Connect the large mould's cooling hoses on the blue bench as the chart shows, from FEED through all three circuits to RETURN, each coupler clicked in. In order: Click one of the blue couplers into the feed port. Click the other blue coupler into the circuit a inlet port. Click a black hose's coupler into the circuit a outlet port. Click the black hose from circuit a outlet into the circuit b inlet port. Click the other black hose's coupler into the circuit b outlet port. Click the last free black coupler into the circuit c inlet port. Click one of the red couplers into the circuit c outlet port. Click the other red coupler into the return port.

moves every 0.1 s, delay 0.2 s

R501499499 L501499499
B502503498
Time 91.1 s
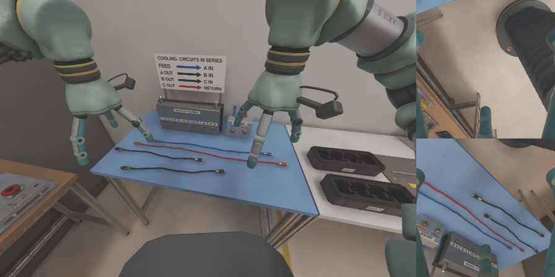C540 R536555313500600500400500496142t500418647i571541647m429541647e601521308 L446560318500600500600500504142t500582647i571459647m429459647e387523285

B509510492
R499499499 B519520484
B528530476
B536538470
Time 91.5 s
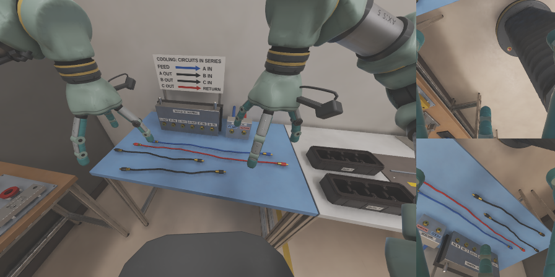C540 R536555313500600500400500495142t500418647i571541647m429541647e599521310 L446560319500600500600500504142t500582647i571459647m429459647e385523288

B542544466
B546548463
B547549461
L502497496 B546548461
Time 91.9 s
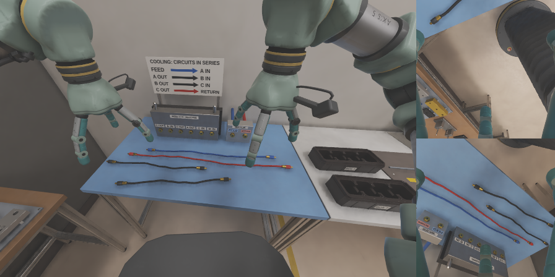C540 R535555313500600500400500495142t500418647i571541647m429541647e601521308 L445561319500600499600500505142t500582647i571459647m429459647e389523282

B542544465
B536539470
B529531476
B521522482
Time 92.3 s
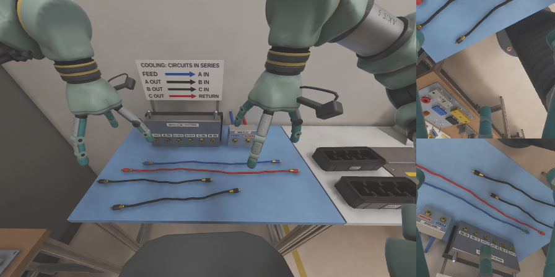C540 R536555312500600500400500496142t500418647i571541647m429541647e602521307 L446560318500600499600500504142t500582647i571459647m429459647e388522285

B511511491
hold
hold
hold
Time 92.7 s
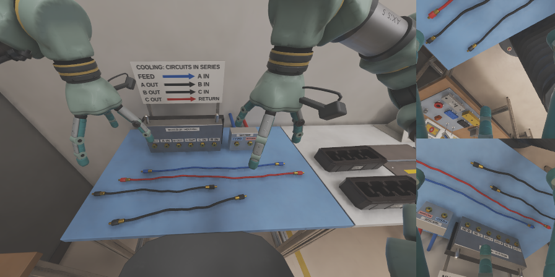C540 R537555312501600499400501496142t500418647i571541647m429541647e603521305 L447560317500600499600500504142t500582647i571459647m429459647e389522284

hold
hold
hold
hold
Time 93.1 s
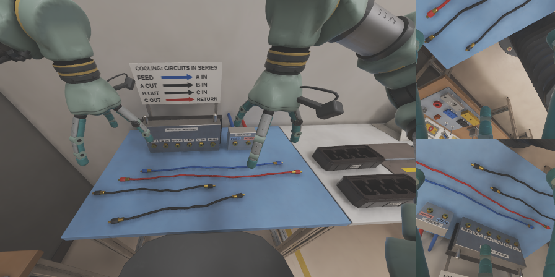C540 R536555313500600500400500495142t500418647i571541647m429541647e600521308 L446560318500600500600500504142t500582647i571459647m429459647e387523286

hold
hold
hold
R500500499 L501499499
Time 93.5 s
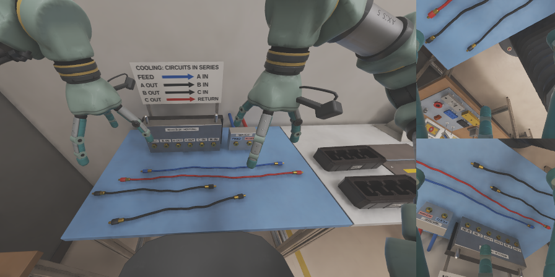C540 R536555312500600500400500495142t500418647i571541647m429541647e601521308 L446560318500600500600500504142t500582647i571459647m429459647e387523285

R500502500499498501500
R499504499498496502500e504505500
R499506498496493504500
R499509496495491506500e509508498
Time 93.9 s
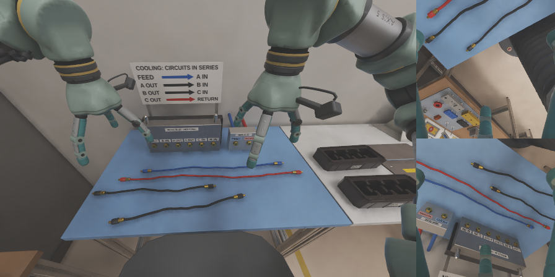C540 R536555313500600499400500495142t500418647i571541647m429541647e600521308 L446560318500600500600500504142t500582647i571459647m429459647e387523286

R498511495494489508500e512510498
R497514494493488510500e515512496
R496515492492486513500e517515496
R493516490491485516500e518518495
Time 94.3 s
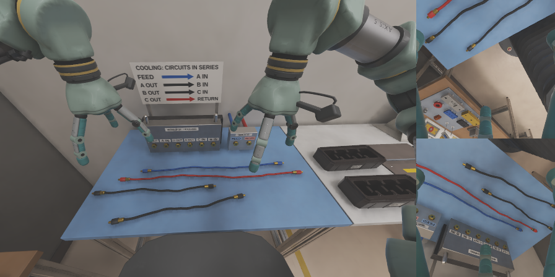C540 R535558312494600494401493485142t500418647i571541647m429541647e603524307 L446560318500600500600500504142t500582647i571459647m429459647e387523285

R491516489490485519500e520519494
R488515487490486522500e521521493
R486512485489487525500e523523492
R484509484489488528500e524524490
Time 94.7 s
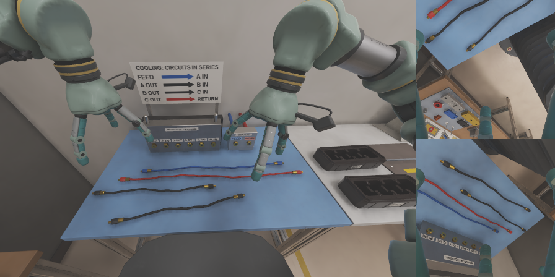C540 R532563309480596482407475472142t500418647i571541647m429541647e608528306 L446560318500600500600500504142t500582647i571459647m429459647e387523285

R482505484489491531500e525525488
R481501487489494534500e526526486
R480495490489498536500e527526483
R480490496489503538500e526526482
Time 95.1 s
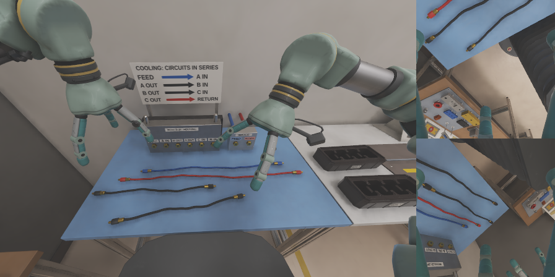C540 R526566304456584467423446465142t500418647i571541647m429541647e615535303 L446560318500600500600500504142t500582647i571459647m429459647e387523285

R482486502490508538500e525526480
R484483511490514538500e526527478
R489482520491519536500e525525476
R495483530491524534500e524525475
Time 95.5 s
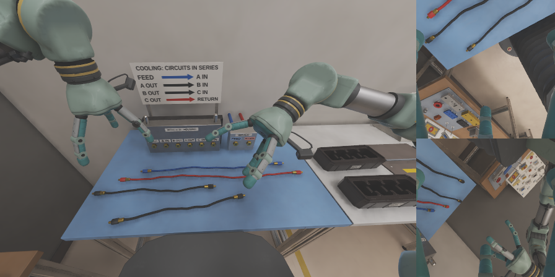C540 R519563303427556460450417475142t500418647i571541647m429541647e623543298 L446560318500600500600500504142t500582647i571459647m429459647e387523285

R502486539492529530500e523522473
R509492547492533526500e522521472
R517500552491535522500e521520471
R525508556491537517500
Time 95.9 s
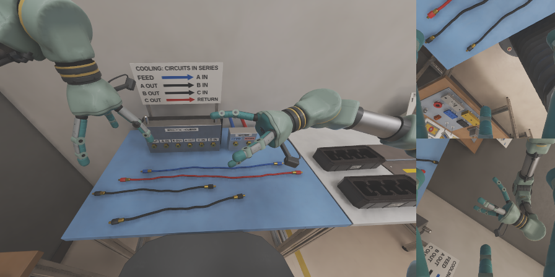C540 R517558312405522478479403493142t500418647i571541647m429541647e631550290 L446561318500600500600500504142t500582647i571459647m429459647e387523286

R533517557490538512500e518517472
R539526554490539507500
R544534550489538503500e515510472 Le502500501
R548540544488536499500
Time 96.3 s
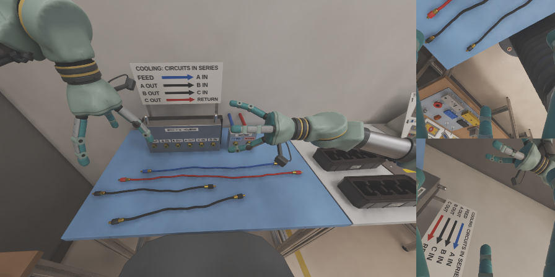C540 R524560331401504515497400507142t500418647i571541647m429541647e638556281 L446561318500600500600500504142t500582647i571459647m429459647e387523286

R550545537488533496500
R551548529487530494500
R549549521487527493500e508506478
R546547514488524492500
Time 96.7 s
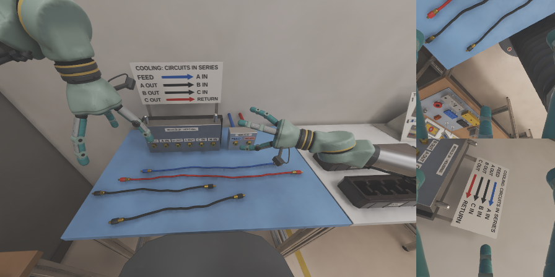C540 R539572346414508550502402520142t500418647i571541647m429541647e642559272 L446560318500600500600500504142t500582647i571459647m429459647e387522286

R542544508488521491500
R537539503489518491500
R531533500490514492500e503502489
R525526498492511494500
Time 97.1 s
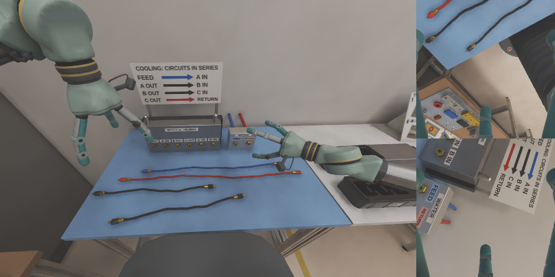C540 R554587352430523568501405532142t500418647i571541647m429541647e645561265 L446560318500600500600500504142t500582647i571459647m429459647e387523286

R518520497494508495500
R511512498
hold
hold
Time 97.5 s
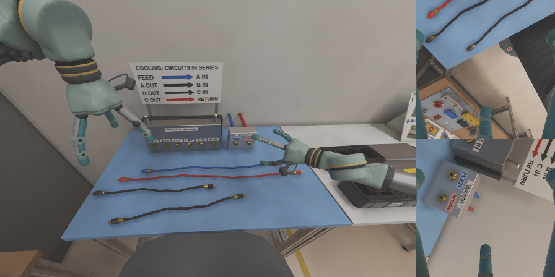C540 R562596352441533573499408540142t500418647i571541647m429541647e646561261 L446560318500600500600500504142t500582647i571459647m429459647e387523286

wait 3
R499498498
R498497497
hold
hold
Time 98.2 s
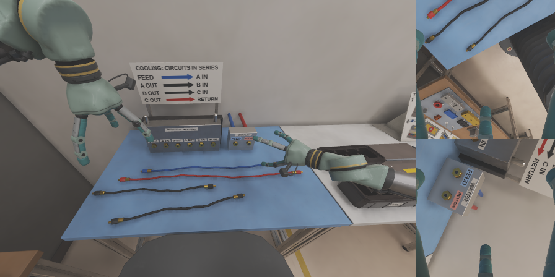C540 R563597352442534574498409541142t500418647i571541647m429541647e646561260 L446560318500600500600500504142t500582647i571459647m429459647e387523286

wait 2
R500499500
R502500503499501499500
R505503508498504498500
R509506516497507497500
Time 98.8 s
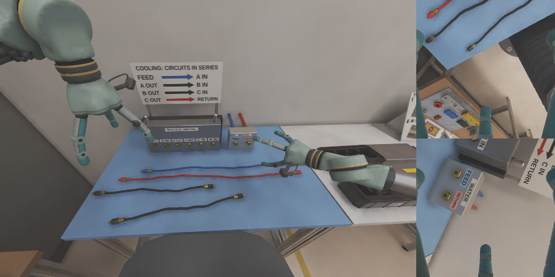C540 R563597352442534574498409541142t500418647i571541647m429541647e646561260 L446560318500600500600500504142t500582647i571459647m429459647e387523286

R515510524496510495500
R520513531494513493500
R525516536492516491500
R529520539490518490500e488503530
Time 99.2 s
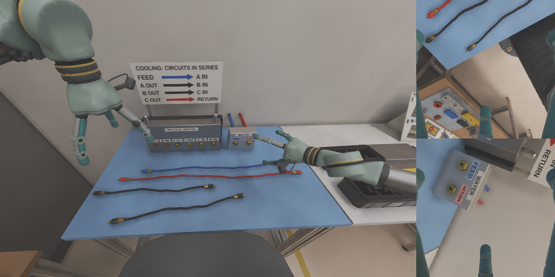C540 R567600358450540577498411545142t500418647i571541647m429541647e645561264 L446560318500600500600500504142t500582647i571459647m429459647e387523286

R531522540487520488500
R533525538485521487500e482505538
R533525535483522486500
R532525530480521485500e476503543
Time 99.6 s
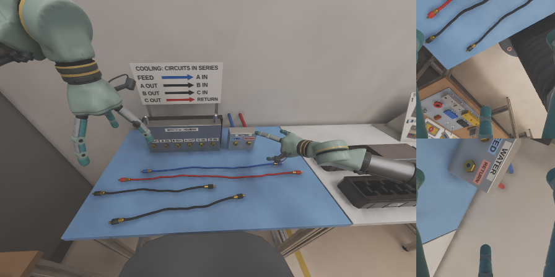C540 R576607370468552579498416554142t500418647i571541647m429541647e643562271 L446561318500600500600500504142t500582647i571459647m429459647e387523286

R529523523478520484500
R524521516476518484500e471500544
R519519509475516484500e468501544
R514515503474514484500e466502543
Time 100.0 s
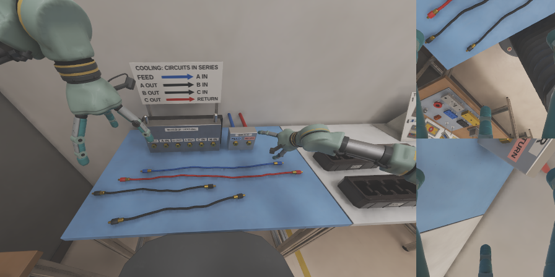C540 R588616379498573568500432573142t500418647i571541647m429541647e634561286 L446560318500600500600500504142t500582647i571459647m429459647e387522285

R508511498473511485500e464501542
R502506493472508486500e463501539
R497501490473505487500
R493498488474502489500e464498533
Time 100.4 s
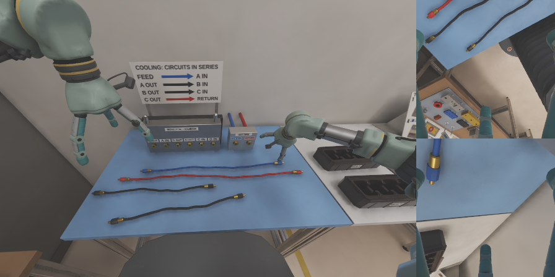C540 R592620380517586548501451587142t500418647i571541647m429541647e627561295 L446560318500600500600500504142t500582647i571459647m429459647e387522285

R491496488476500490500
R489494488478498492500e467500527
R488491490480497493500
R489490491483496495500e473501519
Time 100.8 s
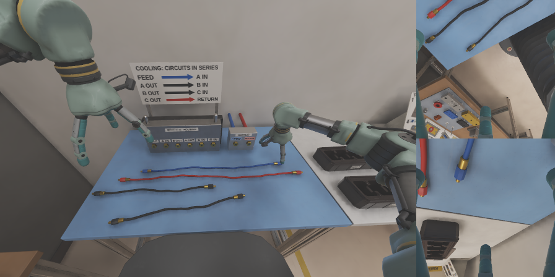C540 R591621376528593522499477597142t500418647i571541647m429541647e617561305 L446560318500600500600500504142t500582647i571459647m429459647e387522285

R490491492486496496500
R492492494489497497500
R494495495493498498500
R497496497496499499500
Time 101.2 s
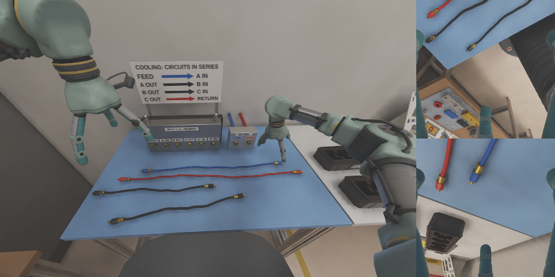C540 R587618373533594507494495600142t500418647i571541647m429541647e609560310 L446560318500600500600500504142t500582647i571459647m429459647e387522285

hold
hold
hold
hold
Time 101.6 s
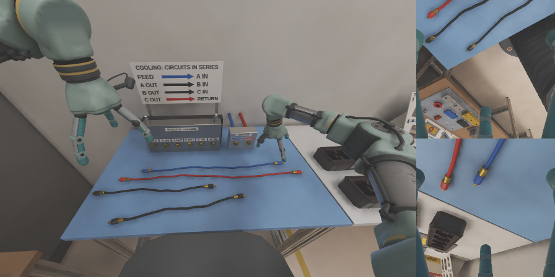C540 R586618372534594502493500600142t500418647i571541647m429541647e606559312 L446560318500600500600500504142t500582647i571459647m429459647e387522285

hold
hold
R501499498
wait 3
Rt500501500i499499500m501499500
Rt500502500i495497501m505497501
Rt500519506i480489506m520489506
Rt500520505i480489505m520489505
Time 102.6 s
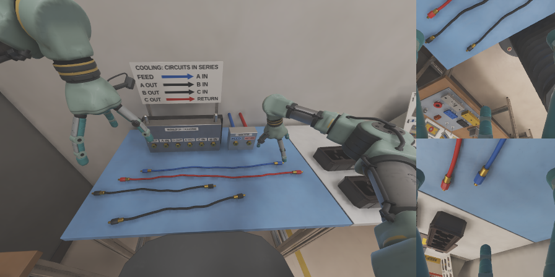C540 R586618372534594502493500600142t500419647i570540647m430540647e607559312 L446560318500600500600500504142t500582647i571459647m429459647e387522285

Rt500517504i480489504m520489504
Rt500509501i480488502m520488502
Rt500508500i480488500m520488500
Rt500508500i480489499m520488499
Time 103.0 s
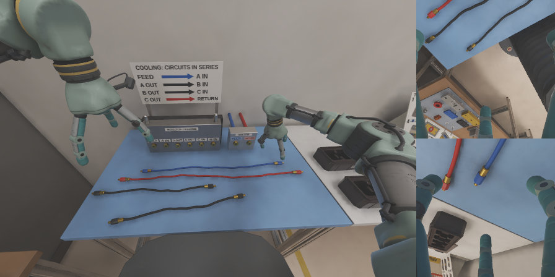C540 R587618372534594502493500600100t500439652i549528652m451528652e607559312 L446560318500600500600500504142t500582647i571459647m429459647e387522285

Rt500508499i481489497m519489497
Rt500510498i481489495m519489495
Rt500510497i484490495m516491495
Rt500511496
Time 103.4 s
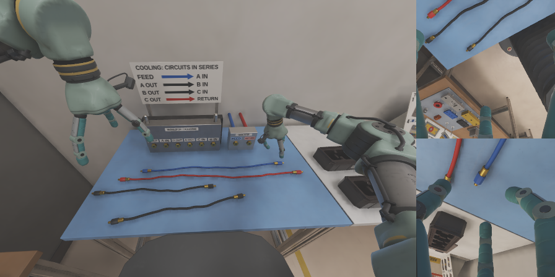C540 R587618372534594502493500600063t500447652i528516652m472516652e607559312 L446560318500600500600500504142t500582647i571459647m429459647e387522285

Rt500508496
hold
Rt500502499
R500499499i499500500
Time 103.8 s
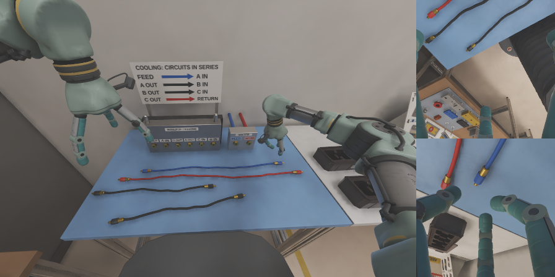C540 R587618372534594502493500600031t500460648i513507647m487507647e607559312 L446560318500600500600500504142t500582647i571459647m429459647e387522285

R504505500500500499500e496510502
R508512500500500497500
R514524501500500495500
R519533502501500493500
R522539503501500492500
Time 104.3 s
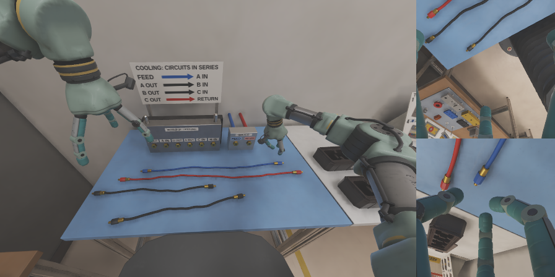C540 R587620372535594502493500600028t500462646i512507647m488507647e607561312 L446560318500600500600500504142t500582647i571459647m429459647e387522285

R523540503501499492500
R519535502501500494500
R513529501
R507523500501500498500
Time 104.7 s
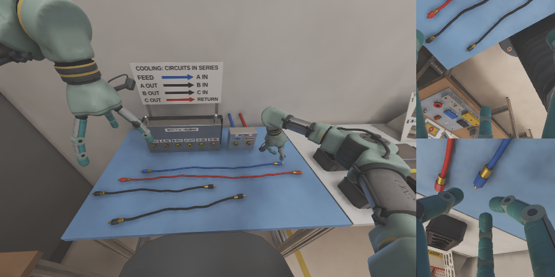C540 R594631374542591503493500600028t500462646i512507647m488507647e606568312 L446561318500600500600500504142t500582647i571459647m429459647e387523285

R503519499
R500517498
R500516498
R500513498
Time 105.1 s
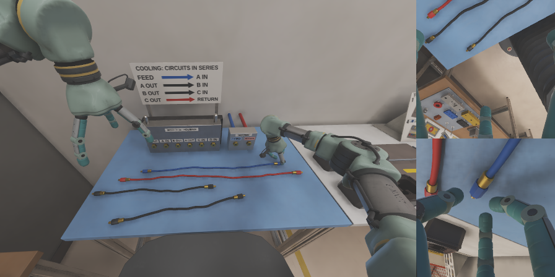C540 R597640374545589503493500600028t500462646i512507647m488507647e605575311 L446561318500600500600500504142t500582647i571459647m429459647e387523285

R500510498
hold
R499502499
Ri501500500
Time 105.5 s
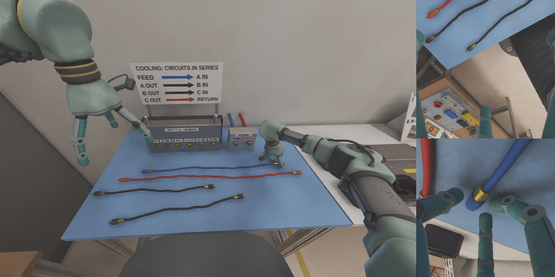C540 R597645374545589503493500600028t500462646i512507647m488507647e604577311 L446561318500600500600500504142t500582647i571459647m429459647e387523285

Ri502500501
Ri504501501
Ri506501502
Ri507502503
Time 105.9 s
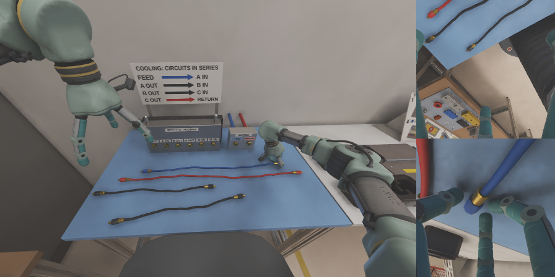C540 R597645374545589503493500600027t500462646i510506646m488507647e604577311 L446561318500600500600500504142t500582647i571459647m429459647e387523285

Ri508502503
Rt500510500i504501503m505497500
Rt500509504i499499501
Rt500510504i493495500
Rt500512502i492495500 L500499499
Rt500517499i492495500
R501500499t500518498i495497499
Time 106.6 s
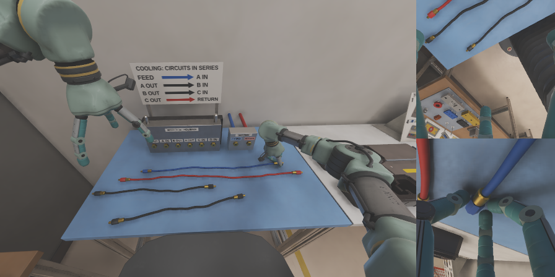C540 R597645374545589503493500600017t500471650i509505647m492505647e604577311 L446561318500600500600500504142t500582647i571459647m429459647e387523285

R501500499500500500500t500521495i497495496m502499499
Ri502494497m504497498
Rt500518494i507493498m505494497
Ri508488497m506489495
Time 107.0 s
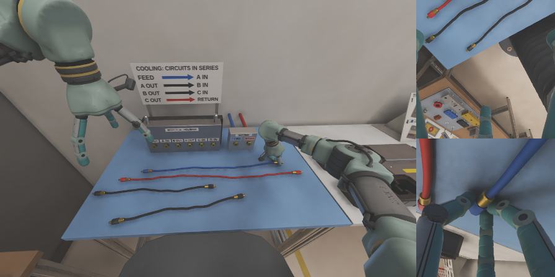C540 R597645374545589503493500600012t500478652i506508649m491507648e604577312 L446561318500600500600500504142t500582647i571459647m429459647e387523286

Ri506486496m506485494
Ri501484494m506481492
Ri496482494m507479491
hold
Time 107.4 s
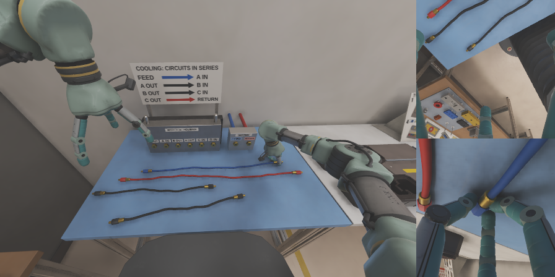C540 R597645374545589503493500600014t500480652i511507647m493508647e604577312 L446561318500600500600500504142t500582647i571459647m429459647e387523285

hold
Ri490501499m498494499
Ri487502499m498493499
R500499498i486504498m497490498
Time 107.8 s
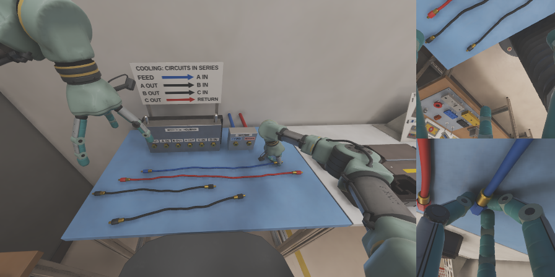C540 R597645374545589503493500600014t500478652i512503647m494507647e604577312 L446561318500600500600500504142t500582647i571459647m429459647e387523285

R500497499i487497496m501486496
R500493499i490488493m505483493
R500490499i497481493m511481490
R501487499
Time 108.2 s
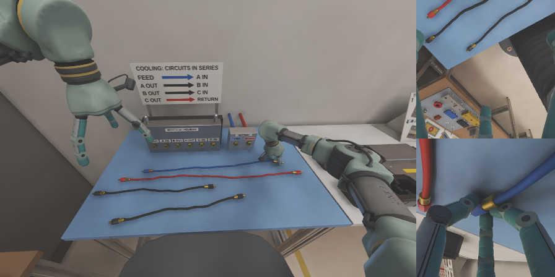C540 R597645374545589503493500600014t500482651i502513648m488507649e604577312 L446561318500600500600500504142t500582647i571459647m429459647e387523285

R500487498i509492500
R500488498t500519493i514491500m511487492
R499491499i516492500
Ri516492500m509486492
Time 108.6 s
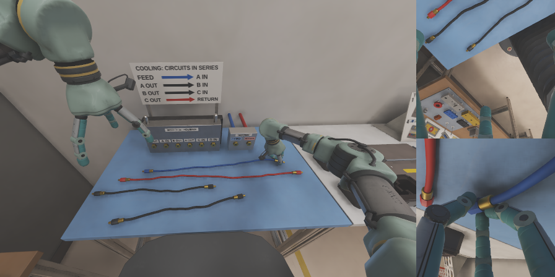C540 R597642374545589503493500600013t500478652i502507646m487503648e604575311 L446561318500600500600500504142t500582647i571459647m429459647e387523285

R500496500i512490500m506485493
R500497499i504488499m504485493
hold
hold
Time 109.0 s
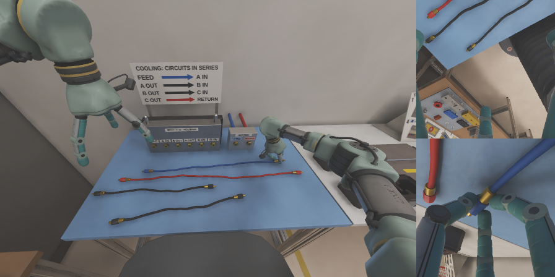C540 R597640374545589503493500600016t500480652i517505647m490504648e605574311 L446561318500600500600500504142t500582647i571459647m429459647e387523285

hold
R500500498
R500502499
R500505499
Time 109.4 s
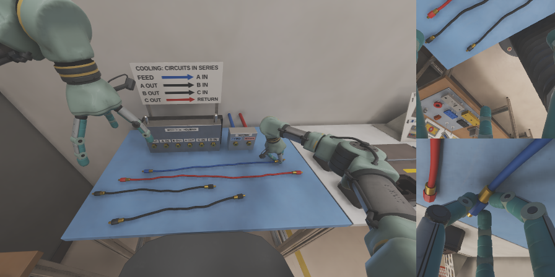C540 R597640374545589503493500600016t500479652i516504648m490504647e605574311 L446561318500600500600500504142t500582647i571459647m429459647e387523285

R500506499
R500508499
R499508498
R499508498
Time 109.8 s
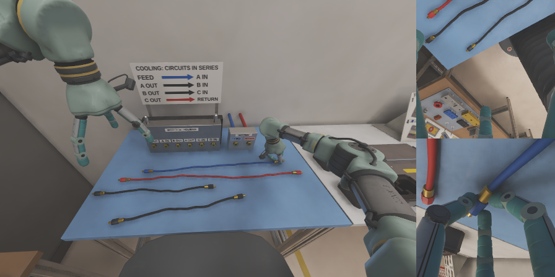C540 R597642374545589503493500600016t500479652i516504648m490504647e604575311 L446561318500600500600500504142t500582647i571459647m429459647e387523285

R499506498
R499505498i503491499
hold
Ri504491499m504488494
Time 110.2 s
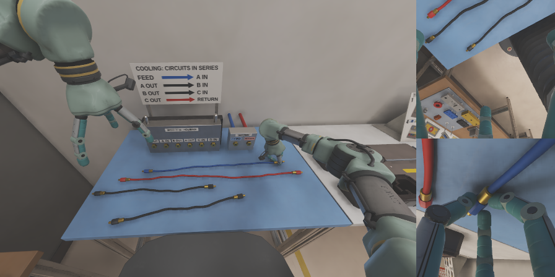C540 R597643375545589503493500600016t500479652i515504647m490504647e604576312 L446561318500600500600500504142t500582647i571459647m429459647e387523285

hold
hold
Rt500489497i509505499m492505499
Rt500490497i508505499
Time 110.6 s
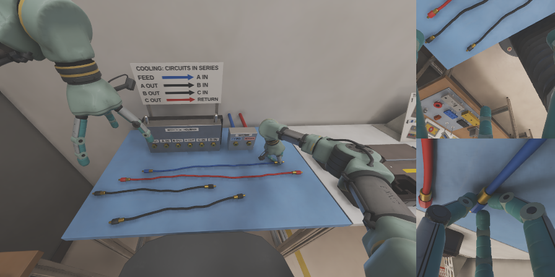C540 R597643375546589503493500600015t500480652i515503647m490502646e604576312 L446561318500600500600500504142t500582647i571459647m429459647e387523286

Rt500490497i508505499m492505499
Rt500485498i510506500m490506500
Rt500490501i514508503m492504501
Rt500495502i516509505m495503502
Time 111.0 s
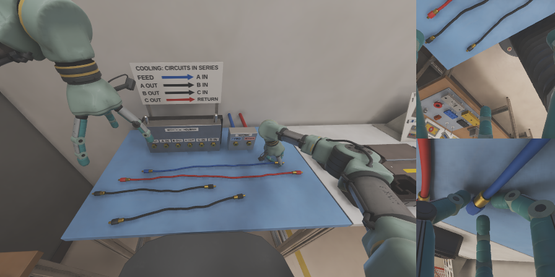C540 R597645374545589503493500600030t500470649i519506644m483506645e603577311 L446561318500600499600500504142t500582647i571459647m429459647e387523285

Ri511505504
Rt500502501i507502504m500500501
Ri503499503
Ri500496503
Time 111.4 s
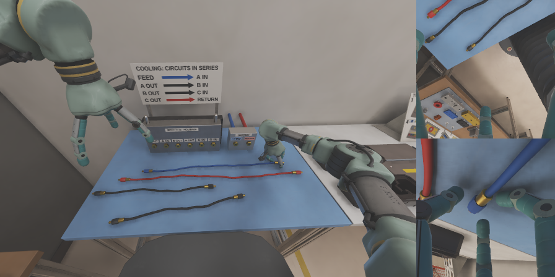C540 R597644374545589503493500600043t500462650i523509645m476510646e604577312 L446560318500600500600500504142t500582647i571459647m429459647e387523286

Ri498495502
R501501498i500495502
Ri504498503
Ri509503504
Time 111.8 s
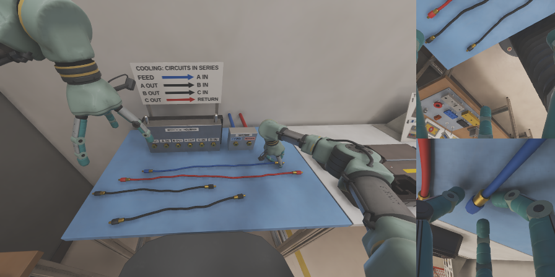C540 R597644374545589503493500600038t500463651i519505646m477509647e604576312 L446561318500600499600500504142t500582647i571459647m429459647e387523285

Rt500504499i509508503m503502500
R501498498t500506496i512512499m496506500
R501493498t500501496i518516498m492508500
R500485499i519517498
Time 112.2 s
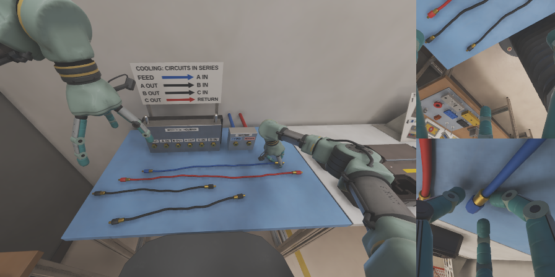C540 R597644374545589503493500600037t500465650i518504647m478510647e604577312 L446561318500600500600500504142t500582647i571459647m429459647e387523285

R500477499i516515499
R500476498497496499500i506507500
R500482498493491497500i497498502
R500490497489485496500i494494502
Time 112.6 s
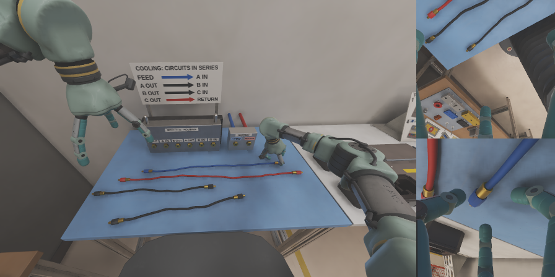C540 R597640374545589503493500600060t500465647i537523645m470517647e604575311 L446561318500600499600500504142t500582647i571459647m429459647e387523285

R501496498487481495500
R501497498486480495500i496497500
R501498498485480495500
R501498497485480495500
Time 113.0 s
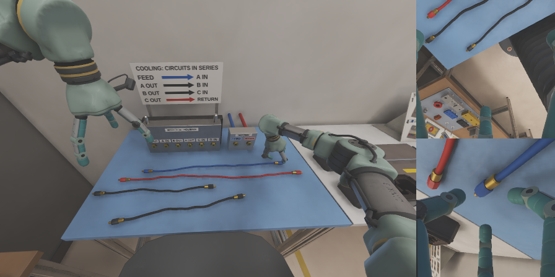C540 R597637374548587501478511597056t500465647i532518647m469517647e603573312 L446561318500600500600500504142t500582647i571459647m429459647e387523285

R501498497485480495500
R502498497485480495500
R501498497485480495500
R501498497485480495500
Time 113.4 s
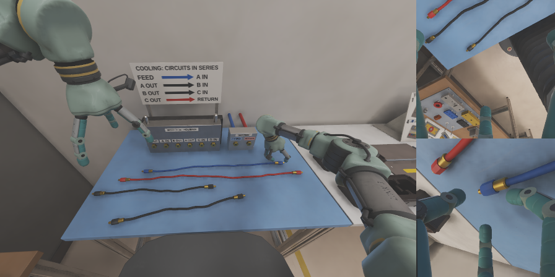C540 R598637373553585498459528587055t500465647i531518646m469517647e601573314 L446561318500600500600500504142t500582647i571459647m429459647e387523285

R501498497485480495500
R502498497486480495500
R502499498486480495500
R501499497486480495500
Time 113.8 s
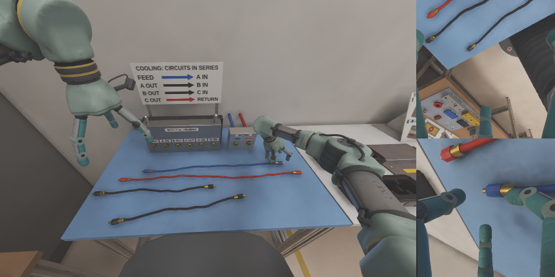C540 R599637373559581496442545568055t500465647i531518646m469517647e599574315 L446561318500600500600500504142t500582647i571459647m429459647e387523285

R501499497485480494500
R501498497485480495500
R501497497485480495500
R501497497485480495500
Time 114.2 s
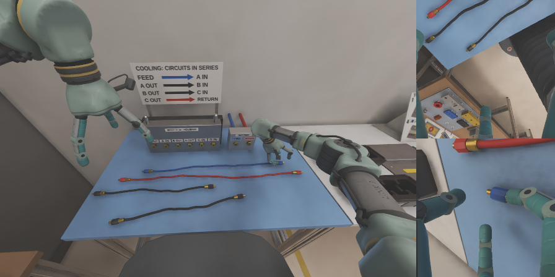C540 R599637373564577497434556549055t500465647i531518646m469517647e598575315 L446561318500600500600500504142t500582647i571459647m429459647e387523285

R501498497486480495500
R501498497486479495500
R501498497486480495500
R501498496487482495500
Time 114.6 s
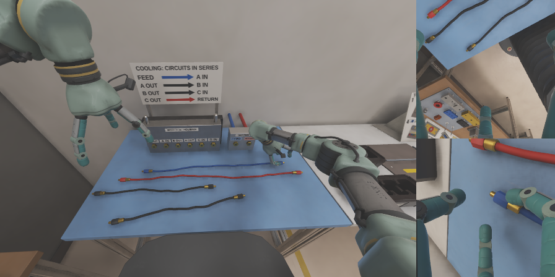C540 R600636372569573500429567521055t500465647i531518646m469517647e598576315 L446561318500600500600500504142t500582647i571459647m429459647e387523285

R501498497489485496500
R501498497492489497500
hold
hold
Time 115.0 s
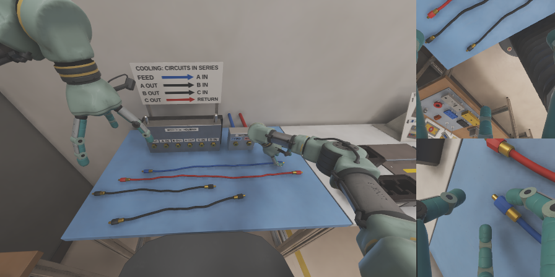C540 R600636372571570503430571501055t500465647i531518646m469517647e598577314 L446561318500600500600500504142t500582647i571459647m429459647e387523285

hold
hold
R500501499t500505500i496498500m505498500
R500504499t500509500i493496500m507496500
R500509499t500508498i490494497m510494497
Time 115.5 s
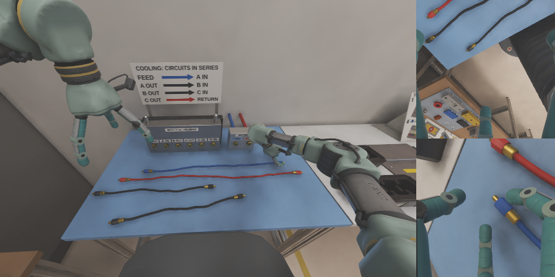C540 R600636372572569504431572496055t500465647i531518646m469517647e599577314 L446561318500600500600500504142t500582647i571459647m429459647e387523285

R500513498t500502500i498499500m502499500
R500516498t500504500i497498500m504498500
R500516499t500502501
R500514499t500503501i497498501
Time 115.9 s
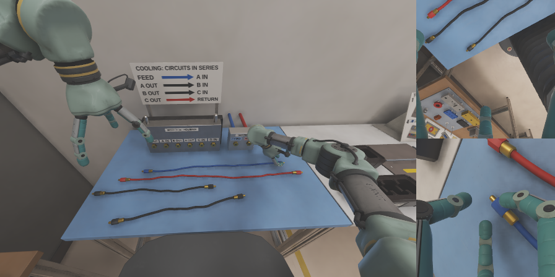C540 R600638372572569504431572497037t500473646i523513645m477513645e598579314 L446561318500600500600500504142t500582647i571459647m429459647e387523285

R501511499500501500500t500507498i491495497m509494497
Rt500518492i479488489m521488489
R500503498t500499500i501500501m499501501
hold
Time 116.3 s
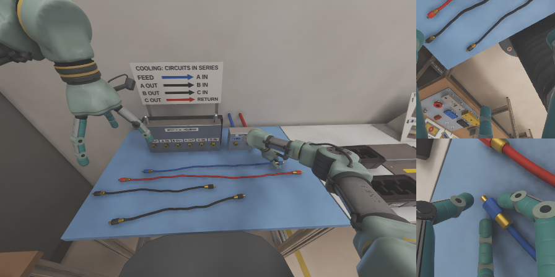C540 R600643372572569504431572497031t500476646i521512646m480512646e596582314 L446561318500600500600500504142t500582647i571459647m429459647e387523285

Ri507507504m492508504
Ri504504502m495504502
Ri502502501m497502501
R500499499t500507500i491496500m509495501
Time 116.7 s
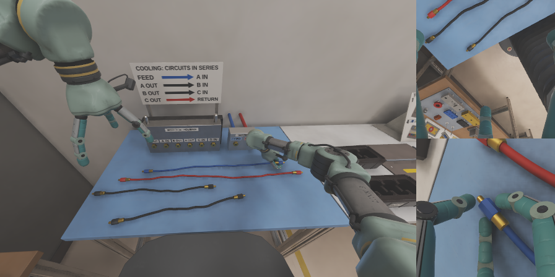C540 R601644372572569503431572497030t500477646i520511646m481511646e596582314 L446561318500600500600500504142t500582647i571459647m429459647e387523285

Ri491496501m508496501
hold
Rm504498500
hold
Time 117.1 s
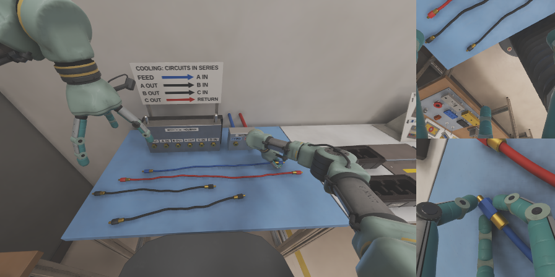C540 R600645372572569503431572497020t500482646i516509648m484508648e596582314 L446561318500600500600500504142t500582647i571459647m429459647e387523285

Ri496500499m504500499
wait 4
R500495498
R500491498
R500486498
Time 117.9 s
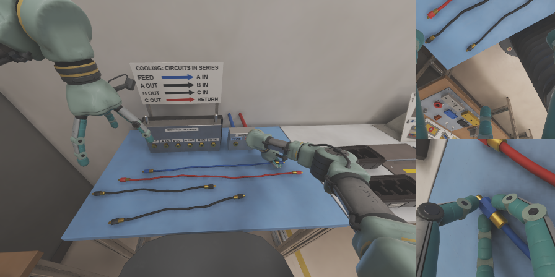C540 R600644372572569503431572497019t500483646i515508649m484508649e596582314 L446561318500600500600500504142t500582647i571459647m429459647e387523285

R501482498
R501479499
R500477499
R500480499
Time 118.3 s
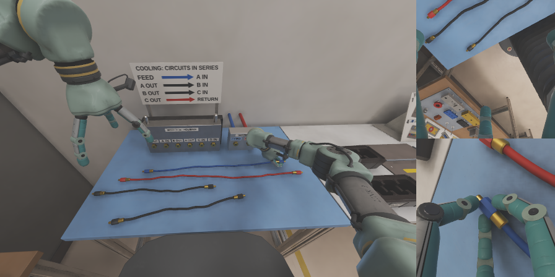C540 R600642372572569503431572497019t500483646i515508649m484508649e597581314 L446561318500600500600500504142t500582647i571459647m429459647e387523285

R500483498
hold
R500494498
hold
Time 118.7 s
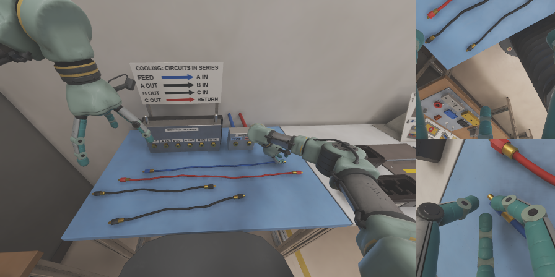C540 R601636372572569503431572497016t500483646i513508648m487508648e598577314 L446561318500600500600500504142t500582647i571459647m429459647e387523285

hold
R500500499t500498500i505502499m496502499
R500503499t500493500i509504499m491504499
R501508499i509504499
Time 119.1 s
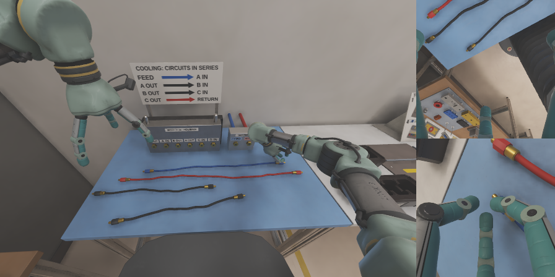C540 R601635372572569503431572497015t500483646i512508648m488508648e598576314 L446561318500600500600500504142t500582647i571459647m429459647e387523285

R502511499
R502514499
R502514499m499501500
R503514499
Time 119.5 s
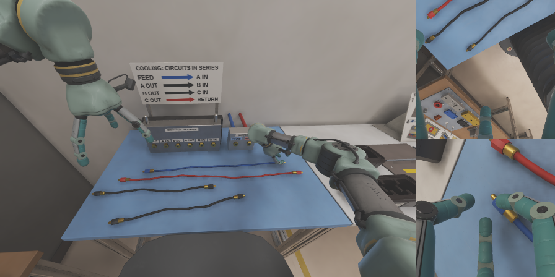C540 R601637372572569503431572497031t500476646i520512646m480511647e598578314 L446561318500600500600500504142t500582647i571459647m429459647e387523285

R503514499
R503513499
R502510499
hold
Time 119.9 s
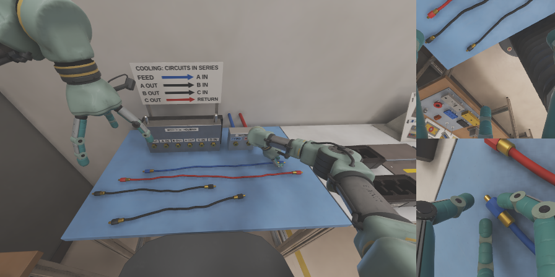C540 R602642372572569503431572497033t500476646i521512646m479512647e597581314 L446561318500600500600500504142t500582647i571459647m429459647e387523285

hold
hold
hold
Ri490495500m510495500
Ri489495499m511494499
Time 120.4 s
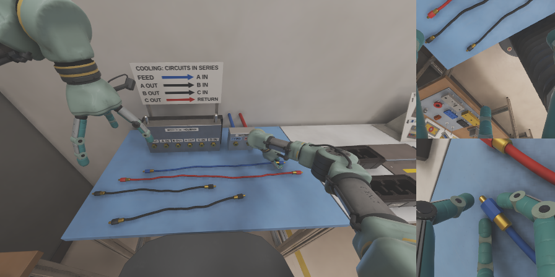C540 R602644373572569503431572497032t500476646i521511646m479511646e596582314 L446561318500600500600500504142t500582647i571459647m429459647e387523285

hold
Rm506497498
Rm506499498
Rm506500498
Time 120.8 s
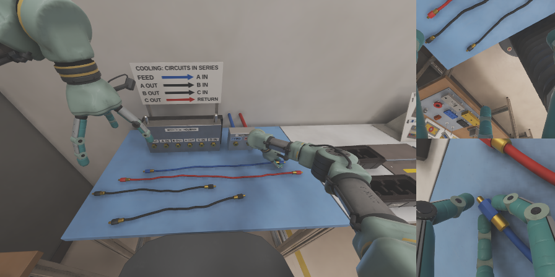C540 R602645372572569503431572497023t500476646i515508647m485507647e596583314 L446561318500600500600500504142t500582647i571459647m429459647e387523285

hold
R500498499
hold
hold
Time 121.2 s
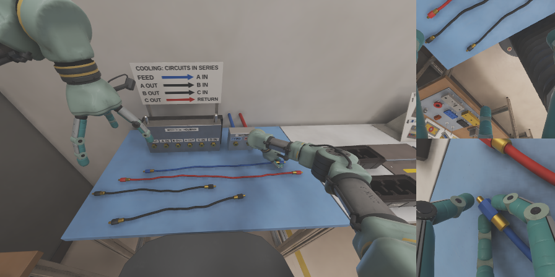C540 R602645372572569503431572497023t500476646i516508647m485507647e596583314 L446561318500600500600500504142t500582647i571459647m429459647e387523285

hold
Ri491496499m510496498
Ri483492491m517491490
hold
Rm516495490
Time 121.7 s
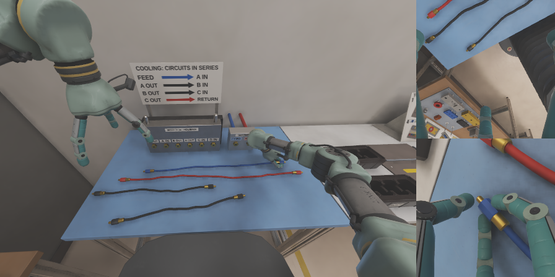C540 R602645373572569503431572497022t500476646i516507648m485507648e596583314 L446561318500600500600500504142t500582647i571459647m429459647e387523285

Ri484498492m516500493
Ri484500493
hold
hold
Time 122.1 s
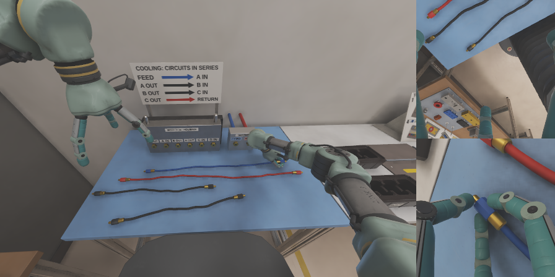C540 R602645373572569503431572497020t500476646i515502646m486502645e596583314 L446561318500600500600500504142t500582647i571459647m429459647e387523285

hold
R500496498
R500493498
R500489498
R500486499
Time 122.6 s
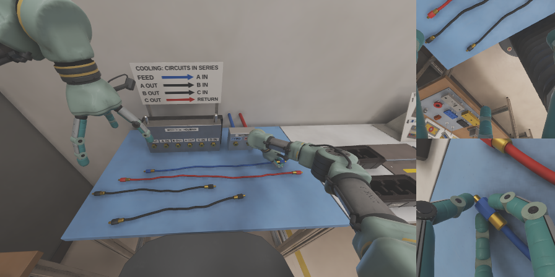C540 R602645373572569503431572497020t500476646i515503646m486503646e596583314 L446561318500600500600500504142t500582647i571459647m429459647e387523285

R500483499
R500482499
R500484498
R499487498
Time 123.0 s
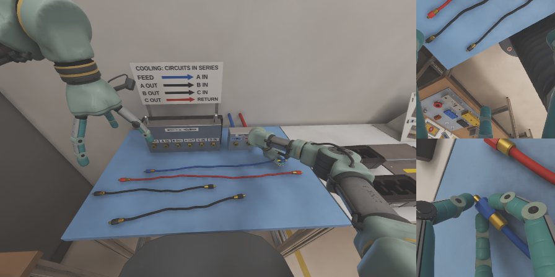C540 R602641373572569503431572497020t500476646i515504646m486503646e597581314 L446561318500600500600500504142t500582647i571459647m429459647e387523285

hold
hold
hold
hold
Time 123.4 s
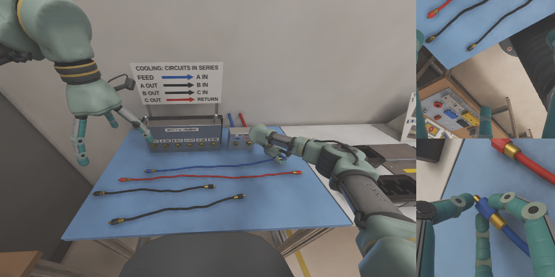C540 R602638372572569503431572497020t500476646i515504646m486503646e598578314 L446561318500600500600500504142t500582647i571459647m429459647e387523285

R495497496500497500500
R490496494500494500500
R481494490500488501500
R475493487500484501500
R470493485500481502500
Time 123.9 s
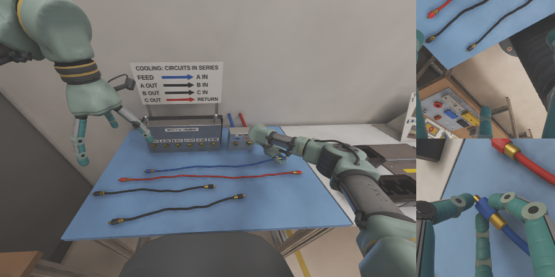C540 R601637372572569505431572495020t500476646i515504646m486503646e599578314 L446561318500600500600500504142t500582647i571459647m429459647e387523285

R469493484500480501500
R469493485499480501500
R469494486499480501500
R469494487499480502500
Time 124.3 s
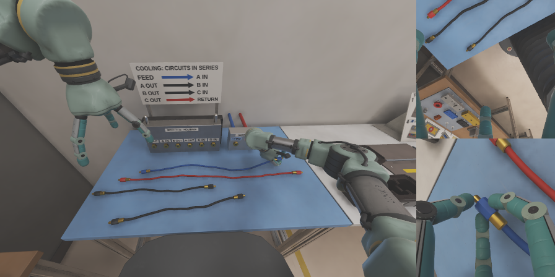C540 R593635369569570518432571483020t500476646i515504646m486503646e603577312 L446561318500600500600500504142t500582647i571459647m429459647e387523285

R470495488499480502500
R470495489499479502500
R471495491499479501500
R471495492499479501500
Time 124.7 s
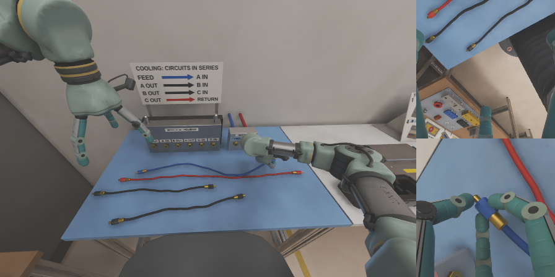C540 R583634365563571532436570468020t500476646i515504646m486503646e605577311 L446561318500600500600500504142t500582647i571459647m429459647e387523285

R472496493499480501500
R472496494499480501500
R473497496499479501500
R474497497499479501500
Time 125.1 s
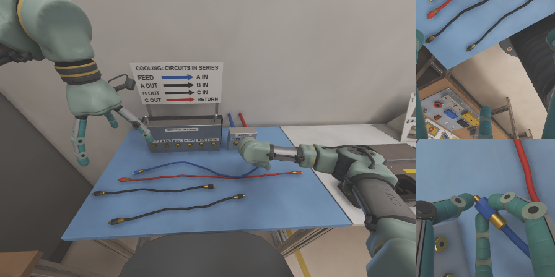C540 R574633364553573544444569454020t500476646i515504646m486503646e606578310 L446561318500600500600500504142t500582647i571459647m429459647e387523285

R475497498499479501500
R476497499499479502500
R477497501499479502500
R479497502499479501500
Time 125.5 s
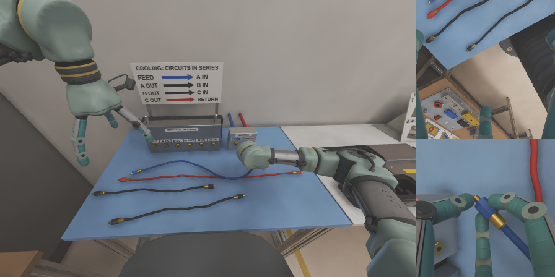C540 R565633363542574553455568441020t500476646i515504646m486503646e607580309 L446561318500600500600500504142t500582647i571459647m429459647e387523285

R480497504499479501500
R481497504499479501500
R482498506499479501500
R484498507499479501500
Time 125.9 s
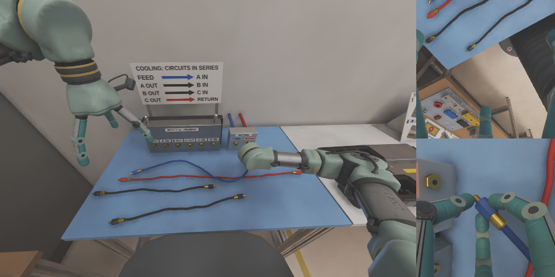C540 R558632364528575560469566432020t500476646i515504646m486503646e608580308 L446561318500600500600500504142t500582647i571459647m429459647e387523285

R486498509499479500500
R487498510499479501500
R487498513499480501500
R487499519499481501500
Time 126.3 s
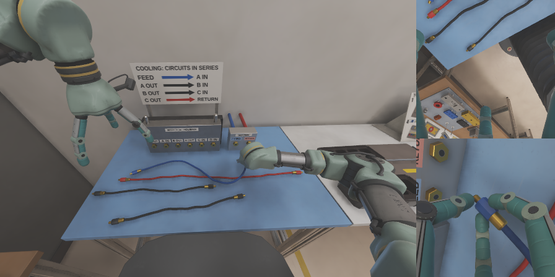C540 R552632367514576564484565426020t500476646i515504646m486503646e610580306 L446561318500600500600500504142t500582647i571459647m429459647e387523285

R487500526500483500500
R489500528500488500500
R491500526
R495499517
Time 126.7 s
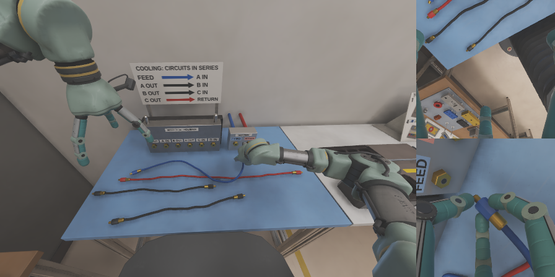C540 R548632372500577564500564423020t500476646i515504646m486503646e611579306 L446561318500600500600500504142t500582647i571459647m429459647e387523285

R497499508
hold
hold
hold
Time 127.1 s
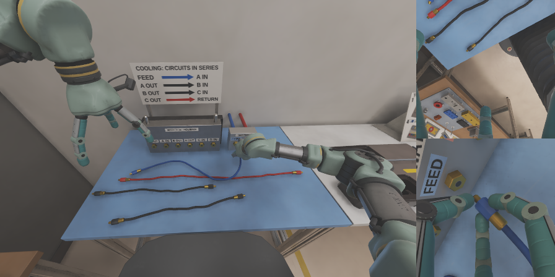C540 R545633379496577564504564423020t500476646i515504646m486503646e609579307 L446561318500600500600500504142t500582647i571459647m429459647e387523285

hold
hold
R500499501
R499499504
R499498508500499500500
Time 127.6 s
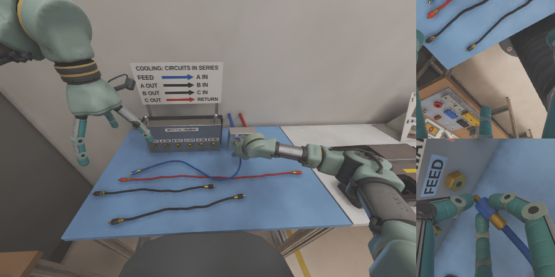C540 R545633379496577564504564423020t500476646i515504646m486503646e609579308 L446561318500600500600500504142t500582647i571459647m429459647e387523285

R498497510499499500500
R498497512
R497497512499499500500
R498497511
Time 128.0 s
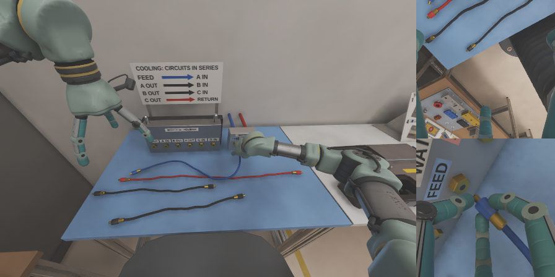C540 R545633382496577563505564423020t500476646i515504646m486503646e608579308 L446561318500600500600500504142t500582647i571459647m429459647e387523285

R498497509
hold
hold
hold
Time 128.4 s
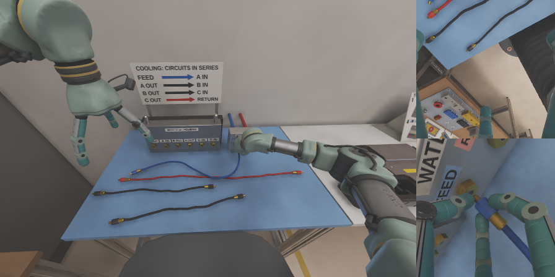C540 R544633385495578563505563423020t500476646i515504646m486503646e606578310 L446561318500600500600500504142t500582647i571459647m429459647e387523285

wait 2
R501498500499500500500
R501498501
R501497502
R500498502499500500500
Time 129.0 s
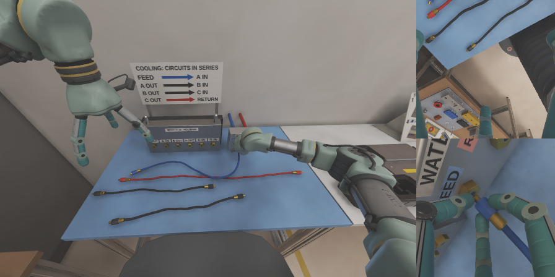C540 R544632386495578563505563422020t500476646i515504646m486503646e605578310 L446561318500600500600500504142t500582647i571459647m429459647e387523285

R500498503
R500498503
R500498503
R500498503
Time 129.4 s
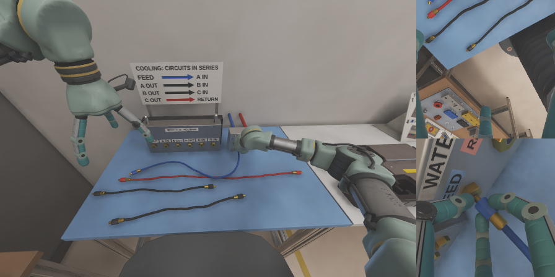C540 R544632387495579562505562422020t500476646i515504646m486503646e605578311 L446561318500600500600500504142t500582647i571459647m429459647e387523285

hold
hold
hold
R501499502
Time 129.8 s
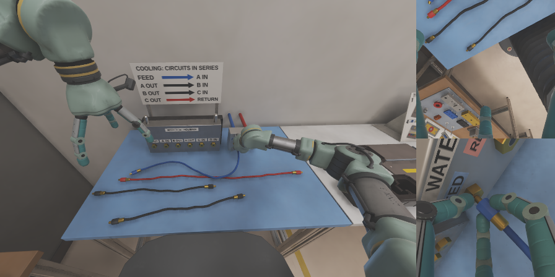C540 R544632388495579562505562422021t500476646i515505647m486504646e604578311 L446561318500600500600500504142t500582647i571459647m429459647e387523285

R501499503
R501499504
R501498505
hold
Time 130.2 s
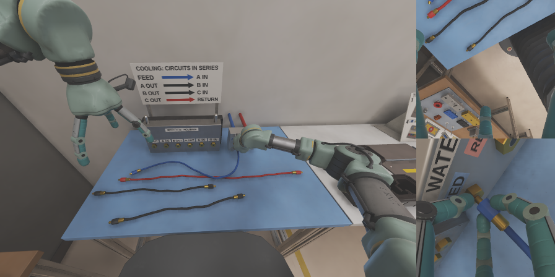C540 R544632388495579561505562421021t500476646i515506647m486505646e604578312 L446561318500600500600500504142t500582647i571459647m429459647e387523286

R501498504
hold
hold
hold
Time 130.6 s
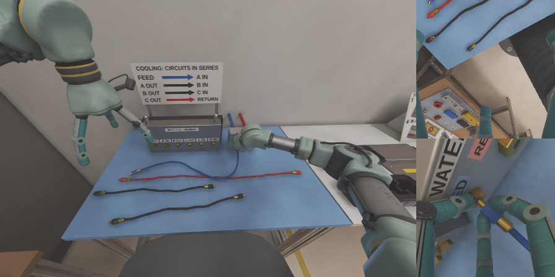C540 R544632389495579561505562421020t500476646i514507646m487505646e603578312 L446561318500600500600500504142t500582647i571459647m429459647e387523285

hold
hold
hold
hold
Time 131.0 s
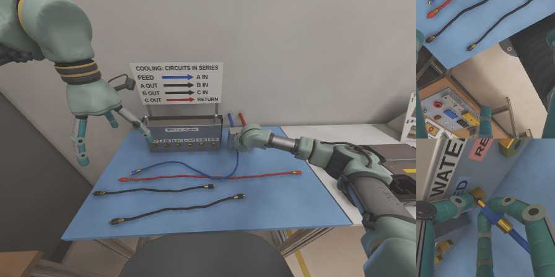C540 R544632390495579562505562422017t500476646i512507645m489504645e603578312 L446561318500600500600500504142t500582647i571459647m429459647e387523285

hold
hold
hold
hold
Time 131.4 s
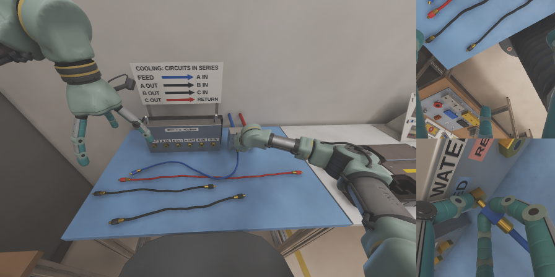C540 R544632390495579562505562422017t500476646i512507645m489504645e603578312 L446561318500600500600500504142t500582647i571459647m429459647e387523285

hold
hold
hold
hold
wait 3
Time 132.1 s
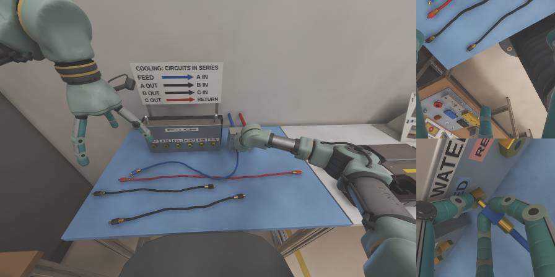C540 R544632390495579562505562422017t500476646i512506645m489504645e603578312 L446561318500600500600500504142t500582647i571459647m429459647e387523285

hold
hold
hold
hold
hold
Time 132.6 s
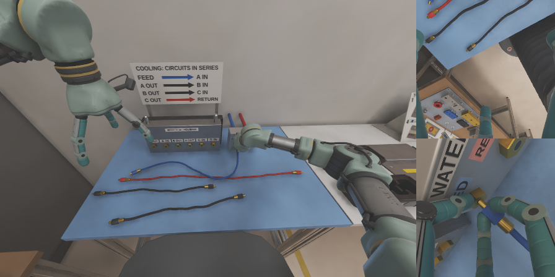C540 R544632390495579562505562422017t500476646i512506645m489504645e603578312 L446561318500600500600500504142t500582647i571459647m429459647e387523285

hold
hold
hold
hold
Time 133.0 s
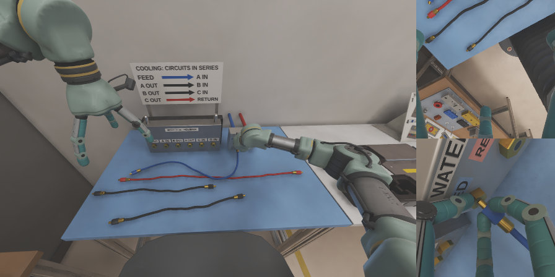C540 R544632390495579562505562422017t500476646i512506645m489504645e603578312 L446561318500600500600500504142t500582647i571459647m429459647e387523285

hold
hold
hold
hold
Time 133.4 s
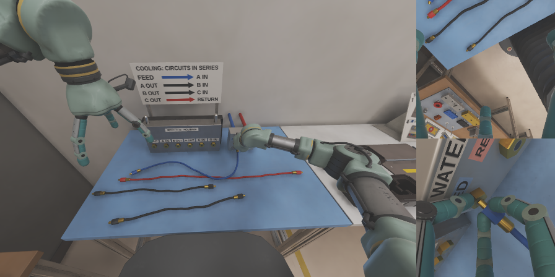C540 R544632390495579562505562422017t500476646i512506645m489504645e603578312 L446561318500600500600500504142t500582647i571459647m429459647e387523285

hold
hold
hold
hold
hold
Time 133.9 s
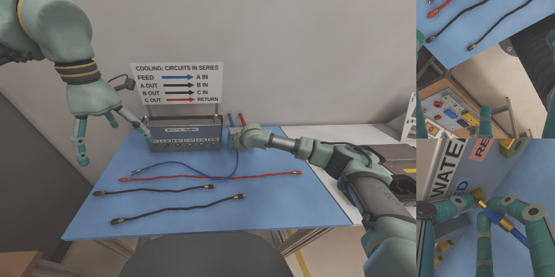C540 R544632390495579562505562422017t500476646i512506645m489504645e603578312 L446561318500600500600500504142t500582647i571459647m429459647e387523285

hold
R500499497
R500499495
R501500492
R501502489
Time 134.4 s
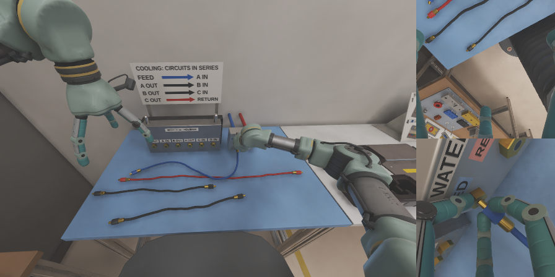C540 R544632389495579562505562422017t500476646i512506645m489504645e603578311 L446561318500600500600500504142t500582647i571459647m429459647e387523285

R501506488
R501512486
R501518486
R501524485t500505499
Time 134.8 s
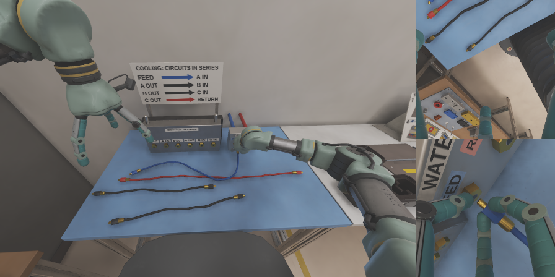C540 R544633387495578562505562422018t500474647i512506645m489503645e605578311 L446561318500600500600500504142t500582647i571459647m429459647e387523285

R501527486t500511497
R501529488t500510498
R500530490
R500531492
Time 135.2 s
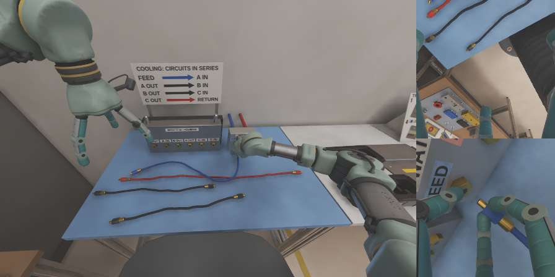C540 R544635385495576565505565424027t500460649i512505645m489503645e606581310 L446561318500600500600500504142t500582647i571459647m429459647e387523286

R500530495
R500529496
hold
hold
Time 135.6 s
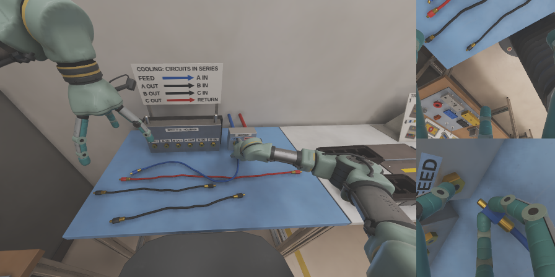C540 R544638384495573568504568427033t500451649i512505645m489503645e607584310 L446561319500600500600500504142t500582647i571459647m429459647e387523288

hold
R501525499
hold
hold
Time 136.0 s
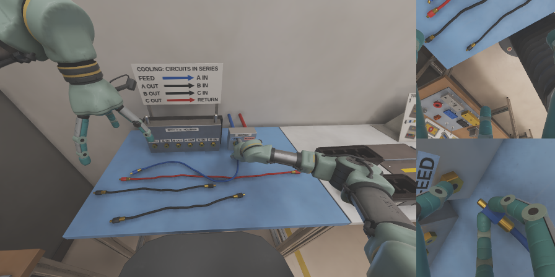C540 R544638384495572569504569428034t500449649i512505645m489503645e607585309 L446561319500600500600500504142t500582647i571459647m429459647e387523288

R500523499
R500517499
R500510499
R501503499
R501497498
R501493496
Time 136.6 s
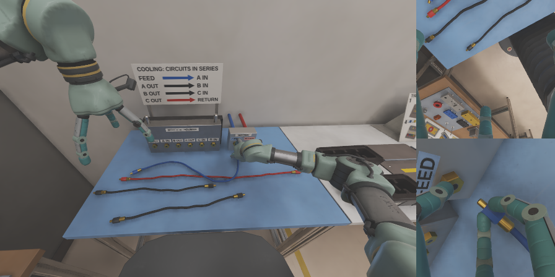C540 R544638384495573568504569427034t500450649i512505645m489503645e607585309 L446561319500600500600500504142t500582647i571459647m429459647e387523288

R500490493
R500488488t500518497
R501483488t500506499
R501487489
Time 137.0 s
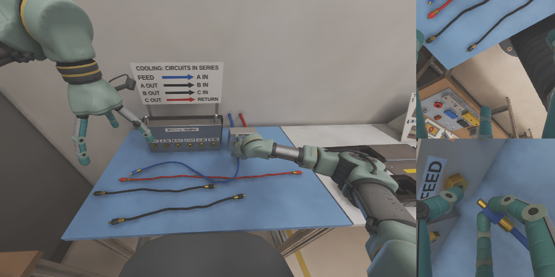C540 R544636381495577563505564423021t500469648i512505645m489503645e607581308 L446561318500600499600500504142t500582647i571459647m429459647e387523285

R501493492
R500497497499500500500
hold
hold
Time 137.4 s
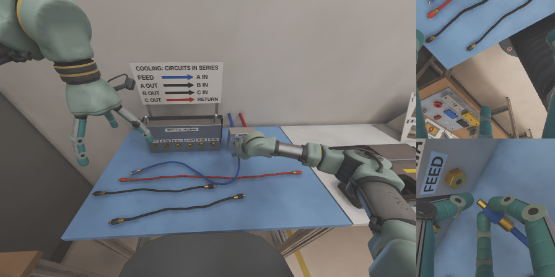C540 R545632379495578562505562422017t500475647i512505645m489503645e609579308 L446560318500600500600500504142t500582647i571459647m429459647e387523285

hold
R500502498
R500508498
R500516498
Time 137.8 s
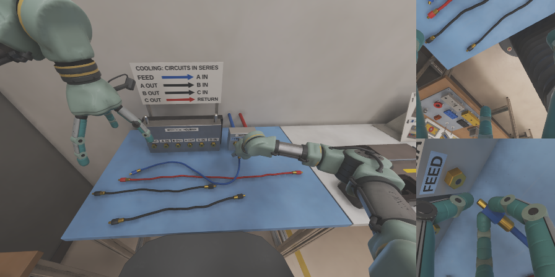C540 R545633379495579561505561421017t500475647i512505645m489503645e609578308 L446561318500600499600500504142t500582647i571459647m429459647e387523285

R500522499
R500523499
R500521499
R500517499
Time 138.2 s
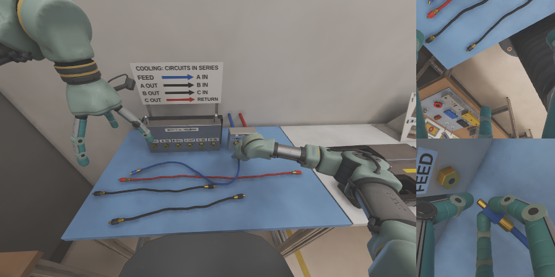C540 R545637379495579561505561421017t500475647i512505645m489503645e608581308 L446561318500600500600500504142t500582647i571459647m429459647e387523285

R500513498
R500509499501500500500
R500506498
hold
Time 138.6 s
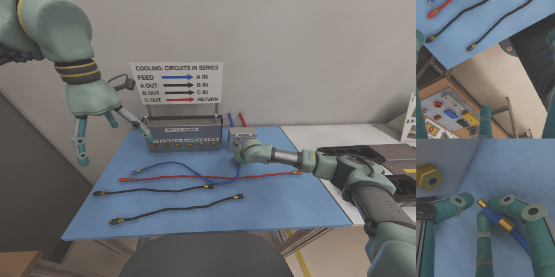C540 R545643379495579561505562421017t500475647i512505645m489503645e607584307 L446561318500600500600500504142t500582647i571459647m429459647e387523285

hold
hold
Ri490498496m509498496
Ri497499499m503500499
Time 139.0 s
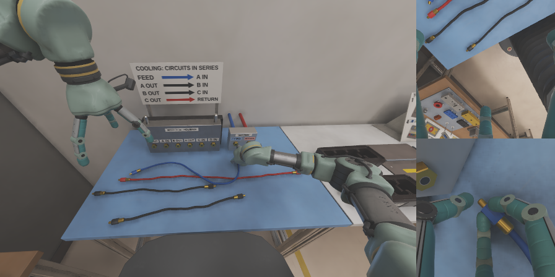C540 R545645379495578562505562422017t500475647i512505645m489503645e607585307 L446561318500600500600500504142t500582647i571459647m429459647e387523285

Rt500499500i501501500m499501500
R500499499t500498500i502501500m499502500
Rt500501500
Rt500503500m500501500
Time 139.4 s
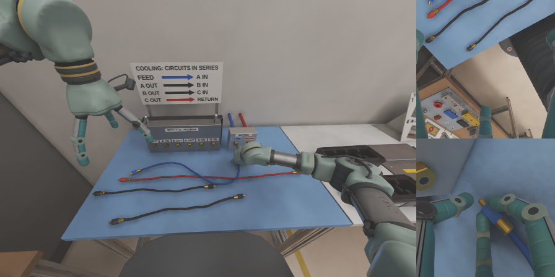C540 R545645378495579562505562422019t500475647i513505646m488503645e607585307 L446561318500600500600500504142t500582647i571459647m429459647e387523285

hold
R500499497501501500500
R500499495503501500500
R500499492505502500500
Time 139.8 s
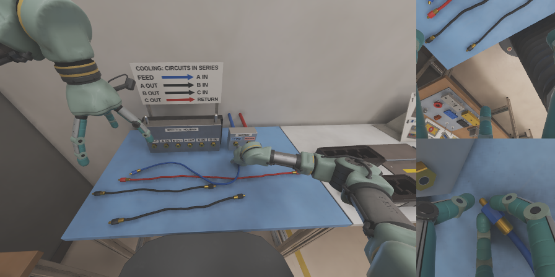C540 R545645379495578562505562422019t500477647i515506646m487504645e607585307 L446561318500600500600500504142t500582647i571459647m429459647e387523285

R500498490507503500500
R500499488508504500500i499501500
R499499488508505500500
R499499489507504500500i498501499
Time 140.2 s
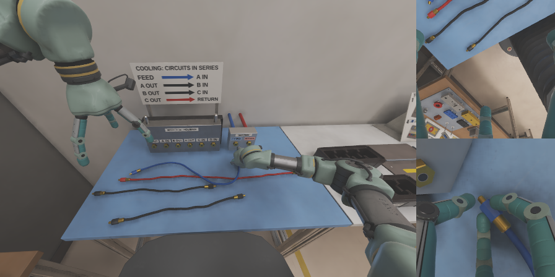C540 R545645377497575566504566425019t500477647i515506646m487504645e608587306 L446561318500600500600500504142t500582647i571459647m429459647e387523285

R499499491506503500500
Ri498500499m500500499
hold
Rm501500499
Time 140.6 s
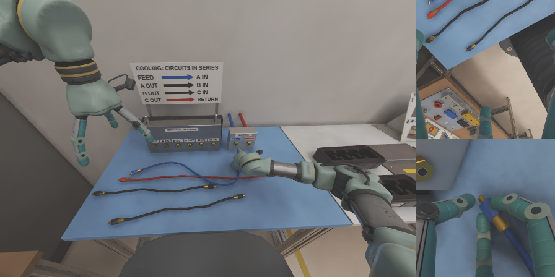C540 R544645374500570572500572430019t500477647i514507646m487504645e608591304 L446561318500600500600500504142t500582647i571459647m429459647e387523285

hold
Ri498500499
hold
hold
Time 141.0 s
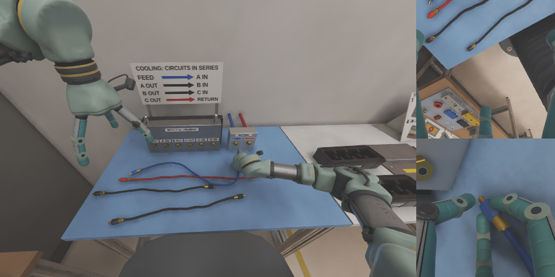C540 R544645374500569572500572431019t500477647i514507645m487504645e608591303 L446561318500600500600500504142t500582647i571459647m429459647e387523285

Rm502500500
Rt500497500i501501500m499502500
R500497499t500494500i510507501m489509501
R500496499i512509501m486512501
Rm489509502
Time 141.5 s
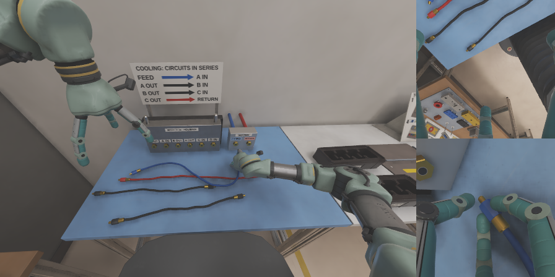C540 R544645374500569572500572431021t500476647i515507645m486505645e608591303 L446561318500600500600500504142t500582647i571459647m429459647e387523285

Ri505503501m495504501
R501498498i502502501m499501501
hold
hold
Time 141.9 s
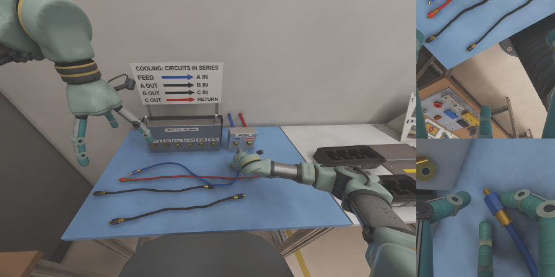C540 R544644374500569572500572431042t500471647i525514646m475514646e608591304 L446561318500600500600500504142t500582647i571459647m429459647e387523285

R500499499
R500499499500501500500t500506499i496498500m504498500
R501500497500504500500t500506500m505498500
R502500495500507500500t500506500i495498500
R502500494500509500500t500501500i498499500m502499500
R502500493500510500500t500507497i490495496m509495496
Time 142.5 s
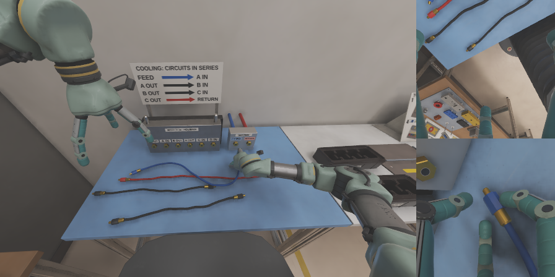C540 R545644373501569572500572431036t500475647i523513647m477513647e608591304 L446561318500600500600500504142t500582647i571459647m429459647e387523285

R502501493500511500500t500513494i483491492m517490492
R502501493501510500500t500514494i483490491m517490491
Rt500495502i505503503m495503503
R501499497501504500500t500489505i507506505m492507505
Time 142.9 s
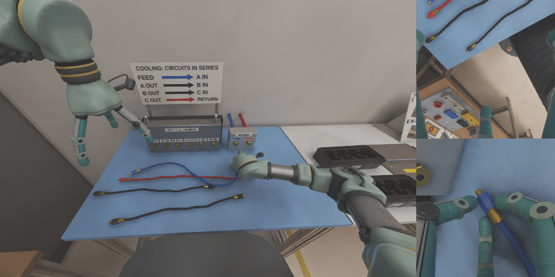C540 R546644372508570571493572431018t500483644i515508644m486508644e606593304 L446561318500600500600500504142t500582647i571459647m429459647e387523285

R501498498500502500500t500487505i508508505m491509505
Rt500496502i504504502m495504502
hold
hold
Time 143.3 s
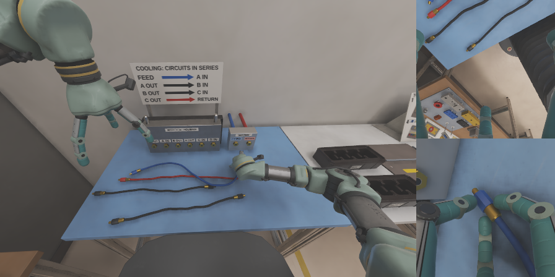C540 R546645371512569571488572432028t500477647i519510647m481510647e604595304 L446561318500600500600500504142t500582647i571459647m429459647e387523285

Ri491495501m509496501
Ri487493496m513493496
hold
Rm508496496
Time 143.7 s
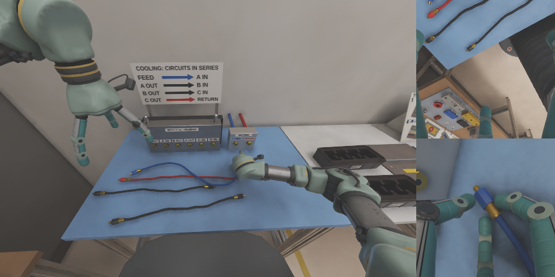C540 R546645371513569571488572432024t500478647i517509648m483509648e604595304 L446561318500600500600500504142t500582647i571459647m429459647e387523285

Ri492499497m507499497
Ri493500498m507500498
hold
hold
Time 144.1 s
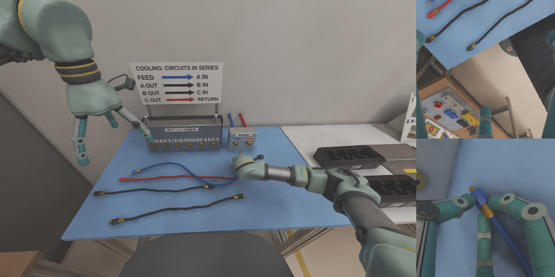C540 R546645371513569571488572432018t500478647i514505646m487506646e604595304 L446561318500600500600500504142t500582647i571459647m429459647e387523285

hold
Ri482492490m517491490
hold
Ri483494490m517493490
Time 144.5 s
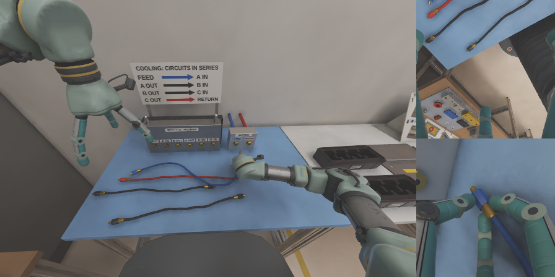C540 R546645371513569571488572432019t500478647i514505647m487506646e604595304 L446561318500600500600500504142t500582647i571459647m429459647e387523285

Ri483498492m517497492
Ri484499492m516499492
hold
Ri484500492
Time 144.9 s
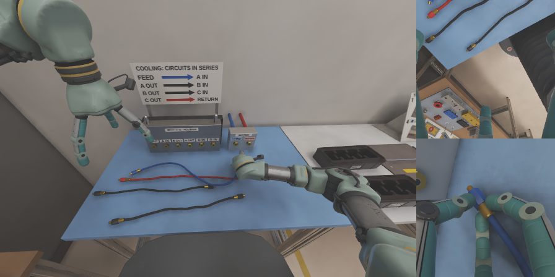C540 R546645371513569571488572432016t500477647i513501645m487502645e604595304 L446561318500600500600500504142t500582647i571459647m429459647e387523285

hold
hold
R500496499500498500500
R499493499501497500500
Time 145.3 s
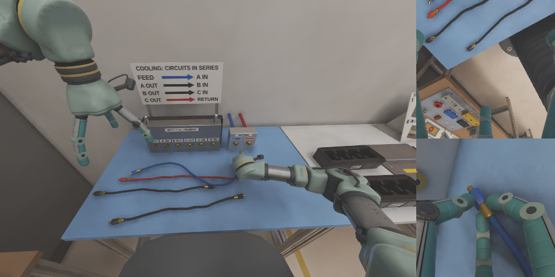C540 R546645371513569571488572432017t500477647i513502645m488503645e604595304 L446561318500600500600500504142t500582647i571459647m429459647e387523285

R498489500501494500500
R497486501502492500500
R497484502502490500500
R498483503502490500500
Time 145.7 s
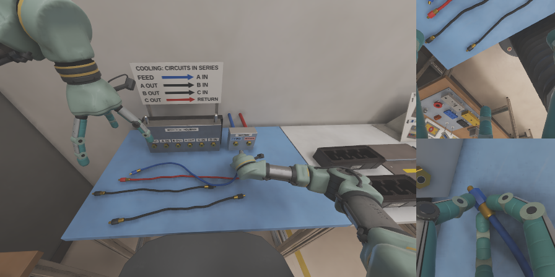C540 R545643371510569572491572432017t500477647i513502645m488503645e605594304 L446561318500600500600500504142t500582647i571459647m429459647e387523285

R498484505502489500500
R499484507502490500500
R499486509502490500500
R500486511502491500500
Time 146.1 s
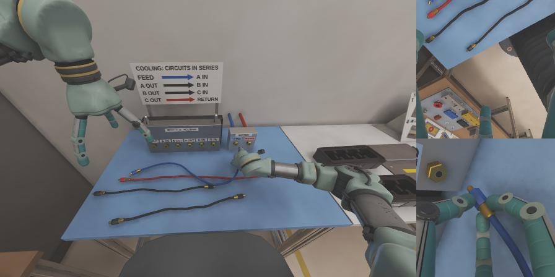C540 R544638372502567574498574433017t500477647i513502645m488503645e608590304 L446561318500600500600500504142t500582647i571459647m429459647e387523285

R501488511501493500500
R501489509501495500500
R500493506
R500495503
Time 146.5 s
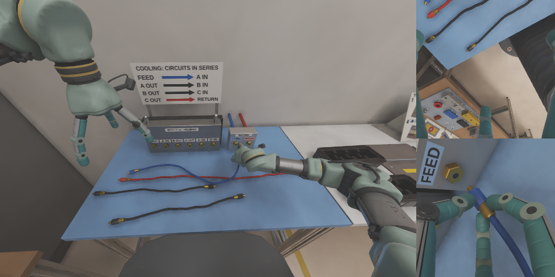C540 R544635376495566575504575434017t500477647i513502645m488503645e611587304 L446561318500600500600500504142t500582647i571459647m429459647e387523285

hold
hold
hold
R500498500500499500500
R500499502
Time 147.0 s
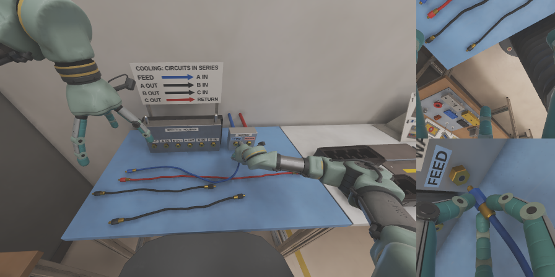C540 R544634377494566575505575434017t500477647i513502645m488503645e611586304 L446561318500600500600500504142t500582647i571459647m429459647e387523285

R500498504499499500500
R500498506499499500500
R499498508
R499498508499499500500
R499498507
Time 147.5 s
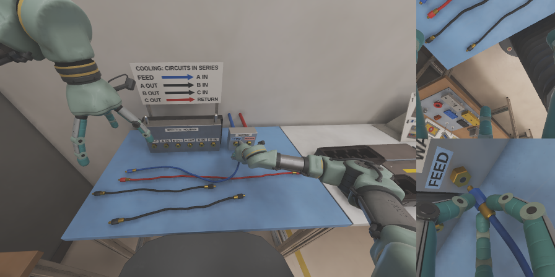C540 R544634379493567574506575434017t500477647i513502645m488503645e611585304 L446561318500600500600500504142t500582647i571459647m429459647e387523285

R500497505
R500498503500499500500
hold
hold
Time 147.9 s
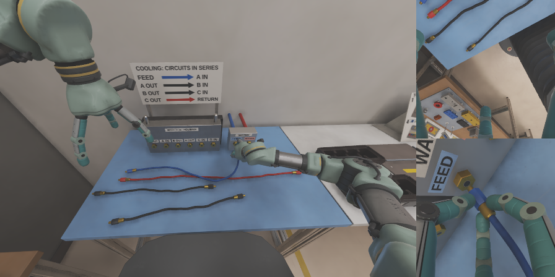C540 R544634381493567574507574433017t500477647i513502645m488503645e610584305 L446561318500600500600500504142t500582647i571459647m429459647e387523285

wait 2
R500498500
R501498501
R501498502499500500500
R500498503
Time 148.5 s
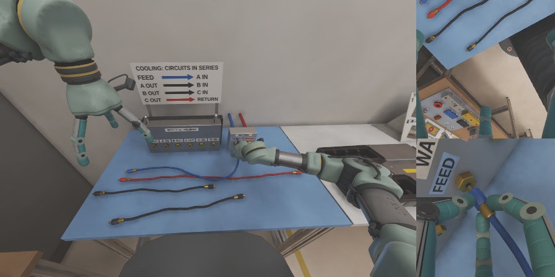C540 R544633382492567574507574433017t500477647i513502645m488503645e610584305 L446561318500600500600500504142t500582647i571459647m429459647e387523285

R500498503
R500498503
hold
hold
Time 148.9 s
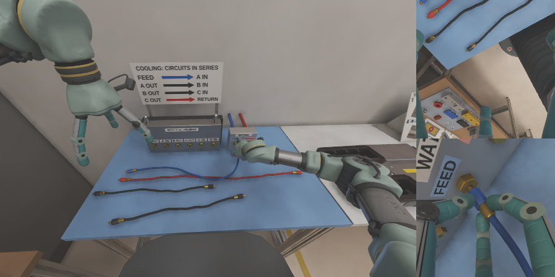C540 R544633383492568573507574433017t500477647i513502645m488503645e609584306 L446561318500600500600500504142t500582647i571459647m429459647e387523285

hold
R500499501
hold
R500499502
R500498503
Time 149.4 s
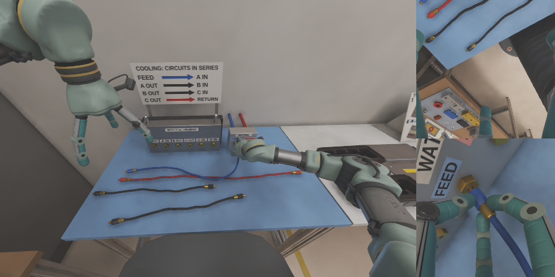C540 R544633384492568573507573433017t500477647i513502645m488503645e609583306 L446561318500600500600500504142t500582647i571459647m429459647e387523285

R500498503
R500498504
hold
hold
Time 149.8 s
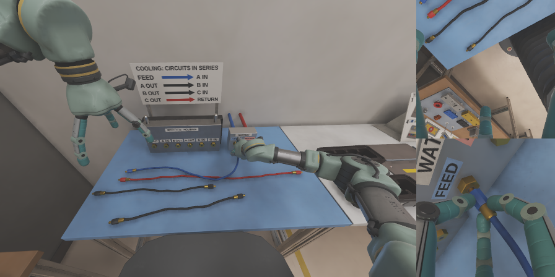C540 R544633384492568573507573432017t500477647i513503645m487504645e609583306 L446561318500600500600500504142t500582647i571459647m429459647e387523286

hold
hold
R500498502
R500498503
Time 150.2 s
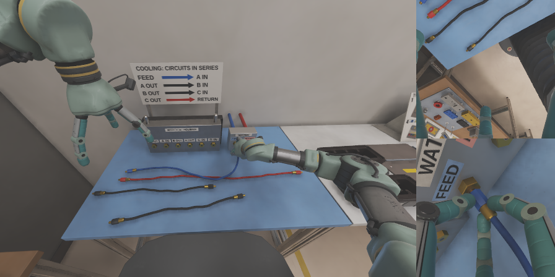C540 R544633385492568573507573432017t500477647i513504645m487505645e609583307 L446561318500600500600500504142t500582647i571459647m429459647e387523286

R500499505
R500499505
R500498506
R500498506
hold
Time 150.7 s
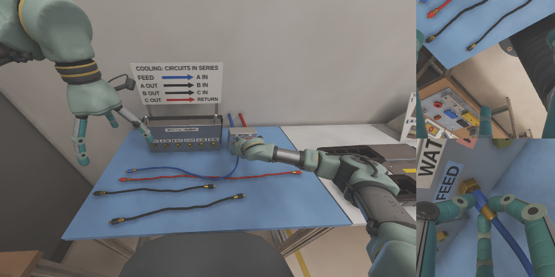C540 R544634386492568573507573432017t500477647i512505645m487505646e608583307 L446561318500600500600500504142t500582647i571459647m429459647e387523286

hold
hold
R500497505
R499497506
R499496507
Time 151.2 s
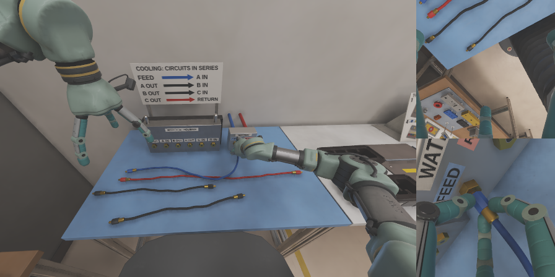C540 R544634386492568573507573432017t500477647i512506645m487506646e608583307 L446561318500600500600500504142t500582647i571459647m429459647e387523286

R499496507
hold
hold
hold
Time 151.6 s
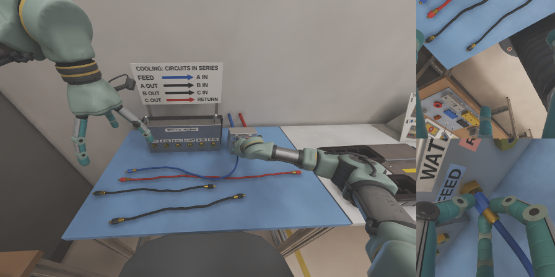C540 R544634387492568573507573432018t500477647i511507645m487507646e607583308 L446561318500600500600500504142t500582647i571459647m429459647e387523286

R500496506
R500496507
R500496508i486492492
R500496508
R500496509
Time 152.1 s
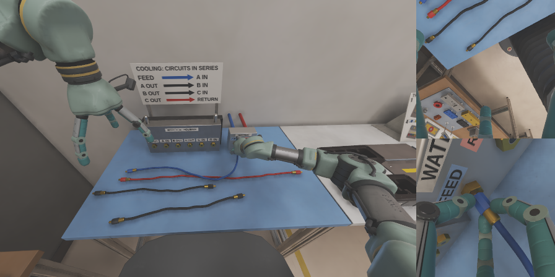C540 R544633388492569572507573432019t500477647i511509645m487507646e607583308 L446561318500600500600500504142t500582647i571459647m429459647e387523286

R500496509
hold
Rt500497501
hold
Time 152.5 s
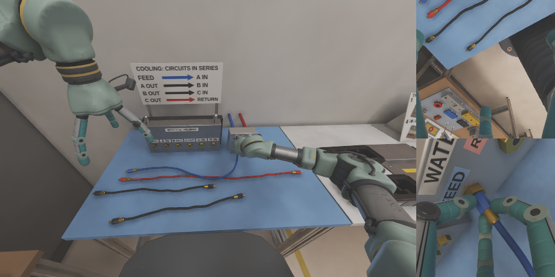C540 R543633389492569572507573432017t500480646i511509645m487507646e607583309 L446561319500600500600500504142t500582647i571459647m429459647e387523286

hold
R501497504
R501497501
R501498498
R500498496
R500499494
R500499493i485494492m516496492
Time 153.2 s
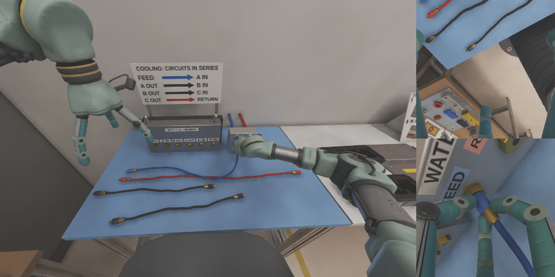C540 R544633388492568573507573432017t500479646i512508645m487507646e607583308 L446561319500600500600500504142t500582647i571459647m429459647e387523286

R500498493
Ri485497492
Rm516499493
hold
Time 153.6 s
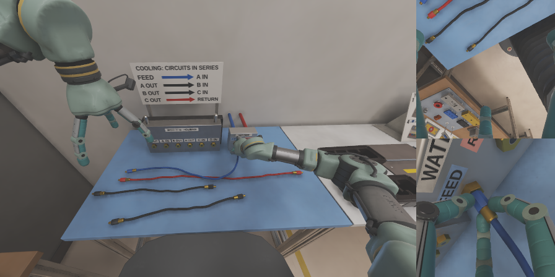C540 R544633386492568573507574433017t500477647i512504645m487504645e608583306 L446561318500600499600500504142t500582647i571459647m429459647e387523285

hold
R500498497i492499497m508499497
R500498499i499500500m500500499
R500498500t500498500i501501500m499501500
Rt500497500i502502500m498502500
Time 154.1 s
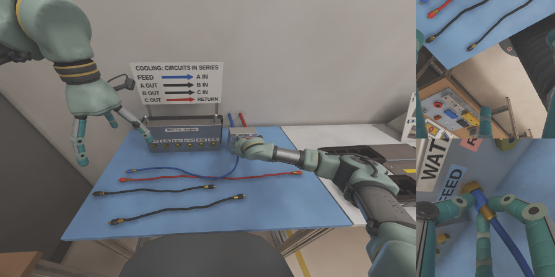C540 R544633386492568573507574433018t500477647i513505645m487504646e608583306 L446561318500600500600500504142t500582647i571459647m429459647e387523285

Rt500495500i503502500m498502500
R500499499t500493500i509506500m490507500
R500496497i511508501m489509500
R500491495t500498499
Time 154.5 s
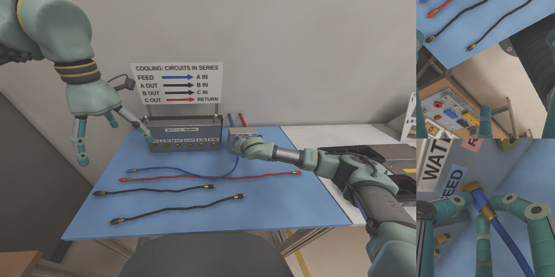C540 R544633387492568573507574433025t500473647i515506645m484505646e608583307 L446561318500600500600500504142t500582647i571459647m429459647e387523285

R501485492
R502479489i502503501m498503501
R508474480
R515472472i501501500
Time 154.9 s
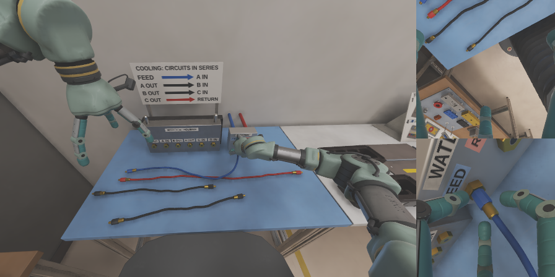C540 R544631385492568573507574433043t500469646i525514646m474514646e608582307 L446561318500600499600500504142t500582647i571459647m429459647e387523285

R522470464
R526470459
R528469457
R529470455
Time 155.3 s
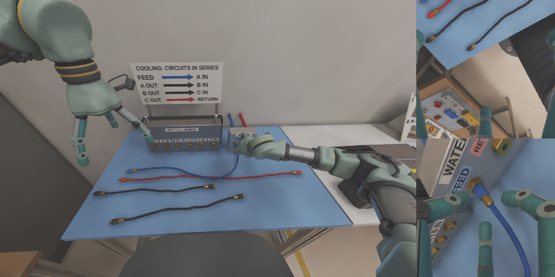C540 R548623377492568573507574433045t500470646i526515646m473515647e615578304 L446561318500600500600500504142t500582647i571459647m429459647e387523285

R528469455
R527470456
R523474462
R519479470
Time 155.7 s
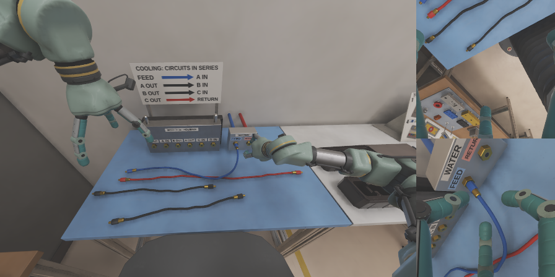C540 R557613364492568573507574433045t500470646i526515646m473515647e625572295 L446561318500600500600500504142t500582647i571459647m429459647e387523285

R512486481
hold
hold
hold
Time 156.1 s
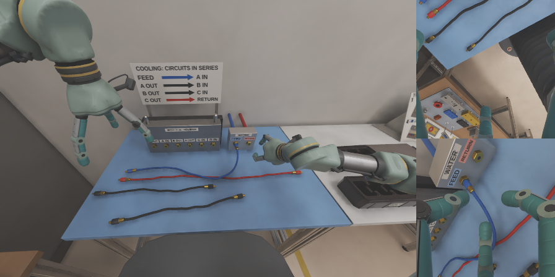C540 R563607355492568573507574433045t500470646i526515646m473515647e633568288 L446561318500600500600500504142t500582647i571459647m429459647e387523286

hold
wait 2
L500499498
L500501498500500499500
L501504498499499497500
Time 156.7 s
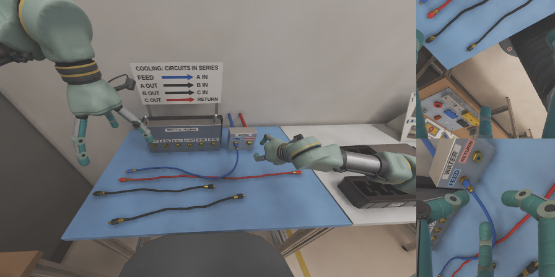C540 R563607355492568573507574433045t500470646i526515646m473515647e633567287 L446561318500600500600500504142t500582647i571459647m429459647e387523286

L501507497498499495500e496506498
L502510496497498494500
L503512495497498492500e492507494
L506514493496497489500e490509493
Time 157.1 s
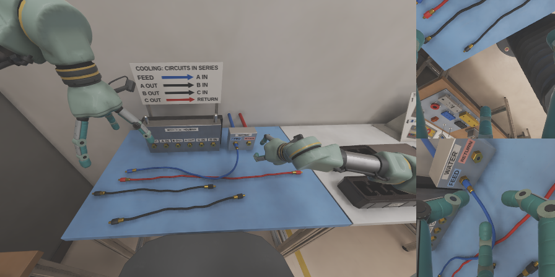C540 R563607355492568573507574433045t500470646i526515646m473515647e633567287 L446562318503600498600497505142t500582647i571459647m429459647e386524285

L508516492495496487500e488510491
L511517491493494484500e486513490
L513518489492492482500e485515489
L517517488490489479500e484517487
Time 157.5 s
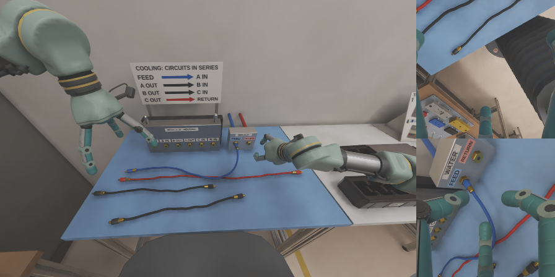C540 R563607355492568573507574433045t500470646i526515646m473515647e633567287 L448567316514599494599486509142t500582647i571459647m429459647e383526283

L519515487489487476500e482519484
L522512487487484474500e482520483
L524508488486480472500e481521481
L525503490483477470500e481521479
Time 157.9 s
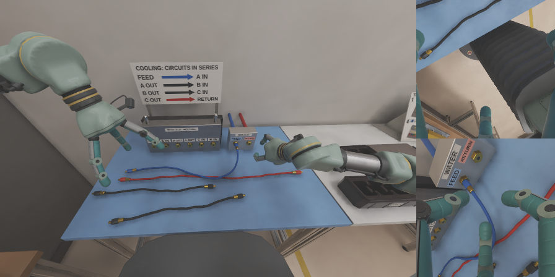C540 R563607355492568573507573433045t500470646i526515646m473515647e633567287 L454572313536592487592467522142t500582647i571459647m429459647e378531279

L525498493481473469500e481522477
L523493498478470468500e482522476
L519489504476467467500e482522474
L513487511474464467500
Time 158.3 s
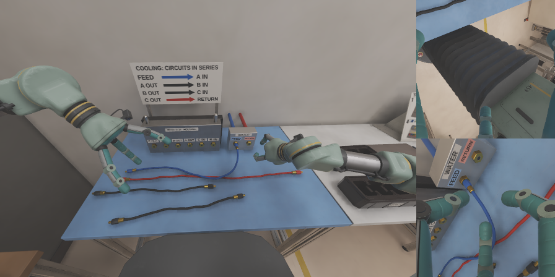C540 R563607355492568573507574433045t500470646i526515646m473515647e633567287 L463573310566573485569448550142t500582647i571459647m429459647e372537273

L506486519472462467500e484522471
Re499499502 L498488525470460468500
L490491531468459469500
L481495535467458470500e488519470
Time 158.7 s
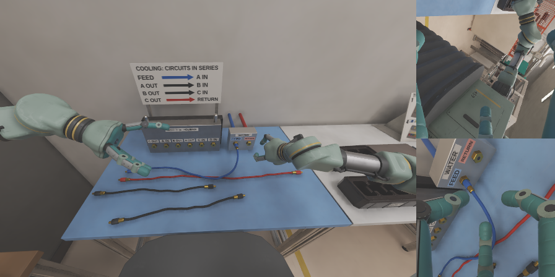C540 R563607355492568573507574433045t500470646i526515646m473515647e633567287 L468568314590543499525450583142t500582647i571459647m429459647e367544264

L472502537466458472500
L464510537466458474500
L457518535466459476500
L453525531467460477500
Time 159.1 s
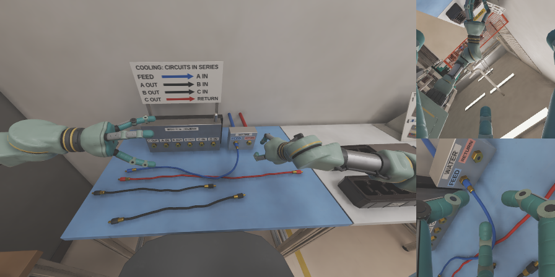C540 R563606355492568573507574433045t500470646i526515646m473515647e633566287 L461566328592516535467488594142t500582647i571459647m429459647e362551252

L450532525467461479500
L450537519469463481500
L451539512471466483500
L454540506473469485500
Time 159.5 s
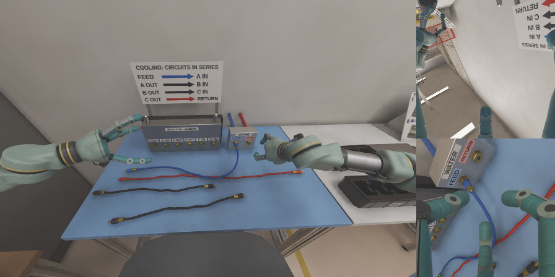C540 R563606355492568573507574433045t500470646i526515646m473515647e634566287 L447574337577513562437526573142t500582647i571459647m429459647e361555245

L458539501475473488500
L463537497478476490500
L468534494481480492500
L474529493484483493500
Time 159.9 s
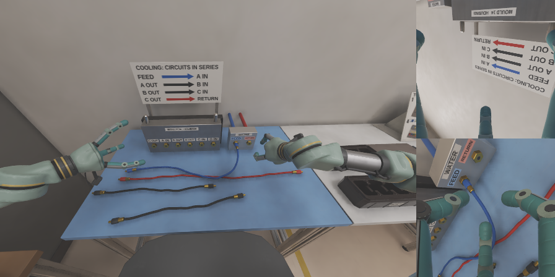C540 R563606355492568573507574433045t500470646i526515646m473515647e634566287 L432587340557523579425554538142t500582647i571459647m429459647e360557237

L480522493488487495500
L486515494491491496500
L492509496495494498500
L497504497497497499500
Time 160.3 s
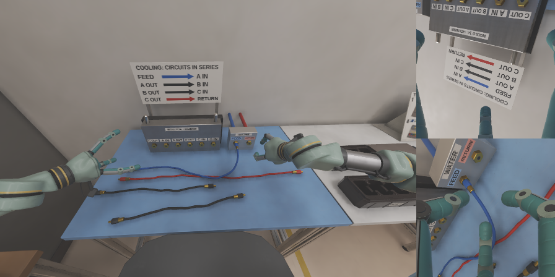C540 R563606355492568573507574433045t500470646i526515646m473515647e634566287 L424596338544533584425564514142t500582647i571459647m429459647e359559232

hold
hold
hold
L500498499
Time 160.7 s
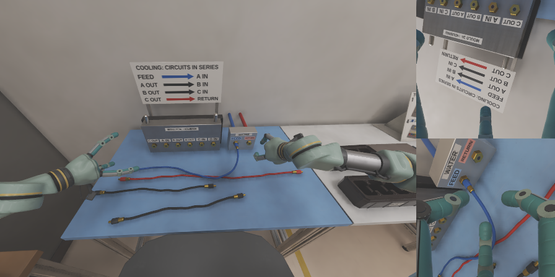C540 R563606355492568573507574433045t500470646i526515646m473515647e633566287 L422598338541536584425566509142t500582647i571459647m429459647e359560231

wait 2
L498500502499499501500
L495503506498497502500
L491507512496495503500
L486512518494493504500
L481517524492491506500
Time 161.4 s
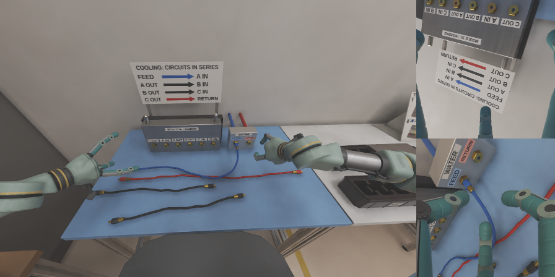C540 R563606355492568573507574433045t500470646i526515646m473515647e633566287 L421599338540536584425565508142t500582647i571459647m429459647e359559232

L476522529489488508500
L473526532487486510500
L471529534484484512500e508490549
L469531534482483514500
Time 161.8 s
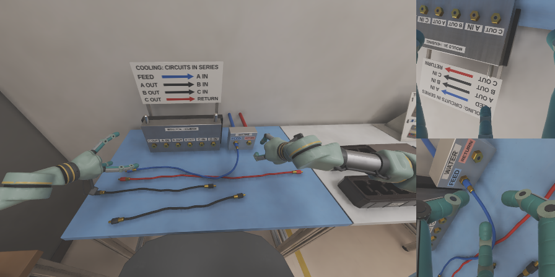C540 R563606355492568573507574433045t500470646i526515646m473515647e633566287 L415605346529547584420560494142t500582647i571459647m429459647e360556243

L469532533480482515500e516492558
L471532530478482517500
L473529526476482519500e525492564
L477525521475483520500
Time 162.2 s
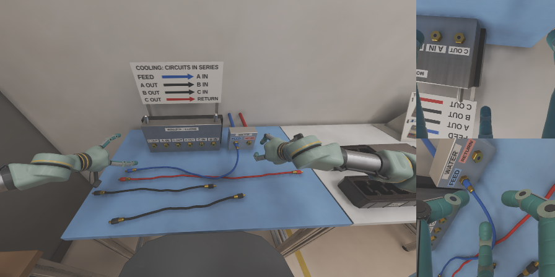C540 R563606355492568573507574433045t500470646i526515646m473515647e633566287 L405615356510562578417548472142t500582647i571459647m429459647e363554254

L482520515474484521500e534494564
L487514509473486522500e537495561
L492508504473488522500e539498557
L497502500473491521500e540502553
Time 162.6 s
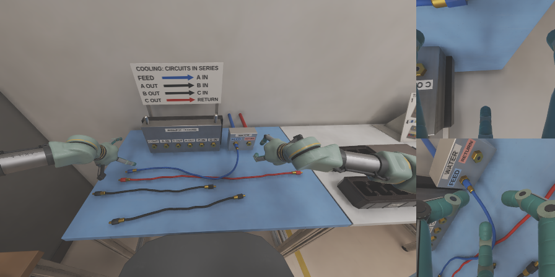C540 R563607355492568573507574433045t500470646i526515646m473515647e633566287 L396625362483579558417520448142t500582647i571459647m429459647e370553273

L502497497473494520500e541503549
L506493495473496519500e541504544
L510491493474498518500e541506541
L514490493474500516500e540509536
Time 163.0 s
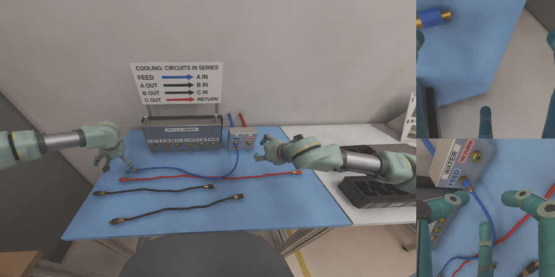C540 R563607355492568573507573433045t500470646i526515646m473515647e633566287 L394627362457586528423481438142t500582647i571459647m429459647e384552292

L517487493475502514500e539510533
L519487494475504512500e539510530
L520487495477505511500e537511527
L520487496478506509500e536510524
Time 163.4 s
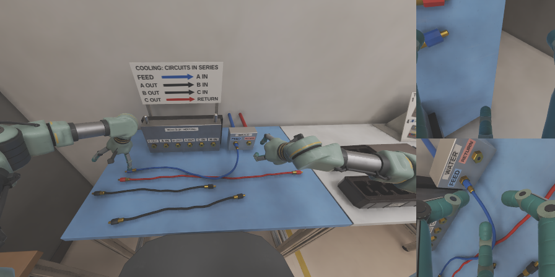C540 R563606355492568573507574433045t500470646i526515646m473515647e633566287 L397624360443582504429453448142t500582647i571459647m429459647e395553302

L520488497480507508500e533511521
L518490498482507506500
L517492499485507505500e527510515
L515492500487506504500
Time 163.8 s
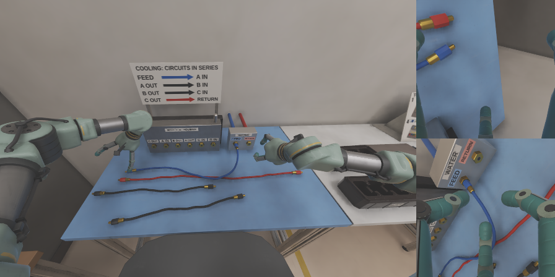C540 R563607355492568573507574433045t500470646i526515646m473515647e633566286 L402621359436576491431437463142t500582647i571459647m429459647e403556307

L513493500490505503500e520509509
L509495500492504502500
L506496499495503501500
hold
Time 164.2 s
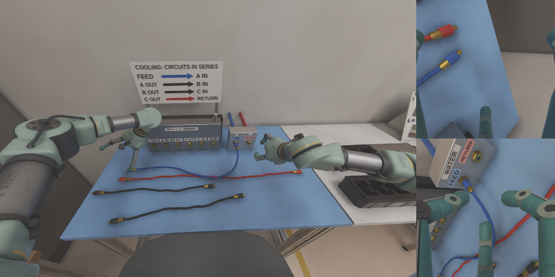C540 R563606355492568573507574433045t500470646i526515646m473515647e633566287 L407617359431571484432430478142t500582647i571459647m429459647e410556311

hold
hold
hold
hold
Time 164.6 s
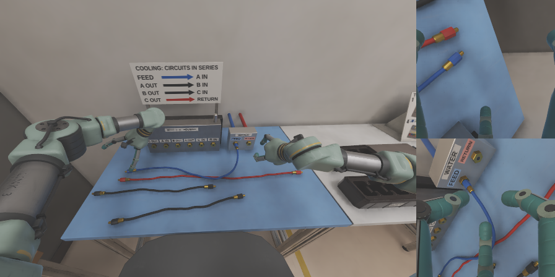C540 R563607355492568573507573433045t500470646i526515646m473515647e633566286 L409618359430570483432428483142t500582647i571459647m429459647e412558312

hold
L499497498
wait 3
L499503498t500498500i498501500m502501500
L499508498t500490500i491505500m509505500
L499517498t500488500i490506500m510506500e505513502
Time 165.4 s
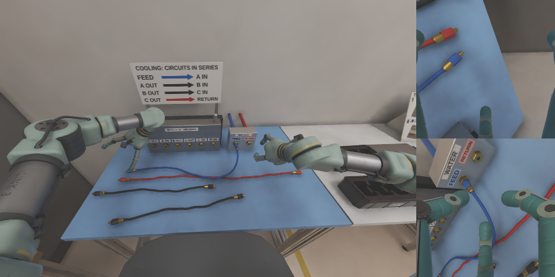C540 R563607355492568573507574433045t500470646i526515646m473515647e633566286 L409617359430570483432428483142t500582647i571459647m429459647e412558312

L500524498t500489500i490506500m510506500
L500529498t500493500i491505500m509505500
L500530498t500494500i490506500m510506500
L499531498t500495500i490505500m510506500
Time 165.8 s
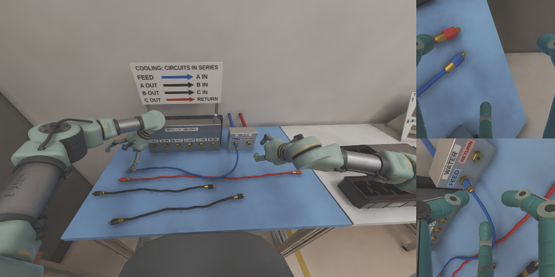C540 R563607355492568573507574433045t500470646i526515646m473515647e633566287 L408621359430569483433428483124t500570647i561465647m439465647e412560312

L500530498t500494500i490505500m509506500
L500527498t500493500i490506500m510506500
L500521498t500492500i490506500m510506500
L500513499t500492500i490506500m510505500
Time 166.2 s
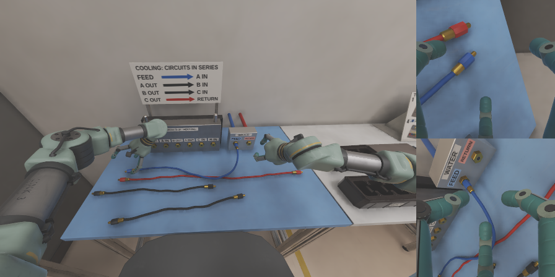C540 R563607355492568573507574433045t500470646i526515646m473515647e633566286 L409632358430569483433428483099t500562647i548472647m452472647e414569312

Lt500492500i490506500m510506500
Lt500492500i490506500m511506500
Lt500492500i489506500m511506500
Lt500489500i489506500m511506500
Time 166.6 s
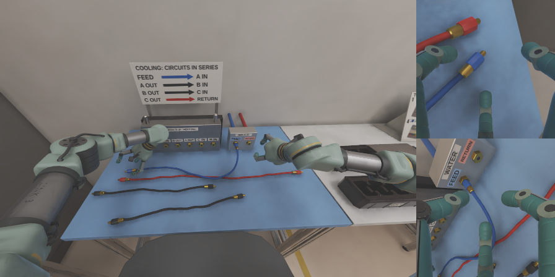C540 R563607355492568573507574433045t500470646i526515646m473515647e633566286 L409637359430570483433428483074t500552647i536479647m463479647e415572312

Lt500488500i489506500m511506500
L499498498t500488500i495503500m505503500
Lt500487500i496503500m504503500
L499499498t500487500i496503500m504502500
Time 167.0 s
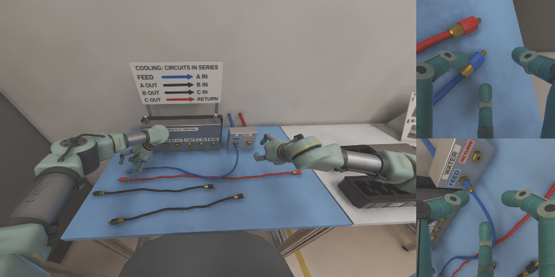C540 R563607355492568573507574433045t500470646i526515646m473515647e633566286 L409637359430570483432428483050t500541647i525485647m475485647e415572312

L500501498t500495499i496503499m504502499
L500504498t500489496i483510493m517510493
L500507498t500497499i498501499m502501499
L500508498t500489496i489506494m511507494
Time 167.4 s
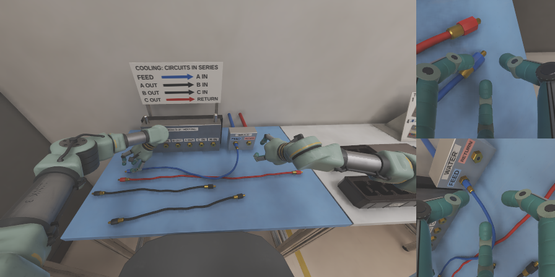C540 R563607355492568573507574433045t500470646i526515646m473515647e633566286 L409637358430570483432428483033t500526647i520488647m480488647e415572312

L499510498t500502502i507496503m493496503
L499510497t500499500i499500500m501501500
L499511497t500503503i508495504m492495504
L499509497500501500500t500501501
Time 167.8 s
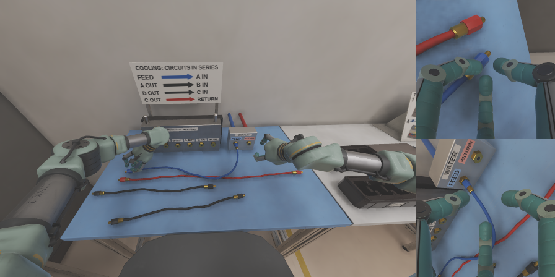C540 R563607355492568573507574433045t500470646i526515646m473515647e633566286 L409640358430570483433428483014t500519644i511494643m489494643e415574312

L500508498
L500505498
hold
hold
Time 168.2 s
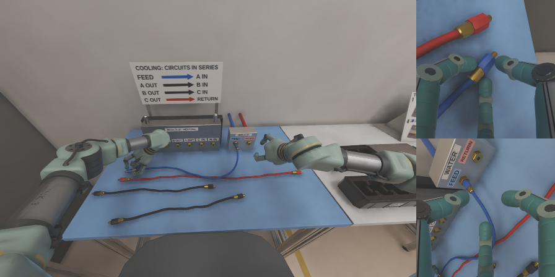C540 R563607355492568573507574433045t500470646i526515646m473515647e633566287 L408643358430569483432428484027t500522646i518489647m482489647e416576312

hold
hold
Li493504500m507504500
Li487507496m513507496
hold
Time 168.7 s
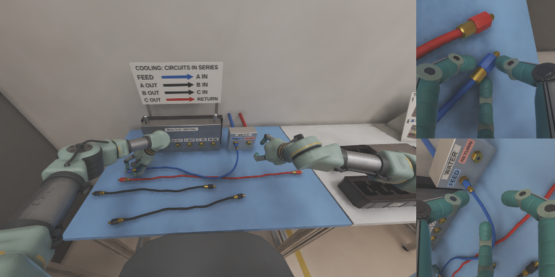C540 R563607355492568573507574433045t500470646i526515646m473515647e633566287 L409644358430569483432428484027t500522646i519489647m481490647e416577312

Li492504497m508504497
Li493501498m507501498
hold
hold
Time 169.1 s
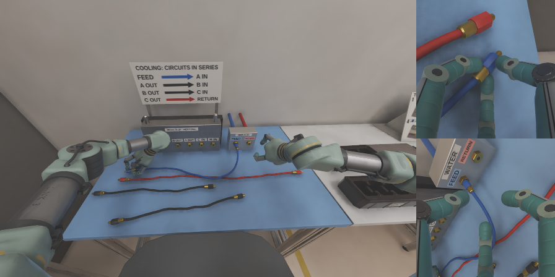C540 R563607355492568573507574433045t500470646i526515646m473515647e633566286 L409645358430570483432428484018t500522646i513495646m486495646e416577311

hold
hold
Li483508490m517508490
hold
hold
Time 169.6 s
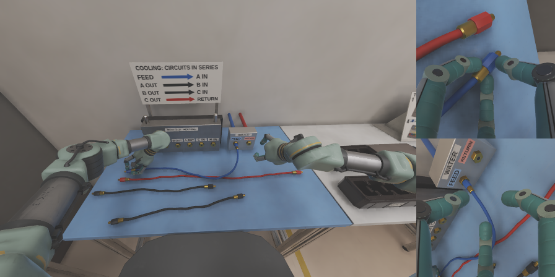C540 R563607355492568573507574433045t500470646i526515646m473515647e633566286 L409644358430569483432428484018t500522646i513494646m487494646e416577311

Li484503492m516502492
Li484501492
hold
hold
hold
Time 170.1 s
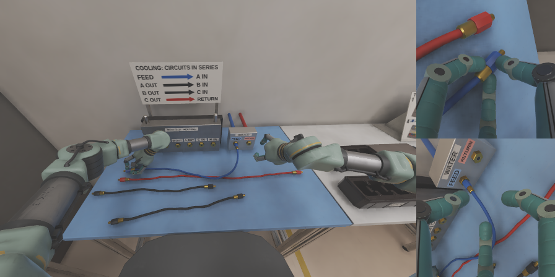C540 R563607355492568573507574433045t500470646i526515646m473515647e633566286 L409644358430569483432428484016t500522646i513498645m487498645e416577311

hold
L501496497500503500500
L502494495500506500500
L504489492500512500500
L506486490500516500500
L509485489500519500500
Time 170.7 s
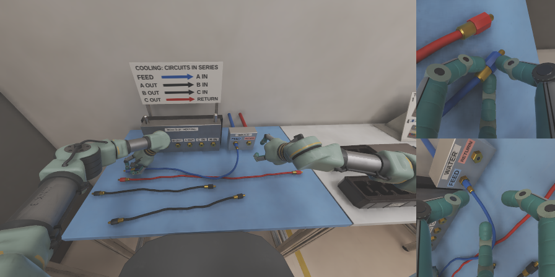C540 R563607355492568573507574433045t500470646i526515646m473515647e633566286 L409644357429569486432428486016t500522646i513498645m487498645e415577311

L511485489500519500500
L512486489500520499500
L514486490500520499500
L514486491500520500500
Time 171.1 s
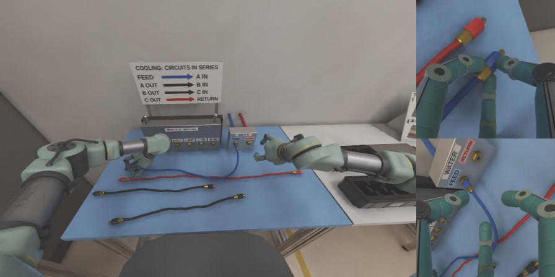C540 R563607355492568573507574433045t500470646i526515646m473515647e633566287 L412640355428569500431428500016t500522646i513498645m487498645e409573309

L516487491500520500500
L516489492500520500500
L516490493500520500500e490504493
L516491494500520500500
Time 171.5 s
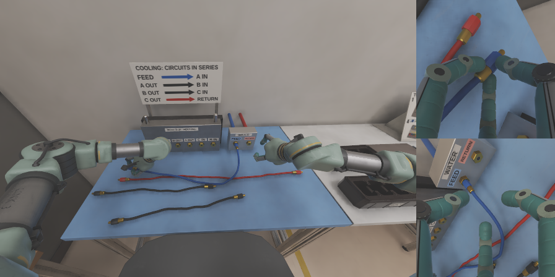C540 R563607355492568573507574433045t500470646i526515646m473515647e633566287 L416636353430570515432428515016t500522646i513498645m487498645e404570307

L516492495500520500500
L517493495500521500500
L518493496500520499500
L518494497500520499500
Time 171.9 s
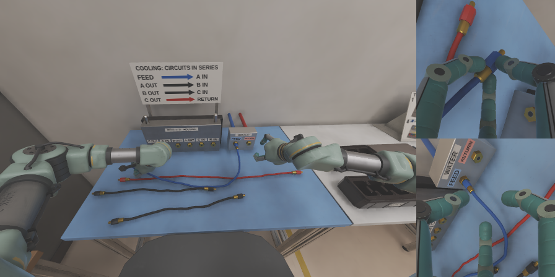C540 R563607355492568573507574433045t500470646i526515646m473515647e633566287 L422634352435570530437428529016t500522646i513498645m487498645e401571305

L518495498500520500500
L517495499500521500500
L517495499500521500500
L517496500500521500500
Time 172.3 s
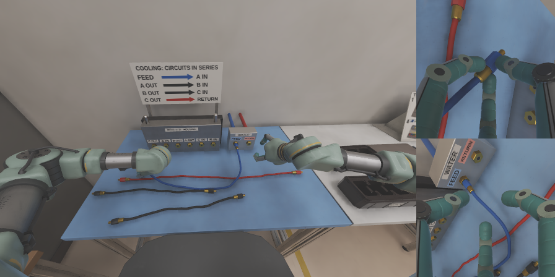C540 R563607355492568573507574433045t500470646i526515646m473515647e633566287 L427632352443570543444429543016t500522646i513498645m487498645e398573302

L517497502500521500500
L516497503500520500500
L515497505500520499500
L515498505500520499500
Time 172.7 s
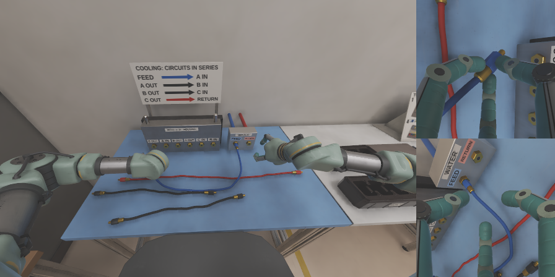C540 R563607355492568573507574433045t500470646i526515646m473515647e633566287 L434632354456570556457429555016t500522646i513498645m487498645e395576299

L514498506500521499500
L513498508500521500500
L512498509500521500500
L511499511500521500500
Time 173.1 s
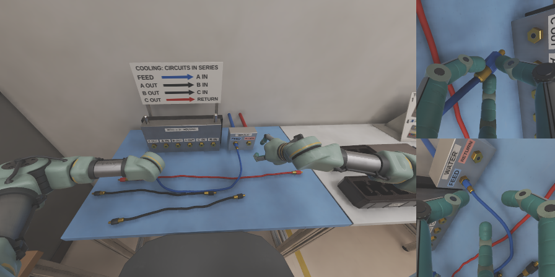C540 R563607355492568573507574433045t500470646i526515646m473515647e633566287 L438631356467571563468429563016t500522646i513498645m487498645e392576297

L510500512500521500500
L509500514500521500500
L508500516500520500500
L508501524500516499500
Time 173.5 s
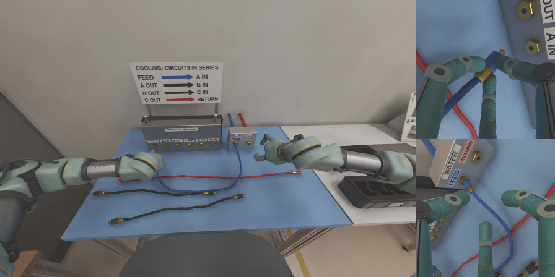C540 R563607355492568573507574433045t500470646i526515646m473515647e633566287 L442632360482571568483430569016t500522646i513498645m487498645e389576295

L510502531500511499500
L508503532501506499500
L507502528
R500499499 L504501517
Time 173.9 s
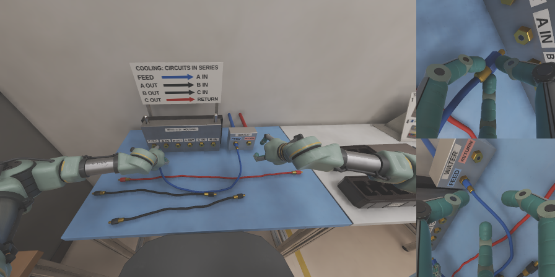C540 R563607355492568573507574433045t500470646i526515646m473515647e633566287 L446633369494571570494430571015t500522646i513498645m487499645e389575295

L501499508500501500500
L500498502
hold
hold
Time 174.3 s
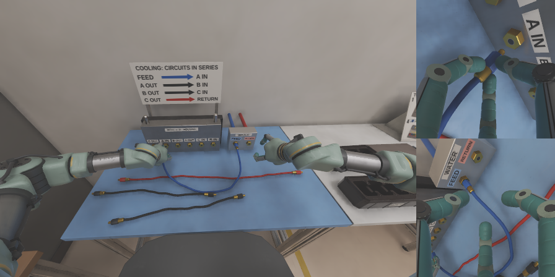C540 R563607355492568573507573433045t500470646i526515646m473515647e633566287 L447633373495571570495429571015t500522646i513498645m487499645e391575296

L500499499
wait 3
L501499499
hold
hold
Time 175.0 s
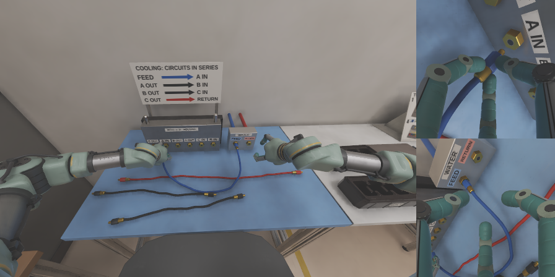C540 R563607355492568573507574433045t500470646i526515646m473515647e633566287 L447633374495571570495430571015t500522646i513498645m487499645e391575296

hold
L499499500
L499498502
L498498504500501500500
L498497506499501500500
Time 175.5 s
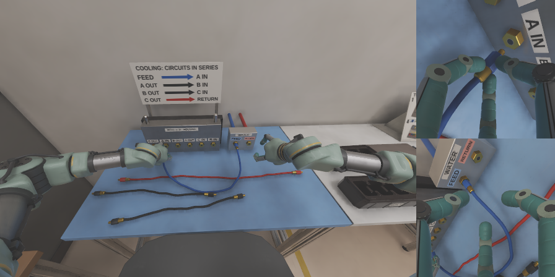C540 R563607355492568573507574433045t500470646i526515646m473515647e633566287 L447634374495571570495430571015t500522646i513498645m487499645e391575296

L497497507499502500500
L497497507
L498498505499502500500
L498498504
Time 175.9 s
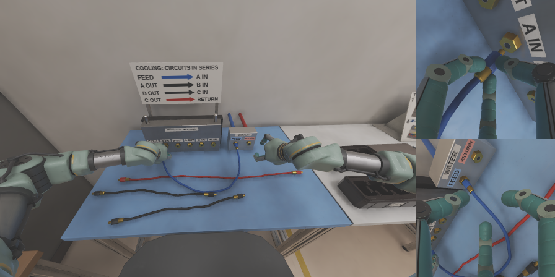C540 R563607355492568573507574433045t500470646i526515646m473515647e633566287 L446633376496572570496430572015t500522646i513498645m487499645e391574297

L499498502
hold
hold
hold
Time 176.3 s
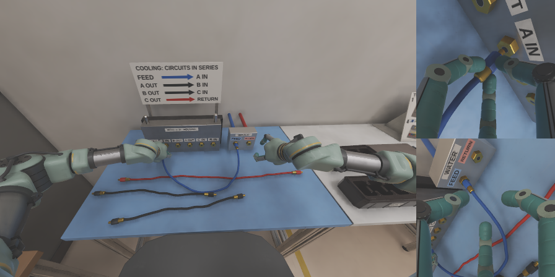C540 R563607355492568573507574433045t500470646i526515646m473515647e633566287 L446633378497572569497431572015t500522646i513498645m487499645e391574297

L500498500499500500500
L500498502
L500498503
L500498504
L500498504
L500498503
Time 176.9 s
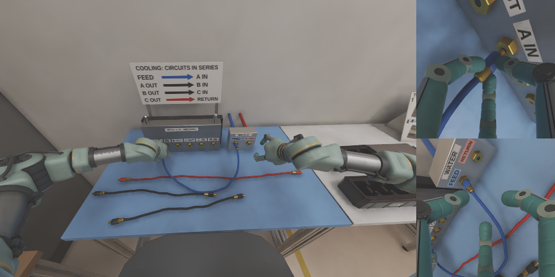C540 R563607355492568573507574433045t500470646i526515646m473515647e633566287 L446633378497573569497431573015t500522646i513498645m487499645e392573298

L500498502
hold
hold
hold
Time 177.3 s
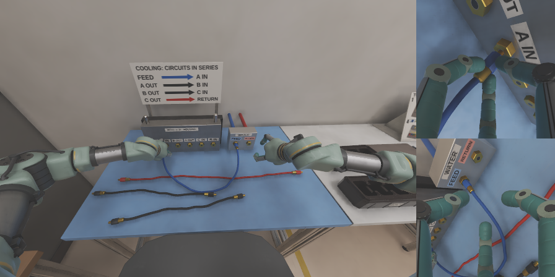C540 R563607355492568573507574433045t500470646i526515646m473515647e633566287 L446633380497573568497432573016t500522646i512497645m487498645e392573298

L500498502
L499498504
L499498505
L499498506500500500500
L499498507
L499498507
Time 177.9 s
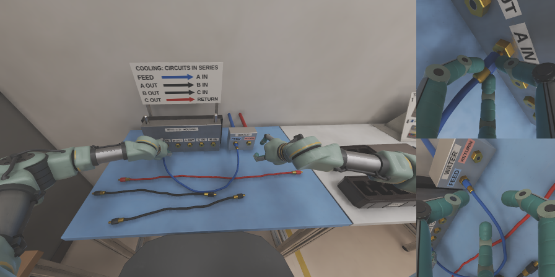C540 R563607355492568573507574433045t500470646i526515646m473515647e633566287 L446633380497573568497432573016t500522646i512496645m487497645e393573299

L499497508
L498497508
L498497509
L498497509
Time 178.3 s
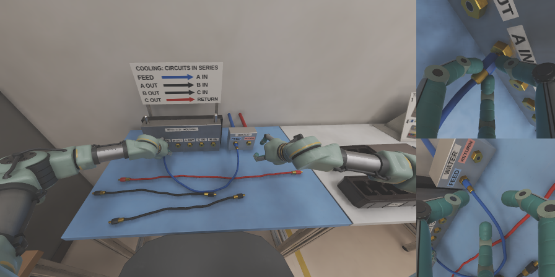C540 R563607355492568573507574433045t500470646i526515646m473515647e633566287 L446633382497574568498432574016t500522646i512494645m487496645e394573300

hold
hold
hold
L498497508
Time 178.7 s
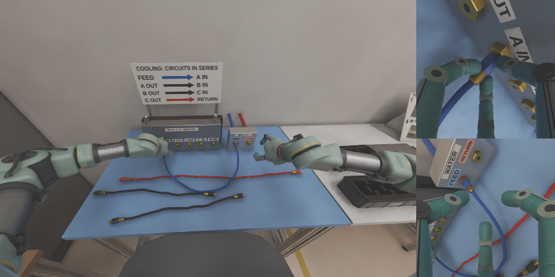C540 R563607356492568573507574433045t500470646i526515646m473515647e633566288 L446633383498574567498433574018t500522646i512492645m487493646e394573301

L498496509
L497496510
L497496510
hold
hold
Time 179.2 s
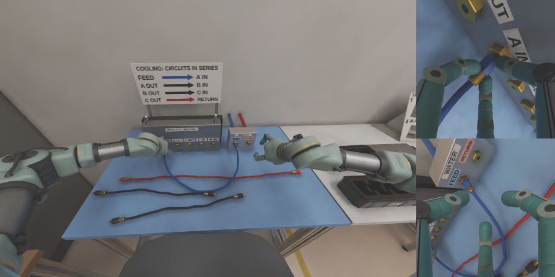C540 R563607356492568573507574433045t500470646i526515646m473515647e633566288 L446632384498574567498433574019t500522646i512491645m487492646e394572301

L498497506
hold
hold
L498498504
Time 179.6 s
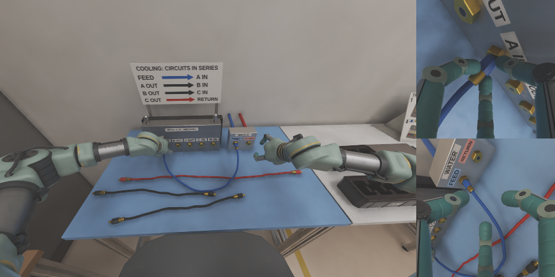C540 R563607356492568573507574433045t500470646i526515646m473515647e633566288 L446632384498574567498433574018t500522646i512491645m487492646e394572301

L499499502
L499500499
L499500497
L499501495
L499501494
hold
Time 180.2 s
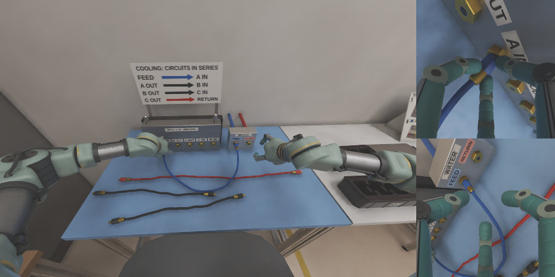C540 R563607355492568573507574433045t500470646i526515646m473515647e633566287 L446632383497574568498432574017t500522646i512493645m487494645e394572300

hold
hold
L499498497i485502493
Lm516501493
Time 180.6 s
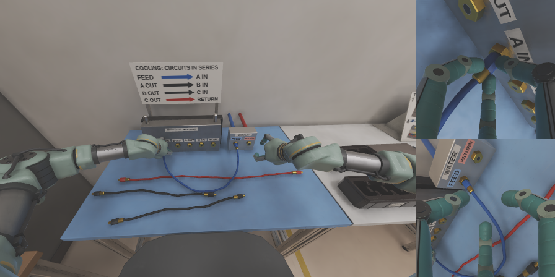C540 R563607355492568573507573433045t500470646i526515646m473515647e633566286 L446633382497573568498432573016t500522646i512497645m487498645e393573299

hold
Li489502495m511503495
L499498498i496500498m504500498
L499499499t500501500i501500500m499500500
L499499500t500503500i502499500m499498500
Lt500504500i503498500m498498500
L500499500t500505500i504497500m497497500
L500498499t500506500i510492501m490490500
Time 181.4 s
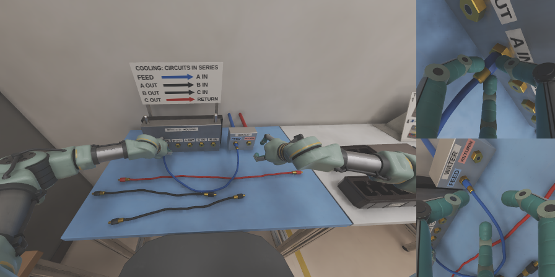C540 R563607355492568573507574433045t500470646i526515646m473515647e633566287 L445633382497573568498432573019t500523646i513497645m485498646e393573299

L500495497t500503500i509491501m490488500
L500490495i507492501m493491501
L499484492
L500479489i502498501
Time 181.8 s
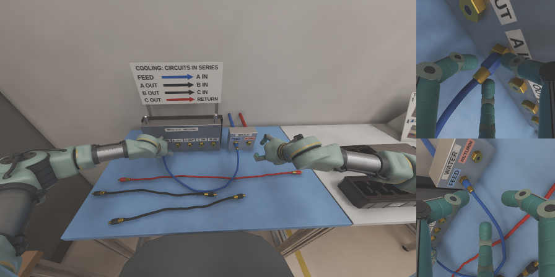C540 R563607355492568573507574433045t500470646i526515646m473515647e633566287 L446633382497573568498432573035t500529646i521491645m478490645e393573299

L499475482500497500500
L498474476500494500500
L497477472500488500500
L496481471500483500500
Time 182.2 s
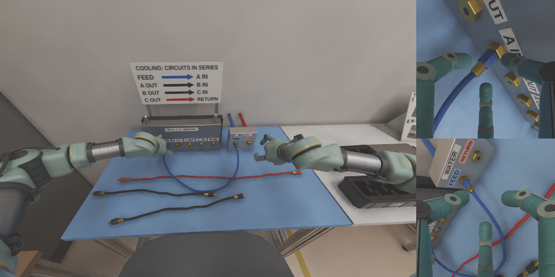C540 R563607355492568573507574433045t500470646i526515646m473515647e633566287 L445628379497573568497432573041t500529646i524486646m475486646e392570298

L496486471500479501500
L495488471500477501500
L494490470501477501500
L493492468501477501500
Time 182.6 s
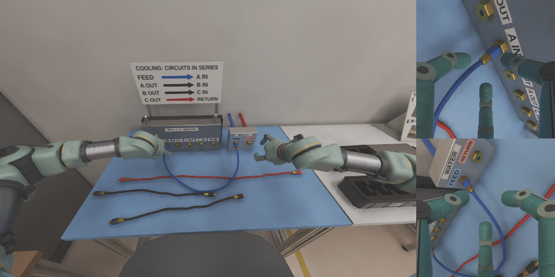C540 R563607355492568573507574433045t500470646i526515646m473515647e633566287 L444622371487573567486432572042t500529646i525486647m475486646e391567298

L492494466501477501500
L490494465500477501500
L489496464500476501500
L488496464500476501500
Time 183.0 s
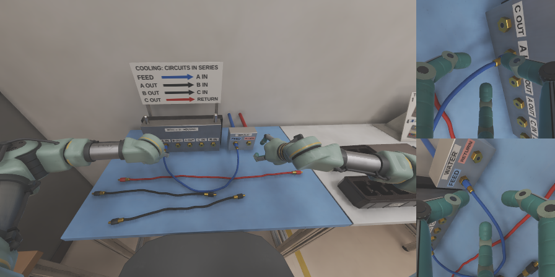C540 R563607355492568573507574433045t500470646i526515646m473515647e633566287 L442619361471572562470431566042t500529646i525486647m475486646e394564301

L488498463500476501500
L488498462500477501500
L488500461500477501500
L487501461500476501500
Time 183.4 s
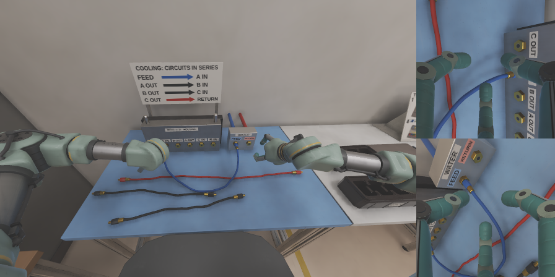C540 R563607355492568573507574433045t500470646i526515646m473515647e633566287 L438618350456572553455431556042t500529646i525486647m475486646e398559304

L487502461500476501500
L486503461500476501500
L487504461500476501500
L487505462500476501500
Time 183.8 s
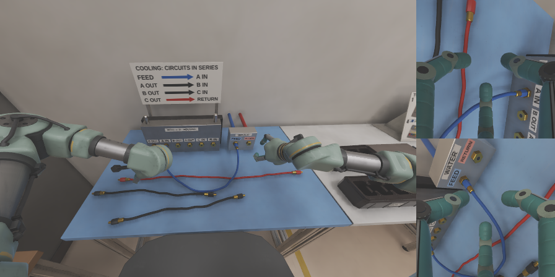C540 R563607355492568573507574433045t500470646i526515646m473515647e633566287 L434619338444571541443430543042t500529646i525486647m475486646e403550307

L487505463500476501500
L487507463500476501500
L487508464500476501500
L487509465500477501500e503501502
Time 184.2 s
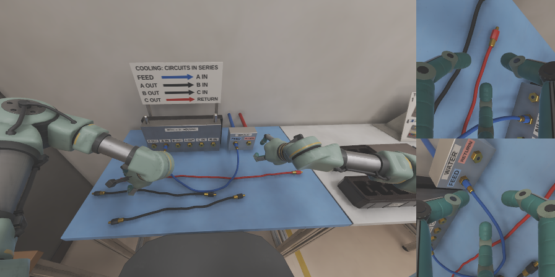C540 R563607355492568573507574433045t500470646i526515646m473515647e633566287 L430620326434571526435429527042t500529646i525486647m475486646e408543309

L487510468500477501500
L488511470501477500500
L489512472501477500500
L490514473501477500500
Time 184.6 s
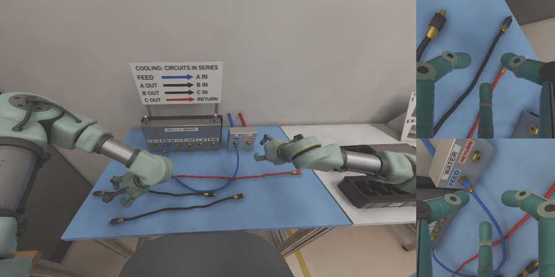C540 R563607355492568573507574433045t500470646i526515646m473515647e633566287 L426623315429570509431429510042t500529646i525486647m475486646e410542310

L489519473500480501500
L489524473500483500500
L490527477500489500500
L493526483e493527499
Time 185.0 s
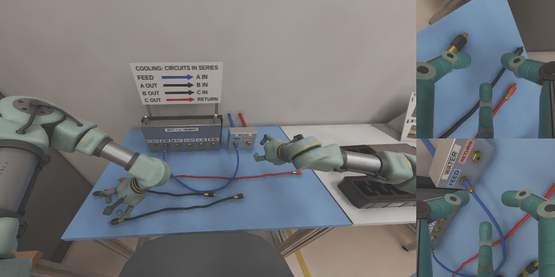C540 R563607355492568573507574433045t500470646i526515646m473515647e633566287 L423628306429570493431428493042t500529646i525486647m475486646e409544310

L496519489
hold
hold
hold
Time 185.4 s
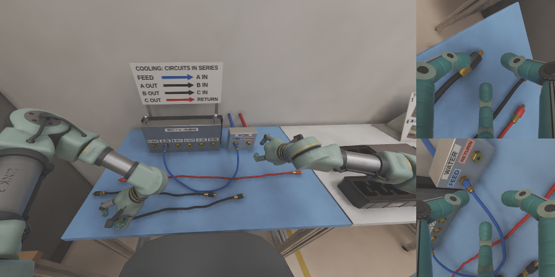C540 R563607355492568573507574433045t500470646i526515646m473515647e633566287 L420636300430570486432428486042t500529646i525486647m475486646e407551310

hold
L500501499t500496500i496502500m503502500
L500504499m504502500e498510499
L500507499t500496500i495502500m504502500
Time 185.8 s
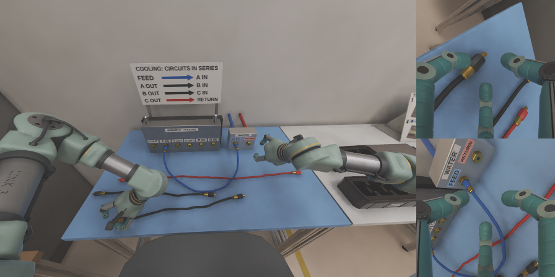C540 R563607355492568573507574433045t500470646i526515646m473515647e633566287 L420638300430570486432428486042t500529646i525486647m475486646e407553310

L500509499t500495500i496502500m504502500e495518498
L499510499i497502500m504502500
L499511499t500493498i491505496m509505497
L499511499t500499500i499501500m502501500
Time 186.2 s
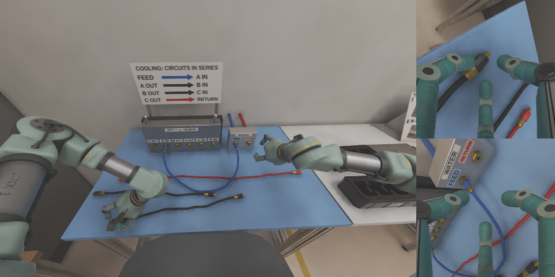C540 R563607355492568573507574433045t500470646i526515646m473515647e633566287 L420639300430570486432428486030t500523646i520488647m479488646e407555310

L500511500t500494497i491505496m508504496
L500509499500500500500t500502501i503498502m498499502
L500508499
hold
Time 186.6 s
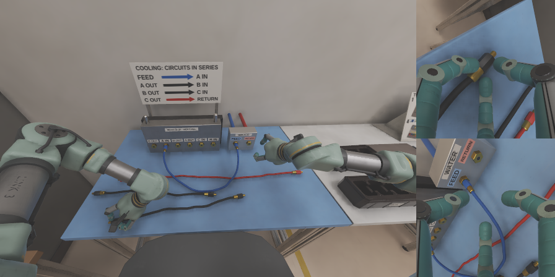C540 R563607355492568573507574433045t500470646i526515646m473515647e633566287 L420643300430570486432428486017t500518645i513492645m486492644e406559309

L500502499
Lm499499500
hold
Li502499500m499498500
hold
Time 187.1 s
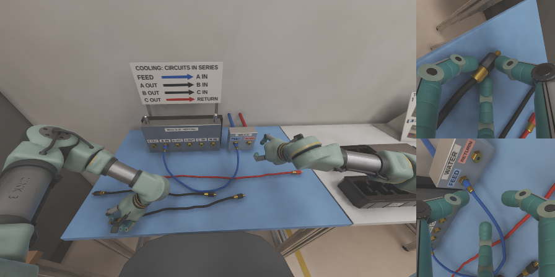C540 R563607355492568573507574433045t500470646i526515646m473515647e633566287 L420645300430569485432428486024t500521646i517491646m483491646e407561310

Li492504500m509504500
Li485508494m514507495
hold
Li489505494
Li491501496m510501496
Li491500496
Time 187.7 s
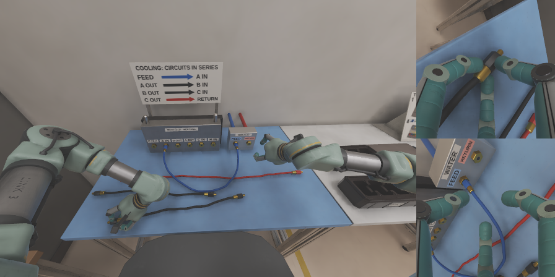C540 R563607355492568573507574433045t500470646i526515646m473515647e633566287 L421645300430570485432428486016t500521646i513496645m487496646e407561310

hold
hold
hold
hold
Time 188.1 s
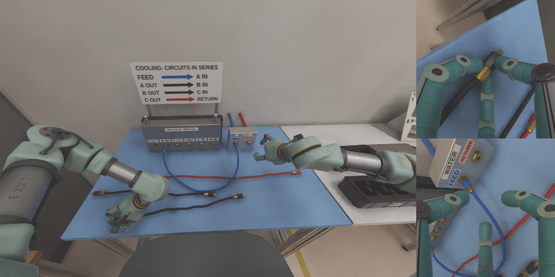C540 R563607355492568573507574433045t500470646i526515646m473515647e633566287 L421645300430570485432428486017t500521646i513495645m487495646e407561310

hold
Li489503498m511504497
Li483507489m518508489
Li482507489
Lm517505489
Li483502491m517502491
Lm517501492
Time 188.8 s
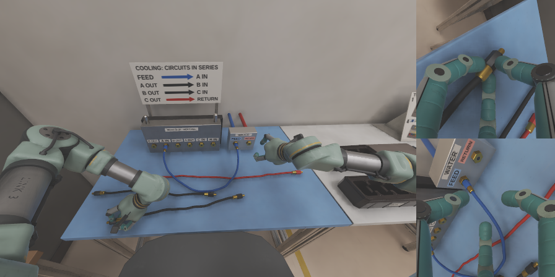C540 R563607355492568573507574433045t500470646i526515646m473515647e633566287 L420645300430570485432428486015t500522647i513499644m487499645e407561310

hold
hold
hold
L502495501500503500500
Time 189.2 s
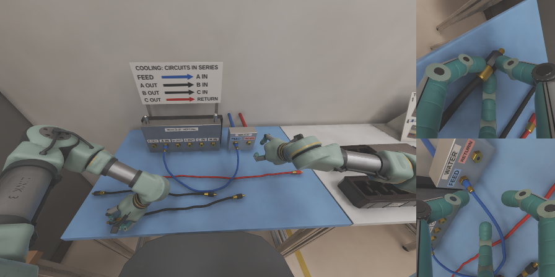C540 R563607355492568573507574433045t500470646i526515646m473515647e633566287 L420645300430570485432428486015t500522646i513499644m487499645e407561310

L504490503500506500500
L508484506500511500500
L512479509500515500500e512487507
L516477511500518500500
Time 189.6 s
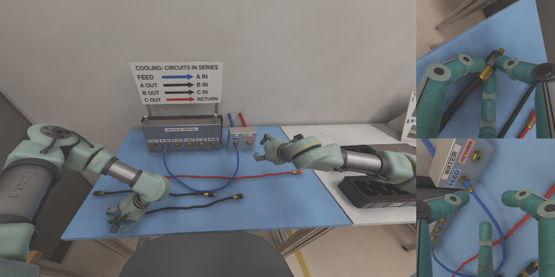C540 R563607355492568573507574433045t500470646i526515646m473515647e633566287 L421643300429570488431428489015t500522646i512499644m487498645e407560310

L518477513500520501500
L519478514500520501500
L520480514500520501500
L521482516500520500500
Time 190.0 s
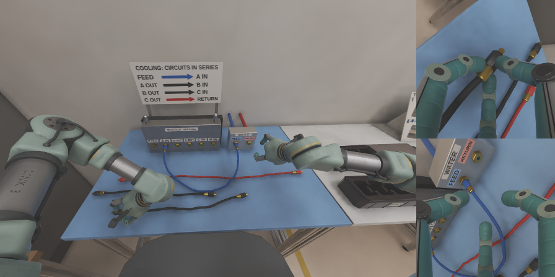C540 R563607355492568573507574433045t500470646i526515646m473515647e633566287 L426637305428569501431428502015t500522646i512499644m487498645e412556312

L523484516500520500500
L524485518501520500500e516494506
L525486518501520500500
L525488519500520500500
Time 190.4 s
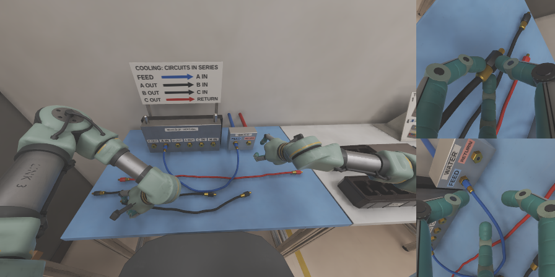C540 R563607355492568573507574433045t500470646i526515646m473515647e633566287 L433631310430569517433428517015t500522646i512499644m487498645e418551315

L525490519500520500500
L525491520500520500500
L526492521501520500500
L526493522501520500500e504509501
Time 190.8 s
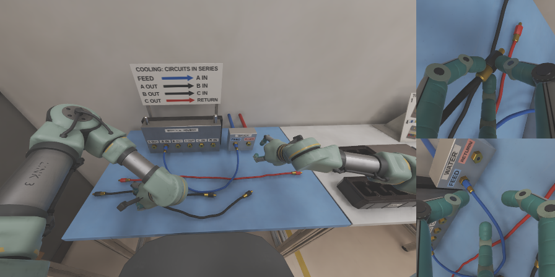C540 R563608355492568573507574433045t500470646i526515646m473515647e633567287 L441629317435569531438428530015t500522646i512499644m487498645e423551316

L526495523501520500500
L526496524501520500500
L526496524501520500500
L526497524500520500500
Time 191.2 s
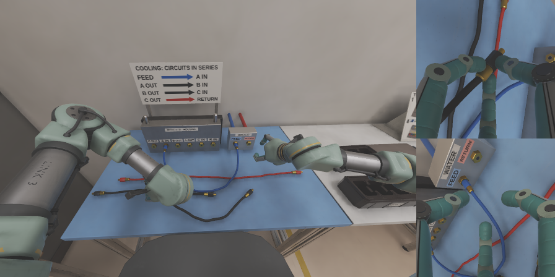C540 R563607355492568573507573432045t500470646i526515646m473515647e633566287 L449626325443569545446427543015t500522646i512499644m487498645e426550317

L525499524500520500500
L524500525500520500500e489523497
L523500526501520500500
L523501527501521500500
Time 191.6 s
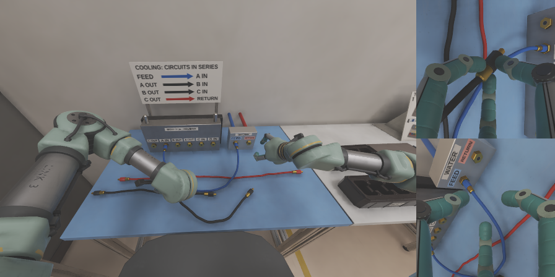C540 R563606355492568573507574433045t500470646i526515646m473515647e633566287 L458625333453569556456427553015t500522646i512499644m487498645e424555317

L522501527501521500500
L520502527501520500500
L519503527501520500500
L518503527501520500500
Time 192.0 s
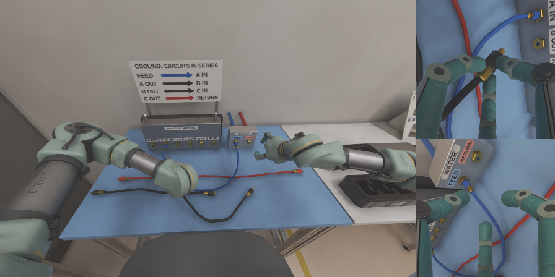C540 R563605355492568573507573433045t500470646i526515646m473515647e633565287 L466625344468568566471427562015t500522646i512499644m487498645e419565315

L517504528501520500500
L515504528501521499500e482520487
L513505529501520499500
L512505531501519499500
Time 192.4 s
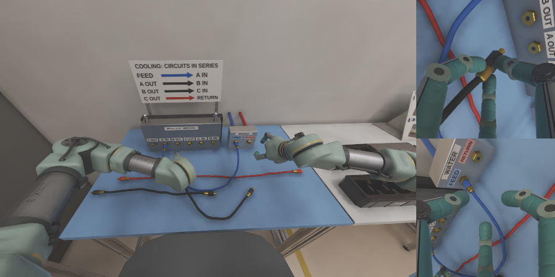C540 R563605355492568573507574433045t500470646i526515646m473515647e633565287 L472627353482568571484427566015t500522646i512499644m487498645e414573312

L512506533501516500500
L511508537501512500500
L511508540500508500500
L509508537
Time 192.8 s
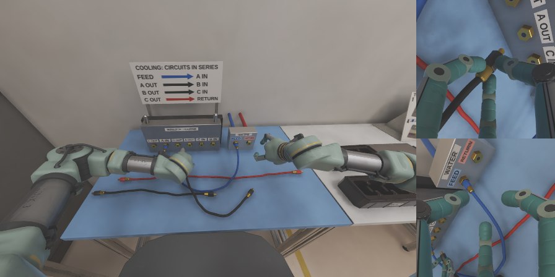C540 R563606355492568573507574433045t500470646i526515646m473515647e633566287 L476630362494568573495426568015t500522646i512499644m487498645e412576310

L506506530500502499500
L503503518
L501501508
hold
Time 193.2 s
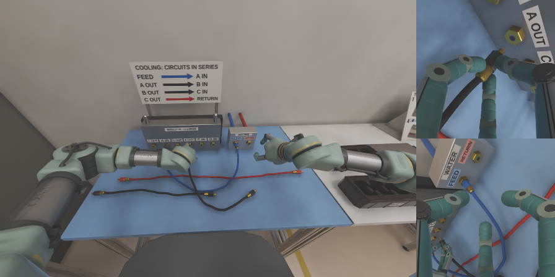C540 R563606355492568573507573433045t500470646i526515646m473515647e633566287 L479633373498568573499427568015t500522646i512499644m487498645e414576311

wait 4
L498498499
hold
hold
hold
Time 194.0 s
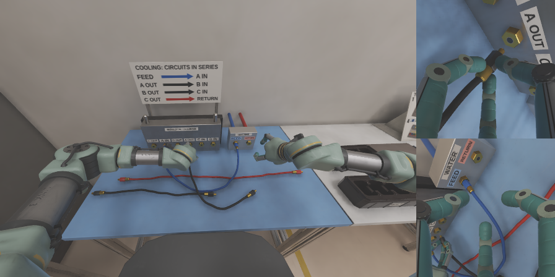C540 R563606355492568573507574433045t500470646i526515646m473515647e633566287 L479633375498568574498426568015t500522646i512499644m487498645e415577311

hold
L499498500
L499498502
L499498504
L499497506500501500500
L499497507
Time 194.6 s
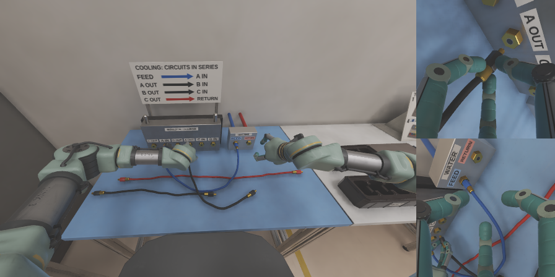C540 R563606355492568573507574433045t500470646i526515646m473515647e633566287 L479633375498568574498426568015t500522646i512499644m487498645e415576311

L499497507499501500500
L499498506
L499498504
hold
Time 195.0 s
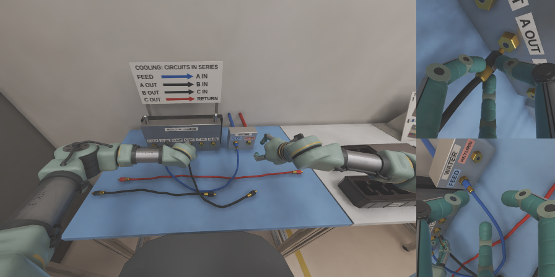C540 R563606355492568573507574433045t500470646i526515646m473515647e633566287 L479633378499568573499427568015t500522646i512499644m487498645e415576312

hold
hold
hold
L498498501
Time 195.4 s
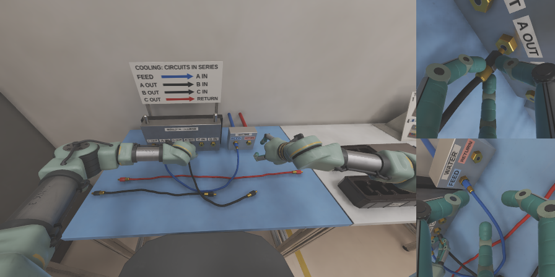C540 R563606355492568573507574433045t500470646i526515646m473515647e633566287 L479633379499569573499427569015t500522646i512499644m487498645e415575312

L498498502
L498498503
L499498503
L499498504
L499498504
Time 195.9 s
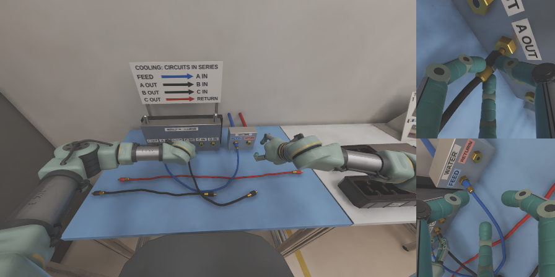C540 R563606355492568573507574433045t500470646i526515646m473515647e633566287 L478633380499569573499427569015t500522646i512499644m487498645e415575312

hold
hold
hold
L499498502
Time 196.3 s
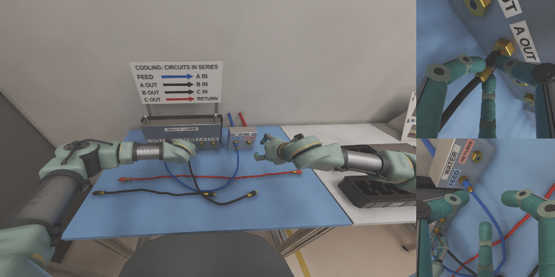C540 R563606355492568573507574433045t500470646i526515646m473515647e633566287 L478633381499569573499427569015t500522646i512498644m487498645e416575312

L499498504
L499498505
L498497506
L498497506m517504491
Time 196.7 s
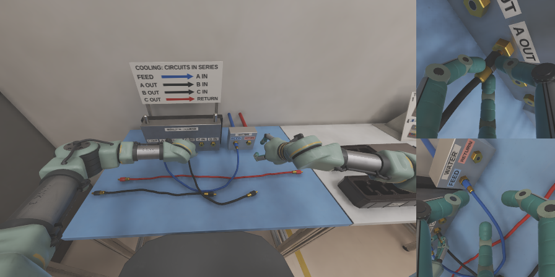C540 R563606355492568573507574433045t500470646i526515646m473515647e633566287 L478633381499569573499427569015t500521646i512498644m487497645e416575312

L498497506
L498497507
L498497508
L498497509
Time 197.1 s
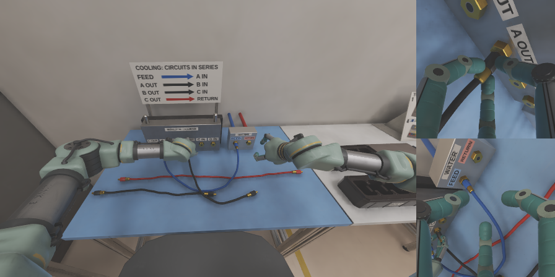C540 R563606355492568573507574433045t500470646i526515646m473515647e633566287 L478632383499569572499428569015t500521646i512497644m487496646e416575313

L499497508
L498497509
L498497510
L498497511
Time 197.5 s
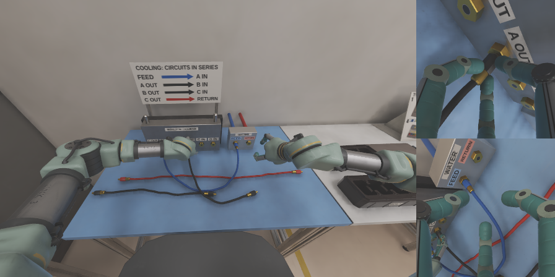C540 R563606355492568573507574433045t500470646i526515646m473515647e633566288 L478632384499569572499428569016t500521646i512495644m487494646e417574313

L498497511
hold
hold
hold
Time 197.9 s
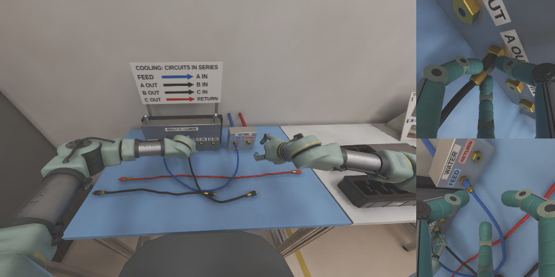C540 R563606355492568573507574433045t500470646i526515646m473515647e633566288 L478632386499569572499428569017t500521646i512494644m487493646e417574314

hold
L498499505
L498499502
L498500500
L498501498
L498501496
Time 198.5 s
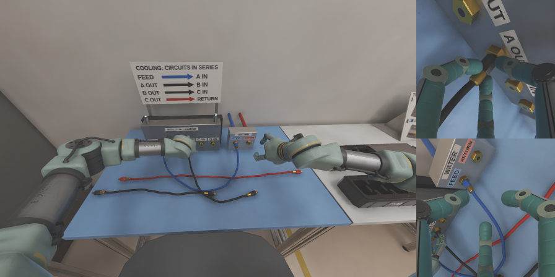C540 R563606356492568573507574433045t500470646i526515646m473515647e633566288 L478632386499569572499428569017t500521646i512494644m487493646e417574314

L498501494
hold
hold
hold
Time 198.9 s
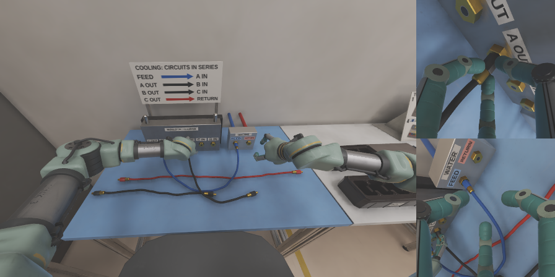C540 R563606355492568573507573433045t500470646i526515646m473515647e633566287 L478632384499569573499427569015t500521646i512497644m487496645e417575312

hold
Ri499500500m502499499 L499498498i492501496m509502496
Rt500508498i489494497m512493496 L499498499i500499500m501500500
Rt500503500i497499500m503498500 Lt500502500i501499500m499499500
Rt500507498i491495497m509495497 Lt500503500i502498500m498498500
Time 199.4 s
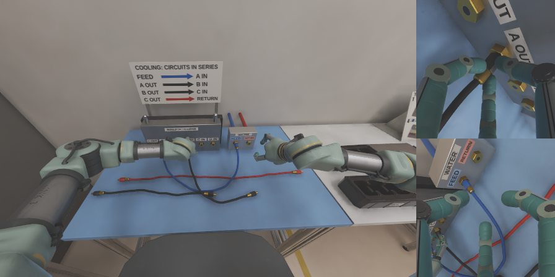C540 R563606355492568573507574433044t500470646i526515646m474515647e633566286 L478632383499569573499427569015t500521646i511499643m486498645e416575312

Rt500516494i481489490m519489490 Lt500505500i503497500m498498499
Rt500499501i503501501m497502501 Lt500508500i510493501m491492500
L499495497t500505500i510491502m490490500
L500490495t500502500i509491502m493491501
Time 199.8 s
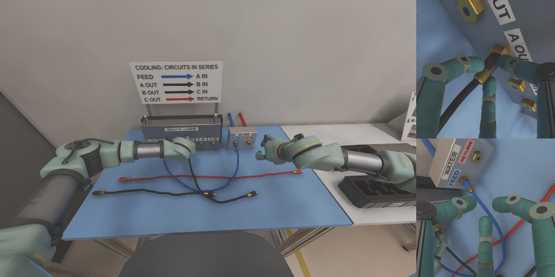C540 R563606355492568573507574433012t500483643i511507641m489506641e633566287 L478632384499568573499427568022t500525646i514497644m483496645e416575312

L500483492i505494502
L499478488
R497499495500503500500 L494475483500497500500i501498501
R495500491500506500500 L488473478500493500500
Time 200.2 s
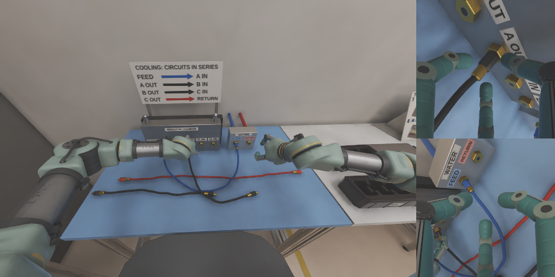C540 R563606355492568573507574433036t500474646i523513646m477513646e633566287 L478630382499568573499427568040t500529647i524487646m475486646e416574312

R492501486500511500500 L482475476500487500500
R490501482500515500500 L478479475500482500500
R488502479500518500500 L474483476500478500500
R488502479500519500500 L471486477500477500500
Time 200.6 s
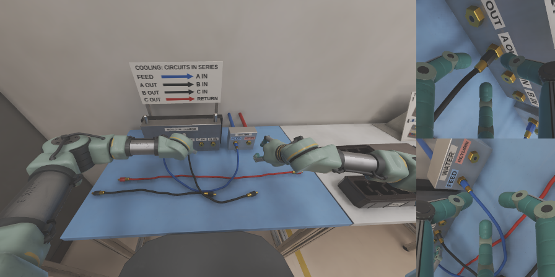C540 R562607352497568573502573432037t500474646i523513646m477513646e632566289 L475622376493568573494427568041t500529647i524486647m475486646e413569312

R488503479500519500500 L467489476500476500500
R488503481500519500500 L463489476500476500500
R488504481500519500500 L460491474500476500500
R488505482500519500500 L457492473500476500500
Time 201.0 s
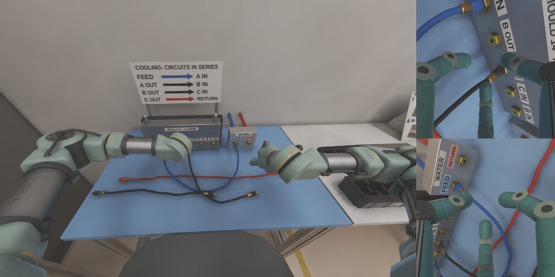C540 R559608346511568572489573433037t500474646i523513646m477513646e624566298 L466618369476568569477427565041t500529647i524486647m475486646e413566312

R488506482500519500500 L455493473500476500500
R489506483500519500500e451462534 L452495472499476500500e492487496
R490507484500520500500 L451495472499476500500
R492507484500520500500 L449496472499476500500
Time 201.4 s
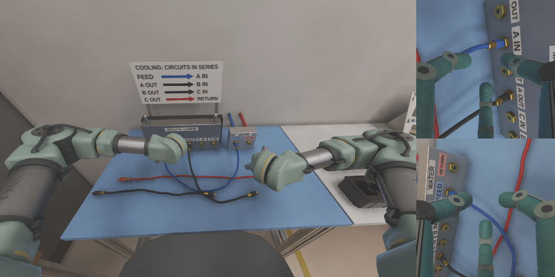C540 R556610341525568569476573436037t500474646i523513646m477513646e612562309 L452616361460568561462427557041t500529647i524486647m475486646e409561311

R493508485500520500500 L448497472500476500500e481477489
R493509485499520500500 L448499472500476500500
R493509487500520500500 L449500472500476500500
R494511488499519500500 L449502473499476500500
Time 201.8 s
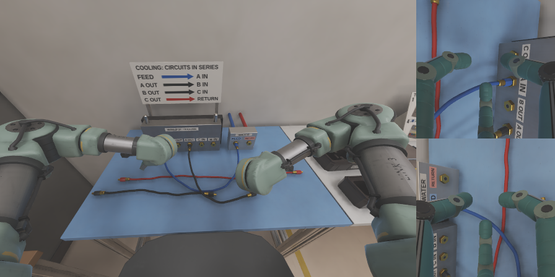C540 R554614336538568562463573443037t500474646i523513646m477513646e596550317 L436616352446569549448428546041t500529647i524486647m475486646e404555308

R494511488500519500500 L450504474499476500500
R494512489499519500500 L450505475499476500500
R495512490500519500500 L452506476500476500500
R495513491500519500500e476506505 L454507477500476500500
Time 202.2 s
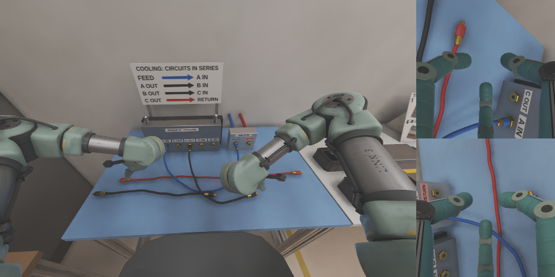C540 R553619332552569551451573452037t500474646i523513646m477513646e580544322 L418618343435569531437428529041t500529647i524486647m475486646e396550302

R496514492500519501500 L456509479500476500500
R496515492499519501500 L458511480499476500500
R497515493499519501500 L461513481499477500500
R497517494499519500500 L463515483500477500500
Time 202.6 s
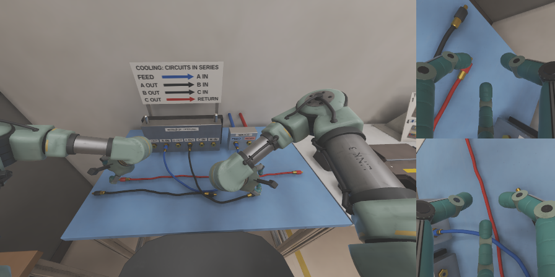C540 R552621329560569541443573462037t500474646i523513646m477513646e574544324 L405619336430570516432428515041t500529647i524486647m475486646e391548298

R497524494500518500500e489523504 L464521483500481501500
R497530494500516500500 L466527483500486500500
R498532494500511500500 L474530486500492500500
R500528496 L482529490
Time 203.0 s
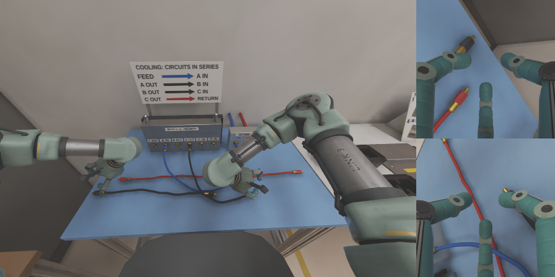C540 R551627327567569528436572474037t500474646i523513646m477513646e569547325 L393625330428570499430428499041t500529647i524486647m475486646e387550294

R501518497e502523500 L491520494
hold
R501503499500500501500
hold
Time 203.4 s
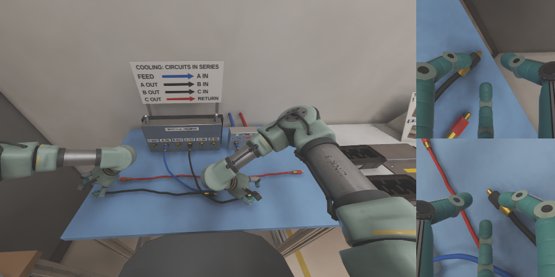C540 R550636326569569523435573478037t500474646i523513646m477513646e567557325 L387634327429570495430428495041t500529647i524486647m475486646e384557291

hold
hold
hold
hold
R502499499 L502498499
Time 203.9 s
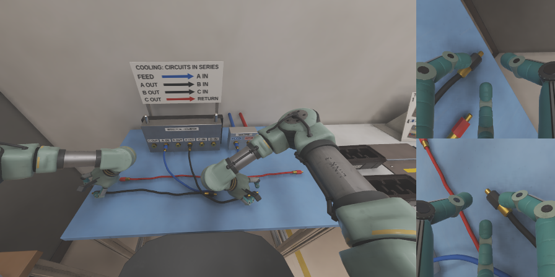C540 R550637326569569522434572478037t500474646i523513646m477513646e567558325 L387634327429570495430428495041t500529647i524486647m475486646e383557291

L503497499
hold
hold
hold
hold
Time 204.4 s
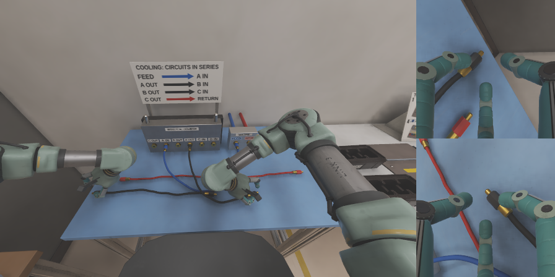C540 R550637326568569522434572478037t500474646i523513646m477513646e568558325 L387634327429570495430428495041t500529647i524486647m475486646e383557291

R501501499t500505500i496498500m504498500
R501503498
R502506498t500505500m504498500
R502508498t500503499i496498499m504498499
R502510499t500510496i488493494m512493494
R501511499t500503499i497498499m503498499
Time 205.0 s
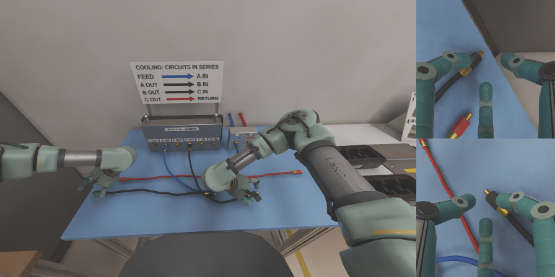C540 R550637326569569522434572478029t500478646i520511646m480512646e568558325 L387634327429570495430428495041t500529647i524486647m475486646e384557291

R501511499t500507497i492495496m508495496
R501510499t500494503i506503504m494503504
R501509499i505503503m495503503
R501507499
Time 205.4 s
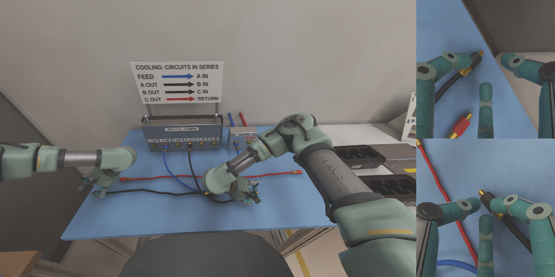C540 R551641326569569522434572478015t500484644i513507644m487508644e568561325 L387634327429570495430428495041t500529647i524486647m475486646e384557291

hold
hold
hold
Ri491495501m509495501
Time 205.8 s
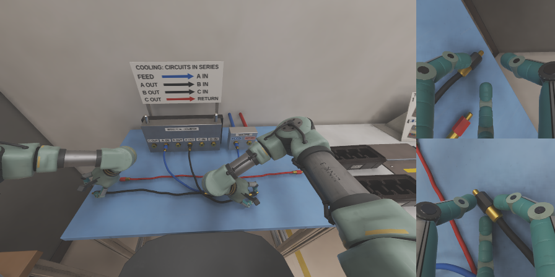C540 R551644326569569522434572478025t500479647i518510646m483510646e567564325 L387634327429570495430428495041t500529647i524486647m475486646e384557291

Ri484491492m514492495
hold
R501499499i488495491m510496494
Ri490500495m511499495
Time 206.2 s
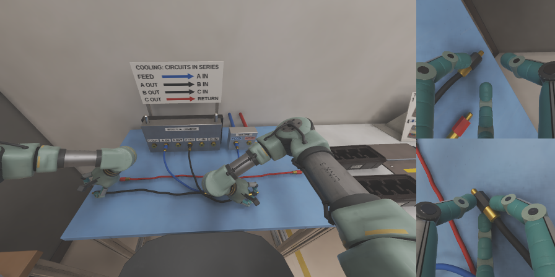C540 R551644326569569522434572478017t500479647i513505646m486505647e568564325 L387634327429570495430428495041t500529647i524486647m475486646e384557291

Ri491502496m511500495
Ri492502497
Rm510498495
Ri491501497m510497495
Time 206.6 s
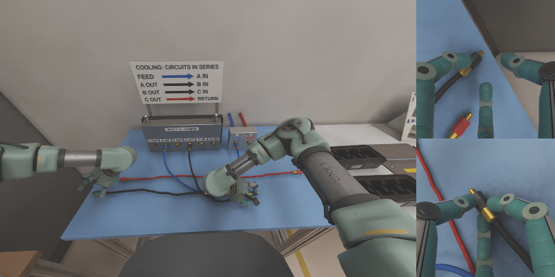C540 R551644326569569522434572478017t500479647i512504644m486506646e568564325 L387634327429570495430428495041t500529647i524486647m475486646e384557291

hold
hold
Ri483493490m517492490
Ri483493489
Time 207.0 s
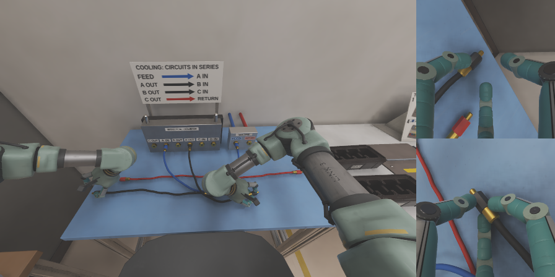C540 R551644326568569522434572478017t500479647i513505644m487506646e568564325 L387634327429570495430428495041t500529647i524486647m475486646e384557291

hold
Ri484497491m517496491
Ri485498492
hold
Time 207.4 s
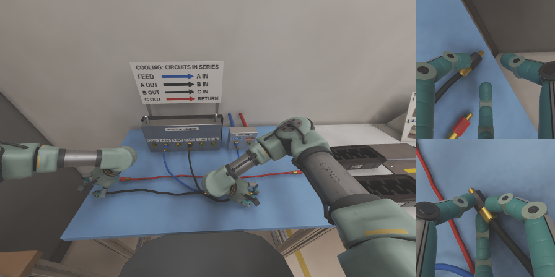C540 R551644326568569522434572478016t500477647i512501643m486503645e568564325 L387634327429570495430428495041t500529647i524486647m475486646e384557291

Ri485499493
hold
hold
R499494499500497500500
R497489499500494500500
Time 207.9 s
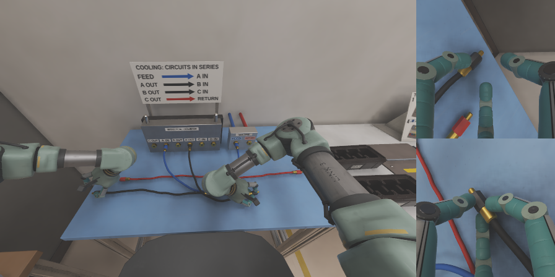C540 R551644326568569522434572478016t500478647i512501643m487503645e568564325 L387634327429570495430428495041t500529647i524486647m475486646e384557291

R494481499500489500500
R492475499501485500500
R489473501501482499500e497484501
R488473502501481499500 Le501505501
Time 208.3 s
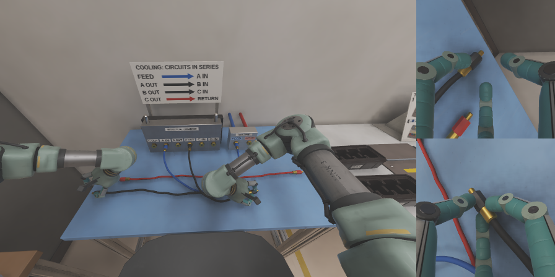C540 R549641326567569527436572474016t500478647i512502643m487503645e567562325 L387634327429570495430428495041t500529647i524486647m475486646e384557291

R486476504500481499500
R485479506500481499500
R484481508500481499500
R483482510501481500500 L501498499
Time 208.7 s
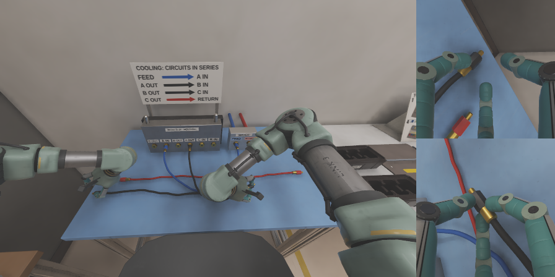C540 R545634328561569540443573462016t500478647i512502643m487503645e566557326 L388634327429570495430428495041t500529647i524486647m475486646e384558291

R482485511501480500500
R482487513501481500500
R482489514501481500500
R482491515501481500500
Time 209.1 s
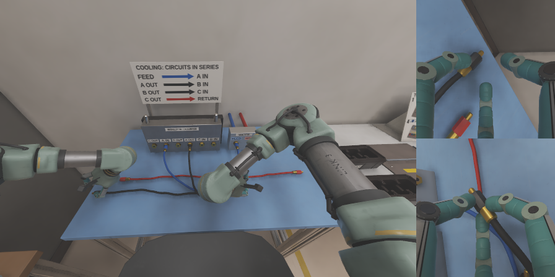C540 R539628331551568552452573451016t500478647i512502643m487503645e565554325 L388634327429570495430428495041t500529647i524486647m475486646e383558291

R482494516500480500500e513513499
R481495518500480500500
R481497519500480500500
R482498521501481500500e522527496
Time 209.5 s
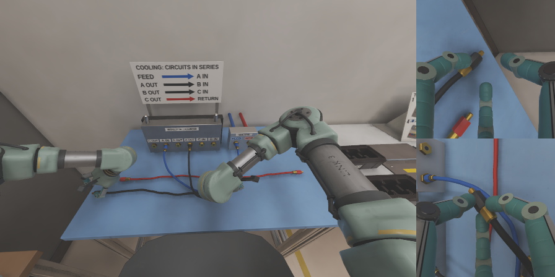C540 R533626337540568562464573443016t500478647i512502643m487503645e567556325 L388634327429570495430428495041t500529647i524486647m475486646e383558291

R483500522501481500500
R483501523501481500500
R484502524501480500500
R484503525501480500500
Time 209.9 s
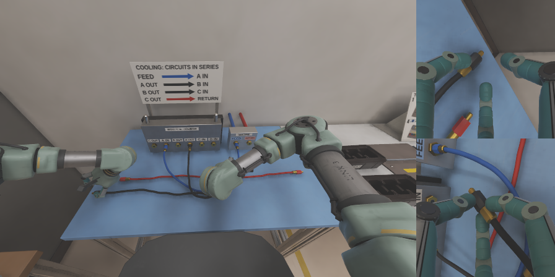C540 R526626345525568569478574436016t500478647i512502643m487503645e575565324 L387634327429570495430428495041t500529647i524486647m475486646e383558291

R486503527502480500500
R487504527502480500500
R488504528502480500500
R489505530501480501500
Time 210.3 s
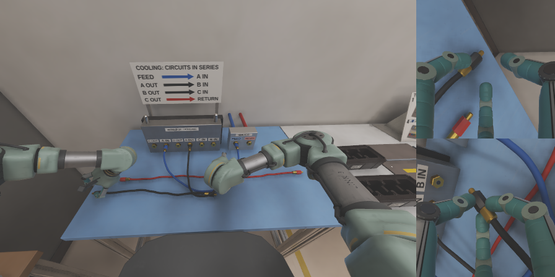C540 R521627352512567573490574433016t500478647i512502643m487503645e580573322 L387634327429570495430428495041t500529647i524486647m475486646e383558291

R489506532501482501500
R489507534501485501500
R490508537501489500500
R491508538
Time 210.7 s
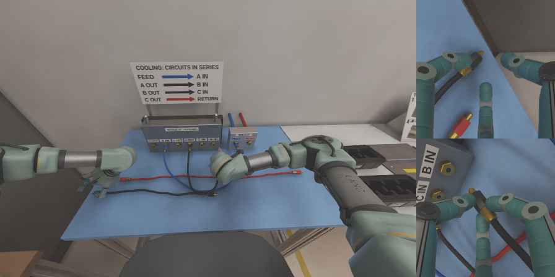C540 R517630362497567575503575433016t500478647i512502643m487503645e586575320 L387634327429570495430428495041t500529647i524486647m475486646e383558291

R493507534
R495505527500498501500
R497503516
R499501508
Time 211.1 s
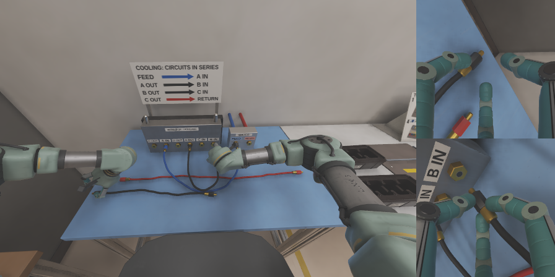C540 R514633374492566574509575434016t500478647i512502643m487503645e586575320 L387634327429570495430428495041t500529647i524486647m475486646e383558290

hold
hold
hold
hold
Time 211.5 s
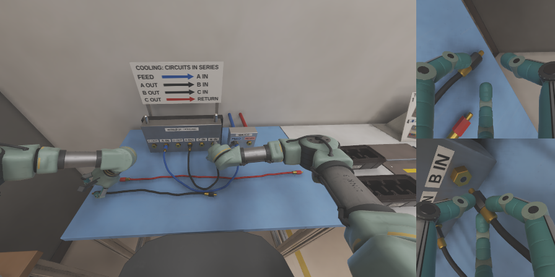C540 R513633377491566574509575434016t500478647i512502643m487503645e585575320 L387634327429570495430428495041t500529647i524486647m475486646e383558290

R501498500
R501498501500501500500
R501498504
R500497506
R500497508500501500500
R500497508500502500500
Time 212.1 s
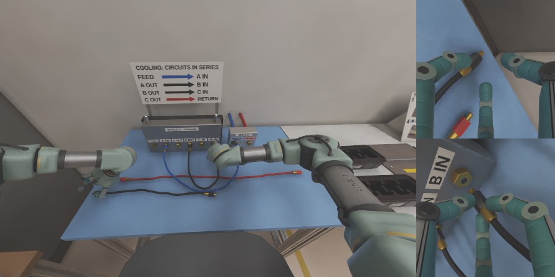C540 R513633378491566574508575434016t500478647i512502643m487503645e584575320 L387634327429570495430428495041t500529647i524486647m475486646e383558290

R501498507
R501498505
hold
hold
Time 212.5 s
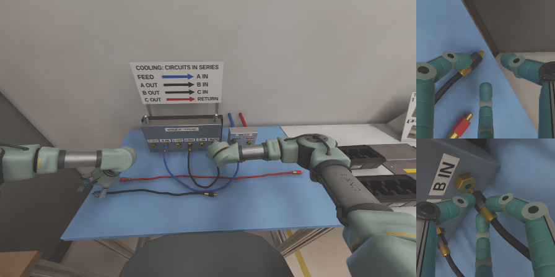C540 R513633380493566574507575434016t500478647i512502643m487503645e583575321 L387635327429570495430428495041t500529647i524486647m475486646e383558290

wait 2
R501498500499499500500
R501497501498499500500
R501497503
R502498503
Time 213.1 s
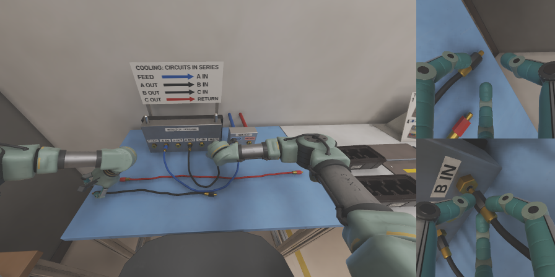C540 R513633381493567574507575434016t500478647i512502643m487503645e583575321 L387634327429570495430428495041t500529647i524486647m475486646e383558290

R501499504
R501499503
R501498502
R501498501
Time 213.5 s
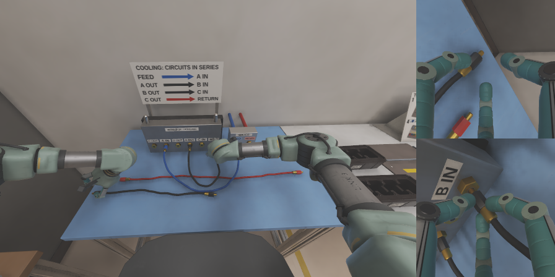C540 R513633382492568573508574433016t500478647i512502643m487503645e583574321 L387634327429570495430428495041t500529647i524486647m475486646e383558290

hold
hold
hold
R501498502
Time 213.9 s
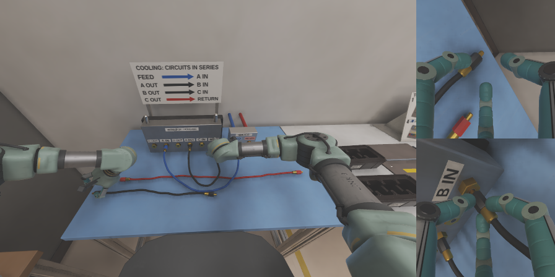C540 R513633383492568573508573433016t500478647i512502643m487503645e583574321 L387634327429570495430428495041t500529647i524486647m475486646e383558291

R501498504
R501498505
R501498506
R501497506
R501497506
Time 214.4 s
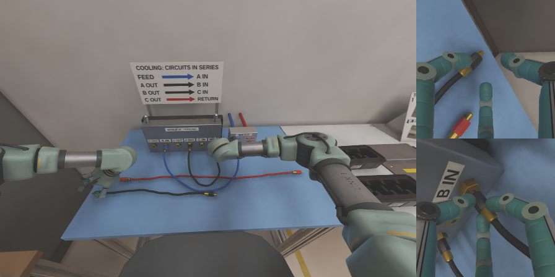C540 R513633384492568573508573432016t500478647i512502643m487504645e582574321 L387634327429570495430428495041t500529647i524486647m475486646e383558291

R501497507
R501497508
R501496509m517494491
R501496510i485495492m517493490
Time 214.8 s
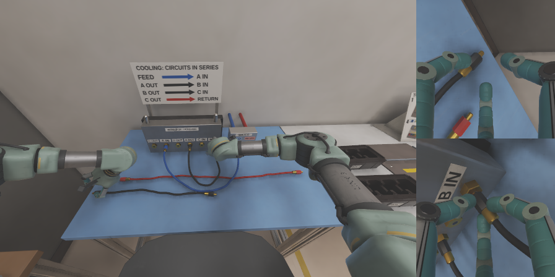C540 R513633385492568573508573432016t500478647i512503643m487505646e582573322 L387634328429570495430428495041t500529647i524486647m475486646e383558291

R501496510
R501496511
R501497511
R501496510
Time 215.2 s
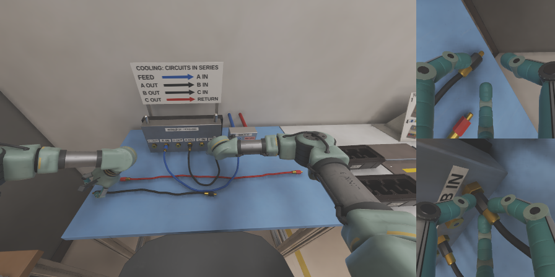C540 R512632386492568572508573432017t500478647i511505643m487506646e581573322 L387634328429570495430428495041t500529647i524486647m475486646e383558292

hold
L501499500
hold
hold
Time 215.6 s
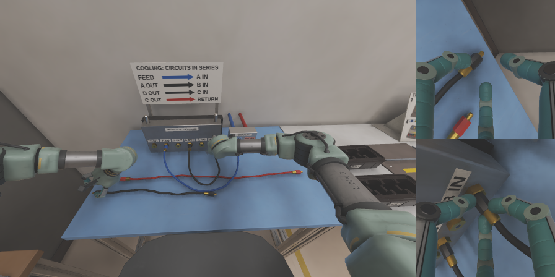C540 R512632387492569572508573432017t500478647i511506643m487507646e581573323 L387634328428570495430428495041t500529647i524486647m475486646e383558292

R502497506
R502498504
R502499501
R502499499
R502499497
R502499496
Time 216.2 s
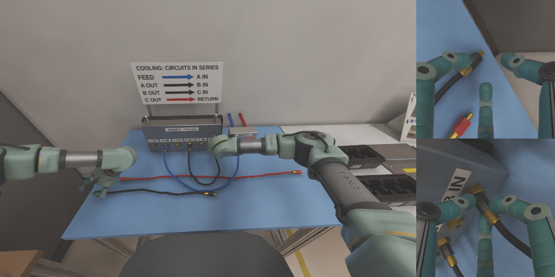C540 R512632387492569572508573432017t500478647i511505643m486507645e581573322 L387635328429570495430428495041t500529647i524486647m475486646e383558292

hold
R501499497
hold
Rm518495491
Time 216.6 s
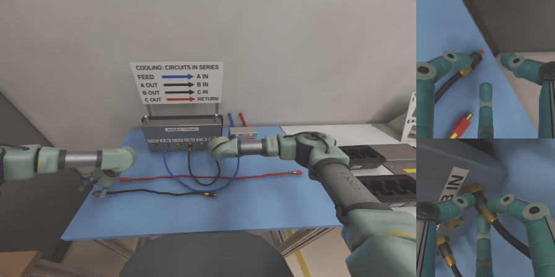C540 R513633385492568573508573432017t500477648i511503643m486504645e582573321 L388635327429570495430428495041t500529647i524486647m475486646e383558291

R501498498i486497493
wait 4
R502497497
hold
hold
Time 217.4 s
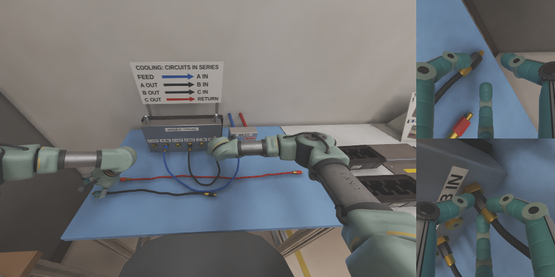C540 R513633385492568573508574433017t500477648i511502643m486504645e582574321 L388635327429570495430428495041t500529647i524486647m475486646e383558290

hold
R501498499i490498495m513496494
R501498500i496499498m505499498
Rt500499500i501500500m499500500
Rt500497500i502501500m498501500
Rt500496500i503502500m498502500
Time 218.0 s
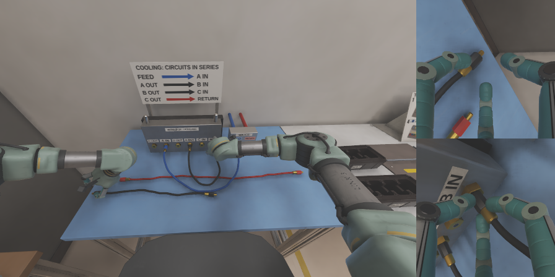C540 R513633385492568573508574433017t500478647i512502643m486504646e582573321 L388634327429570495430428495041t500529647i524486647m475486646e383558290

R501498499t500495500i503502500m497502499
R501495497t500494500i509508502m490508500
R501491495t500497500i509509503m492508501
R501484492i508508503m494507501
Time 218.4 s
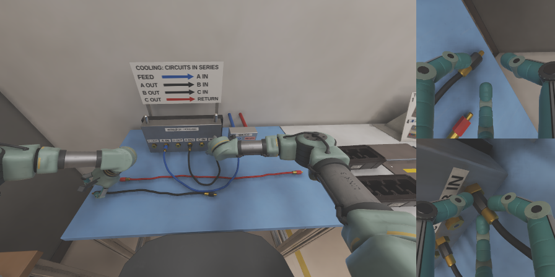C540 R513633386492568573508574433024t500474647i514504643m483505646e582573321 L388634327429570495430428495041t500529647i524486647m475486646e383558291

R501479489t500501499
R503474483500502500500i503503501
R506472478500506500500m500501500
R509474474500512500500
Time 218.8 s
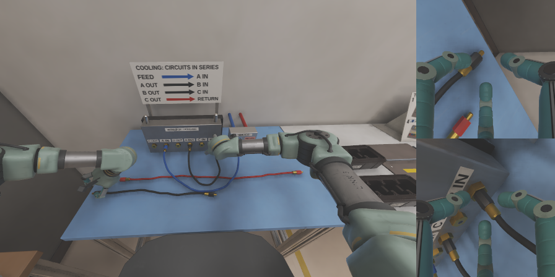C540 R513629384492568573508574433040t500471647i523512646m475513647e583571321 L388635327429570495430428495041t500529647i524486647m475486646e383558291

R511477473499517500500
R512482473499520500500
R514483473500522500500
R516486471500523500500
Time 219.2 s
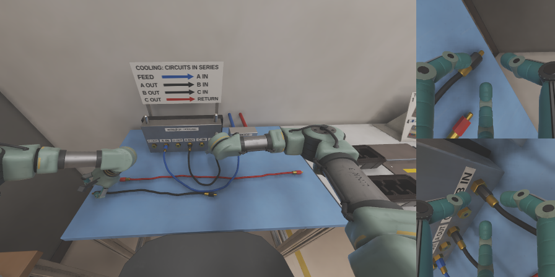C540 R515622377499568573501573432041t500472646i525514647m475514647e583567322 L387634327429570495430428495041t500529647i524486647m475486646e383558291

R517487470500523500500
R519488469500523500500
R520489469500523500500
R521490468500523500500
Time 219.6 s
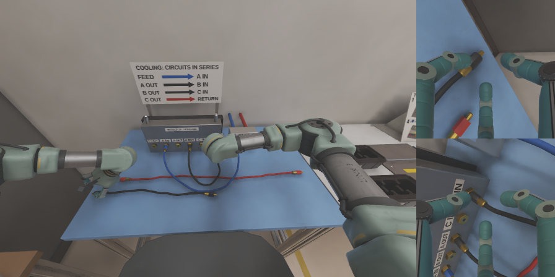C540 R520617369516568571485573434041t500472646i525514647m475514647e580562323 L388635327429570495430428495041t500529647i524486647m475486646e383558291

R523491468499524500500
R524492467499524500500
R525493467499524500500
R524495467499523500500
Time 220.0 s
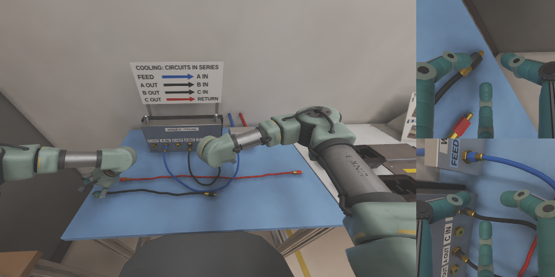C540 R527614358534568565467573440041t500472646i525514647m475514647e574550324 L388635327429570495430428495041t500529647i524486647m475486646e383558291

R524496468499523500500
R524497469500523500500
R524498470500524500500
R523499471500524500500
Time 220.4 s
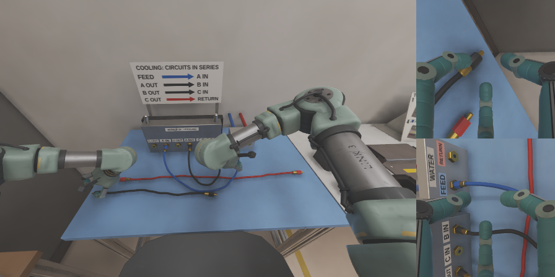C540 R534613349546569556455573448041t500472646i525514647m475514647e570542324 L388635327429570495430428495041t500529647i524486647m475486646e383558291

R522499473499523500500
R520500474499523500500
R519500476499523500500e496492498
R518502478499523500500
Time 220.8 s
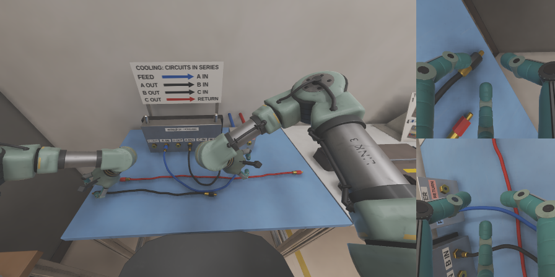C540 R542613340559569543444573460041t500472646i525514647m475514647e566534322 L388635327429570495430428495041t500529647i524486647m475486646e383558291

R517504480500522500500
R517508482500516500500
R515510483
R512509487
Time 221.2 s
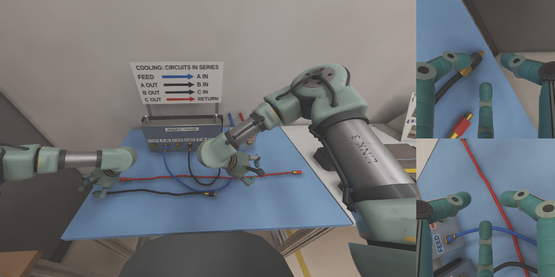C540 R547613333567569527436572474041t500472646i525514647m475514647e564531322 L388634327429570495430428495041t500529647i524486647m475486646e383558291

hold
hold
hold
hold
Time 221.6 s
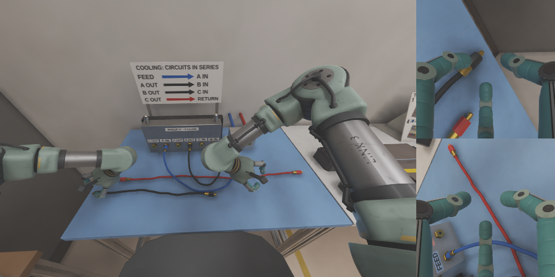C540 R551616329569569521434572480041t500472646i525514647m475514647e565532322 L388634327429570495430428495041t500529647i524486647m475486646e383558291

hold
hold
R501500499
hold
R501500500
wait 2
R501499499
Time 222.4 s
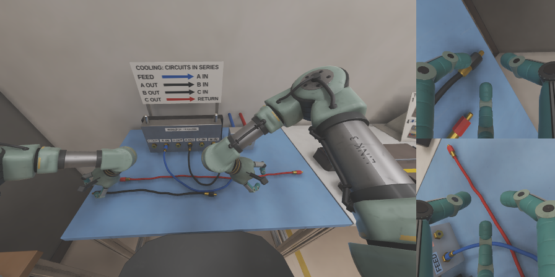C540 R551617329569569521434572480041t500472646i525514647m475514647e565532322 L388634327429570495430428495041t500529647i524486647m475486646e383558291

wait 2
L501500499t500495500i496502500m504502500
L501502498
L500506498t500495500i496503500
L500508498t500496500i496502500m504502500
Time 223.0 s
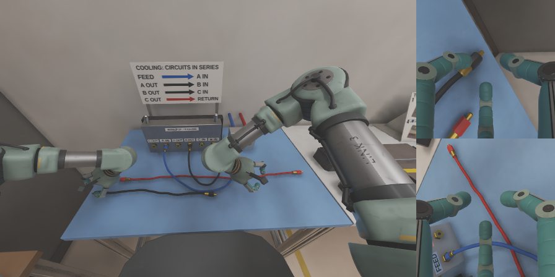C540 R551617329569569521434572480041t500472646i525514647m475514647e565532322 L388635327429570495430428495037t500526647i523487647m477487646e383558291

L500510498t500497499i496502499m503502499
L501510499t500489496i485508493m514508494
L501511499t500497499i496502498m503502499
L501511498t500492497i489506495m510506495
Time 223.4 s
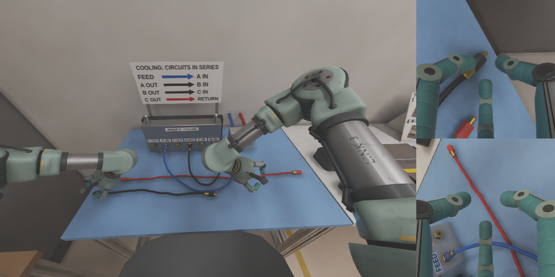C540 R551617329569569521434572480041t500472646i525514647m475514647e565532322 L387638327429570495430428495027t500521646i518489646m481489646e384560291

L501511498t500505503i507496504m495497504
L500511498t500505502m495497503
L500510498500499500500
L501507498
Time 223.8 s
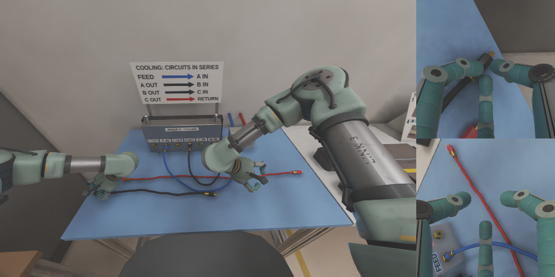C540 R551617329569569521434572480041t500472646i525514647m475514647e565532322 L387642327428570495430428495019t500519646i514491645m485492645e384563291

L501503499
hold
hold
hold
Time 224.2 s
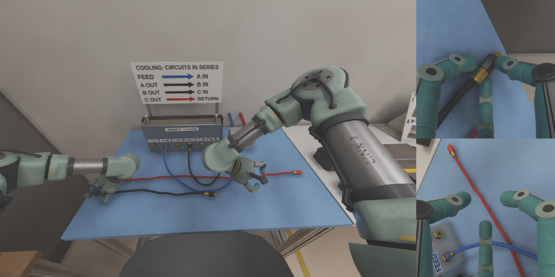C540 R551617329569569521434572480041t500472646i525514647m475514647e565532322 L387644327429570494430428495025t500521646i518490647m482490646e385564292

Lm513507496
Lm517509491
Li491505500m517509490
Li486508495m516509489
Li485507494m516507488
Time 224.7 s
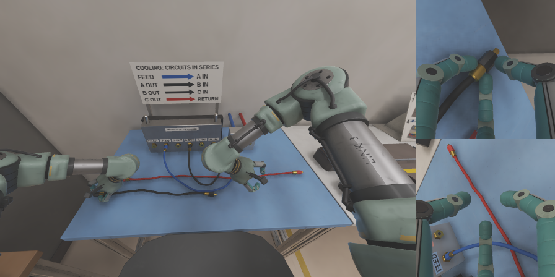C540 R551617329569569521434572480041t500472646i525514647m475514647e565532322 L387644327429570495430428495017t500521646i518490647m492496642e385565292

Lm517504488
Lm516499490
Lm512494494
Li489508494m503489502
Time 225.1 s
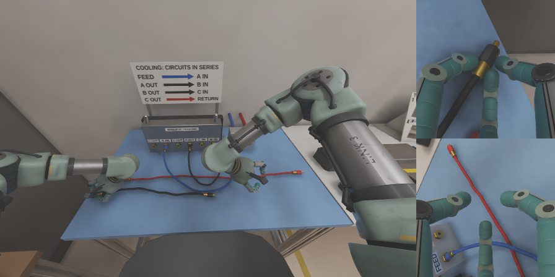C540 R551617329569569521434572480041t500472646i525514647m475514647e565532322 L387644327429570494430428495016t500521646i518492648m498507635e385565292

Li493509496m494487509
hold
hold
hold
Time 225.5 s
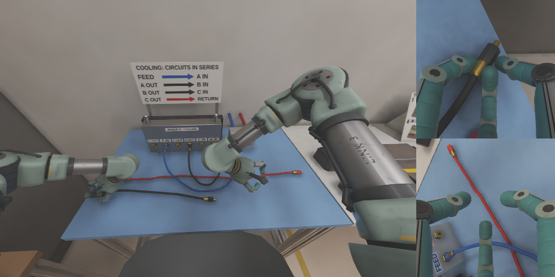C540 R551617329569569521434572480041t500472646i525514647m475514647e565532322 L387644327428570494431428495016t500521646i516490648m504508630e384565292

L501500498
hold
Li491503496m507499497
Li492500498m508503495
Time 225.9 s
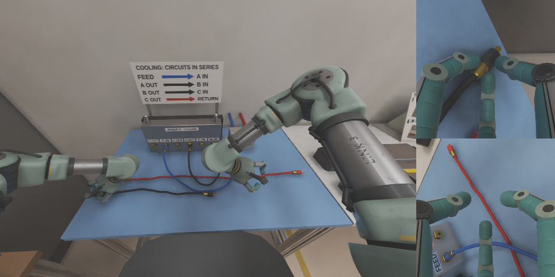C540 R551617329569569521434572480041t500472646i525514647m475514647e565532322 L387644327429570494430428495016t500521646i518496647m492498641e385565291

Li493497498m508505494
L501498499500501500500i496499499m505503497
L501498497500503500500i499501500m501499500
L500497496500505500500t500501500i501502499m499496501
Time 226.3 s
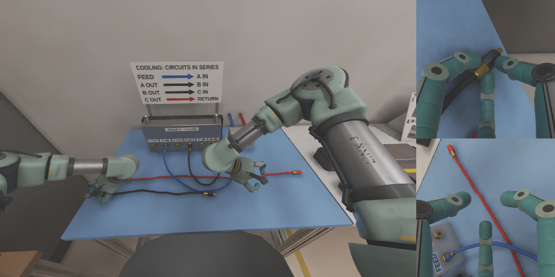C540 R551617329569569521434572480041t500472646i525514647m475514647e565532322 L387644327429570494430428495016t500521646i518495648m492499641e385565292

L499497494500506500500t500501500
L499497495500506501500t500499500
Lm499499500
hold
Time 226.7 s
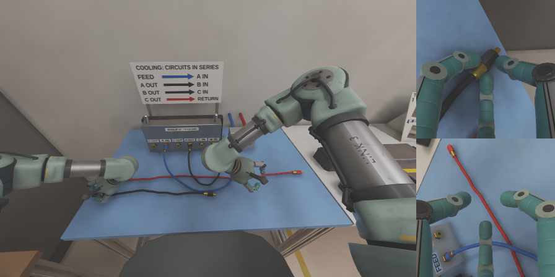C540 R551617329569569521434572480041t500472646i525514647m475514647e565532322 L387644326428570498430428498018t500522646i519496647m491496641e383565290

L501498499500501500500
hold
hold
hold
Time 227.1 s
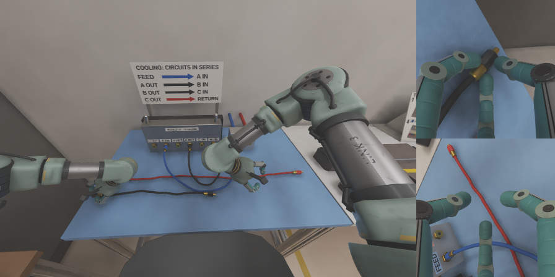C540 R551617329569569521434572480041t500472646i525514647m475514647e565532322 L386644326428569500431428500018t500520646i519496647m490496641e383565289

Li502492500m496497505
Lm490493505
hold
hold
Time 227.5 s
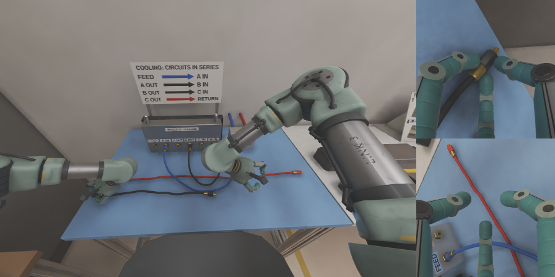C540 R551617329569569521434572480041t500472646i525514647m475514647e565532322 L387644326428570500430428500022t500520646i520491647m487493645e382565289

Li502497500
Li503495500
Li504494500
Li504494501
Li503494502
hold
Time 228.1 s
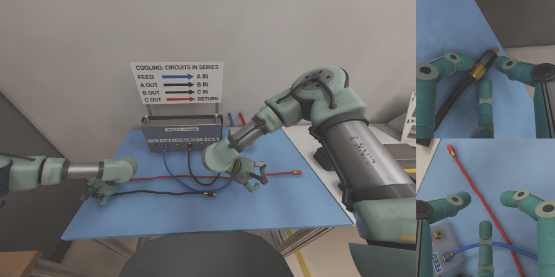C540 R551617329569569521434572480041t500472646i525514647m475514647e565532322 L386644326428570500430428500030t500521646i522487646m480489646e382565289

Li502495503
Li501495503
Li500496503
Li500496503
Li500496502
L499500498i500495501
L499501496501498500500i501495499
L499501495i502494497
L499500495501497500500i505493498
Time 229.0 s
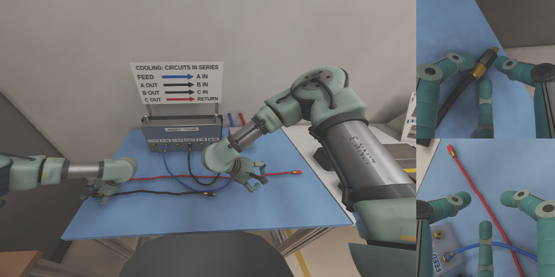C540 R551617329569569521434572480041t500472646i525514647m475514647e565532322 L387644326428570500430428501028t500521646i520488648m480489646e382565290

L500499496500498500500i506494498
Li507494501
L501499497i507496504
Li501501503
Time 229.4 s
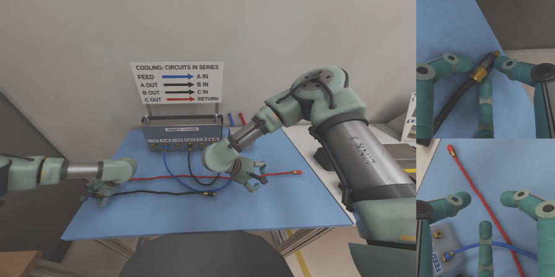C540 R551617329569569521434572480041t500472646i525514647m475514647e565532322 L386644325428570498430428498030t500521646i522486644m481489646e382564289

Li495505502
Li493506502
Li497502502m508504500
Li491504501m509505501
Li492503499
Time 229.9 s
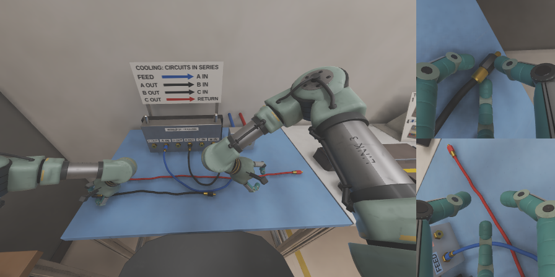C540 R551617329569569521434572480041t500472646i525514647m475514647e565532322 L386644324428570498430428498027t500521646i520490647m481489646e382564289

Li488504498m506503500
Li488504496m504502498
Li487504495m506502496
Li487503494m508501495
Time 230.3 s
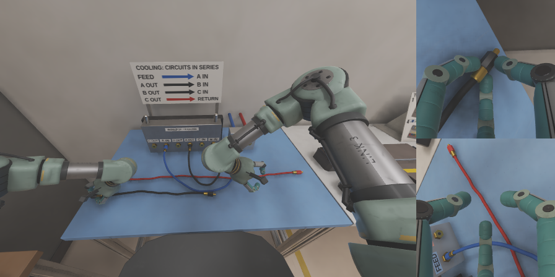C540 R551617329569569521434572480041t500472646i525514647m475514647e565532322 L386644324428570498430428498018t500521646i514493648m486493648e382565289

Li489501494m511500494
Li491498495m514500493
Li494496496m518501492
hold
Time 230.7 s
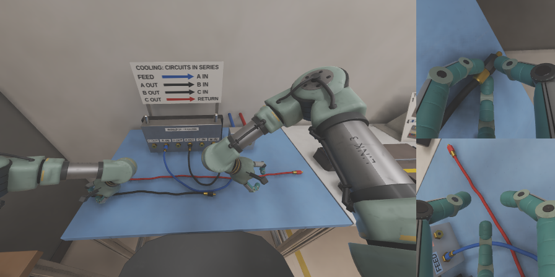C540 R551617329569569521434572480041t500472646i525514647m475514647e565532322 L386644324428570498430428498016t500520646i510495646m484493648e382565289

hold
hold
Li488506496m509508496
Li483509490m515512490
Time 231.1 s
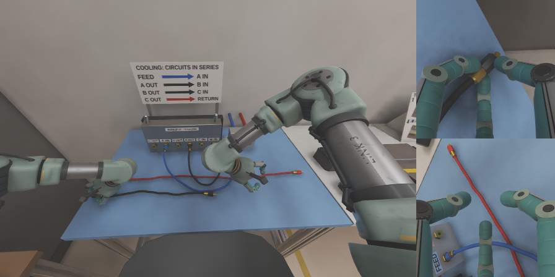C540 R551617329569569521434572480041t500472646i525514647m475514647e565532322 L386644324428570498430428498018t500520646i514492646m489490646e382565289

Lm515511490
Li485504491m516505490
Li486500493m516502491
Li486499494m516501492
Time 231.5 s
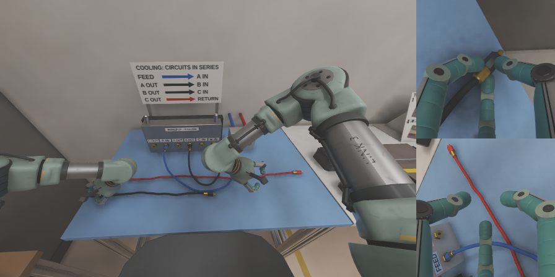C540 R551617329569569521434572480041t500472646i525514647m475514647e565532322 L386644324428570498430428498015t500521646i513498645m488497645e382565289

Lt500501500
hold
hold
L507495498500502500500
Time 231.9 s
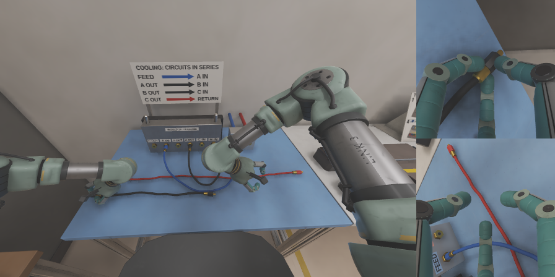C540 R551617329569569521434572480041t500472646i525514647m475514647e565532322 L386644324428570498430428498015t500521646i514498645m489496645e382565289

L513490496500506500500
L524483493500510500500
L532478491500514501500
L538475492500516501500
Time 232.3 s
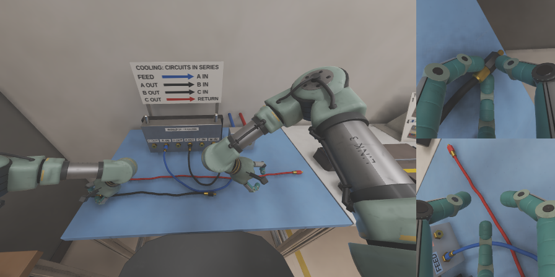C540 R551617329569569521434572480041t500472646i525514647m475514647e565532322 L388644324429570499430429499016t500522646i514498645m489496645e383564289

L541475493500518501500
L543475496500518500500
L543477497500518500500
L544478499500519500500
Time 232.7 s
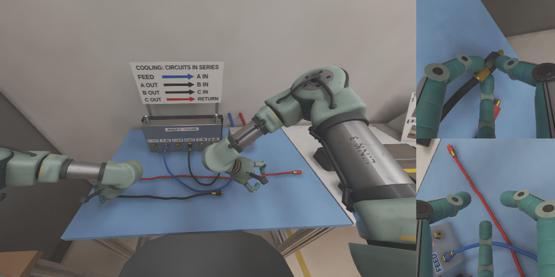C540 R551617329569569521434572480041t500472646i525514647m475514647e565532322 L399636322429569513432428512016t500522646i514498645m489496645e386558294

L544479501500519500500e521490519
L544481504500520500500
L544482507500520500500
L544485510500521500500
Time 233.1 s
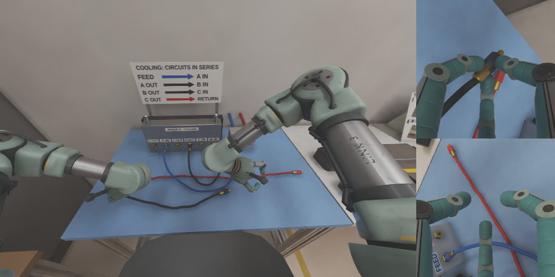C540 R551617329569569521434572480041t500472646i525514647m475514647e565532322 L411631323433570525435428524016t500522646i514498645m489496645e391554298

L543486512500521500500
L542487514500521500500
L541489516500520500500
L540490518500521500500e512511508
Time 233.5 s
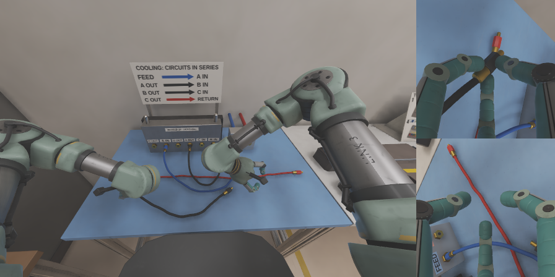C540 R551617329569569521434572480041t500472646i525514647m475514647e565532322 L424626326440570539442428538016t500522646i514498645m489496645e398553304

L538492519500521500500
L536494521500521500500
L534496523500521500500
L532498525500521500500
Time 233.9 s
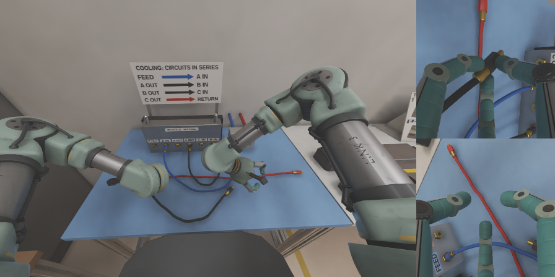C540 R551617329569569521434572480041t500472646i525514647m475514647e565532322 L437623332450570551451428550016t500522646i514498645m489496645e403554307

L530499526501521500500
L528500528501521500500
L526502528501521499500
L524503529500521499500
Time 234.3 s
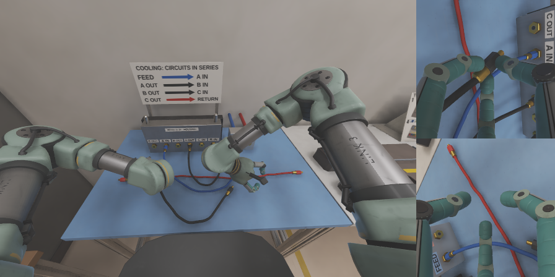C540 R551617329569569521434572480041t500472646i525514647m475514647e565533322 L447623341462570561464429560016t500522646i514498645m489496645e403560307

L522505530500521499500
L519506531501521500500
L517508532501521500500
L515509534501519500500
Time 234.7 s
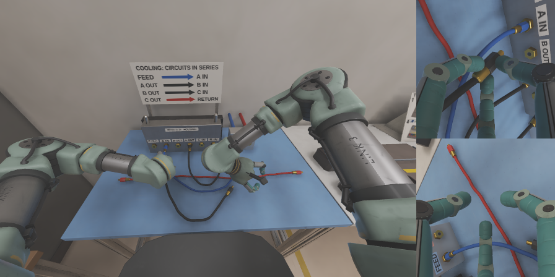C540 R551617329569569521434572480041t500472646i525514647m475514647e565533322 L455624350477570567477429567016t500522646i514498645m489496645e401567305

L514511537501515500500
L513513539501511499500
L511515539
L508514534500504499500
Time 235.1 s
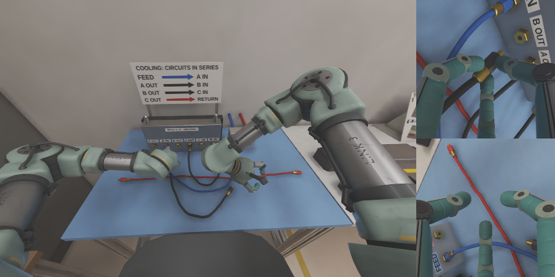C540 R551617329569569521434572480041t500472646i525514647m475514647e565533322 L461627361490570571491428569016t500522646i514498645m489496645e400570304

L506511528
L504506517500501500500
hold
hold
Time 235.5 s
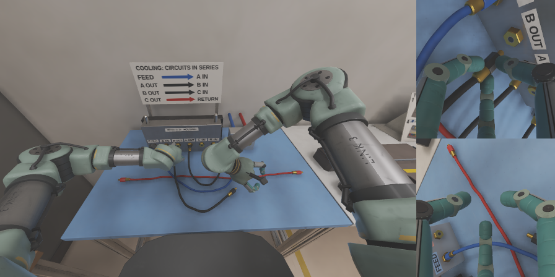C540 R551617329569569521434572480041t500472646i525514647m475514647e565533322 L463632373495570571495428570016t500522646i514498645m489496645e403573306

hold
L500499499
hold
hold
L500498502499499500500
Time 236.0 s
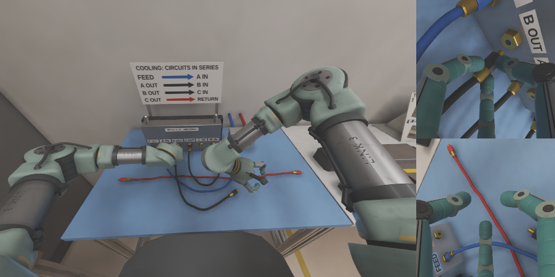C540 R551617329569569521434572480041t500472646i525514647m475514647e565532322 L464633375495570571495428570016t500522646i514498645m489496645e404573306

L499497506498499500500
L499496510497499500500
L499496511497499500500
L499497508
hold
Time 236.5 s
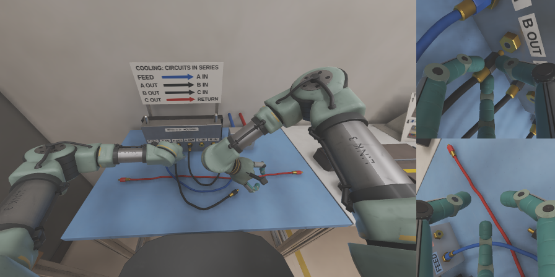C540 R551617329569569521434572480041t500472646i525514647m475514647e565532322 L463633377495571570495430571016t500522646i514498645m489496645e405572307

hold
hold
hold
hold
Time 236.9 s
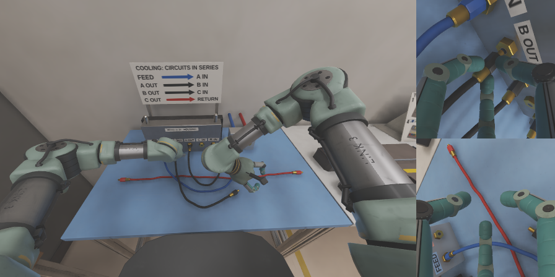C540 R551617329569569521434572480041t500472646i525514647m475514647e565532322 L463633379494572569494431572016t500522646i514498645m489496645e406571307

hold
L500499499
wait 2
L501499500
L501499501499501500500
L501499503
L501498503
L501498504
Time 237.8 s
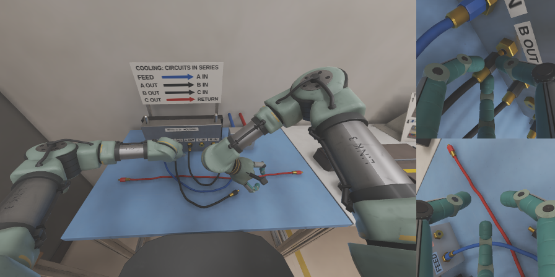C540 R551617329569569521434572480041t500472646i525514647m475514647e565532322 L463633379495573568495431573016t500522646i514498645m489496645e406571307

L501498503
L501498502
hold
hold
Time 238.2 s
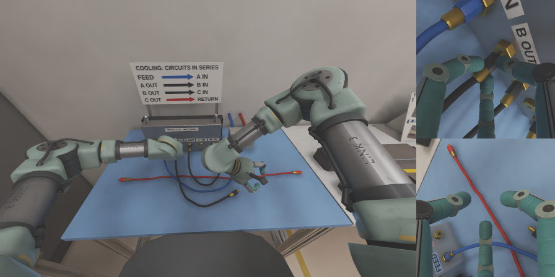C540 R551617329569569521434572480041t500472646i525514647m475514647e565532322 L463633381495573568495432573016t500522646i514497645m489495645e406571308

hold
L500499502
L500499503
L500498505
L500498506
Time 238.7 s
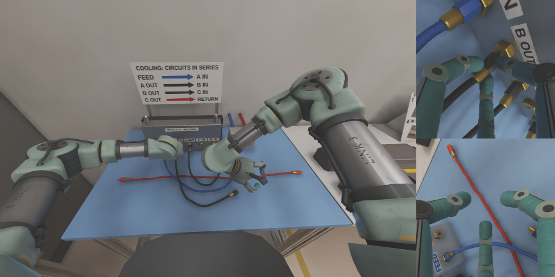C540 R551617329569569521434572480041t500472646i525514647m475514647e565533322 L463633381495573568495432573016t500522646i514496645m489495645e406571308

L500497506
L500497506
L500497507
L500497507
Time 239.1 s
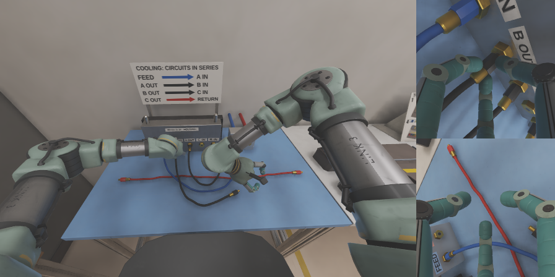C540 R551617329569569521434572480041t500472646i525514647m475514647e565533322 L463633382495573568495432573017t500522646i514495645m489493645e407571309

L500497508
L499497508
L499497509
L499496510
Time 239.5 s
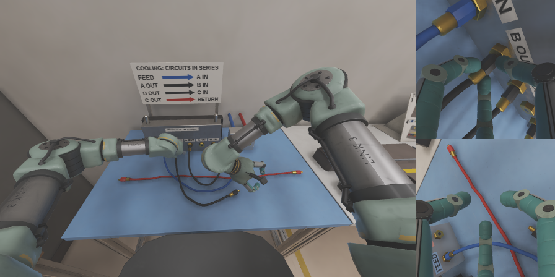C540 R551617329569569521434572480041t500472646i525514647m475514647e565533323 L463633384495573568495432573018t500522646i514493646m489491645e407571309

L499496511
L499496511
L499497511
Lt500503501
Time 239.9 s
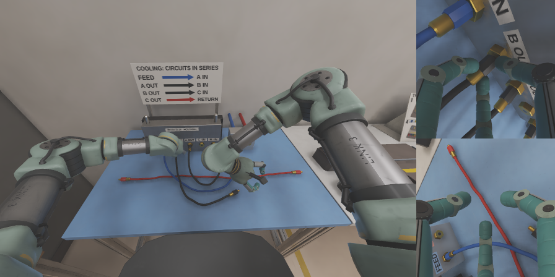C540 R551617329569569521434572480041t500472646i525514647m475514647e565533323 L463633385495574567495432574020t500521646i514490646m489489645e408571310

Lt500504502
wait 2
L499499505
L499499503
L499500500
L499501498
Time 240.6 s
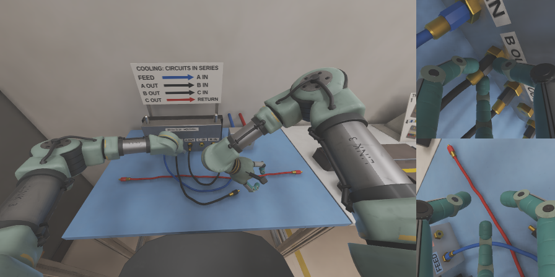C540 R551617330569569521434572480041t500472646i525514647m475514647e565533323 L463632386495574568495432573017t500518645i514491646m489490645e408570310

L499501496
L500501494
L500501495i485504493
L500500496t500501500m515504492
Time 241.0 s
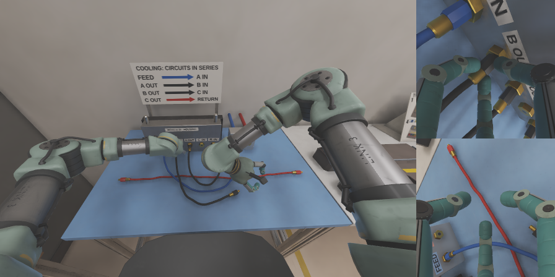C540 R551617329569569521434572480041t500472646i525514647m475514647e565533323 L463633384495573568495432573017t500520646i514493646m489492645e408571309

Lt500501500i486501494
hold
hold
Rt500502500i497498499m503498499 L500499498i493500497m508501496
Rt500508498i490494496m510494496 L500499499i499500500m501500500
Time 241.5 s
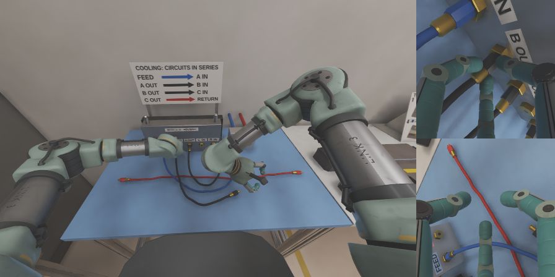C540 R551617328569569521434572480041t500472646i525514647m475514647e565532322 L463633383495573568495431573017t500522647i514495645m488495645e407571308

Rt500503500i496498499m504498499 L500499500t500501500i501499500m499499500
Rt500508497i489494496m510494496 Lt500503500i502498500m498498500
Rt500497501i504503502m495503502 Lt500505500i503497500m497497500
Rm495503502 L501498499t500509500i509493500m490493500
L501494498t500511501i509493501m489492501
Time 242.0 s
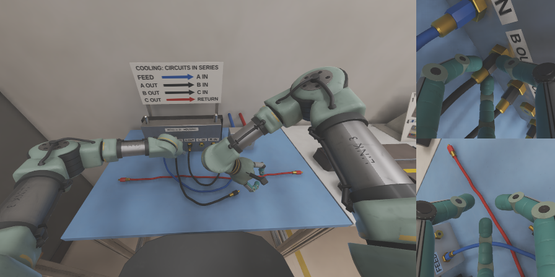C540 R551617329569569521434572480027t500477645i518510644m482510644e565532322 L463633383495573568495432573020t500523646i515495646m486494645e407571308

L501489496t500511501i507494501m492494501
L501483493t500505501
L500479488500499500500t500497500
R498499498 L498474483500496500500t500495500i501499500
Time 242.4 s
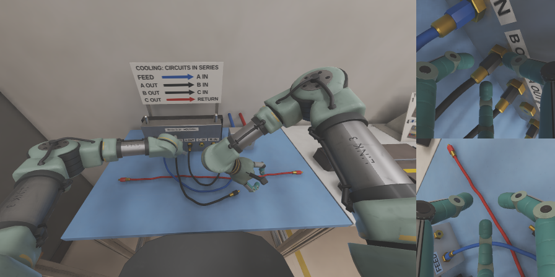C540 R551617329569569521434572480036t500474646i522513646m477513646e565532322 L463632383495573568495431573043t500534647i524488646m476487646e407570308

R495500498 L494472479500492500500
R491500498500499500500 L490474478501486500500i500499500
R489501498 L487479479501482501500
R487501497500498500500 L485484481501479501500
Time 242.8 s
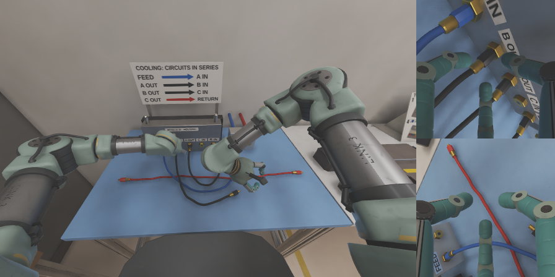C540 R551617328569569521434572480036t500474646i522513646m477513646e564532322 L462626379493573568493431572041t500530647i525487646m476486646e405567308

R486502497 L483488481500477501500
R486502497500498500500 L480489481500476501500
R485503498500498500500e489509502 L478491481500476501500
R486503497500497500500 L475492481501476501500
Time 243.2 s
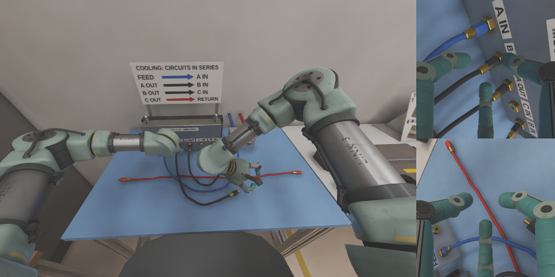C540 R546618328569569522434572479036t500474646i522513646m477513646e559533322 L456620372477572565476431568041t500529647i525486646m476486646e406562309

R486504497 L473493481501476501500
R487504497500497501500 L471495480500476501500
R487505498 L470495480500476501500
R487506498500497501500 L469498480500476501500
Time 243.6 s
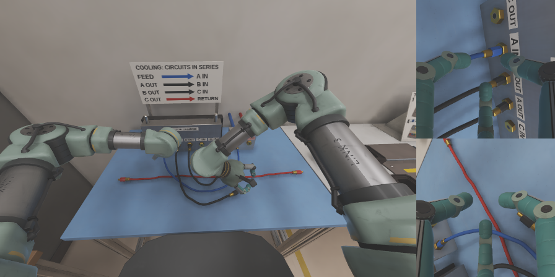C540 R542619328568569524435572477036t500474646i522513646m477513646e556534323 L449618367463572559462430561041t500529647i525486646m476486646e407558309

R488507498 L469499481500476501500
R489508498500497500500 L468501482500476501500
R490509498500497500500 L468502482500476501500
R491510498500497500500 L468503483501476501500
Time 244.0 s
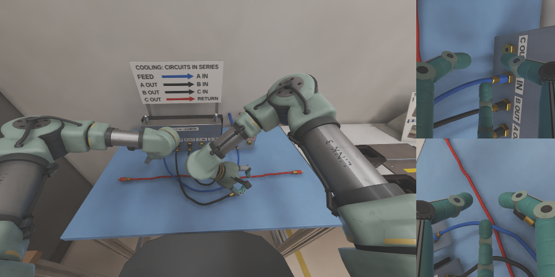C540 R538621327567570526435572475036t500474646i522513646m477513646e552536323 L439617361449571548448430549041t500529647i525486646m476486646e407553309

R491510498500497500500 L469504483501476501500
R492511498500497500500 L469506484501476501500
R492511498500497500500 L470507485500477501500
R494512498 L471509485500477501500
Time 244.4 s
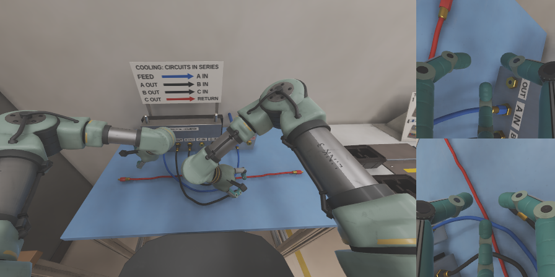C540 R535624327567569527436572473036t500474646i522513646m477513646e549539323 L428618355438571533438429534041t500529647i525486646m476486646e406550309

R495513498501498500500 L473510486500477501500
R496514499501498500500 L474511487501476501500
R497514499501497500500e500519503 L476513488501477501500
R498514498 L476517488500479501500
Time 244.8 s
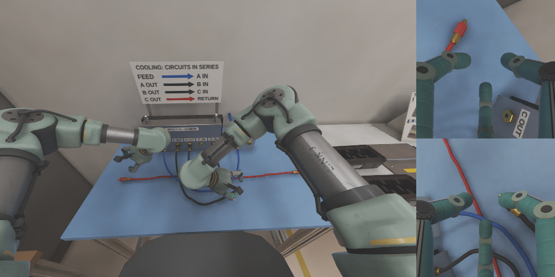C540 R532628327566569529437572471036t500474646i522513646m477513646e546543323 L419621350431570517432429518041t500529647i525486646m476486646e406549308

R499513498 L477522488500482500500
R500511498 L481526490500488500500
R500509499 L487527492
L493519495
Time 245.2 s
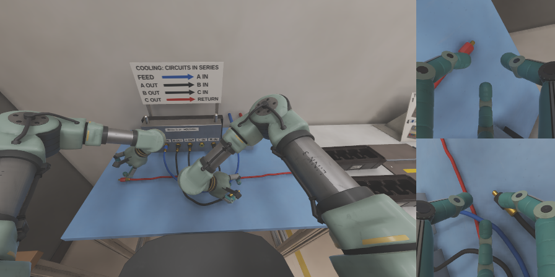C540 R531633327565569531438572470036t500474646i522513646m477513646e545548324 L411627346428569501431428501041t500529647i525486646m476486646e405551308

hold
R501500499
hold
hold
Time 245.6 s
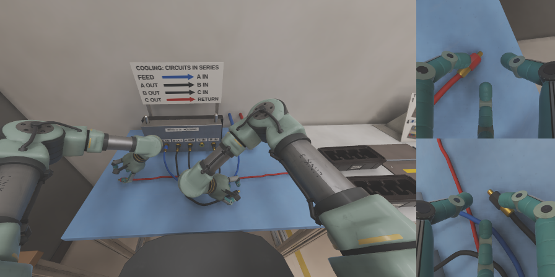C540 R531636327565569531438572470036t500474646i522513646m477513646e545551324 L407635344428570497430428497041t500529647i525486646m476486646e404556307

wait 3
L502498499
hold
hold
R501501499t500504500i496498500m504498500
R501503499
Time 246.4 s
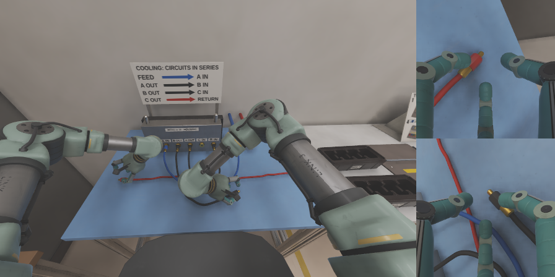C540 R531636327565569531438572470036t500474646i522513646m477513646e545551324 L407635344428570497430428497041t500529647i525486646m476486646e404556308

R501507499t500504500i496498500
R502510499t500503499i496497499m504498499
R502512499t500510496i487492494m513492494 L501498499
R502513499t500503499i496498499m504498499
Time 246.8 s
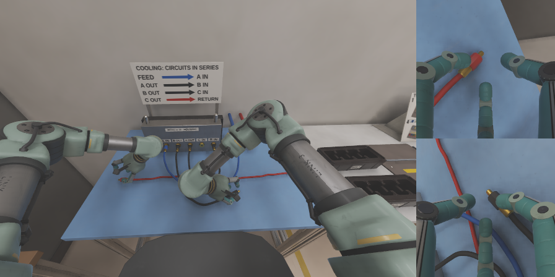C540 R531637327565569531438572470029t500478646i519511646m480511646e545552324 L407635344428570497430428497041t500529647i525486646m476486646e404556308

R502513499t500507498i491495496m509495496
R501512499t500495502i507504503m494504503
R501511498t500495502
R501508499
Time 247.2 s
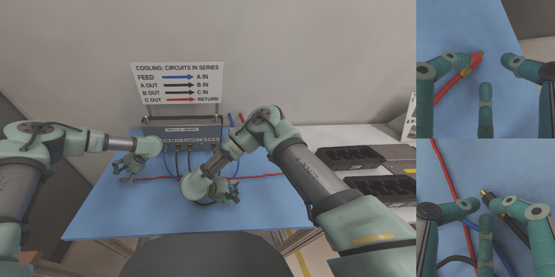C540 R531641327565569531438573470013t500484644i512507644m488507644e544555324 L407635344428570497430428497041t500529647i525486646m476486646e404556308

R501505499
hold
hold
hold
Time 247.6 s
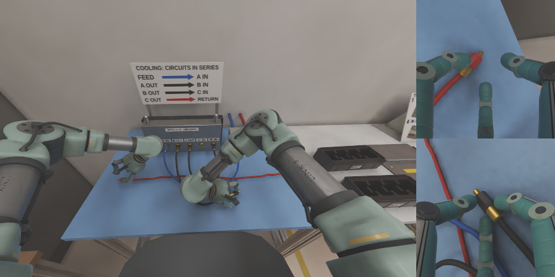C540 R531644327565569531438572470025t500479646i518510646m483510646e544558324 L407635344428570497430428497041t500529647i525486646m476486646e404556308

Ri499499501m507496501
Ri492496501m508495501
Rm508495501
Ri491496500m504497499
Ri489496499m505498498
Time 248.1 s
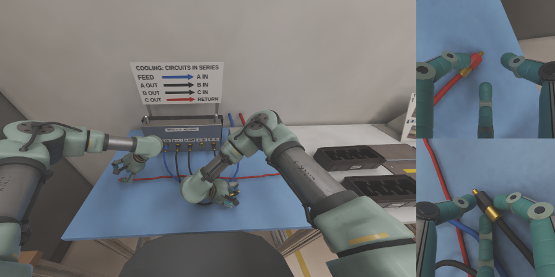C540 R531645327565569531438572470020t500479646i516508647m487507648e544559324 L407635345428570497430428497041t500529647i525486646m476486646e404556308

Ri487496496m506499495
Ri487497494m506502496
Ri491500495m507504496
Ri495504496m511504494
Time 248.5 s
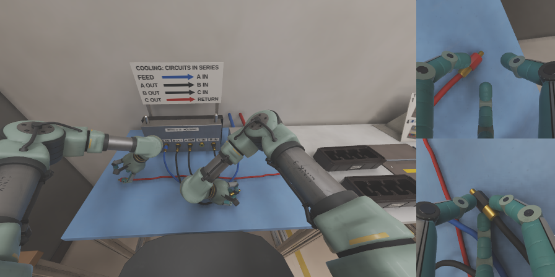C540 R531645327565569531438572470018t500479646i512506649m485505648e544559324 L407635344428570497430428497041t500529647i525486646m476486646e404556308

Ri499506497m516502493
hold
hold
hold
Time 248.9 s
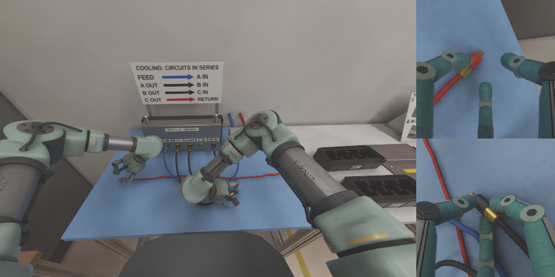C540 R531645327565569531438572470020t500479646i513508647m487510646e544559324 L407635344428570497430428497041t500529647i525486646m476486646e404556308

Ri492494500m507491499
Ri485491492m514487490
hold
Ri485495492m514496491
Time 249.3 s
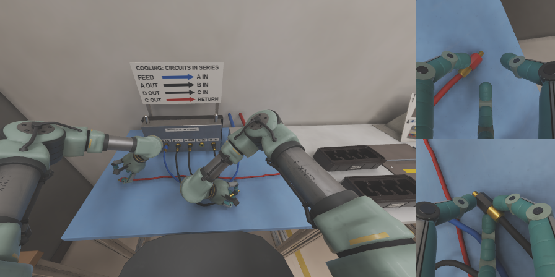C540 R531644327565569531438572470019t500479646i516508648m489508646e544559324 L407635344428570497430428497041t500529647i525486646m476486646e404556308

Rm512503495
Rt500499501i486496494m510506497
Ri486495493m510506497
hold
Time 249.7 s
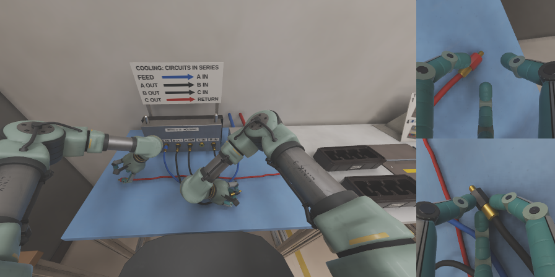C540 R531645327565569531438572470015t500479646i515506647m491500642e544559324 L407635344428570497430428497041t500529647i525486646m476486646e404556308

hold
Ri490497496
Ri482493490
hold
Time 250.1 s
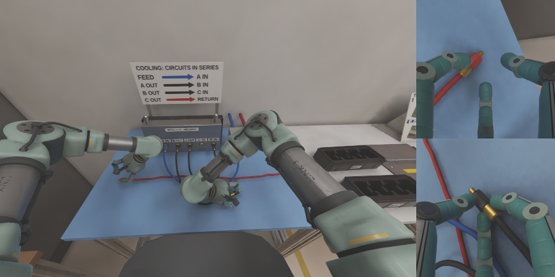C540 R531645327565569531438572470017t500478647i515506647m490504644e544559324 L407635344428570497430428497041t500529647i525486646m476486646e404556308

hold
Ri483494491m512501495
Ri484495492
Ri484496492m513499494
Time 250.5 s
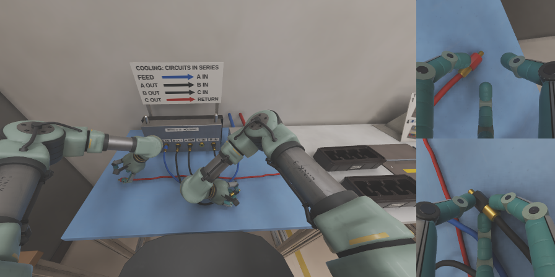C540 R531645327565569531438572470017t500478647i514504646m489505644e544559324 L407635344428570497430428497041t500529647i525486646m476486646e404556308

Ri484497493
hold
hold
Ri482494490m517492489
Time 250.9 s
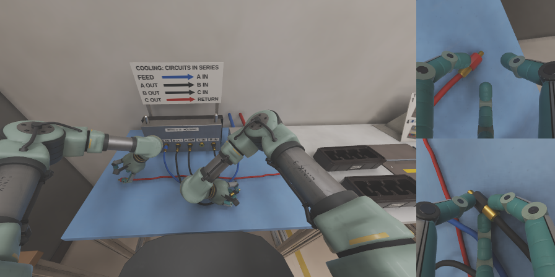C540 R531645327565569531438572470017t500478647i514504646m489505644e544559324 L407635344428570497430428497041t500529647i525486646m476486646e404556308

hold
hold
Rm517497491
hold
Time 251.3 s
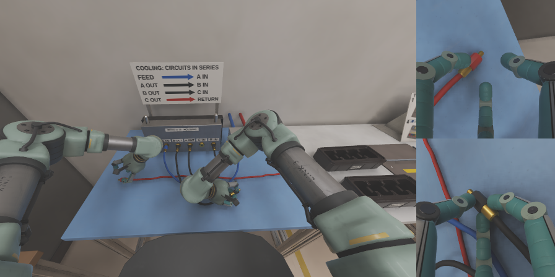C540 R531645327565569531438572470017t500477648i514502645m489501643e544559324 L407635344428570497430428497041t500529647i525486646m476486646e404556308

Rm516498492
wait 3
R500493499500498500500
R498487499500494500500
R495477499500489501500
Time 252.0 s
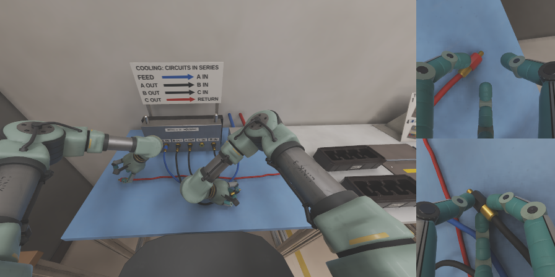C540 R531644327565569531438572470017t500477648i514502645m489501643e544559324 L407635344428570497430428497041t500529647i525486646m476486646e404556308

R492471500500485501500e504481500
R489468502500483500500
R487469504500482500500
R485471506500481500500
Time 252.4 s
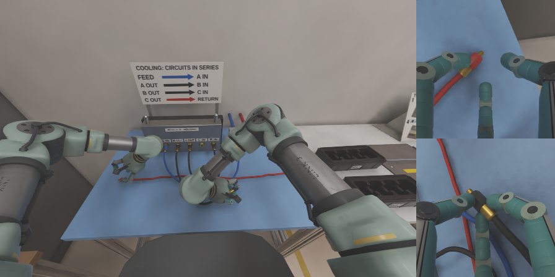C540 R529638327561569538441572463017t500477648i514502645m489501643e544554324 L407634344428570497430428497041t500529647i525486646m476486646e404556308

R483473508500481500500
R482477511500481500500
R481480513500481500500
R480483516500481500500e514505503
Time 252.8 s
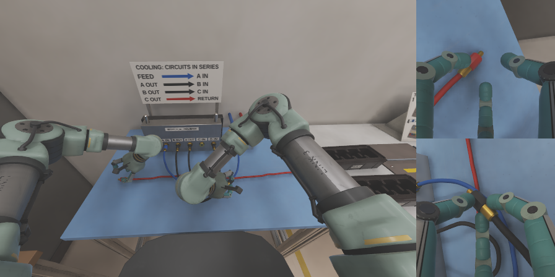C540 R524629330552569550450572452017t500477648i514502645m489501643e545547324 L407634345428570497430428497041t500529647i525486646m476486646e404556308

R479486518500481500500
R478489520500481500500
R478492522500481500500
R478494524500480500500
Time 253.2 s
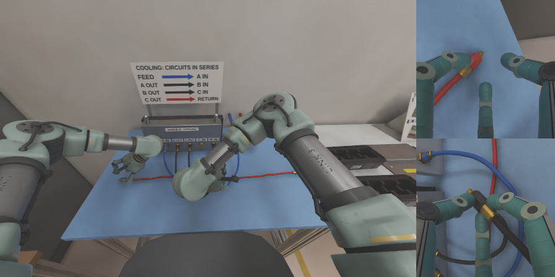C540 R517625335541570559460572443017t500477648i514502645m489501643e547547324 L407635345428570497430428497041t500529647i525486646m476486646e404556308

R478496526500480501500
R479498528500481501500
R481501529501481501500
R483503531501481500500
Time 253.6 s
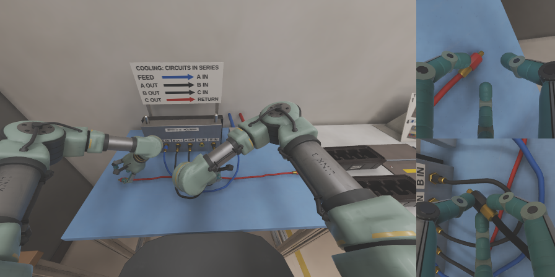C540 R509624344526570566475571434017t500477648i514502645m489501643e554555325 L407635344428570497430428497041t500529647i525486646m476486646e404556308

R484505532501481500500
R485507534501481500500
R486509534501481501500
R488511535500484501500e518527496
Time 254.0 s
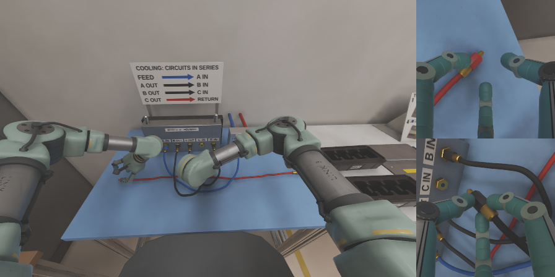C540 R502625355513570570488571431017t500477648i514502645m489501643e561565325 L407635344428570497430428497041t500529647i525486646m476486646e404556307

R489512535500487501500
R491513536
R492514535501495500500
R494512531
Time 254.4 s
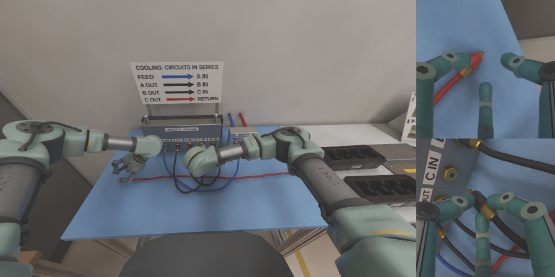C540 R499628365503570571498571430017t500477648i514502645m489501643e565571324 L407634344428570497430428497041t500529647i525486646m476486646e404556307

R495511524
R498506515500499501500
hold
hold
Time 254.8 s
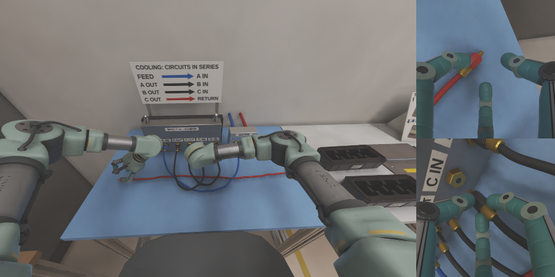C540 R496632374501570572500572430017t500477648i514502645m489501643e564574324 L407634344428570497430428497041t500529647i525486646m476486646e404556307

hold
hold
R501498500
R501498501
R500498504501501500500
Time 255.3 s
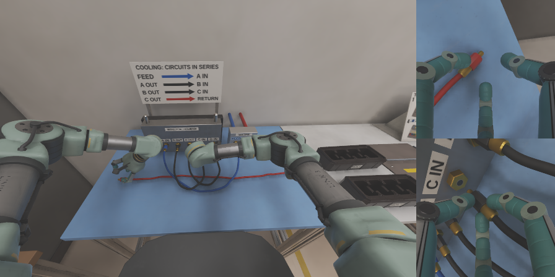C540 R496633376500570571500571430017t500477648i514502645m489501643e564575324 L407634344428570497430428497041t500529647i525486646m476486646e404556307

R500498506
R500498507
R500498507501501500500
R500498506
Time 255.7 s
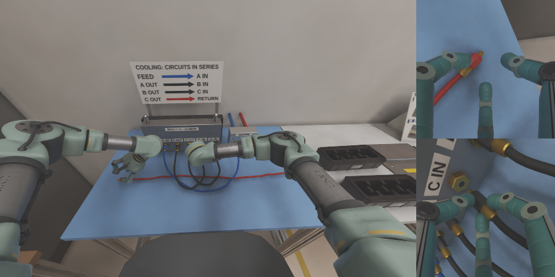C540 R496633377501570572500572430017t500477648i514502645m489501643e563575324 L407634344428570497430428497041t500529647i525486646m476486646e404556307

R500498504
hold
R501498500
hold
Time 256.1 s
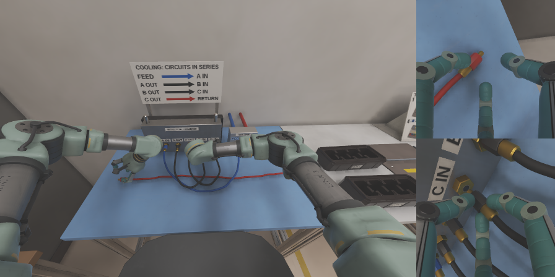C540 R496633379501569572499572431017t500477648i514502645m489501643e562575324 L407634344428570497430428497041t500529647i525486646m476486646e404556307

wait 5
R501498500500501500500
R501498502
R500498503
R500498504
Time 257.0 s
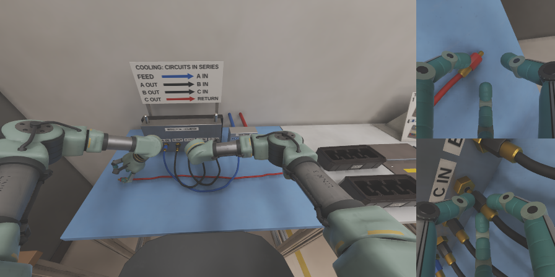C540 R496633380502569572499572431017t500477648i514502645m489501643e562575324 L407634344428570497430428497041t500529647i525486646m476486646e404556307

R500498504
R501498504
hold
hold
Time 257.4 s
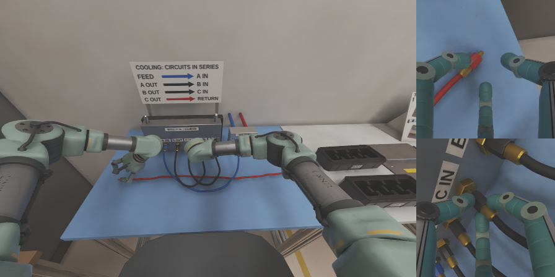C540 R496633381502569572498572431017t500477648i514502645m489502643e561575324 L407634344428570497430428497041t500529647i525486646m476486646e404556307

hold
R501499502
R501499504
R501498505
R501497506
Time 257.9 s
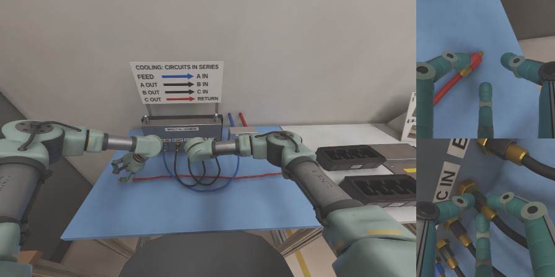C540 R495632382502569572499572431016t500477647i514502645m489502643e561575324 L407634345428570497430428497041t500529647i525486646m476486646e404556308

R501497506
R501497507
R502497507
R502497508
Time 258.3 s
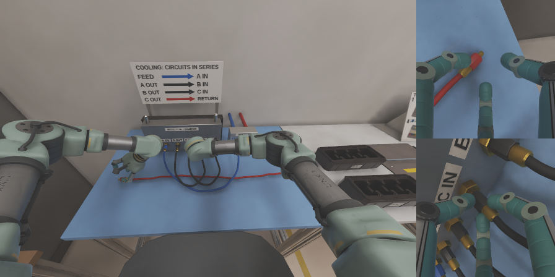C540 R495632383502569572499572431016t500477647i514503646m489502643e560574324 L407634345428570497430428497041t500529647i525486646m476486646e404556308

R502497509
R502497510
R502496511i481492490
R502496511i481491489m514494492
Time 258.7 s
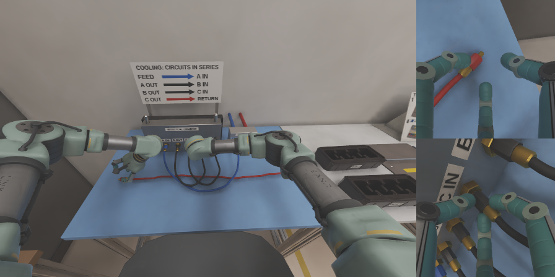C540 R495632384502570572499572430017t500477647i515505646m490504643e560574325 L407634345428570497430428497041t500529647i525486646m476486646e404556308

R502496511
R502496510t500498501
R502496510
hold
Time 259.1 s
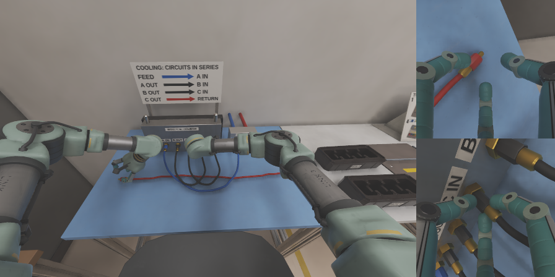C540 R495632386502570571499572430016t500479647i515505646m491505643e559574325 L407634345428570497430428497041t500529647i525486646m476486646e404556308

hold
R503497507
R503498504
R503499502
R503499499
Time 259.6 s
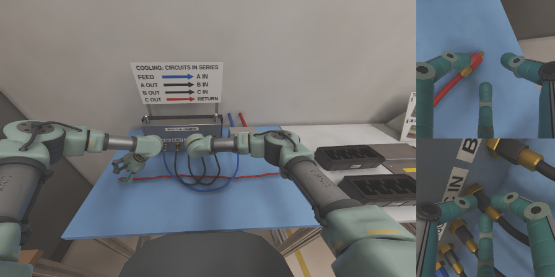C540 R495632386502570571499571430016t500480647i516506646m491506643e559574325 L407634345428570497430428497041t500529647i525486646m476486646e404556309

R503499497
R503499495
hold
hold
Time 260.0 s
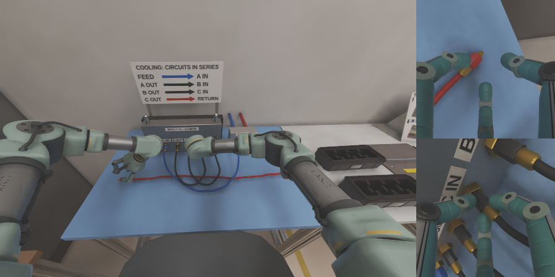C540 R495632385502570572498572430016t500478647i515504646m490503643e560574324 L407634345428570497430428497041t500529647i525486646m476486646e404556308

R502498497
hold
hold
hold
R501498499i491497496m508499497
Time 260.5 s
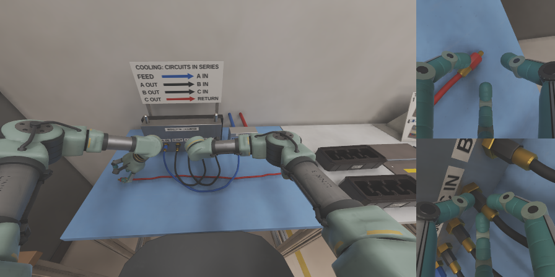C540 R496633384502569572498572431017t500477648i514502645m489502643e561575324 L407634344428570497430428497041t500529647i525486646m476486646e404556307

R501498500i500501500m501500500
Rt500498500i501501500m499501500
Rt500497500i502502500m498502500
Rt500495500i503502500m497502500
R501498499t500493499i509507500m491507501
R501495498t500496499i508509501m488510502
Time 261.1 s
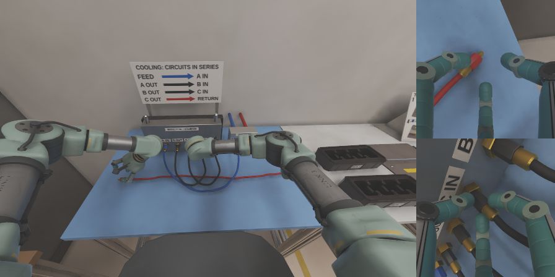C540 R496632384502569572498572431021t500474648i516503646m487503644e560575324 L407634344428570497430428497041t500529647i525486646m476486646e404556307

R501490495t500499499i506508501m491509502
R501484492i503506501m495506502
R503479489
R509474484500503500500t500501500
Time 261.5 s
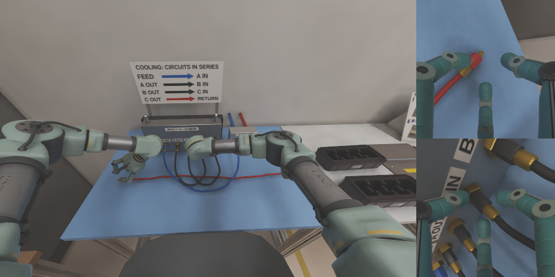C540 R495632384502569572499572431039t500470647i524511646m477511645e561574324 L407634344428570497430428497041t500529647i525486646m476486646e404556307

R517472481500507500500
R526474480500513500500
R533478481500518500500
R540482483500521500500
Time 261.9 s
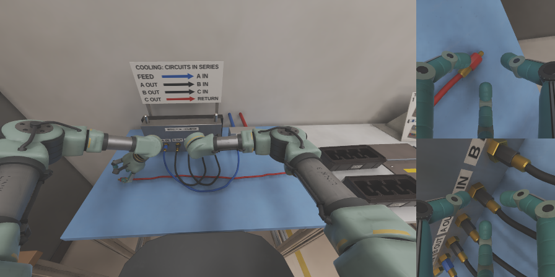C540 R497625380503569572497572431041t500471647i525514647m476514646e563570324 L407634344428570497430428497041t500529647i525486646m476486646e404556307

R544484484500523500500
R550486484500524500500
R554487485500524500500
R557489485500523500500
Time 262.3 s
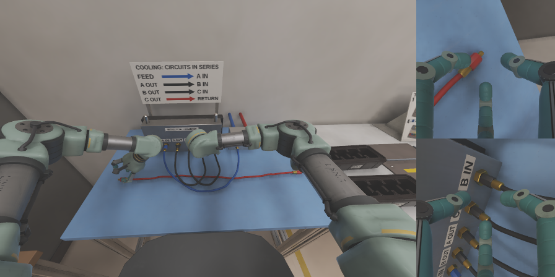C540 R509619375517569570483572433041t500471647i525514647m476514646e567565325 L407634344428570497430428497041t500529647i525486646m476486646e404556307

R559491486500522500500
R559493487499521500500
R560493488499521499500
R560494488499520499500
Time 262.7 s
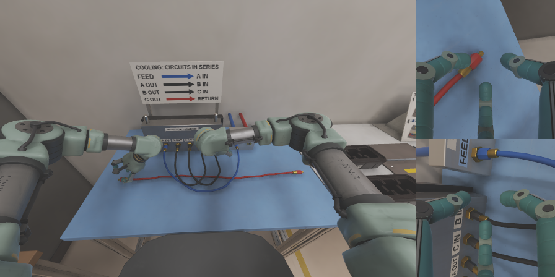C540 R526616371534569564467572439041t500471647i525514647m476514646e574559324 L407634344428570497430428497041t500529647i525486646m476486646e404556307

R561495488500520499500
R560496487500520500500
R560498487500520500500
R560498488500520500500
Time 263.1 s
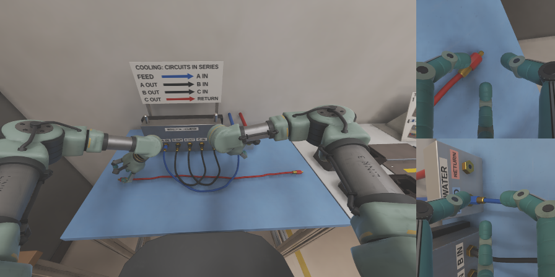C540 R547614367548569554454572449041t500471647i525514647m476514646e586551321 L407634344428570497430428497041t500529647i525486646m476486646e404556307

R561500489500519500500
R561501490500519500500
R561503490500520500500
R561504490500521500500e529504486
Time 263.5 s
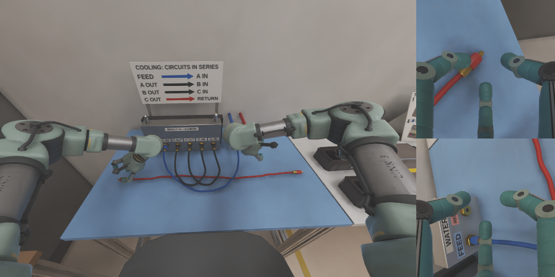C540 R563614364557569544445572458041t500471647i525514647m476514646e593549319 L407634344428570497430428497041t500529647i525486646m476486646e404556307

R560504490500521500500
R559506490500522500500
R558508491500522500500
R556511492500523500500
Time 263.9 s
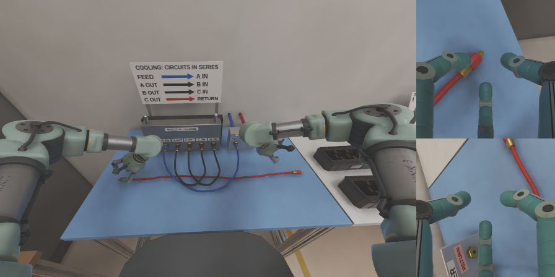C540 R582616361565569531437572471041t500471647i525514647m476514646e603549314 L407634344428570497430428497041t500529647i525486646m476486646e404556307

R554513492500522500500
R552517492499519499500
R549521492500514499500
R539524493500509500500
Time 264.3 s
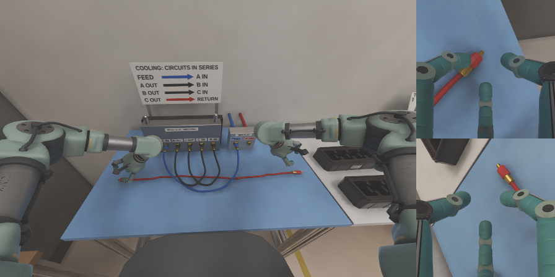C540 R602620358571570512431572489041t500471647i525514647m476514646e611551309 L407635344428570497430428497041t500529647i525486646m476486646e404556307

R527524495
R514517496
R506509498
hold
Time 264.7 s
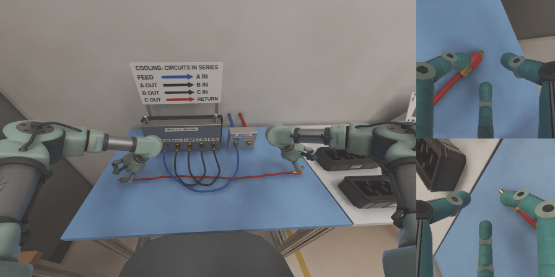C540 R613627356572570505431572495041t500471647i525514647m476514646e615556306 L407634344428570497430428497041t500529647i525486646m476486646e403556307

hold
hold
hold
hold
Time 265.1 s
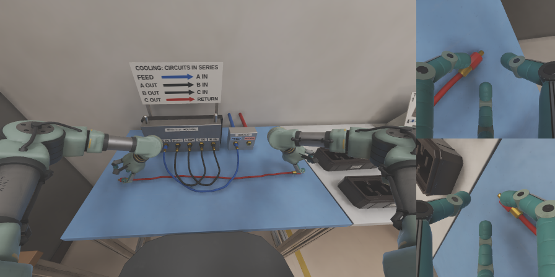C540 R615629356572570505431572496041t500471647i525514647m476514646e616558305 L407634344428570497430428497041t500529647i525486646m476486646e403556307

hold
R498499498
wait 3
R499498499
hold
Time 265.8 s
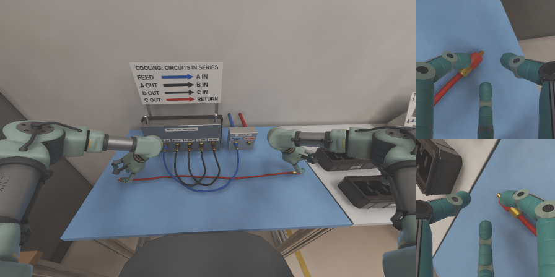C540 R615630356572570505431572496041t500471647i525514647m476514646e616558306 L407634344428570497430428497041t500529647i525486646m476486646e403556307

hold
L499501499t500495500i496502500m503502500
L499503499
L499506499t500495500i496502500m503502500
L500508498t500495500i496502500m503502500
L500510498i497502500m503502500
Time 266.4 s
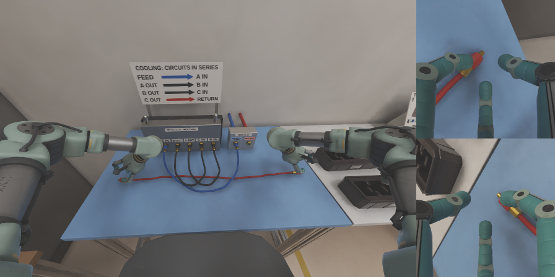C540 R615629356572570505431572496041t500471647i525514647m476514646e616558306 L407635344428570497430428497034t500525647i522487646m478487646e403557307

L500511498t500493497i491505496m508505497
L499512499500499500500t500499500i499501500m502501500
L499512499
L499512499
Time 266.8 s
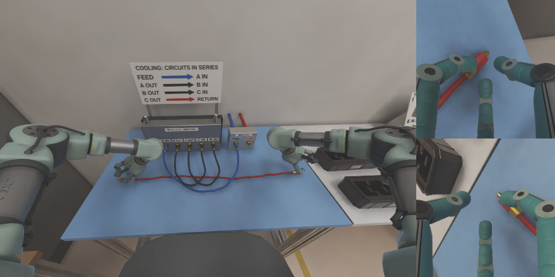C540 R615629356572570505431572496041t500471647i525514647m476514646e616558306 L407639344428570497431428497021t500519645i516491645m483491645e404559308

L499512498m499499501
L499509499t500501500
L499507499
hold
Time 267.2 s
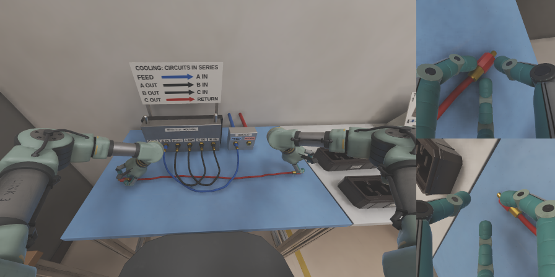C540 R615629356572570505431572496041t500471647i525514647m476514646e616558306 L407643344428569496431428497025t500520647i518490646m482490646e405562308

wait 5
L499499498
hold
hold
L499499499i492505501m508505501
L499499499
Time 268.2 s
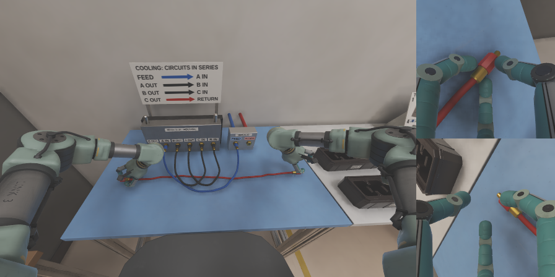C540 R615629356572570505431572496041t500471647i525514647m476514646e616558306 L406644344428570496431428497026t500521647i518490646m482490646e405564308

Li491505500m508505501
Li492504498m510505498
Li487505496m514506496
Li484505494m517506493
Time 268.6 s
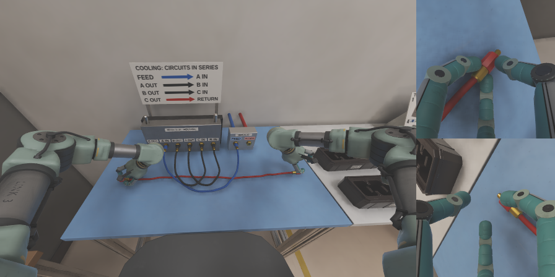C540 R615629356572570505431572496041t500471647i525514647m476514646e616558306 L406644344428570496431428497018t500521647i514494648m486494649e405564308

Li481504492m519505490
Li479502490m519501491
Li478500490m519498492
hold
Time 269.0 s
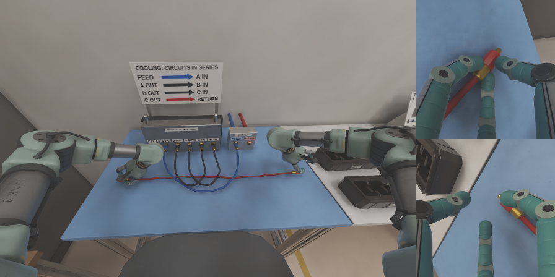C540 R615629356572570505431572496041t500471647i525514647m476514646e616558306 L406644344428570496431428497015t500521646i513496649m488497649e405564308

hold
Li490504494m509503495
Li487506493m513506493
hold
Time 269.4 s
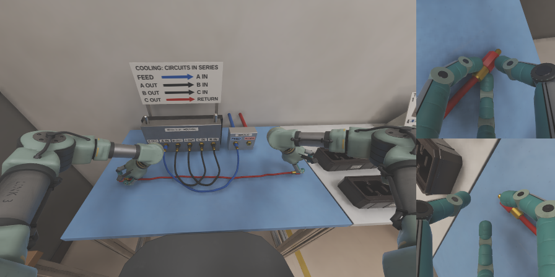C540 R615629356572570505431572496041t500471647i525514647m476514646e616558306 L406644344428569496431428497016t500521646i512494649m487494649e405564308

Li488503494m513503494
Lm512502494
hold
Li488503494
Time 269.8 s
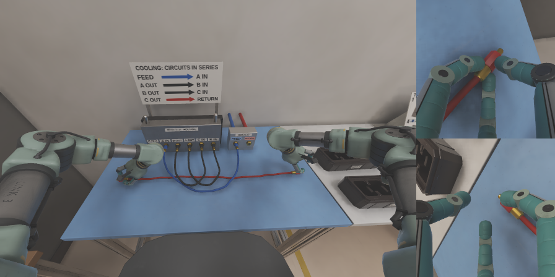C540 R615629356572570505431572496041t500471647i525514647m476514646e616558306 L406644344428570496431428497015t500521646i512497648m486497648e405564308

hold
hold
L501496498500503500500
L502493496500506500500
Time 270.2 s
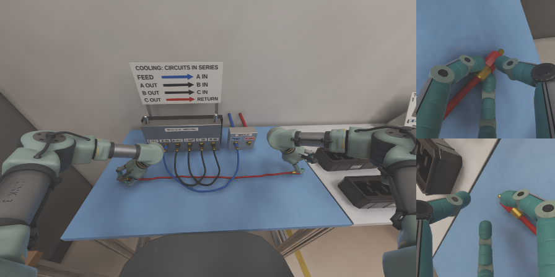C540 R615629356572570505431572496041t500471647i525514647m476514646e616558306 L406644344428570496431428497015t500521646i512498647m486497648e405564308

L505488495500511500500e491497495
L506485494500514500500
L508483494500517500500
L509483495500518500500
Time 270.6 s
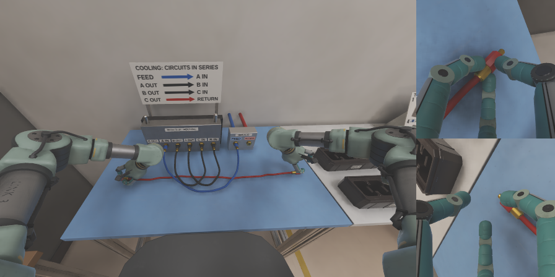C540 R615629356572570505431572496041t500471647i525514647m476514646e616558306 L407642344428570501430428502015t500521646i512498647m486498648e403563307

L510483496500519500500
L510485496500519500500
L510486497500519500500
L510487498500518500500
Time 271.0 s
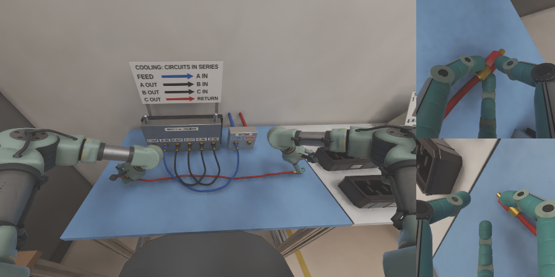C540 R615629356572570505431572496041t500471647i525514647m476514646e616557306 L410637343430570515432428515015t500521646i512498647m486498648e400560305

L511488499500519500500
L511489499500519500500
L511490500500519499500
L511491501500519499500
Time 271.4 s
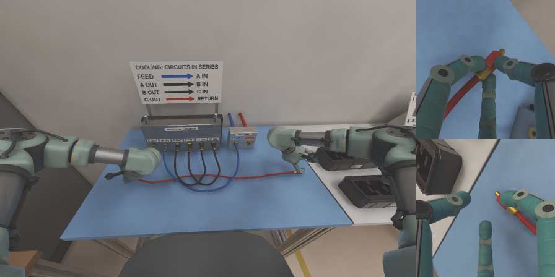C540 R615629356572570505431572496041t500471647i525514647m476514646e616557306 L414633343435570530437428530015t500521646i512498647m486498648e395558302

L510492503500518499500
L511492504500519500500
L511493505501519500500
L511493506501519500500
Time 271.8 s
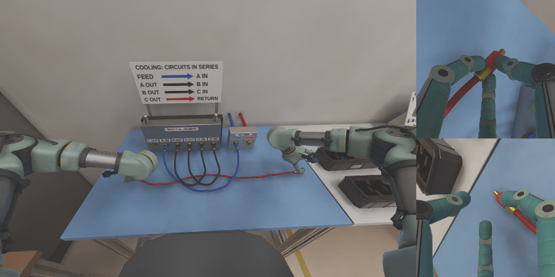C540 R615629356572570505431572496041t500471647i525514647m476514646e616557306 L417631345443570542444429542015t500521646i512498647m486498648e392558299

L510495506501519500500
L510495507500519500500
L510496508500519500500
L509497509500519500500
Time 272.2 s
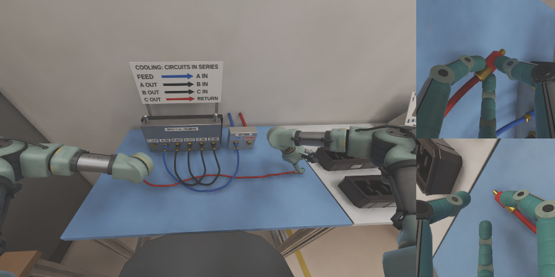C540 R615629356572570505431572496041t500471647i525514647m476514646e616557306 L421630347451570552452428551015t500521646i512498647m486498648e389559297

L509497510500519500500
L508498510500519500500
L507498511500519499500
L506499512500519499500
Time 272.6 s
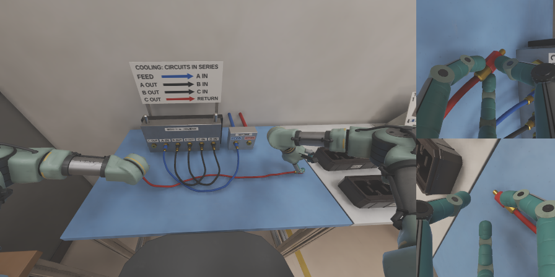C540 R615629356572570505431572496041t500471647i525514647m476514646e616557306 L424629351463570561464429560015t500521646i512498647m486498648e385560293

L506499513500519499500
L506499514500519500500
L505499515500519500500
L504500516501519500500
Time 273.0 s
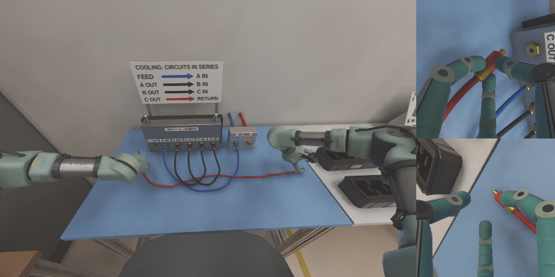C540 R615629356572570505431572496041t500471647i525514647m476514646e616557306 L427629356478571567478429567015t500521646i512498647m486498648e381561288

L503501518501518500500
L504502520500517500500
L504503525500513500500
L505503529500509500500
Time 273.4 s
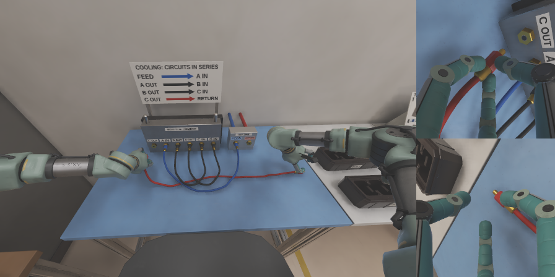C540 R615629356572570505431572496041t500471647i525514647m476514646e616557306 L428630361490570570490429570015t500521646i512498647m486498648e379560286

L505504528
L505503524500503499500
L503501515
Le506497507
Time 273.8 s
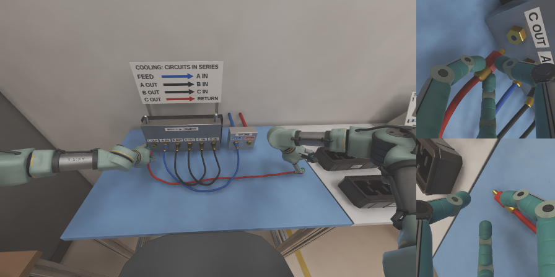C540 R615629356572570505431572496041t500471647i525514647m476514646e616557306 L430631370496571571497429571015t500521646i512498647m486498648e381560288

hold
hold
hold
hold
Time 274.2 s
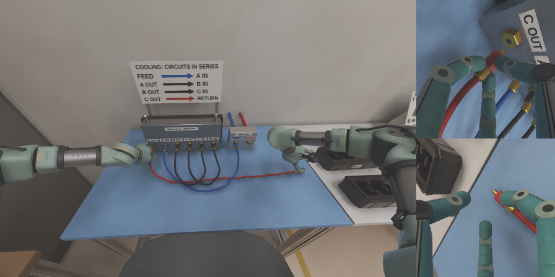C540 R615628356572570505431572496041t500471647i525514647m476514646e616557306 L430631373498571571497429571015t500521646i512498647m486498648e382559290

L499499503498500500500
L498498507496500500500
L498497510494500500500
L498497510494500500500
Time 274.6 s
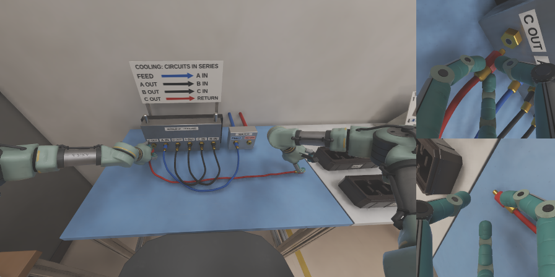C540 R615628356572570505431572496041t500471647i525514647m476514646e616557306 L430631373498571570497430571015t500521646i512498647m486498648e382559290

L499497507
L499497504
L499498501499500500500
hold
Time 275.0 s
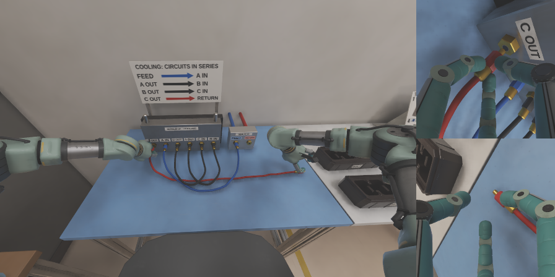C540 R615628356572570505431572496041t500471647i525514647m476514646e616557306 L429631376498575566497434575015t500521646i512498647m486498648e385556292

hold
hold
L501498500499501500500
L501498501498501500500
L501498502
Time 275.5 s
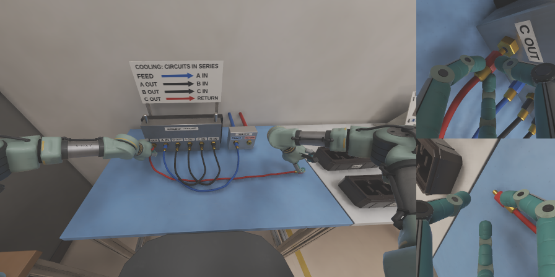C540 R615628356572570505431572496041t500471647i525514647m476514646e616557306 L429631376498576565497435576015t500521646i512498647m486498648e385555293

L501498503
L500498503
L500498503
hold
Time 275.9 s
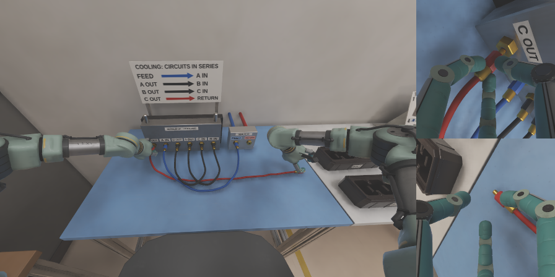C540 R615628356572570505431572496041t500471647i525514647m476514646e616557306 L429631377498577564498436577015t500521646i512498647m486498648e386555294

L500498501
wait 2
L500499502
L499499503
L499499504
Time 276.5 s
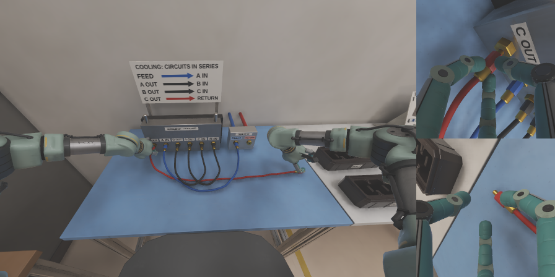C540 R615628356572570505431572496041t500471647i525514647m476514646e616557306 L429631378498577564498436577015t500521646i512498647m486497648e386555294

L499498505
L499498506
L500497506
L500497506
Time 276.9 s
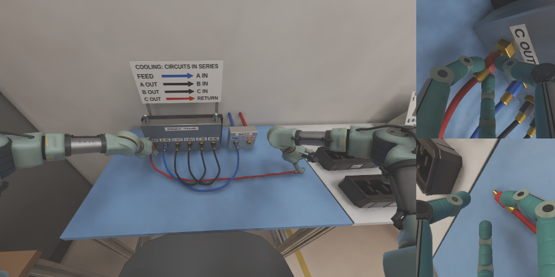C540 R615628356572570505431572496041t500471647i525514647m476514646e616557306 L429631379498577564498436577016t500521646i512497647m486496648e387555295

L500497507
L499497507
L499497508
L499497509
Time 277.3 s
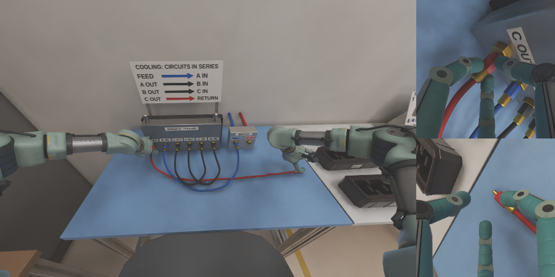C540 R615628356572570505431572496041t500471647i525514647m476514646e616557306 L429631381498577564498436577016t500521646i512495648m486494648e387554296

L500497510
L500497510
L499497511i489509494m512508494
L499497510
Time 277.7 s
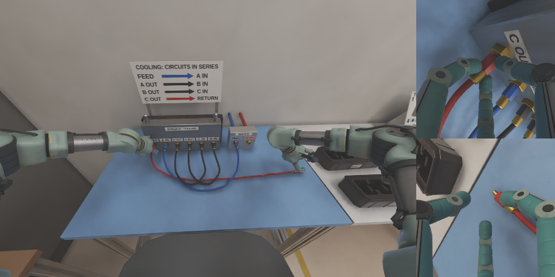C540 R615628356572570505431572496041t500471647i525514647m476514646e616557307 L429631382499577563498437577018t500521646i511492648m486492649e388554297

Lm512507494
Li489508494
hold
hold
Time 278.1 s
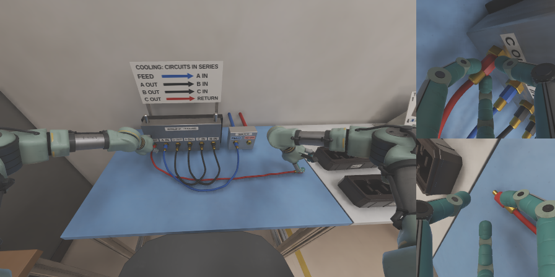C540 R615628357572570505431572496041t500471647i525514647m476514646e616557307 L429630383498578563498437577018t500521647i512492648m486492649e389554298

L500499504
L500500501
L500500499
L500501497
L500501495
L500500494
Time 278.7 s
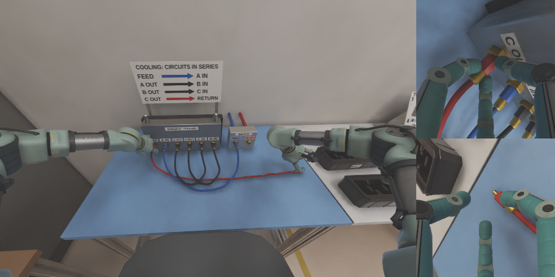C540 R615628357572570505431572496041t500471647i525514647m476514646e616557307 L429630383498577563498437577018t500521647i512493648m486492648e389554297

L500500495
hold
hold
Li488503494m512502494
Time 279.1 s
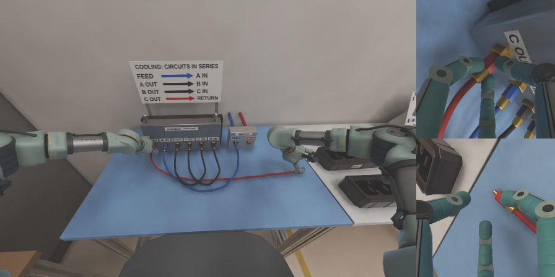C540 R615628356572570505431572496041t500471647i525514647m476514646e616557306 L429631381498577564498436577016t500521647i512497647m486496648e388555295

Lm512503494
Li489503494
Li491502495m509502496
L500498499i497501499m503500499
L500498500t500501500i501499500m499499500
Lt500503500i502498501m498498500
L500498500t500504500i503497500m498498500
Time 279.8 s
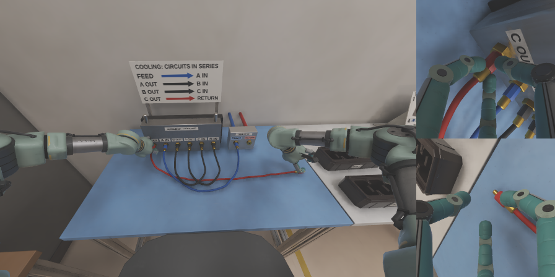C540 R615628356572570505431572496041t500471647i525514647m476514646e616557306 L429631381498577564498436577016t500521647i512498647m485498648e387555295

Lt500505500i504497500m497497500
L500498499t500510500i513490499m489490499
L500495497t500506500i511491500m491491499
L500492495t500502500i508492500m493492499
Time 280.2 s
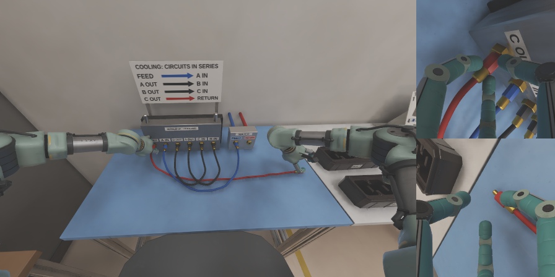C540 R615628356572570505431572496041t500471647i525514647m476514646e616557306 L429631381498577564498436577024t500526647i516495647m483495647e388555295

L500486492t500498500
L501481489m499498500
L501473484m500499500
L500466479
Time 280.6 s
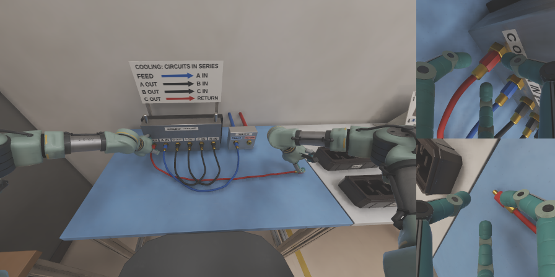C540 R615628356572570505431572496041t500471647i525514647m476514646e616557306 L429629380498577564498436577042t500530647i525486647m475486646e387554295

L500461472
L499460468
L498466468
L498474472
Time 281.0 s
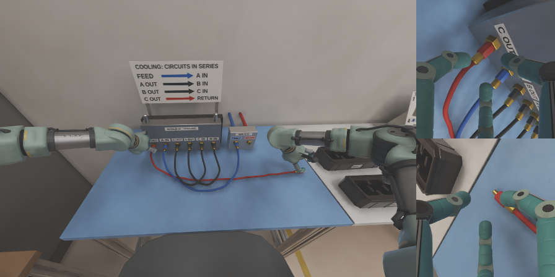C540 R615628356572570505431572496041t500471647i525514647m476514646e616557306 L429617372498577564498436577042t500529647i525486647m475486646e382547289

L498485482
L499492490
hold
hold
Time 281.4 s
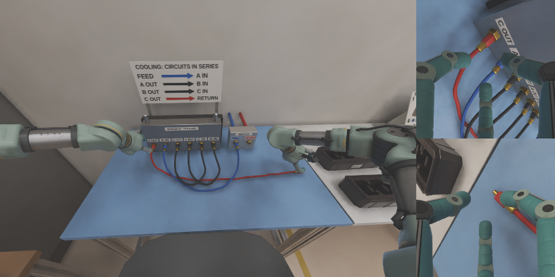C540 R615628356572570505431572496041t500471647i525514647m476514646e616557306 L429611366498577564498436577042t500529647i525486647m475486646e379544285

hold
hold
R500502499t500505500i495498500m504498500 L500497493t500508500i507495500m493496500
R501505499500499500500 L499495487t500517500i515491500m485491500
R502511499t500505500i495498500m504498500 L497491478t500524500i521487500m479488500
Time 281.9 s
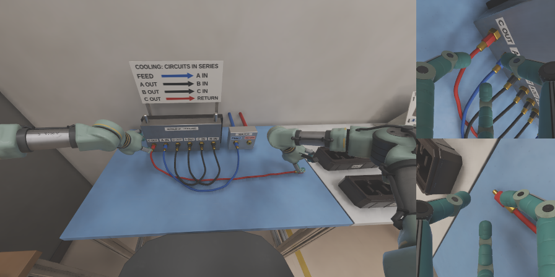C540 R615628356572570505431572496041t500471647i525514647m476514646e616557306 L429611366498577564498436577042t500529647i525486647m475486646e379543284

R502515500t500501500i499499500m501500500 L496488472t500526500i524486500m476486500
R503518500500499500500t500508497i490494496m510494496 L495486467t500523500i521488500m479488500e488492480
R502519501500498500500t500503500i498499500m503499500 L495486465
R502519500t500507497i491495496m508495496 L495485464
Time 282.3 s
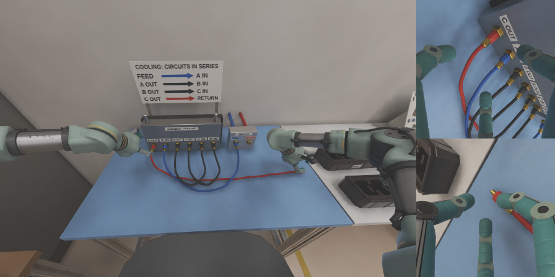C540 R615631356572570505431572495031t500476647i520512647m479512647e616559306 L428609361498577564498436577088t500553647i545474647m456474647e376543280

R502517500t500498501i502501501m498501501 L495486464
R501514499t500498501i503501501m498501501 L495485464
R500512499m496502503 L495486464
R500510499 L495485465
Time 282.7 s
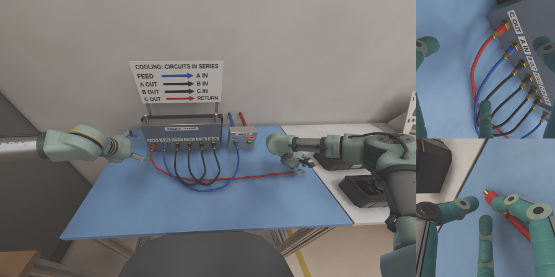C540 R616637357572570506431572494018t500482645i514508644m486508644e615563306 L427605350498577564498436576117t500567647i558467647m442467647e372541273

R500510499 L496486465
R500508499 L496487470
R500506499 L497490475
L498493484
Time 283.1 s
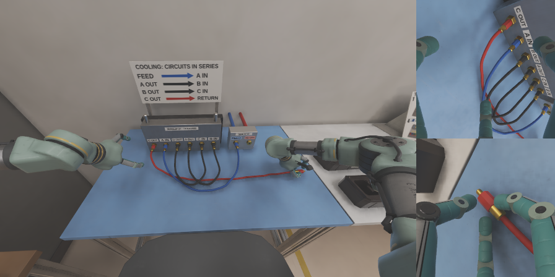C540 R616642357572569506431572494026t500479646i518510646m482510647e614566307 L425600338498577564498436577118t500567647i558467647m442467647e367541263

hold
hold
hold
hold
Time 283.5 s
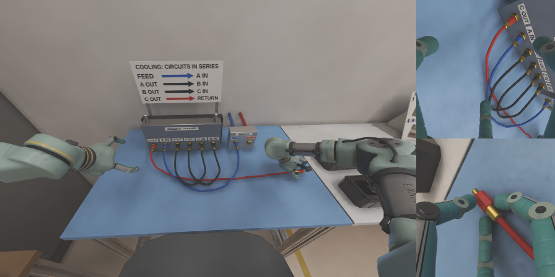C540 R616643357572570506431572494026t500479646i518510646m482510647e614567307 L424598334498577564498436577118t500567647i558467647m442467647e366541260

hold
R501499498 L501498499
Rm500501499
hold
R501499499m500501500
R501499499
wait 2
Ri492496501m508495501
hold
Ri491495500
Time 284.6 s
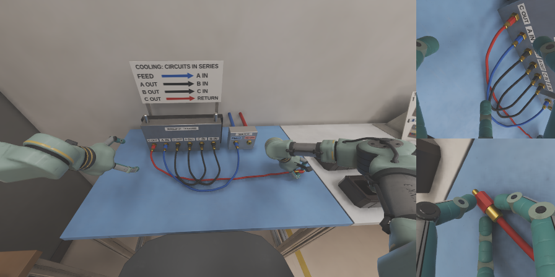C540 R616643357572570506431572494025t500479647i518510646m483510646e614567307 L424598333498577564498436577118t500567647i558467647m442467647e366541260

Ri491496498
Ri487495496
Ri485495495
Ri483496493
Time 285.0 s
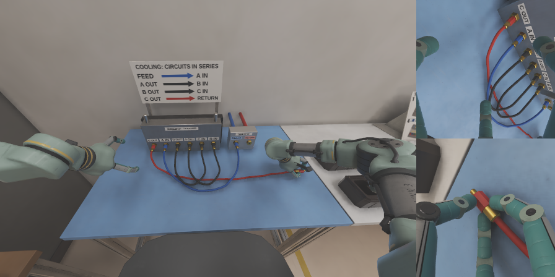C540 R616643357572570506431572494018t500479647i512505648m485506649e614567307 L424598333498577564498436577118t500567647i558467647m442467647e366541260

Ri483497491
Ri485499492
hold
hold
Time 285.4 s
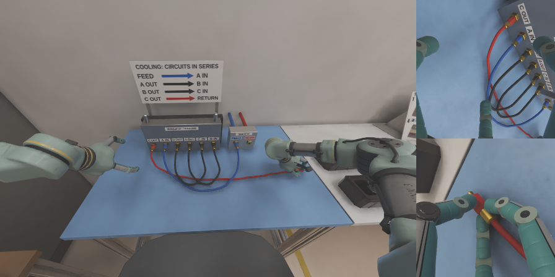C540 R616643357572570506431572494016t500479647i506502646m481506650e614567307 L424598333498577564498436577118t500567647i558467647m442467647e366541260

Ri508504500m506503496
Rm507507497
Ri508504499m509510496
Ri508505499m511508495
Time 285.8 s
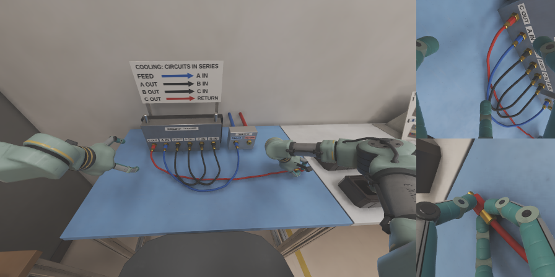C540 R616643357572570506431572494018t500479647i509504646m482507649e614567307 L424598333498577564498436577118t500567647i558467647m442467647e366541260

Ri505505499m511505495
Ri501503500m508501496
Ri493499501m502495500
Ri490498501m496490503
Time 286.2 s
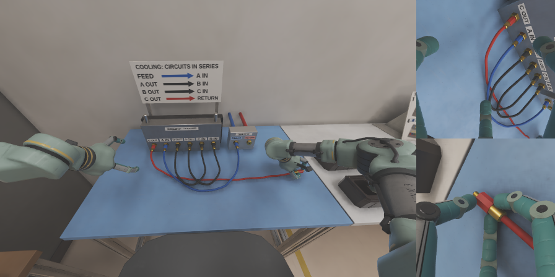C540 R616643357572569506431572494023t500479647i520509645m492513644e614567307 L424598333498577564498436577118t500567647i558467647m442467647e366541260

Ri490498501m494486502
Ri490498500m493487502
Ri488496498m494491501
Ri489494495m497500501
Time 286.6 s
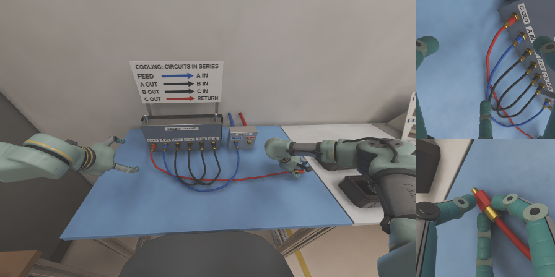C540 R616643357572570506431572494019t500479647i513508648m485500647e614567307 L424598333498577564498436577118t500567647i558467647m442467647e366541260

Ri493494494m502511500
hold
hold
Ri512506503m512507496
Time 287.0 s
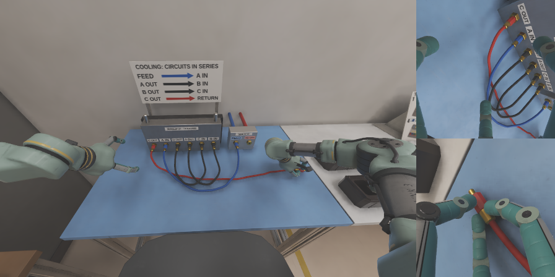C540 R616643357572569506431572494016t500479647i505502644m480505648e614567307 L424598333498577564498436577118t500567647i558467647m442467647e366541260

Ri512508504m517505494
Ri512509504m520504492
Ri510510503m517501492
Ri502507501m510496495
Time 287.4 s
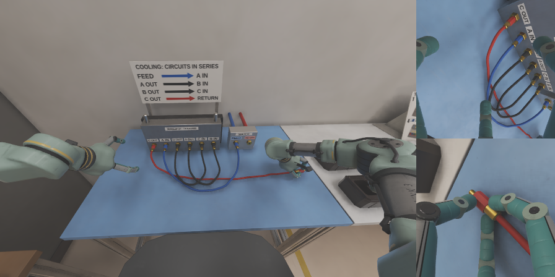C540 R616643357572569506431572494021t500479647i518507647m491512645e614567307 L424598333498577564498436577118t500567647i558467647m442467647e366541260

Ri491503499m501492500
hold
Rm489498505
Rm483501505
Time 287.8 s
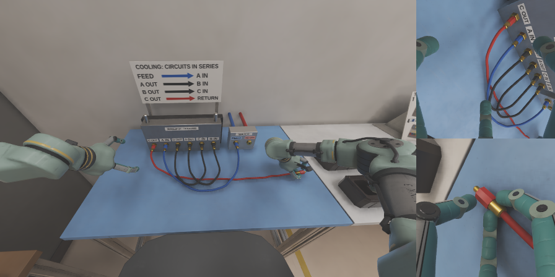C540 R616643357572569506431572494019t500479647i521509648m494506644e614567307 L424598333498577564498436577118t500567647i558467647m442467647e366541260

Ri493502499m480504505
Ri494502499m486504503
Ri494502499m502502500
Ri494502499m514502497
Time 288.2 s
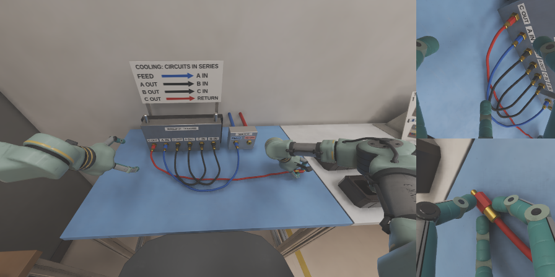C540 R616643357572570506431572494025t500479647i513510647m477507649e614567307 L424598334498577564498436577118t500567647i558467647m442467647e366541260

hold
Ri499502501m507502499
Ri503502500m500503499
Ri508505499m493506500
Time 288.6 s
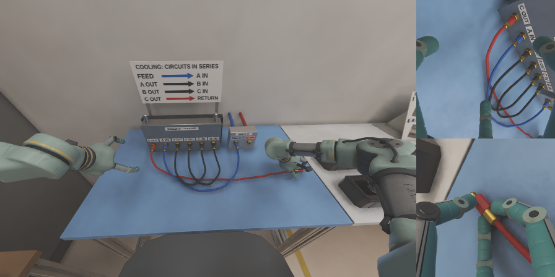C540 R616643357572569506431572494021t500479647i510511646m482508648e614567307 L424598334498577564498436577118t500567647i558467647m442467647e366541260

Rm492506499
Ri508505498m491506499
Ri508506499m488507501
Ri510508500m489507503
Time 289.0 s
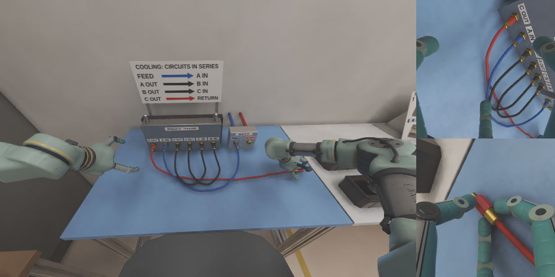C540 R616643357572569506431572494027t500479647i514513644m479511647e614567307 L424598333498577564498436577118t500567647i558467647m442467647e366541260

Ri512510503m494504504
Ri509509504m503501503
R501502499500500500500i501505504m510499502
Ri494502503m511500502
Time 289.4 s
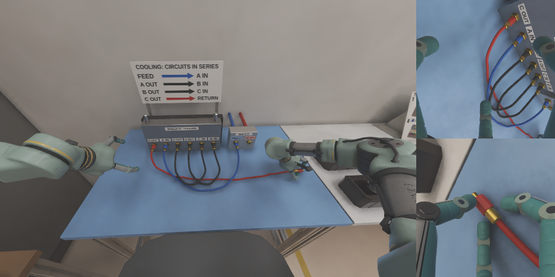C540 R616642357572569506431572494037t500479647i522517643m472512648e614567307 L424598334498577564498436577118t500567647i558467647m442467647e366541260

Ri496499502m503500499
R502502498i495501502m498500498
Ri496503502m491503498
Ri498507502m491503498
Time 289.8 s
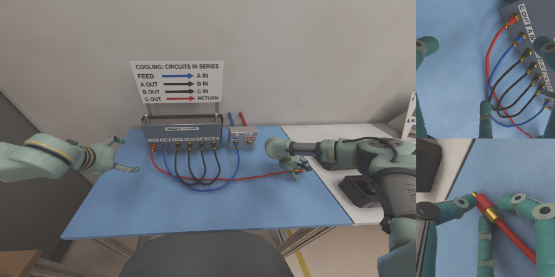C540 R616643357572569506431572494028t500479647i518514646m481510649e614567307 L424598334498577564498436577118t500567647i558467647m442467647e366541260

Ri502511502m493503500 L501498499
Ri504507501m504501500
R501500500i503498500
R500498500
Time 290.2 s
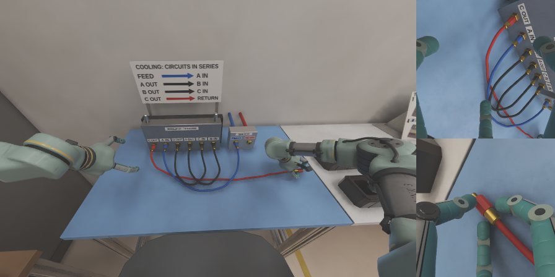C540 R616643357572569506431572494032t500479647i515513646m473512647e614567307 L424598334498577564498436577118t500567647i558467647m442467647e366541260

R500497501500499500500m506499500
R500496502t500504499i497497499m504499498
R500498502500498500500t500507497i492495496m508496496
R500500501t500499500i501500500m501499500
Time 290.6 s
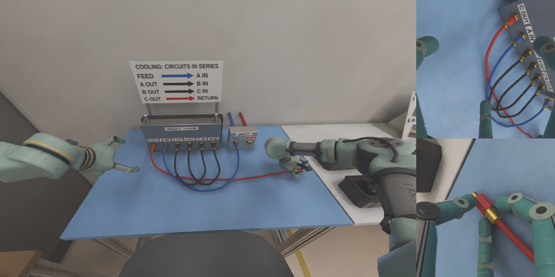C540 R616642357572569506431572493028t500479647i518511646m480511647e614567307 L424598333498577564498436577118t500567647i558467647m442467647e366541260

Rt500497501
hold
Rm499501501
Ri501500501
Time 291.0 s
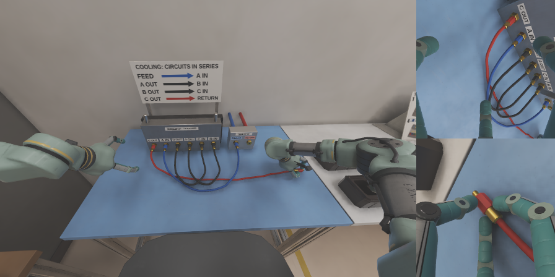C540 R616643358572569507431572492024t500480646i517510645m482510646e614567307 L424598333498577564498436577118t500567647i558467647m442467647e366541260

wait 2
Ri492495500m509495500
Ri483491491m517490491
Ri483491491m517490491
Ri483491490m517491490
Ri482495489m519495489
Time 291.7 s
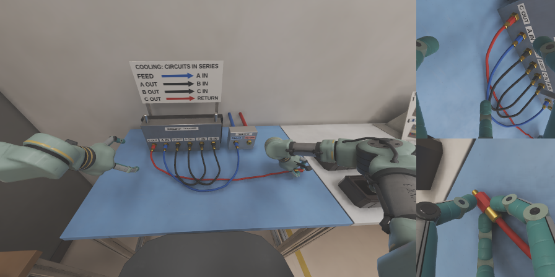C540 R616643358572569507431572492017t500479646i513505645m487505645e614567307 L424598333498577564498436577118t500567647i558467647m442467647e366541260

Ri481498489m519498489
hold
Ri481499490m519499490
hold
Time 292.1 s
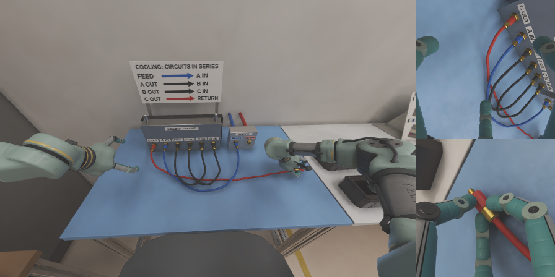C540 R616643358572569507431572492015t500479647i513502644m488502644e614567307 L424598333498577564498436577118t500567647i558467647m442467647e366541260

hold
R498496497501497500500
R496492494501494500500
R493487491500488500500
R490483488500484500500
R487482487500482500500
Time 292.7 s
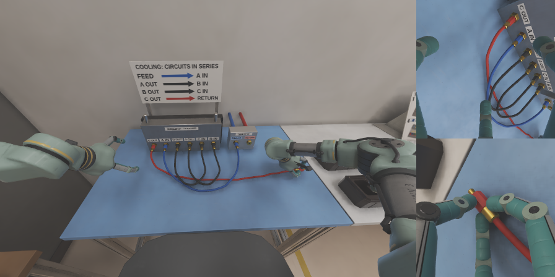C540 R616642357571569510431572490015t500479647i512503643m488502644e616566305 L424598333498577564498436577118t500567647i558467647m442467647e366541260

R485481487500481500500
R483483488500481501500
R482484490500480501500
R482485491500480500500
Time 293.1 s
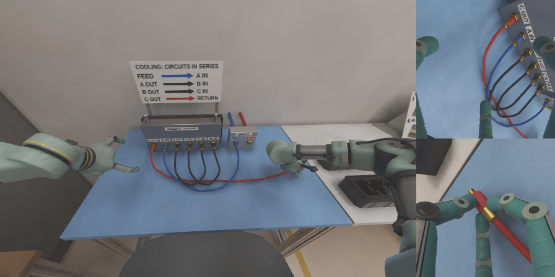C540 R612637355569569522434572479015t500479647i512503643m488502644e620563302 L424598333498577564498436577118t500567647i558467647m442467647e366541260

R481486492500480500500
R480487493500480500500
R478488494500480500500
R478489495500480500500
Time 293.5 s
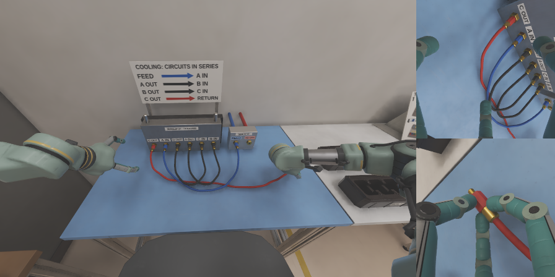C540 R606633352562570536440572465015t500479647i512503643m488502644e624562298 L424598334498577564498436577118t500567647i558467647m442467647e366541260

R477490496499480500500
R477490497499480501500
R477491498500480501500
R477493500500480501500
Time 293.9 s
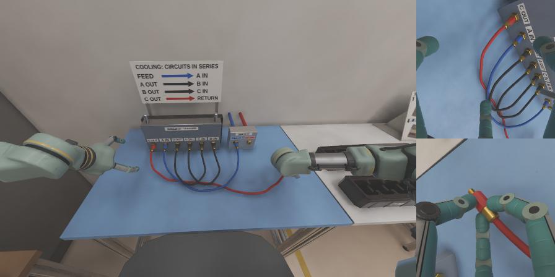C540 R599630352553570548448572453015t500479647i512503643m488502644e627561296 L424598334498577564498436577118t500567647i558467647m442467647e366541260

R476494502500480500500
R476495503500480500500
R477496504500480500500
R478497505500480501500
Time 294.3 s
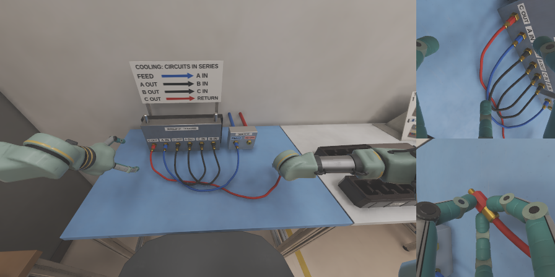C540 R591628352540570559461571442015t500479647i512503643m488502644e629561294 L424598334498577564498436577118t500567647i558467647m442467647e366541260

R478497506500480501500
R479498508500480501500
R479498510500480500500
R480499511500480500500e501496499
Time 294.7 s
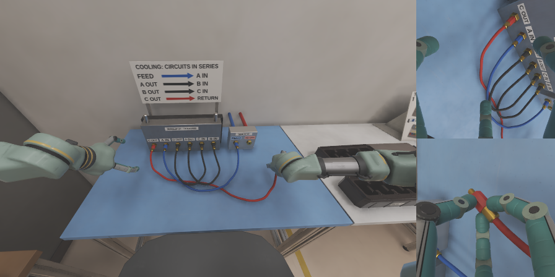C540 R584627354528571565472571435015t500479647i512503643m488502644e630561292 L424598334498577564498436577118t500567647i558467647m442467647e366541260

R481499512500480500500
R482499514500480500500
R482500516500480500500
R481502519500482500500
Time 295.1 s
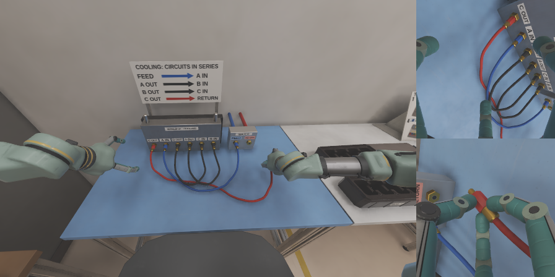C540 R577627358513571569487571430015t500479647i512503643m488502644e630561292 L424598334498577564498436577118t500567647i558467647m442467647e366541260

R479503522500485501500
R479504526500489501500
R479505530
R482506532
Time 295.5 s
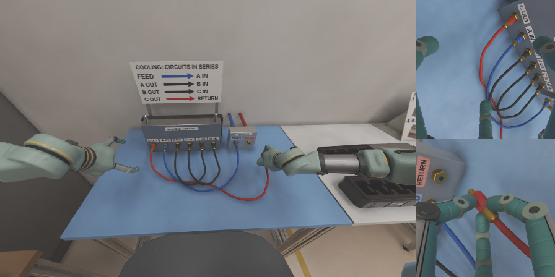C540 R571628363500571570501570429015t500479647i512503643m488502644e630560293 L424598334498577564498436577118t500567647i558467647m442467647e366541260

R484507533
R488506529500499500500
R492504523
R496502514
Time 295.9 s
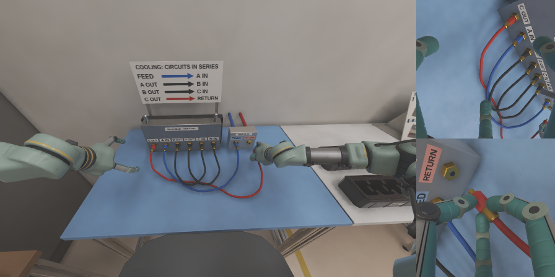C540 R565630373495571570504570429015t500479647i512503643m488502644e624561299 L424598334498577564498436577118t500567647i558467647m442467647e366541260

hold
hold
hold
hold
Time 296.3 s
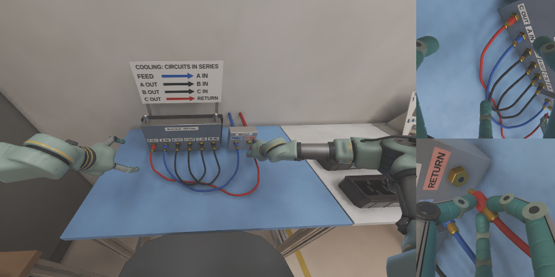C540 R563632379495571570505570429015t500479647i512503643m488502644e620562302 L424598333498577564498436577118t500567647i558467647m442467647e366541260

R500498500
R500498502
R500498505
R500498507501501500500
R500498508
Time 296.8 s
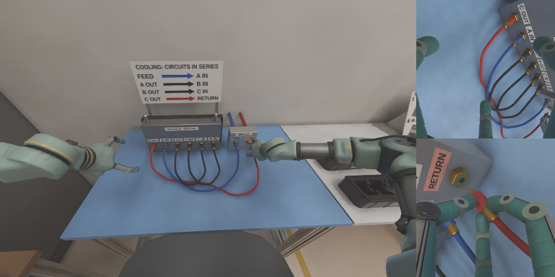C540 R563632380495571570505570429015t500479647i512503643m488502644e620562303 L424598333498577564498436577118t500567647i558467647m442467647e366541260

R499498508
R500498507500501500500
R500498506
hold
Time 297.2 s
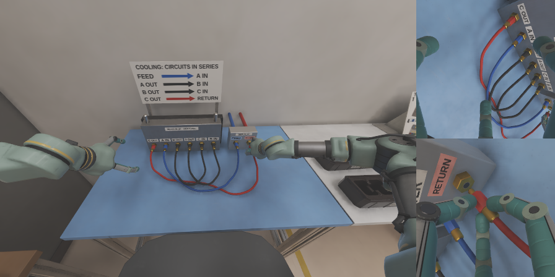C540 R563632383495571570504571429015t500479647i512503643m488502644e619562304 L424598333498577564498436577118t500567647i558467647m442467647e366541260

hold
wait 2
R501498500
R501498502
R501498503
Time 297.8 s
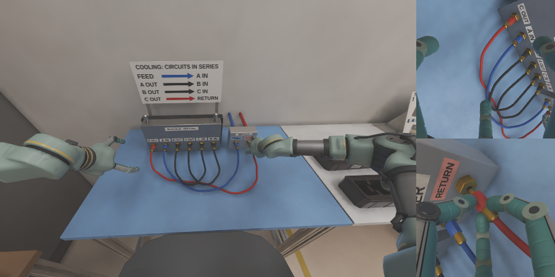C540 R563632384496571570504570429015t500479647i512503643m488502644e618562305 L424598333498577564498436577118t500567647i558467647m442467647e366541260

R500498504
R500499503
R500499503
hold
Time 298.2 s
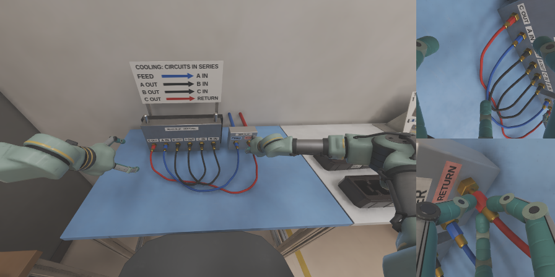C540 R563632385496571570504570429015t500479647i512503643m488502644e617561305 L424598333498577564498436577118t500567647i558467647m442467647e366541260

hold
R501498501500500500500
Ri481497490
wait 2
R500499502
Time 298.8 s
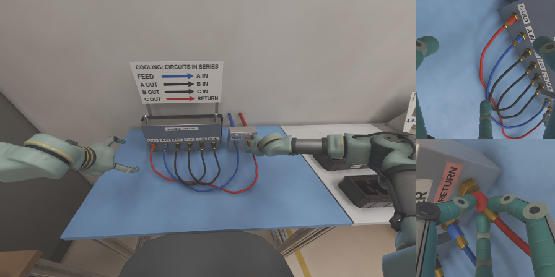C540 R563632386496571570504570429015t500479647i512503644m488503644e617561306 L424598334498577564498436577118t500567647i558467647m442467647e366541260

R500499504
R500498505
R500498506
R500498506
R500497507
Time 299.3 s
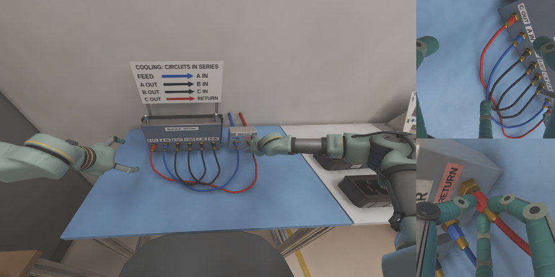C540 R563632387496571570504570429015t500479647i512504644m488503644e616561306 L424598334498577564498436577118t500567647i558467647m442467647e366541260

R500497508
R500497509
R500497509
R500497510
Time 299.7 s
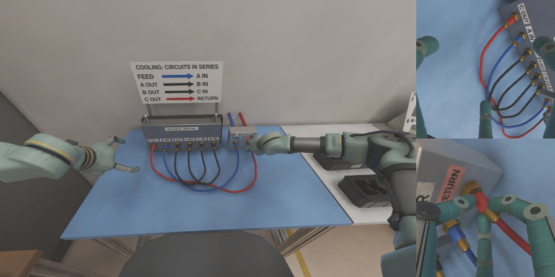C540 R563632388496572570504570429016t500479647i512506644m488505644e615561307 L424598334498577564498436577118t500567647i558467647m442467647e366541261

R500497511
R500497511
R500497511
R501497511
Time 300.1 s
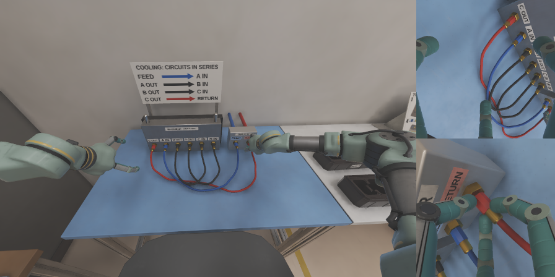C540 R562631390496572570504570428017t500479647i512507644m488507644e615561308 L424598334498577564498436577118t500567647i558467647m442467647e366541261

hold
hold
hold
R501499507
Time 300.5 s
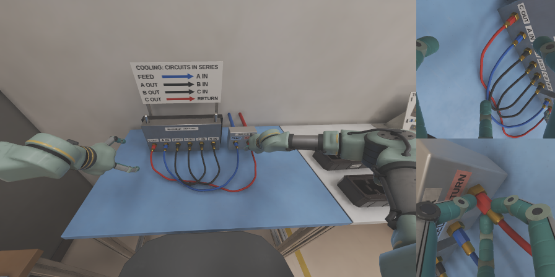C540 R562631391496572569504569428018t500479647i513509644m488508644e614561309 L424598334498577564498436577118t500567647i558467647m442467647e366541262

R501500504
R501501501
R501501499
R501501497
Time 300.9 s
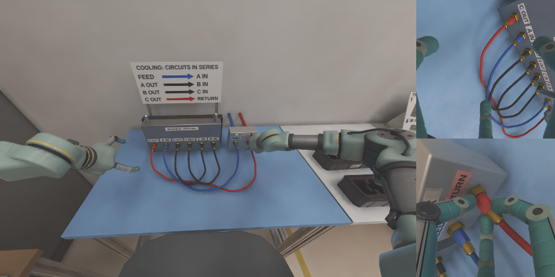C540 R562631391496572569504569428018t500479647i513509644m488508644e614561309 L424598335498577564498436577118t500567647i558467647m442467647e366541262

R500501495
hold
hold
hold
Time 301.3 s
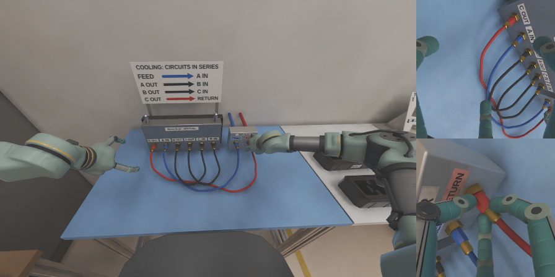C540 R563631389496571570504570429016t500479647i513506644m488505644e615561307 L424598334498577564498436577118t500567647i558467647m442467647e366541261

hold
R500499499i490498496m509498496
R500499500t500501500i500501500m500501500
Rt500498500i501501500m499501500
Rt500496500i502502500m498502500
Rt500495500i503503500m497503500
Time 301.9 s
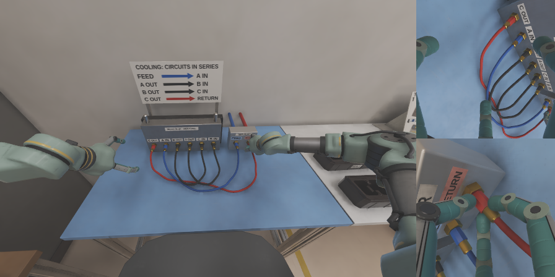C540 R563631388496571570504570429018t500478647i514504644m487504644e615561306 L424598333498577564498436577118t500567647i558467647m442467647e366541260

Rt500493500i507506501m491507501
R501496498t500496500i509508502m490508502
R501491496
R501485493
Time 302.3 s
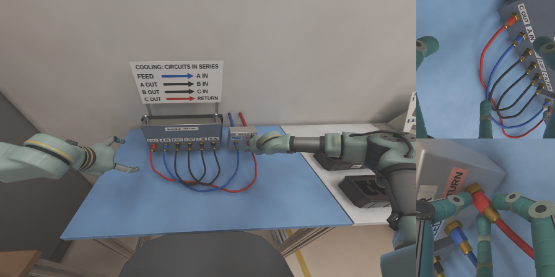C540 R563632389496571570504570429030t500472647i519508645m482508645e615561306 L424598333498577564498436577118t500567647i558467647m442467647e366541260

R501480490i502502501m498502501
R502473485
R502467479
R503462472e515474486
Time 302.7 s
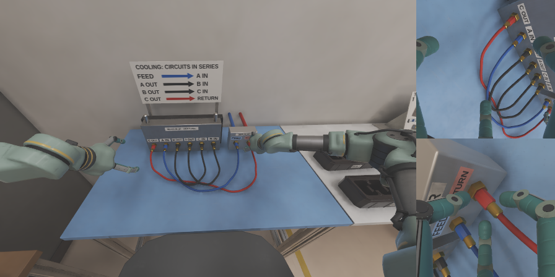C540 R563628387496571570504570429041t500471647i524513646m476513646e617560305 L424598333498577564498436577118t500567647i558467647m442467647e366541260

R504461467
R505467468m500501500
R505474472
R503484482
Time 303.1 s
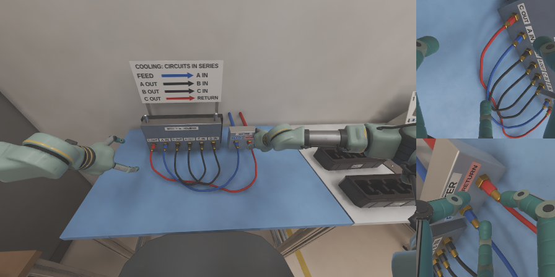C540 R564616379496571570504571429041t500471647i525514646m476514646e621552301 L424598333498577564498436577118t500567647i558467647m442467647e366541260

hold
hold
hold
hold
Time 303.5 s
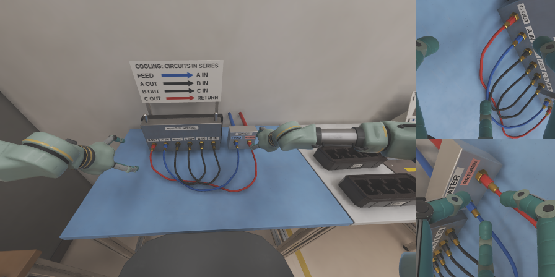C540 R564611373496571570504570429041t500471647i525514646m476514647e625548298 L424597334498577564498436577118t500567647i558467647m442467647e366541260

hold
R502496493t500497500i503503500m496502500
R505493488t500488500i511507500m489506500
R508490480t500480500i518511500m482510500
R510487473t500475500i522513500m478513500
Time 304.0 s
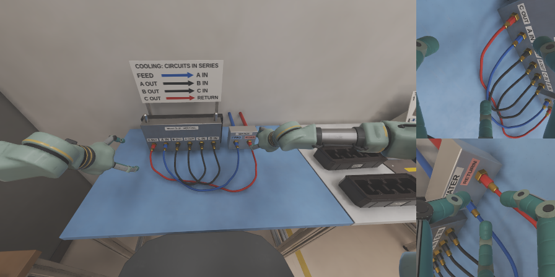C540 R565611373496571570504570429043t500470647i525514646m475515647e625548297 L424597334498577564498436577118t500567647i558467647m442467647e366541260

R512485469t500474500i524514500m476514500
R513485467t500481500i518510500m482510500
R513484468t500489499
R512485467
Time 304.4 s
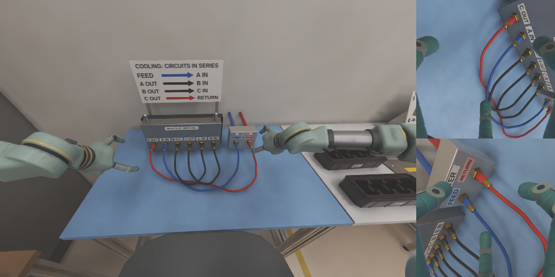C540 R568607365496571570504570429103t500440647i551530647m449530647e631547290 L424597334498577564498436577118t500567647i558467647m442467647e366541260

R512485467
R512485467
R513485466
R512485467
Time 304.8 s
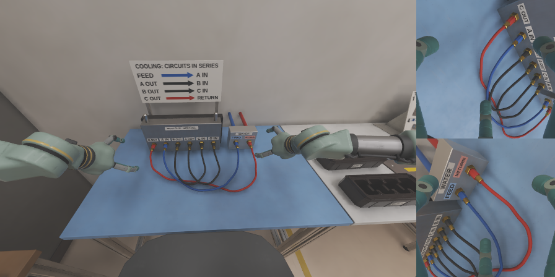C540 R571603357496571570504570429118t500433647i558533647m442533647e635546284 L424597334498577564498436577118t500567647i558467647m442467647e366541260

R511486471
R508489477
R505492485
hold
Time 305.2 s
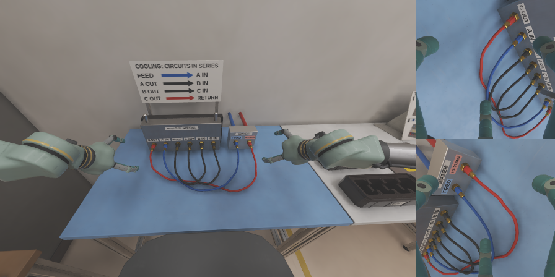C540 R575599347496571570504570429118t500433646i558533647m442533647e640546275 L424597334498577564498436577118t500567647i558467647m442467647e366541260

hold
hold
hold
hold
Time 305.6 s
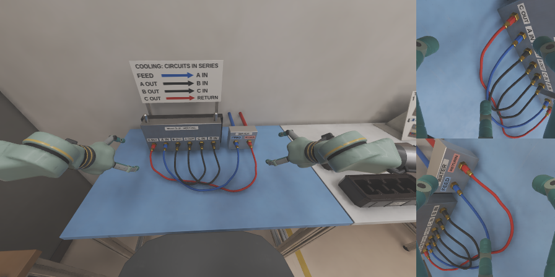C540 R576597343496571570504570429118t500433646i558533647m442533647e642546272 L424597334498577564498436577118t500567647i558467647m442467647e366541260

hold
hold
hold
hold
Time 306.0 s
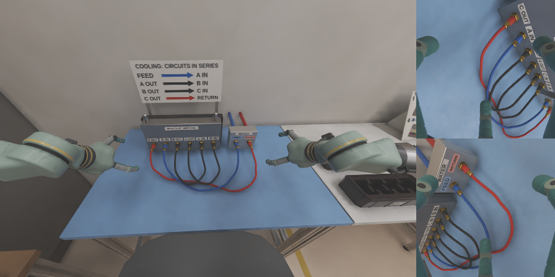C540 R576597343496571570504570429118t500433646i558533647m442533647e642546272 L424597334498577564498436577118t500567647i558467647m442467647e366541260

hold
hold
hold
hold
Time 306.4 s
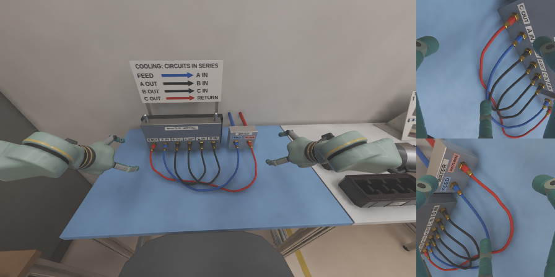C540 R576597343496571570504570429118t500433646i558533647m442533647e642546272 L424597334498577564498436577118t500567647i558467647m442467647e366541260

done
